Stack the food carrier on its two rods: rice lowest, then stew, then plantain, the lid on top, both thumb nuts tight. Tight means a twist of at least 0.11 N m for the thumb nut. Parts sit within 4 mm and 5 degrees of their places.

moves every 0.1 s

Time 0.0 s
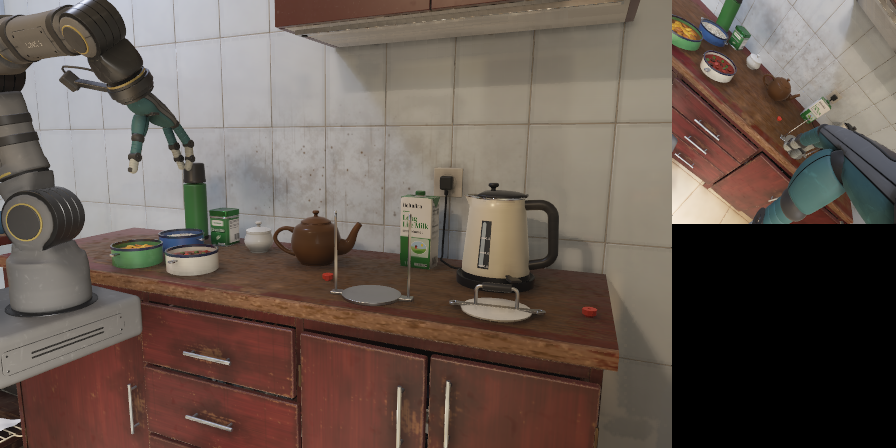C509 R428507455498600499552502586081t513490603i518589604m503589605e353467474

R501500501
B503504502
B509514507
B517528513
B524541518
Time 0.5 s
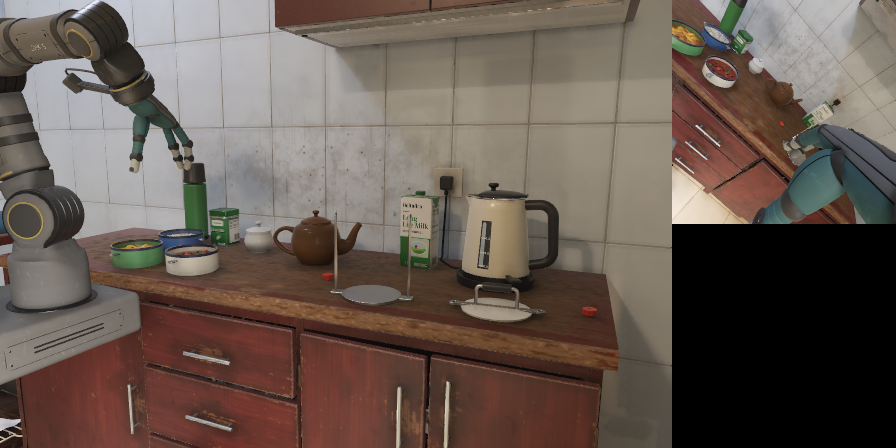C509 R425507464498600499550502587081t513490603i518589604m503589605e351467479

B529549522
B531551524
B529548522
B524539518
B516526512
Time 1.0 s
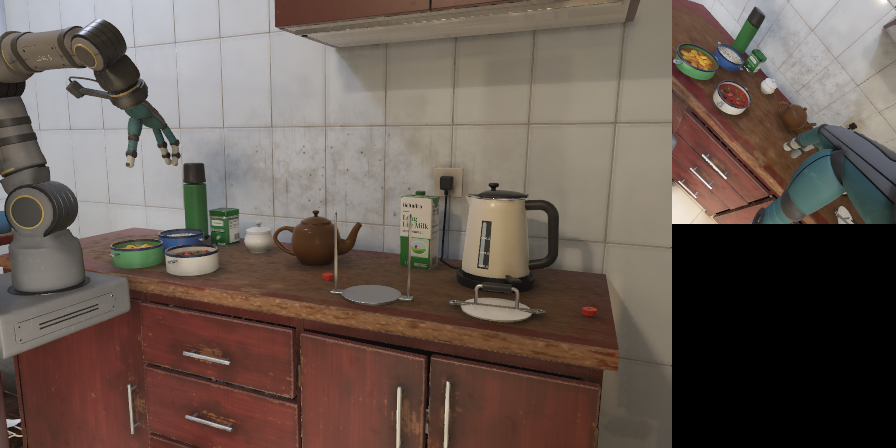C509 R411507492499600498544502590081t513490603i518589604m503589605e336467502

B507512506
hold
hold
hold
hold
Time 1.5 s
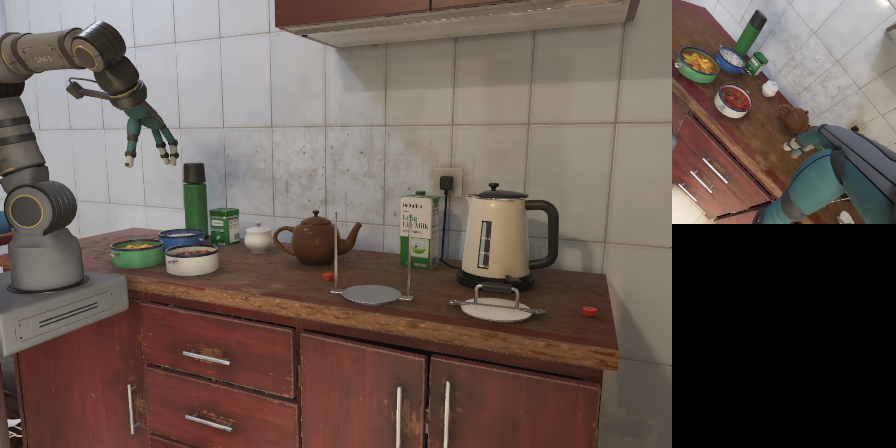C509 R411507494499600499543502590081t513490603i518589604m503589605e334467505

hold
hold
R497504512499495500500t500503501i500497501m500497500
R492508525498488501500t500508501i500491501m500491500
R486515543497480501500t500512501i500489501m500488500
R481519557495473501500t500512500i500488500m500488500
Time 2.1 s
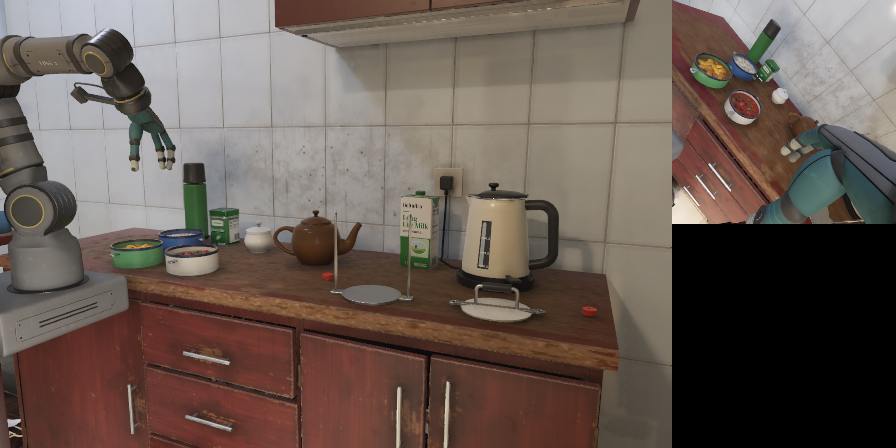C509 R408510501498600496531504595068t513499605i518579606m503580605e332468505

R477524568494467501500t500511500i500490500m500488500
R474527575494463501500t500511500i500489500m500488500
R473529579494461500500t500513500i500489500m500488500
R472529581494461500500t500512500i500489500m500488500
R471529582494461499500t500502500i500498500m500499500
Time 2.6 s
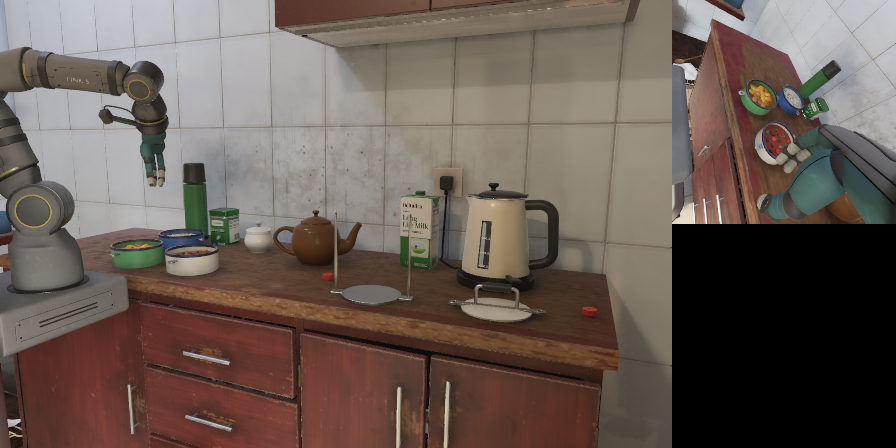C509 R399520530502599487482513597034t513516605i518563606m503562605e328469502

R471529582494461498500t501511498i500492499m500496499e519494503
R470529582495460498500t500502500i500496500m500497500
R470529582495460497500t500503500
R469529582496460496500t500506499i500495499m500497500
R470529582496460496500t501517496i500488497m500494499
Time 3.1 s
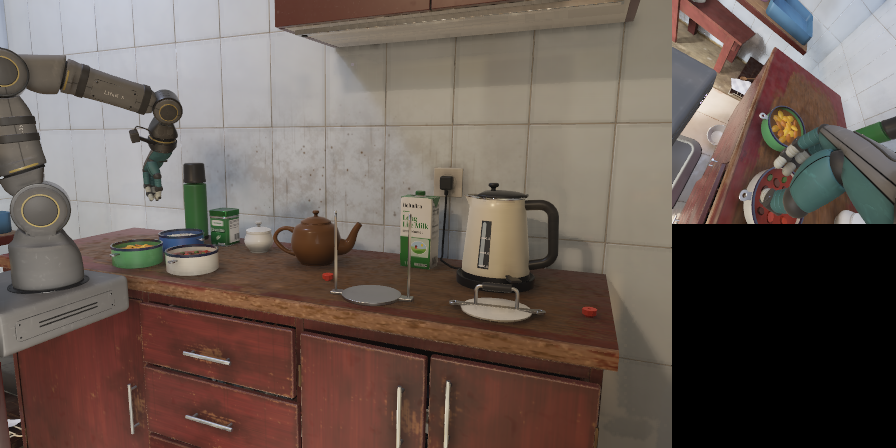C509 R388532562514597482436523573023t513522604i518556605m503559605e339466505

R469529582497461495500t499500500i500501500m500499500
R470529582497461495500t500495501m500501500
R469530581498461495500
R469530580499460494500
R469531580500460494500
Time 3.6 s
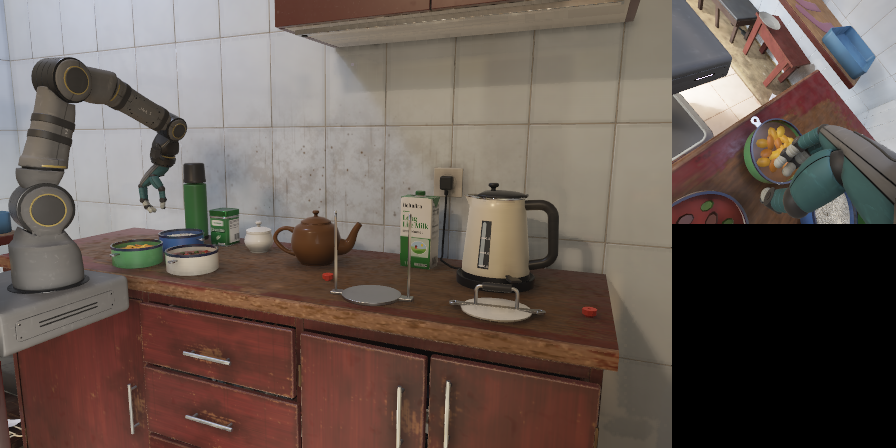C509 R377543593529595489410531529025t513521604i518558605m503559605e359467522

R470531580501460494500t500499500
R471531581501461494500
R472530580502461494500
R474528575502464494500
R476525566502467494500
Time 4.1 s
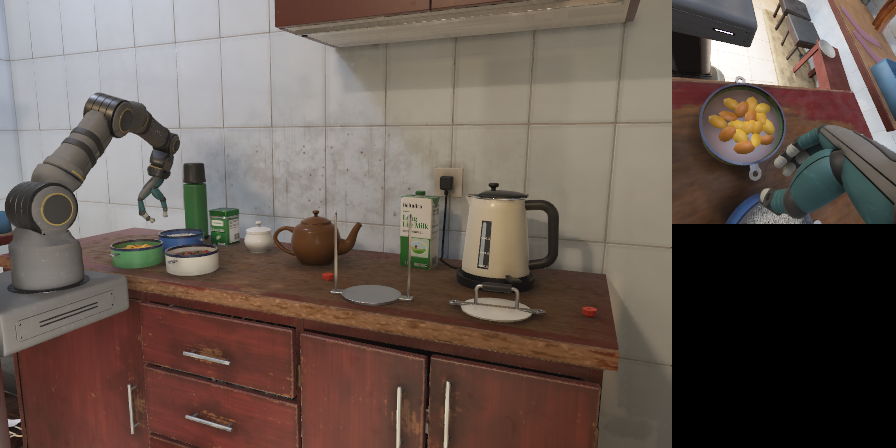C509 R367554624538592507410538480026t513520604i518559605m503559605e369483550

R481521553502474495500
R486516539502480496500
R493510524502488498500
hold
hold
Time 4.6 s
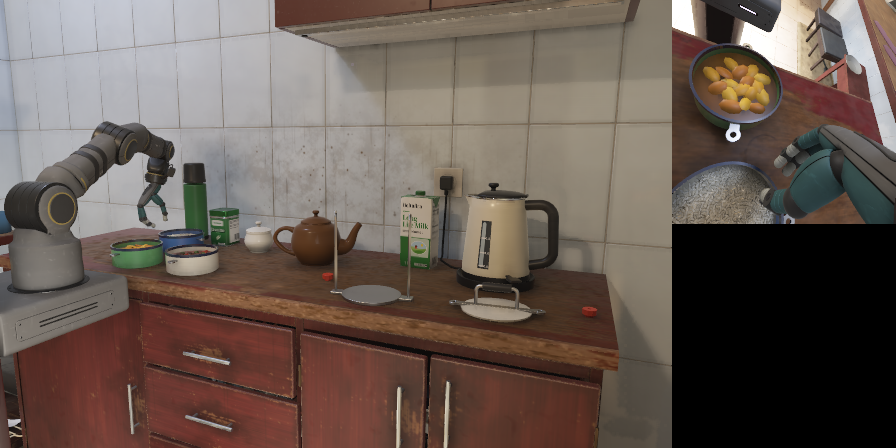C509 R362559637538591517418542462026t513520604i518559605m503559605e364499565

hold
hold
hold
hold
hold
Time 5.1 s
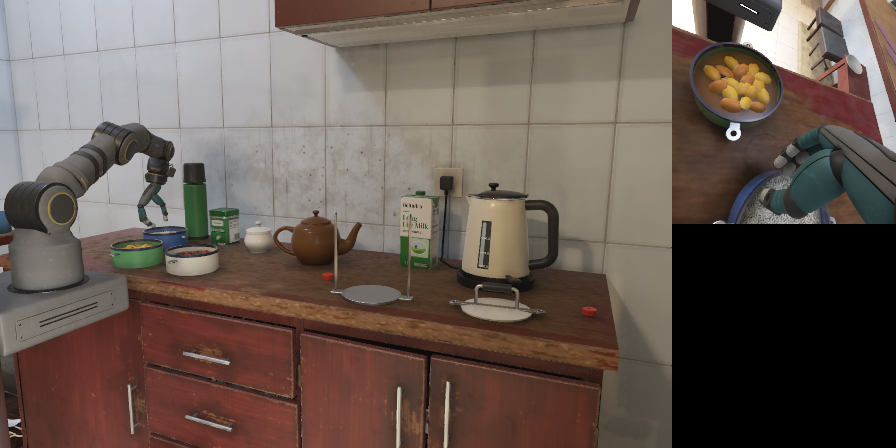C509 R362559638538591517418542462026t513520604i518559605m503559605e364499565

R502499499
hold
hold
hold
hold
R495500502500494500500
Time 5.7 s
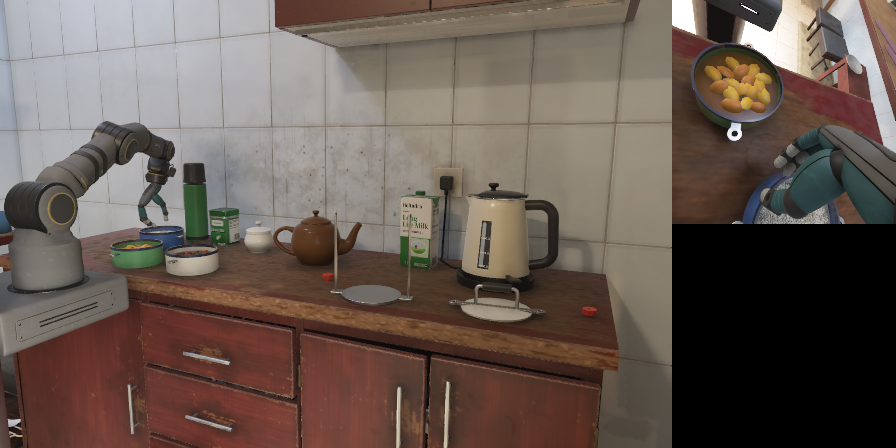C509 R363559637538591517418542462026t513520604i518559605m503559605e365499565

R489500505500487500500
R480500508500478500500
R475500511500471500500
R472499512500467500500
R472499512500467500500
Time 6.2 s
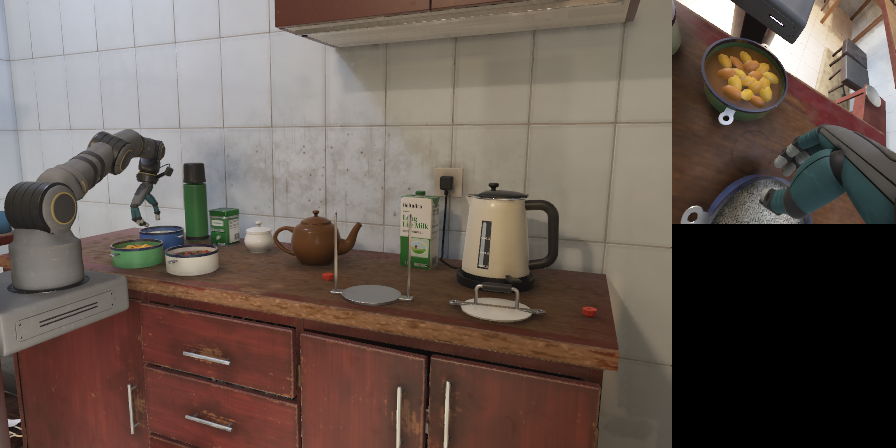C509 R355559642531591529434542437026t513520604i518559605m503559605e359505569

R477500510500473500500
R482500508500479500500
R489500505
R495500502500493499500
Re496504500
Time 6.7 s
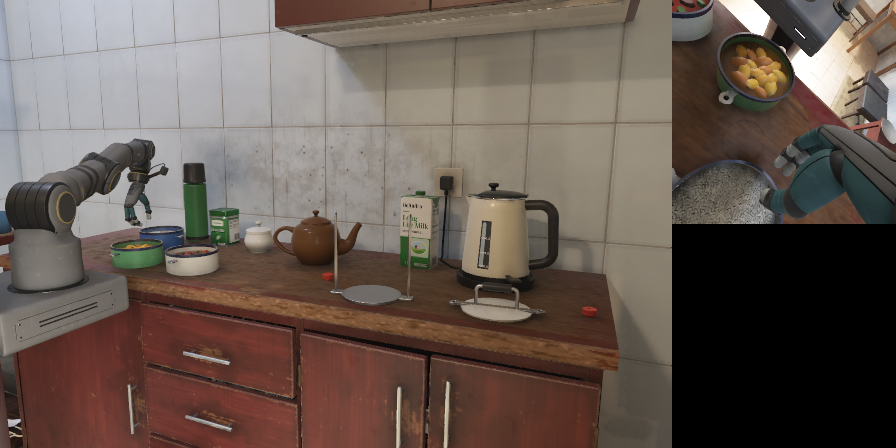C509 R348560645523591535451542424026t513520604i518559605m503559605e349518574

hold
R501500500500500500500
hold
hold
R500499499
hold
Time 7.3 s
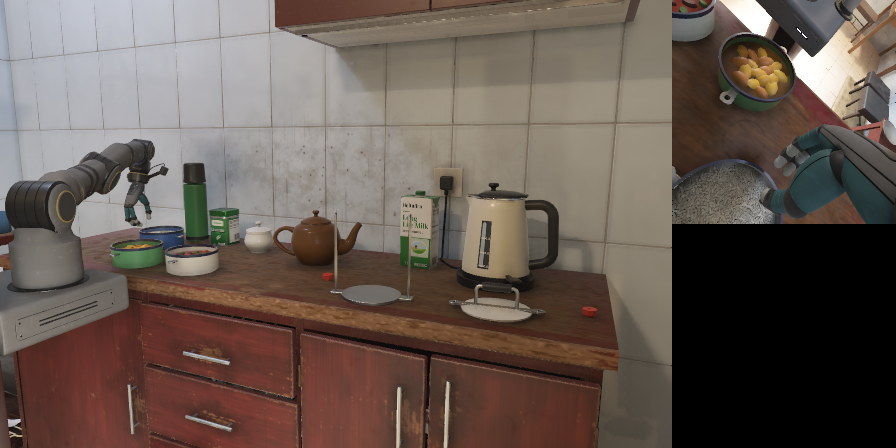C509 R348560645524591535451542424026t513520604i518559605m503559605e349518574

hold
hold
R501508500
R502517500
R502526500
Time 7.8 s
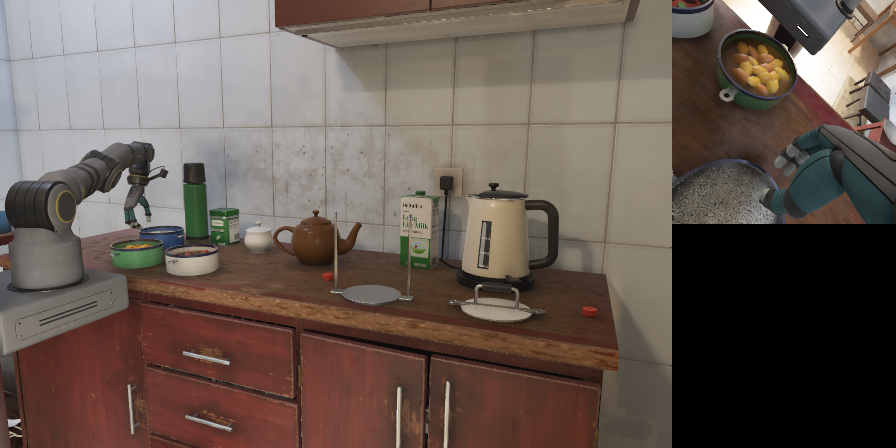C509 R348563645524591535451542424026t513520604i518559605m503559605e350517573

R502530499
R501527499
R500521499
R500512500
R500506500
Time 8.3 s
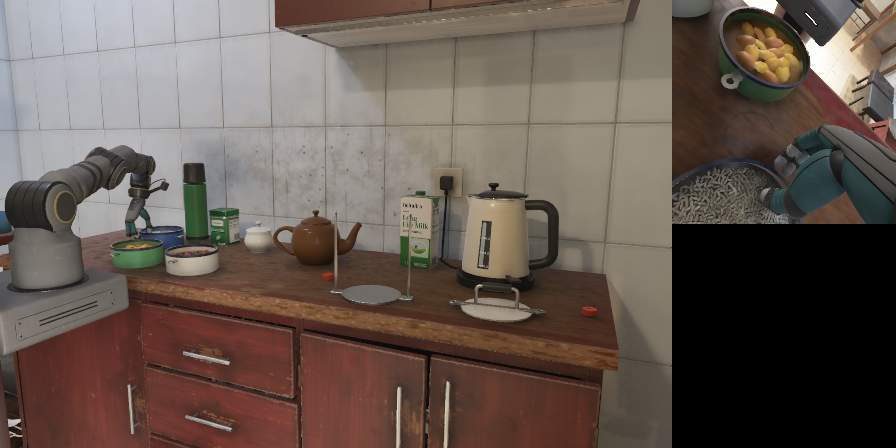C509 R348572645524591535451542424026t513520604i518559605m503559605e354515573

R501502500
hold
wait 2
Rt500511500i501493500m500493501
Rt501520496i500486496
Rt504527489i500486496m500492501
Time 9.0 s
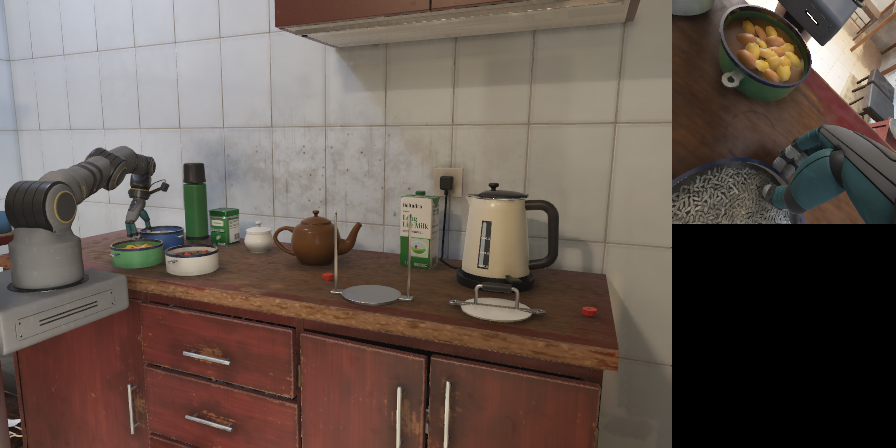C509 R348572645524591535451542424013t513528604i518553605m503554606e354515573

Rt505527486i499486494m500493499
Rt505524484i499487494
Rt505524483
Rt504523483m500495498
Rm500492497
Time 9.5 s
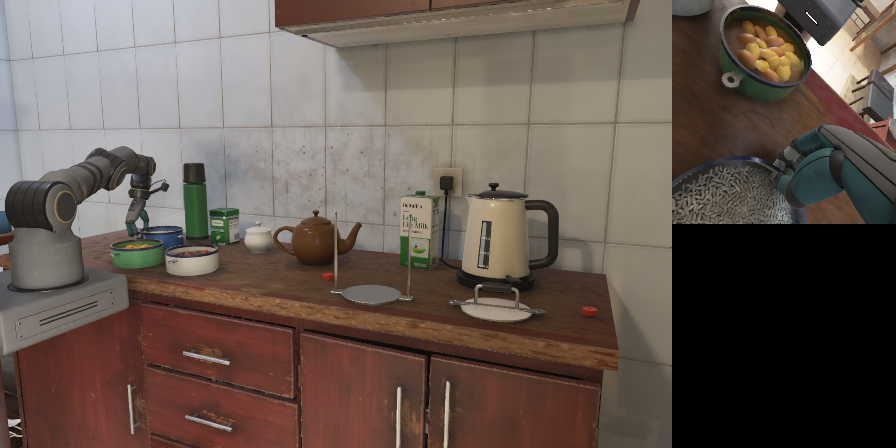C509 R348572645523591535451542424000t515539600i519549603m503550606e354515573

Rm500490496
Rm501488495
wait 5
R501498500
hold
hold
R501491500
R501483500501501500500
R502476499501503500500
R503473496501506500500
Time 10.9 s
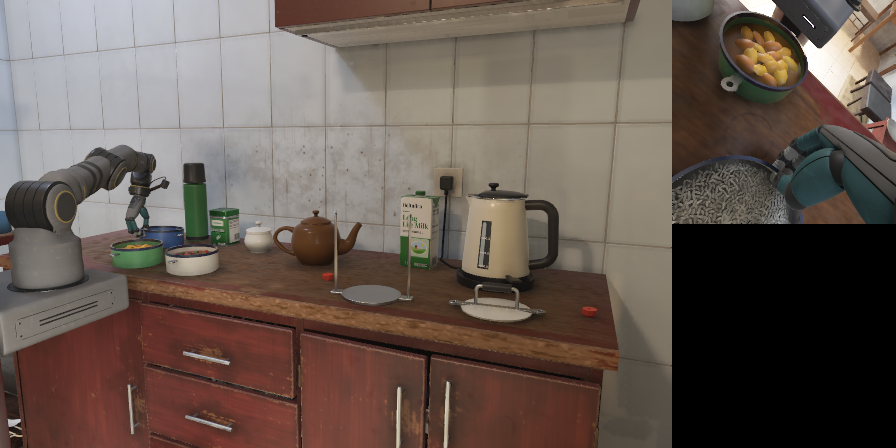C509 R348569645523591535451542424000t515537600i519549603m504550606e353515573

R506473492501510500500m500496498
R508475489501514499500m499495497
R511477486501519499500t502524483m499494496
R512479484501522499500m500491495
R514480482501524500500t502524483m501489495
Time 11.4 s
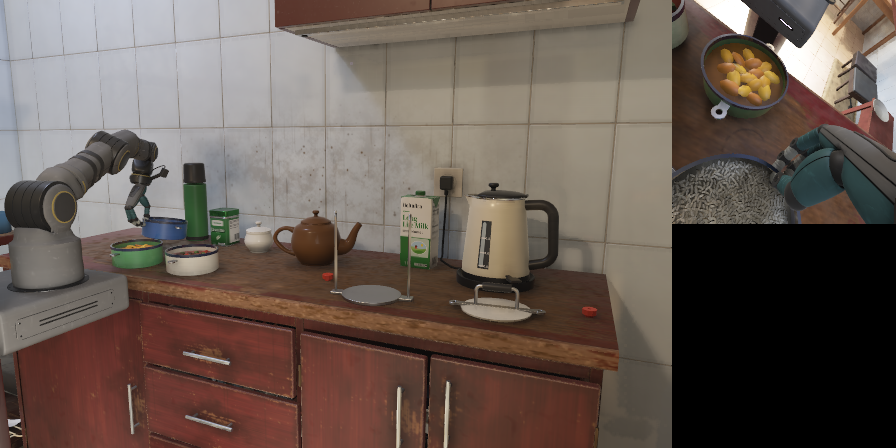C509 R351560641530591530437542435000t515537600i519549603m502550605e359504569

R515480482501524500500
R516481482501524499500
R517483483501524499500
R518485484501525499500
R520486485501525499500
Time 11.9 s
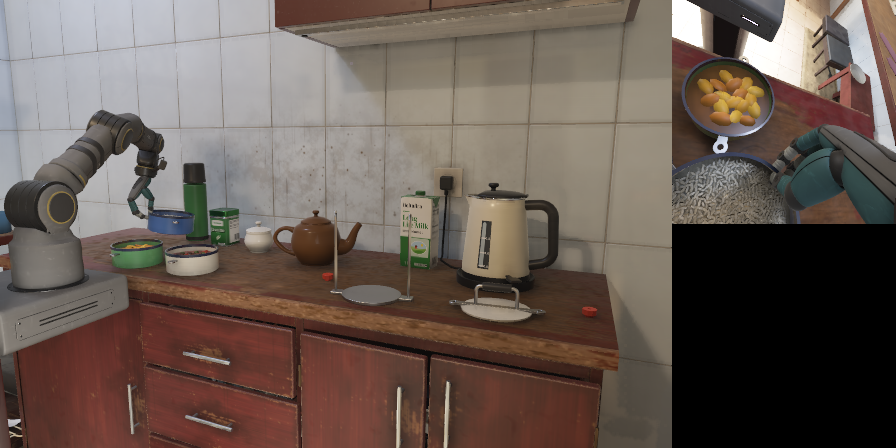C509 R358554633538590519419543459000t515537600i519549603m502549605e364492560

R520486486500525500500
R521486486500524500500
R522486486500524500500
R523486485500525499500
R523486486500525499500
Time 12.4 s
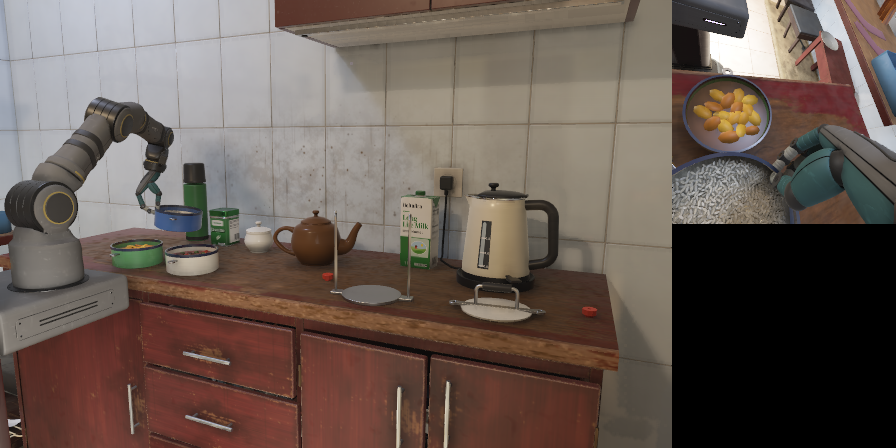C509 R366549628542590506410543489000t515537600i519549603m502549605e367485553

R524486486500525499500
R525486487500524498500
R526486487500524498500
R528486486499524498500
R528486486499524499500
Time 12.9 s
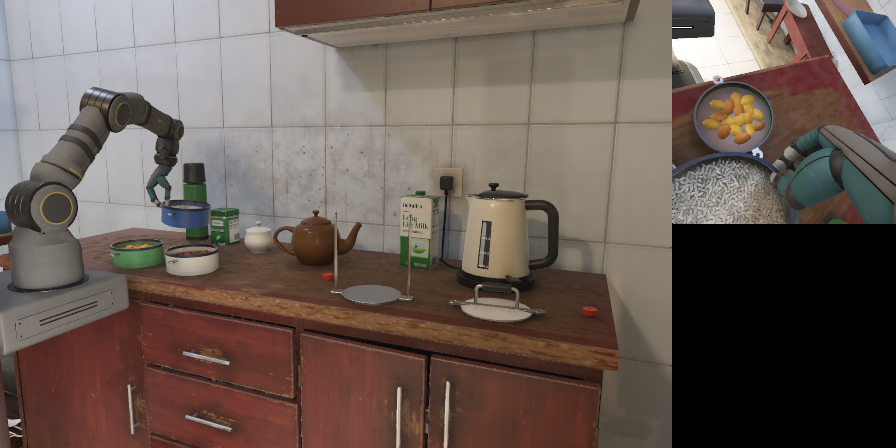C509 R375544622543590491412543519000t515538600i519549603m502549605e368480547

R530486486499525499500
R530486486500525499500
R531486485500525499500
R532486485499524499500
R533486484499524499500
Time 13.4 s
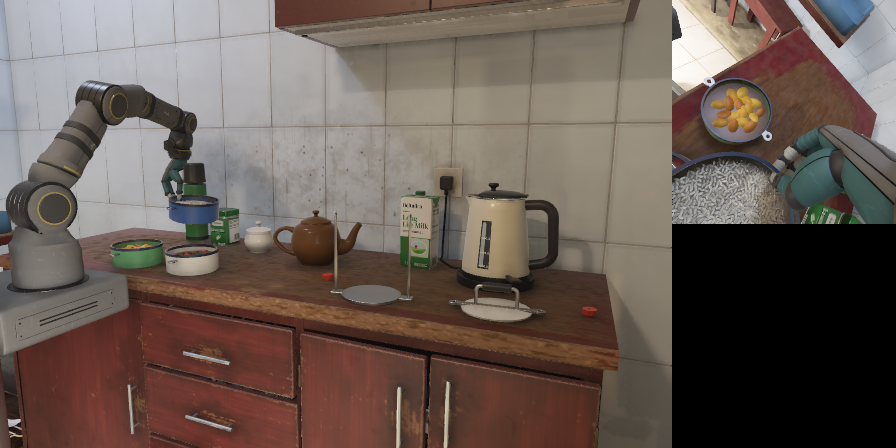C509 R387539616537590478423544547000t515538600i519549603m502549605e369477542

R534486484499524499500
R534487483499525499500
R534487482499525499500
R535487482499525499500
R536487481499524499500
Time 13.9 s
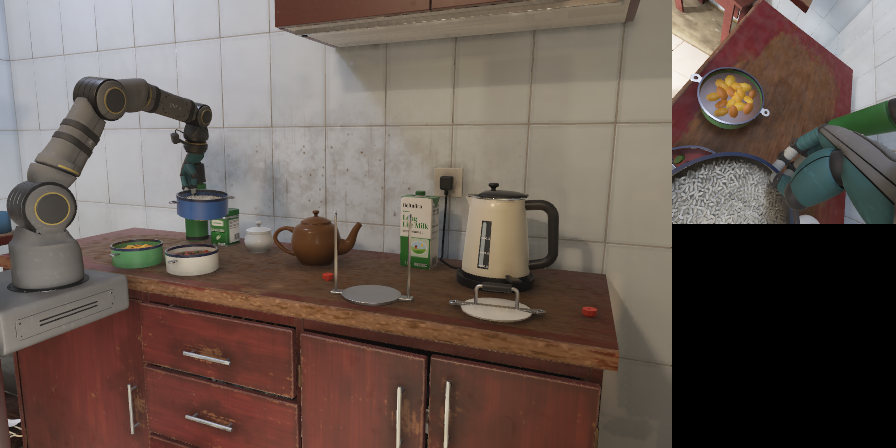C509 R399535608528590466443544569000t515538600i519549603m502549605e371475537

R537487481499524499500
R538487480499524499500
R538487480499525499500
R538486479499525500500
R539486478499525500500
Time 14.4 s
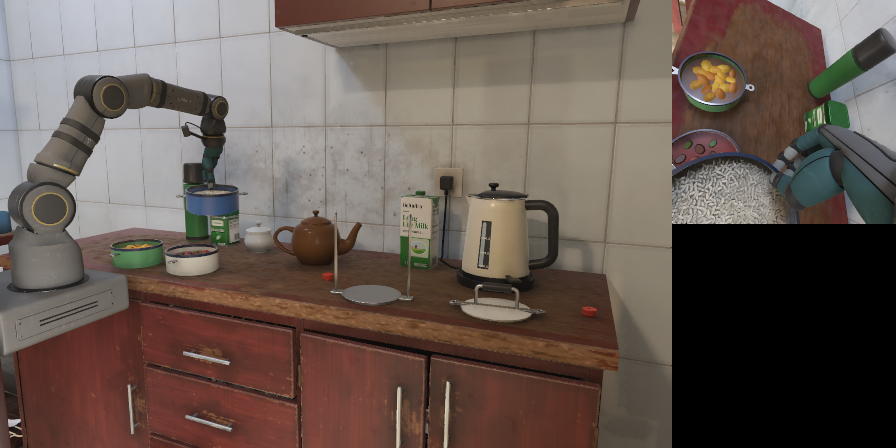C509 R414530600515590458469544584000t515538600i519549603m502549605e373474534

R539486477499524500500
R540487476499524499500
R540487475499524499500
R539487473499524500500
R539487472499525500500
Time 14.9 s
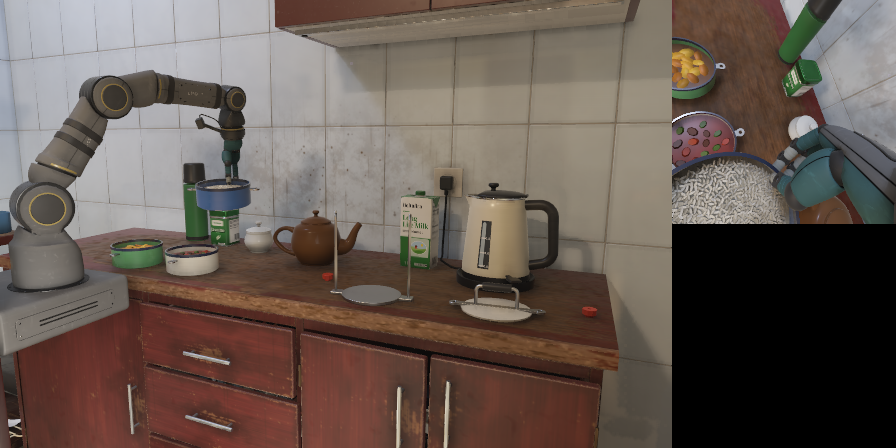C509 R429525591501590456498544590000t515538600i519549603m502549605e376475532

R539487471498524500500
R538488471498524500500
R534488474499521500500
R529490477499518500500
R522492482499514500500
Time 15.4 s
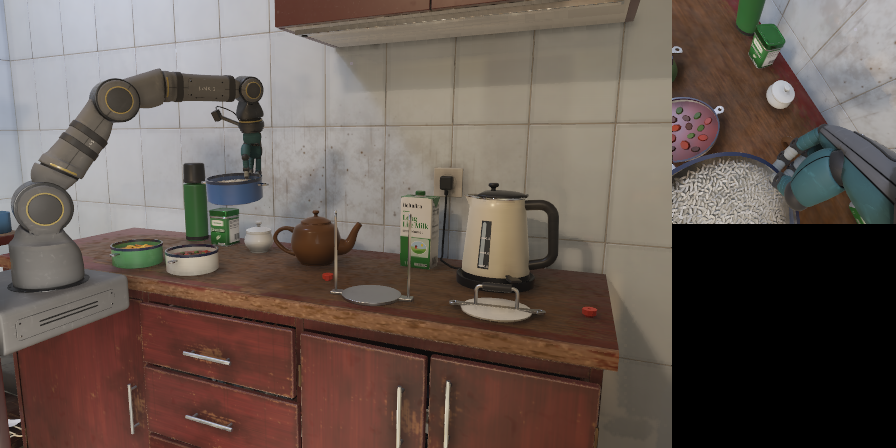C509 R442521580487590457525545586000t515538600i519549603m502549605e381477531

R517494486499510500500
R510496491499506500500
hold
hold
R500498500
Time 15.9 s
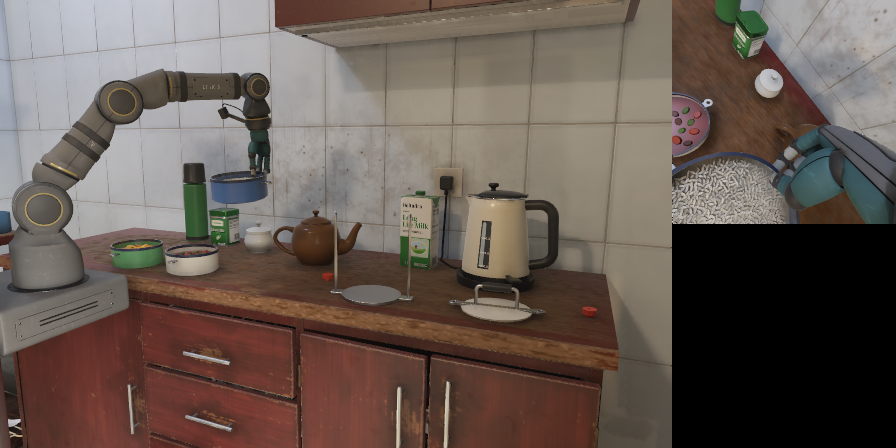C509 R446520576483589459533545583000t515538600i519549603m502549605e383478531

R500498500499500501500
hold
hold
R499499500499500501500
hold
B500498500
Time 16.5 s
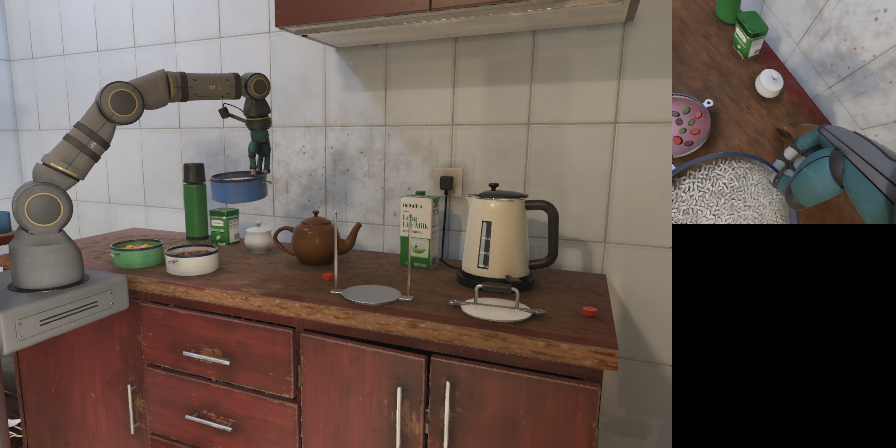C509 R446520576482589458533545583000t515538600i519549603m502549605e383478531

B500490500
B500479500
B500466500
B500455500
R502499499499500501500 B500446500
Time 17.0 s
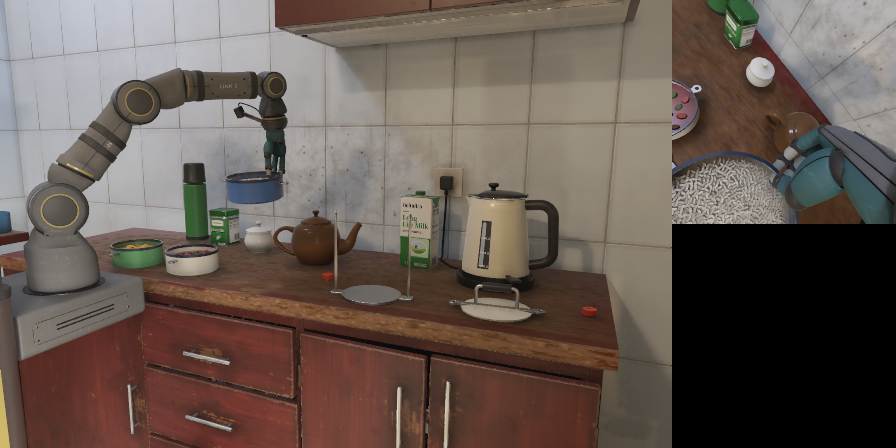C509 R459520570482589458533545583000t515538600i519549603m502549605e394478526

B499438500
B499432500
B499428500
B500427500
B500427500
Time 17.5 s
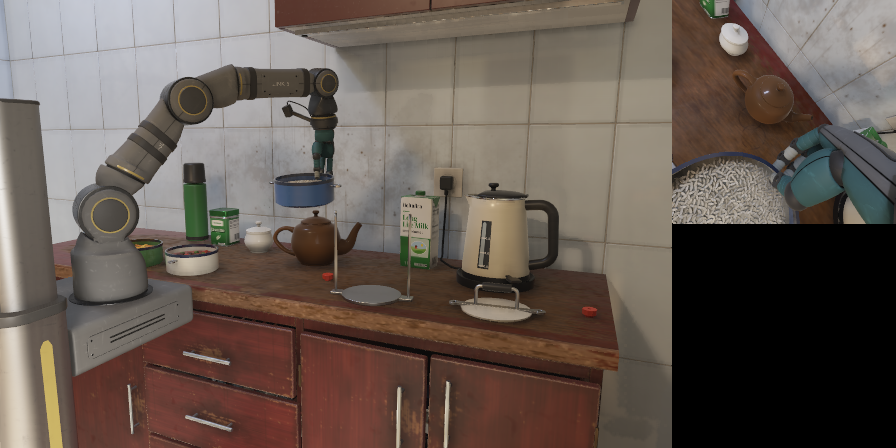C509 R491520555482589458533545583000t515538600i519549603m502549605e424479512

Rt504524483m502498500 B500430500
Rm503497500 B499434500
Rm503495500 B499441500
Rm502492499 B500449500
R498498501m500489497 B500459500
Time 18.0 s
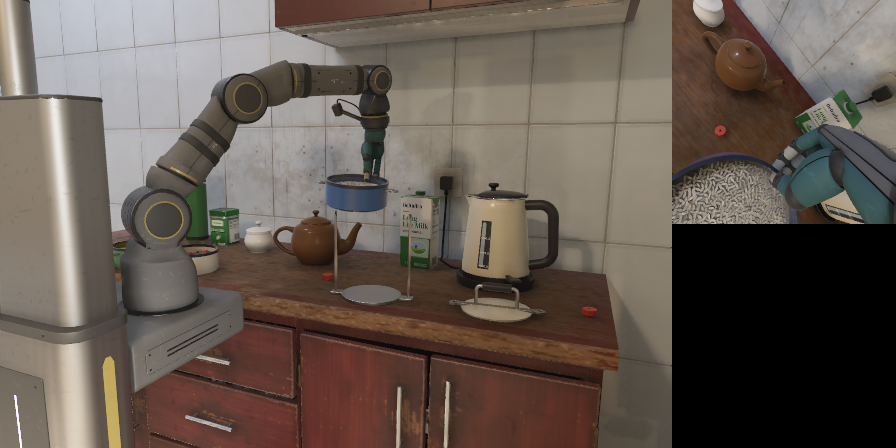C509 R518520542482589458533545583000t515538600i519549603m505551608e452479498

Rt503524483m499488495 B500470500
B500482500
hold
hold
hold
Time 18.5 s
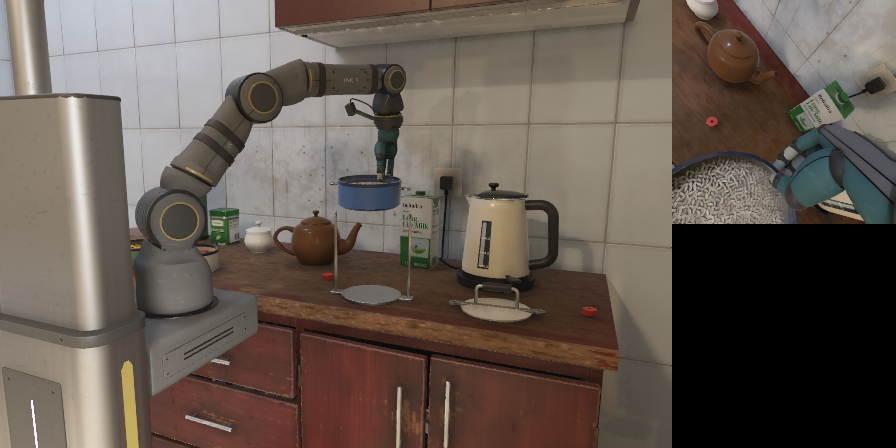C509 R523520540482589458533545583000t515537600i519549603m504550607e460479495

hold
hold
R500500501498498500500
R500501502497496501500
R499503502496494501500
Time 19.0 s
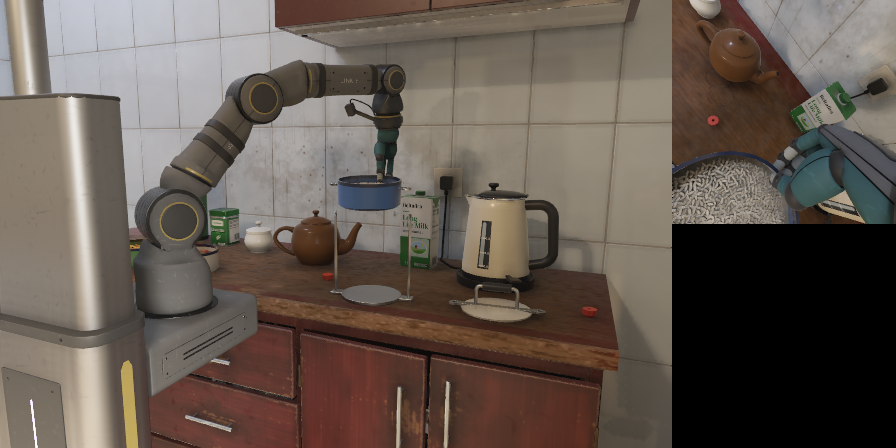C509 R523520540483588457531547583000t515537600i519549603m504550607e460479495

R499506502495492501500
R499512502494491501500
R499517502494491500500
R499524502
R499527501497496500500
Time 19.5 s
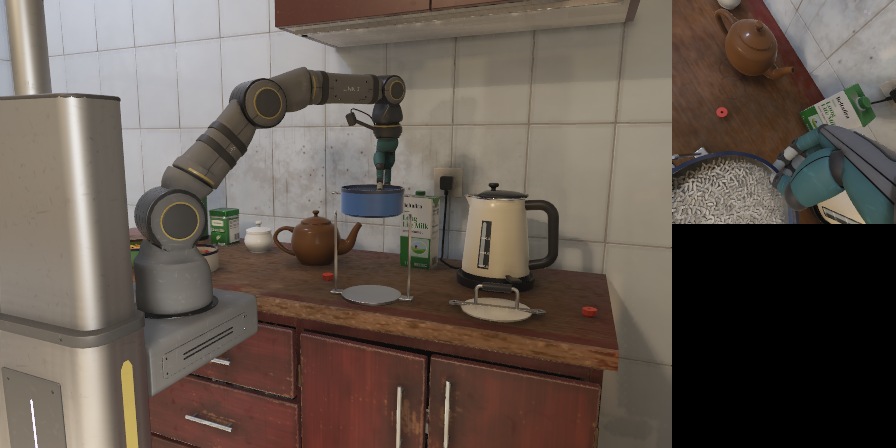C509 R523526541487586450522551583000t515538600i519549603m504550607e462481497

R499525500
R500520500
R500512500
R500506500
hold
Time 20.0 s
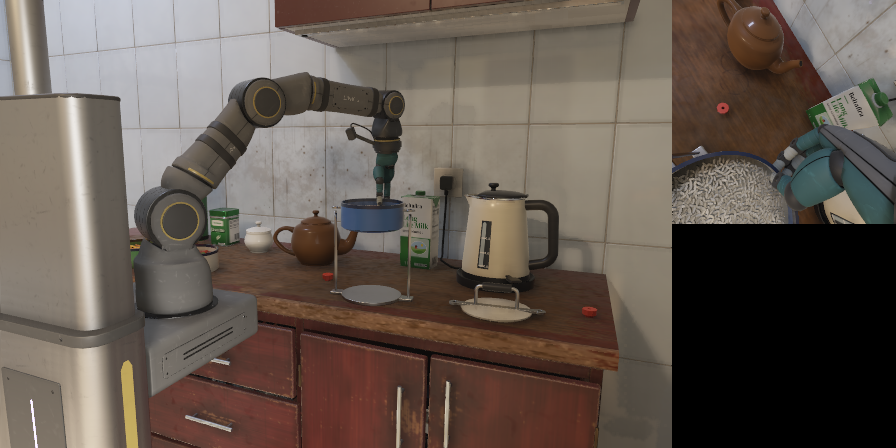C509 R523533541488585449521552583000t515537600i519549603m504550607e461480497

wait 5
R499499500
hold
hold
hold
hold
R500500499
R500501499498500500500
R500503499
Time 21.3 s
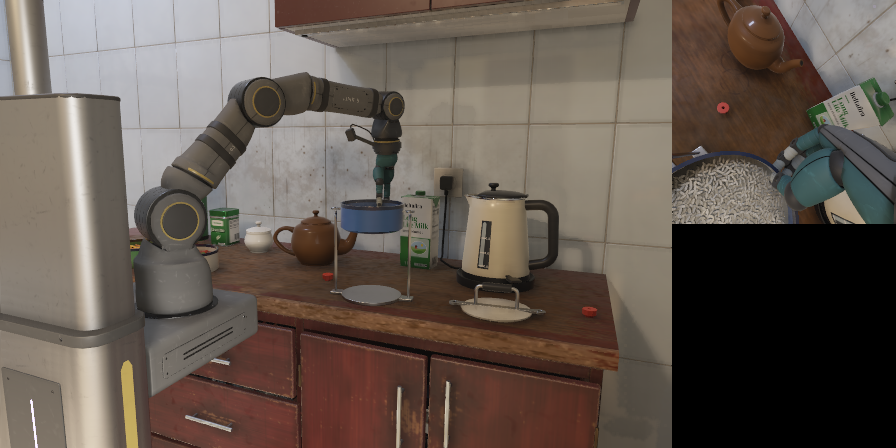C509 R523534540488585449521552583000t515537600i519549603m504550607e461480497

R500504500
R499506500
R499506501
R499506500
R500506500
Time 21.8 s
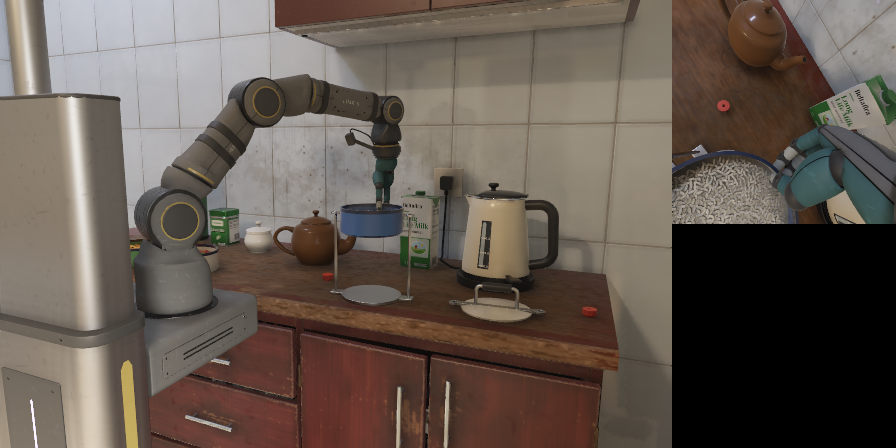C509 R523536540488585449521553582000t515537600i519549603m504550607e461480497

R500504500
hold
hold
hold
hold
R500506500
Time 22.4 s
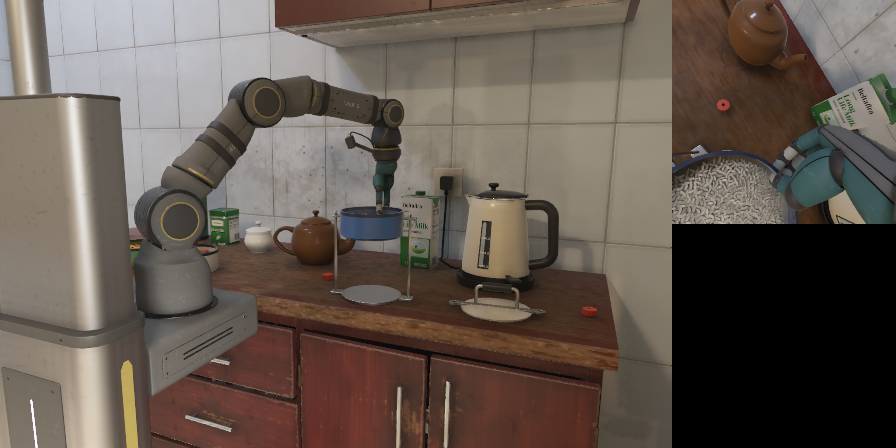C509 R523538540488585449521553582000t515537600i519549603m504550607e461480497

R500515500
R500527500
R500535500500500501500
R499541500
R499543500
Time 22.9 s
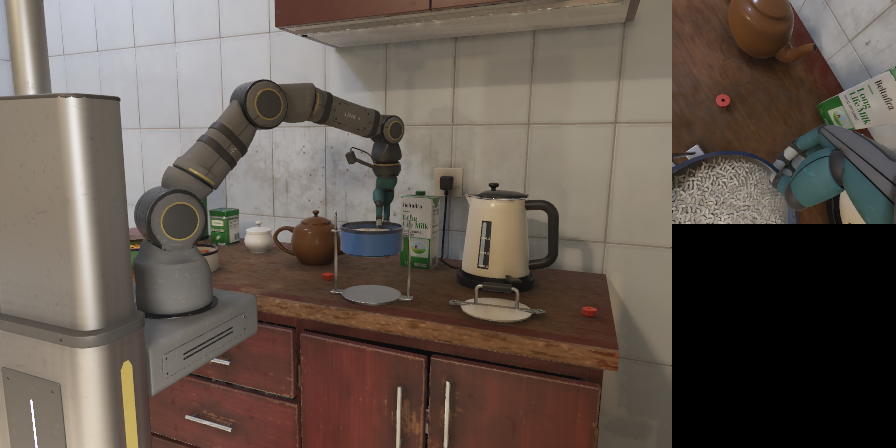C509 R523548541488585449521552583000t515538600i519549603m504550607e462481498

R499544500500500500500
R500542500
R500537500
R500530500
R500522500
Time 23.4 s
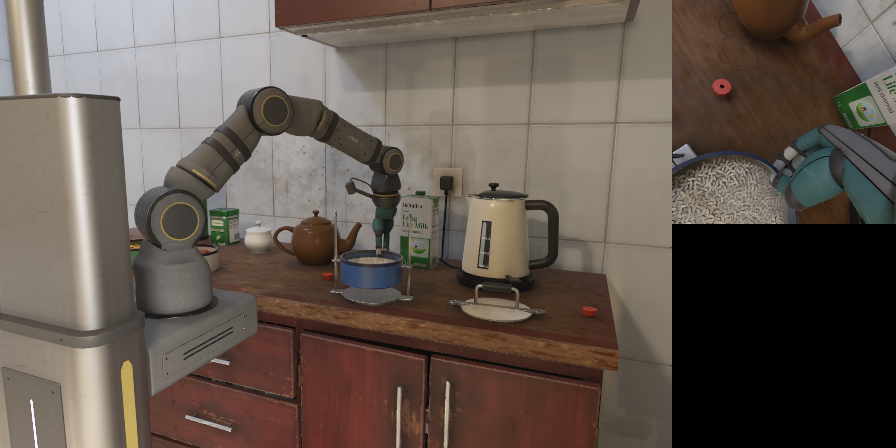C509 R523564541488586450521552583000t515537600i519549603m504550607e465484499

R500516500
R500512500
R499509500
hold
hold
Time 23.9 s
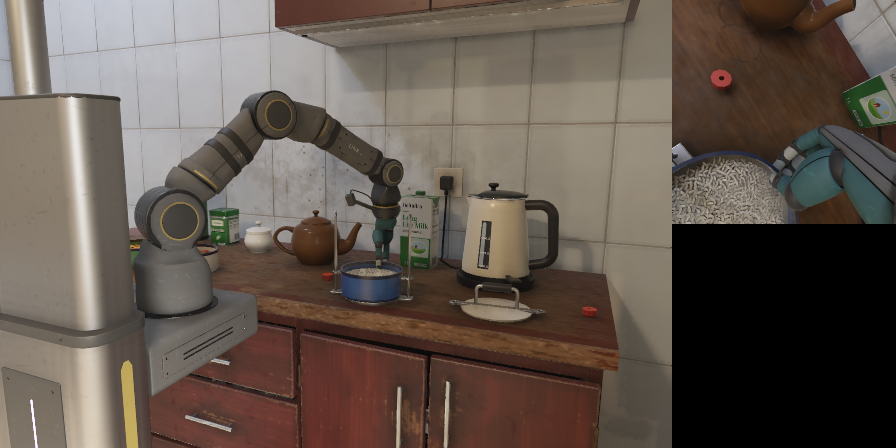C509 R523570541488586450521552583000t515537600i519549603m504550607e466486500

hold
R499500500500500500500t503519488i499490496m500492497
Rt501507497i500496499m500497499
Rt500499500i500501500m500501500
R500500500t500499500m500502500
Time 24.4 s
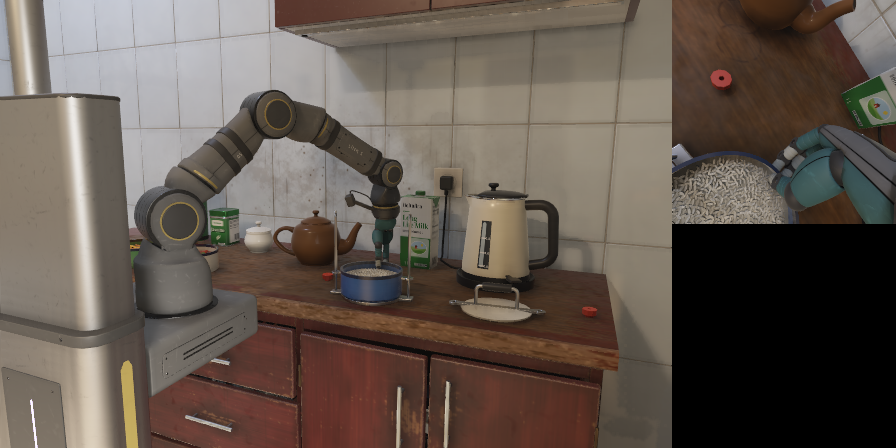C509 R523570541488586450522551583002t515536601i519550603m504550607e466486500

Rt500499500i500502500m500503500
Rt500498500i500502500m500503500
Rt499492501i500508501m500508499
Rt499486503i499510502m500508499
Rm500506499
R500497500t499492503i499503501
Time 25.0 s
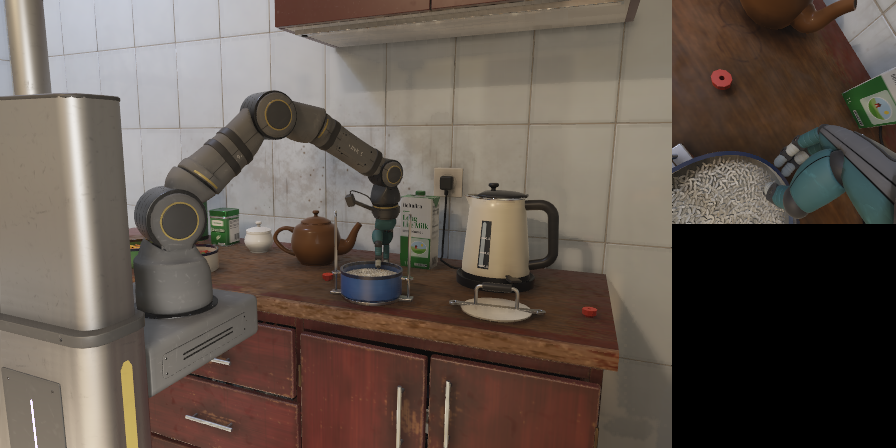C509 R523570541488586450521552583023t514524603i518560605m504559606e466486500

R500486500i500499500m500500499
R499475500t499498501i500498500
R494466503501502500500
R484466507501505500500
R466474514501512500500
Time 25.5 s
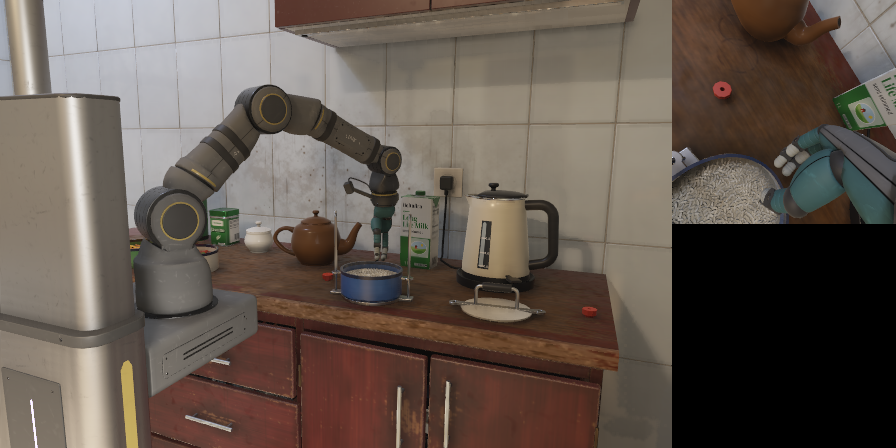C509 R521562541488586451523551583026t513520605i518559605m504559605e463483499

R449484520501518500500
R434492526501522500500
R426497530502525500500
R422499532502526500500
R420501532502527500500
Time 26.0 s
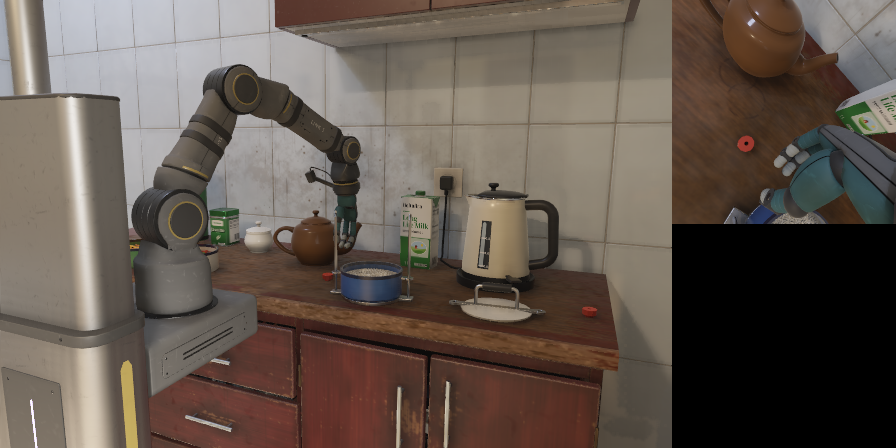C509 R497558552475587458546549574026t513520605i518559605m504559605e449474498

R420501532502527499500
R419500532502528499500
R419500533502528499500
R419500533502528499500
R419500533502527499500
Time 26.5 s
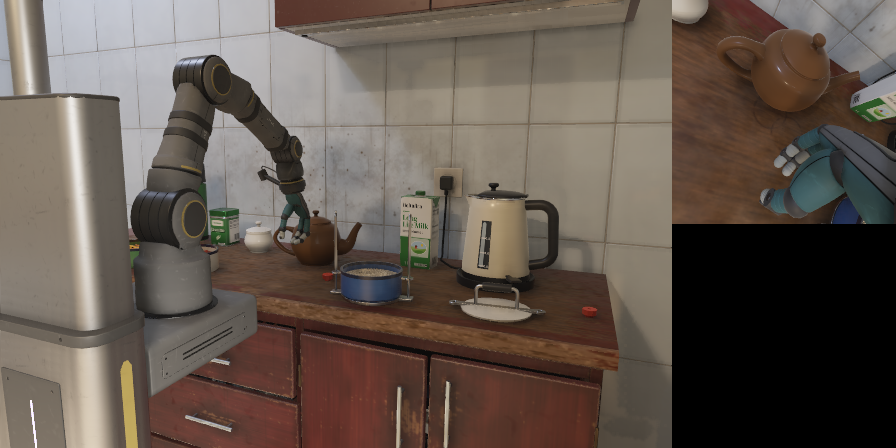C509 R465558566463589471570546554026t513520605i518559605m504559605e436470497

R419500532502527499500
R419501531502527499500
R420502530502527499500
R425502528501526498500
R433502526501523498500
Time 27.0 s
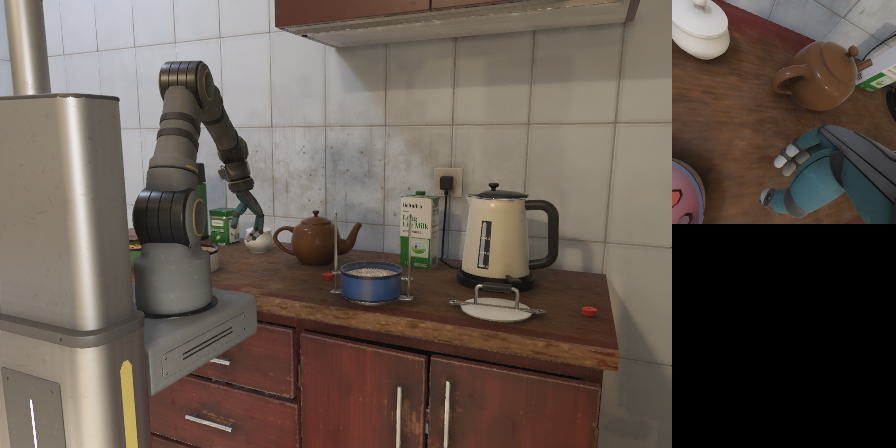C509 R434558579458590488586544526026t513520605i518559605m504559605e427472503

R447501521501518499500
R461500516501513499500
R478500509501508500500
hold
R497500501
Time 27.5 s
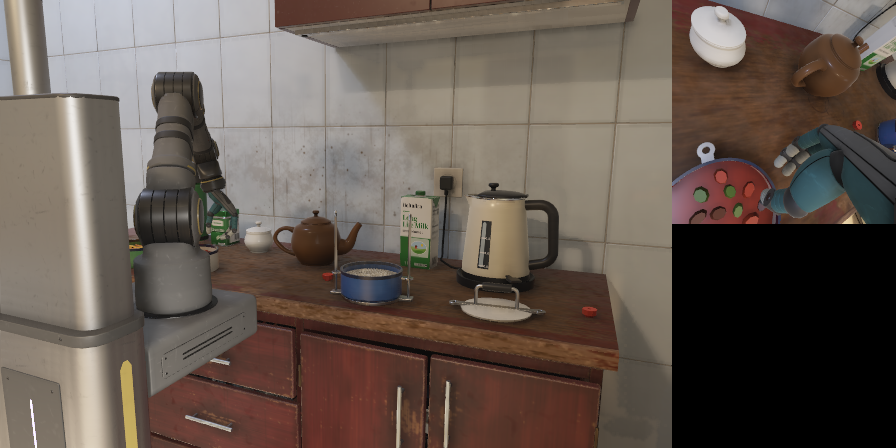C509 R418559586458591496590542510026t513520605i518559605m504559605e421476509

hold
hold
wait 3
R503500500
hold
hold
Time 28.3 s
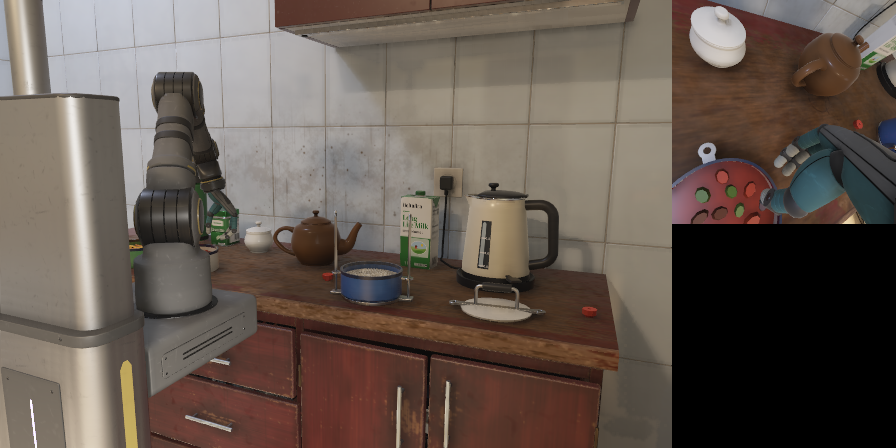C509 R418559586458591497590542510026t513520605i518559605m504559605e421476509

hold
R501499500
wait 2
R501505500
R501514501
R501524501499500500500
R501531501
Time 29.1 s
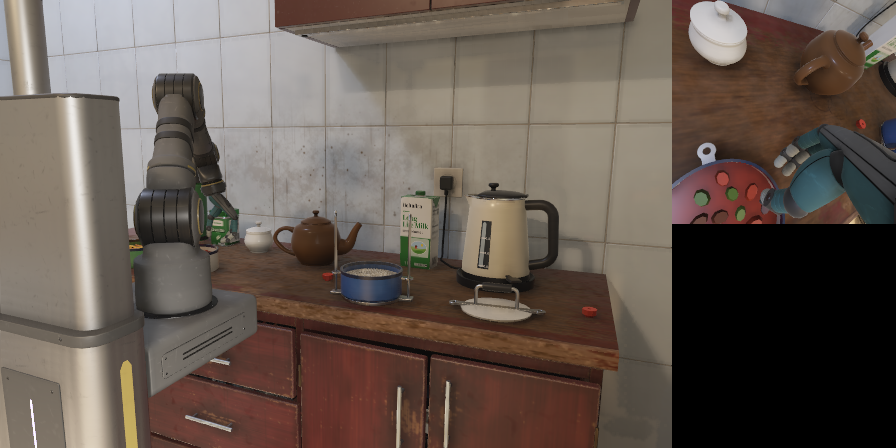C509 R419562586458591496590542510026t513520605i518559605m504559605e421477511

R501531500
R501526500
R501517500
R501509500
hold
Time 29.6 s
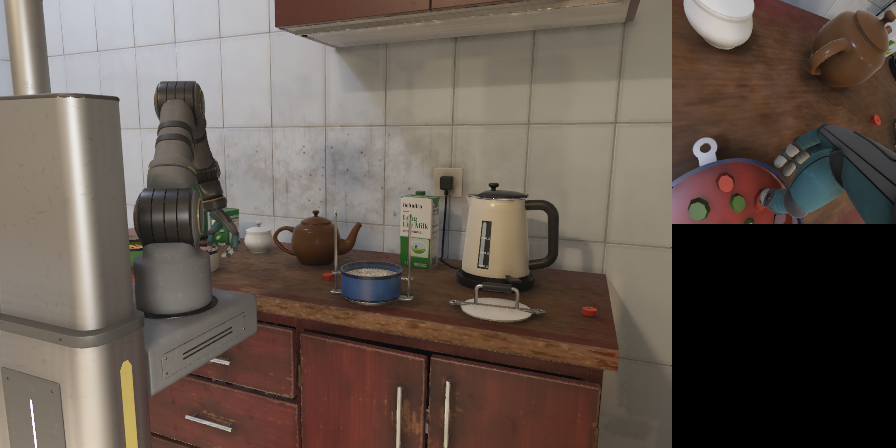C509 R419572586458591496590542510026t513520605i518559605m504559605e421480514

hold
hold
Rt500507500i500493500m500492500
Rt501518497i500486496m499493501
Rt504527490i500486496m500492501
Rt505527487i500486495m500494500
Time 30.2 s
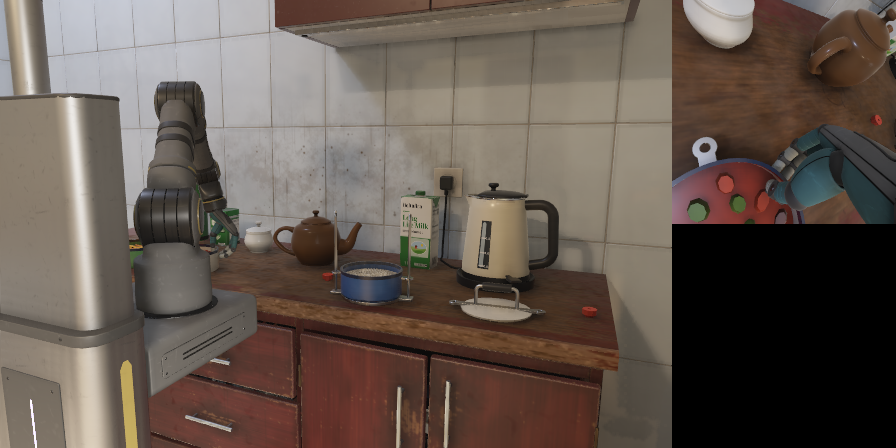C509 R419572586458591496590542510003t514534602i518548603m503552606e421480514

Rt505525484i499487493
Rt505524483i499487493m500496498
Rt504524483m500493498
Rm500491497
Rt502523484m500488496
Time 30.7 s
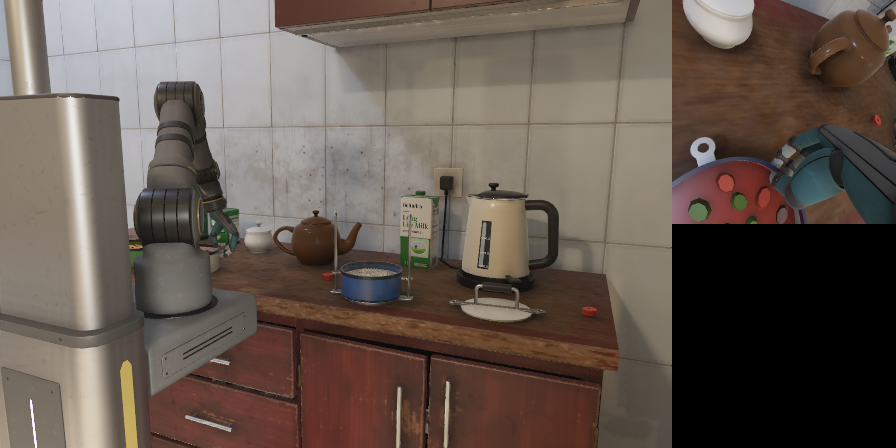C509 R419572586458591496590542510000t515538600i522548602m503551606e420480514

Ri495487494m500487494
Rt502524483m501487493
hold
hold
R501492499
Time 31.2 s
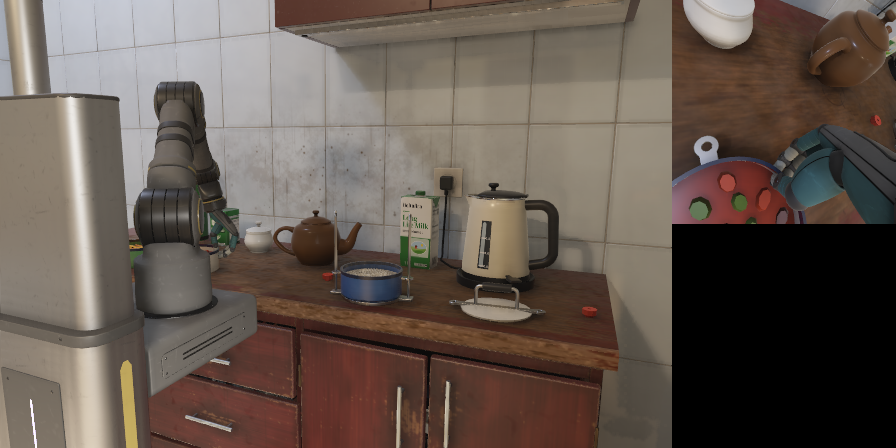C509 R419572586458591496590542510000t513537600i518548602m503550606e420480514

R502484499500501501500
R506476497500502501500
R512473493500504501500
R522470486500508501500
R531470478500511502500
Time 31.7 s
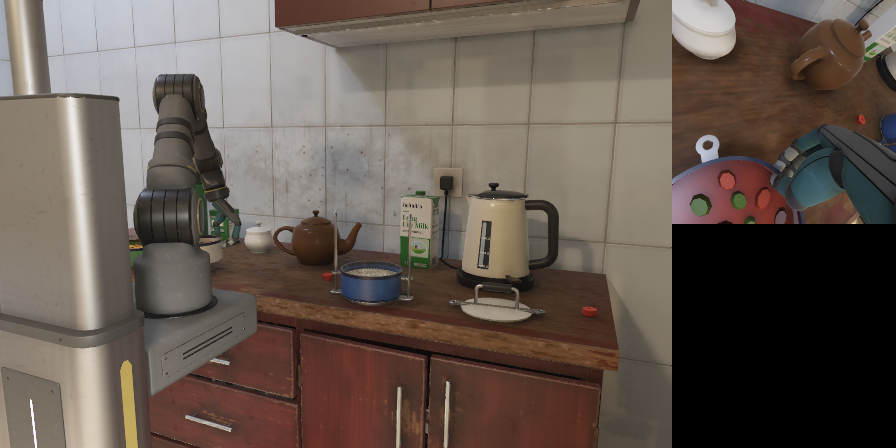C509 R422564584458591498591542505000t513537600i518548602m503550606e422476510

R541469470500515502500
R547469465500518502500
R551468462500520502500
R552469461500520502500
R552469460499520502500
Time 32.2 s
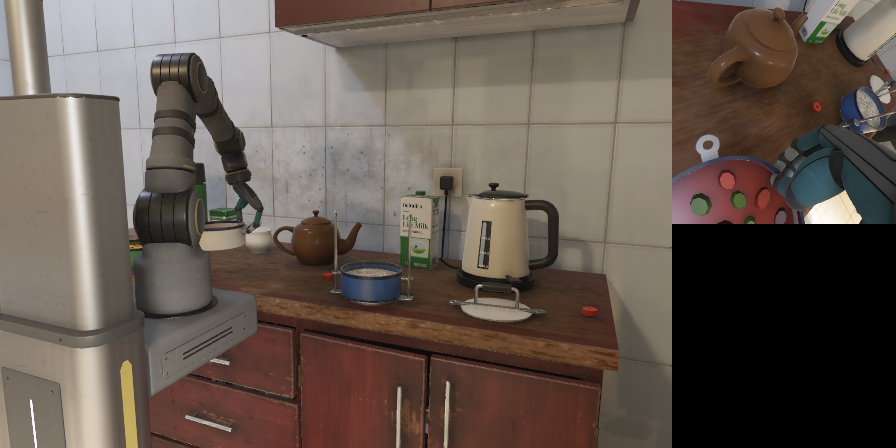C509 R440552570458590509589543484000t513537600i518548602m503550606e426469497

R553469460499521501500
R553469460499521501500
R553468460500521501500
R552468461500521502500
R552467461500522502500
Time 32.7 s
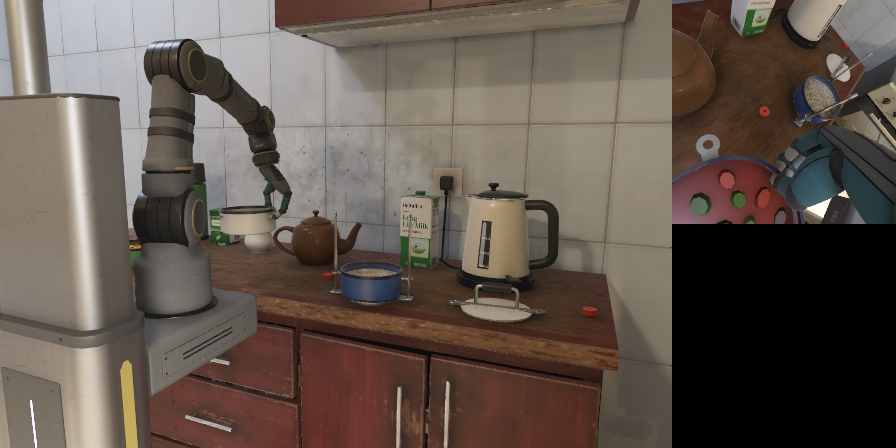C509 R461540555461590521580544460000t513537600i518548602m503550606e429465484

R551467461500522502500
R551466461500522501500
R550466461501522501500
R550466461501522501500
R549467461501522501500
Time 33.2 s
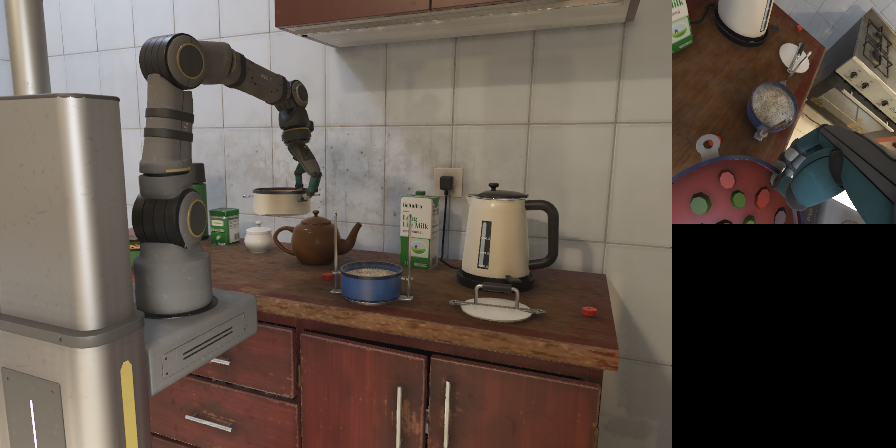C509 R480527540468589532564545438000t513537600i518548602m503550606e430465477

R549469461501522501500
R549475461501523501500
R550481461501523501500
R550488461501524501500
R550493461501524501500
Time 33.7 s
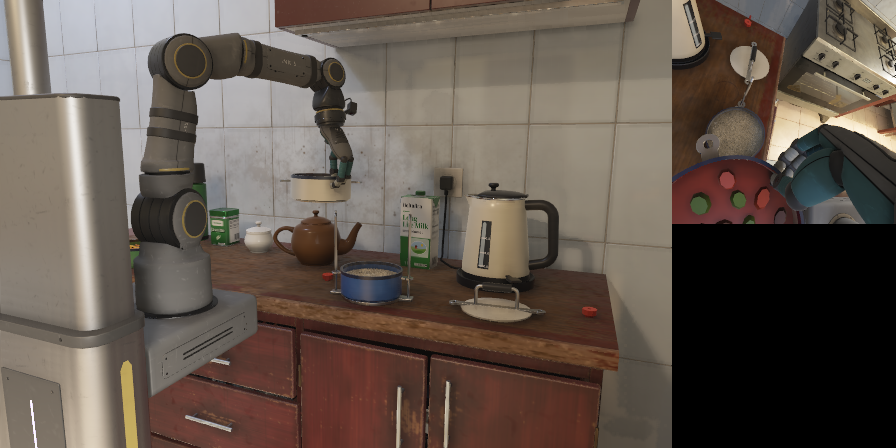C509 R500519524479589541541546421000t513537600i518548602m503550606e432465478

R549497463501524501500
R547499465501523501500
R542500469501521500500
R536500474501518500500
R527501481501513500500
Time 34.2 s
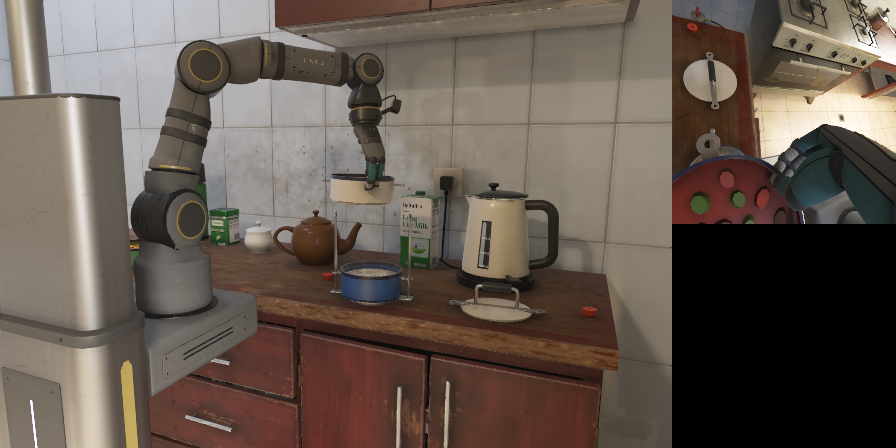C509 R517519511491589546517546413000t513537600i518548602m504550606e439467485

R518503487501509500500
R510503493
hold
hold
hold
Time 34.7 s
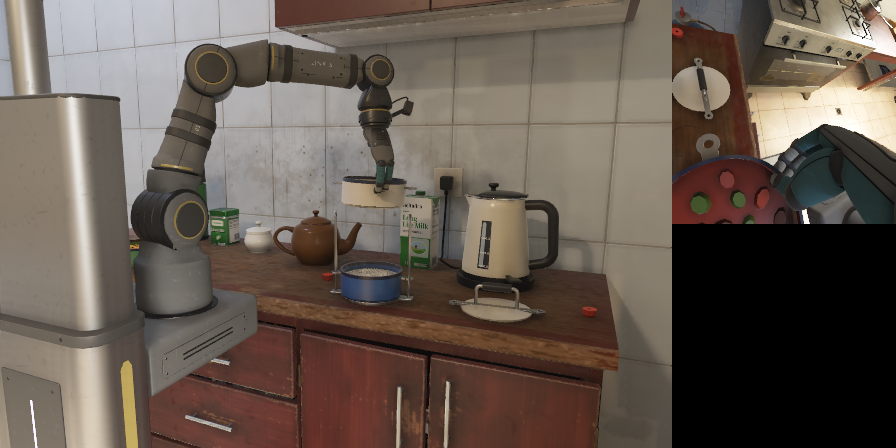C509 R520520509494589546512547412000t513537600i518548603m504550606e442468487

R500498500
hold
R500498500502500500500
hold
R500501500502499499500
R500504501502497498500
R500512502502496497500
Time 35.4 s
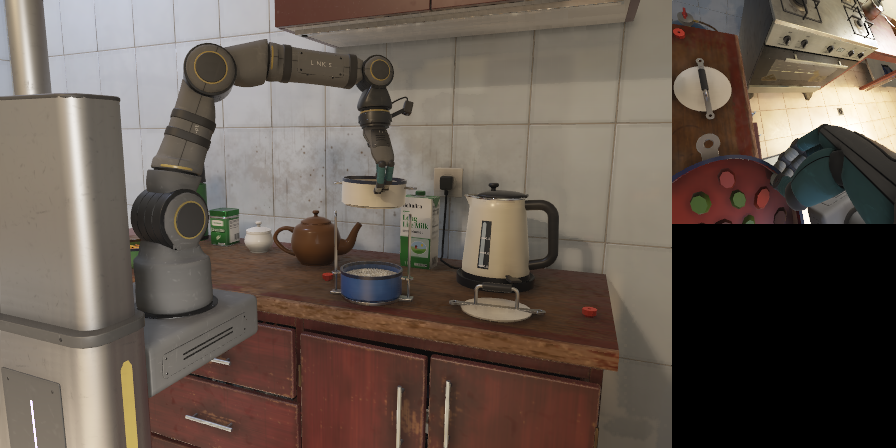C509 R520521509494588547513547413000t513537600i518548603m504550606e442468487

R499519502502495497500
R499525502
R499527501
R500524500
R500519500
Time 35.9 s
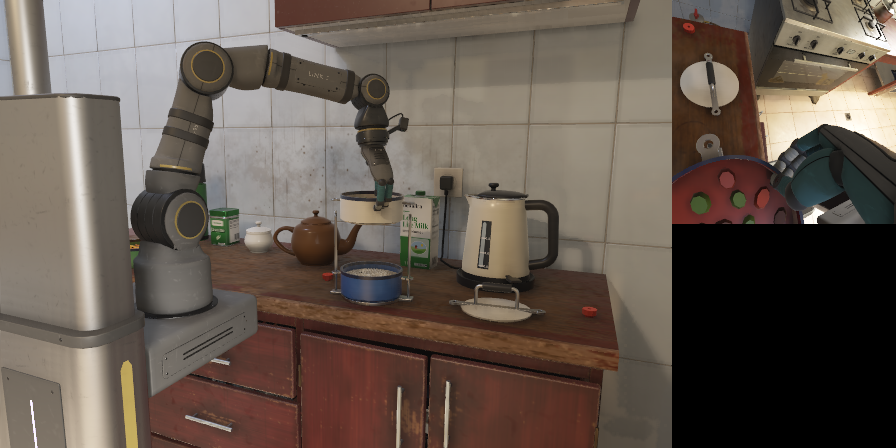C509 R520530509494588547518548414000t513537600i518548602m504550606e441468486

R500511499
hold
hold
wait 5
R499499501
hold
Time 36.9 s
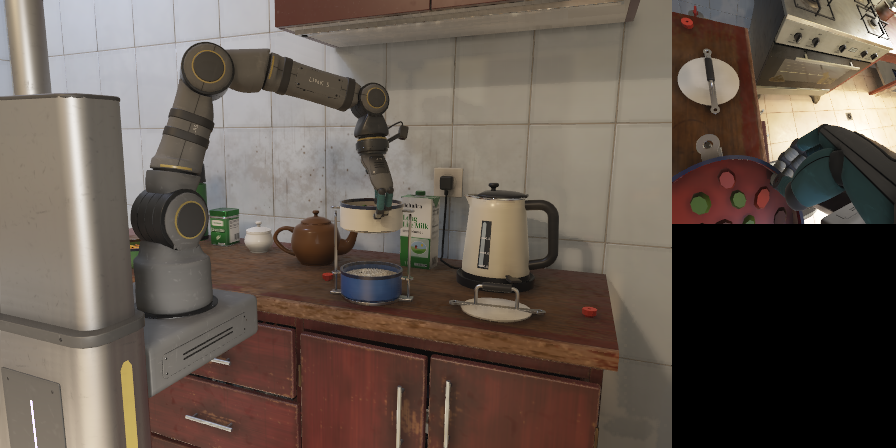C509 R520533509495588547518548414000t513537600i518548602m504550606e441468486

hold
R500498500
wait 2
R500499500
R501501500
R501503500
R501504500
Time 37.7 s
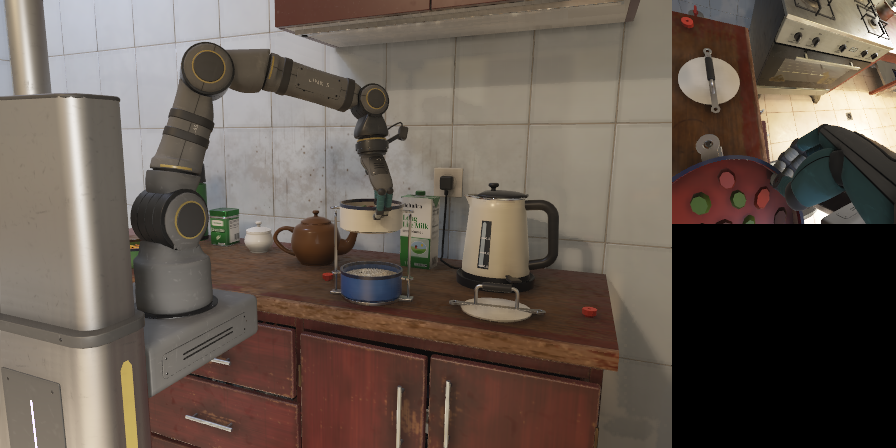C509 R520534510495588547518548414000t513537600i518548602m504550606e441468486

R501505500
R500505500
R500506500
R500506500
R500505500
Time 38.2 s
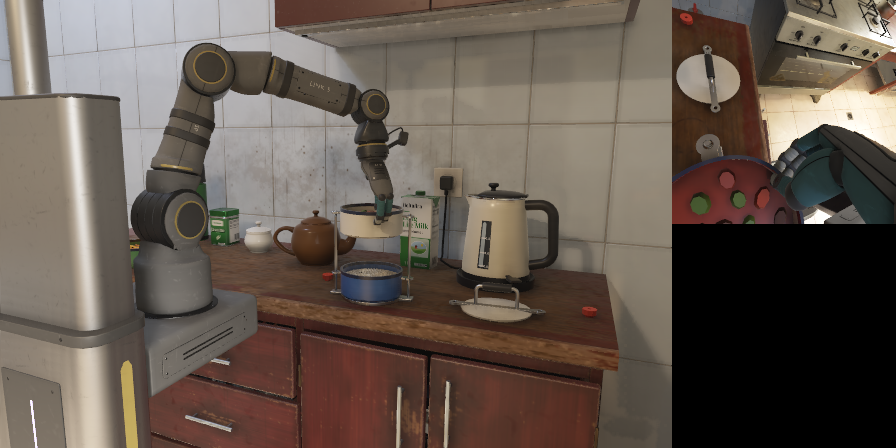C509 R520536510494588547518548414000t513537600i518548602m504550606e442468487

hold
hold
hold
hold
R500507500
R501517500501500499500
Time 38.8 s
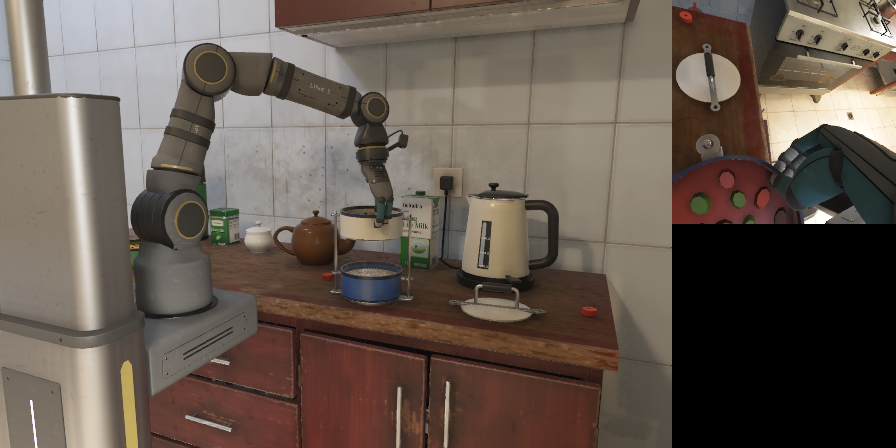C509 R520538510495588547518548414000t513537600i518548602m504550606e442468487

R500529500
R500536500
R499536500
R499533500
R500525499
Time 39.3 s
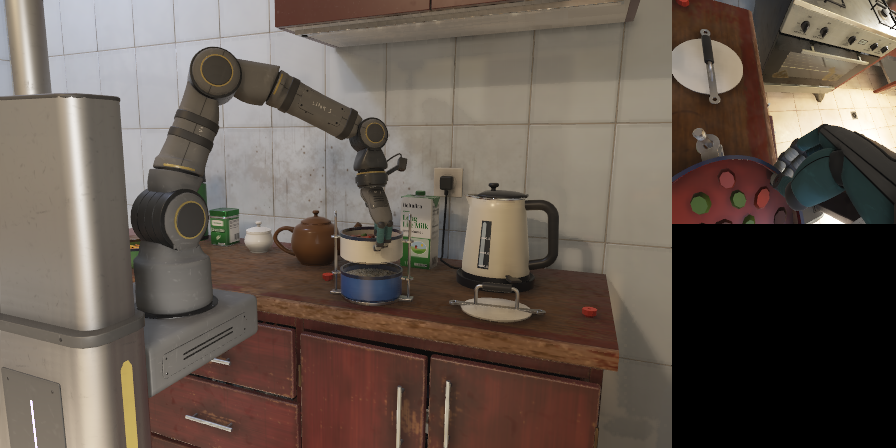C509 R520551510495588548518548414000t513537600i518548602m504550606e444469490

R500518499
R500513499
R500509500
R500506500
hold
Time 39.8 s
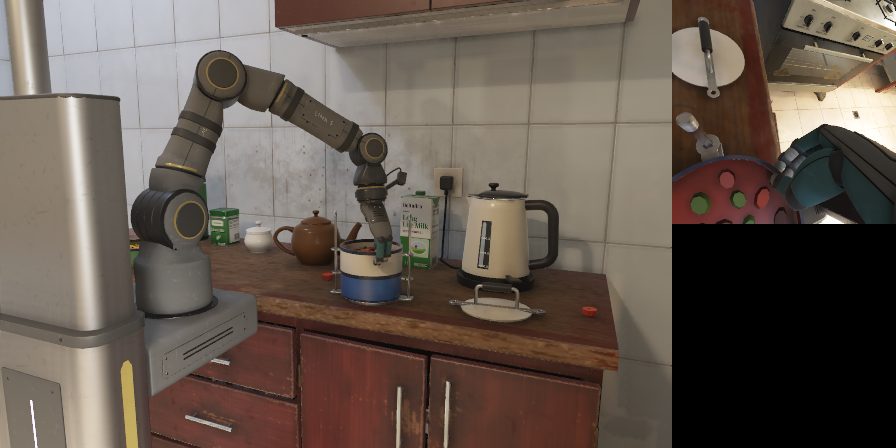C509 R520557510495588547518547414000t513537600i518548602m504550605e445470492

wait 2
R500501500500500500500t503513493i500493497m500499500
Rt500501500i500500501m500500501
Rt500499500i500501500m500501500
Rt500499500i500502500m500502500
Rt500499500i500503500m500503500
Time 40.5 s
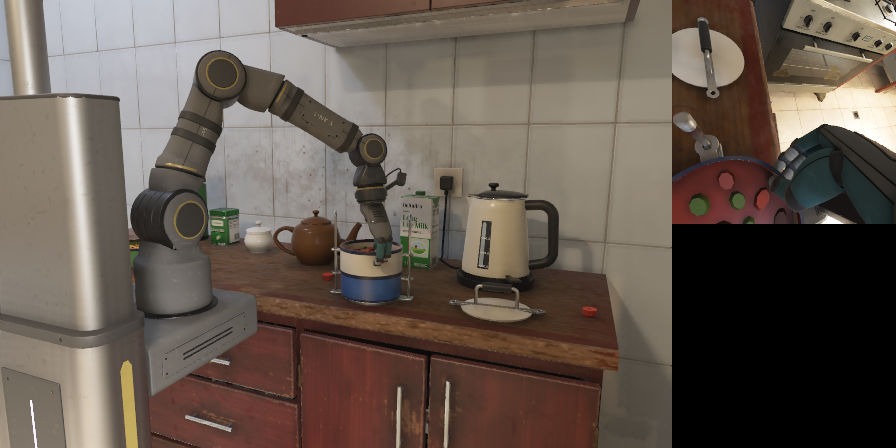C509 R520557509496588547519547414003t513534601i518549603m504550606e445470492

Rt500497500i500504501m500504500
Rt499489502i500510502m500508500
Rt499488503
Rm500504500
R501493500i500501501
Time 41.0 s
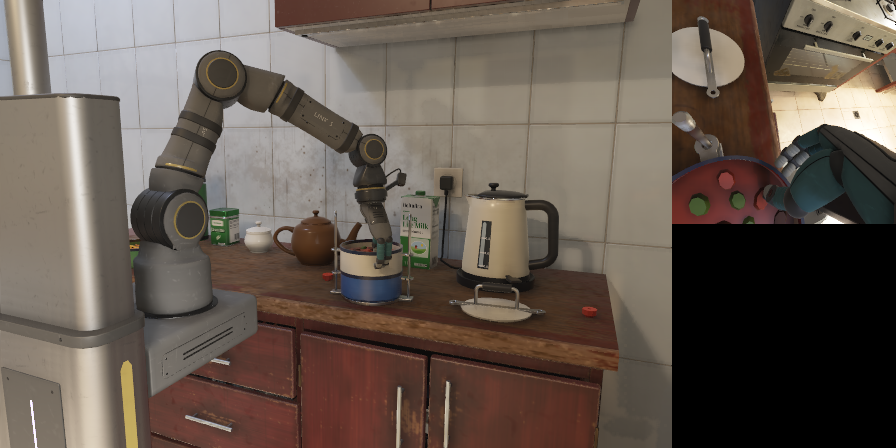C509 R520557509496588548518547414023t512523604i518559604m503558606e445470492

R501481501t500497501
R497470502
R490464504500498500500
R475468509500494501500
R457477515499488501500
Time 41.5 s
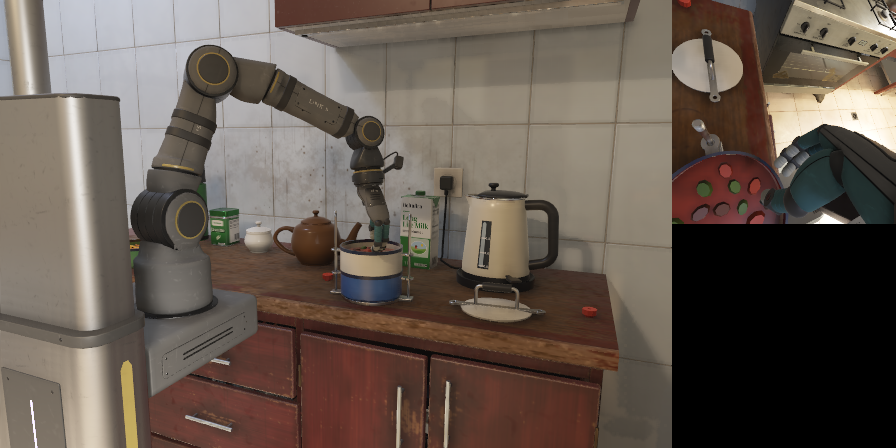C509 R518547510495588548520548414026t512520605i518558605m503559606e441468488

R440488522499484501500
R428496528499481501500
R421502532499479501500
R419505534499478501500
R418507535499478501500
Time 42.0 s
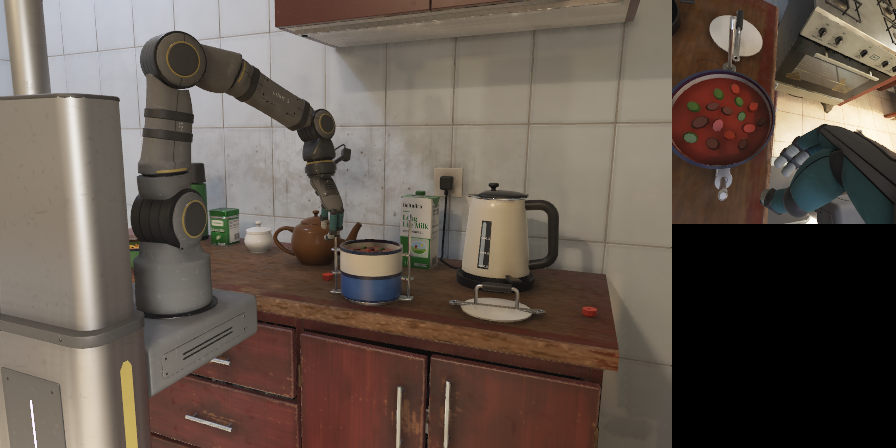C509 R491545521483588544540547421026t512520605i518558605m503559606e430465472

R419508536499478501500
R420508537499478501500
R421509539499478501500
R421509541499478501500
R422510543499477501500
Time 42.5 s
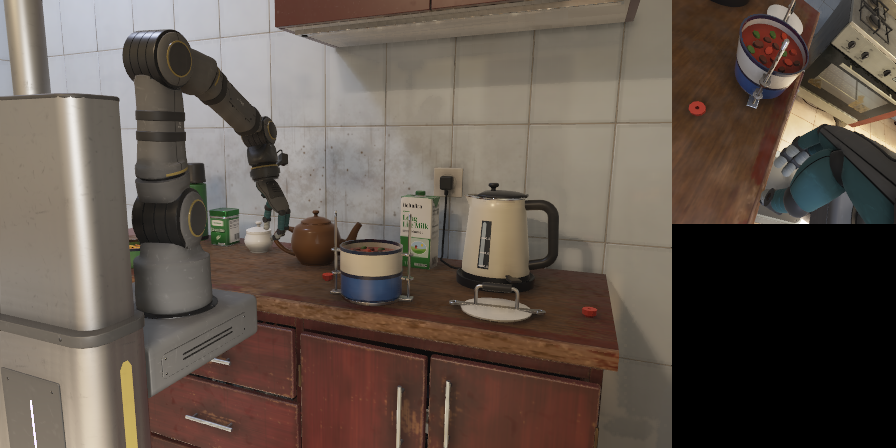C509 R459548536472589535561545435026t512520605i518558605m503559606e427465468

R422510545499477501500
R423510546499477501500
R423510548499478501500
R424510549499478501500
R425510551499481501500
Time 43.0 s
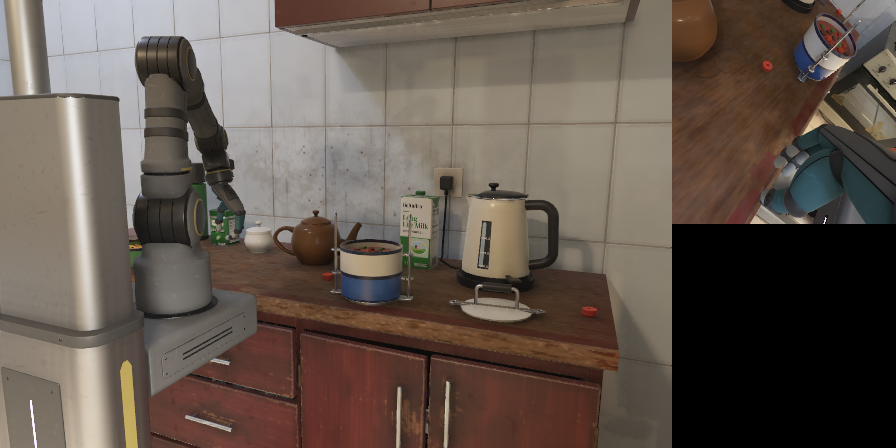C509 R429552554463590523578544456026t512520605i518558605m503558606e426465481

R426509552500484501500
R427509553500489501500
R427509554500493501500
R428510555e470533559
R429510556500499500500
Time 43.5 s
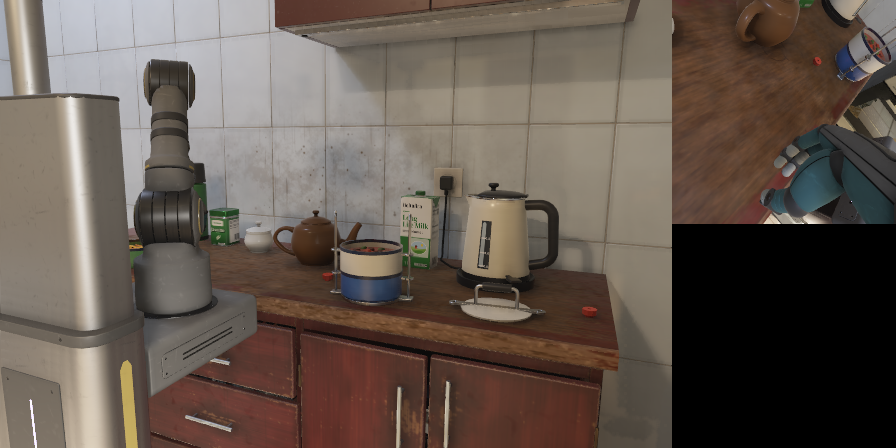C509 R401555575460590516584543468026t512520605i518558605m503558606e419473504

R433510555
R439509552500500500500
R449508545
R461506535
R474505524500500501500
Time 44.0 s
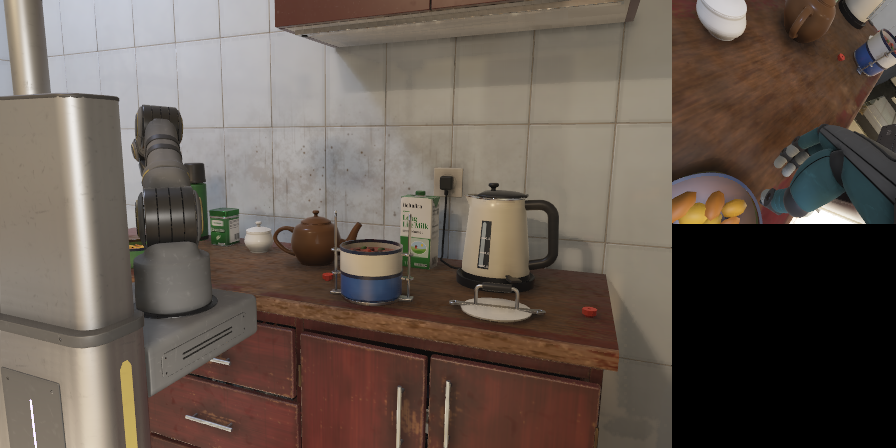C509 R378558594461591515585542468026t512520605i518558605m503558606e406493523

R486503513
hold
hold
hold
hold
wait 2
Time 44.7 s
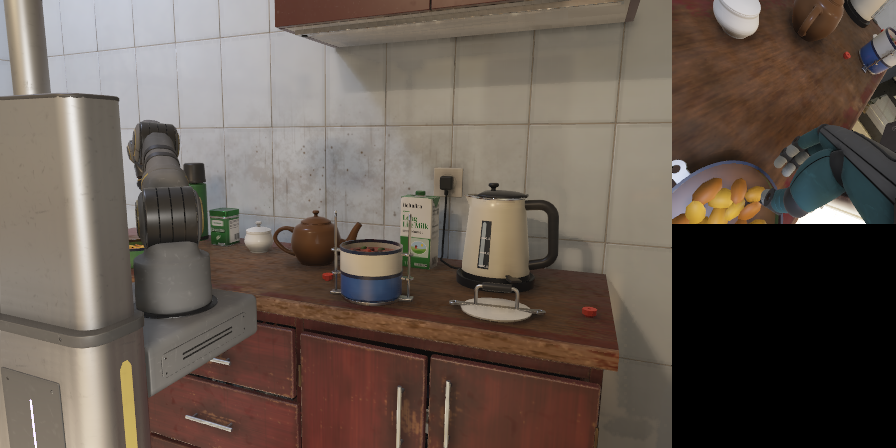C509 R374559598460590515585543468026t512520605i518558605m503558606e403499526

R502499500
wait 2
R501509499
R500518498
R500528498
R500532498
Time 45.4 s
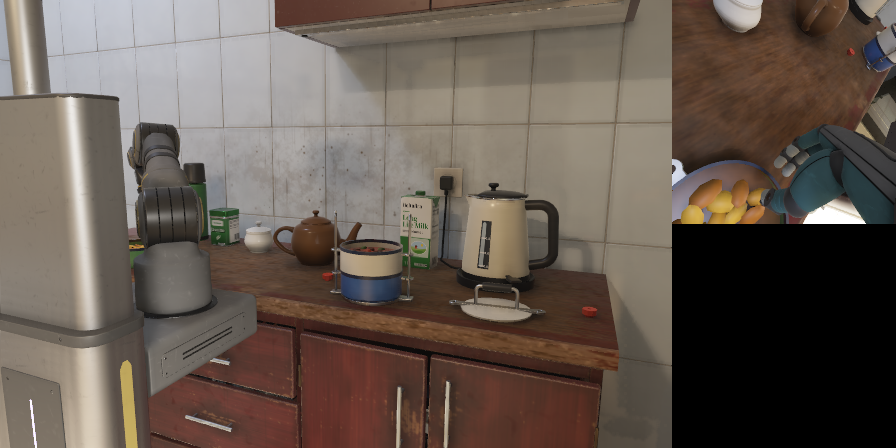C509 R374564597460590515585543468026t512520605i518558605m503558606e403500526

R501529499
R502523499
R502513500
hold
hold
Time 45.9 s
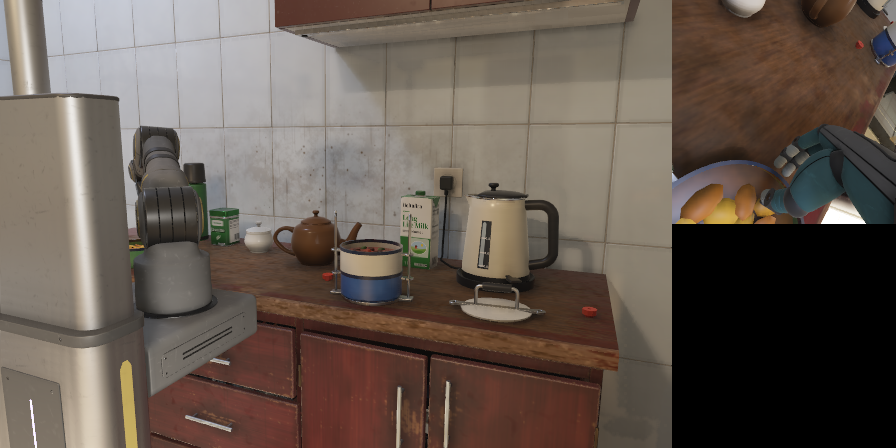C509 R375572597460590515585543468026t512520605i518558605m503558606e403501527

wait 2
Rt501514499i500493500m500491500
Rt503523494i500486496
Rt504528488i500486495m500491499
Rt505526486i500486494
Rt505524483i499487493m500496499
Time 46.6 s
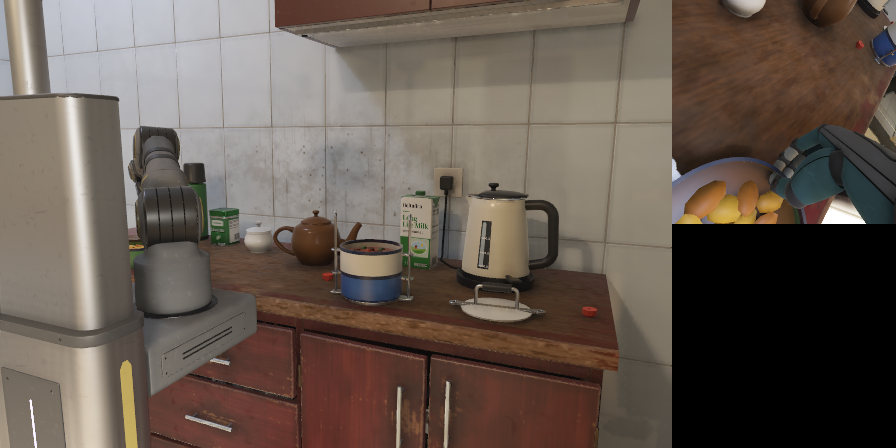C509 R374572597460590515585543468000t514537601i518548603m503551606e403501527

Rt504524483m500493498
Rm500490498
Rm500489497
Rm501489496
Rm501487494
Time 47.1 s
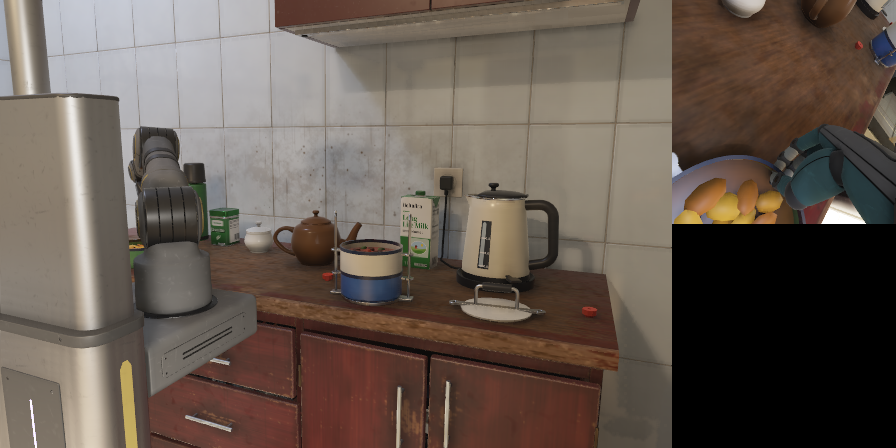C509 R375572597461591515585542468000t514537600i518548602m502550607e403502527

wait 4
R500499500
hold
hold
hold
R501491500
R501484500501499500500
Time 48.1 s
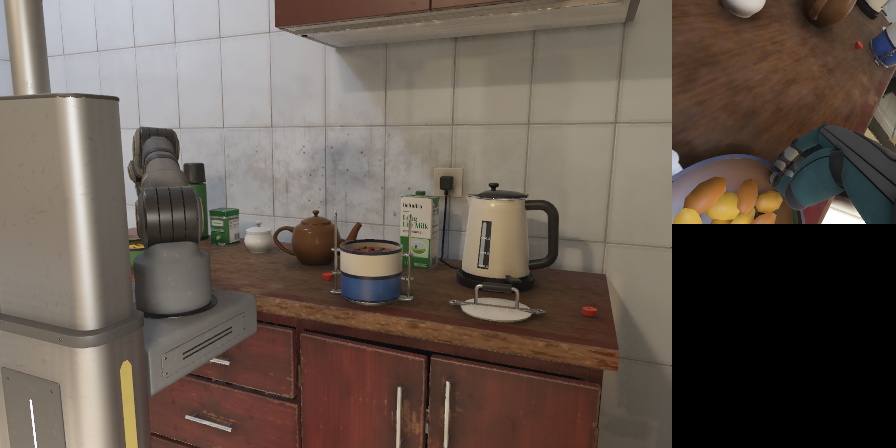C509 R374572597461591515585542468000t514537600i518548602m502550607e403502527

R505477499501498500500
R511475497500497500500
R522473494500494501500
R534474491500491502500
R546475487501487502500
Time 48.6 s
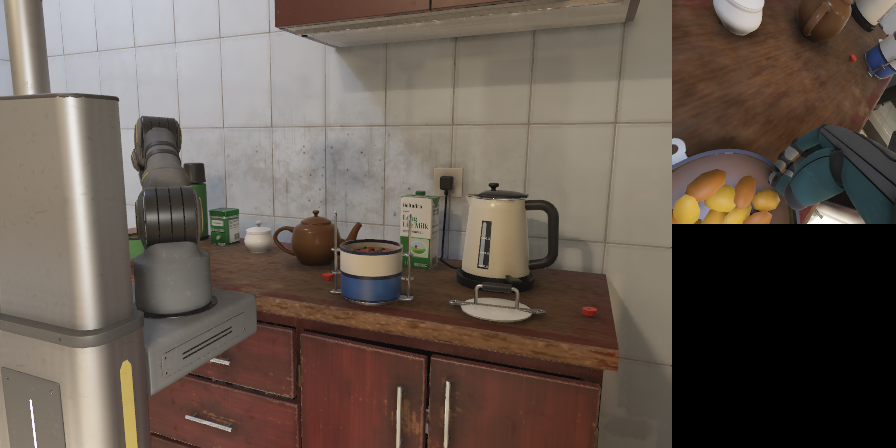C509 R379563596460591513587542473000t515537600i518549602m502549606e406495524

R555476484501484502500
R559476483501482501500
R561476482500482501500
R562476482500482501500
R562476483500482501500
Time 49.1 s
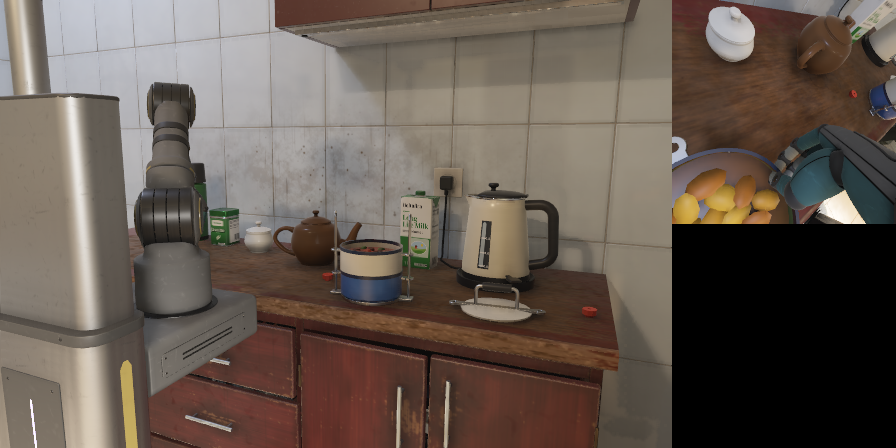C509 R401555589457590504590543493000t515537600i518549602m502549606e417479513

R561476483500481501500
R560476483500481501500
R560476483500481501500
R561476483500481501500
R560476482500481501500
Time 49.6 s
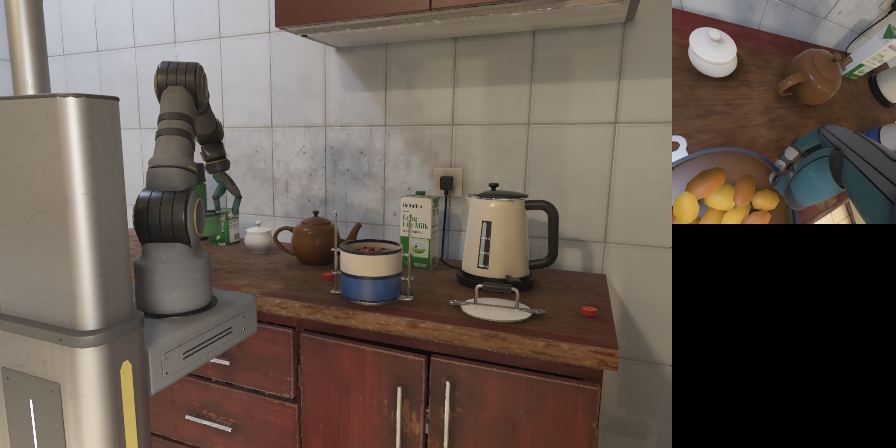C509 R424546582457590493589543517000t516537600i518549602m502549606e426471502

R559476482500481501500
R557476481500482501500
R557475481500482501500
R556475481500482501500
R556475482500481501500
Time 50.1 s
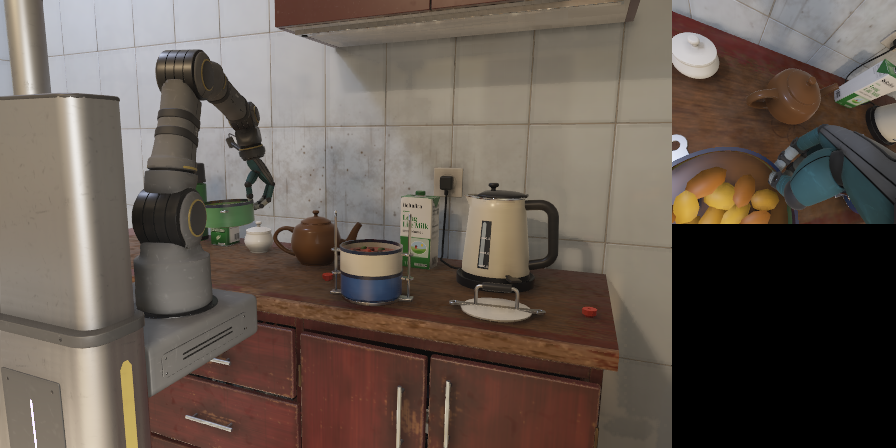C509 R447537574460590483582543538000t516537600i518549602m502549606e430468493

R556476482499481501500
R556476482499481501500
R555476481499481502500
R554476481499481502500
R553477480500481501500
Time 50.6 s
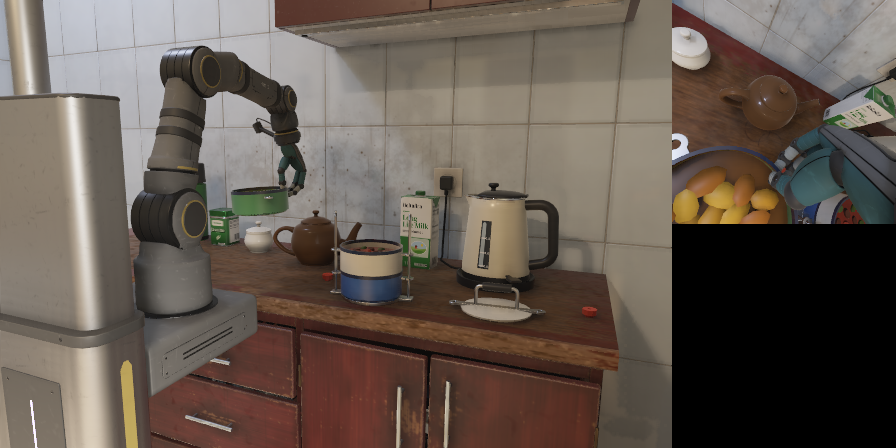C509 R468528566465590473569544558000t516537600i518549602m502549606e434467490

R553477480499481501500
R553478479500481501500
R553479479499481501500
R554483478499481501500
R554487478499481501500
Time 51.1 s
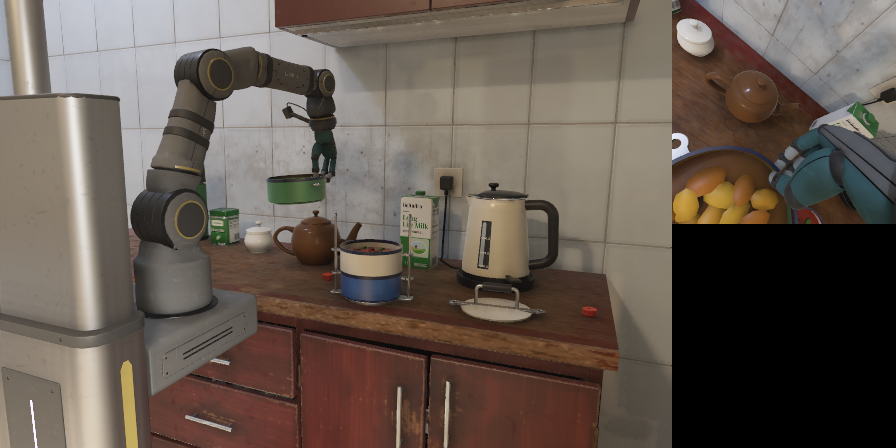C509 R489520557473590465552544573000t516537600i518549602m502548606e440469492

R554492477499480501500
R554496476499480501500
R552498476499480500500
R550500476499481500500
R544500478499484500500
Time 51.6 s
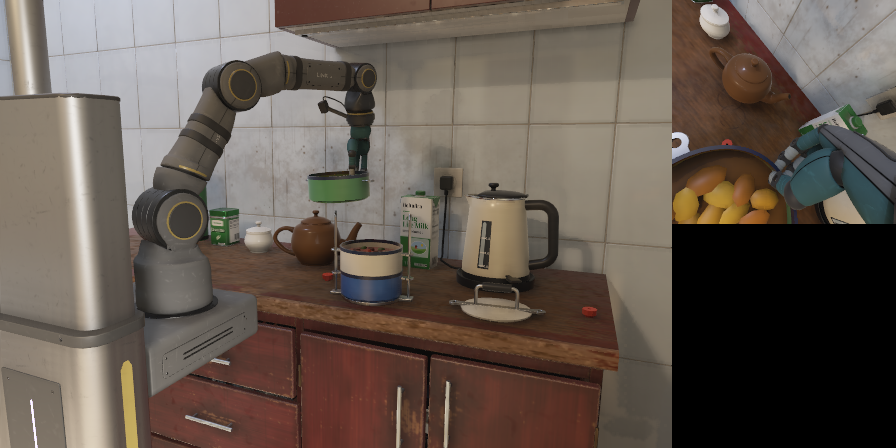C509 R510518548483589458530545584000t516537600i518549602m502548606e451474495

R537501481499486500500
R527502486499490500500
R518504491499493501500
R510503495499496501500
hold
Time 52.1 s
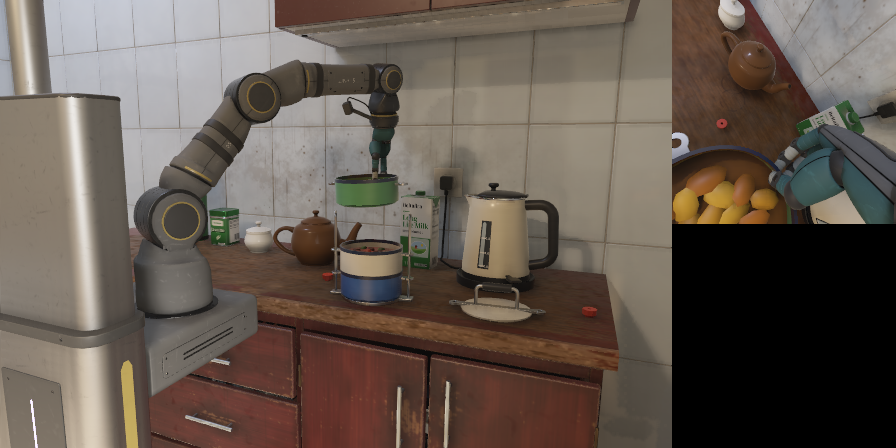C509 R521519542489589456518545587000t516537600i518549602m502548606e460479497

R501500499499499500500
hold
hold
hold
R500500500498498501500
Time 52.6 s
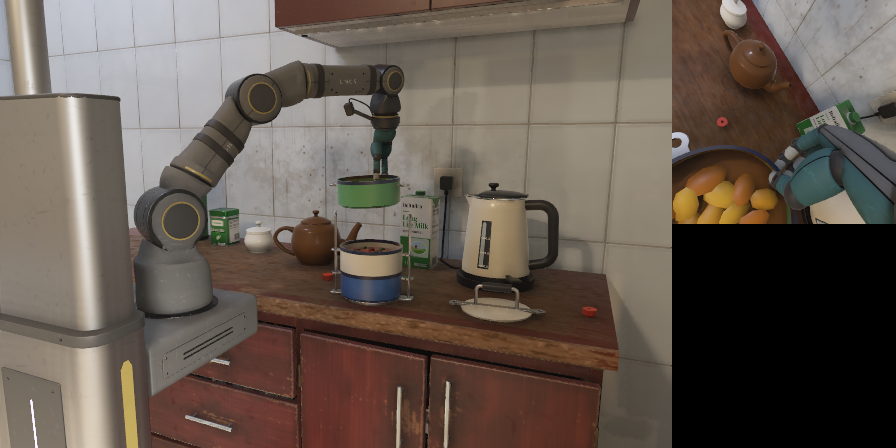C509 R521520542489589456517545588000t516537600i518549602m502548606e460479497

R500501500498496501500
R500503500498493502500
R499505499498491503500
R499510499498490504500
R499516499498490504500
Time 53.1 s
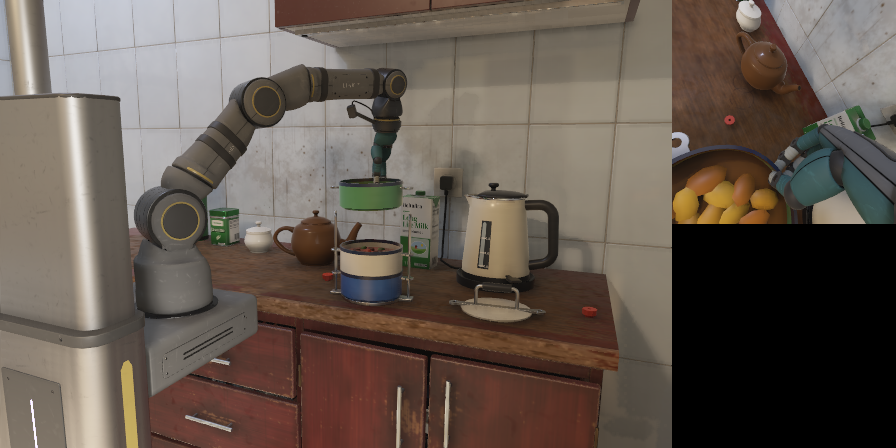C509 R521522541491588454507547588000t516537600i518549602m502548606e461481497

R499523499
R499527499
R499526499
R499521500
R500512500
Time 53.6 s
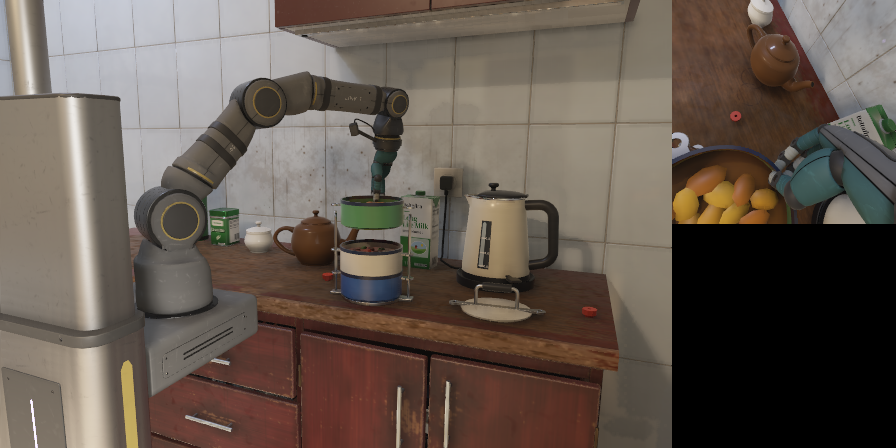C509 R521532541492588453502547588000t516537600i518549602m502548606e462481497

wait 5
R499499500
hold
hold
R499499500
hold
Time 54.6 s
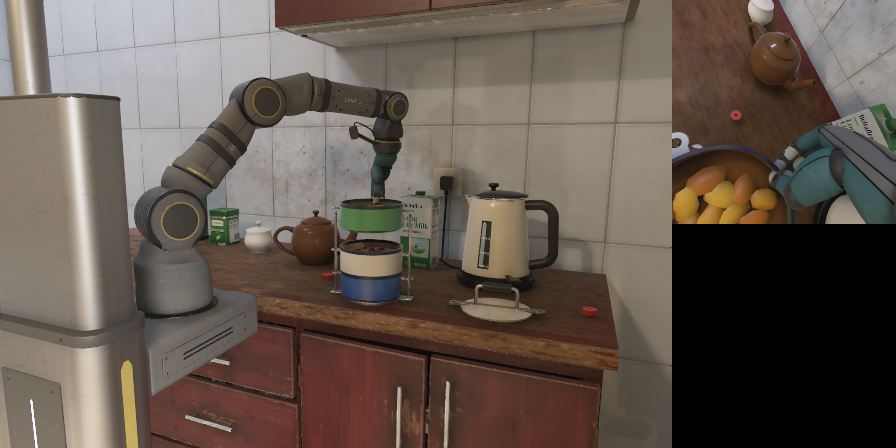C509 R521533541492588453502547588000t516537600i518549602m502548606e461481497

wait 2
R500499500
R500501500
R500503500
R500504500
R500505500
R500506500
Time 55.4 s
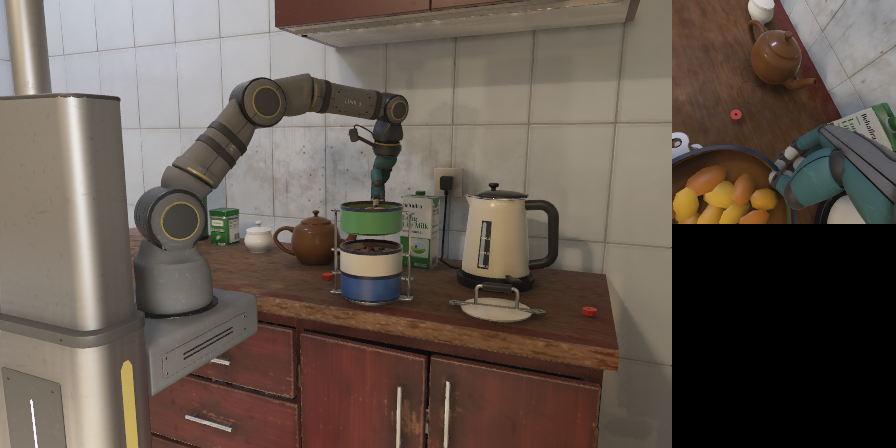C509 R521535541492588453502547588000t516537600i518549602m502548606e461481497

R500507500
R500506500
R500505500
hold
hold
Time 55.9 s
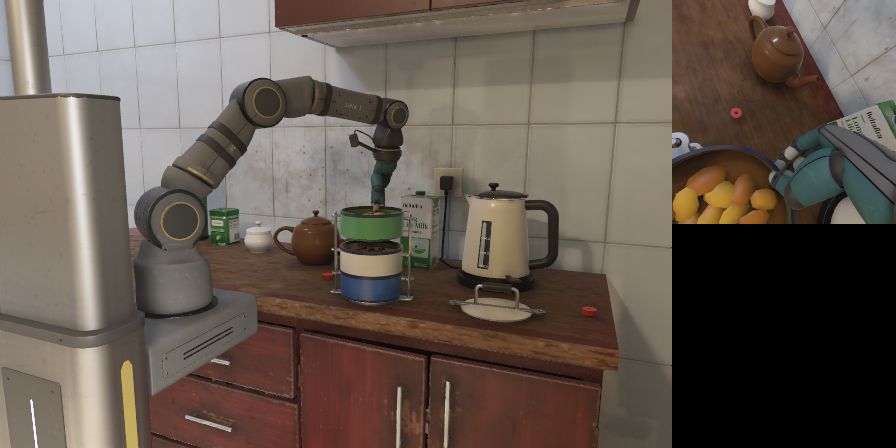C509 R521538541492588453502547588000t516537600i518549602m502548606e462481497

hold
R499498500
hold
R499499500
R499505500
R499511500
R499514500
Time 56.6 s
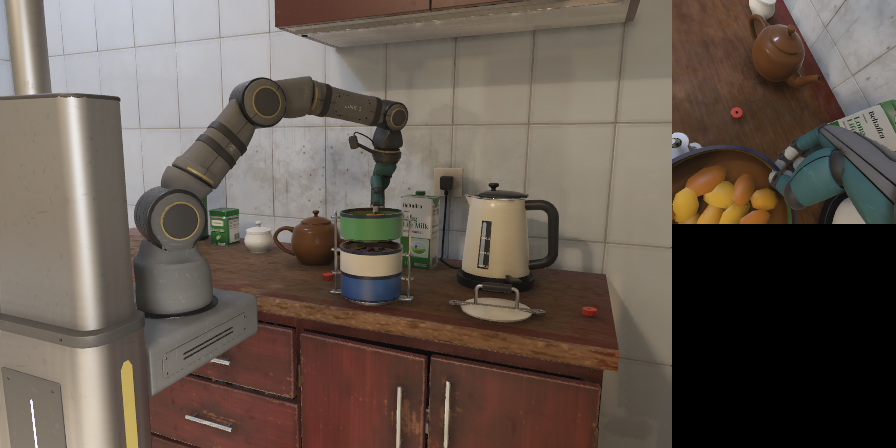C509 R521539541492588453502547588000t516537600i518549602m502548606e461481497

R499513500
R499511500
R500508500
R500505500
hold
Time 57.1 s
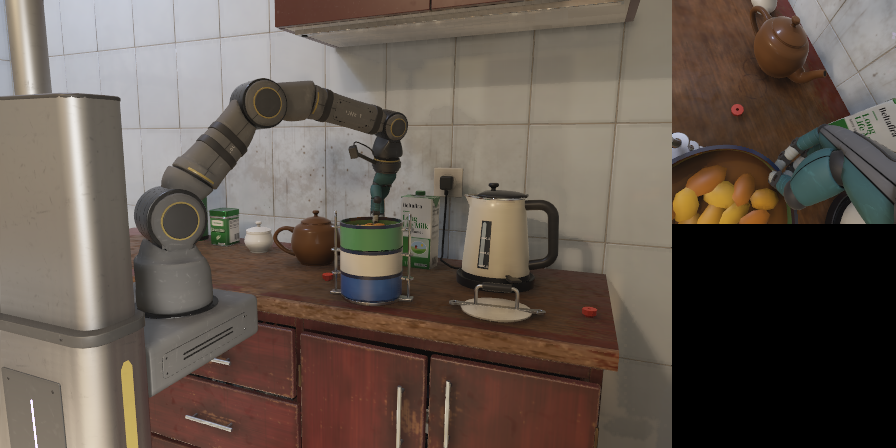C509 R521544541492588453502547588000t516537600i518549602m502548606e462481497

R500500500
hold
hold
R500501500500500500500t501513493i499493497m501500499
Rt500501500i500500501m500500501
R500500500t500499500i500501500m500501500
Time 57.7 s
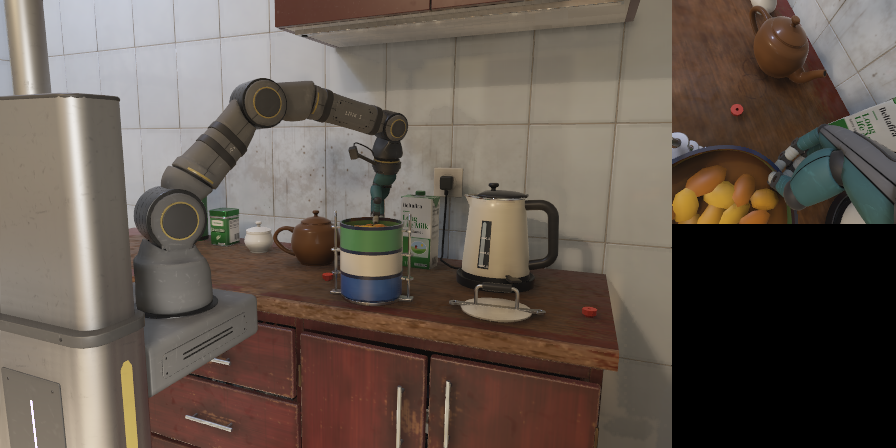C509 R521544541492588454502547588001t516536601i518549603m502549606e462481497

Rt500499500i500502500m499502500
R500500500t500499500i500502500m500503500
Rt500497500i500503501m500504500
Rt498486502i500512502m500512499
Rt498480503i500518502m501515499
Rt498483503
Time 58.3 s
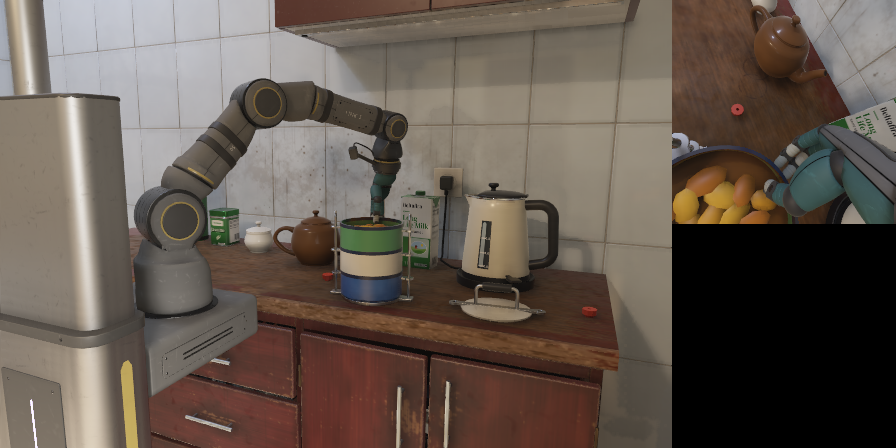C509 R521544541492588453502547588023t515524603i518561604m502560605e462481497

Rt498489502i500508501m501506500
Ri500501501
Rt499498500i500498500
Ri500497500
hold
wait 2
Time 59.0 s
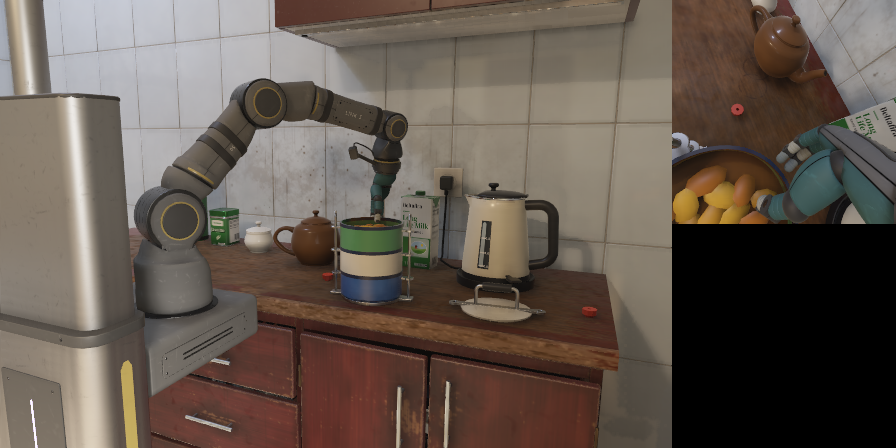C509 R521544541492588453502547588040t513513604i518566605m503566605e462481497

R500488500
R500477499
R501464495504502500500
R503460489508506499500
R505465478516512497500
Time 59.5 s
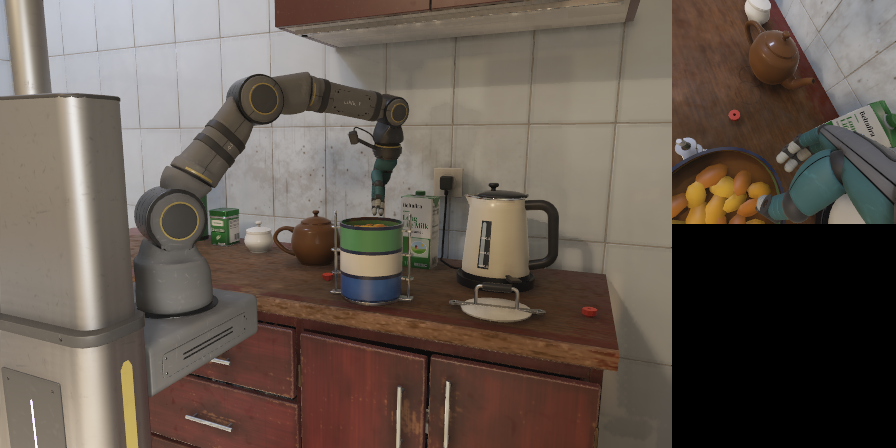C509 R521534539491590458505543590040t513513604i518566605m503566605e461479495

R507474468523517494500
R507483462527520492500
R507489461527521491500
R505493468523518491500
R504496476517514493500
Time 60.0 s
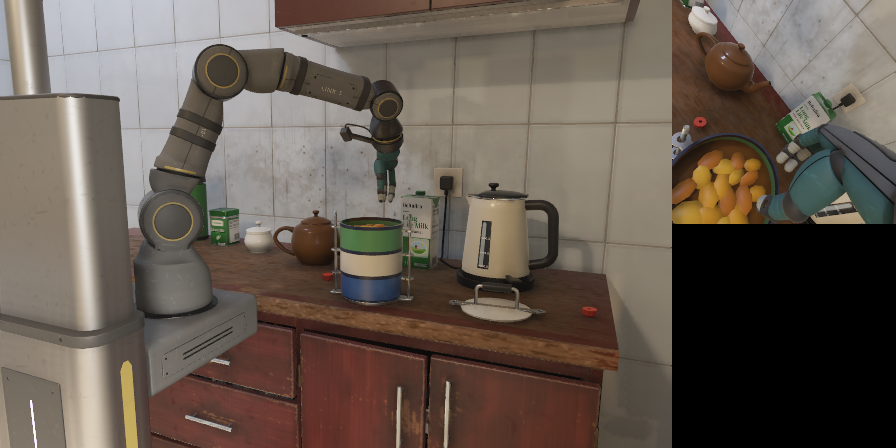C509 R524528527495600492532509594040t513513604i518566605m503566605e448469481

R503498486510508495500
R502499493
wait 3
R500500501500500500500
hold
B500497500
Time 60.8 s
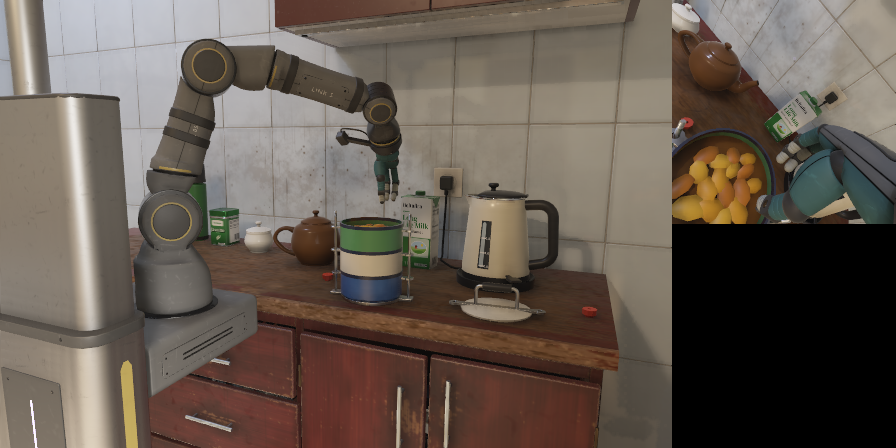C509 R524528525498600498537502593040t513513604i518566605m503566605e444467479

B500488500
B500474500
B500460501
B500448501
B500439501
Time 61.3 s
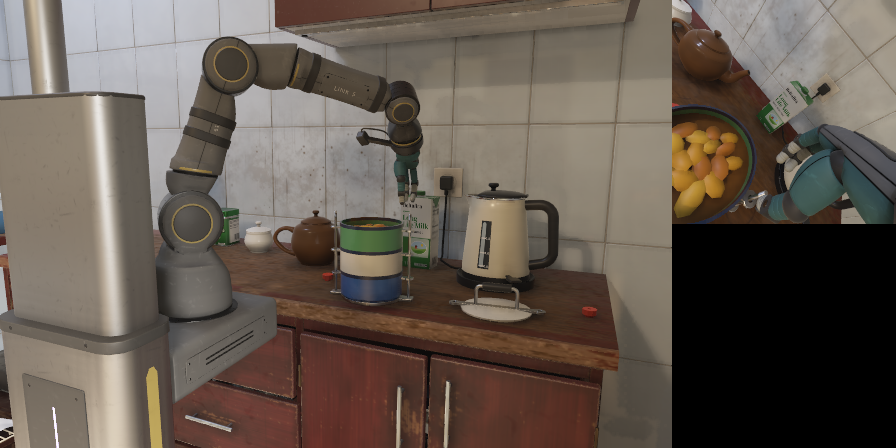C509 R537528519498600498537502593040t513513604i518566605m503566605e457467473

B500434501
B500432501
B500433501
B500437501
B501445501
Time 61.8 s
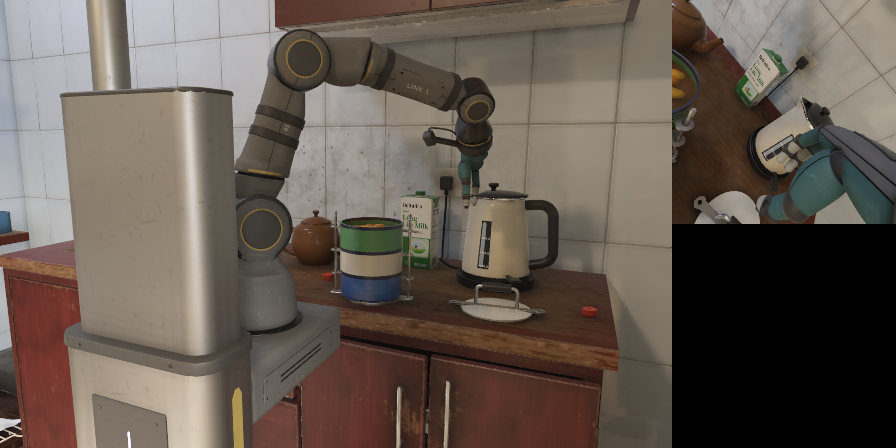C509 R567528505498600498536502593040t513513604i518566605m503566605e486467459

B501455501
B500468501
B500483501
hold
hold
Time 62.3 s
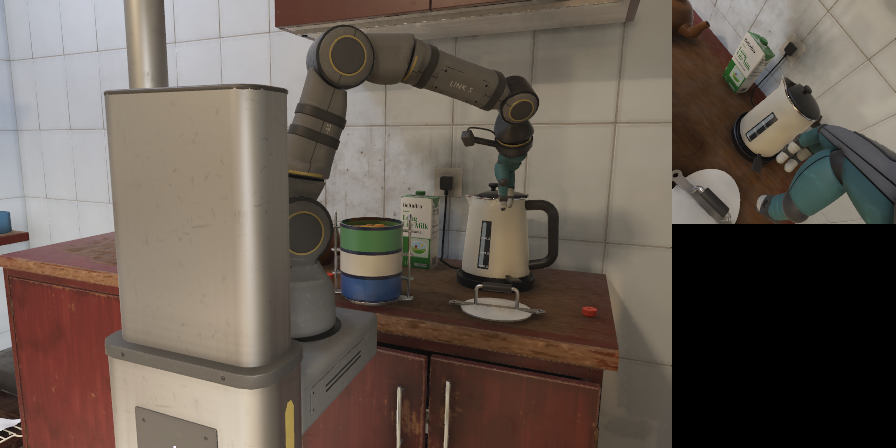C509 R579528500498600498536502593040t513513604i518566605m503566605e499467453

hold
hold
hold
hold
R500511500
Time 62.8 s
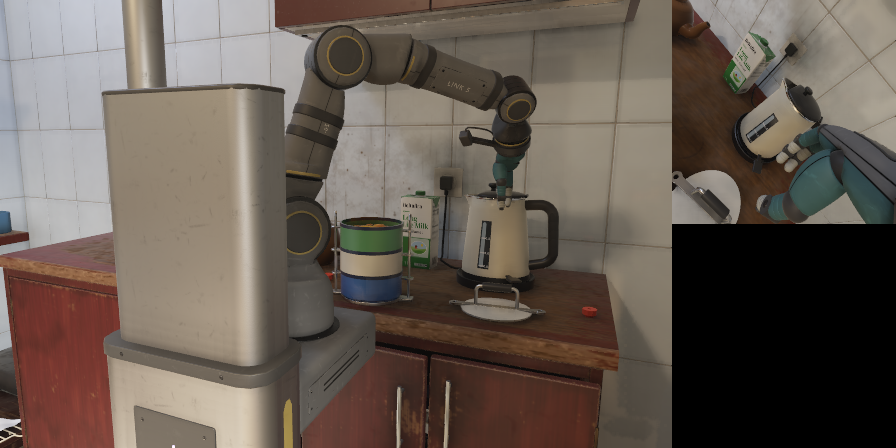C509 R579528500498600498536502593040t513513604i518566605m503566605e499467453

R500524500
R499542500
R499555501
R498561501500501500500
R499561500
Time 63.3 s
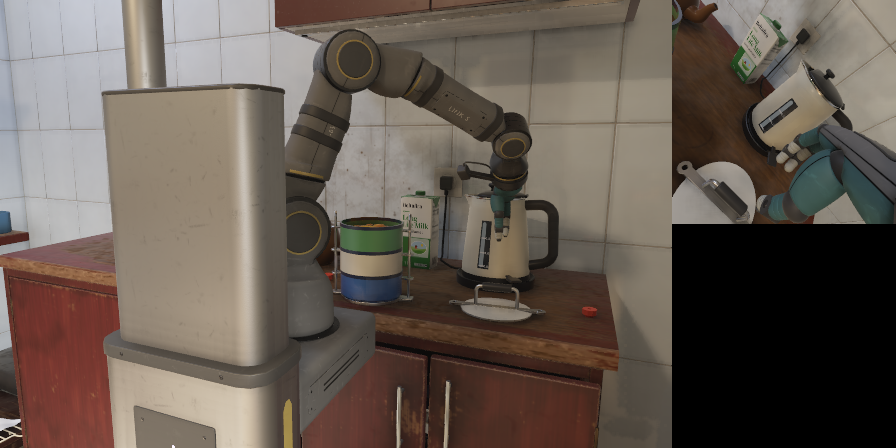C509 R579546501498600498536502593040t513513604i518566605m503566605e502468455

R499551499
R500539499
R500524500
hold
hold
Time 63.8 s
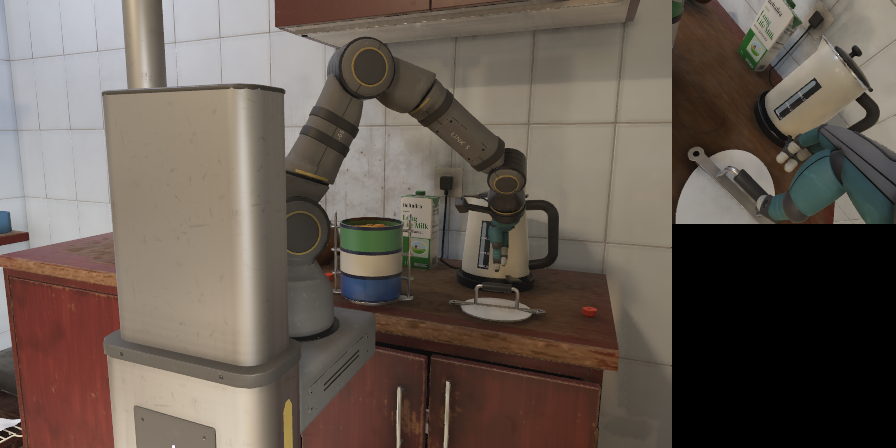C509 R578558500498600498537502593040t513513604i518566605m503566605e508471456

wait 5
R501500501
hold
hold
hold
hold
R500508500
R500516500
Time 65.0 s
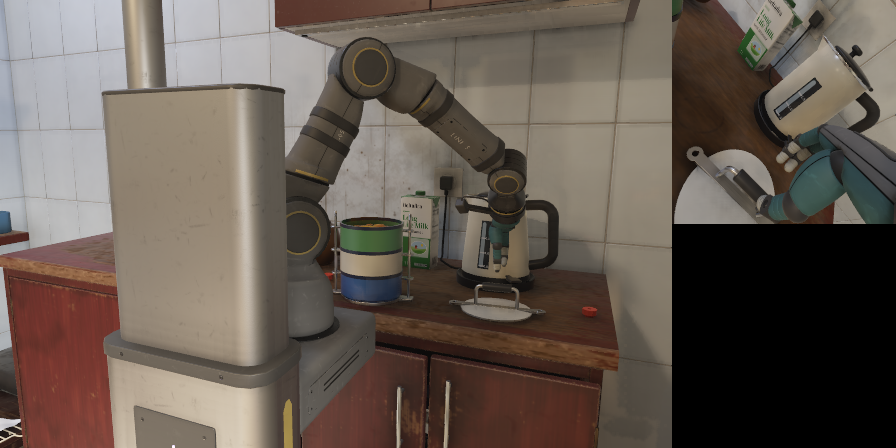C509 R579559500498600498537502593040t513513604i518566605m503566605e508471456

R500525500
R500528500
R500525500
R500520500
R500512500
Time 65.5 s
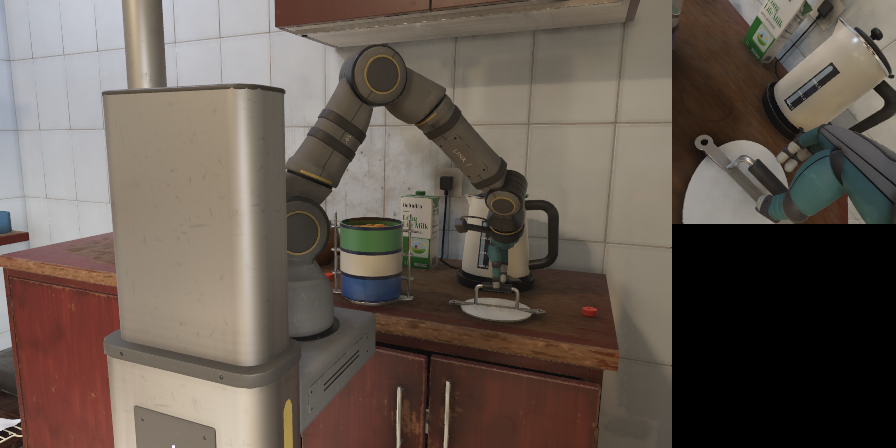C509 R579568500498600498537502593040t513513604i518566605m503566605e513473457

hold
hold
hold
hold
Rt500505500i500495500m501495500
hold
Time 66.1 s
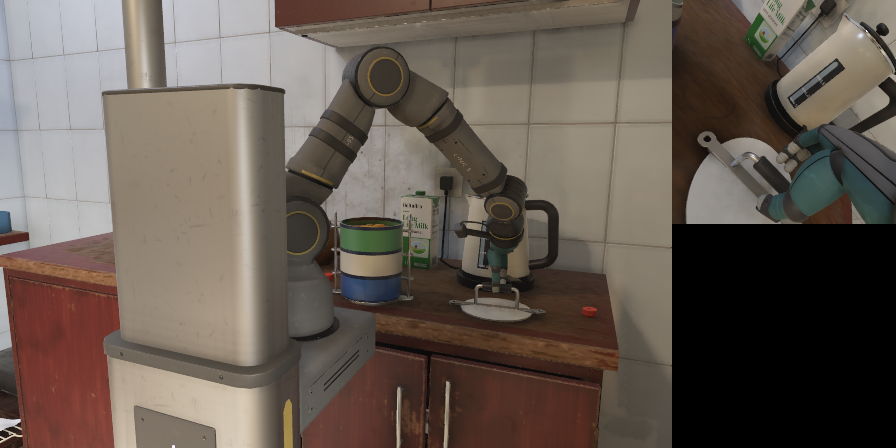C509 R578570500498600498537502593036t513515604i518564605m503563605e513474457

Ri500495500m500495500
Rt500504500i500495500m500495500
Rt500504500i500495500m500495500
Rt500504500i500495500m500495500
Rt500504500i500495500m500495500
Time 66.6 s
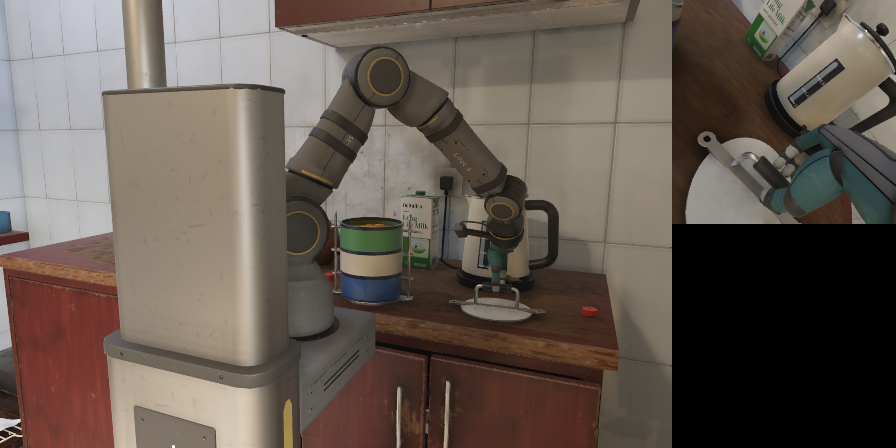C509 R579570500498600498537502593022t513521604i518556605m504556605e513474457

Rt500504500i500495500m500495500
Rt500504500i500495500m500495500
Rt500504500i500495500m500494500
Rt500505500i500494500m500494500
Rt500501500i500499500m500499500
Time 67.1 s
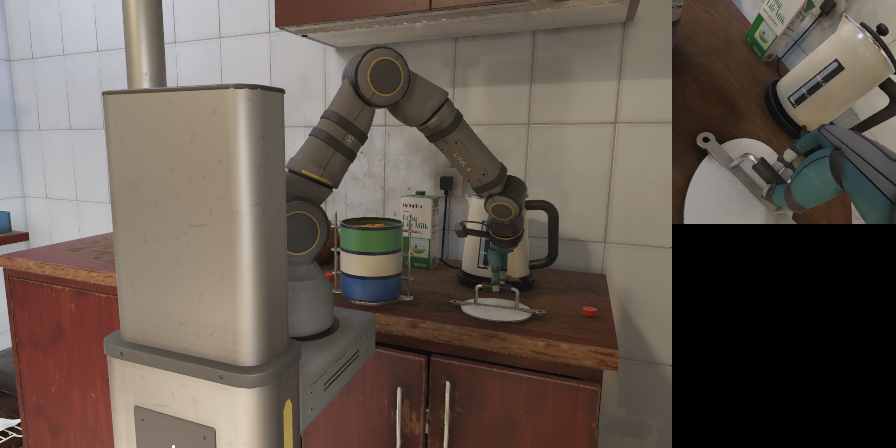C509 R579570500498600498537502593013t513525605i518550606m503550606e513474457

Rt500505498i500497498m500499498
Rt500510497i499495498m500498498
Rt501512496i499493497m500496498
hold
hold
Ri500493498
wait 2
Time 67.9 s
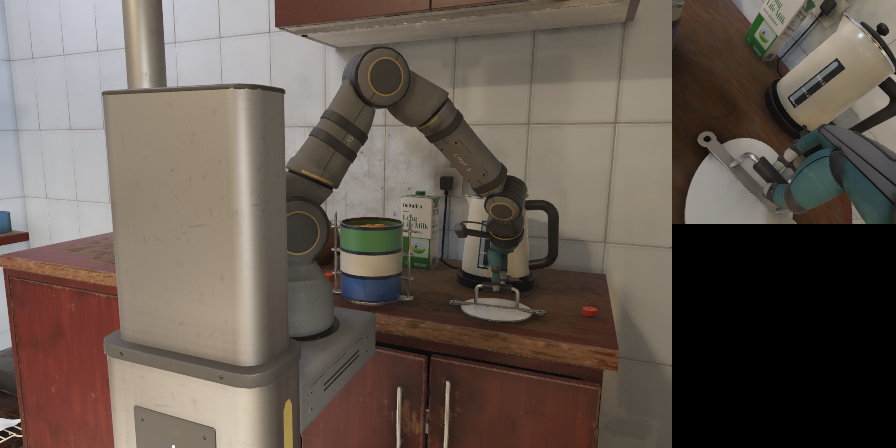C509 R579570500498600498537502593011t513526604i518550605m503550605e513474457

R499489501
R498478502
R493462504
R486449506
R480438508
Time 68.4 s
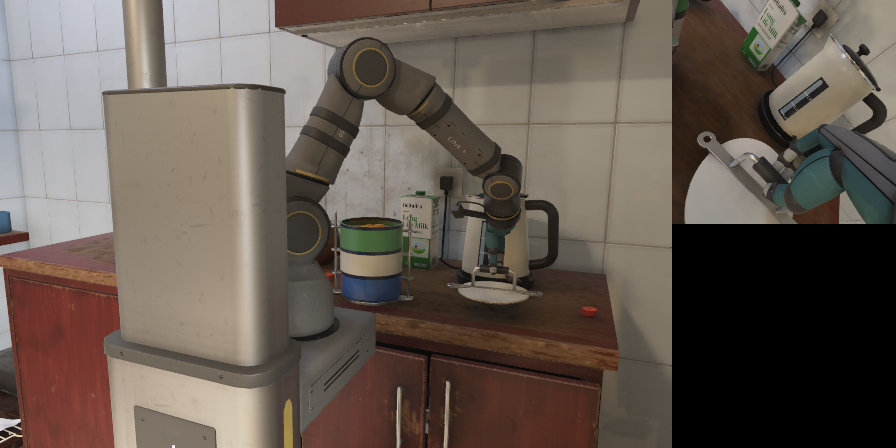C509 R576558501499600498537502593011t513526604i518550605m503550605e508471456

R476430510500499500500
R474426510
R472425511
R470427512
R467432513500499501500
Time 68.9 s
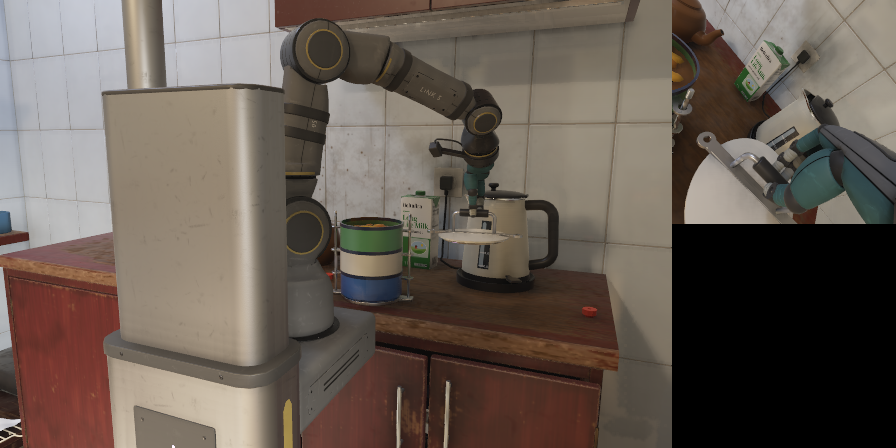C509 R566530506499600498536502593011t513526604i518550605m503550605e490465451

R458446517
R448462521500498500500
R437479526500498500500
R430490528500498500500
R428496529500498501500
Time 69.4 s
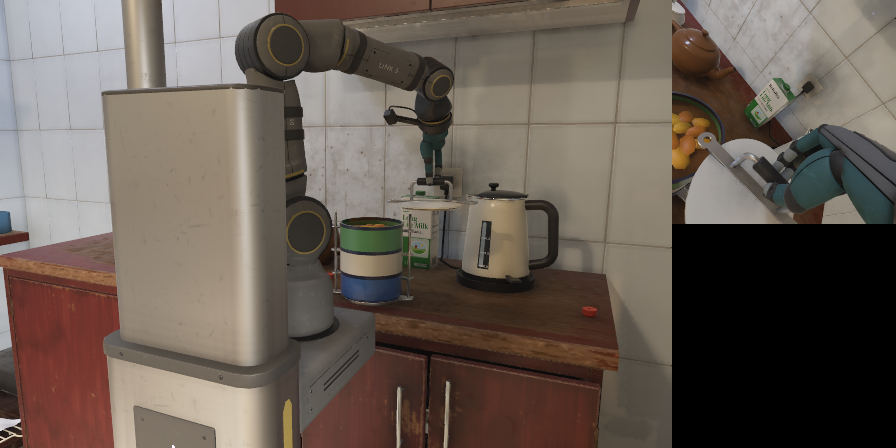C509 R543518515499600499534502594011t513526604i518550605m503550605e475465445

R428499529500498501500
R435500527500498501500e472506488
R443500523
R458502518500498500500
R471503512
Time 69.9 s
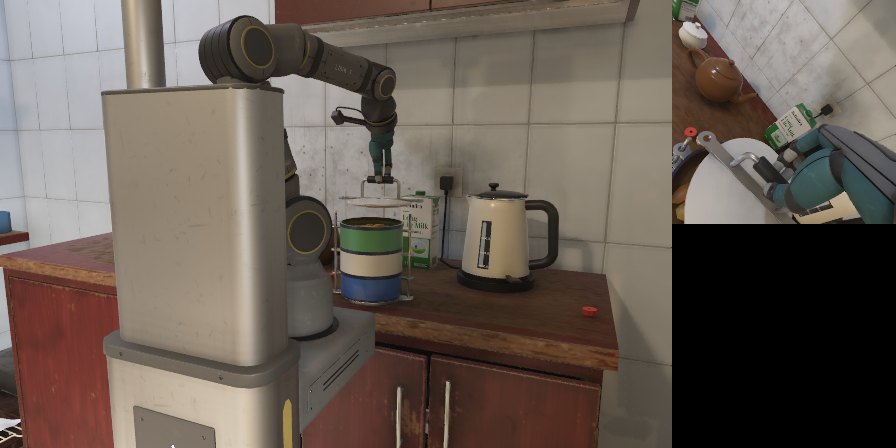C509 R520518525499600498532502595011t513526604i518550605m503550605e464467440

R484504507
hold
hold
hold
hold
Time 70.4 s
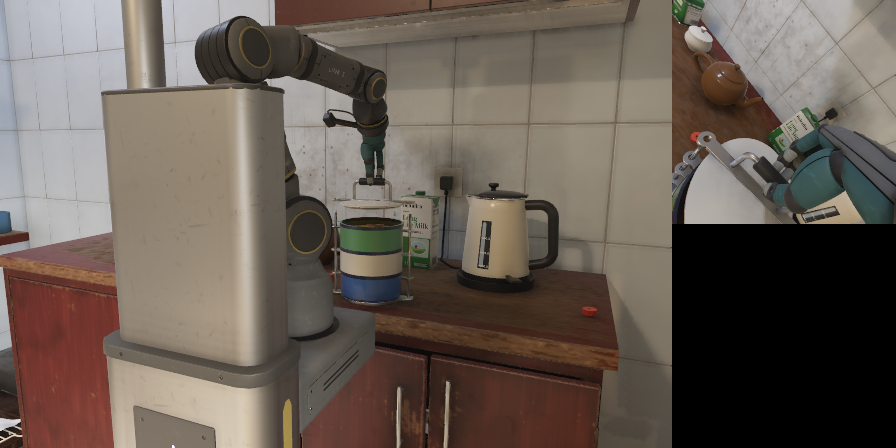C509 R517519526499600499531502595011t513526604i518550605m503550605e463467439

hold
hold
hold
hold
R501505500
R501510500
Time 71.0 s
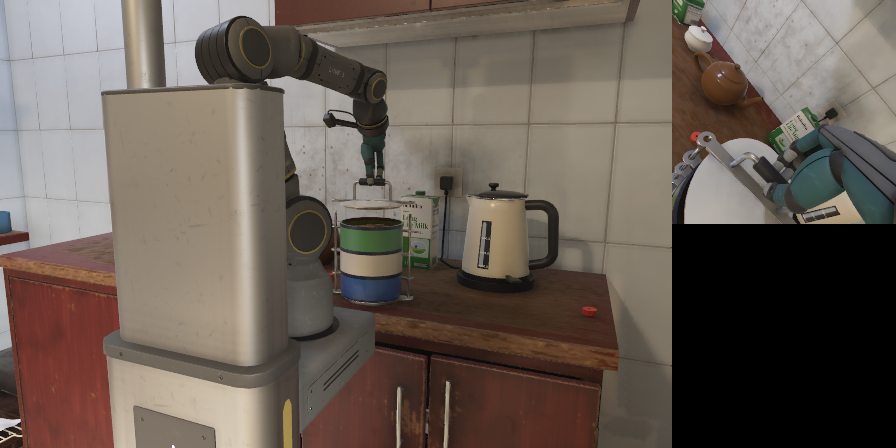C509 R517519526499600499531502595011t513526604i518550605m503550605e463467439

R501514500
R501513500
hold
R501504500
hold
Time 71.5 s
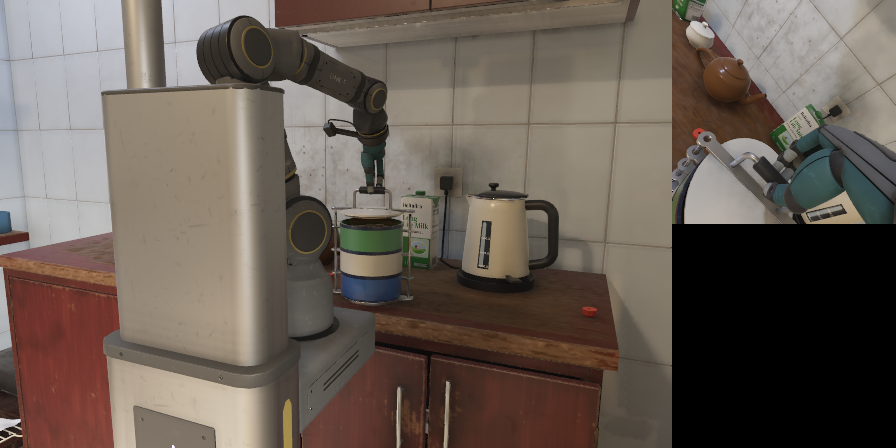C509 R517523526499600498531502595011t513526604i518550605m503550605e464467439

Rt500510497i499492497m500495498
hold
hold
R501500501
R501501501500501501500
R501503501
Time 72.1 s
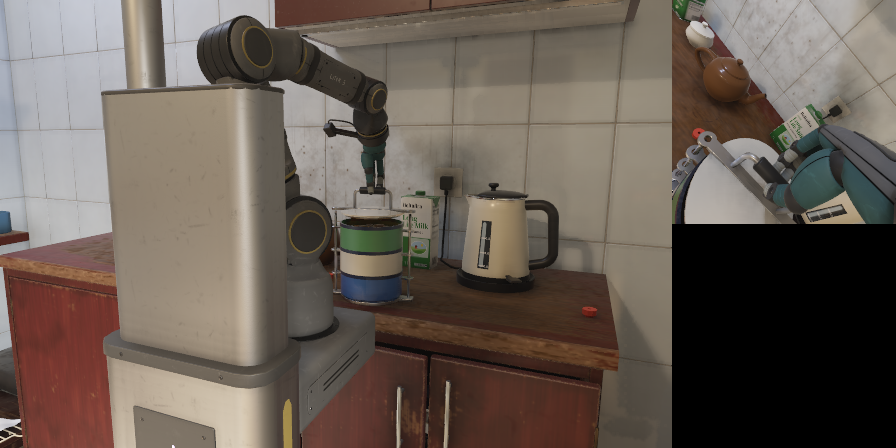C509 R517524526499600499531502595011t513526604i517550605m503550605e464467439

R501505500
R501507500
R500507499
R500508500
R500507500
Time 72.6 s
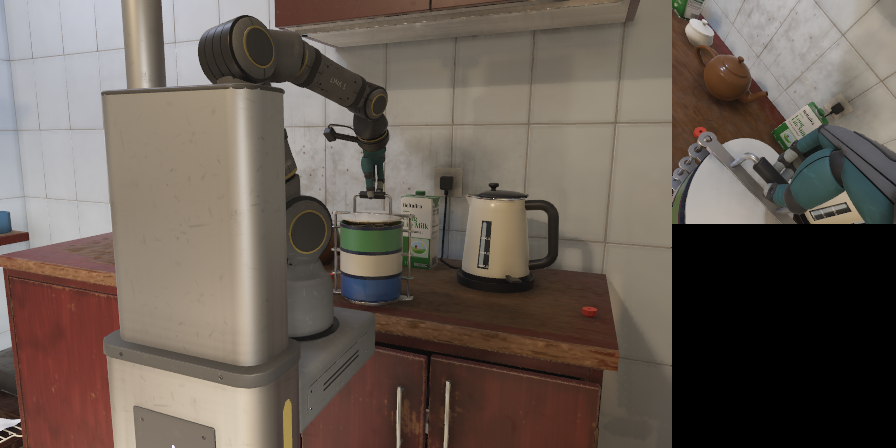C509 R517526526498600499532502595011t513526604i517550605m503550605e464467440

R500507500
R500507500
R501506500
hold
hold
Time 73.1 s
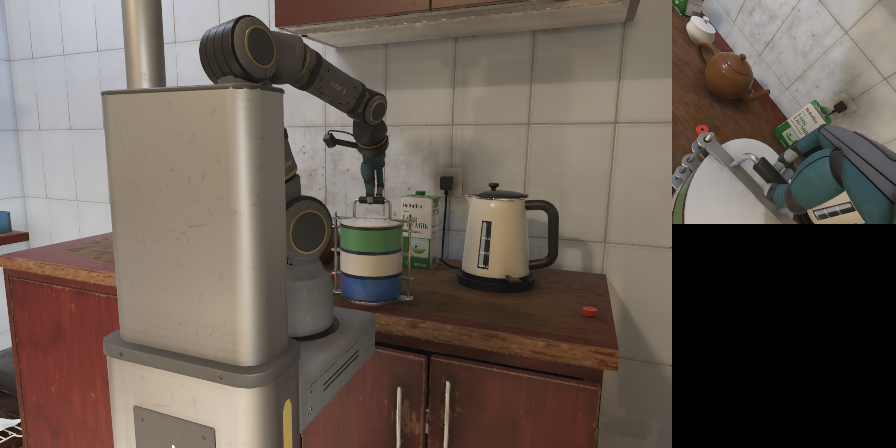C509 R517529526498600499532502595011t513526604i517549605m503550605e465467440

hold
R501501500t500508498i500495498m501497499
Rt500503500i500498500m500499500
R501500500t500499500i500501500m500501500
Rt500499500i500501500
Rt500498500i500502500m500502500
Rt500498500i500502500m500503500
Rt500494500i500507500m500507500
Rt500489500i500512500m500512500
Rt500489500i500513500m500513500
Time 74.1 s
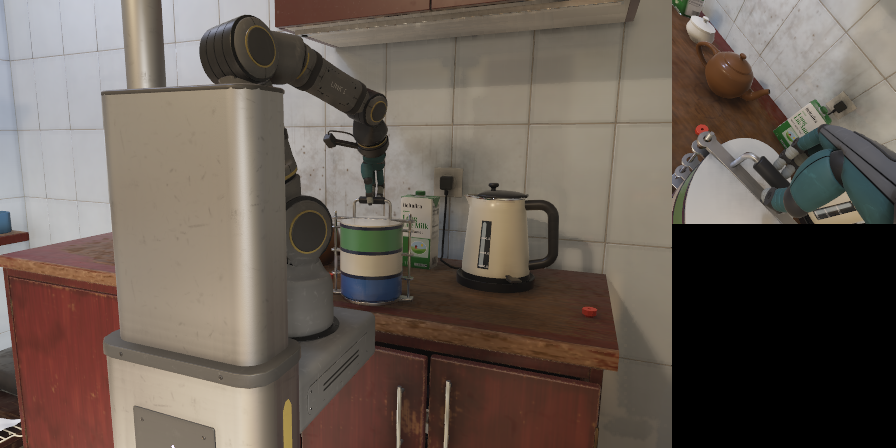C509 R517529526498600499532502595026t512519605i517557605m503558606e465467440

Rt500493500
hold
hold
hold
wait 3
R500490501
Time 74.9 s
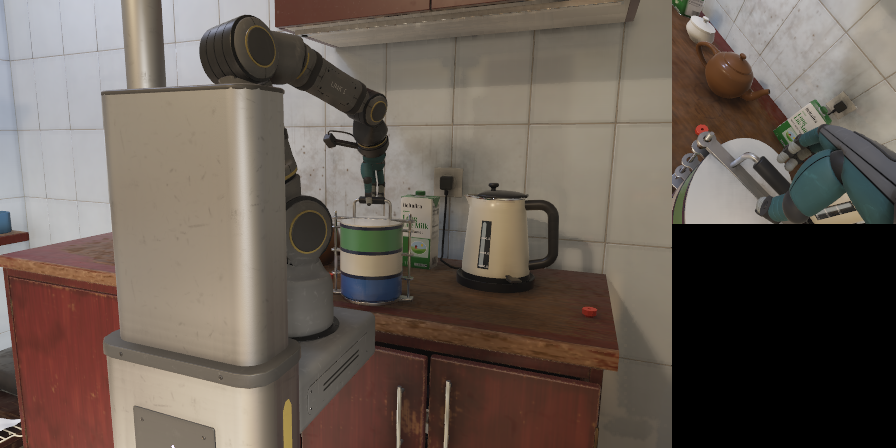C509 R517529526498600499532502595042t512512604i517566605m503567606e465467440

R499480503
R494474509500505500500
R487477518500511500500
R477489531500520500500
R468504542500527500500e485503525
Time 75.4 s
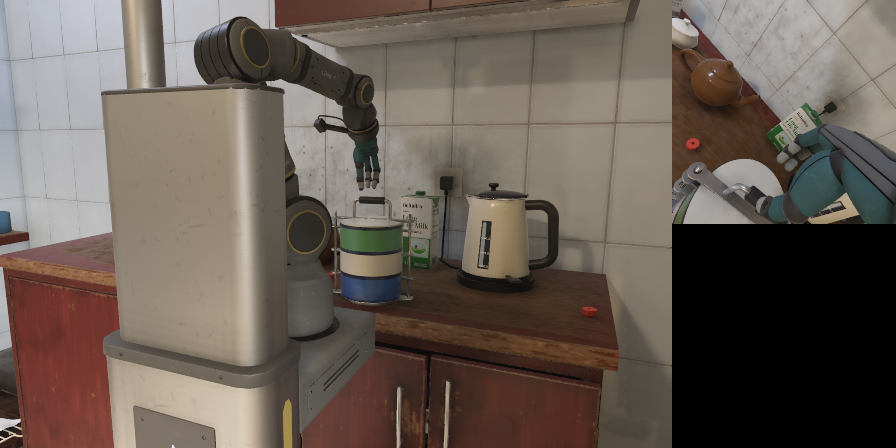C509 R513521532498600498544502590042t512512604i517566605m503567606e462467441

R464525547500530500500
R463543546500529500500e482506541
R468559541501526500500
R473568536501522500500
R477574532501520500500
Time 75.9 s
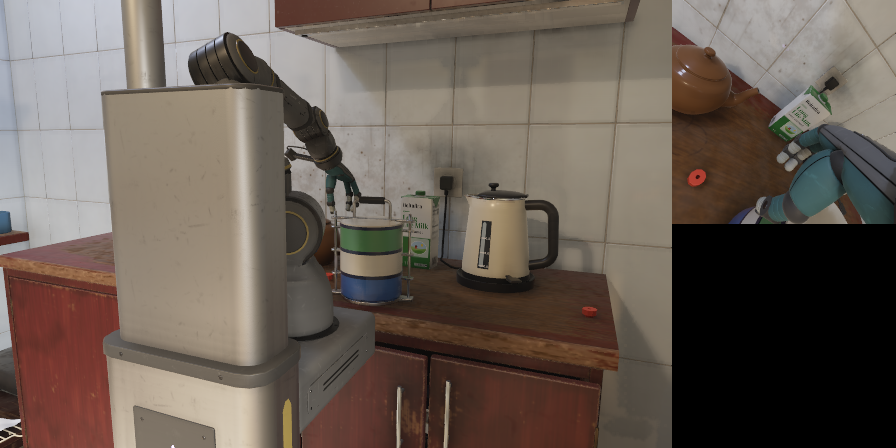C509 R500540549498600499573502568042t512512605i517566605m503567606e456470457

R479575529501518500500
R482572525501516500500
R485566521500514501500
R489553516500511501500
R492539511500509501500
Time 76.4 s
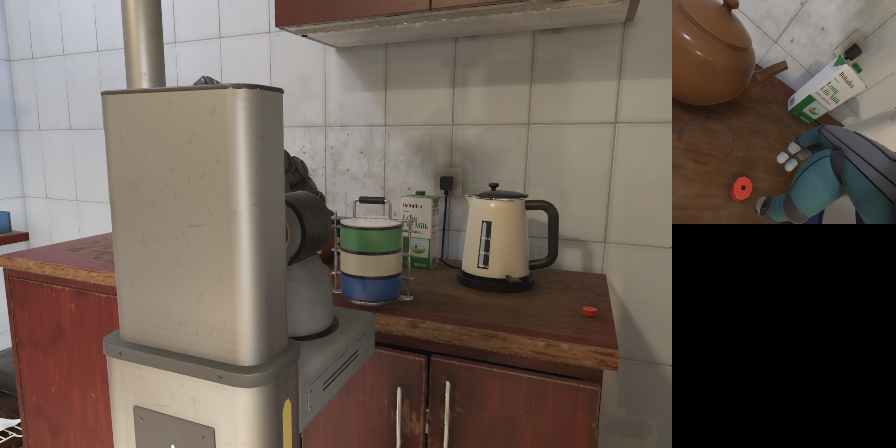C509 R493565558498600499585502552042t512512605i517566605m503567606e444484476

R495523507
hold
hold
R501501500
hold
hold
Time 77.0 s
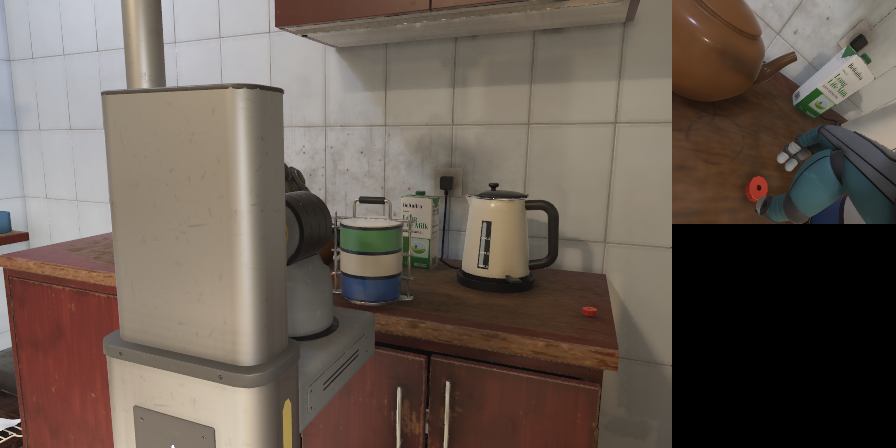C509 R492570559498600499587502549042t512512605i517566605m503567606e441488479

R502507500
R503515500
R503524500
R502527500
R501525499
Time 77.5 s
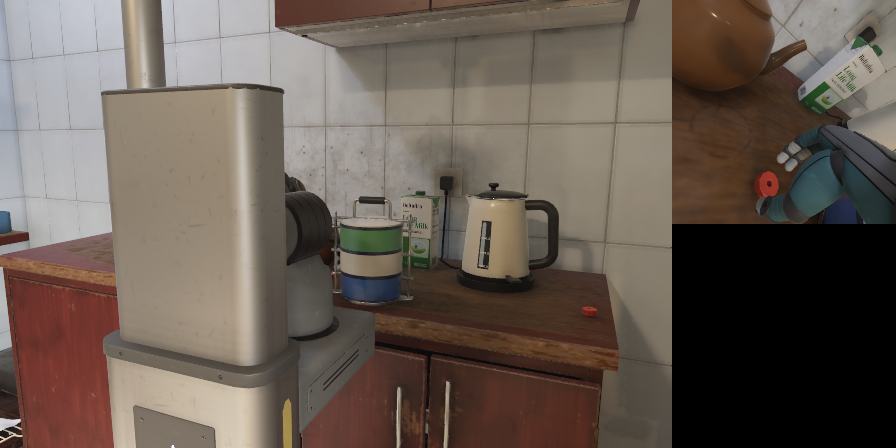C509 R493577559498600499587502549042t512512605i517566605m503567606e441491482

R501519500
R501512500
hold
hold
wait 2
Rt500506500i500495500m500494500
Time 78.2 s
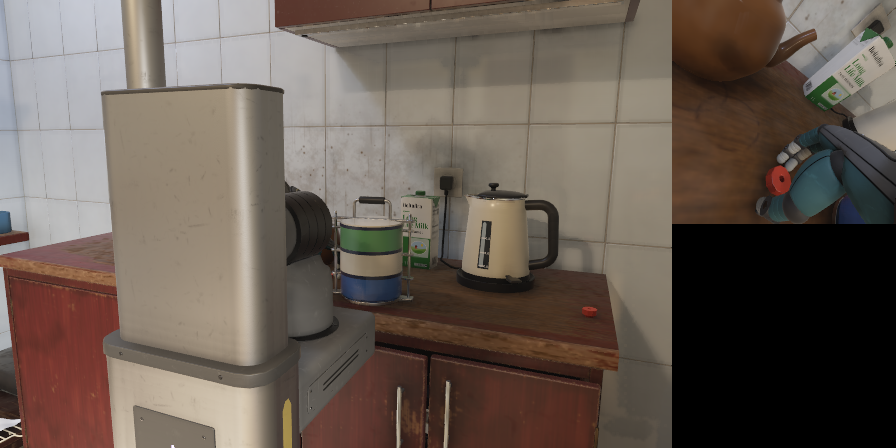C509 R493581559498600499587502549042t512512605i517566605m503567606e440493484

hold
Rt500506500i500495500m500494500
Rt500505500i500495500m500494500
Rt500504500i500495500m500494500
Rt500504500i500495500m500494500
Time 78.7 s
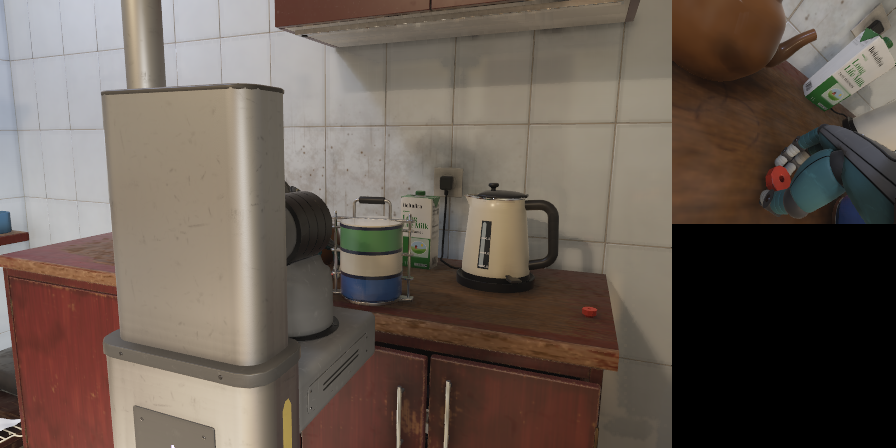C509 R493581559498600499587502549026t512520605i517559605m503558606e440493484

Rt500504500i500495500m500494500
Rt500505500i500495500m500494500
Rt500499500i500494500m500499499
Rt500504499i500498499m501498499
Rt501511497i500495498m501496498
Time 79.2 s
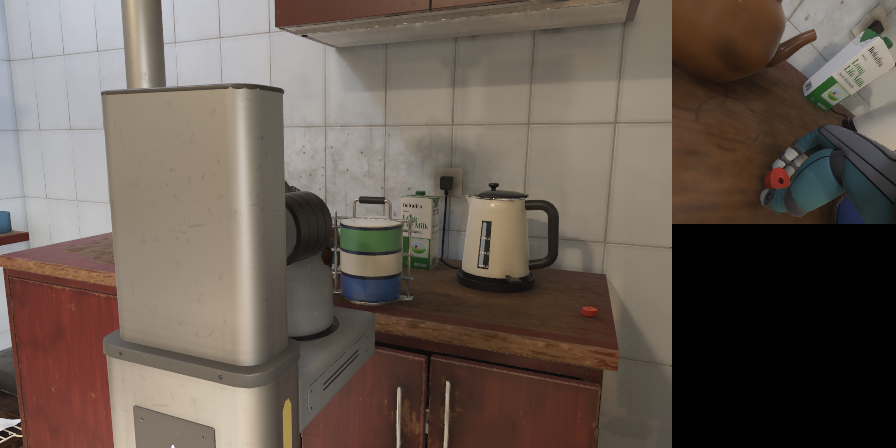C509 R493581559498600500587502549021t512520605i517553606m503554606e440493484

Rt502518495i500493497m500494498
Rt501513496i500494498m500495498
Rt501512497
R501498499m501494498
R501489499
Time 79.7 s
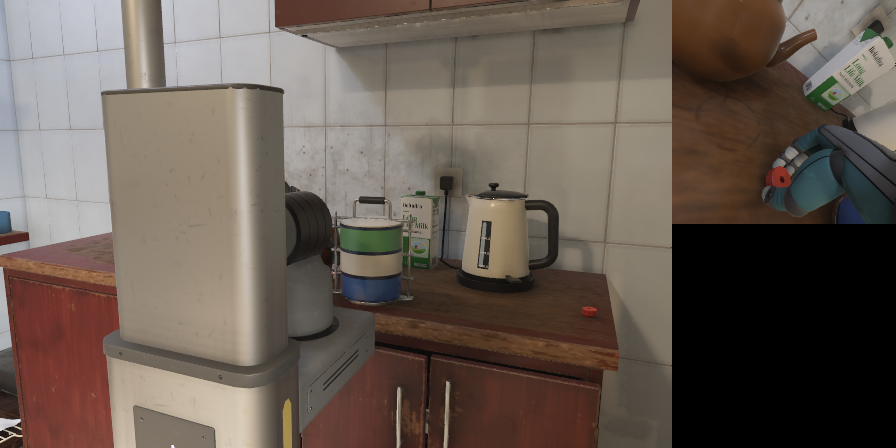C509 R493581559498600499587502549019t513522604i518554605m503554606e440493484

R501476497500499500500
R502459492500494500500
R504444485500488500500
R505433477500483500500
R506426472500479500500t501514497i499493498
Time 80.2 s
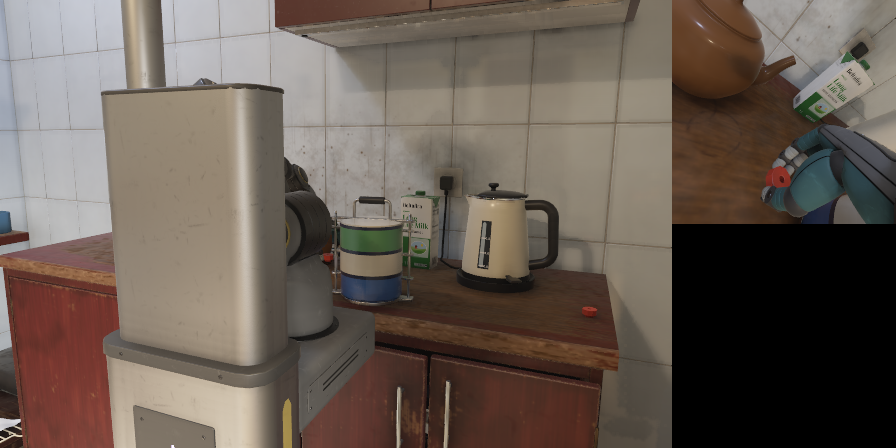C509 R493565556498600500582502558019t513522604i518553605m504554606e444483474

R507423469500477500500t501515496i499492498m500493498
R508424468499476500500t501517495i499491497m500493497
R509428465499474500500i500490497m500492497e535476434
R510436463499472500500
R509452462499471500500
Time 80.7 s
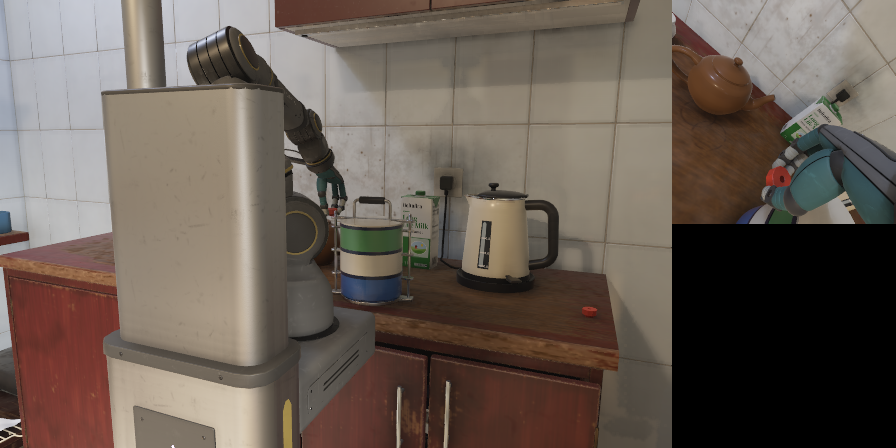C509 R495536543499600500558501581018t513523604i518553605m503554606e457469448

R508470465499473500500
R506490474499479500500
R504503483500486500500
hold
R502505497t501514496i499493498m500493498
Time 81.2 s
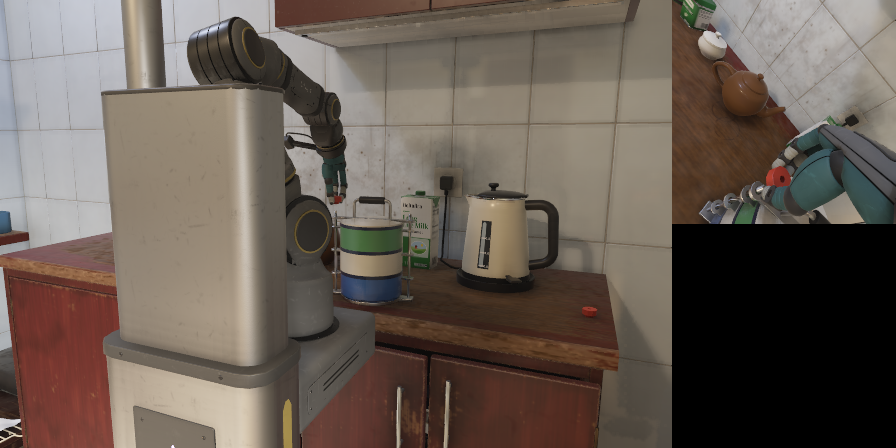C509 R497530533499600499534501594018t513523604i518553605m503554606e461469436

Rt501511497i499495498m500494498
hold
hold
hold
R500501500499500500500
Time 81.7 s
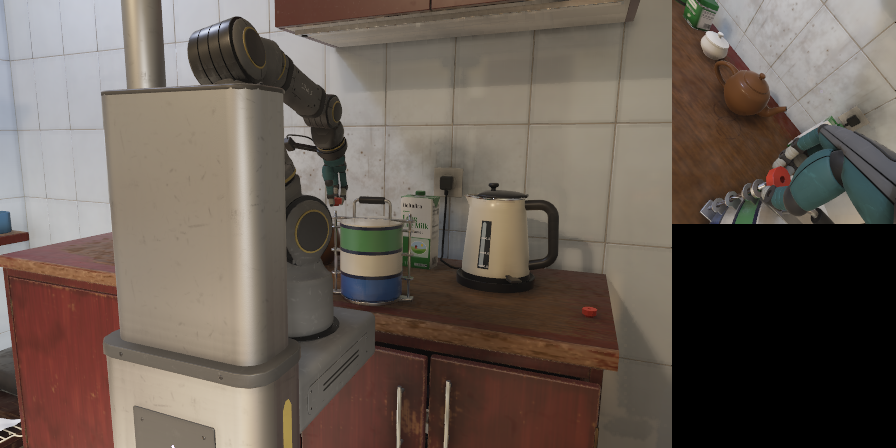C509 R497530532499600499534501594018t513523604i518553605m503554606e461468436

R500503501499500499500
R500505501499499498500
R500506501499500497500
R500506501500500497500
R500506500500500498500
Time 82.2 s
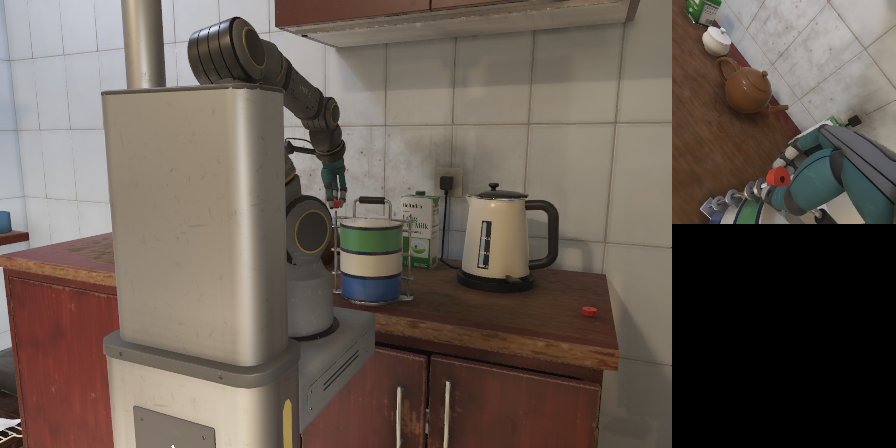C509 R497532533502600498534502594018t513523604i518553605m503554606e461468436

R500506500
R501506500
R501506500
R501500500
Rt500513496i500493498
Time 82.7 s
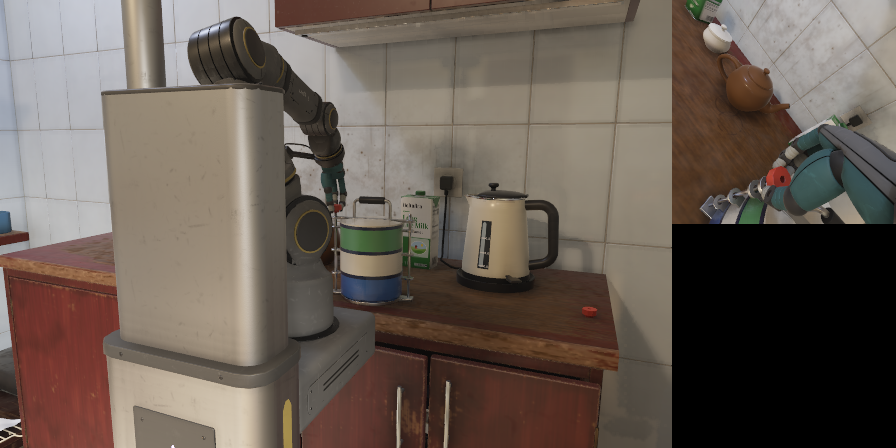C509 R497534533503600498533501594018t513523604i518553605m503554606e461468436

hold
Rm501493497
hold
hold
hold
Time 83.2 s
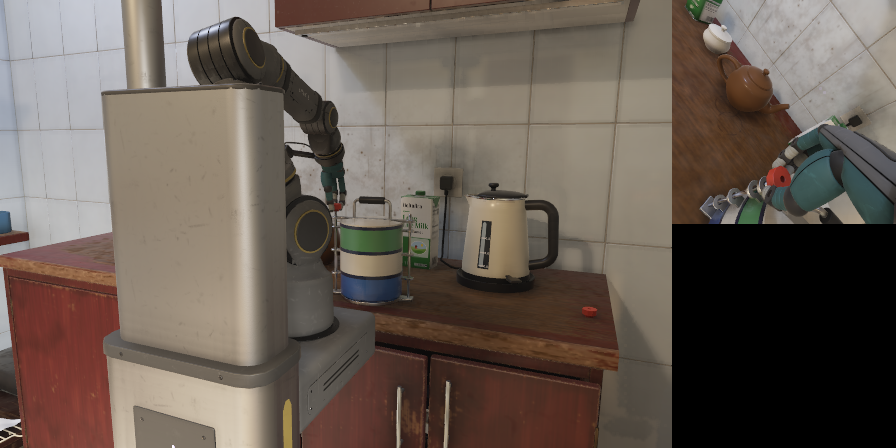C509 R497534532503600498533501594018t513523604i518553605m504554606e461468436

R501500501
R501500501501500499500
hold
R500500501
hold
R500500500
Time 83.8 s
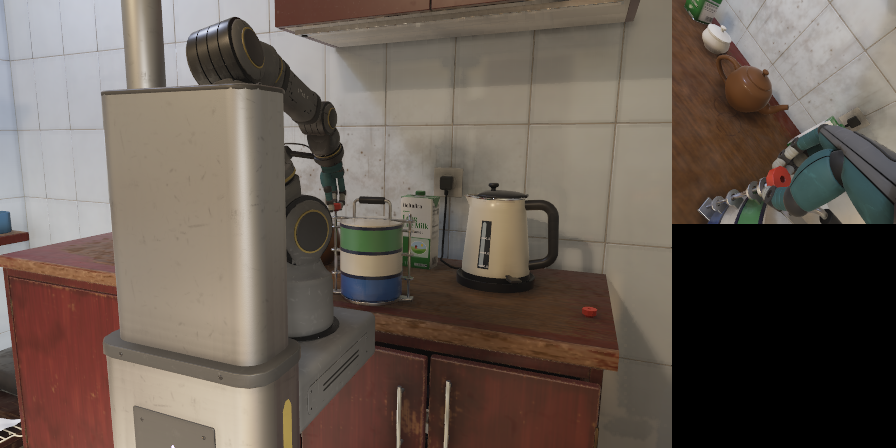C509 R497534533504600499533500594018t513523604i518553605m504554606e461469436

R501500499
hold
R502500499
R502500499
R503500500
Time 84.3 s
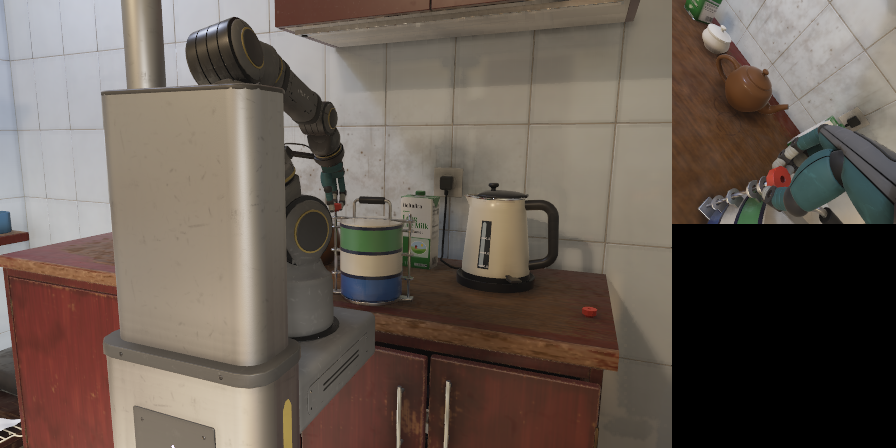C509 R497534532504600499533500594018t513523604i518553605m504554606e461469436

hold
R503500501
R502500502
Rt501511497i499495499
R501501502
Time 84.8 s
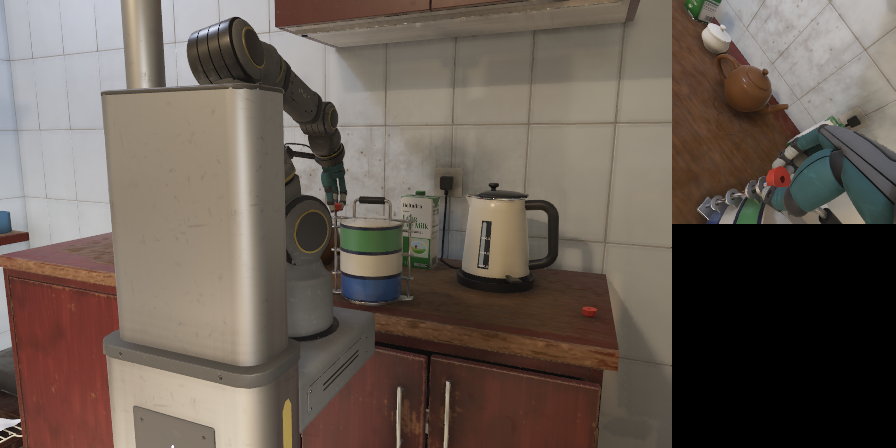C509 R497534533504600499533500594019t513522604i518553605m504554606e461468436

R500501502
hold
hold
R500501500
hold
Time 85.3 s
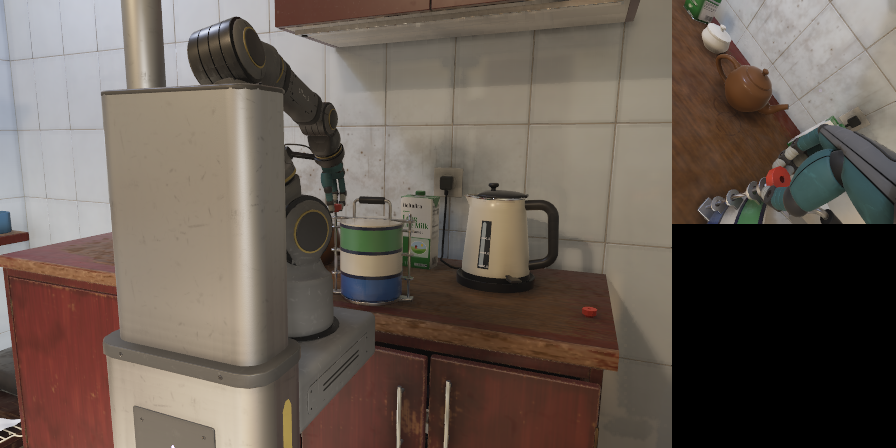C509 R497534533504600499533500594019t514522604i518553605m504554605e461468436

hold
R501500500
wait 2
R501501500500500501500
R502503500501500502500
R502504500
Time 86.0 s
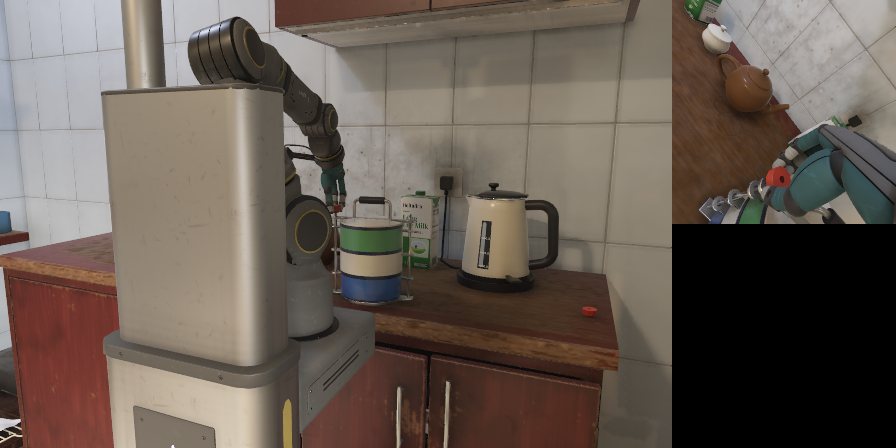C509 R497535533503600499533500594019t514522604i518553605m504554605e461468436

R502505500
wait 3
R501501501t499509498i500496499m500496498
Rt500503500i500499500m500498500
Rt500499500i500501500m500501500
Rt500499500i500502500m500501500
Rt500498500i500502500m500502500
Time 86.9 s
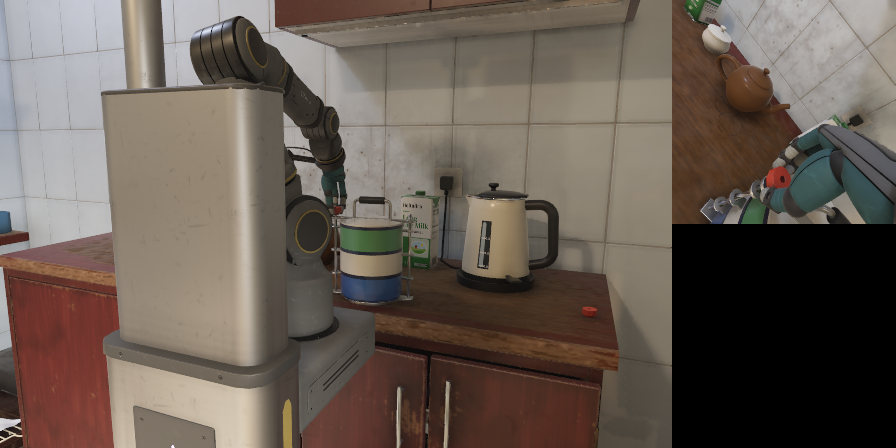C509 R497536533502600500533500594022t514520605i518555605m504555606e462468436

Rt500498500i500503500m500503500
Rt500495500i500506500m500507500
Rt500490500i500512500m500512500
Rt499485500i500516500m500515500
Rt499482500i500518500m500516500
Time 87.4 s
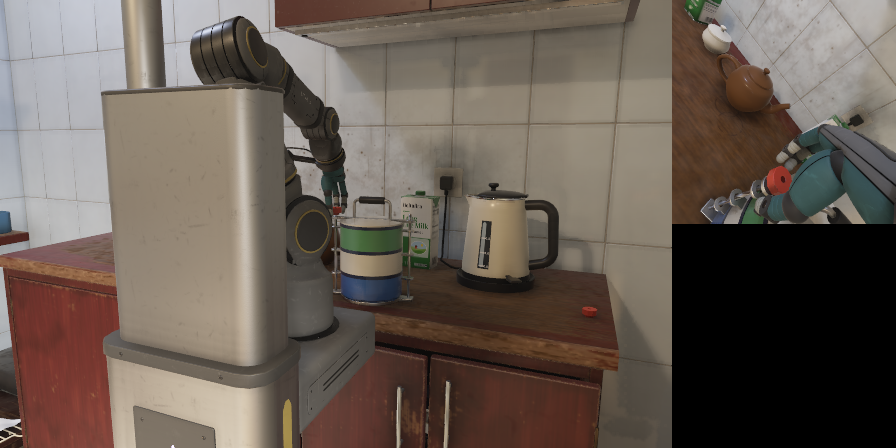C509 R497536533502600500533500594048t513509605i518569605m504569606e462468436

Rt500483500i500518500m500518499
Rt500487500i500514500m500514500
Rm500509499
hold
hold
hold
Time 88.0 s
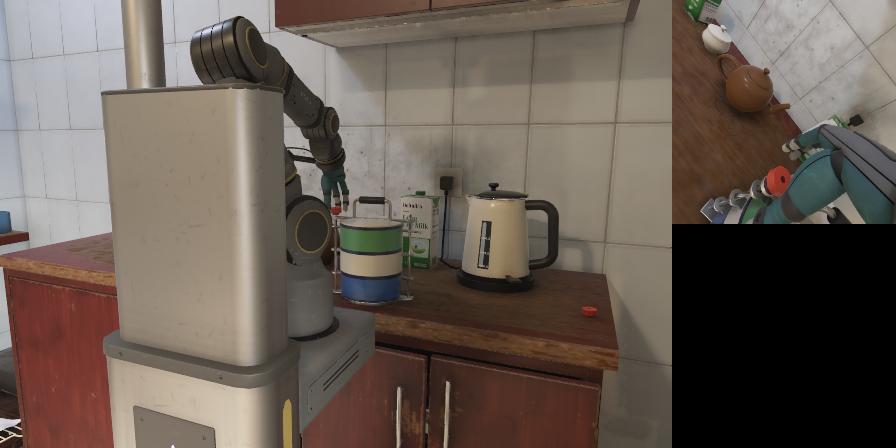C509 R497536533502600500533500594080t513493604i518586605m503586605e462468436

R504499507499500501500
R507499513499500502500
R509499517499500503500
R508500518499500503500
R501500518
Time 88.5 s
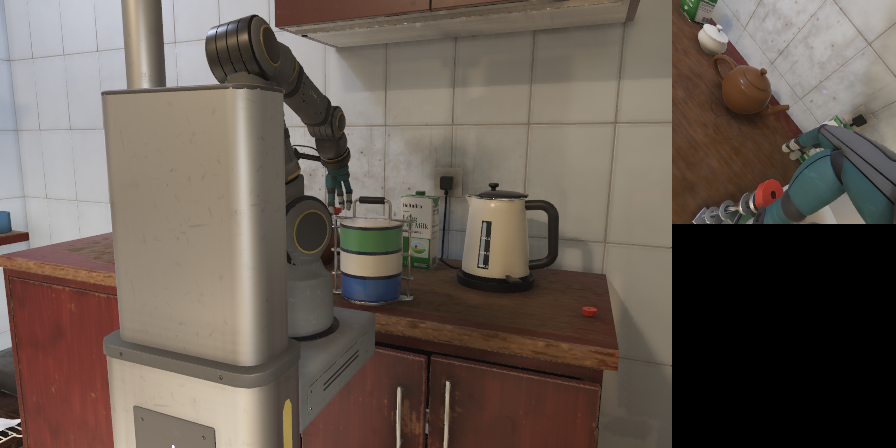C509 R499536538499600498533502594080t513493604i518586605m503586605e466466441

R495500520
R494499522
R498499523
R507500522
R514500518t499505501
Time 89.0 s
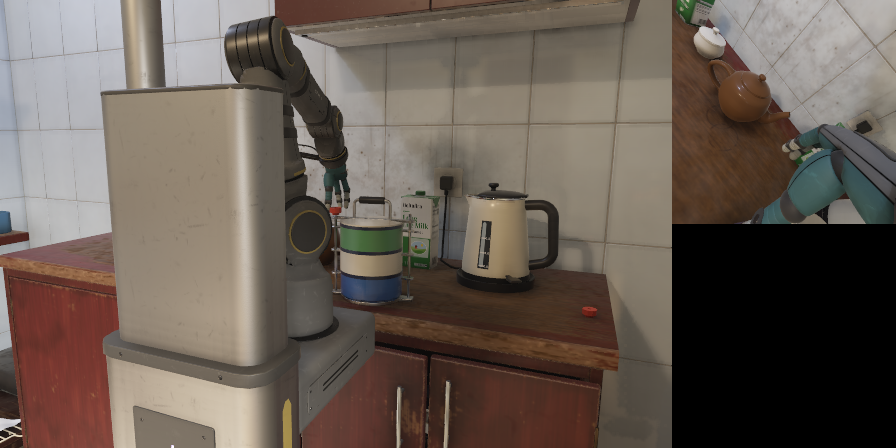C509 R498536546499600498534502594081t515490603i518586605m503586605e471465448

R520500510
R523500501t495505501
R521500491
R515500483t493500500
R505500479500499500500t496498499
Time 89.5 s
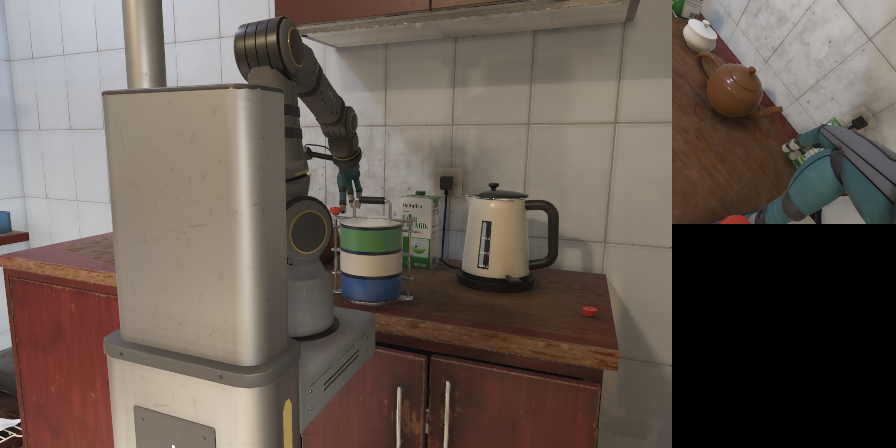C509 R505536544499600498534502594076t511497605i518586605m503586605e474465449

R496500479t499496499
R488500484t501497499
R482500490t503496499
R479500500t504496499
R480500509t506497500
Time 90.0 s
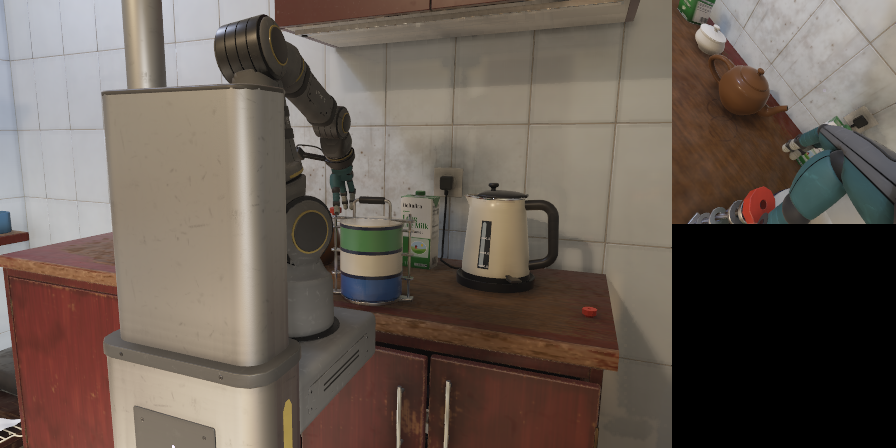C509 R500536540499600499533502594081t509491603i518586605m503586605e468466444

R487499517t507499500
R495499522t506502501
R506500522t504504501
R514500519t502505501
R520500510t499506501
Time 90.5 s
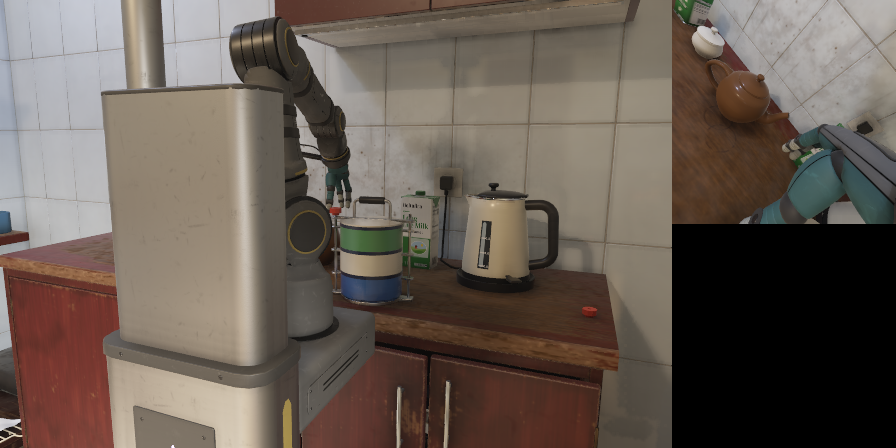C509 R500536547499600498533502594081t518492603i518586605m503586605e472465449

R523500501t498505501
R520500491t496504501
R515501484t495502500
R505500480t495500499
R496500479t496497499
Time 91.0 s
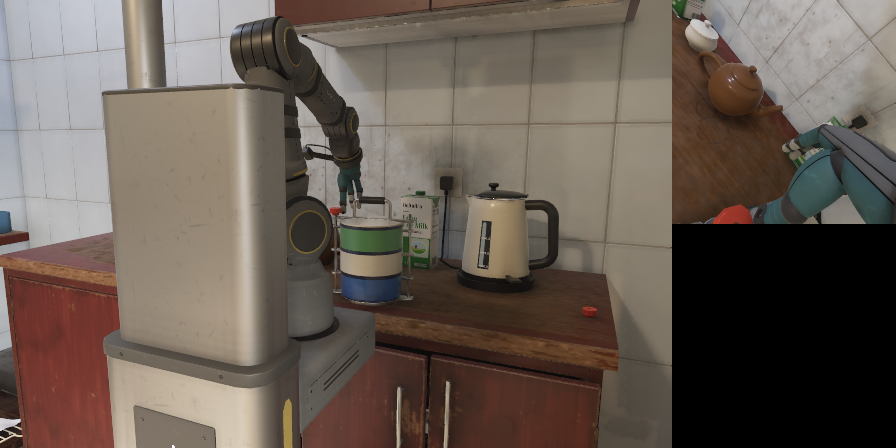C509 R506536543499600498533502594072t513501604i518586605m503586605e473465448

R488500483
R482500490t500496500
R479500500t503499500
R480499509t506500501
R485499518t510502501
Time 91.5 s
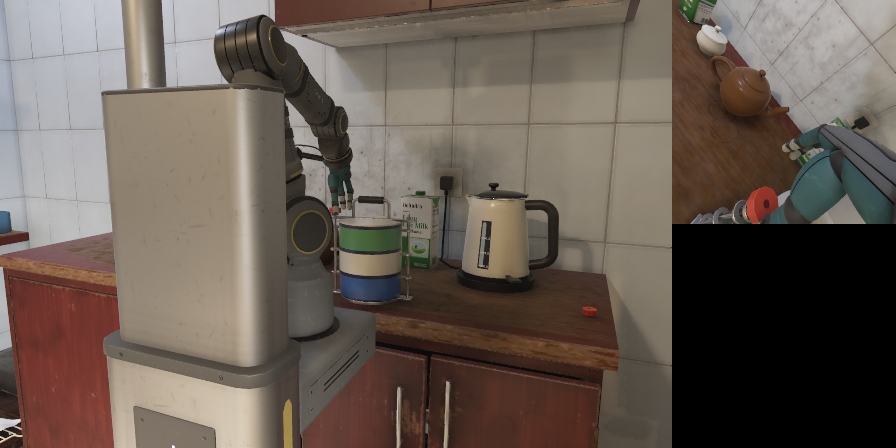C509 R499536541499600498532502595079t507494603i518586605m503586605e468466444

R493499523t511502501
R504500522t509504501
R513500519
R520500511
R523500503t498504500
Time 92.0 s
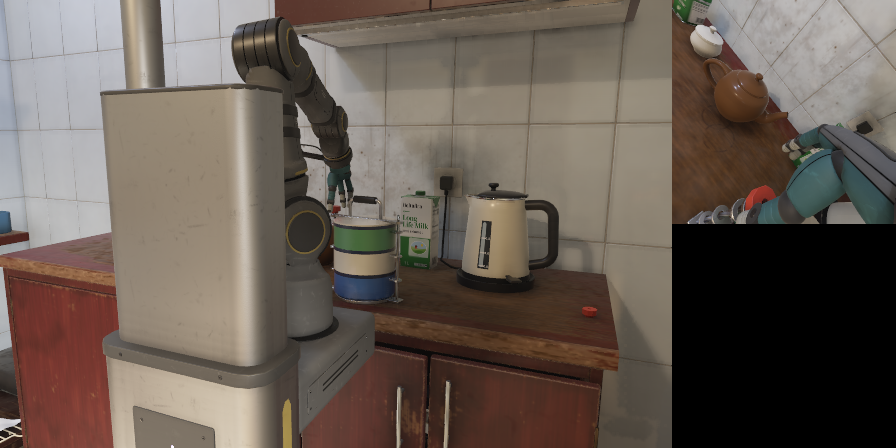C509 R501536547499600498533502594079t521494604i518586605m503586605e473465450

R522500493t495503500
R516499486t493503500
R506499481t494501501e483502488
R496499480t496497501
R487500483
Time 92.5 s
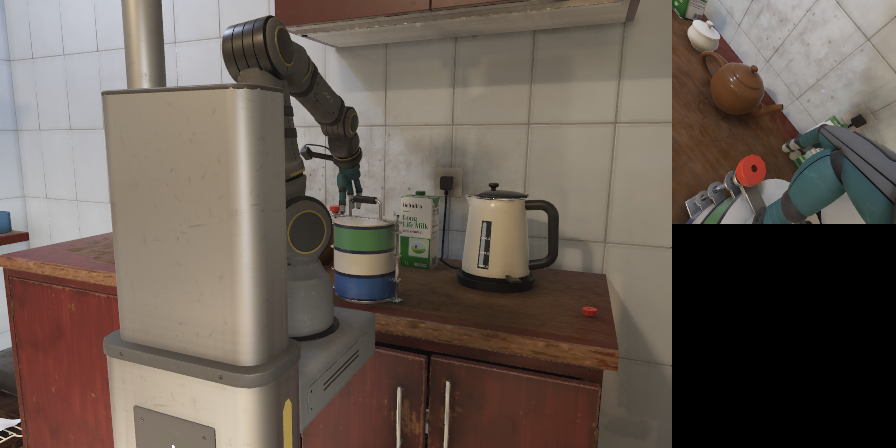C509 R505536541499600499533502594078t513495605i518586605m503586605e470465447

R482500490t499497500
R480500500t500499500
R482500509
R488500517
R496500521
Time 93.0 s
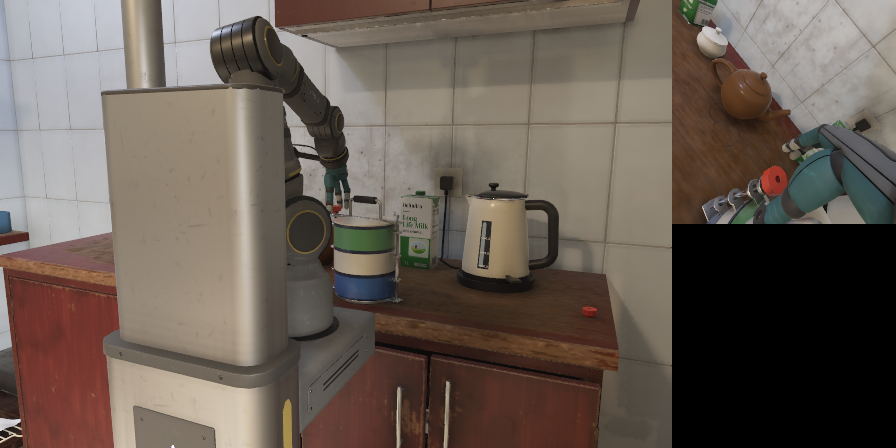C509 R498536543499600498533502594080t513493604i518586605m503586605e466466446

R506500521
R514499517
R520499509
R522499501
R520500491
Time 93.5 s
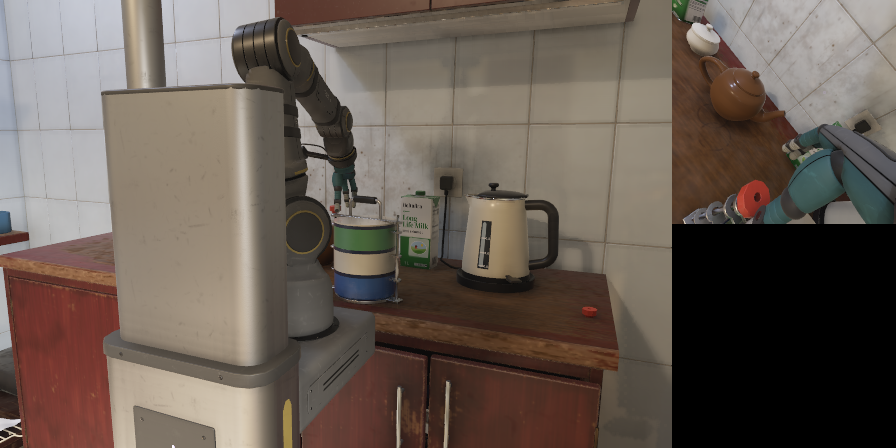C509 R503536547499600498533502594081t513492604i518586605m503586605e473465451

R514500485
R505500480
R496499480
R488500484
R483500490
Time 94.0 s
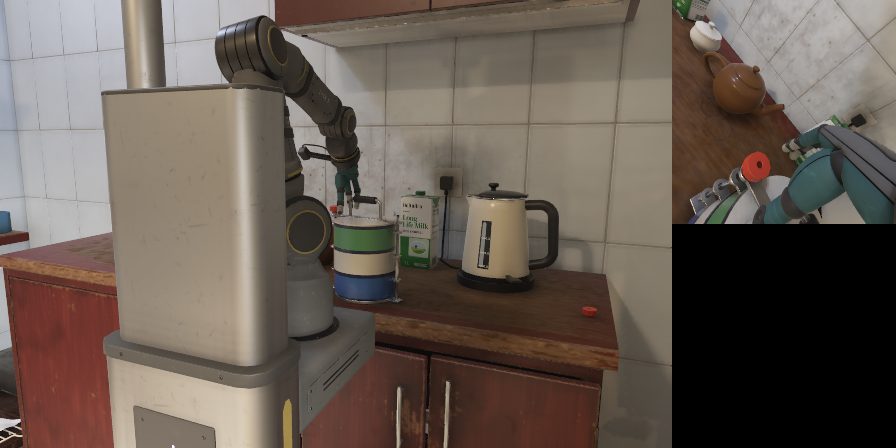C509 R503536540499600499533502594080t513493604i518586605m503586605e468466446

R481500500
R482500508
R488500516
R496500521
R505500521
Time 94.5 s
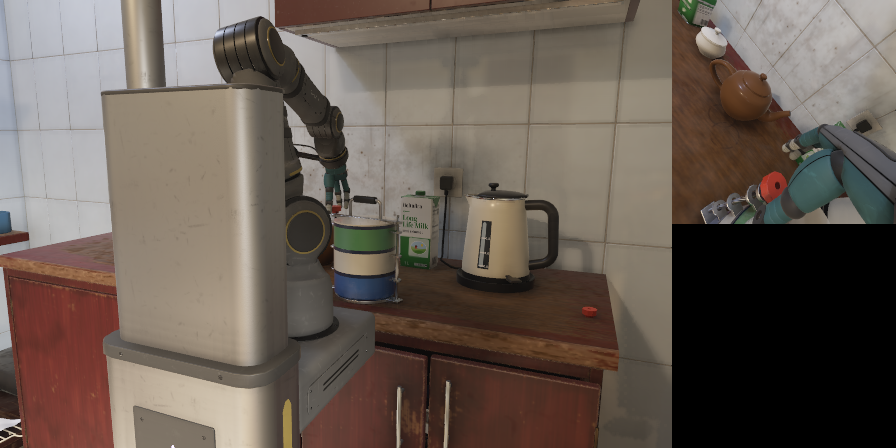C509 R498536544499600498533502594080t513493604i518586605m503586605e467466447

R513500517
R519500509
R522500501
R520499492
R514499485
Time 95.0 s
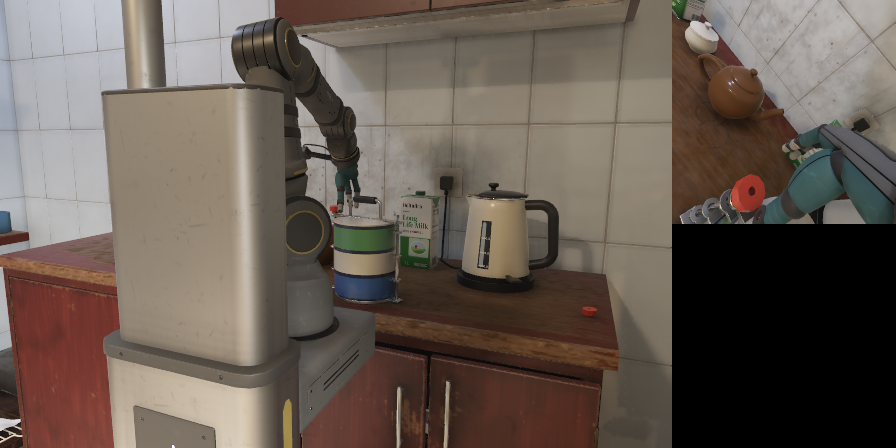C509 R505536546499600498533502594081t513493604i518586605m503586605e473465451

R505500480
R497500479e478504485
R488500482
R482500486
R482500486
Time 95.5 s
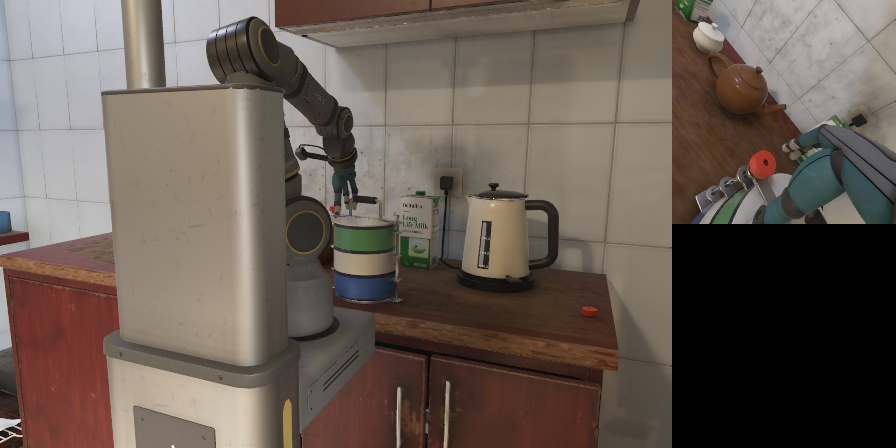C509 R502536539499600499533502594080t513493604i518586605m503586605e465466445

R486500484
R491501481
R494502482
R496502487500500501500
R499501493
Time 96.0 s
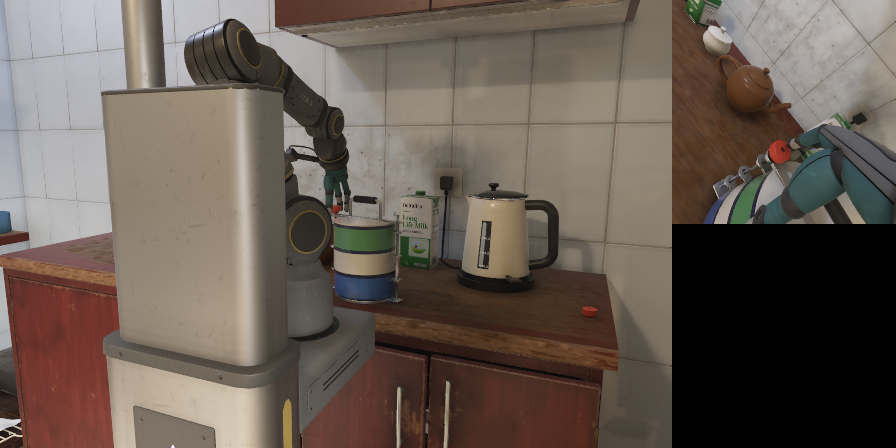C509 R498536533499600499533501594081t513493604i518589604m503586605e459469439

hold
Ri500495501
Ri500494502
Ri500493502
R501500503500502500500i500493502
R503500509500507500500i500492502
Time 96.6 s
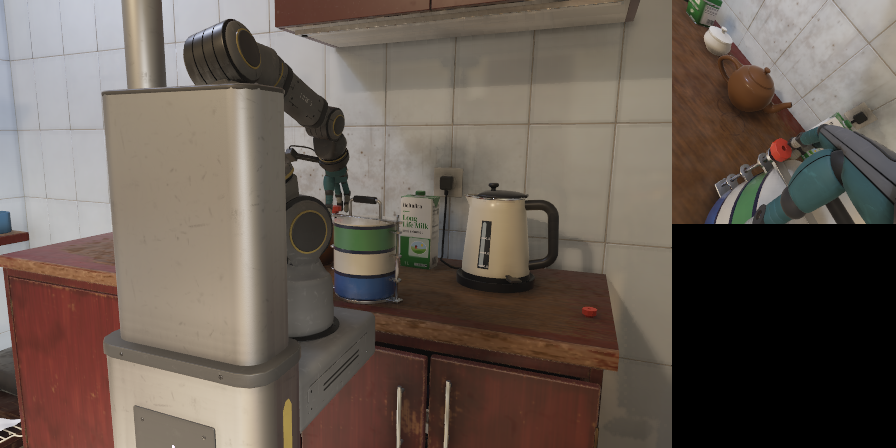C509 R498536533498600499533502594081t513493604i518589604m503586605e459469439

R504500516500511500500i500492502
R505500520500514500500
R506500523500515500500i499500500
R506500522500516500500i500503499
R507500522500516500500i500504499e492503527
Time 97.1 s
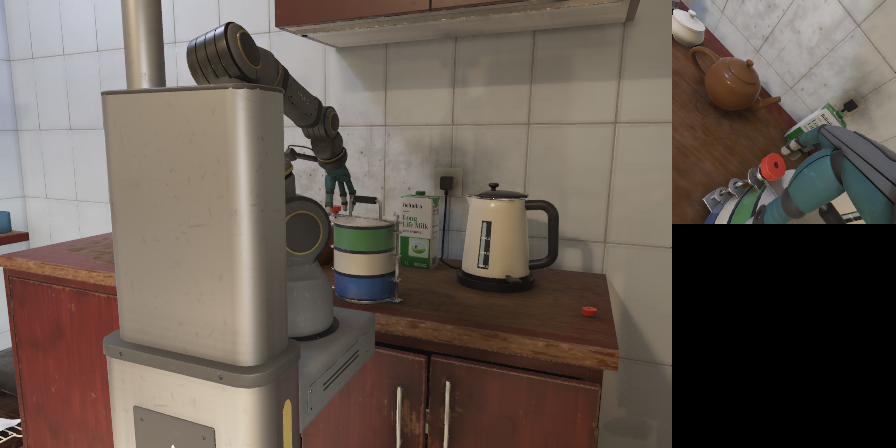C509 R499536539498600499549502587078t513493604i517582606m503586605e458468446

R507499522500516500500
R504499523500513500500
R500499525i500501500
R499500526
R503500526
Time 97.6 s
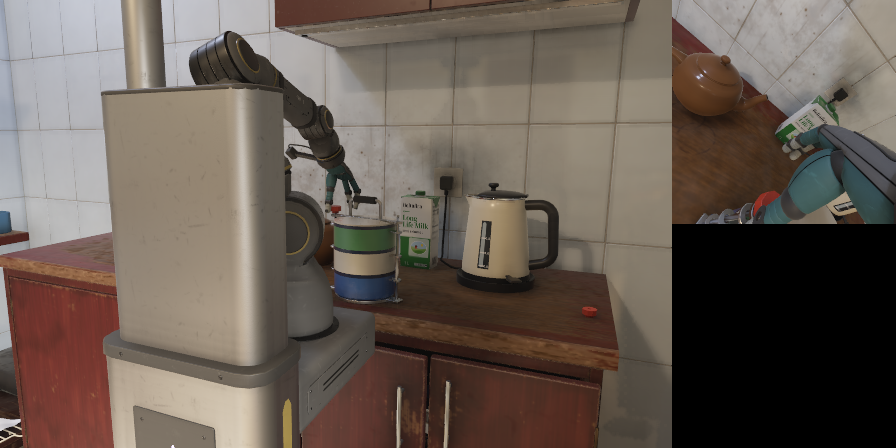C509 R501536548498600498562503578081t513491604i518586605m503586605e456470457

R510500523
R518499517t500503501
R523499508t499504501
R524499497t498504501
R520500488
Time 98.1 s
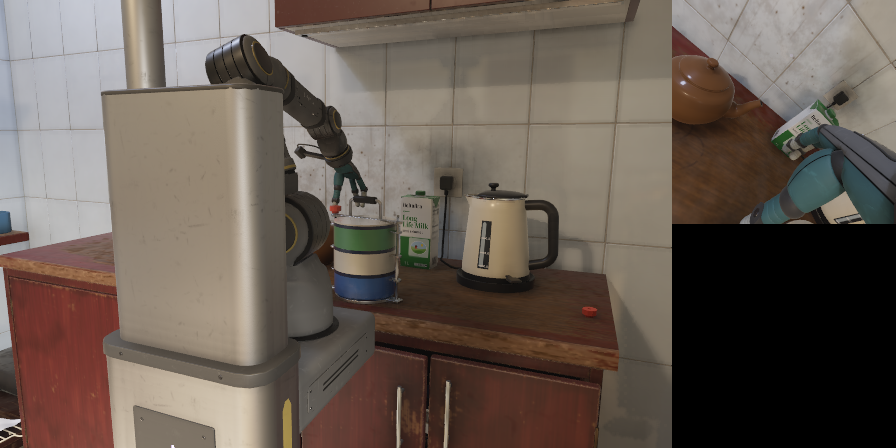C509 R506536555498600499563502578079t517494605i518586605m503586605e461469463

R514500480t494501500
R504500478
R494500478t495497499
R485499484t499497499
R479500492t501497499
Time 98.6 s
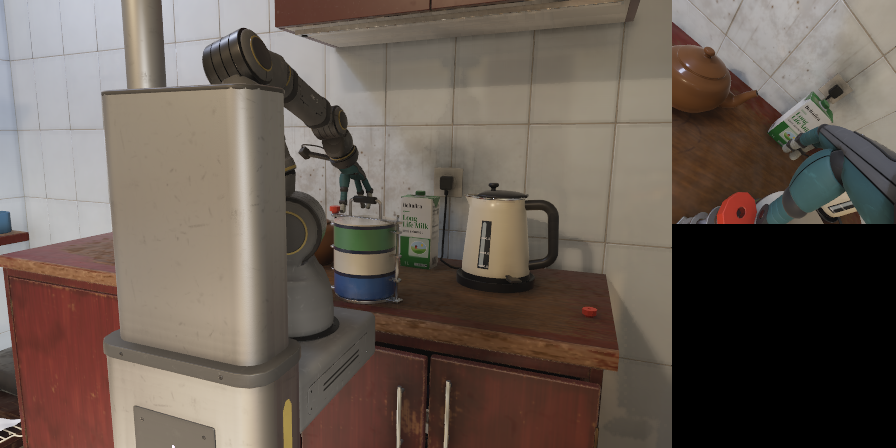C509 R507536547498600499562502578078t510495605i518586605m503586605e460468456

R479500502t503497499
R481500512t504497500
R488500520t506499500
R498500524500501500500t506501501
R508500522t505503501
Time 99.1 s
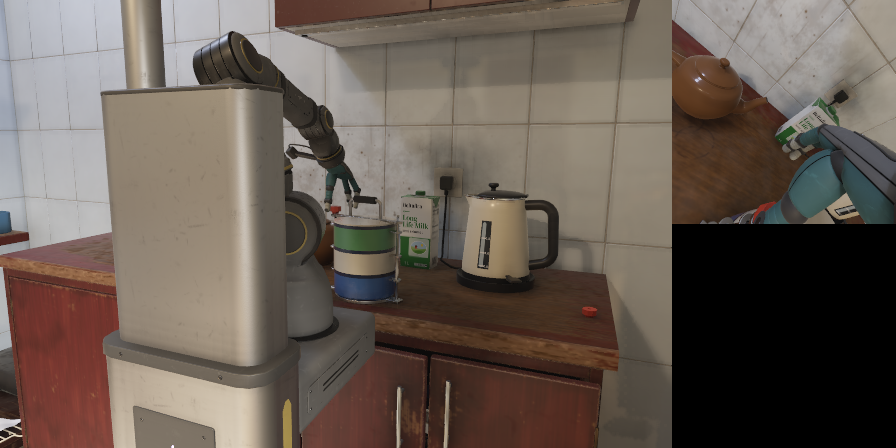C509 R501536550498600499562502578081t513489603i518586605m503586605e458470458

R517500517t503504501
R522500508t501504501
R523499498t499503501
R520499488t496502500
R514500480t494501500
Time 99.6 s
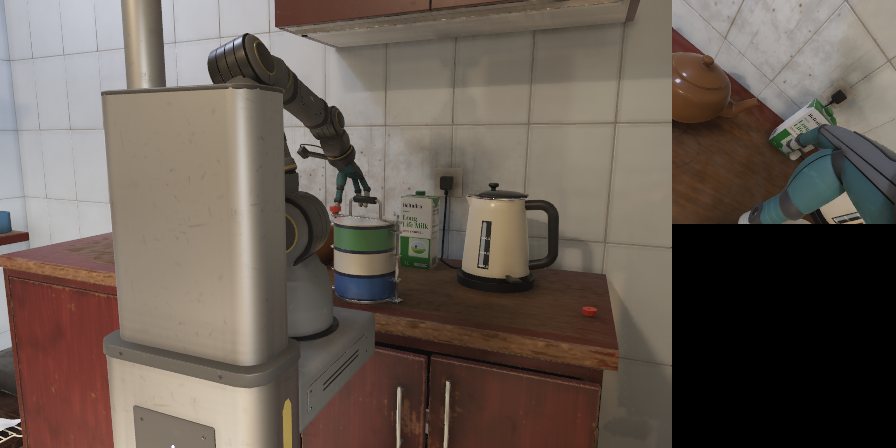C509 R508536554498600499563502578078t518495605i518586605m503586605e462469462

R504500477t493499499
R494500478t494496498
R484500483t496494498
R478500491t499494498
R479500497t501495498
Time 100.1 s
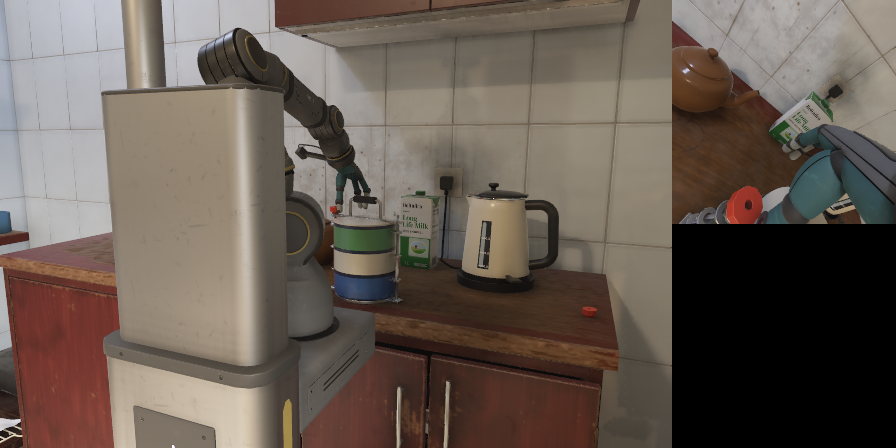C509 R505536546498600499563502578079t509495603i518586605m503586605e459469455

R485500500t503497499
Rt503500501
Rt502502502
hold
Rt501501501
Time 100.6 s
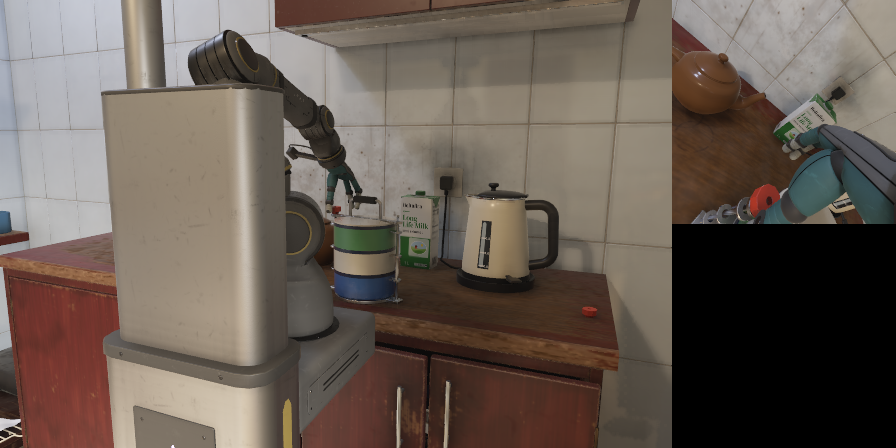C509 R501536546498600499563502578080t512493604i518586605m503586605e456470454

R501500502
R499500509
R497501517
R499501523
R505501524
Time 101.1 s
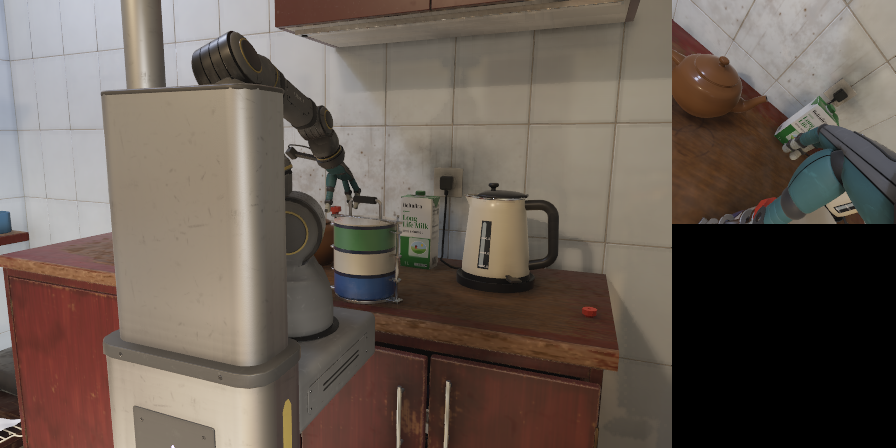C509 R500536550498600499563502578081t513490604i518586605m503586605e457470457

R513501520t500503501
R520500513t499504501
R523500503
R523499493
R517500484t497501500
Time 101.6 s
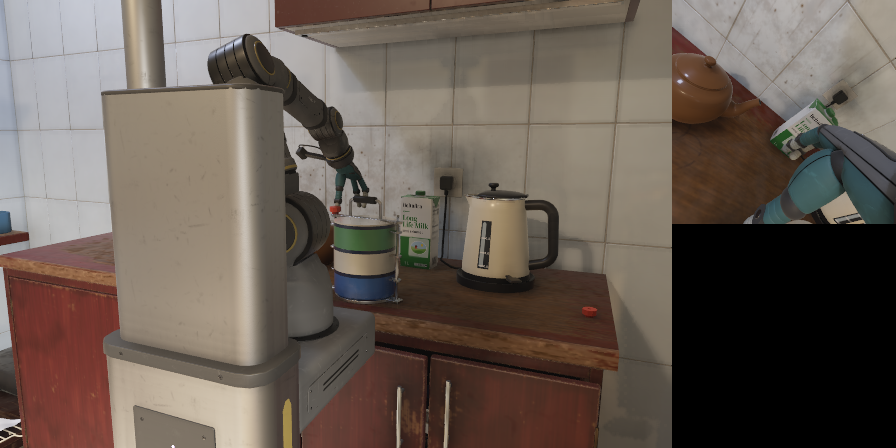C509 R507536554498600499563502578079t513494605i518586605m503586605e462469463

R509500478t499499500
R498500477
R489499480t500496499
R482499488t500495499
R478499497
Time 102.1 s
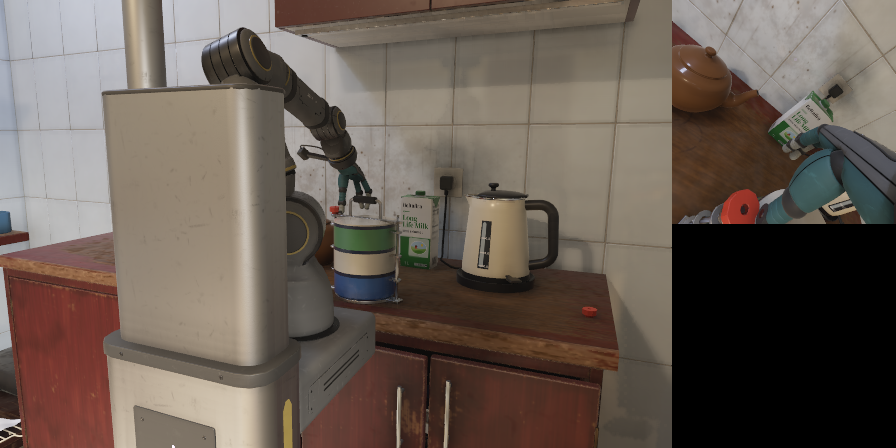C509 R507536546498600499562502578077t510496605i518586605m503586605e460468456

R479500507t503494499
R483500516t505497499
R493500522t507499500
R503500524t506503501
R513500520t505505502
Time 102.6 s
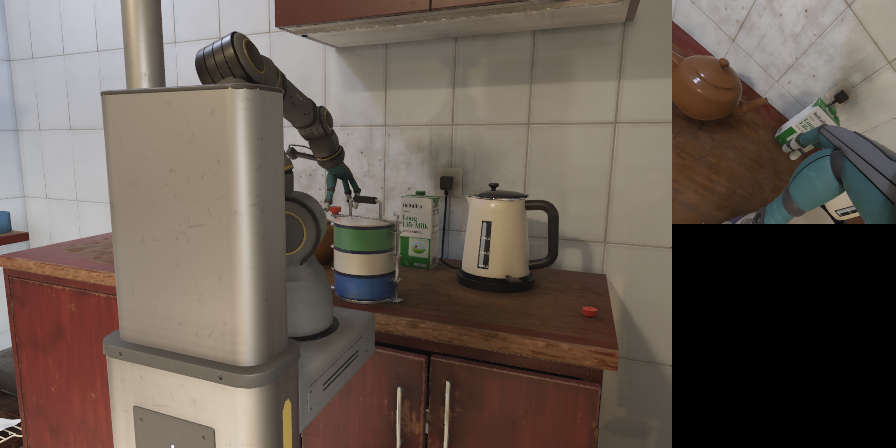C509 R501536552498600499563502578081t514488602i518586605m503586605e458469459

R520500514t502505502
R523500503t500503501
R522500493t498502501
R516500484t497500500
R508500478t496500500
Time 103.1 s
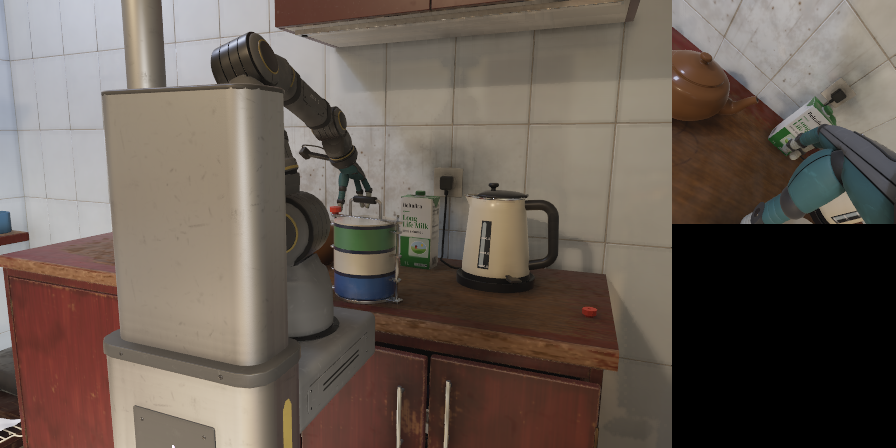C509 R508536553498600499563502578078t516495605i518586605m503586605e463468461

R498499478t496497499
R489500480t496494498
R481499487t498493498
R476500492
R477500492t502495499
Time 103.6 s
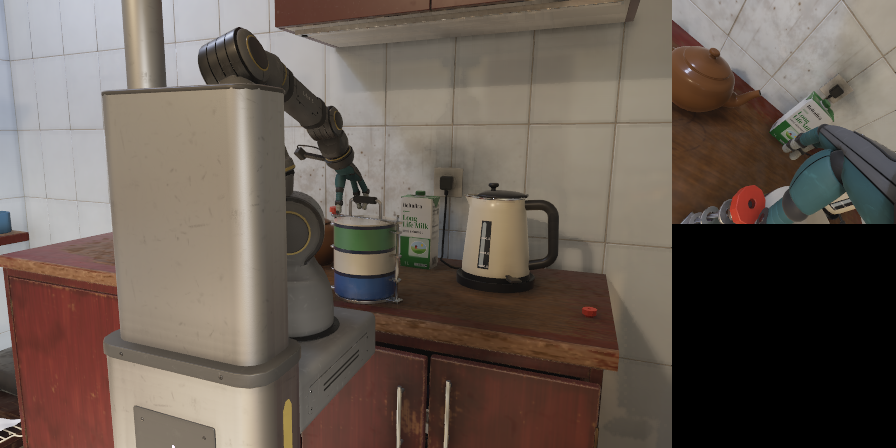C509 R505536546498600499562502578080t509493604i518586605m503586605e459469455

R480500490t504497499
R485500486t503500500
R489499486t502502500
R493499490t501502501
R497499495
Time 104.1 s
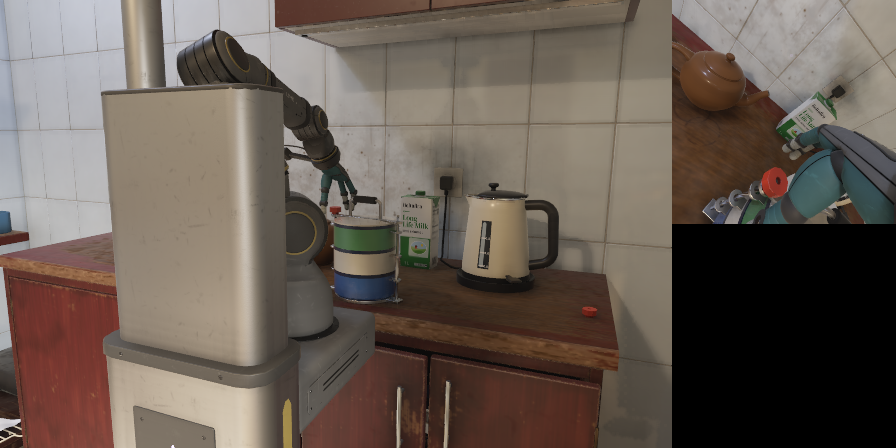C509 R498536542498600499563502578081t513492604i518586605m503586605e453471449

hold
hold
hold
R504493498t500506500i500494500m500494500
R510487494t500512500i500488500m500488500
R523484484t500512500i500488500m500487500
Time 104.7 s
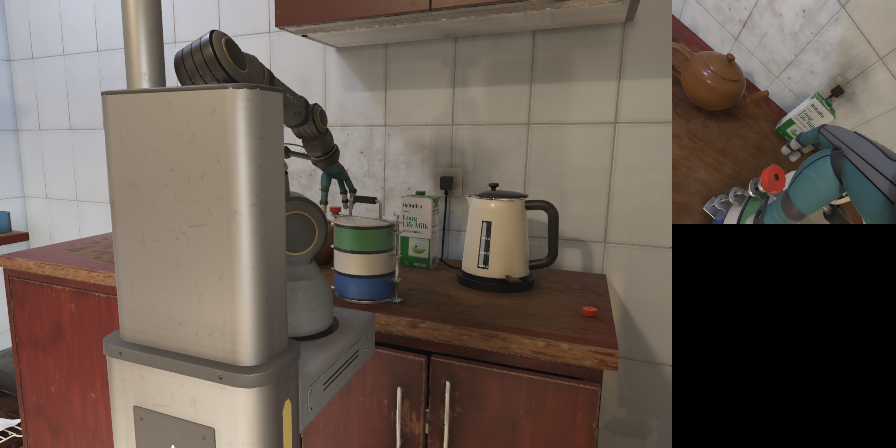C509 R498535541498600499563502578069t513498605i518579606m504580605e453471448

R539487474500501500500t500510500i500489500m500487501
R555491464t500505500i500496500m500495500
R568493458500502500500t500506500i500496500m500495500
R575496455499502500500i500496500m500497500
R579499455499503500500
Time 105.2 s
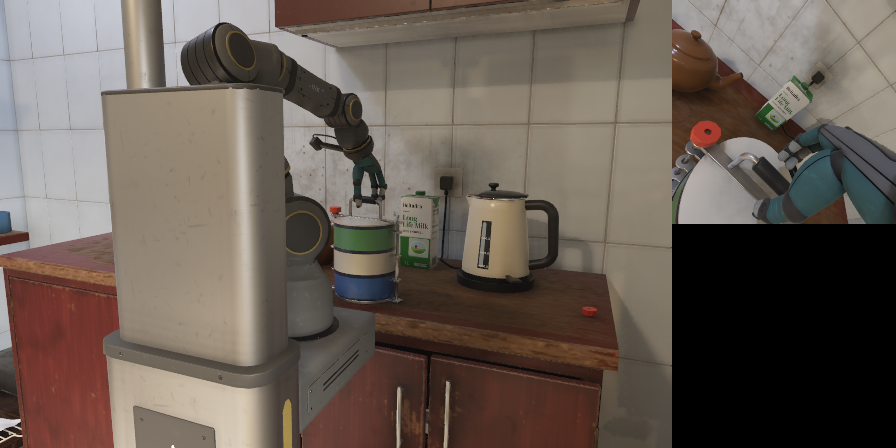C509 R518530527498600499564502577046t513510605i517569605m504568605e458469443

R580508458i500498500m500499500
R580517460500503500500t500508499i500495499m500497499
R580526463500503499500t500501500i500499500m500499500
R580532466500503499500
R580536469499503499500i500502500m500501500
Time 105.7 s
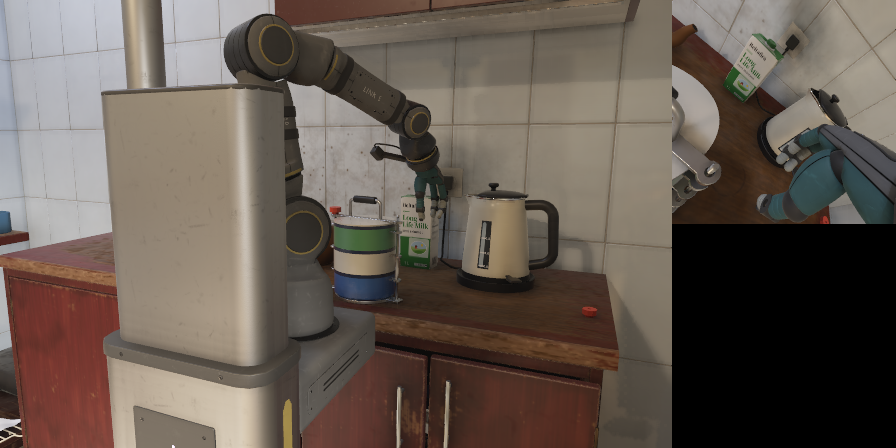C509 R549537511497600500566502575040t513513605i517565605m504566605e474465446

R581538472m500501500
R581538474499503499500
R581537477
R582536479500503499500e571521514
R582536482
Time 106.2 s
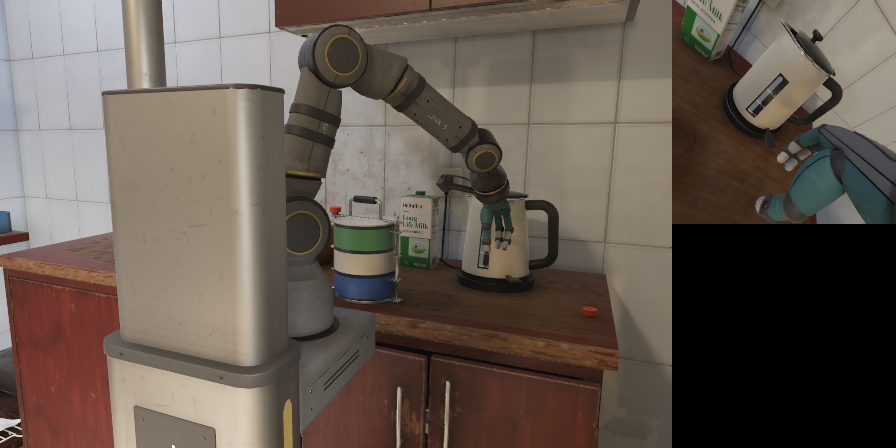C509 R580551500497600498568503573042t513512605i517566605m504567605e500468454

R583536485501503499500
R582536488
R579534491501503499500
R572531494
R559525496
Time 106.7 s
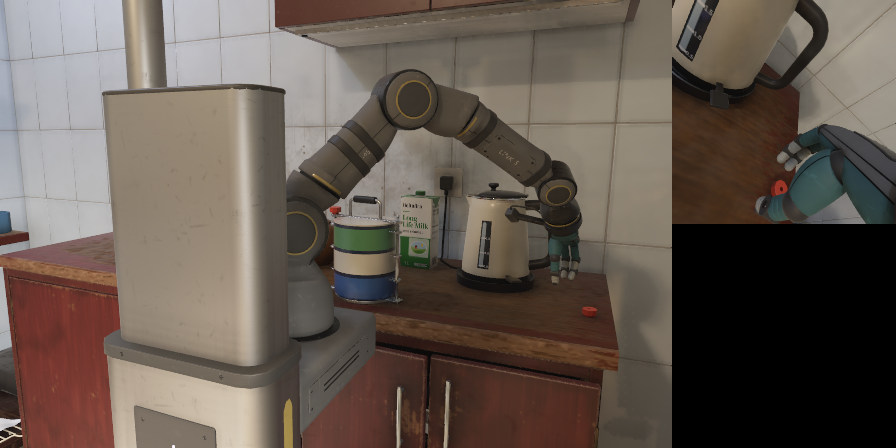C509 R611565494497600498571503571042t513512605i517566605m504567605e526484457

R544518499
R527510500
hold
hold
hold
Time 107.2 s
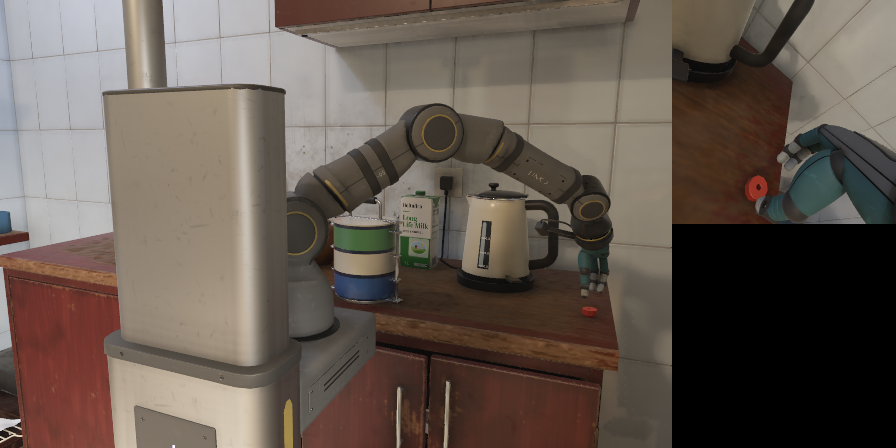C509 R622570494497600499571503570042t513512605i517566605m504567605e535494458

hold
hold
hold
hold
R499499501
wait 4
R500508500500501500500
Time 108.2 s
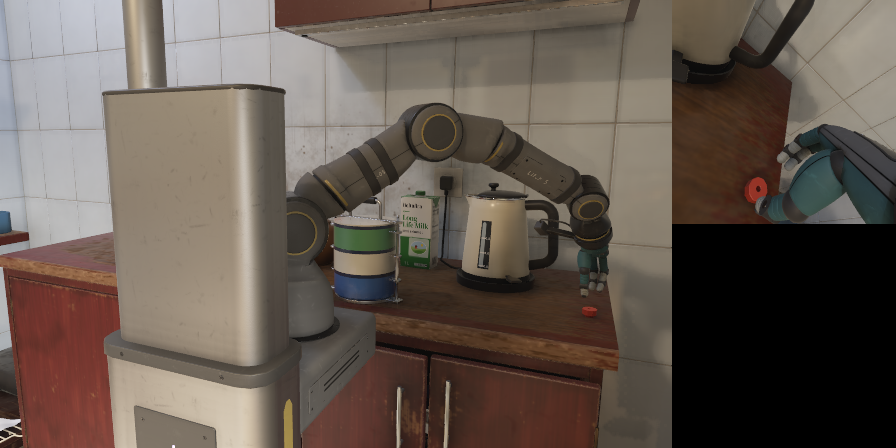C509 R622570494498600499571502570042t513512605i517566605m504567605e535494458

R501516499
R501524499
R501527499
R500524499
R500519500
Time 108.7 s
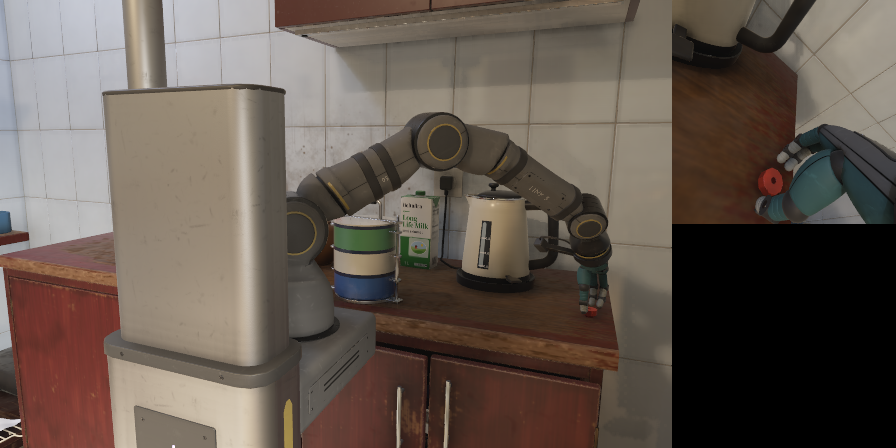C509 R623578493498600499572502570042t513512605i517566605m504567605e537498458

R500512500
R500506501
hold
hold
Rt500503500i500498500m500497500
Rt500505500i500495500m500495500
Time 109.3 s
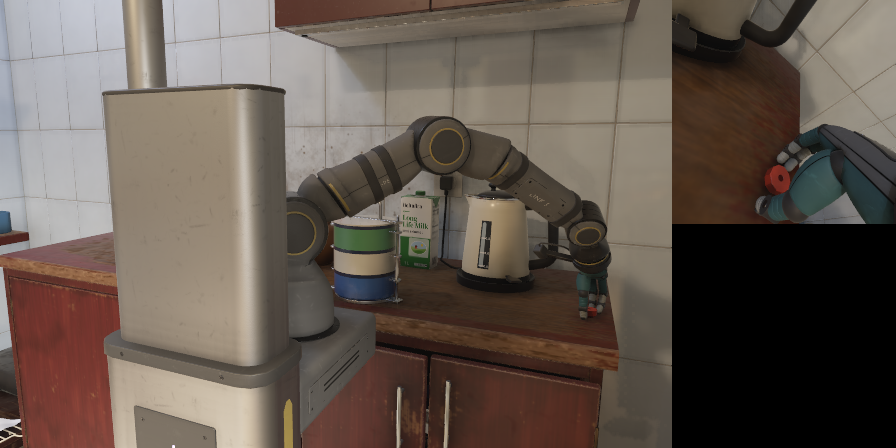C509 R623581494498600499572502570040t513513605i517566605m504565605e538499457

hold
Rt500505500i500496500m500495500
Rt500505500i500496500m500495500
Ri500496500m500495500
Rt500505500i500496500m500495500
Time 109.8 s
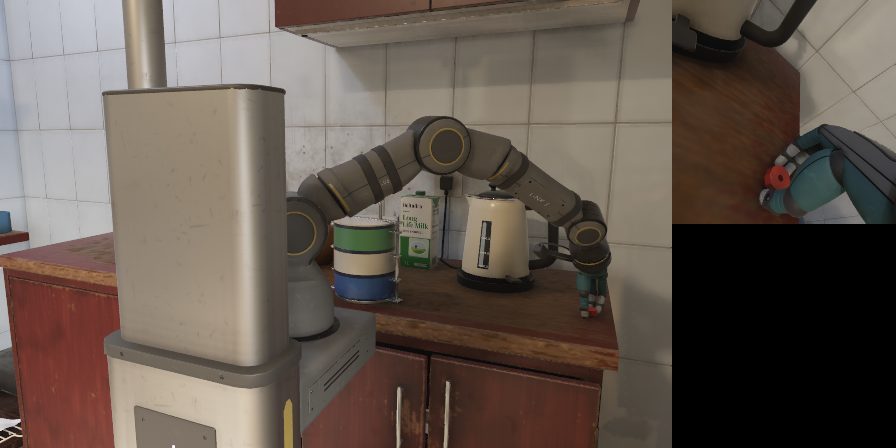C509 R623581494498600499572502570026t513520605i517559605m504558605e538499457

Rt500505500i500496500m500495500
Rt499505500i500496500m500495500
Rt499500500i500496500m499500500
Rt500504499i500499500m500499500
Rt501511497i500496499m500497499
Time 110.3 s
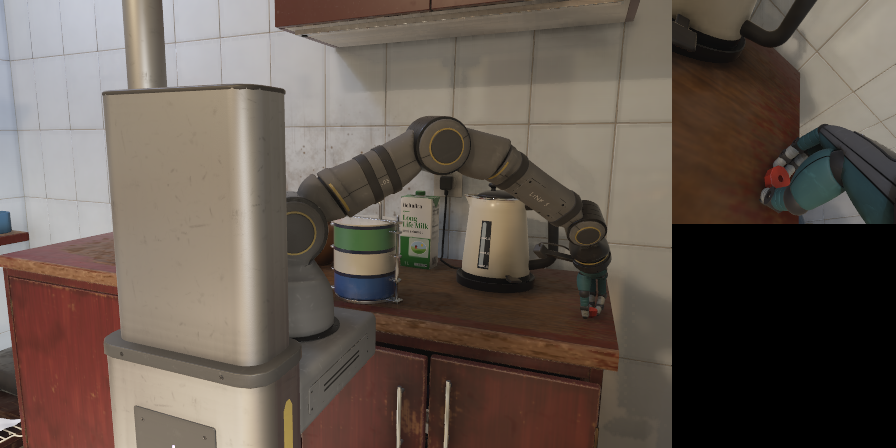C509 R623581494498600499572502570021t513522605i517556605m503556606e538499457

Rt502516495i500493498m500495498
Rt501512497i500494498
Rt501512497i500493498m500494498
Rt500511497
Rm501494498
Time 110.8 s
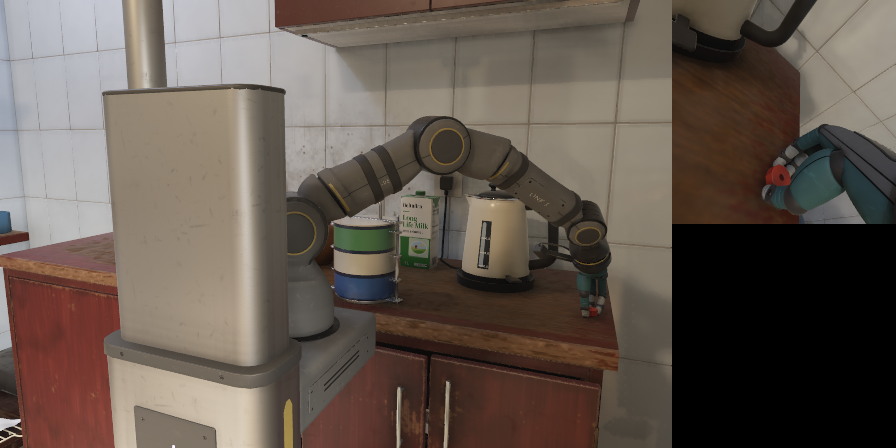C509 R623581494498600499572502570019t513524604i518555605m503555605e538499457

hold
hold
R499490500
R496481501
R486473503
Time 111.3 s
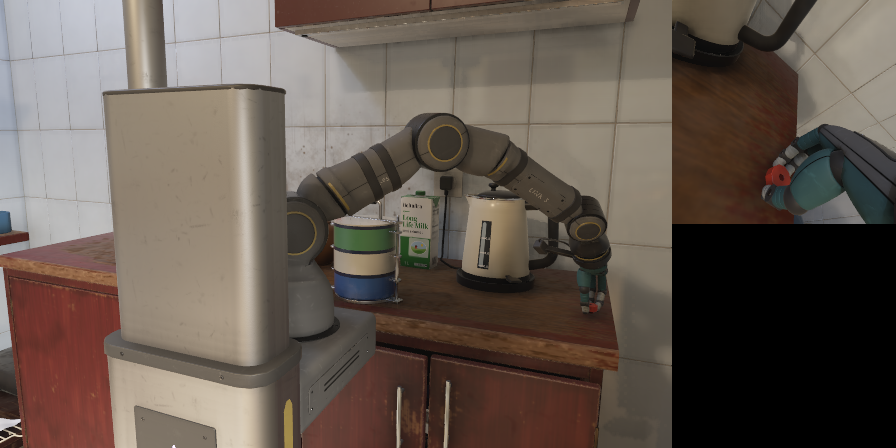C509 R622578494498600499572502570019t513524604i518555605m504555605e537498457

R472470506500499500500
R456467510500498500500
R443464513500497500500t500512497i499492498
R434462515t501514496i499491498m500493498
R429461515500497500500t501516495i499491497m500493497
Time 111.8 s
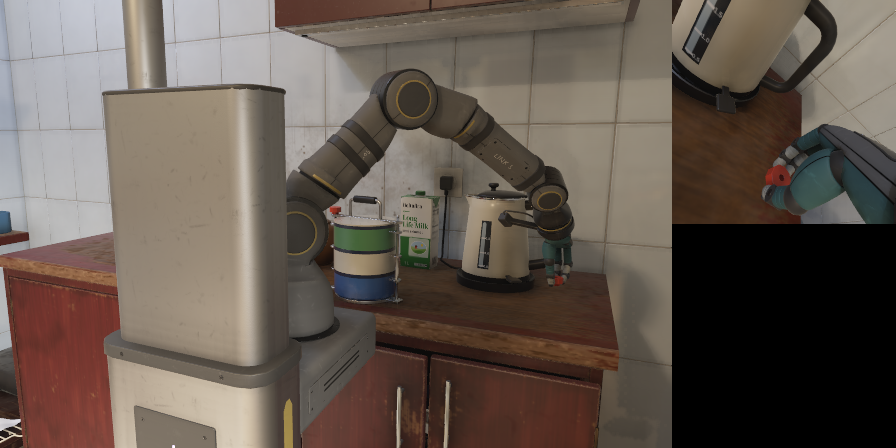C509 R604564498499600499570501571019t513524604i518555605m503555606e524482456

R427460515499497501500i499490497
R426460516499497501500
R427460516499497501500i500491497
R427461516500497501500
R427460516500497501500
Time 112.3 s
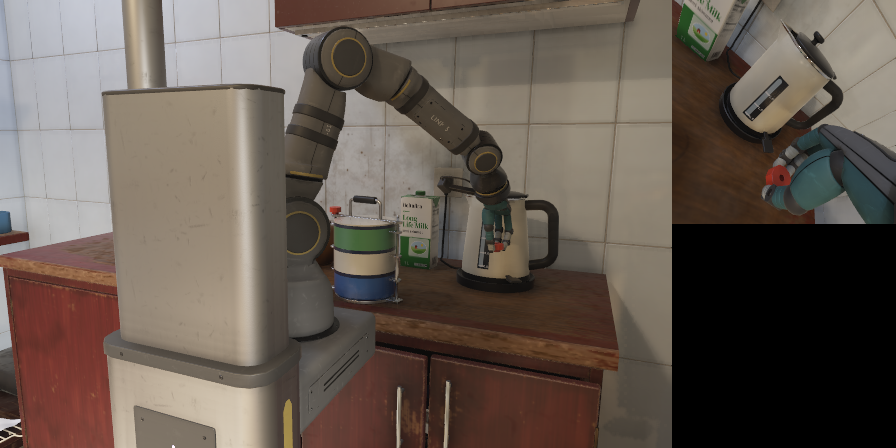C509 R575549505499600499567501574018t513524604i518554605m503555605e499467454

R426460516500497501500
R426460516500497501500
R426461516500497501500
R428463516500497501500
R432466515499497501500
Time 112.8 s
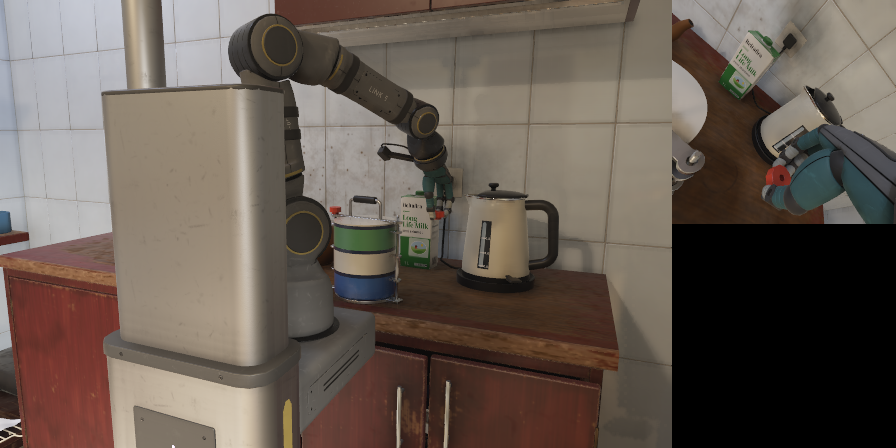C509 R547533511499600500564501576018t513524604i518554605m503555605e473465446

R440474513
R450484511499498501500
R464496508
R478505505
R490507503
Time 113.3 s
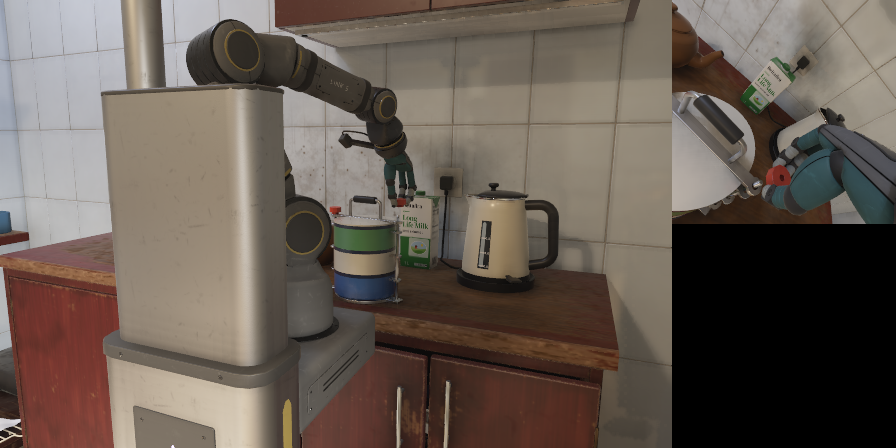C509 R530529515499600499563502578018t513524604i518554605m503555605e460468440

hold
R500502501
hold
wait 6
R501502501
R501504501
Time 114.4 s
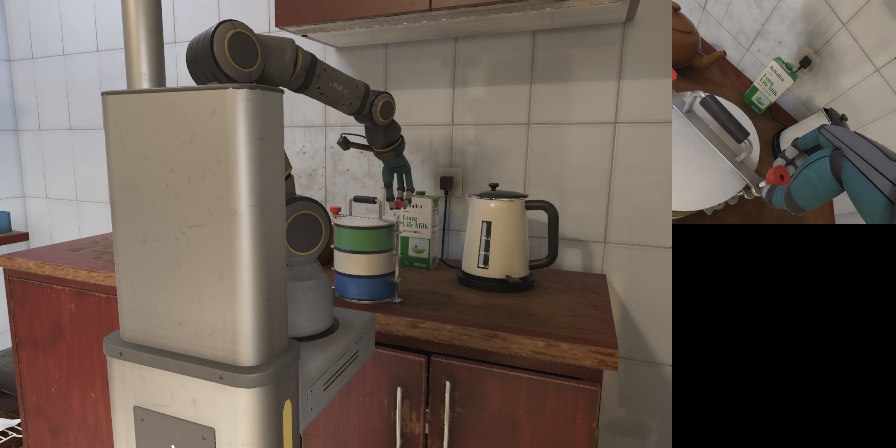C509 R529530515498600499563502578018t513524604i518554605m503555605e460468440

R501505501
R501505502
R500505501
R500506501
R500507500
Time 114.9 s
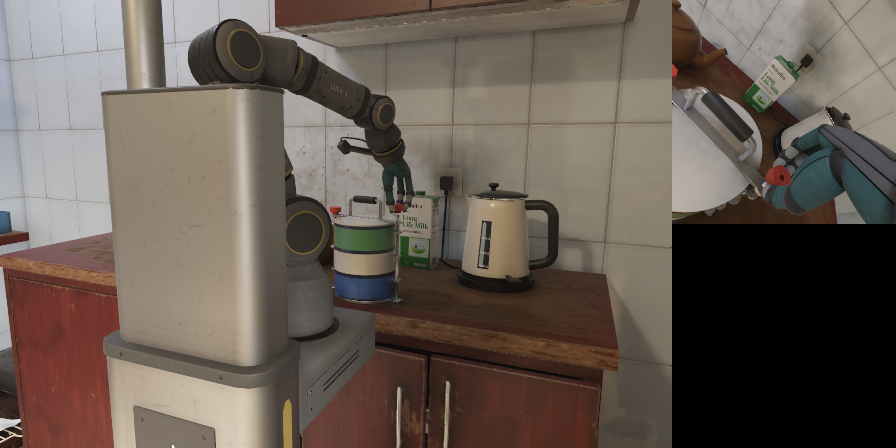C509 R529532515498600499563502578018t513524604i518554605m503555605e460468440

R501507501
R501507501
R501507501
R501499500
hold
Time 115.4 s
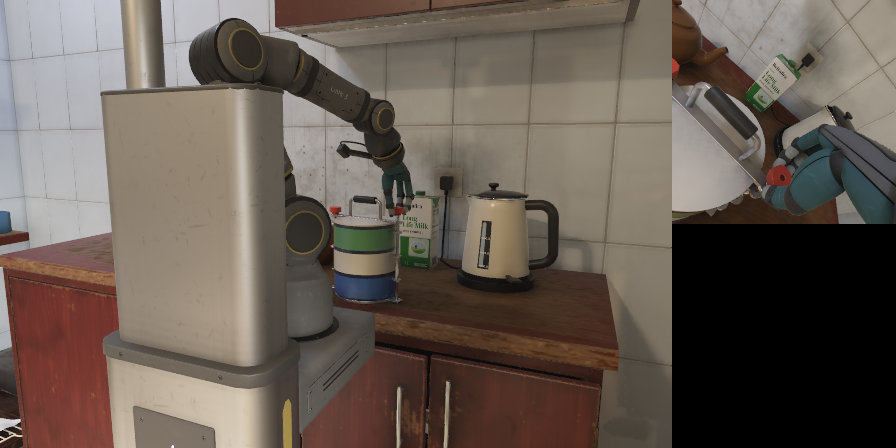C509 R529534516499600499563502578018t513523604i518554604m503554604e461468440

hold
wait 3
R501500501
R501500502501500500500
R500500502
hold
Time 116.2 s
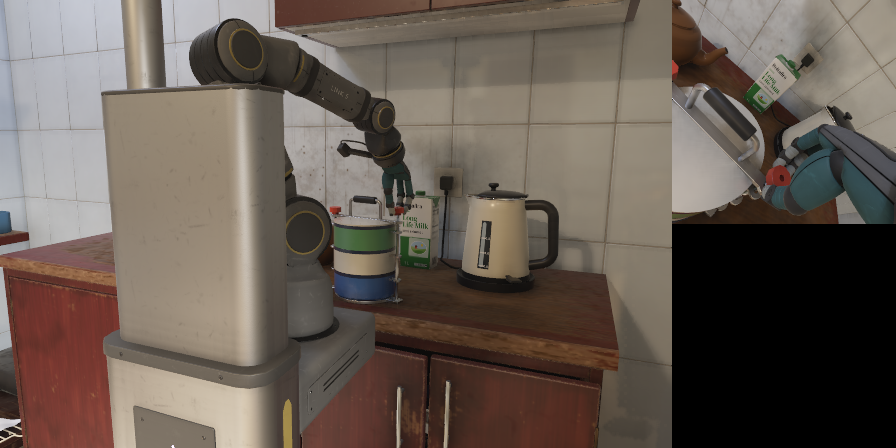C509 R529533516498600499563502578018t513523604i518554605m503554605e461468440

hold
R500500500
R500500499
R501500499
R502500499
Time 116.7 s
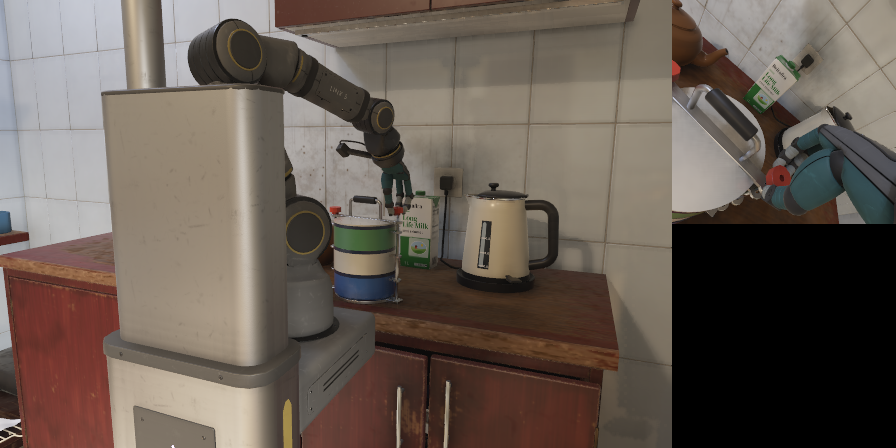C509 R529533516498600500563501578018t513523604i518554605m503554605e460468440

hold
R503500500
R503500501
hold
R502500502
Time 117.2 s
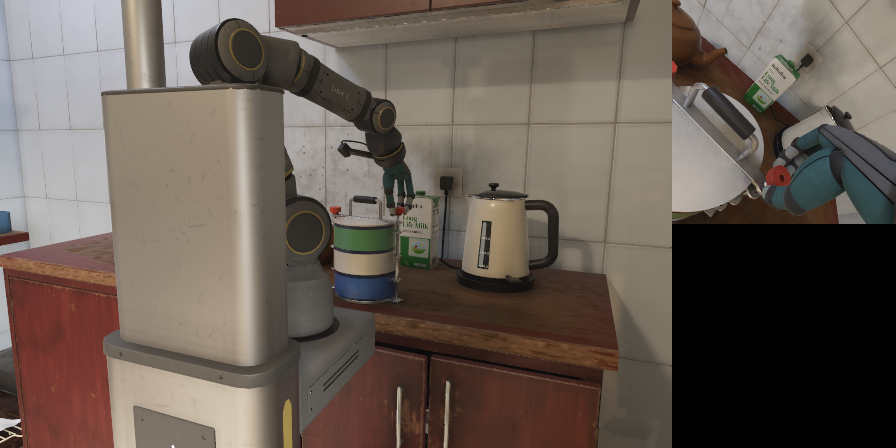C509 R530533516498600500563501578018t513523604i518554605m503554605e461468440

R501500502
R500500503
hold
R499500501
R500501500
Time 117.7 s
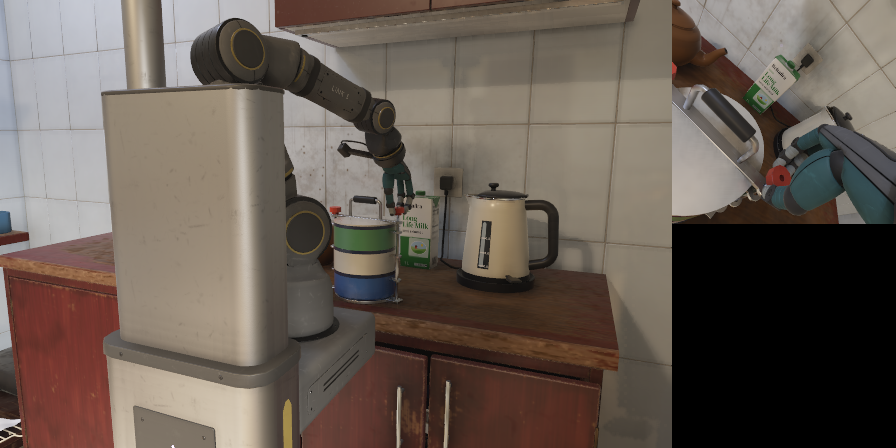C509 R530533516498600500563501578018t513523604i518554605m503554605e461468440

R500501499
hold
hold
hold
R501502500
R500504499
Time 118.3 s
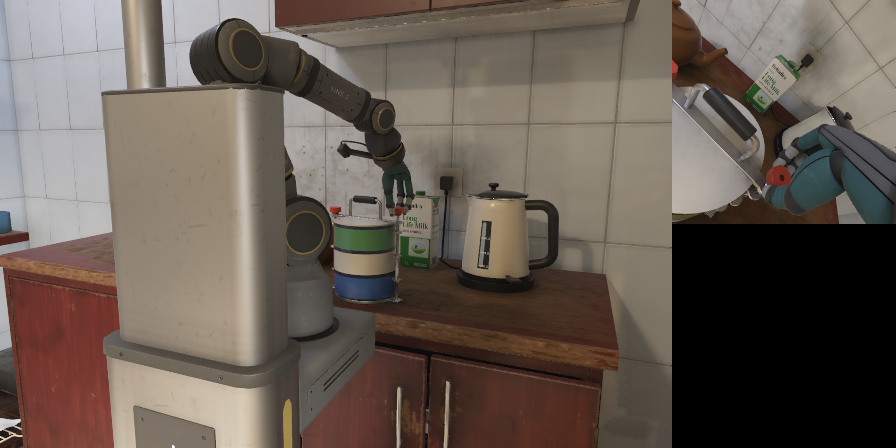C509 R530534516499600500563501578018t513524604i518554605m503554605e461468440

R500505499
R500506500
R500505500
hold
hold
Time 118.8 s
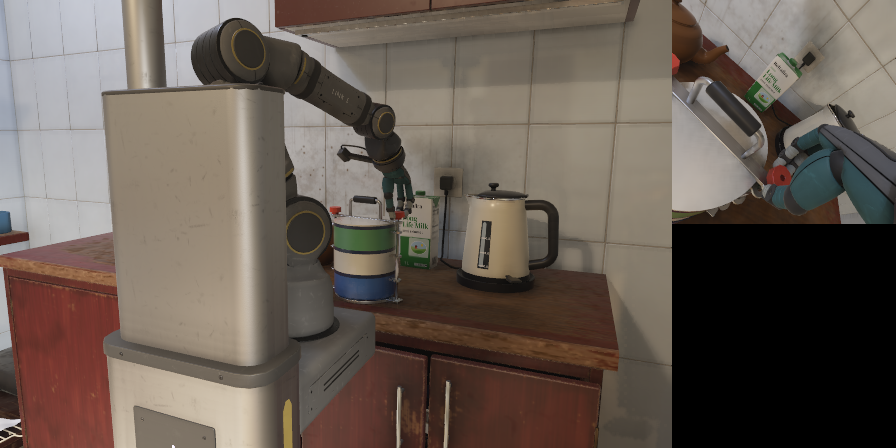C509 R530536516498600500563501578018t513524604i518554605m503555605e461468440

R500498500t500515495i499491497m501492497
R500498500
hold
hold
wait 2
R501500500
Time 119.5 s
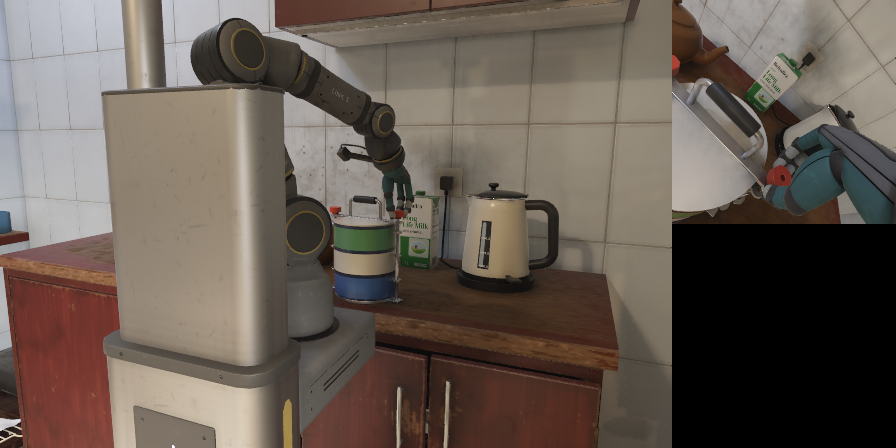C509 R529535516498600500563501578018t513524604i518554605m504555605e461468440

hold
hold
hold
Rt501509498i499494499m500495499
Rt500502500i500499500m500499500
Rt500499500i500501500m500501500
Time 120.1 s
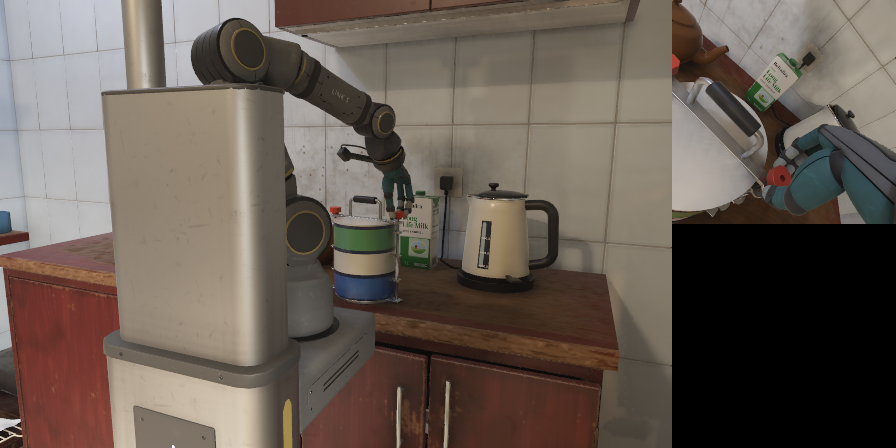C509 R530535516498600500563501578020t513523605i517555605m503556606e461468440

Rt500499500i500501500m500501500
Rt500498500i500502500m500502500
Rt500498500i500502500m500502500
Rt500492500i500508500m500508500
Rt500487500i500514500m500512500
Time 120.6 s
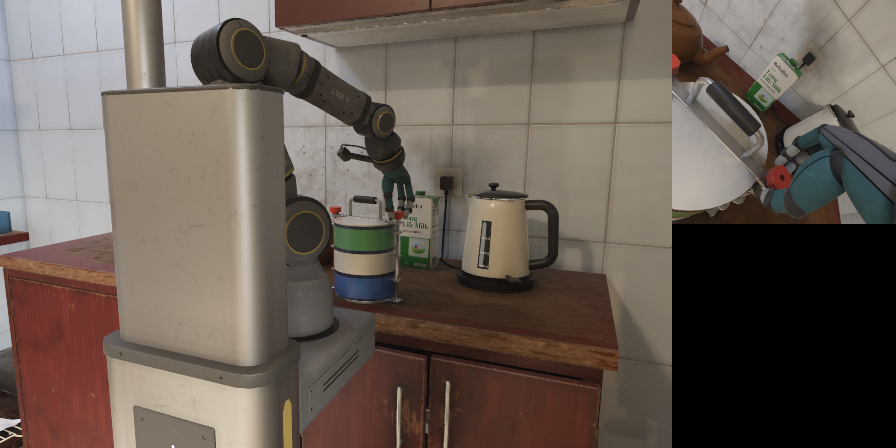C509 R529535516498600500563501578031t513518605i518561605m503562606e461468440

Rt500483500i500518500m500515500
Rt500481500i500518500m500517499
Rt500483500i500515500m500517499
Rt500488499i500508500
Ri500505500
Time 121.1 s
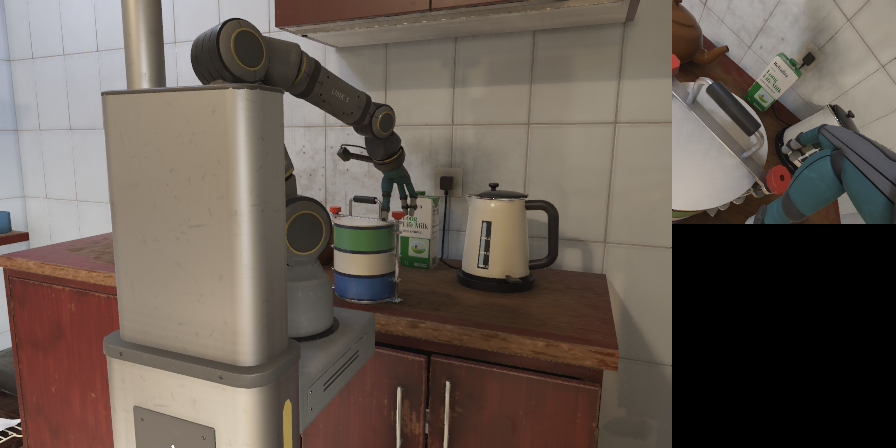C509 R529535516498600500563501578077t513495605i518584605m503584605e461468440

Rm500502500
Rt500499500
hold
hold
hold
R505500505
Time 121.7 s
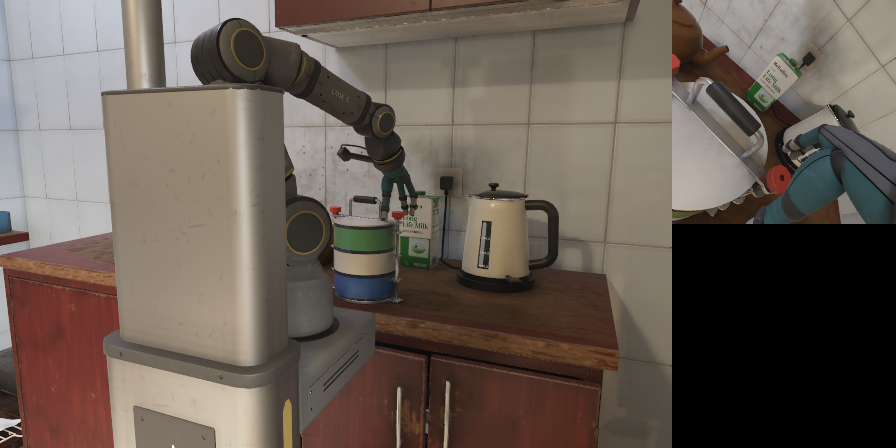C509 R529535516498600500563501578080t512493604i518586605m503586605e461468440

R509500510499500501500
R512500515
R513501517
R507501520
R502500522
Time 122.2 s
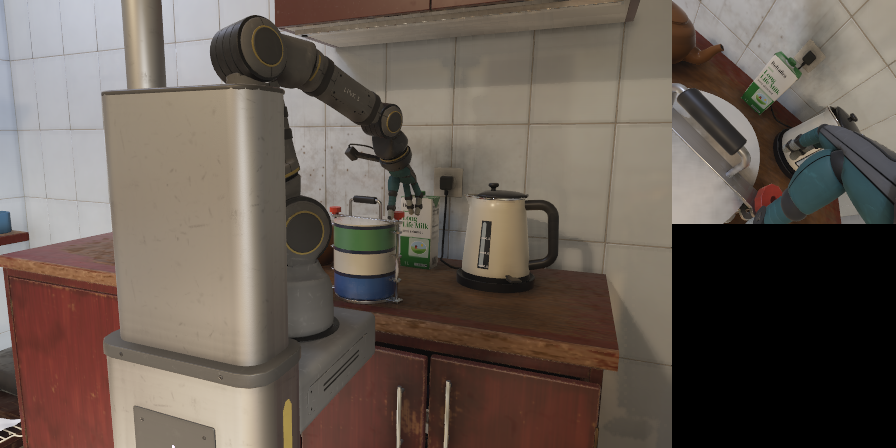C509 R533536521497600498563503578080t512493604i518586605m503586605e467466444

R501500525
R506500524
R514500519
R521500512
R523500503
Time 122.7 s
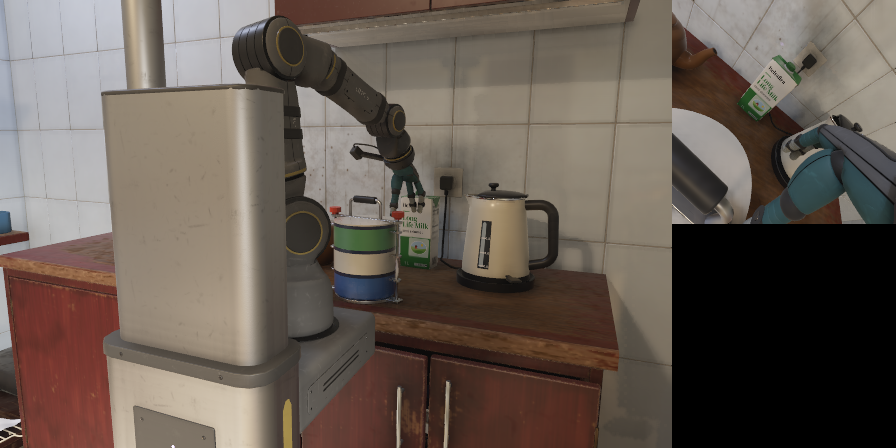C509 R537536529497600498563503578081t516492604i518586605m503586605e474465449

R523500493
R517500484t495502500
R509500478500499500500t494500500
R497500477t494498499
R488501480t495495498
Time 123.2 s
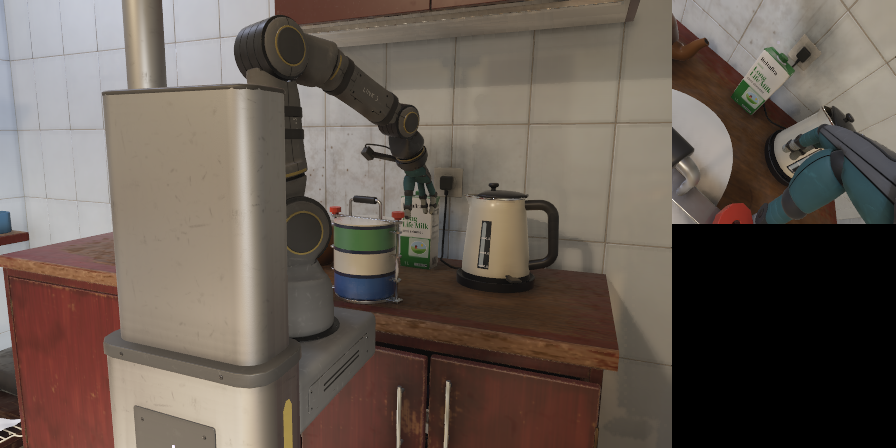C509 R541536523498600499563502578077t510496605i518586605m503586605e475465448

R481500488t499495498
R479500498t501496499
R480500508t503496499
R484500516t504497500
R493500522t505499500
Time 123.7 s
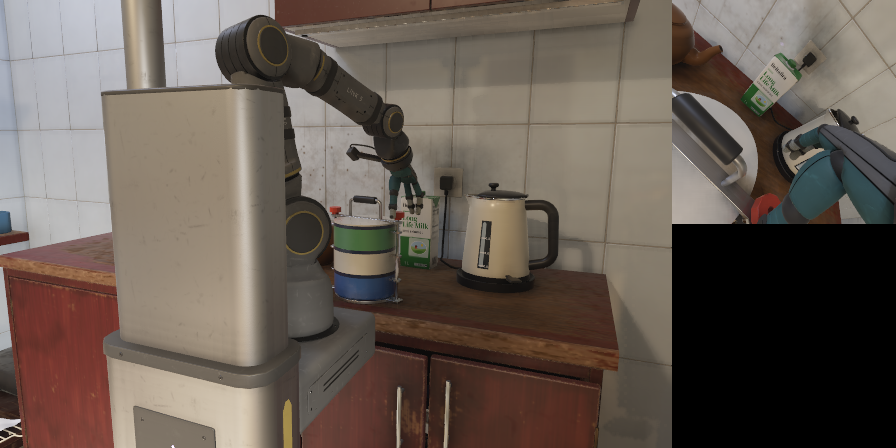C509 R533536523498600499562503578081t509489603i518586605m503586605e469466446

R503500523t505502501
R513500520t504504501
R520500513t502504501
R523500503t500505501
R522500494
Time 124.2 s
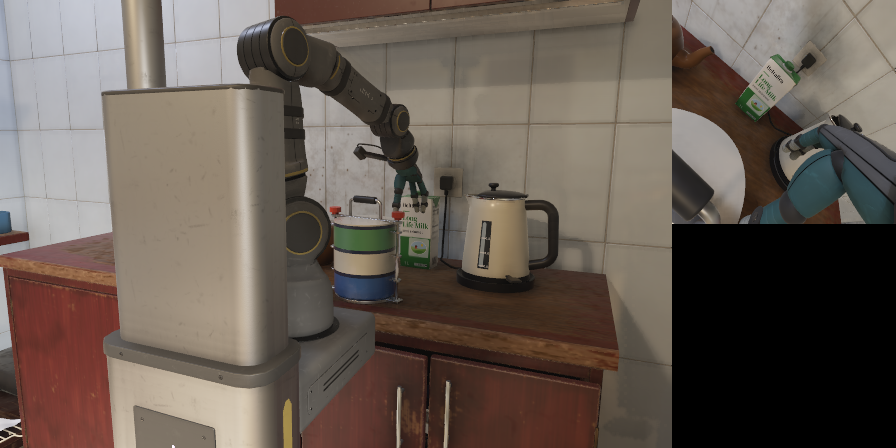C509 R538536529497600498562503578079t518494604i518586605m503586605e476465450

R517500484t496503500
R510500479
R499500478t495501500
R489500480t497500500
R481500488
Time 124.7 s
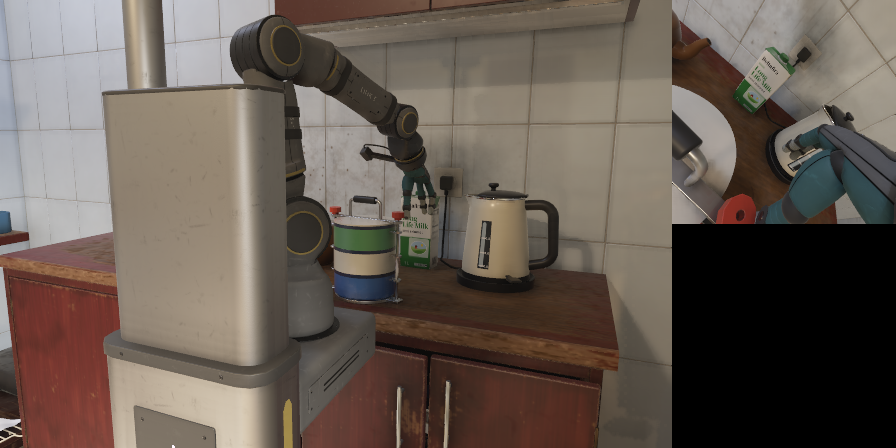C509 R540536521498600499562502578073t511500605i518586605m503586605e473465448

R477500496
R478500508t503498500
R482500517t506498500
R492500524t509501501
R502500525t509503501
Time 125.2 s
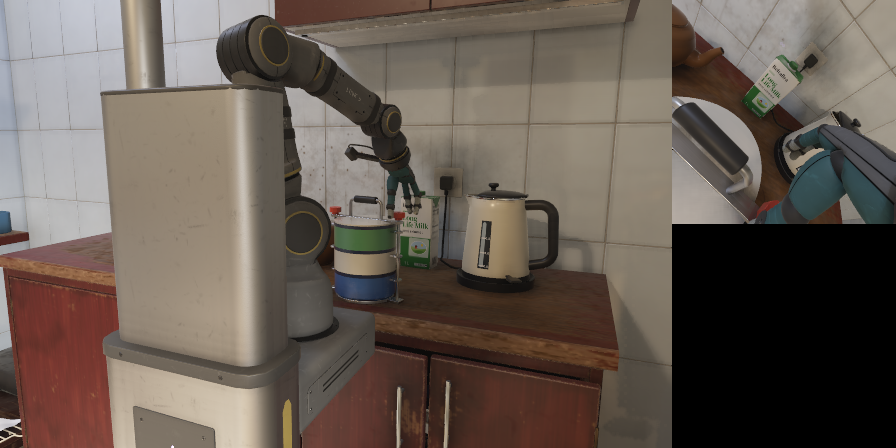C509 R533536525498600498562503578079t513494604i518586605m503586605e469466446

R513500520
R520500513
R522500503t498498500
R521500494t497497500
R516500485t497497500
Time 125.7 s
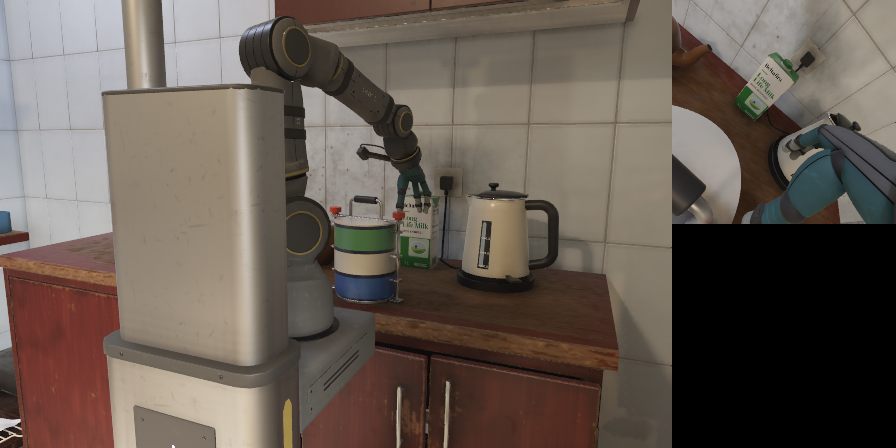C509 R540536528497600498562503578076t517497605i518586605m503586605e476465450

R509500478t495496500
R498499477t495495499e480502492
R488500479t495491498
R481499487t498490497
R477500496t501491497
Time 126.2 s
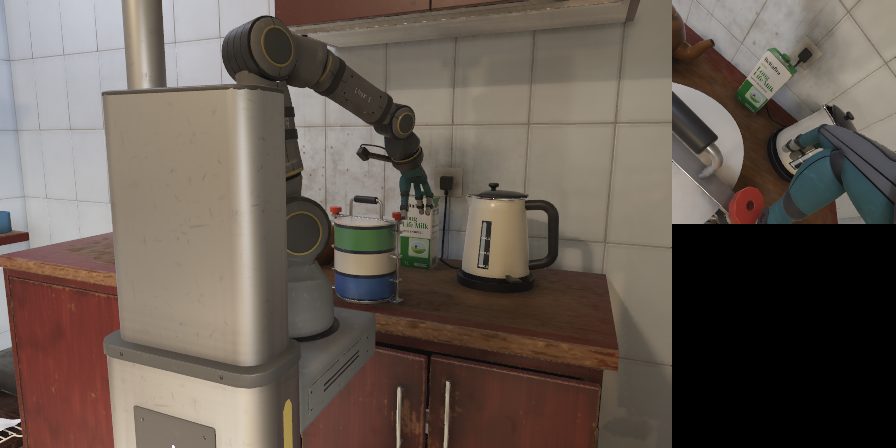C509 R538536521498600499562502578080t508493604i518586605m503586605e470465448

R479500507t503493498
R484501516t505497499
R494500521t503502501
R503500523t502504502
R513500519
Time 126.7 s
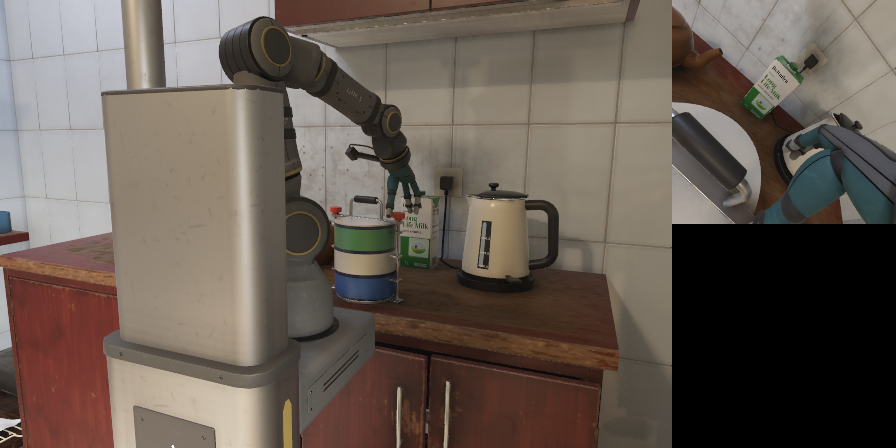C509 R534536527498600498562503578081t513491604i518586605m503586605e469466448

R520500513t500503501
R523500503
R523500493t498503501
R518500484t495503500
R510500478t492500500
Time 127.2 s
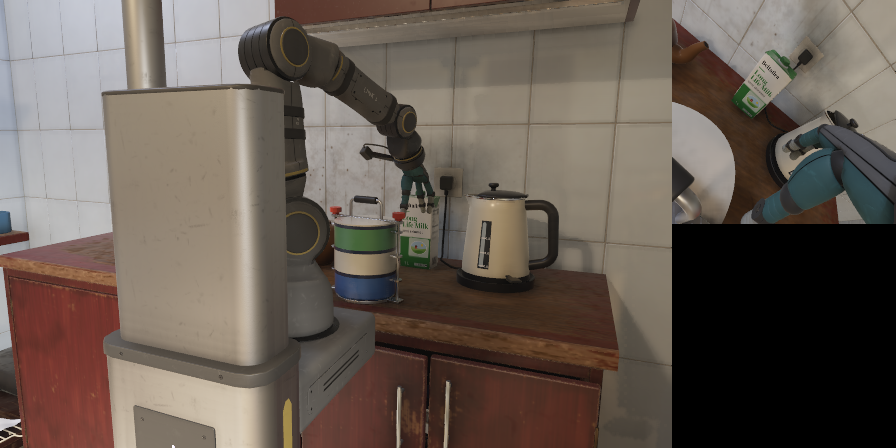C509 R541536526497600499563503578076t516497606i518586605m503586605e476465451

R498500477t493498499
R488500479t494494498
R480500486t498493498
R477500493t501493498
R481500498t503494499
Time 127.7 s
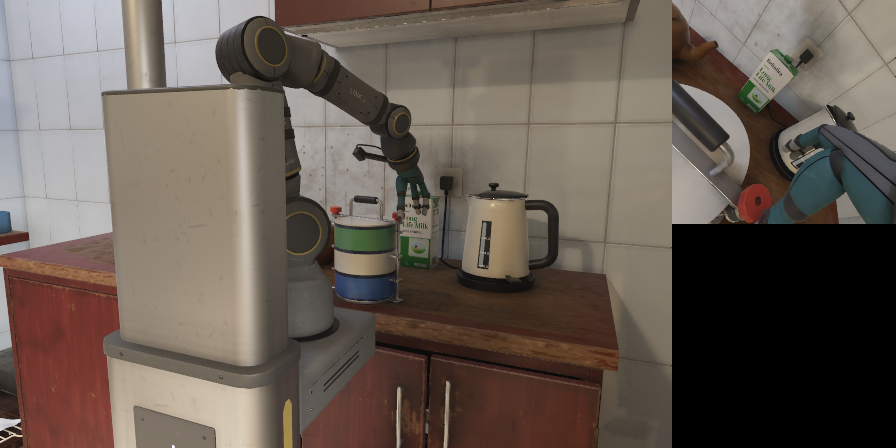C509 R536536520498600499562502578080t508493604i518586605m503586605e468466447

Rt505496499
Rt503500500
Rt502502501
Rt501503501
hold
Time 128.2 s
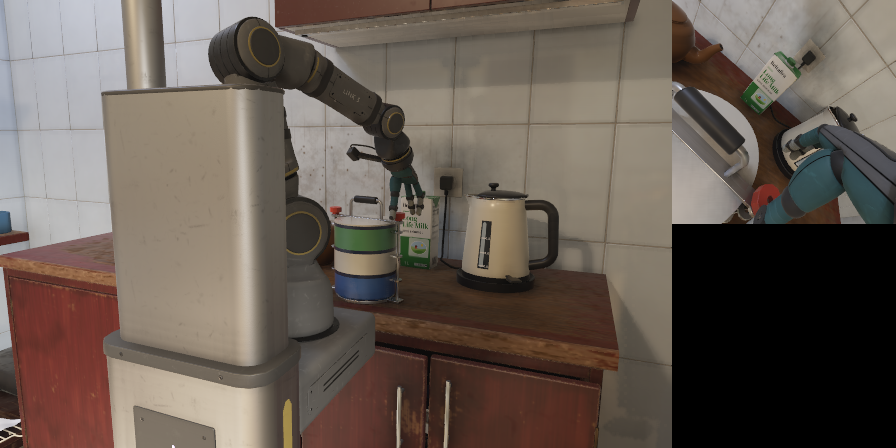C509 R534536520498600499562503578080t512493604i518586605m503586605e466466446

R500500505
R498501513
R499501521500499500500
R503501525
R510500523
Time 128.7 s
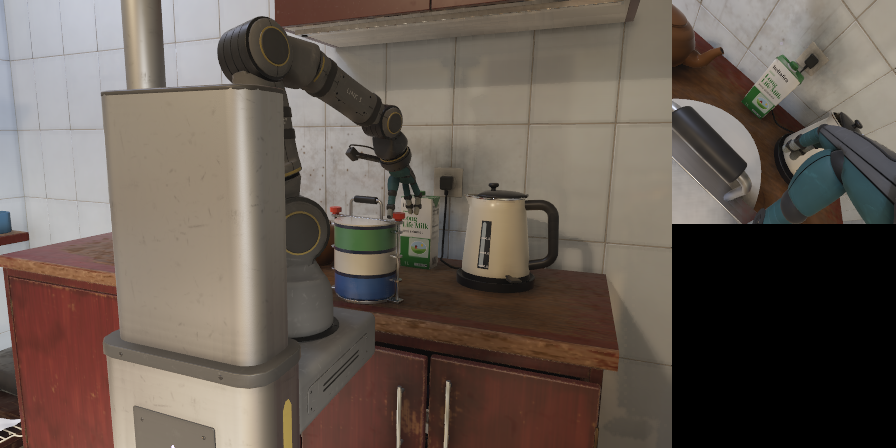C509 R534536526498600498562503579081t513491604i518586605m503586605e469466448

R517500518t500502501
R522501509t499503501
R524501498t498504501
R520500488
R514500480t495502500
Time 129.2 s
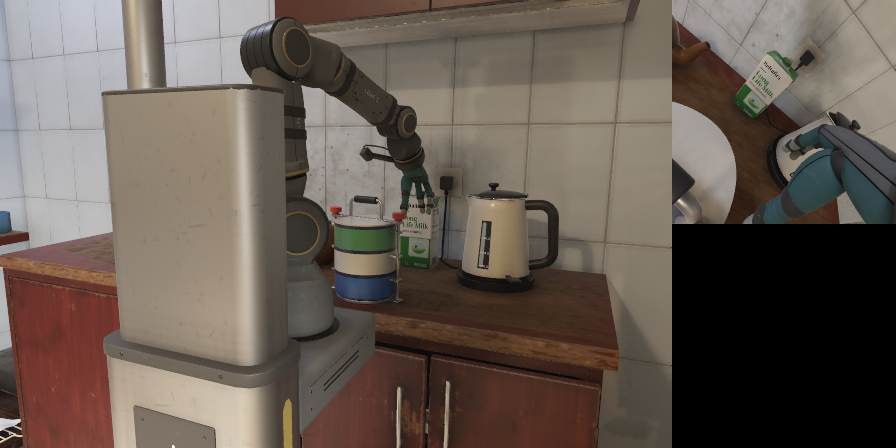C509 R541536527497600499562503579078t513495605i518586605m503586605e477465451

R503500479t498499500
R492500479
R484500485t500497499
R479500492e475504494
R477500503t503495499
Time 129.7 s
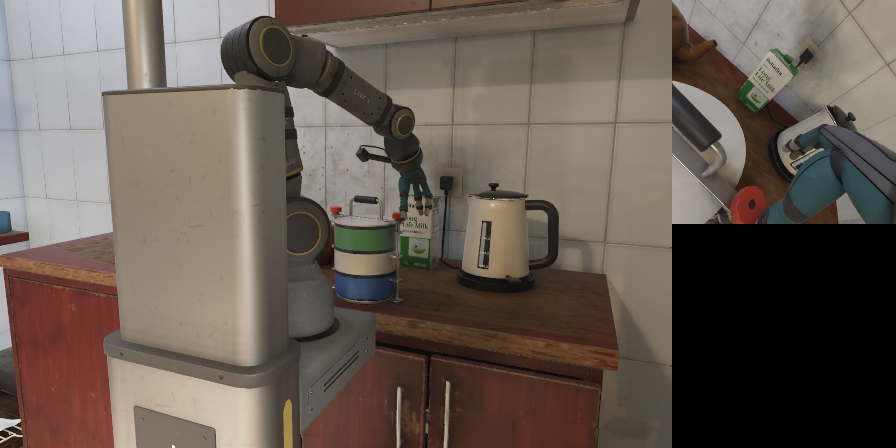C509 R538536521498600499561502579079t508494604i518586605m503586605e470466448

R479500513
R482500514t507498500
R486500506
R493500494t505503501
R501500484t500502501
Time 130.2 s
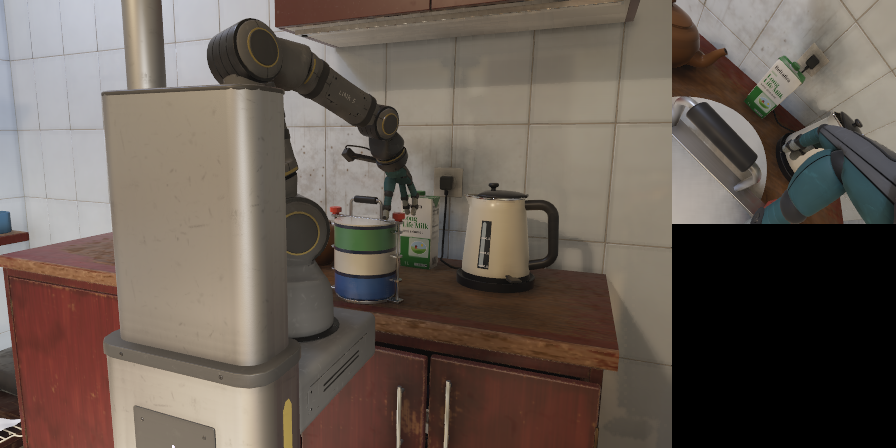C509 R531536523498600499562502579081t515491604i518586605m503586605e465467448

R504500480t498502501
R500500479
R495500482
hold
hold
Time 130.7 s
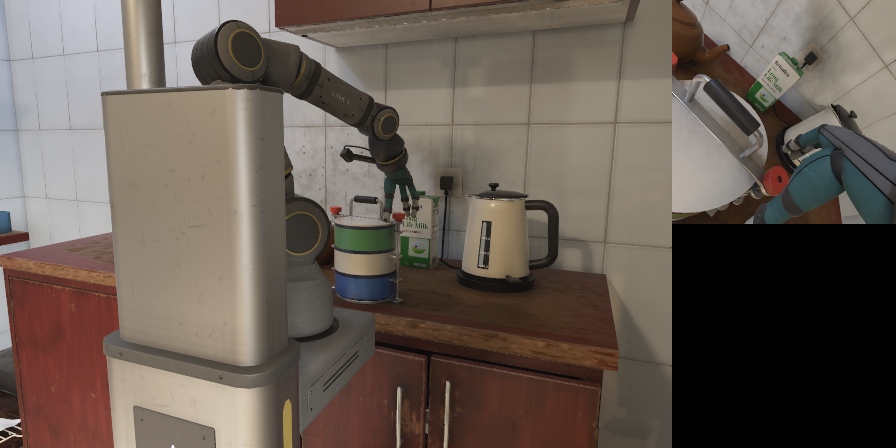C509 R530536516498600499562502579080t513493604i518586605m503586605e460468444

hold
hold
R505499505
R508500510
R512500514
R512501516
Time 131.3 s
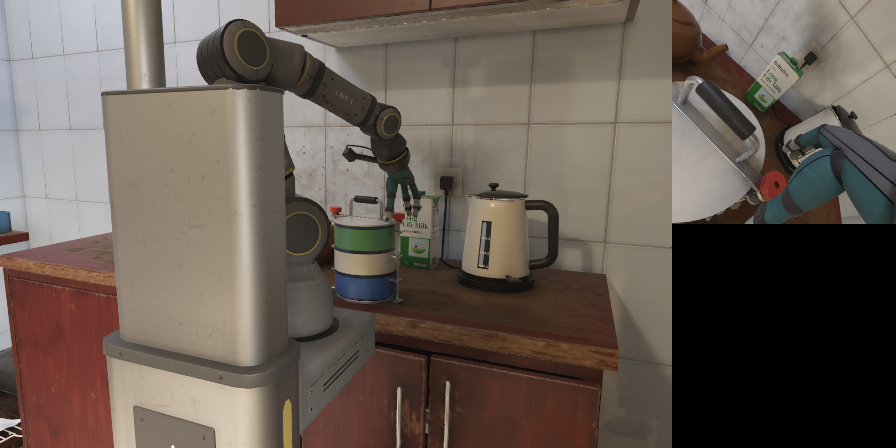C509 R532536518498600498562503579080t513493604i518586605m503586605e463467445

R507500519
R501500523
R500499525
R505500525
R514500520
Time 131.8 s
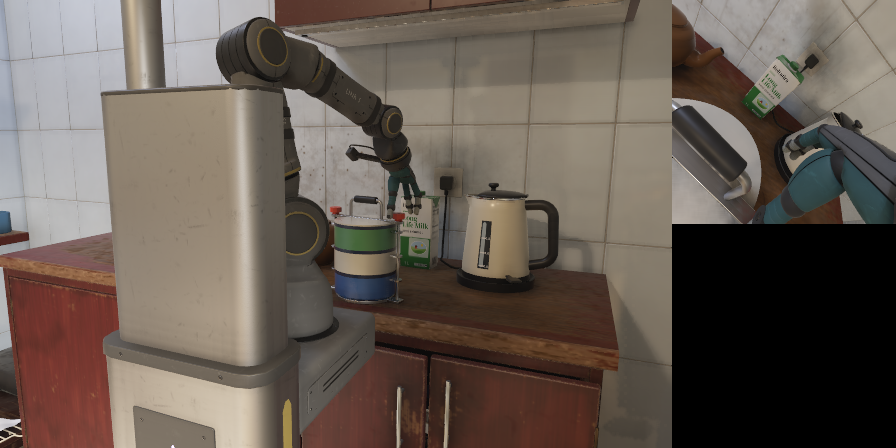C509 R534536526498600498562503579081t513490603i518586605m503586605e469466449

R521500513t499504501
R524500503
R523500493t496504501
R517500484
R509500478t495500500
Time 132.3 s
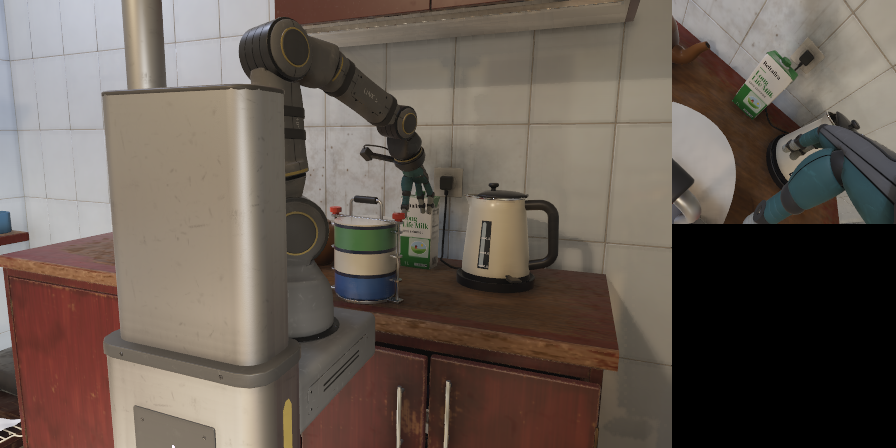C509 R542536527497600499562503579078t513495605i518586605m503586605e476465451

R498500477t499498499
R490500477
R487500480
R486500484t501497500
R483500491t501499500
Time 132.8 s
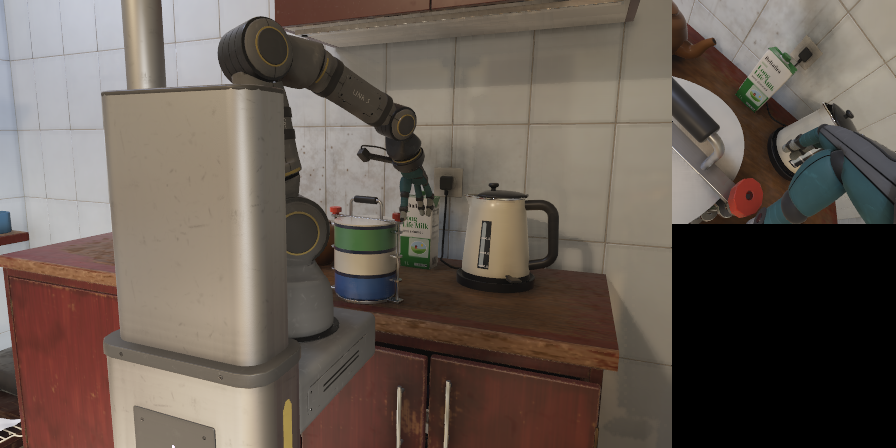C509 R538536519498600499562502579080t512493604i518586605m503586605e468466448

R480500498500501500500e478505496
R478500496
R481500492
R487500490
hold
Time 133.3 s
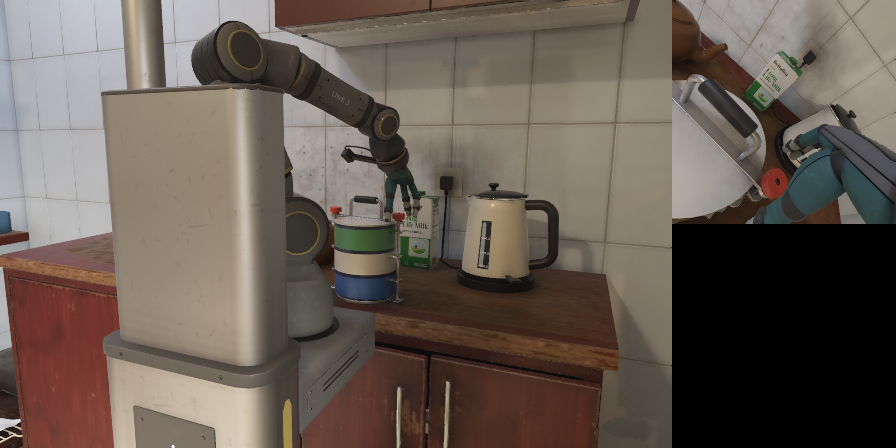C509 R531536516498600499562502578080t513493604i518586605m503586605e459468445

hold
hold
hold
Rt500506500i500496500m500494500
Rt500512500i500491500m500488500
Rt500512500i500490500m500487500
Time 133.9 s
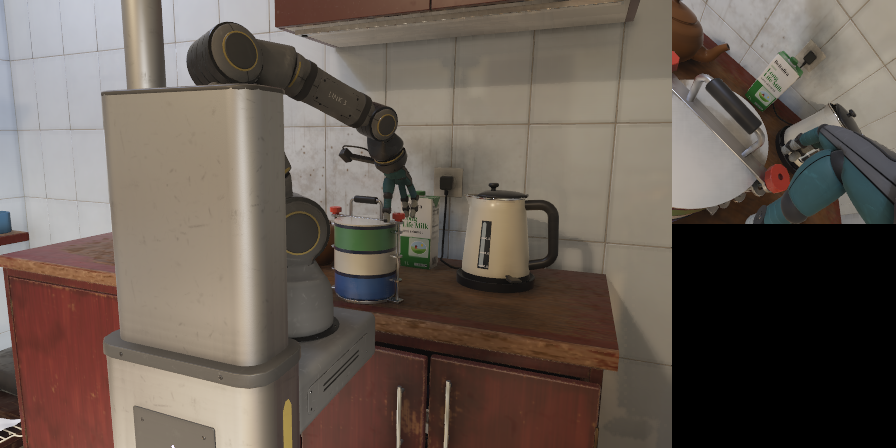C509 R530536515498600499562502578069t513499605i518581606m503580605e458469445

Rt500511499i500490499m500488500
Rt500511500i500490500m500489500
Rt500506500i500490500m500495500
Rt500505500i500495500m500496500
Rt500499500i500500499m501500500
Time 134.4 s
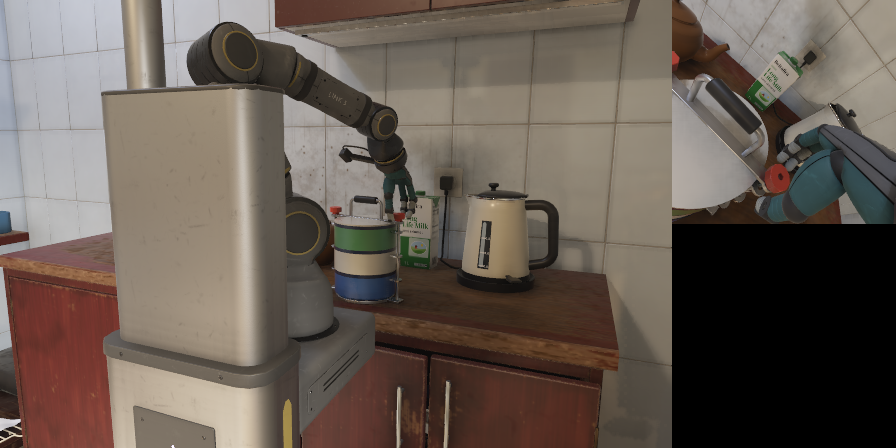C509 R530536515498600499562502578041t513513604i518566605m503566605e458469445

Rt500505500i500498500m500498500
Rt500501500
Rt500504500i500497500
Rt500510498i500493499m500496499
Rt500499500i501500500m500499500
Rt500497500i500501500m500501500
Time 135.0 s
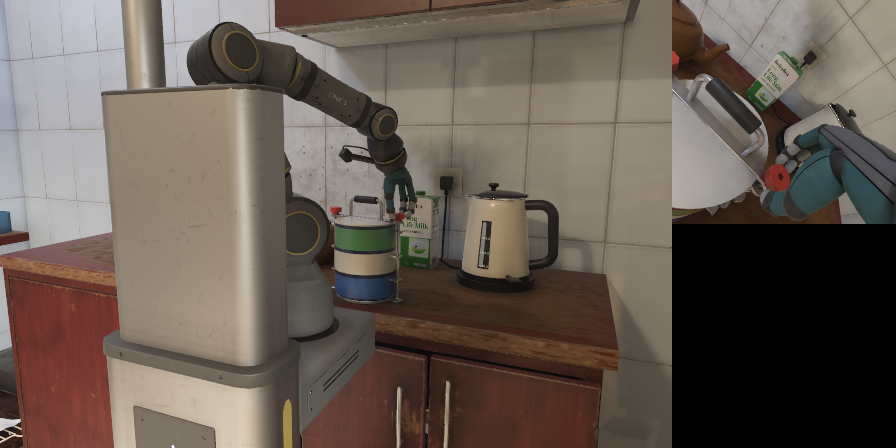C509 R530536515498600499562502578030t513519604i518561605m503563605e458469445

Rm500502501
R502500501500499500500
R502500501500489500500
R502500501500471500500
R501500500500453500500
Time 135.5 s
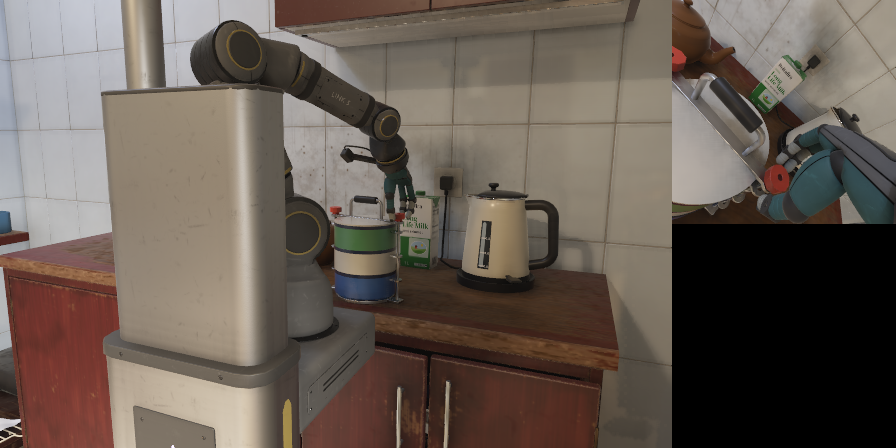C509 R530536515498600499555502584038t513514604i518564605m503565606e461468443

R502500500500442500500
R502500500500447500500
R502500501501465500500
hold
hold
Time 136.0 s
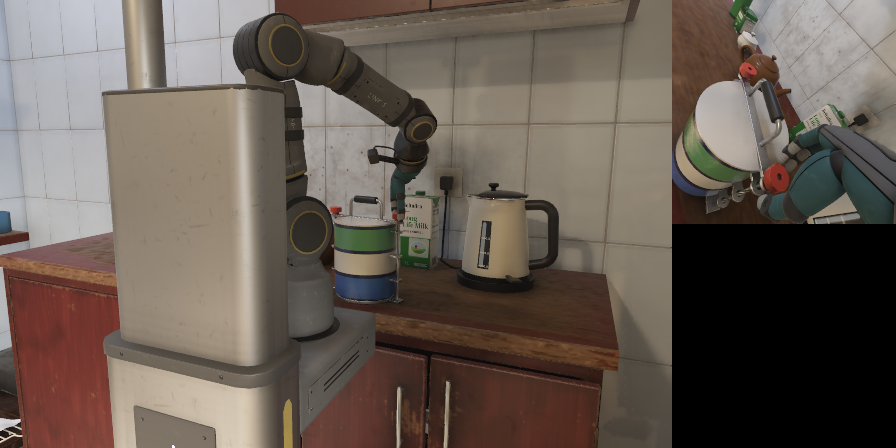C509 R530536515499600498498502600038t513514604i518564605m503565606e475465444

R501500500500498500500
hold
hold
hold
Rt500503500i500498500m500497499
Rt500505500i500496500m500494499
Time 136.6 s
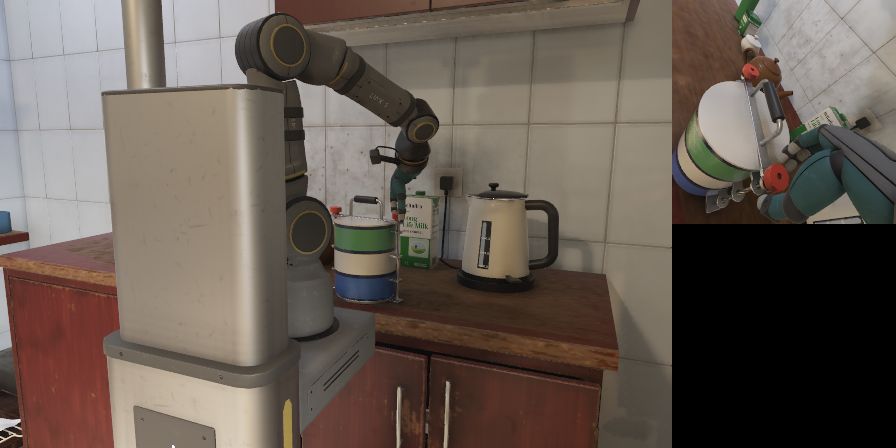C509 R531536515499600498497502600037t513514604i518564605m503565605e476465444

Ri500496500m500495500
R500500500500501500500t500504500i500496500m500496500
Rt500504500i500496500m500496500
Ri500496500m500495500
R501499501500504500500t500503500i500496500
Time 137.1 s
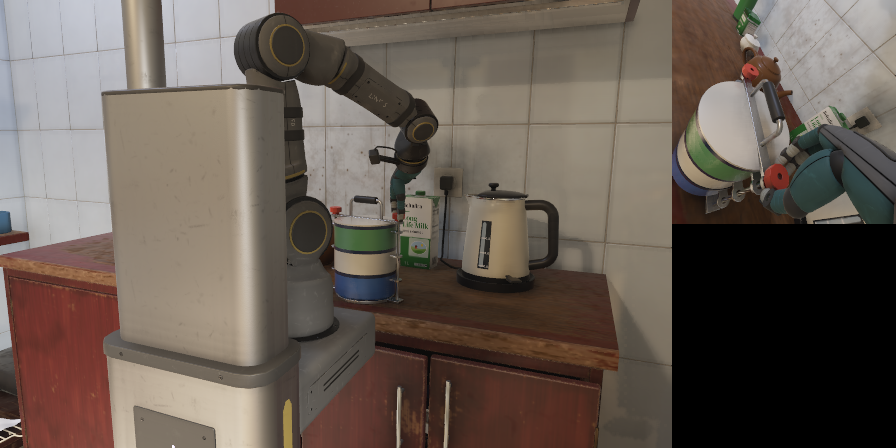C509 R530536515499600498497502600025t513520604i517558605m503557605e475465444

R501500501499521500500t500504500i500501500m500495500
R501500500499541500500m500501500
R500500500500558500500t500504499i500496499m500498499
R500499500501565500500t501515496i500488497m500495498
R500498501501568499500t503524491i499482495m500491497
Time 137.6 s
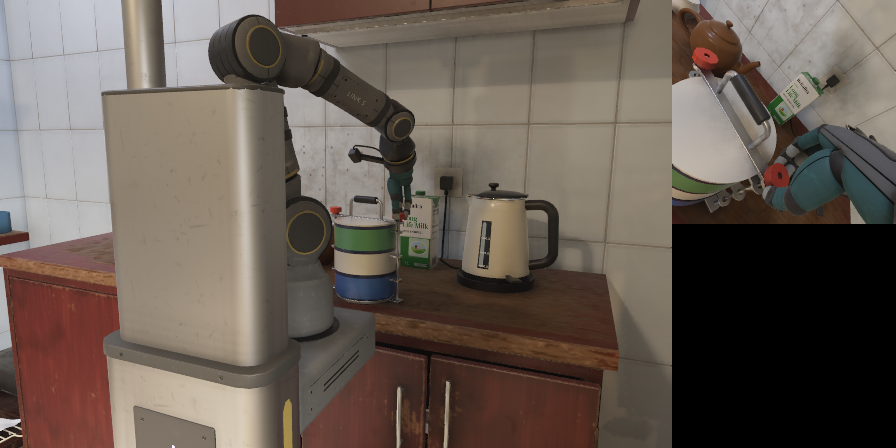C509 R530536515498600498546503589020t512524604i518557605m503555605e465467442

R501498501501569499500t504526489i499481493m501491496
R501499501500570499500t504527489i499480493m501490496
R501499501500570499500
R502499501499570499500
R502499501499569499500
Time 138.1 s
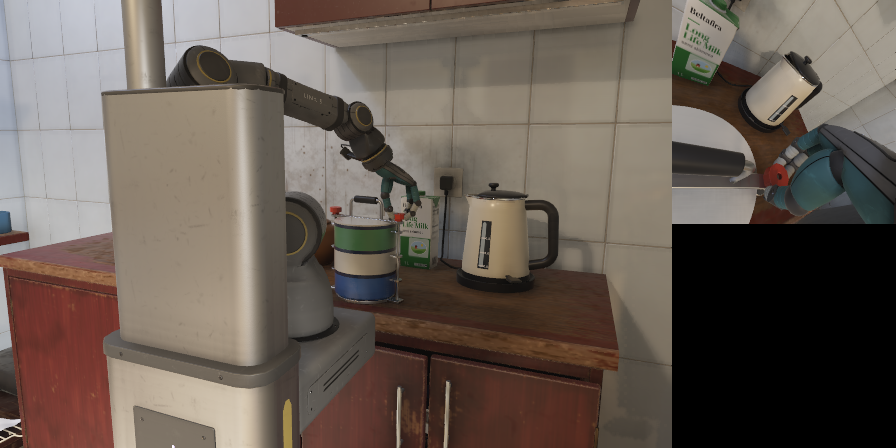C509 R531536515497600501599503516017t511525604i518555605m504553605e445476459

R502500501499565499500
R501500501499559499500
R501499500500555500500
R502499500500552500500
R502499500500551500500
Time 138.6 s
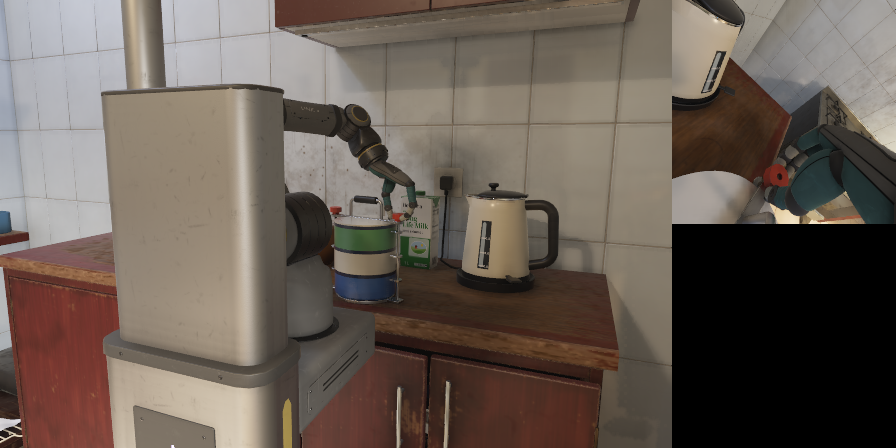C509 R531536515499600502579502439017t510524604i518555605m504553605e445488482

R502499500500548500500
R501499500500536500500
hold
hold
R501499500500502501500
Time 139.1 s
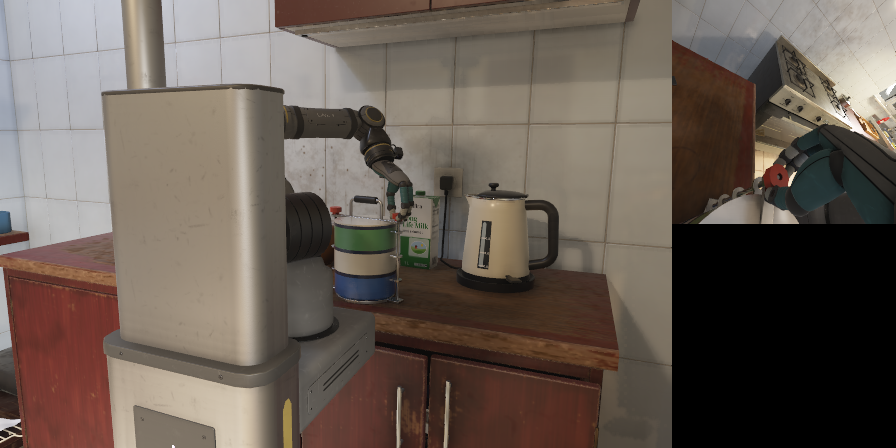C509 R531536515500600502545502411017t510524604i518555605m504553605e451493493

hold
Rt505521492i499486495m500493497
Rt502511497i500493498m500496499
Rt500501500i500499500m500499500
Rt500499500i500501500m500501500
Rt500499500i500501500m500502500
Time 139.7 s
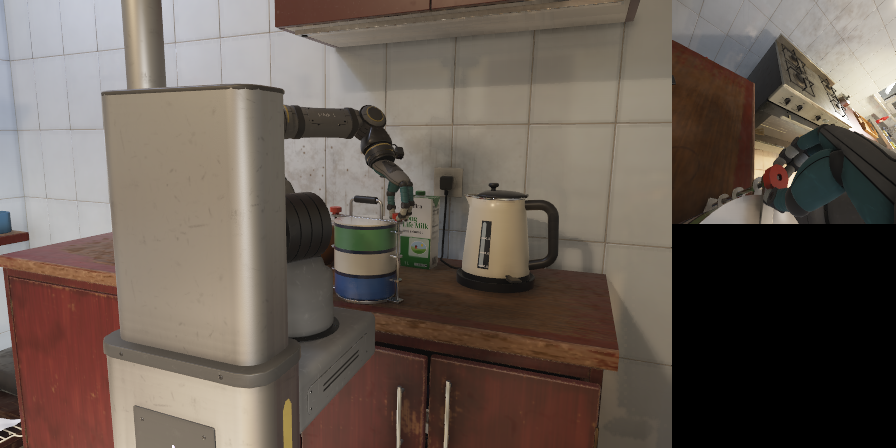C509 R531536515500600502545502411021t510522604i518557605m503555605e452493493

Rt500499500i500502500m500502500
Rt500498500i500503500m500503500
Rt502491500i500509500m500508500
Ri500508500m500508500
Rt502494500i500504500
Rt502498500m500503500
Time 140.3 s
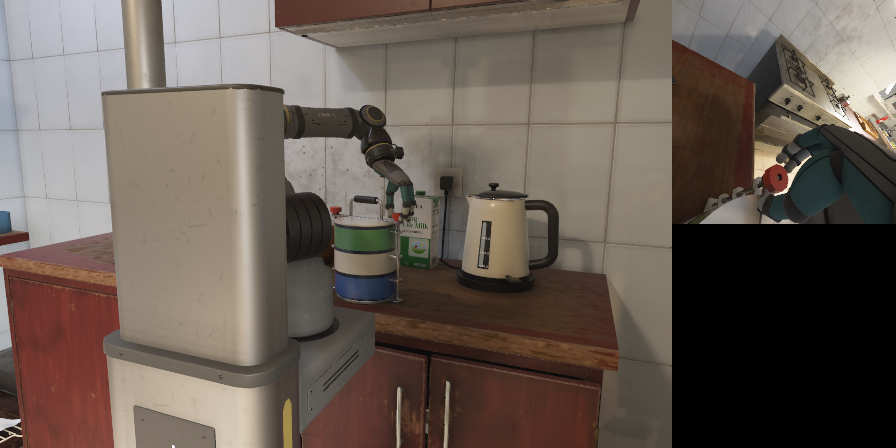C509 R531536515500600502545502411038t512514604i518564605m503564605e452493493

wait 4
R502500499
hold
R502500499500488500500
R501500500500468500500
R500500500500448500500
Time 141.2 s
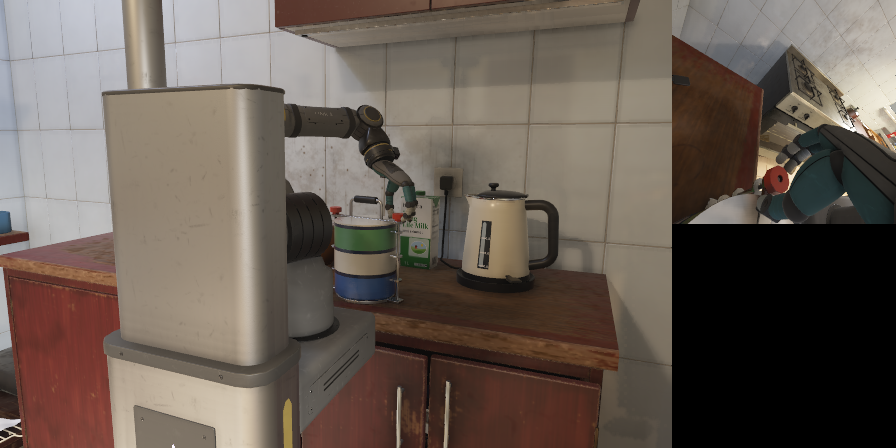C509 R531536515499600502559502420038t513514604i518564605m503564605e450492491

R500499499500436500500
R500500499500431500500
R501500499500429500500e495465429
R501501500500429500500
R501501500500429500500
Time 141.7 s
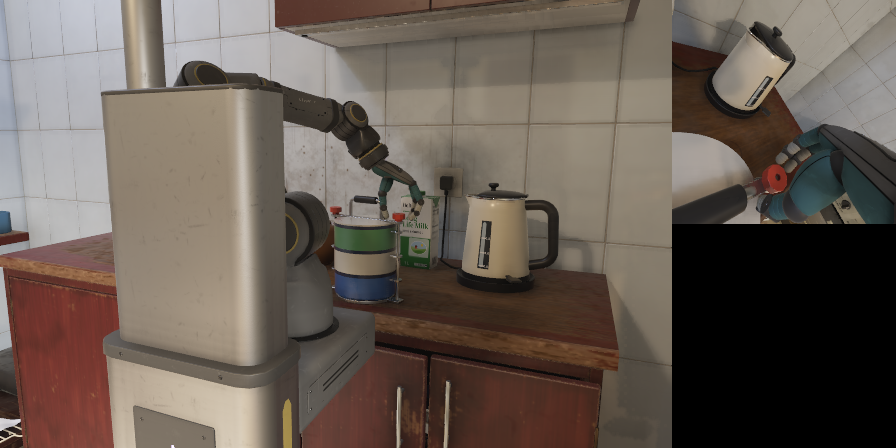C509 R531536515497600501600503500038t513514604i518564605m503564605e444479466

R501501500500429500500
R501501500500429500500
R501502500500429500500e556477447
R502502499500429500500
R502502499500429500500
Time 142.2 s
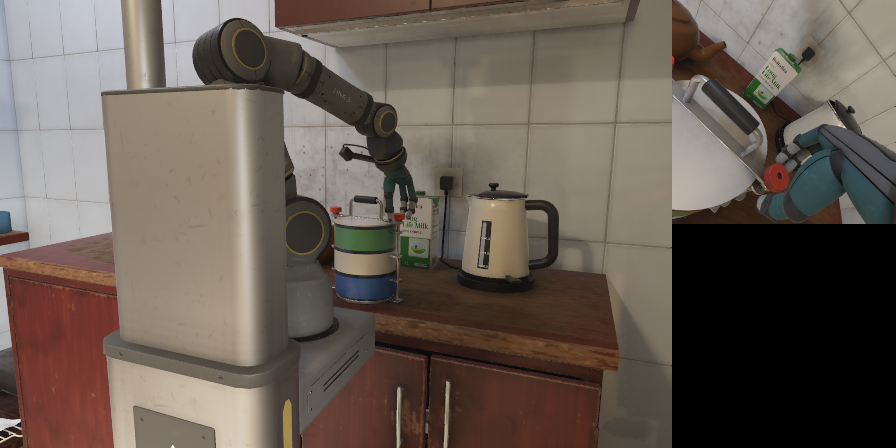C509 R530536515497600498557504582038t513514604i518564605m503564605e462468441

R503501500501429500500
R503500501502440500500
R503499501502460499500
hold
hold
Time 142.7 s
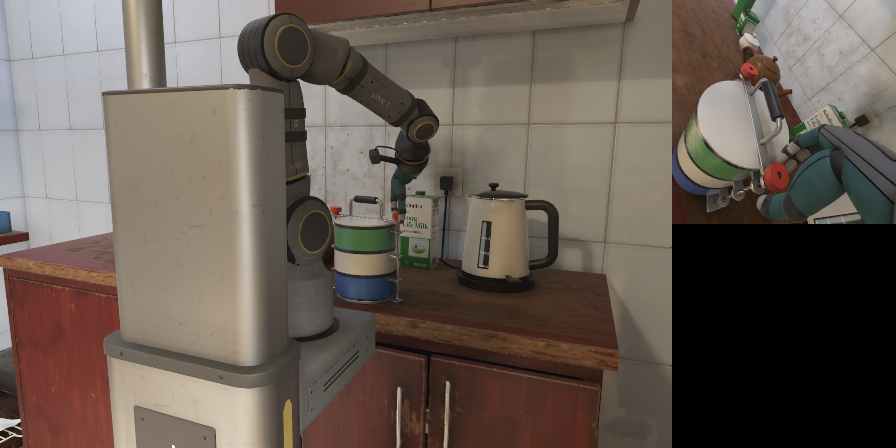C509 R531536515499600498497502600038t513514604i518564605m503564605e477465442

hold
hold
Rt500504500i500497500m500497500
Rt500506500i500495500m500495500
Ri500495500m500495500
Rt500505500i500494500m500495500
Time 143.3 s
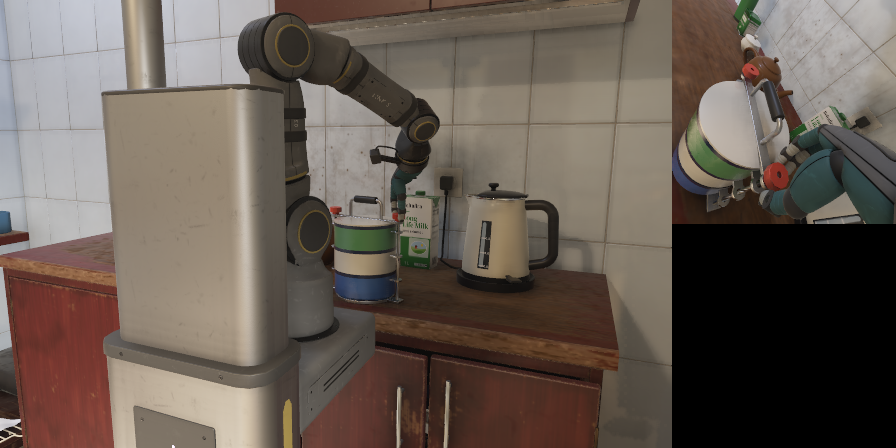C509 R531536515499600498497502600028t513519605i518560606m503560605e477465442

Rt500504500i500494500m500495500
R500500500500501501500t500504500i499500500m500495500
R500500500500504501500t500504500m500495500
R500500500500517500500t500504500m500499500
R501500500499532500500t500504500
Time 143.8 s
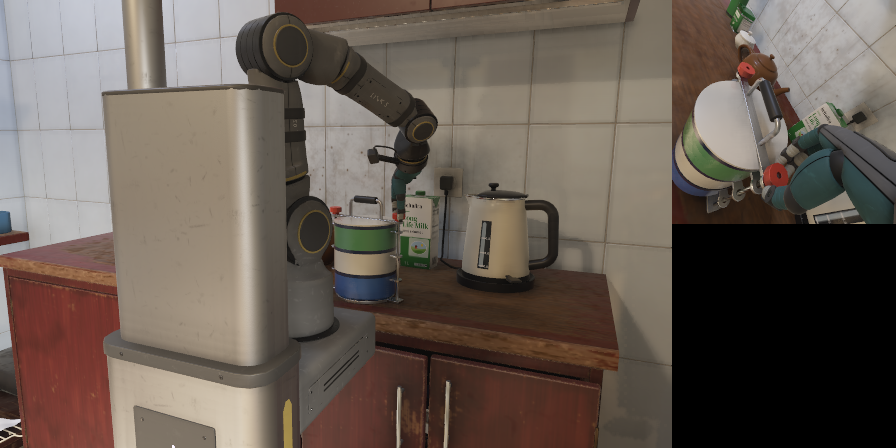C509 R531536515498600498505502600022t513523605i517560606m503556606e477465441

R500500500499545500500t500505499i500495499m500497499
R500500500500552500500t502515495i500487497m500493497
R500500501500554499500t503525490i500481494m500489496
R500499501500555499500t504527488i499480493m501489496
R501499501500555499500t504527488i499480493m501489496
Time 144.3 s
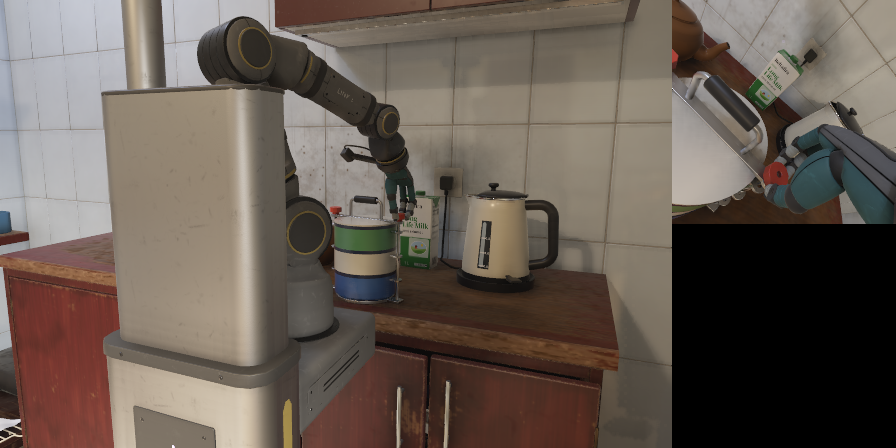C509 R531536515497600498568503573016t512526604i517557605m503554605e464467440

R501499501500556499500
R501499501500556499500
R502499501500555499500
R502499501500552499500
R502499501500549500500
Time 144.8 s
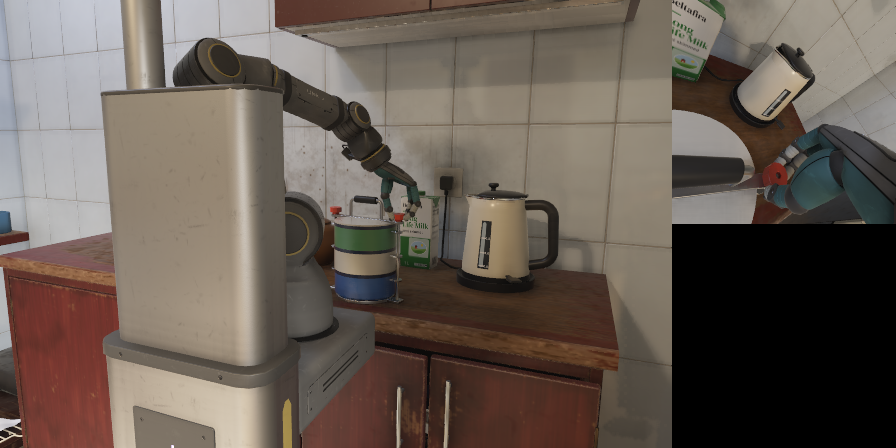C509 R531536515497600500600503509016t511525604i518556605m504552605e450472455

R502499500500547500500
R502499500500545500500
R502499500500545500500
R502499500500545500500
R502499500500545500500
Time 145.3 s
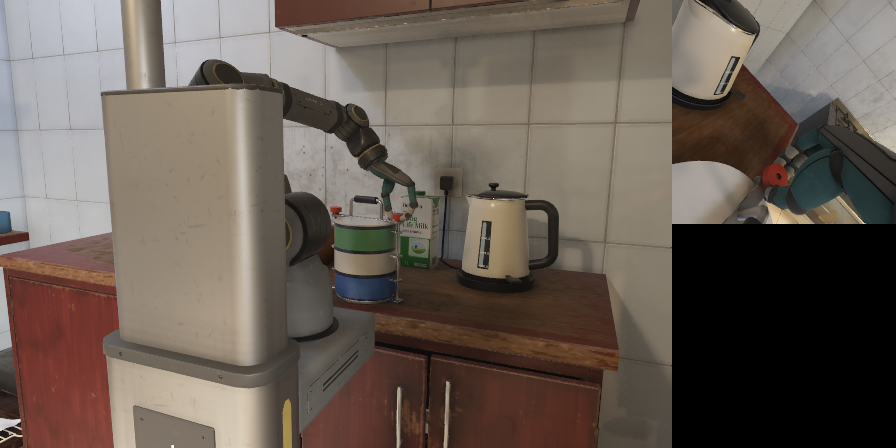C509 R531536515498600502587502450016t510525604i518555605m504552605e449478471

R502499499499544500500
R501499499499544500500
R501499499500542500500
R501499499500531501500
R501499499500518501500
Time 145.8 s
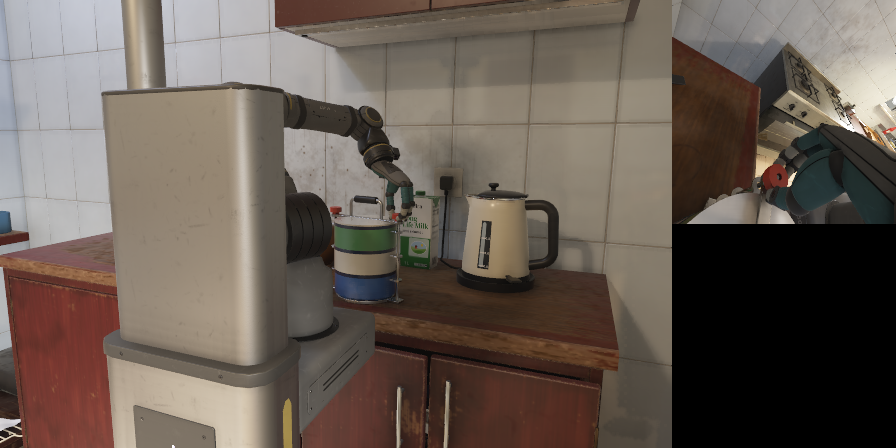C509 R531536515500600501549501413016t508525604i518554605m504552605e454485487

hold
hold
hold
hold
Rt504515495i499491497m500495498
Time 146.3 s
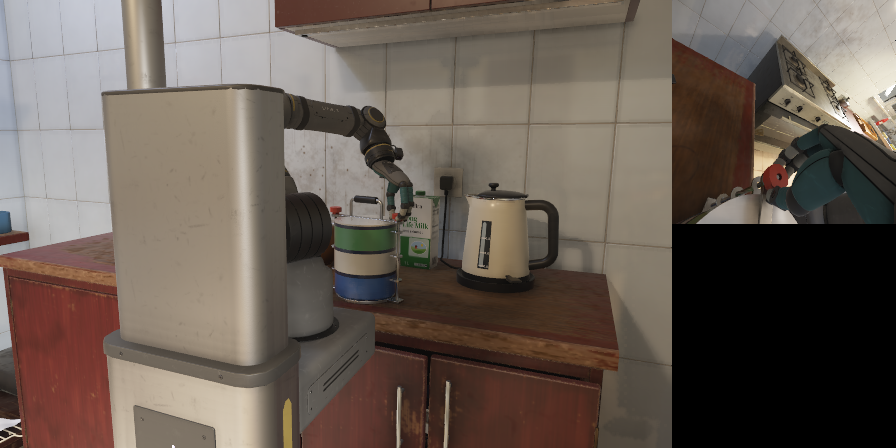C509 R531536515500600501546501411016t508525604i518554605m504552605e455486488

R502499499501500500500t499500500i500499500m500499500
Rt500499500i500501500m500501500
R501498499t500499500i500502500m500502500
Rt501500500i500503500m500503500
R501499500500496500500t501499500i500503500m500503500
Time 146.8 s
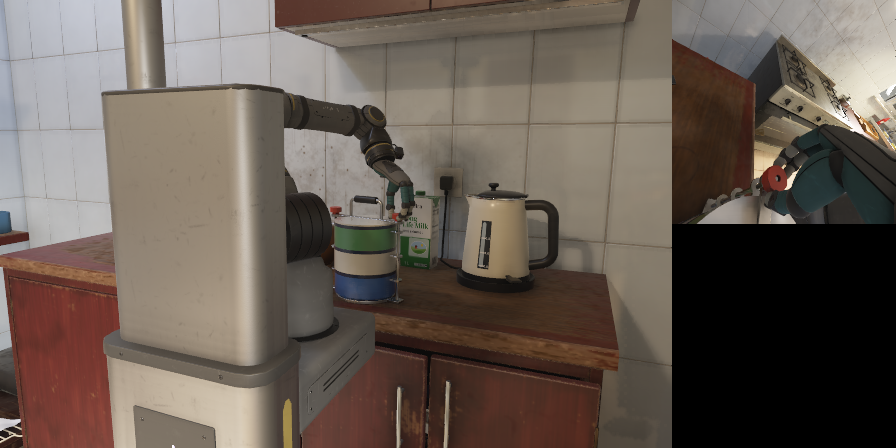C509 R531536515500600502546502411022t508521605i518557605m504555605e455486488

R501499500501478500500t503492499i500509500m500509500
R501499501501458500500t504490499i500509500m500509500
R500499500501440500500t505492500i500506500
R500499500500433500500t503498500i500501500
R500500500500430500500
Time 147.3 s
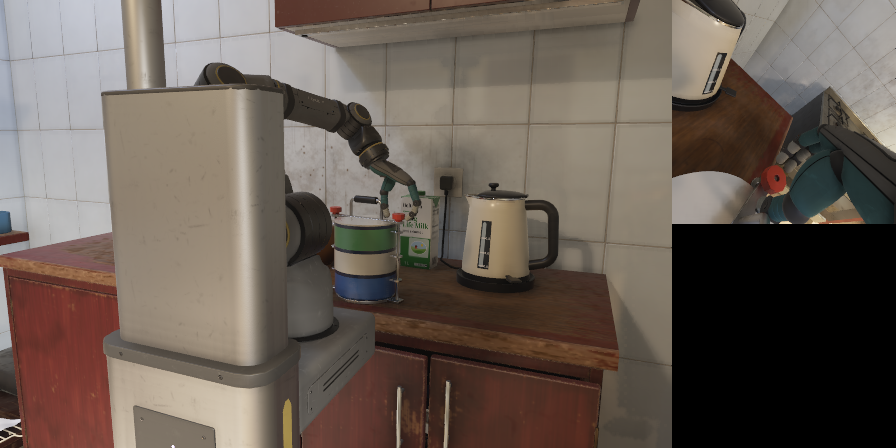C509 R531536515498600502589503454039t513513604i518565605m504564605e450479474

R501501500500429499500m500501500
R501501500500429499500
R501501500500429499500
R500501500500430499500
R501501500500430499500
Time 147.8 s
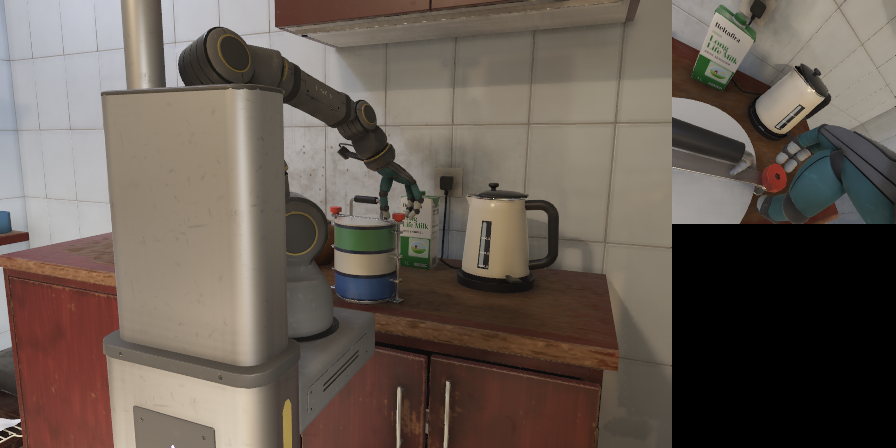C509 R530535515497600500588502547038t513513604i518564605m503565605e455470447

R501501499500430499500
R502501499500429499500e553490473
R503502499500429500500
R503501500501432500500
R503499501502450499500
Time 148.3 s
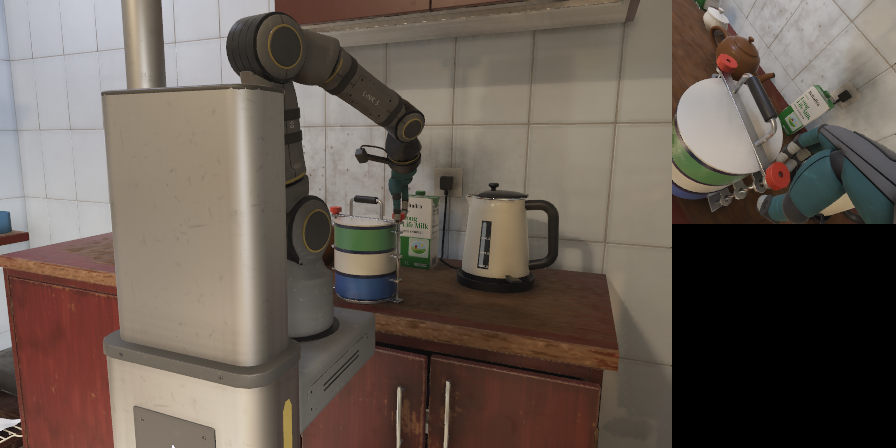C509 R530536514498600497514503599038t513513604i518564605m503565605e474466437

R502499501502471499500
hold
hold
hold
hold
Rt500505500i499496500m500495500
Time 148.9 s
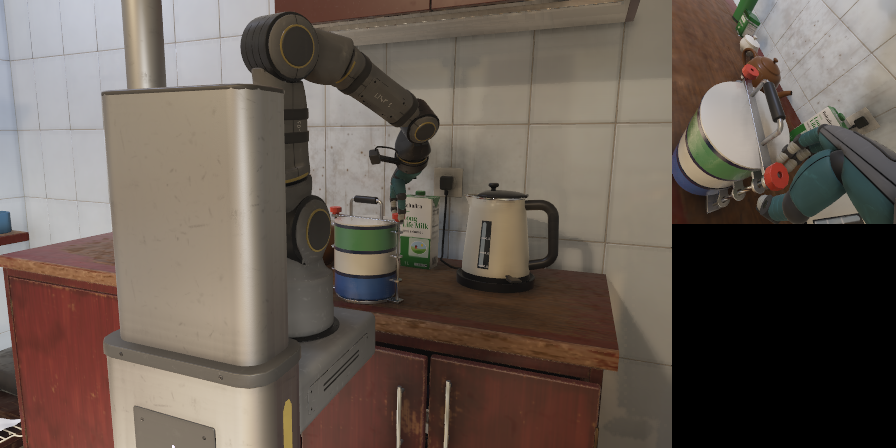C509 R531536515499600499497501600038t513514604i518564605m503565605e479465439

hold
Ri500496500m500495500
Rt500504500i500496500m500495500
Ri500496500m500495500
Rt500503500i500501500m500495500
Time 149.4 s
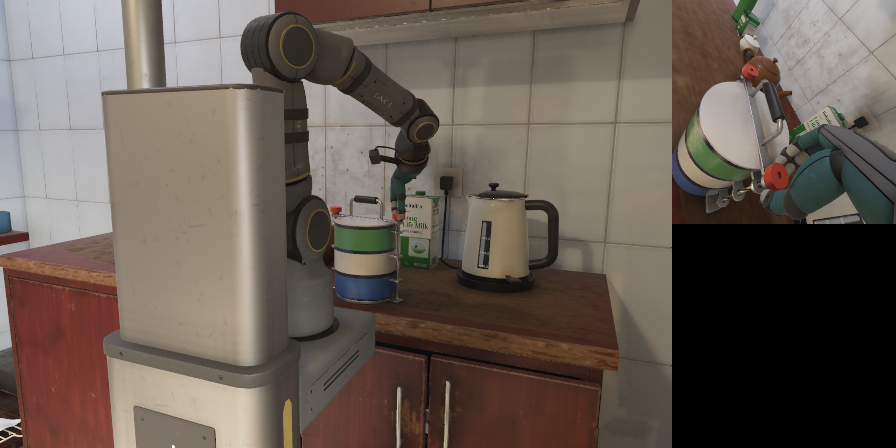C509 R531536515499600499497501600026t513520604i518559605m503557606e479465439

R501500500500507500500t500503501m500499500
R501500500500519500500t500503501
R501500500500530501500t500504500
R500500500500537501500t500505500
R500499500500540500500t500506499
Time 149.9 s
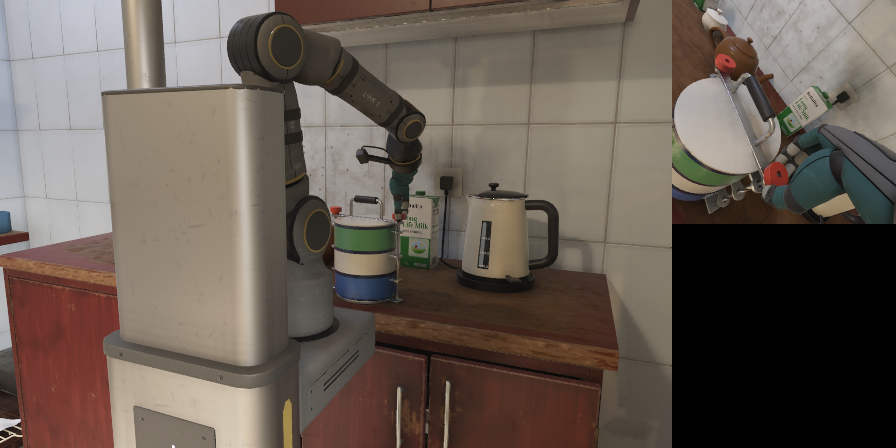C509 R531536515498600499528502596022t513524605i518561605m503557606e475466436

R500499501500541500500t500503500
R501499501500541500500t501508497i500494499m500496498
R501499501500541500500t503519493i499487497m500492497
R500500501500542500500t505528487i499481494m500489496
R500499502500542500500
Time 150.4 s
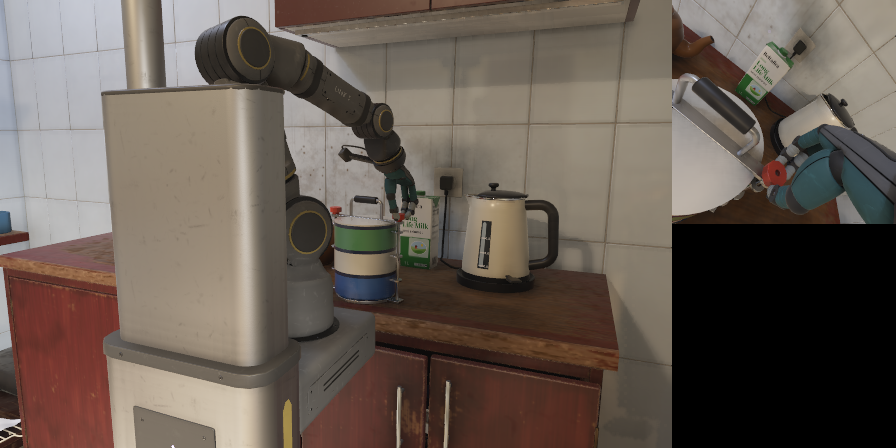C509 R531536514497600500574502567015t509528603i518558605m503553604e463468438

R501499502500542500500t506527488m501492497
R501499502500542500500i499483495
R502499501500542500500
R502499501500542500500
R501499500500542500500
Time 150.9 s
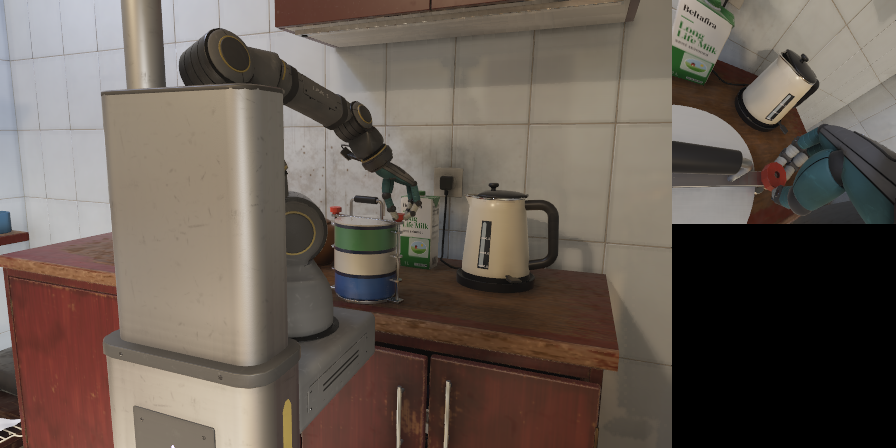C509 R531536515498600501598502517012t504529603i518556604m504552604e454470449

R501499500500542500500t511526489i499484495m500492498
R501499500500542500500
R502499500500542501500
R502499500500537501500
R501499501500529501500
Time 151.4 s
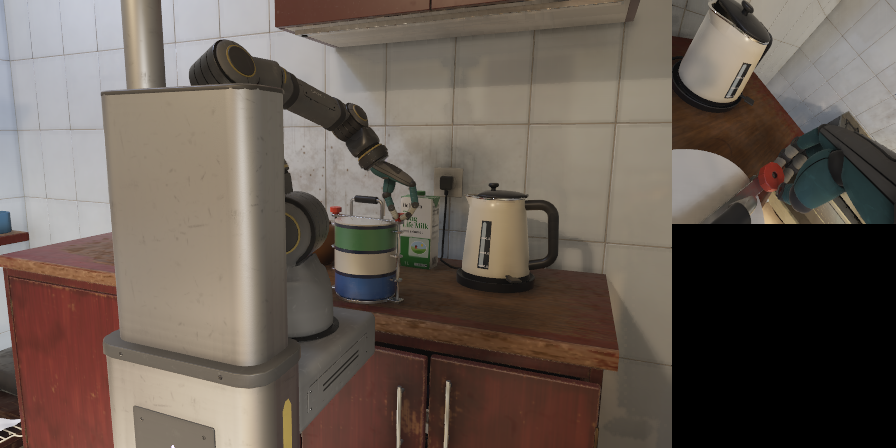C509 R531536514499600502593502463000t505538600i518554604m504547603e454472462

R501499502500521500500t513523490i498484494m500493497
R500499502500516500500i499484494
R500499501500514500500
R500499501500514501500i499484494m500493497
R500499501500518501500
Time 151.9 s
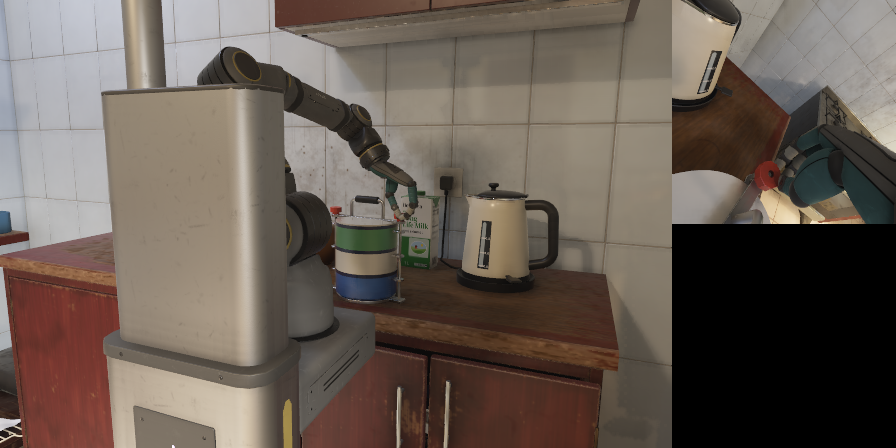C509 R531536514499600502582502443000t506541600i518552604m504548604e456473469

R500499502500526501500t509517492m500492497
R500499502500533501500i499485494
R500500502500538501500m500491496
R500500502500534501500t506514493i500488495m500490496
hold
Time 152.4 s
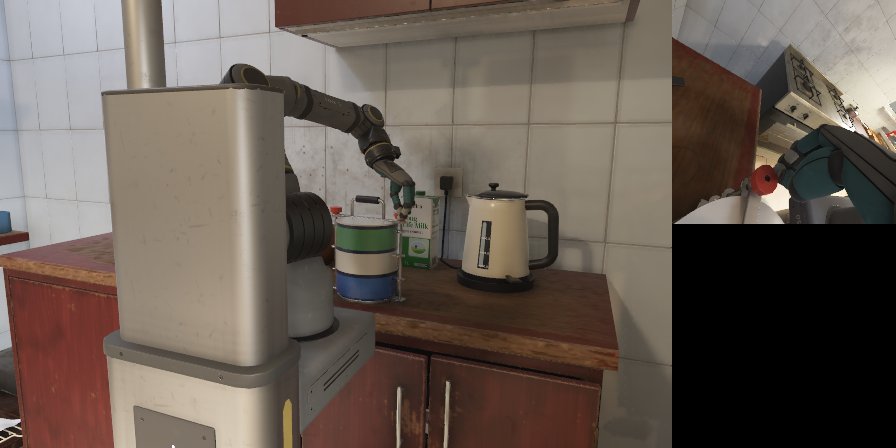C509 R532536513500600502550502413000t511546599i517545602m503549605e458478481

R500500502
Rt504512493i500490496m501489495
hold
R499500502501500500500m501491496
Ri498489495
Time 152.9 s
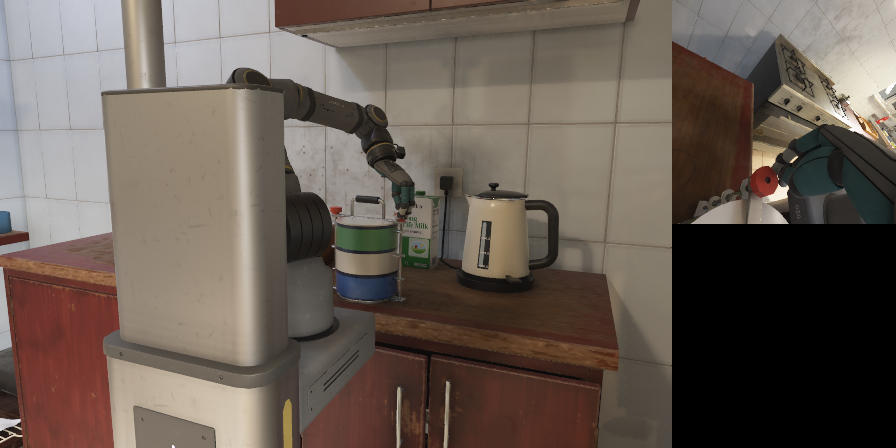C509 R531536513500600502545502411000t513549598i519545603m503544604e459480483

R501500501500500500500t503510494
Rt503510494m501493497
Ri499489495
hold
Ri499489495
hold
Rt503504498i500493497m500497498
Rt501485505i501506501m500508501
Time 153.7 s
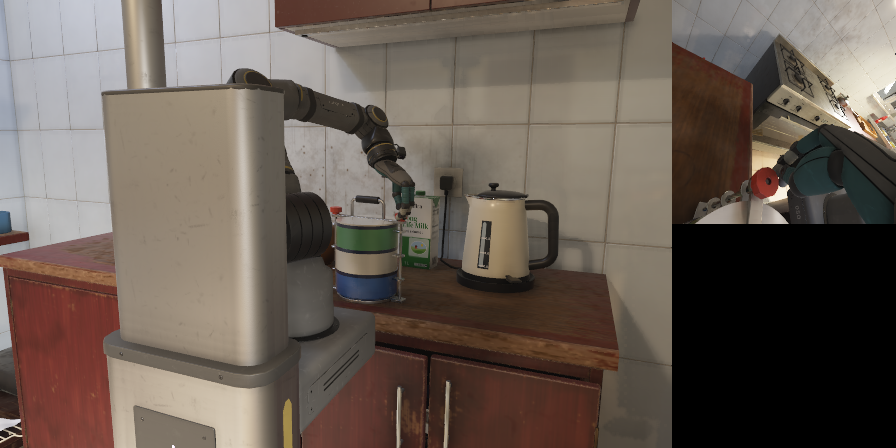C509 R532536513500600502544501410000t512550598i517545603m504544604e459480484

Rt501472507i501516502m500516501
Rt500465507i501516502m500520501
Rt501467507i500518502m500517501
Rt501465505m500509500
Rt500462504m500504500
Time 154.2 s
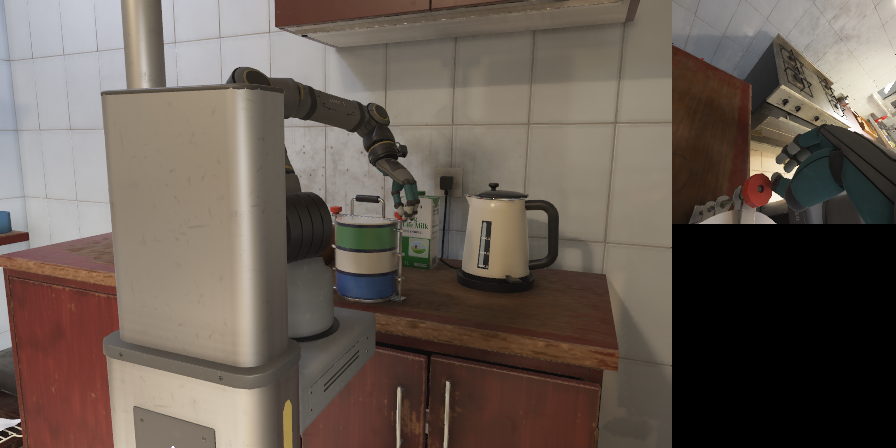C509 R532535512500600502544502410015t514536600i518564605m504564605e459479483

Rt500458503
Rt499456502
Rt500485499
Rt500499500
Rt500503500
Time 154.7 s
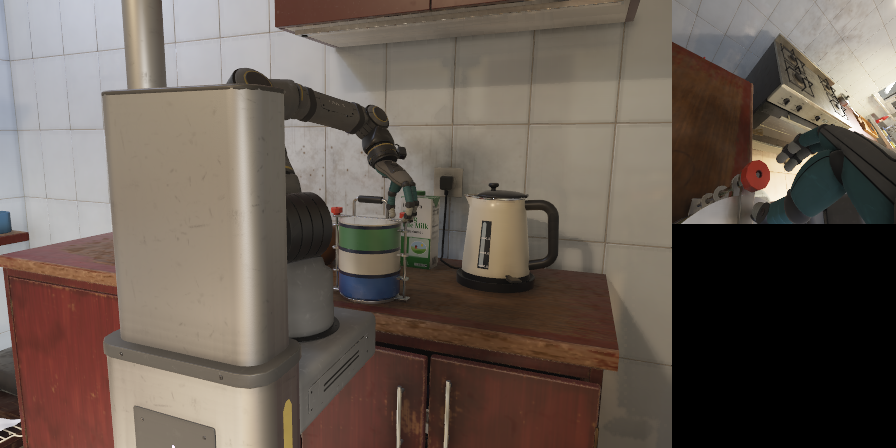C509 R532536513500600502544502410045t513507604i518565605m504566605e459480484

Rt501502500
Rt500502499
R500497501t499502500
R500493500t499502500
R500487500t498502500
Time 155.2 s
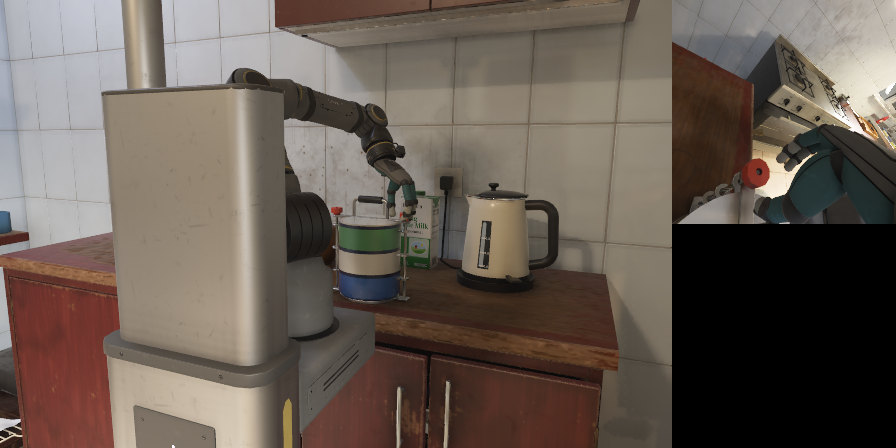C509 R531535514500600502545502411042t513511604i518565605m504566605e459480483

R501483499
R501484499t499502500
hold
R501495500
hold
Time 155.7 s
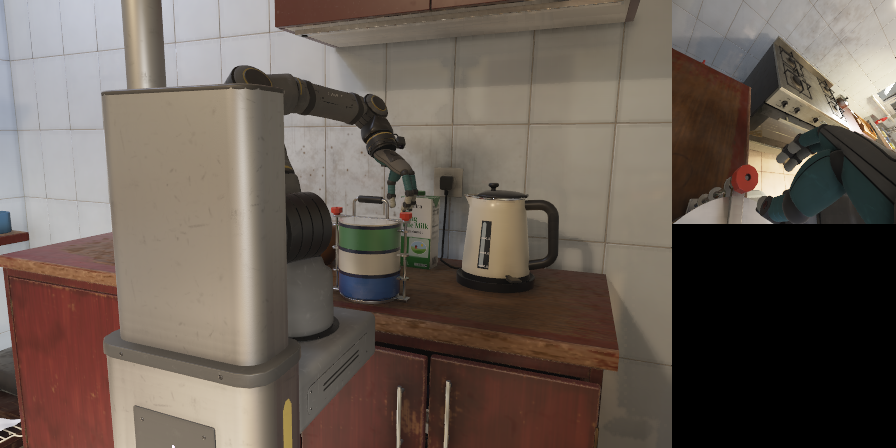C509 R531530513500600502545502411040t512513604i518565605m504566605e459479482

hold
R508501510500479500500
R514501518500457500500e502485476
R514501518500438500500
R509500511500431500500
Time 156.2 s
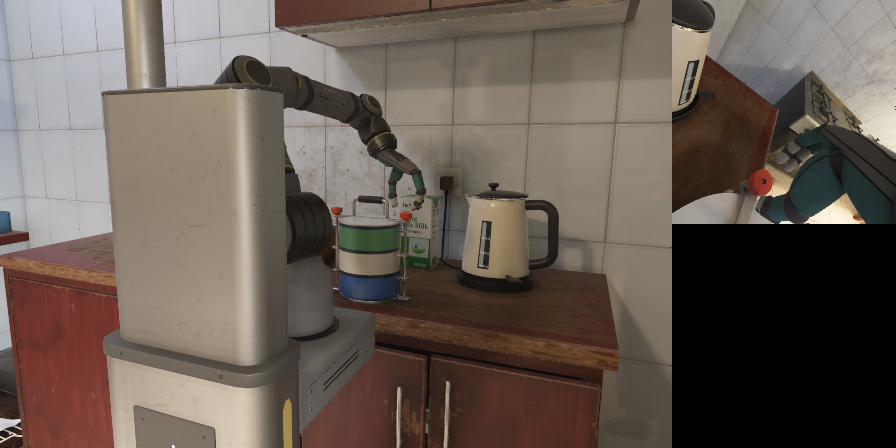C509 R535530518499600502578502437040t512513604i518565605m504566605e459475477

R503501504500429500500
R500502501500428500500e498483435
R500503500500428500500
R500502500500429500500
R501501500500429500500
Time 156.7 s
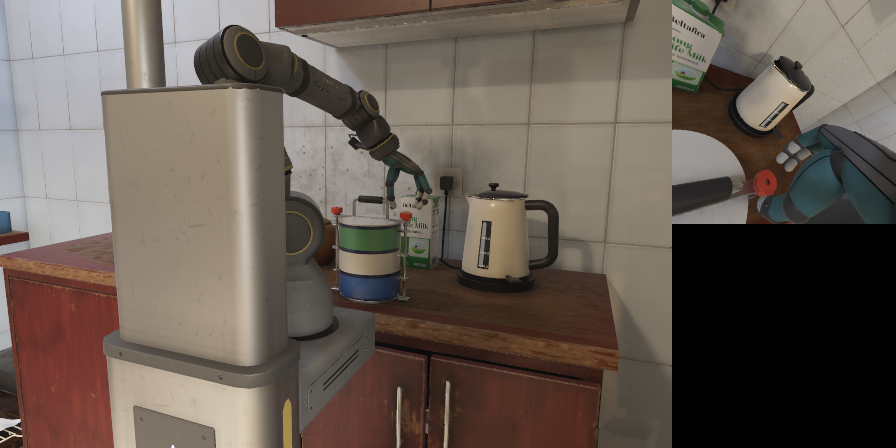C509 R534531518497600500596503529040t512513604i518565605m504566605e459468452

R501500500500429500500
R502500500500429500500
R502500500501429500500
R503501500501429500500
R503501500501432500500
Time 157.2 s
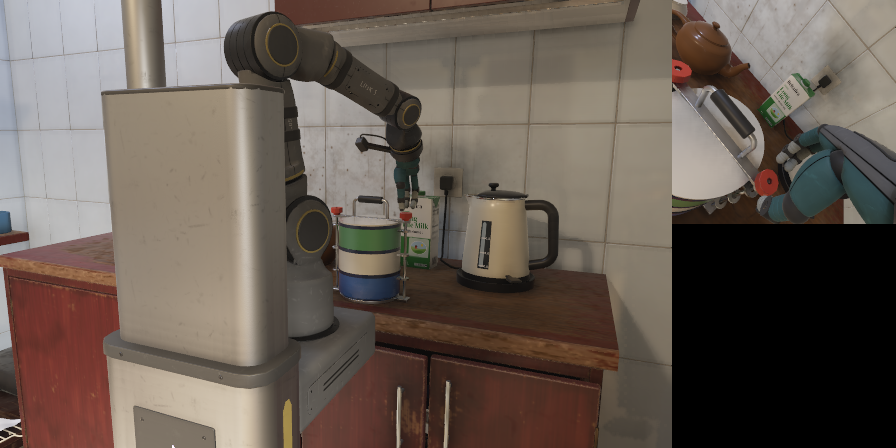C509 R534531518498600497531504595040t512513604i518565605m504566605e473465440

R503504501502450499500
R502508501502471500500
R501512500
R500513500
R500511500
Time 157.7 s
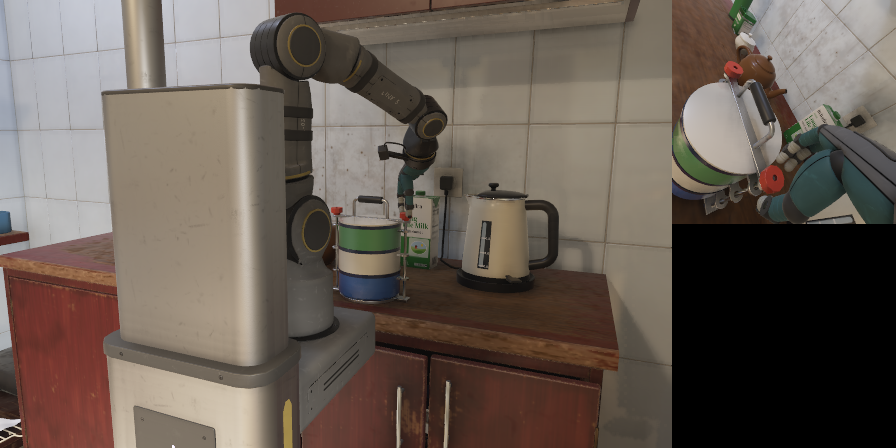C509 R535535518499600498497502600040t512513604i518565605m504566605e481464445

R500507500
R501504500
hold
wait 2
Rt500503500i500498500m500498500
R500500501t500505500i500495500m500495500
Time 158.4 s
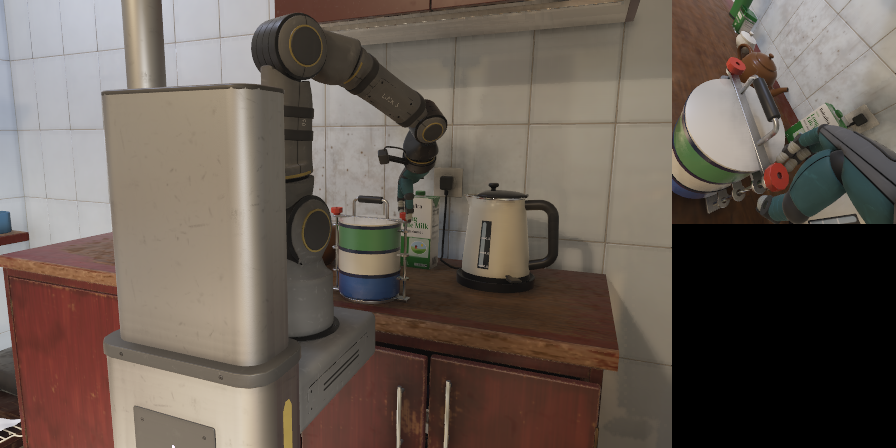C509 R535536518499600498497502600038t512514604i518564605m504565605e482464445

hold
Rt500504500i500496500m500495500
Rt500503500i500496500m500495500
Rt500503500i500496500m500495500
R501500500500503500500t500503500i500496500m500495500
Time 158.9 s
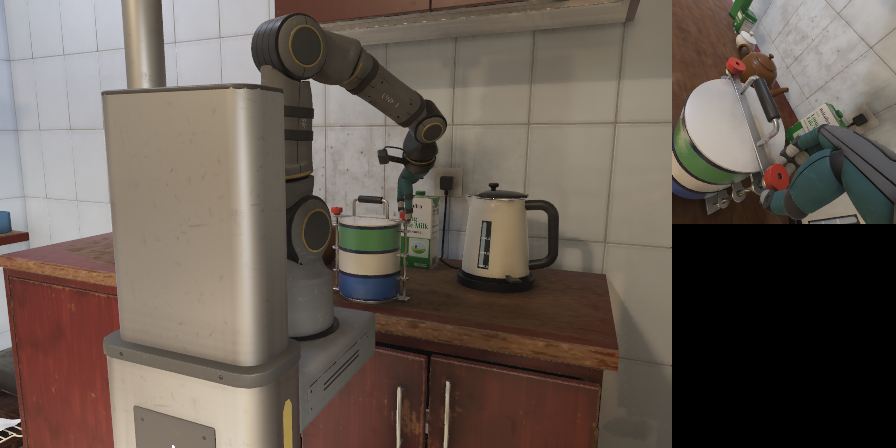C509 R535536518499600498497502600025t513519604i518558605m504557605e482464445

R501500500500513500500t500503500i500496500m500495500
R500500500499524500500t500503500i500501500m500495500
R500500500499534500500t500504500m499500500
R501500499500539500500t501505499i499496499m500498499
R501500500500541499500t502515496i499488497m500494497
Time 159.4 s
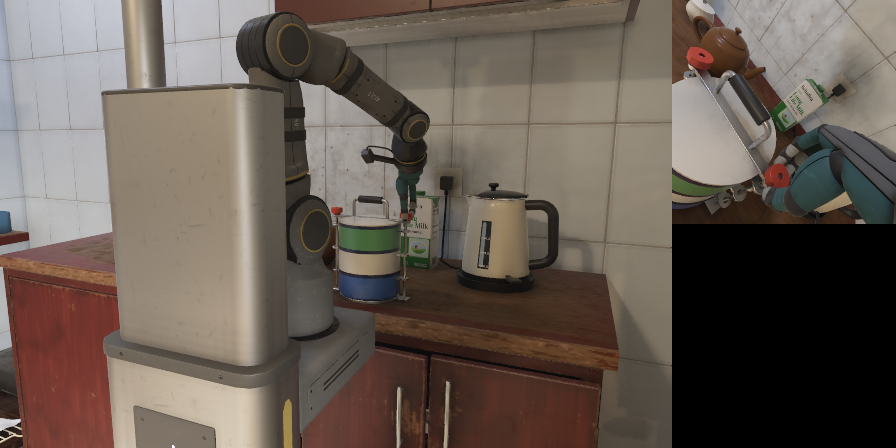C509 R535537518498600498533503594021t512523604i518558605m503556606e477465441

R501499500500541499500t503524491i499481494m501489496
R501499500500541499500t503526490i499480493m501489496
R501499500500542500500t504526489i499480493m501490496
R501499500500542500500
R501499500500542500500
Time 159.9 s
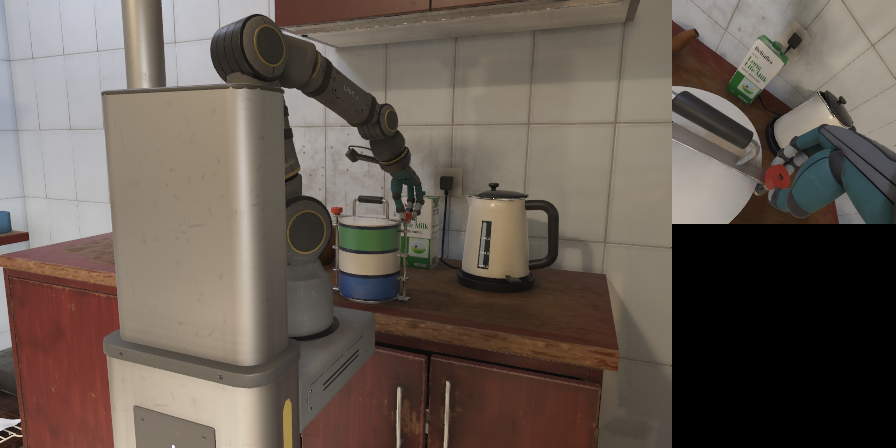C509 R535537518497600499578503563016t506525603i520553605m504554605e468466443

R501499499500542499500
R502499499500541499500
R502499499500534499500
R502499499500526500500
R501499500500519500500
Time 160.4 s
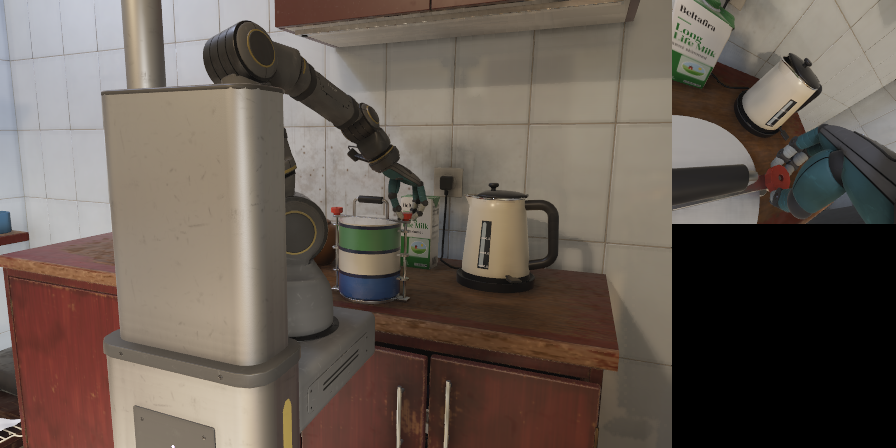C509 R535537519498600500598502521015t505525603i520553605m504554605e463467450

R501499499500516500500
R501499499500515500500
R501499499500516500500
R501499499500523501500
R501499500500529501500
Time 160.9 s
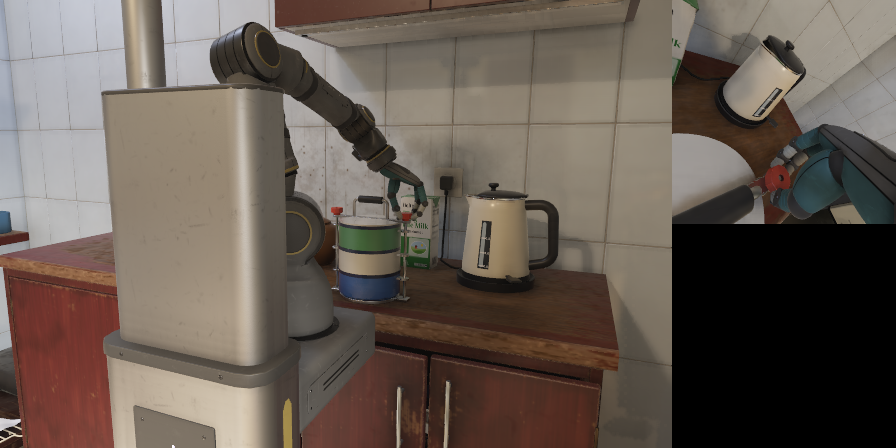C509 R535537518498600501600502498015t504526603i520552605m504554605e465467454

R501499500500529501500
R501499500500524500500
R501499499500518500500
R500499499500515500500
R500499499500514500500
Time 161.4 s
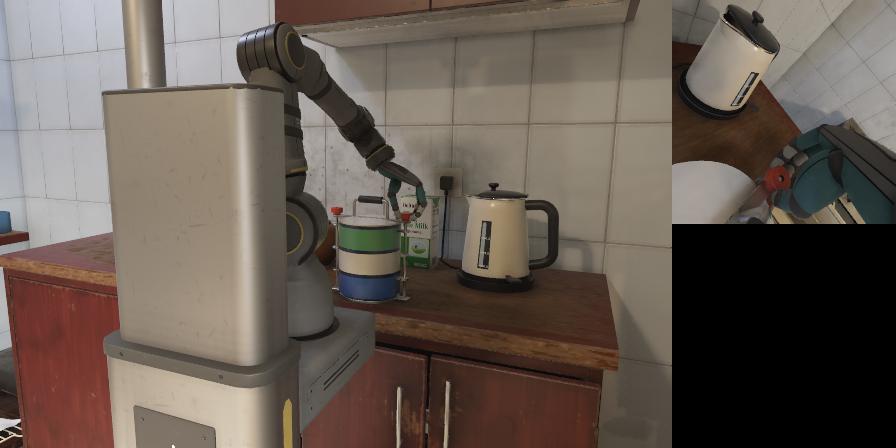C509 R535537519499600501595502469015t503526603i520552605m504554605e474465457

R500498500500514500500
R501500500500499500500e498500500
hold
hold
hold
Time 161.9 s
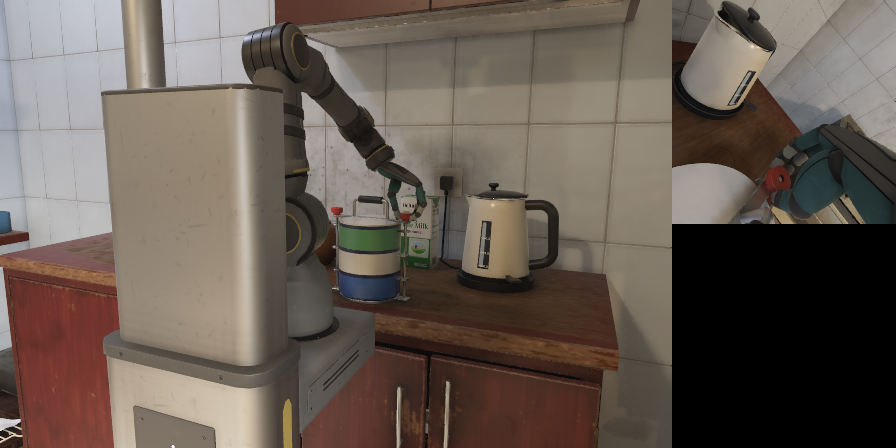C509 R535537518499600501595501468015t503525603i520552605m504554605e476465457

hold
R500499500t510522493i497487495m500491497
Rt504509498i498494498m500496499
Rt500499500i501500500m500501500
R500499499t500499500i501501500
Rt501498500i500502500m500502500
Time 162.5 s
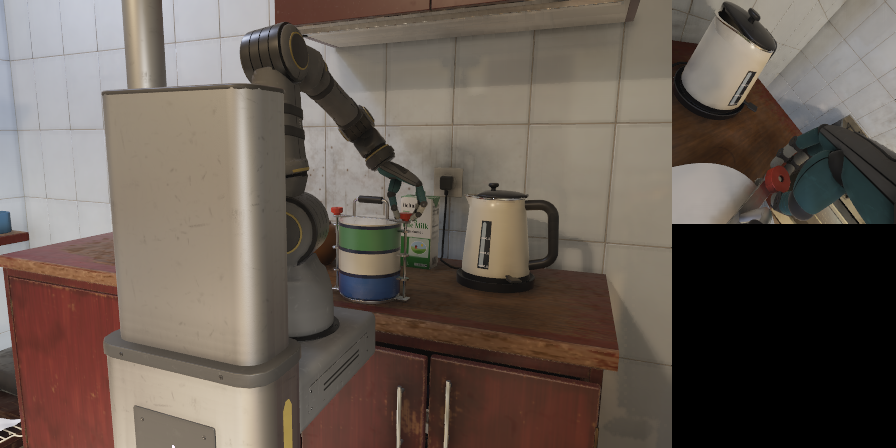C509 R535536518499600501595502468019t502523603i521554605m504556605e475465457

R500497499500500501500t501498500i500502500m500502500
R500486500t501495500i500504500m500504500
R500474501t505490501i500511500m500509500
R499463502500496500500t507491501i498510500
R498459502500490500500t507494501i497507500m499505500
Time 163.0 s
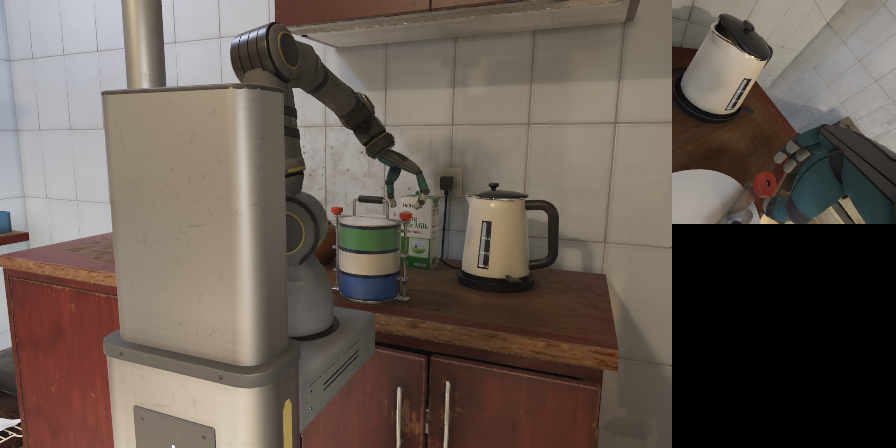C509 R535529519498600501595502470037t508514604i520564605m504565606e472466457

R493468504500475500500t505498501m499502500
R488480507500461500500
R483491509500448500500
R481496511500442500500t501500500
R480497511501439500500
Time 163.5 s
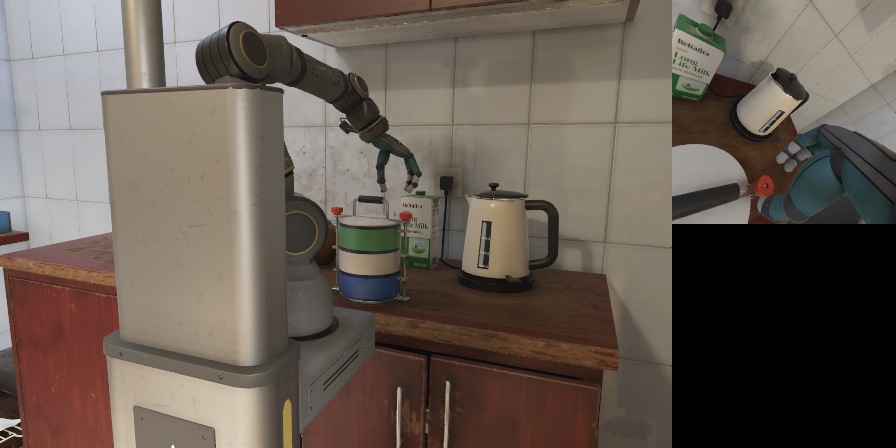C509 R529522522497600500596503526039t512513604i518565605m503566606e461467449

R480498512501438500500
R480498512501437500500
R481499512500437500500
R481500512500437500500
R481500512500437500500
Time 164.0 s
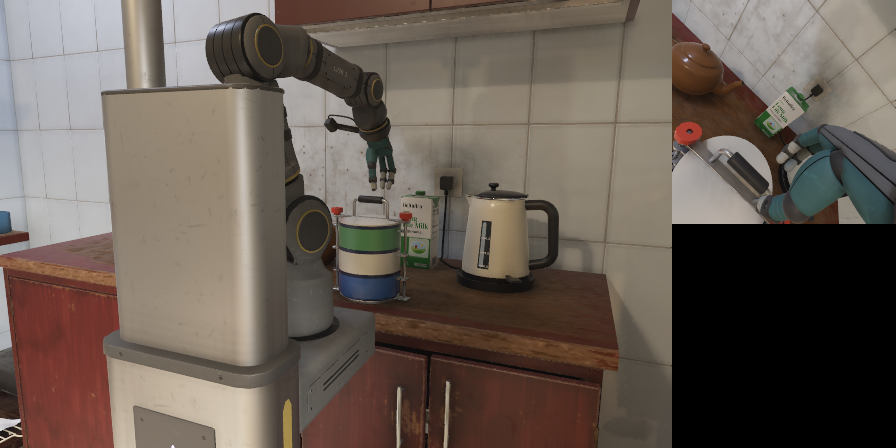C509 R520521526498600498544503590040t512513604i518565605m503566606e467467437

R481500512501437500500
R481499512501437500500
R481499512501436500500
R480499513500436501500
R479500513500436501500
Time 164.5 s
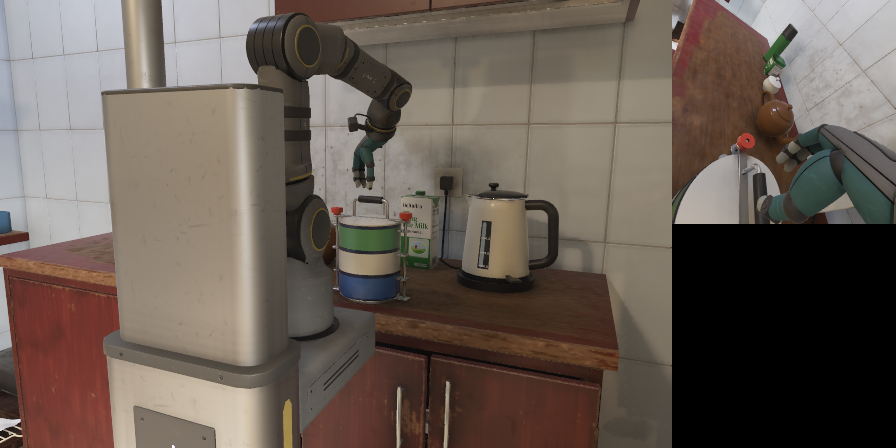C509 R512521531500600498461502592040t512513604i518565605m503566606e480465443

R479501513500436501500
R480502513500437501500
R480502513500437501500
R480503513500437501500
R480506512500438501500
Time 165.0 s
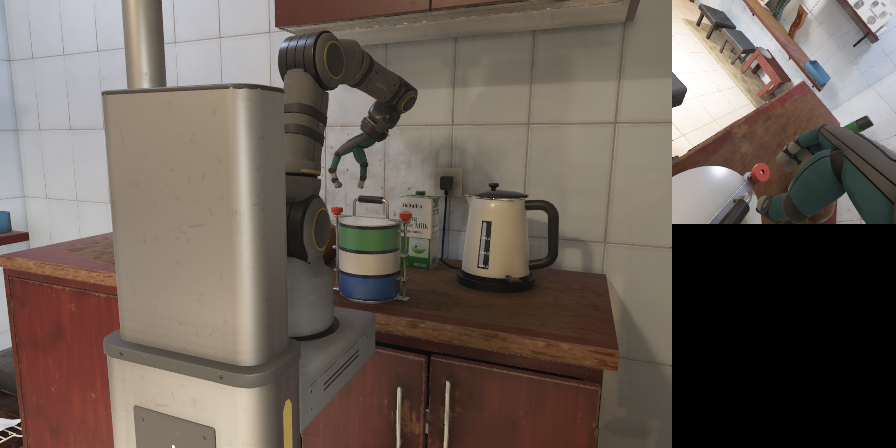C509 R504522536502600498405502530040t512513604i518565605m503566606e489467463

R482515510500444501500
R485525508500452501500
R489530506500466500500
R493530504500480500500
R497527502501491500500
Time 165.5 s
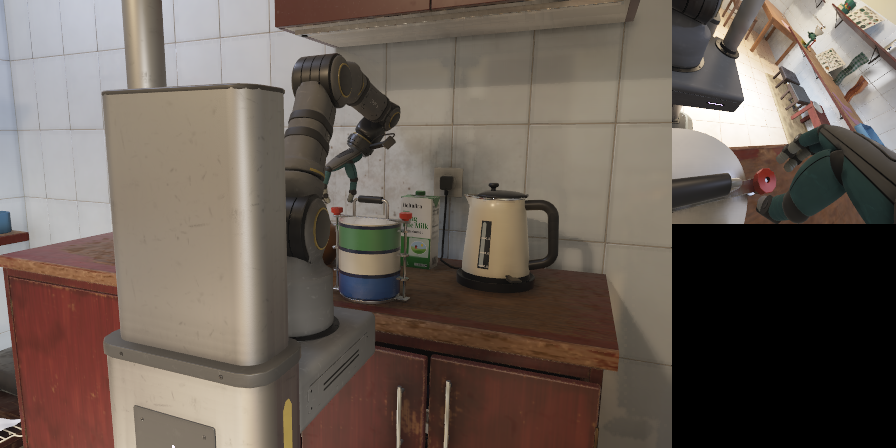C509 R499531539502600499403502477040t512513604i518565605m503566606e492473477

R499522500
R500515500
R501508500500500500500
hold
hold
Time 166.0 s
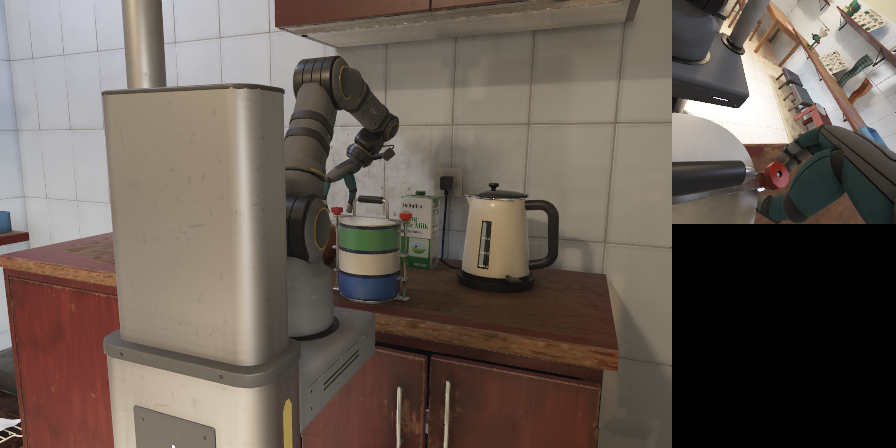C509 R499536539502600500403502476040t512513604i518565605m503566606e493474479

hold
hold
hold
R500499499
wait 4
Rt500505500i500495500m500494500
hold
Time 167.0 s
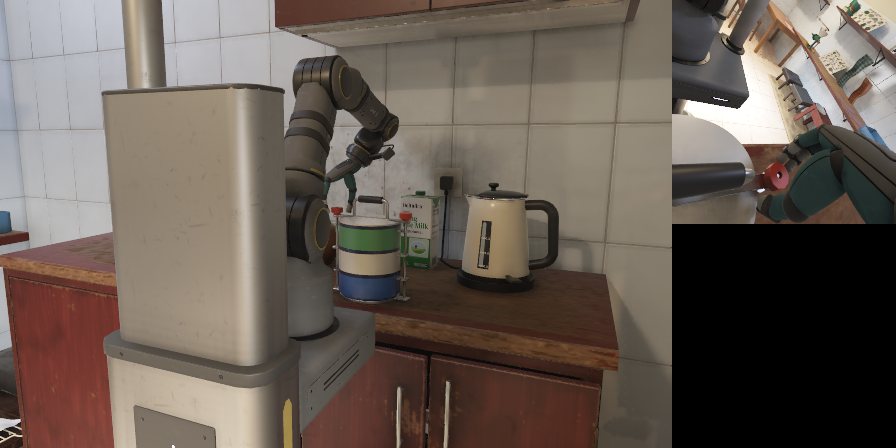C509 R499536538502600500403502476035t512515604i518563605m503563606e493473479

hold
Rt500504500i500496500m500494500
R501499500500501500500t500504500i500496500m500494500
Rt500504500i500496500m500494500
R501499500500513500500t500504500i500495500m500494500
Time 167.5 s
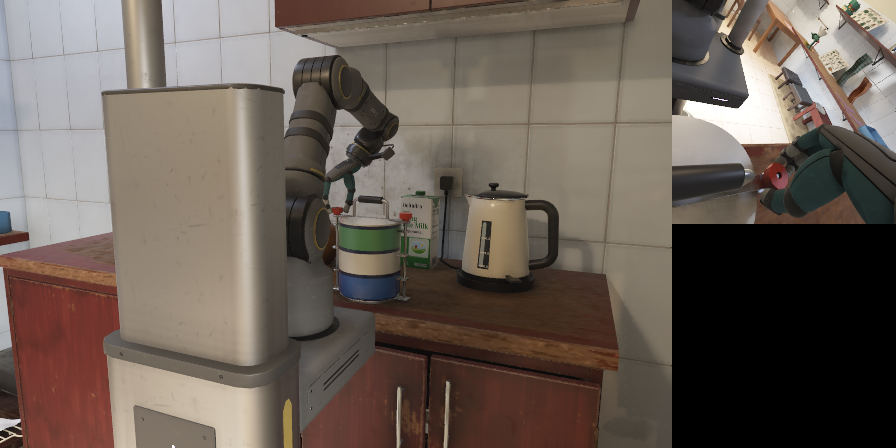C509 R499536538502600500403502476023t512521604i518558605m503555606e493473478

R501500500500533500500t500504500i500501500m500499499
R501500500500551500500t500504500m500500499
R502500500500559500500t500501500i500498500m500497499
R501499499500559500500t502511497i499490498m500493498
R501499499500557500500t504521492i499483495m500490496
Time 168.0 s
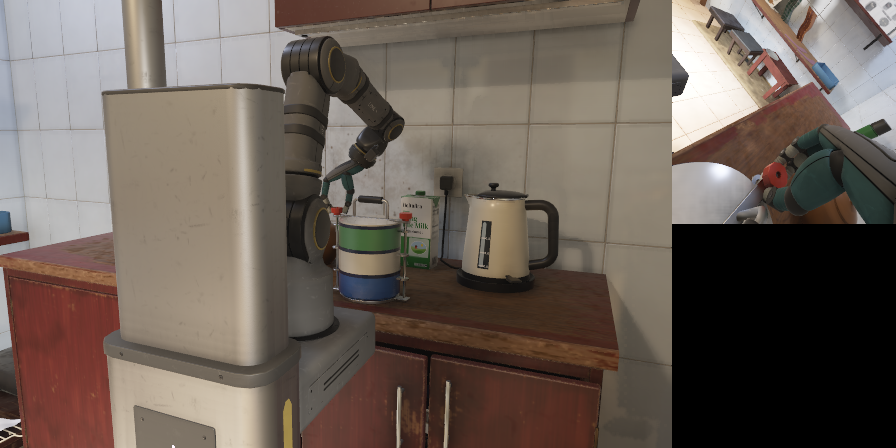C509 R499536539502600498408502540018t511523604i518557606m503552605e489468467

R501499499500556500500t505528488i499479492m501489495
R501499499500556501500i499481493m501490496
R500499500500556501500t506527489i499480493m501490496
R500499500500556500500i498481493
R500499500500556500500
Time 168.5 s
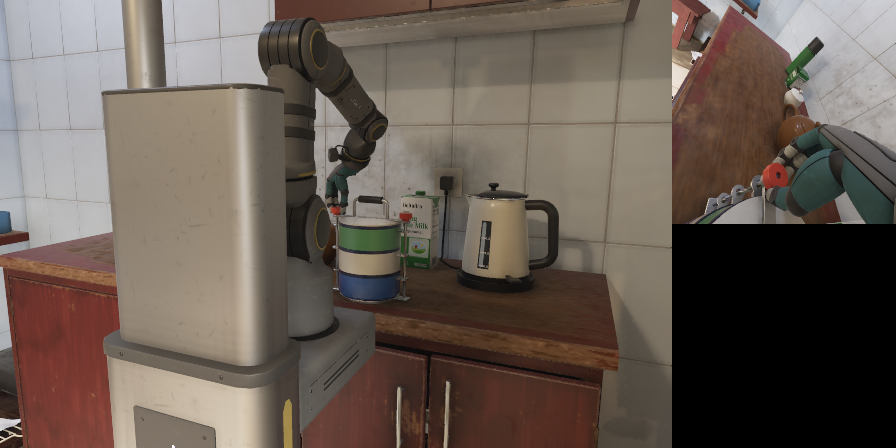C509 R499536539499600497461503592016t509525604i519555605m504551605e483464450

R500499500501556499500
R500499500501555500500
R500498501501555499500
R500499501501555500500
R500499501501555499500
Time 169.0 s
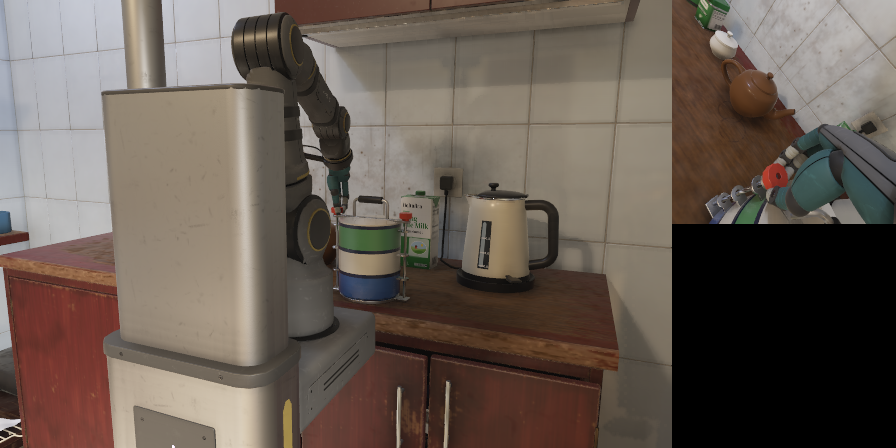C509 R499536538497600498534503594016t508525604i517555605m504551605e475465441

R500499501501556499500
R500499502500556499500
R501499502500554499500
R501499502500551499500
R501498502501541499500
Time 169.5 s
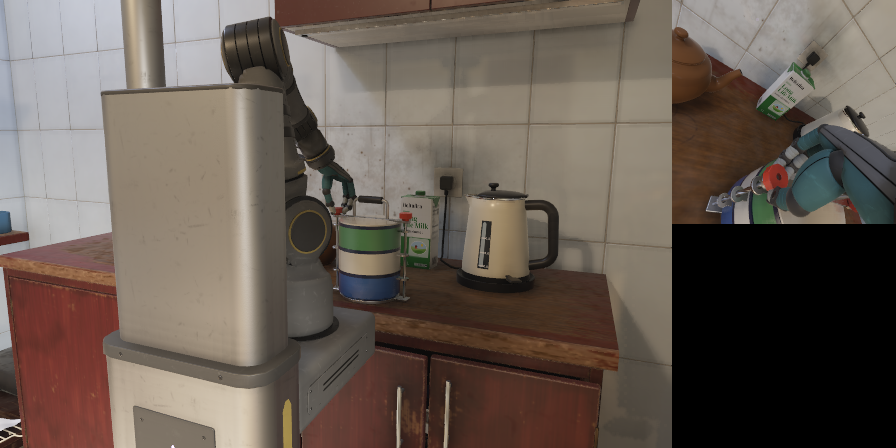C509 R499536538497600499588503548016t507525604i517554605m504551605e469465448

R501498502501526499500
hold
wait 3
Rt507521493i500487495m500492497
Rt502507498i500495499m500497499
Rt500499500i500501500m500501500
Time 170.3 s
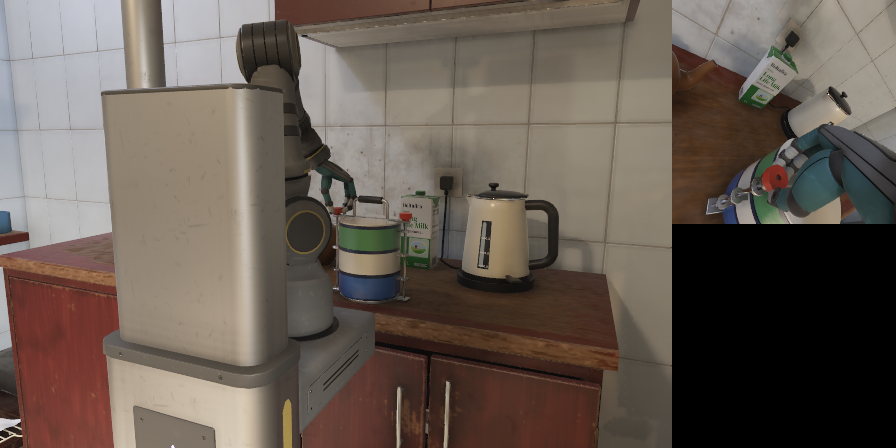C509 R499536539498600500594502533017t506523604i518554605m503552605e474465452

Rt500499500i499502500
Rt501499500i499502500m500502500
Rt501499500i500503500m500503500
Rt502495500i500506500m500507500
Rt505490500i500510500m500511500
Rt506492500i500507500m500509500
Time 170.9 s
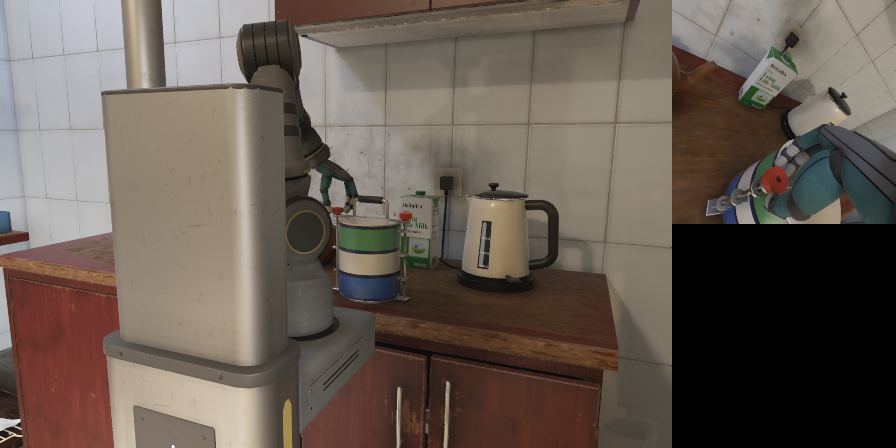C509 R499536539498600500594502533030t507517604i518561605m503559605e474465452

Rt505496500i500503500
hold
hold
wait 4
R501500501500496500500
R500501501499479501500
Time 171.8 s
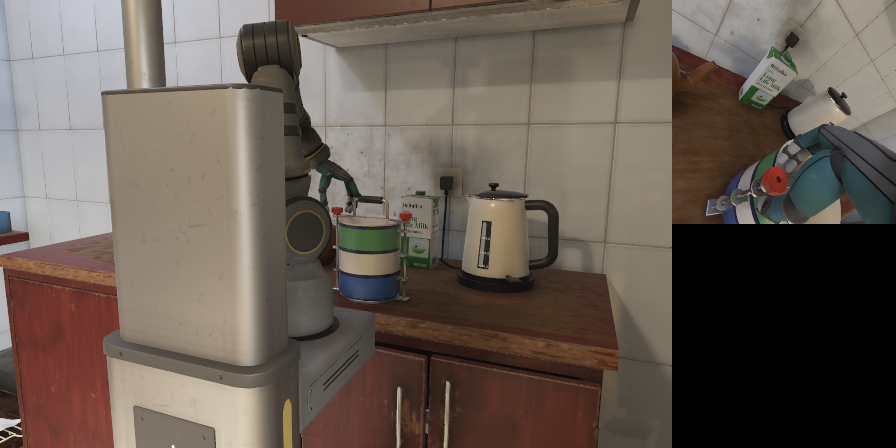C509 R499536539498600500594502534039t512513604i518564605m503565605e474465452

R500501500499459501500
R500500500500443500500
R501498500502436500500
R502497501502435500500
R503498501502436500500
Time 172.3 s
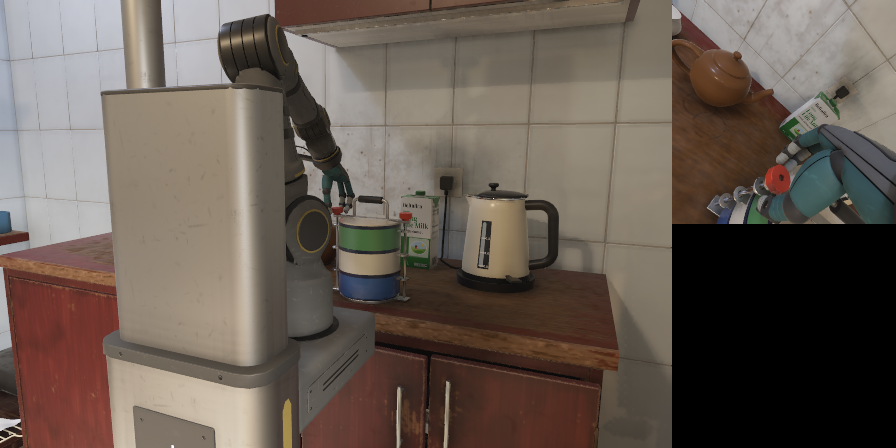C509 R498536539497600497552503586039t512513604i518564605m503565605e470465442

R503499501501437500500
R503501500501437500500
R502500501501436500500
R502500501501433501500
R501499502501431501500
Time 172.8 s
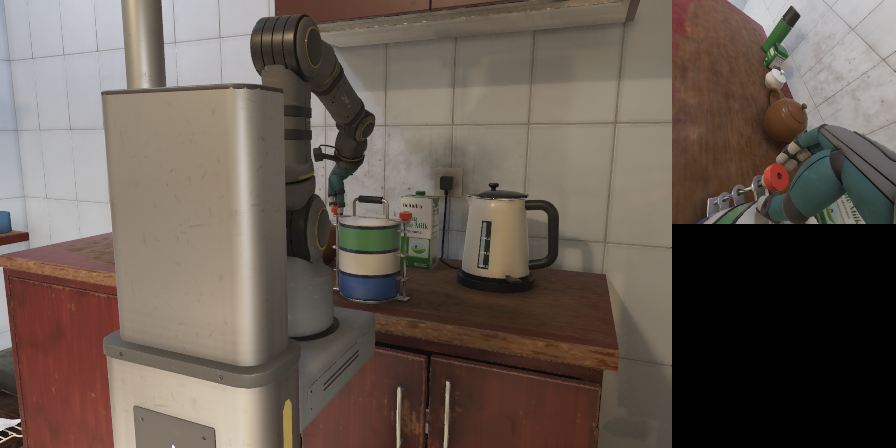C509 R499536538500600497469503595039t512513604i518564605m503565605e482464446

R501499501501429501500
R501499501501429501500
R501500500501429501500
R502501500500429501500
R502501500500429501500
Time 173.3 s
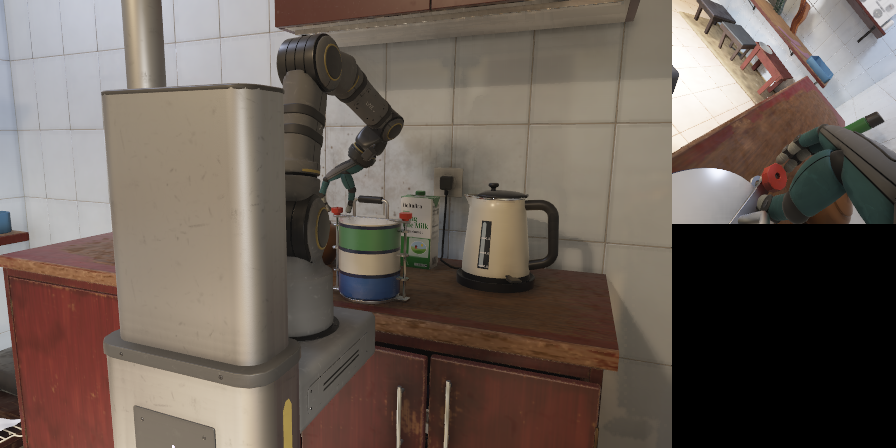C509 R499536539502600499405502530038t513514604i518564605m503565605e489468468

R501501500499439501500
R501500500499460501500
hold
hold
hold
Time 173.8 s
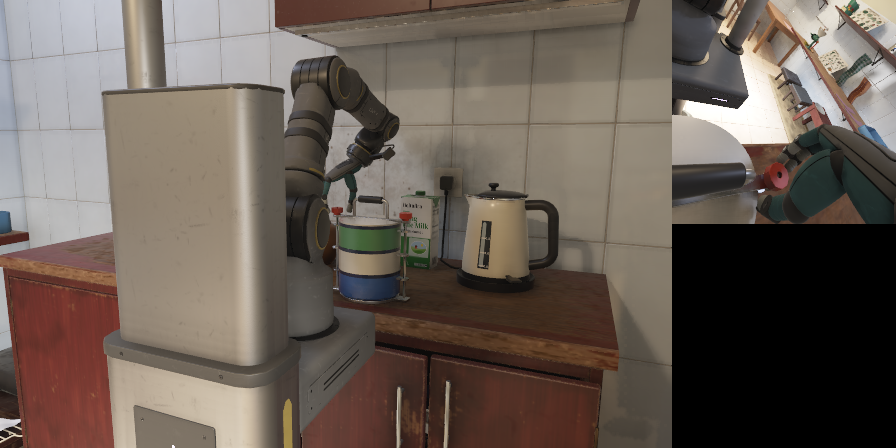C509 R499536539501600499403501476038t513514604i518564605m503565605e492474479

hold
Rt500502500i500498500m500498500
Rt500505500i500495500m500495500
hold
Rt500504500i500496500m500495500
Rt500503500i500496500m500495500
Rt500503500i500496500m500495500
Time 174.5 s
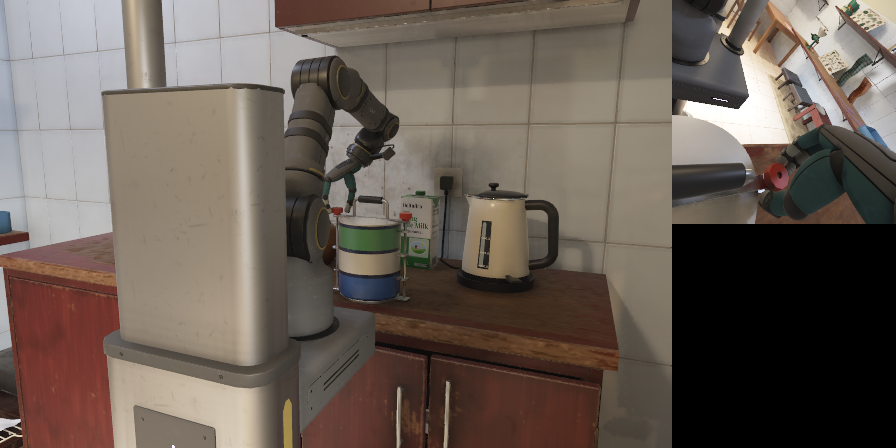C509 R499536539502600499403501476028t513519604i518559605m503558605e492474479

R501500500500502500500t500503500i500501500m500495500
R501500500500512500500t500503500i500501500m500495500
R501500500500524500500t500503500m500500499
R501500500500535500500t500503500m500501499
R501500500500540500500t500504500
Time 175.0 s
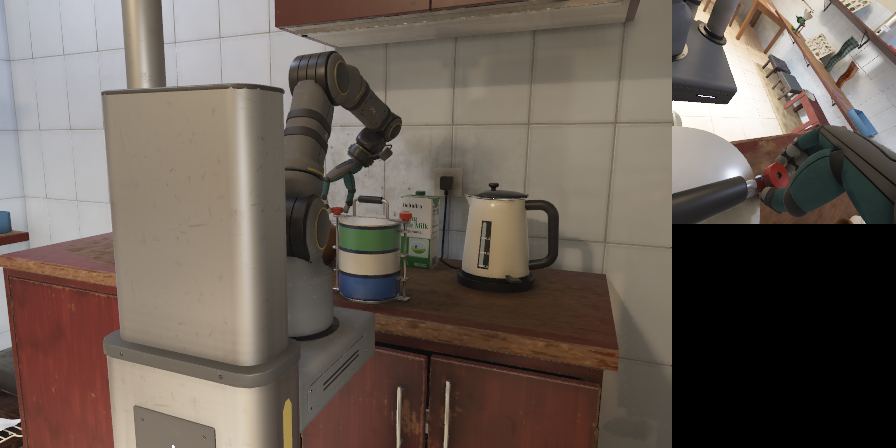C509 R499536539502600499400502495023t513522604i518560605m503557605e491472476

R501500500500543500500i500496499m500497499
R501499500500543500500t501514496i500489497m500493498
R500499500500543500500t503523491i499483495m500490497
R500499500500543500500t504526489i499482494m501491497
R500499500500543500500t505526489i499482494m501490497
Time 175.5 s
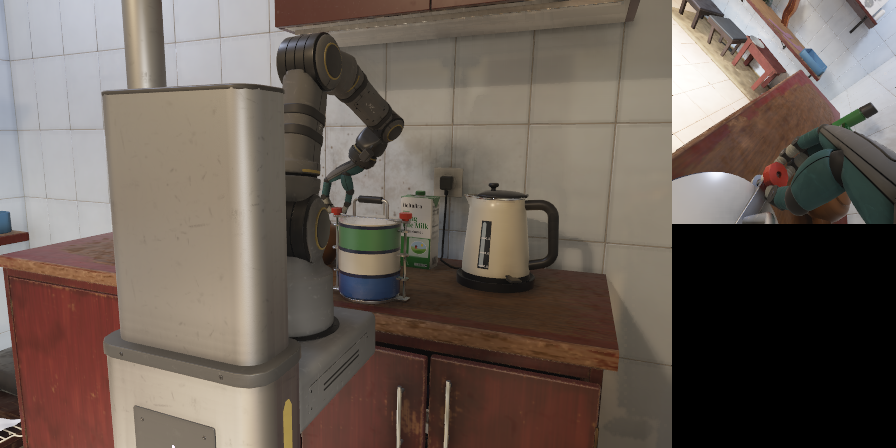C509 R499536539501600498414502551016t511526604i518556605m503553604e487467463

R500499500500543500500t504520493i499486496m501493498
R500499500500543500500t504518494i499488497m500494498
R501499500500543500500
R501499500500543500500
R501499501500543500500
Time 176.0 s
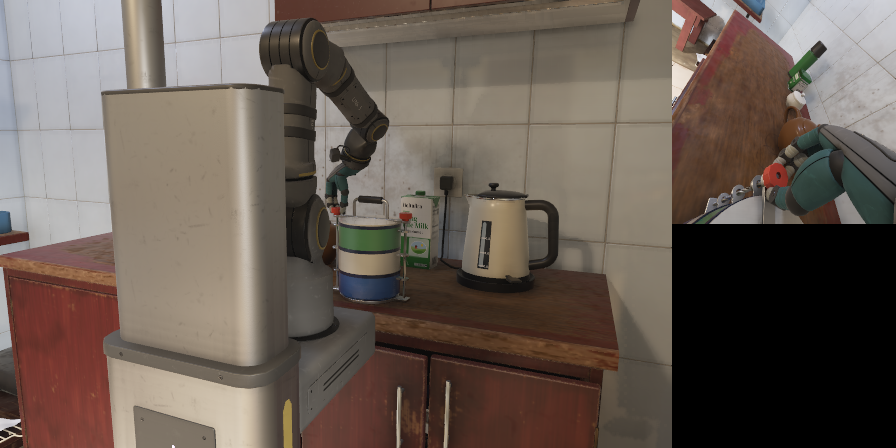C509 R499536539500600497456502590017t509525604i518556605m503553605e483464449

R501499501500543500500
R501499501500543500500
R501499501500543500500t506521492i499487495m500493497
R501499501500543500500t507524491i499485495m500492497
R501499501501544500500t507527489i498484494m501491497
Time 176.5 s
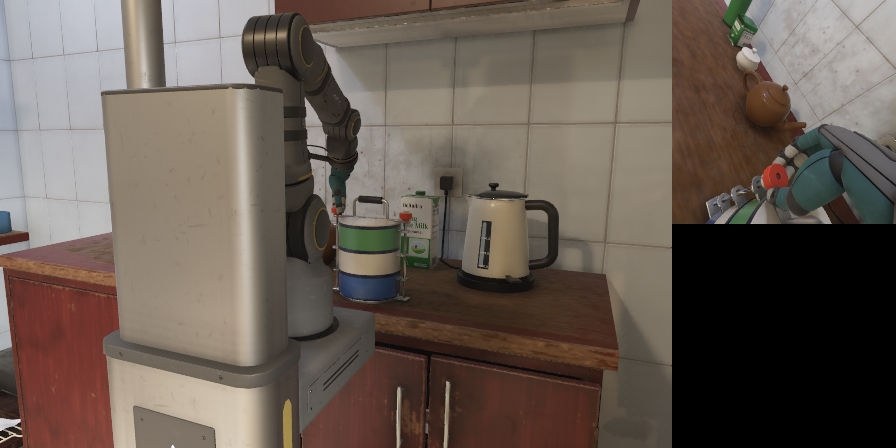C509 R499536539498600497513503599016t508525604i519555605m503553605e477465441

R501499501501544499500m501491496
R501499501500544499500
R501499501500543500500
R502499501500536500500
R502499501501528500500
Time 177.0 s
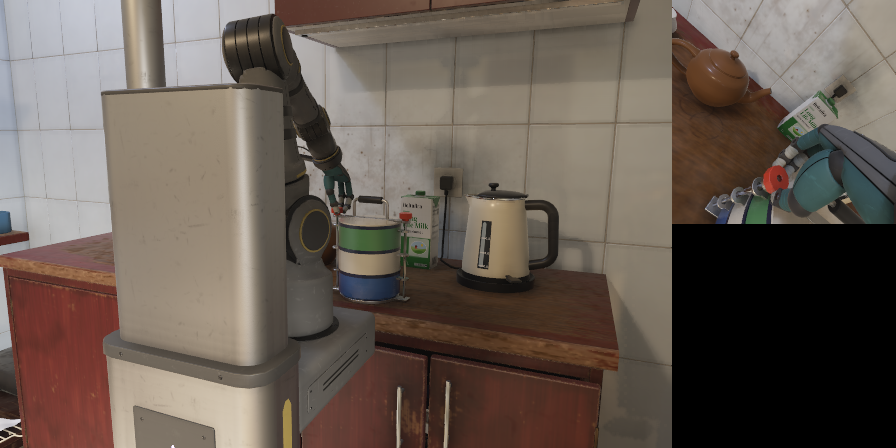C509 R499536539497600498564503577015t503526603i518553604m504553605e471465444

R502499500501521500500
R501500500500493500500
hold
R501499499
hold
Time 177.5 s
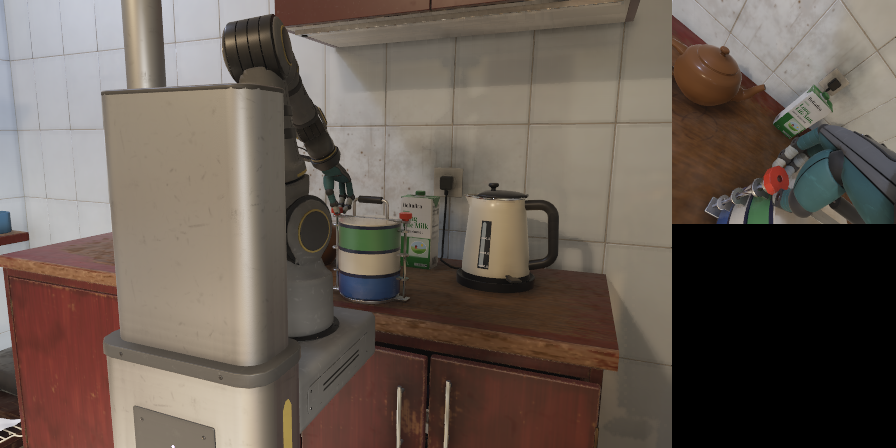C509 R499536539498600499565502576014t502526603i518553604m504553604e470465444

hold
hold
Re508499499
Re513498499
Re517498499
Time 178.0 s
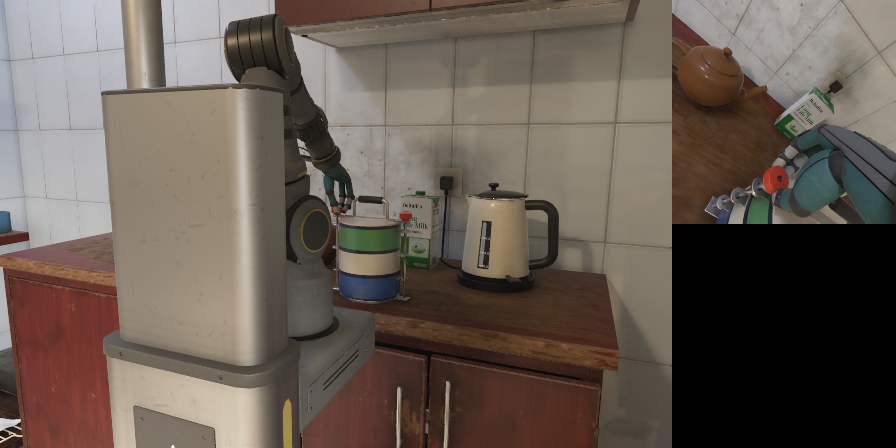C509 R499536539498600499564503576014t502526603i518553604m504553604e472465443

Re516498499
hold
Re514499499
hold
Rt506513497i499493498m500495499e513500499
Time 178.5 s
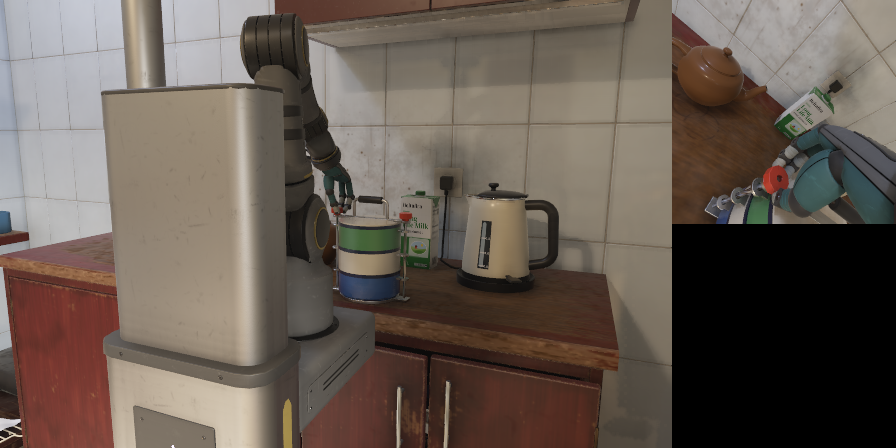C509 R499536539498600499564503576014t502526603i518553604m504553604e478464443

Rt500499500i500499500m500499500
Ri500501500m500501500
Rt500499500i500502500m500501500
Rt501499500i500502500m500502500
Rt501498500i500502500m500503500
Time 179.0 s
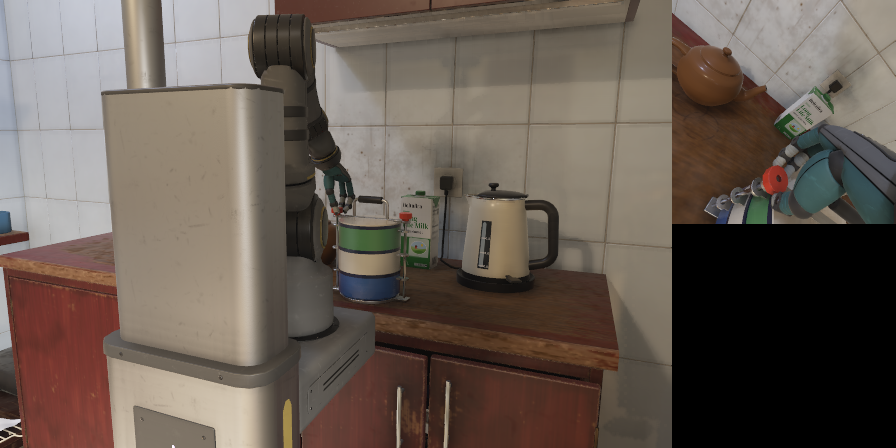C509 R499536539498600499565503576020t502523603i519556605m503555605e480465443

R500500500t505490500i499510500m500509500
Rt508487501i499514500m500512500
Rt508489501i499511500
Rt506494501i500504500
hold
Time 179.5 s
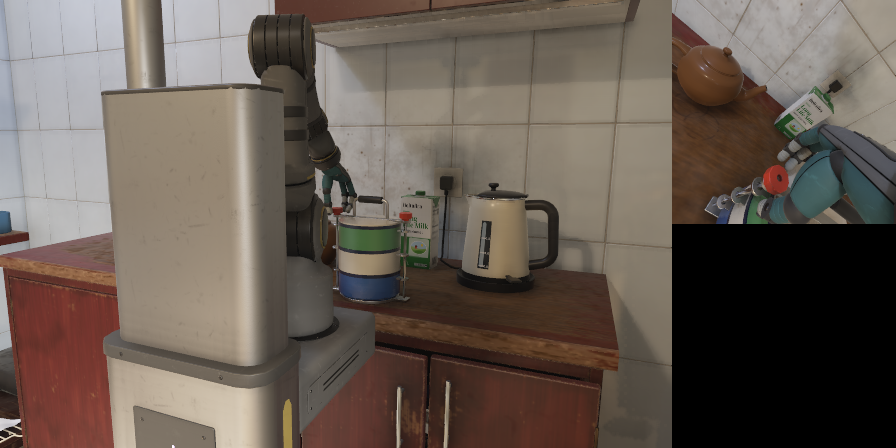C509 R499536539498600499565503576044t511511604i518568605m503567605e480465443

Rt502500500i500499500
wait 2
R500499500
R500499499
R500493499
R500483499
R500471498500499500500
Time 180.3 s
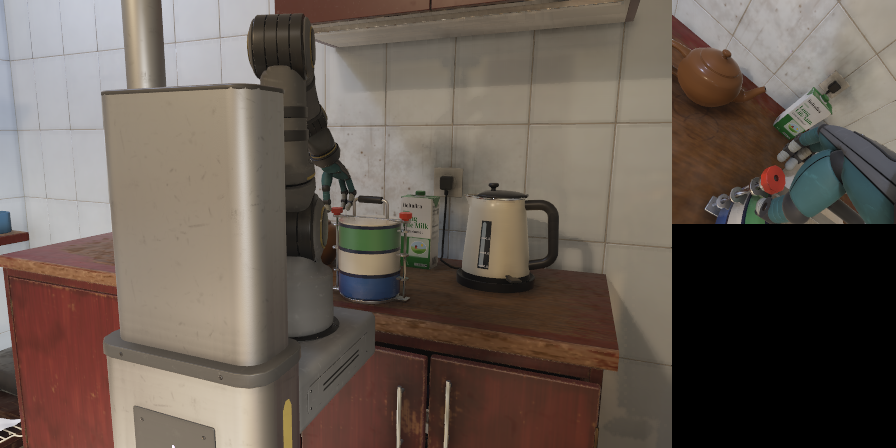C509 R498534539498600499565503576044t512511604i518568605m503567605e479465442

R498461494500498500500
R494457483500494500500
R488456467500489500500
R483461455500484500500
R480467449500482500500
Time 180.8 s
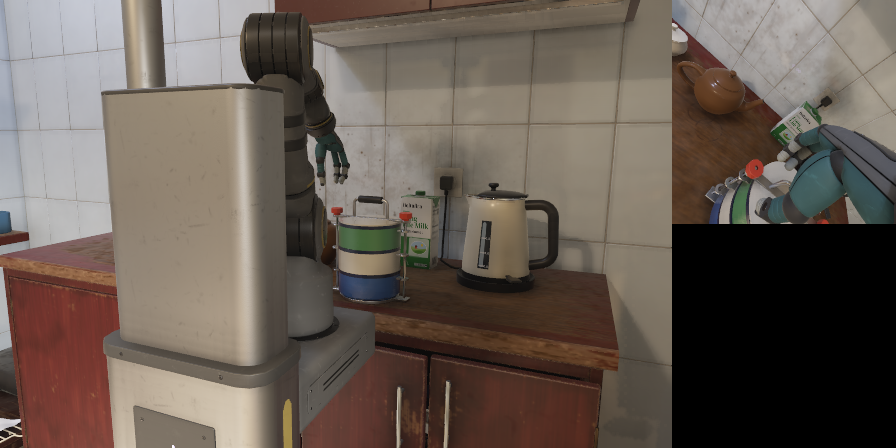C509 R494518529498600499555502583044t512511604i518568605m503567605e479467429

R481474453500484501500e512521449
R485481462499487501500
R490488474499491501500
R495493486
hold
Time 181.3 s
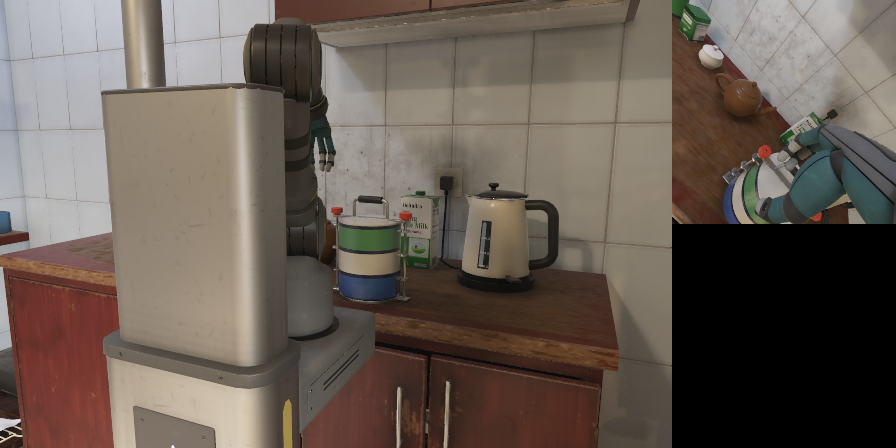C509 R489511516498600499542502591044t512511604i518568605m503567605e483474413

R500499499499499500500
hold
hold
hold
hold
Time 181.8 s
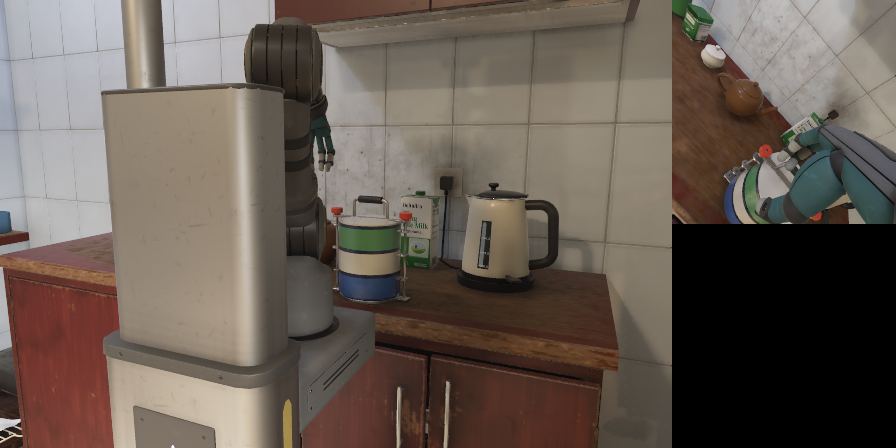C509 R488511516498600498542503591044t512511604i518568605m503567605e483474413

hold
hold
hold
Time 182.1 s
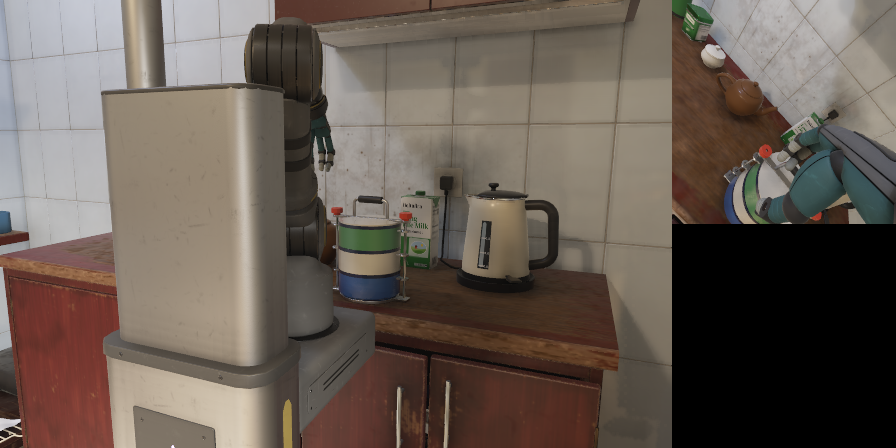C509 R488511516498600498542503591044t512511604i518568605m503567605e483474413

hold
R501500501
done
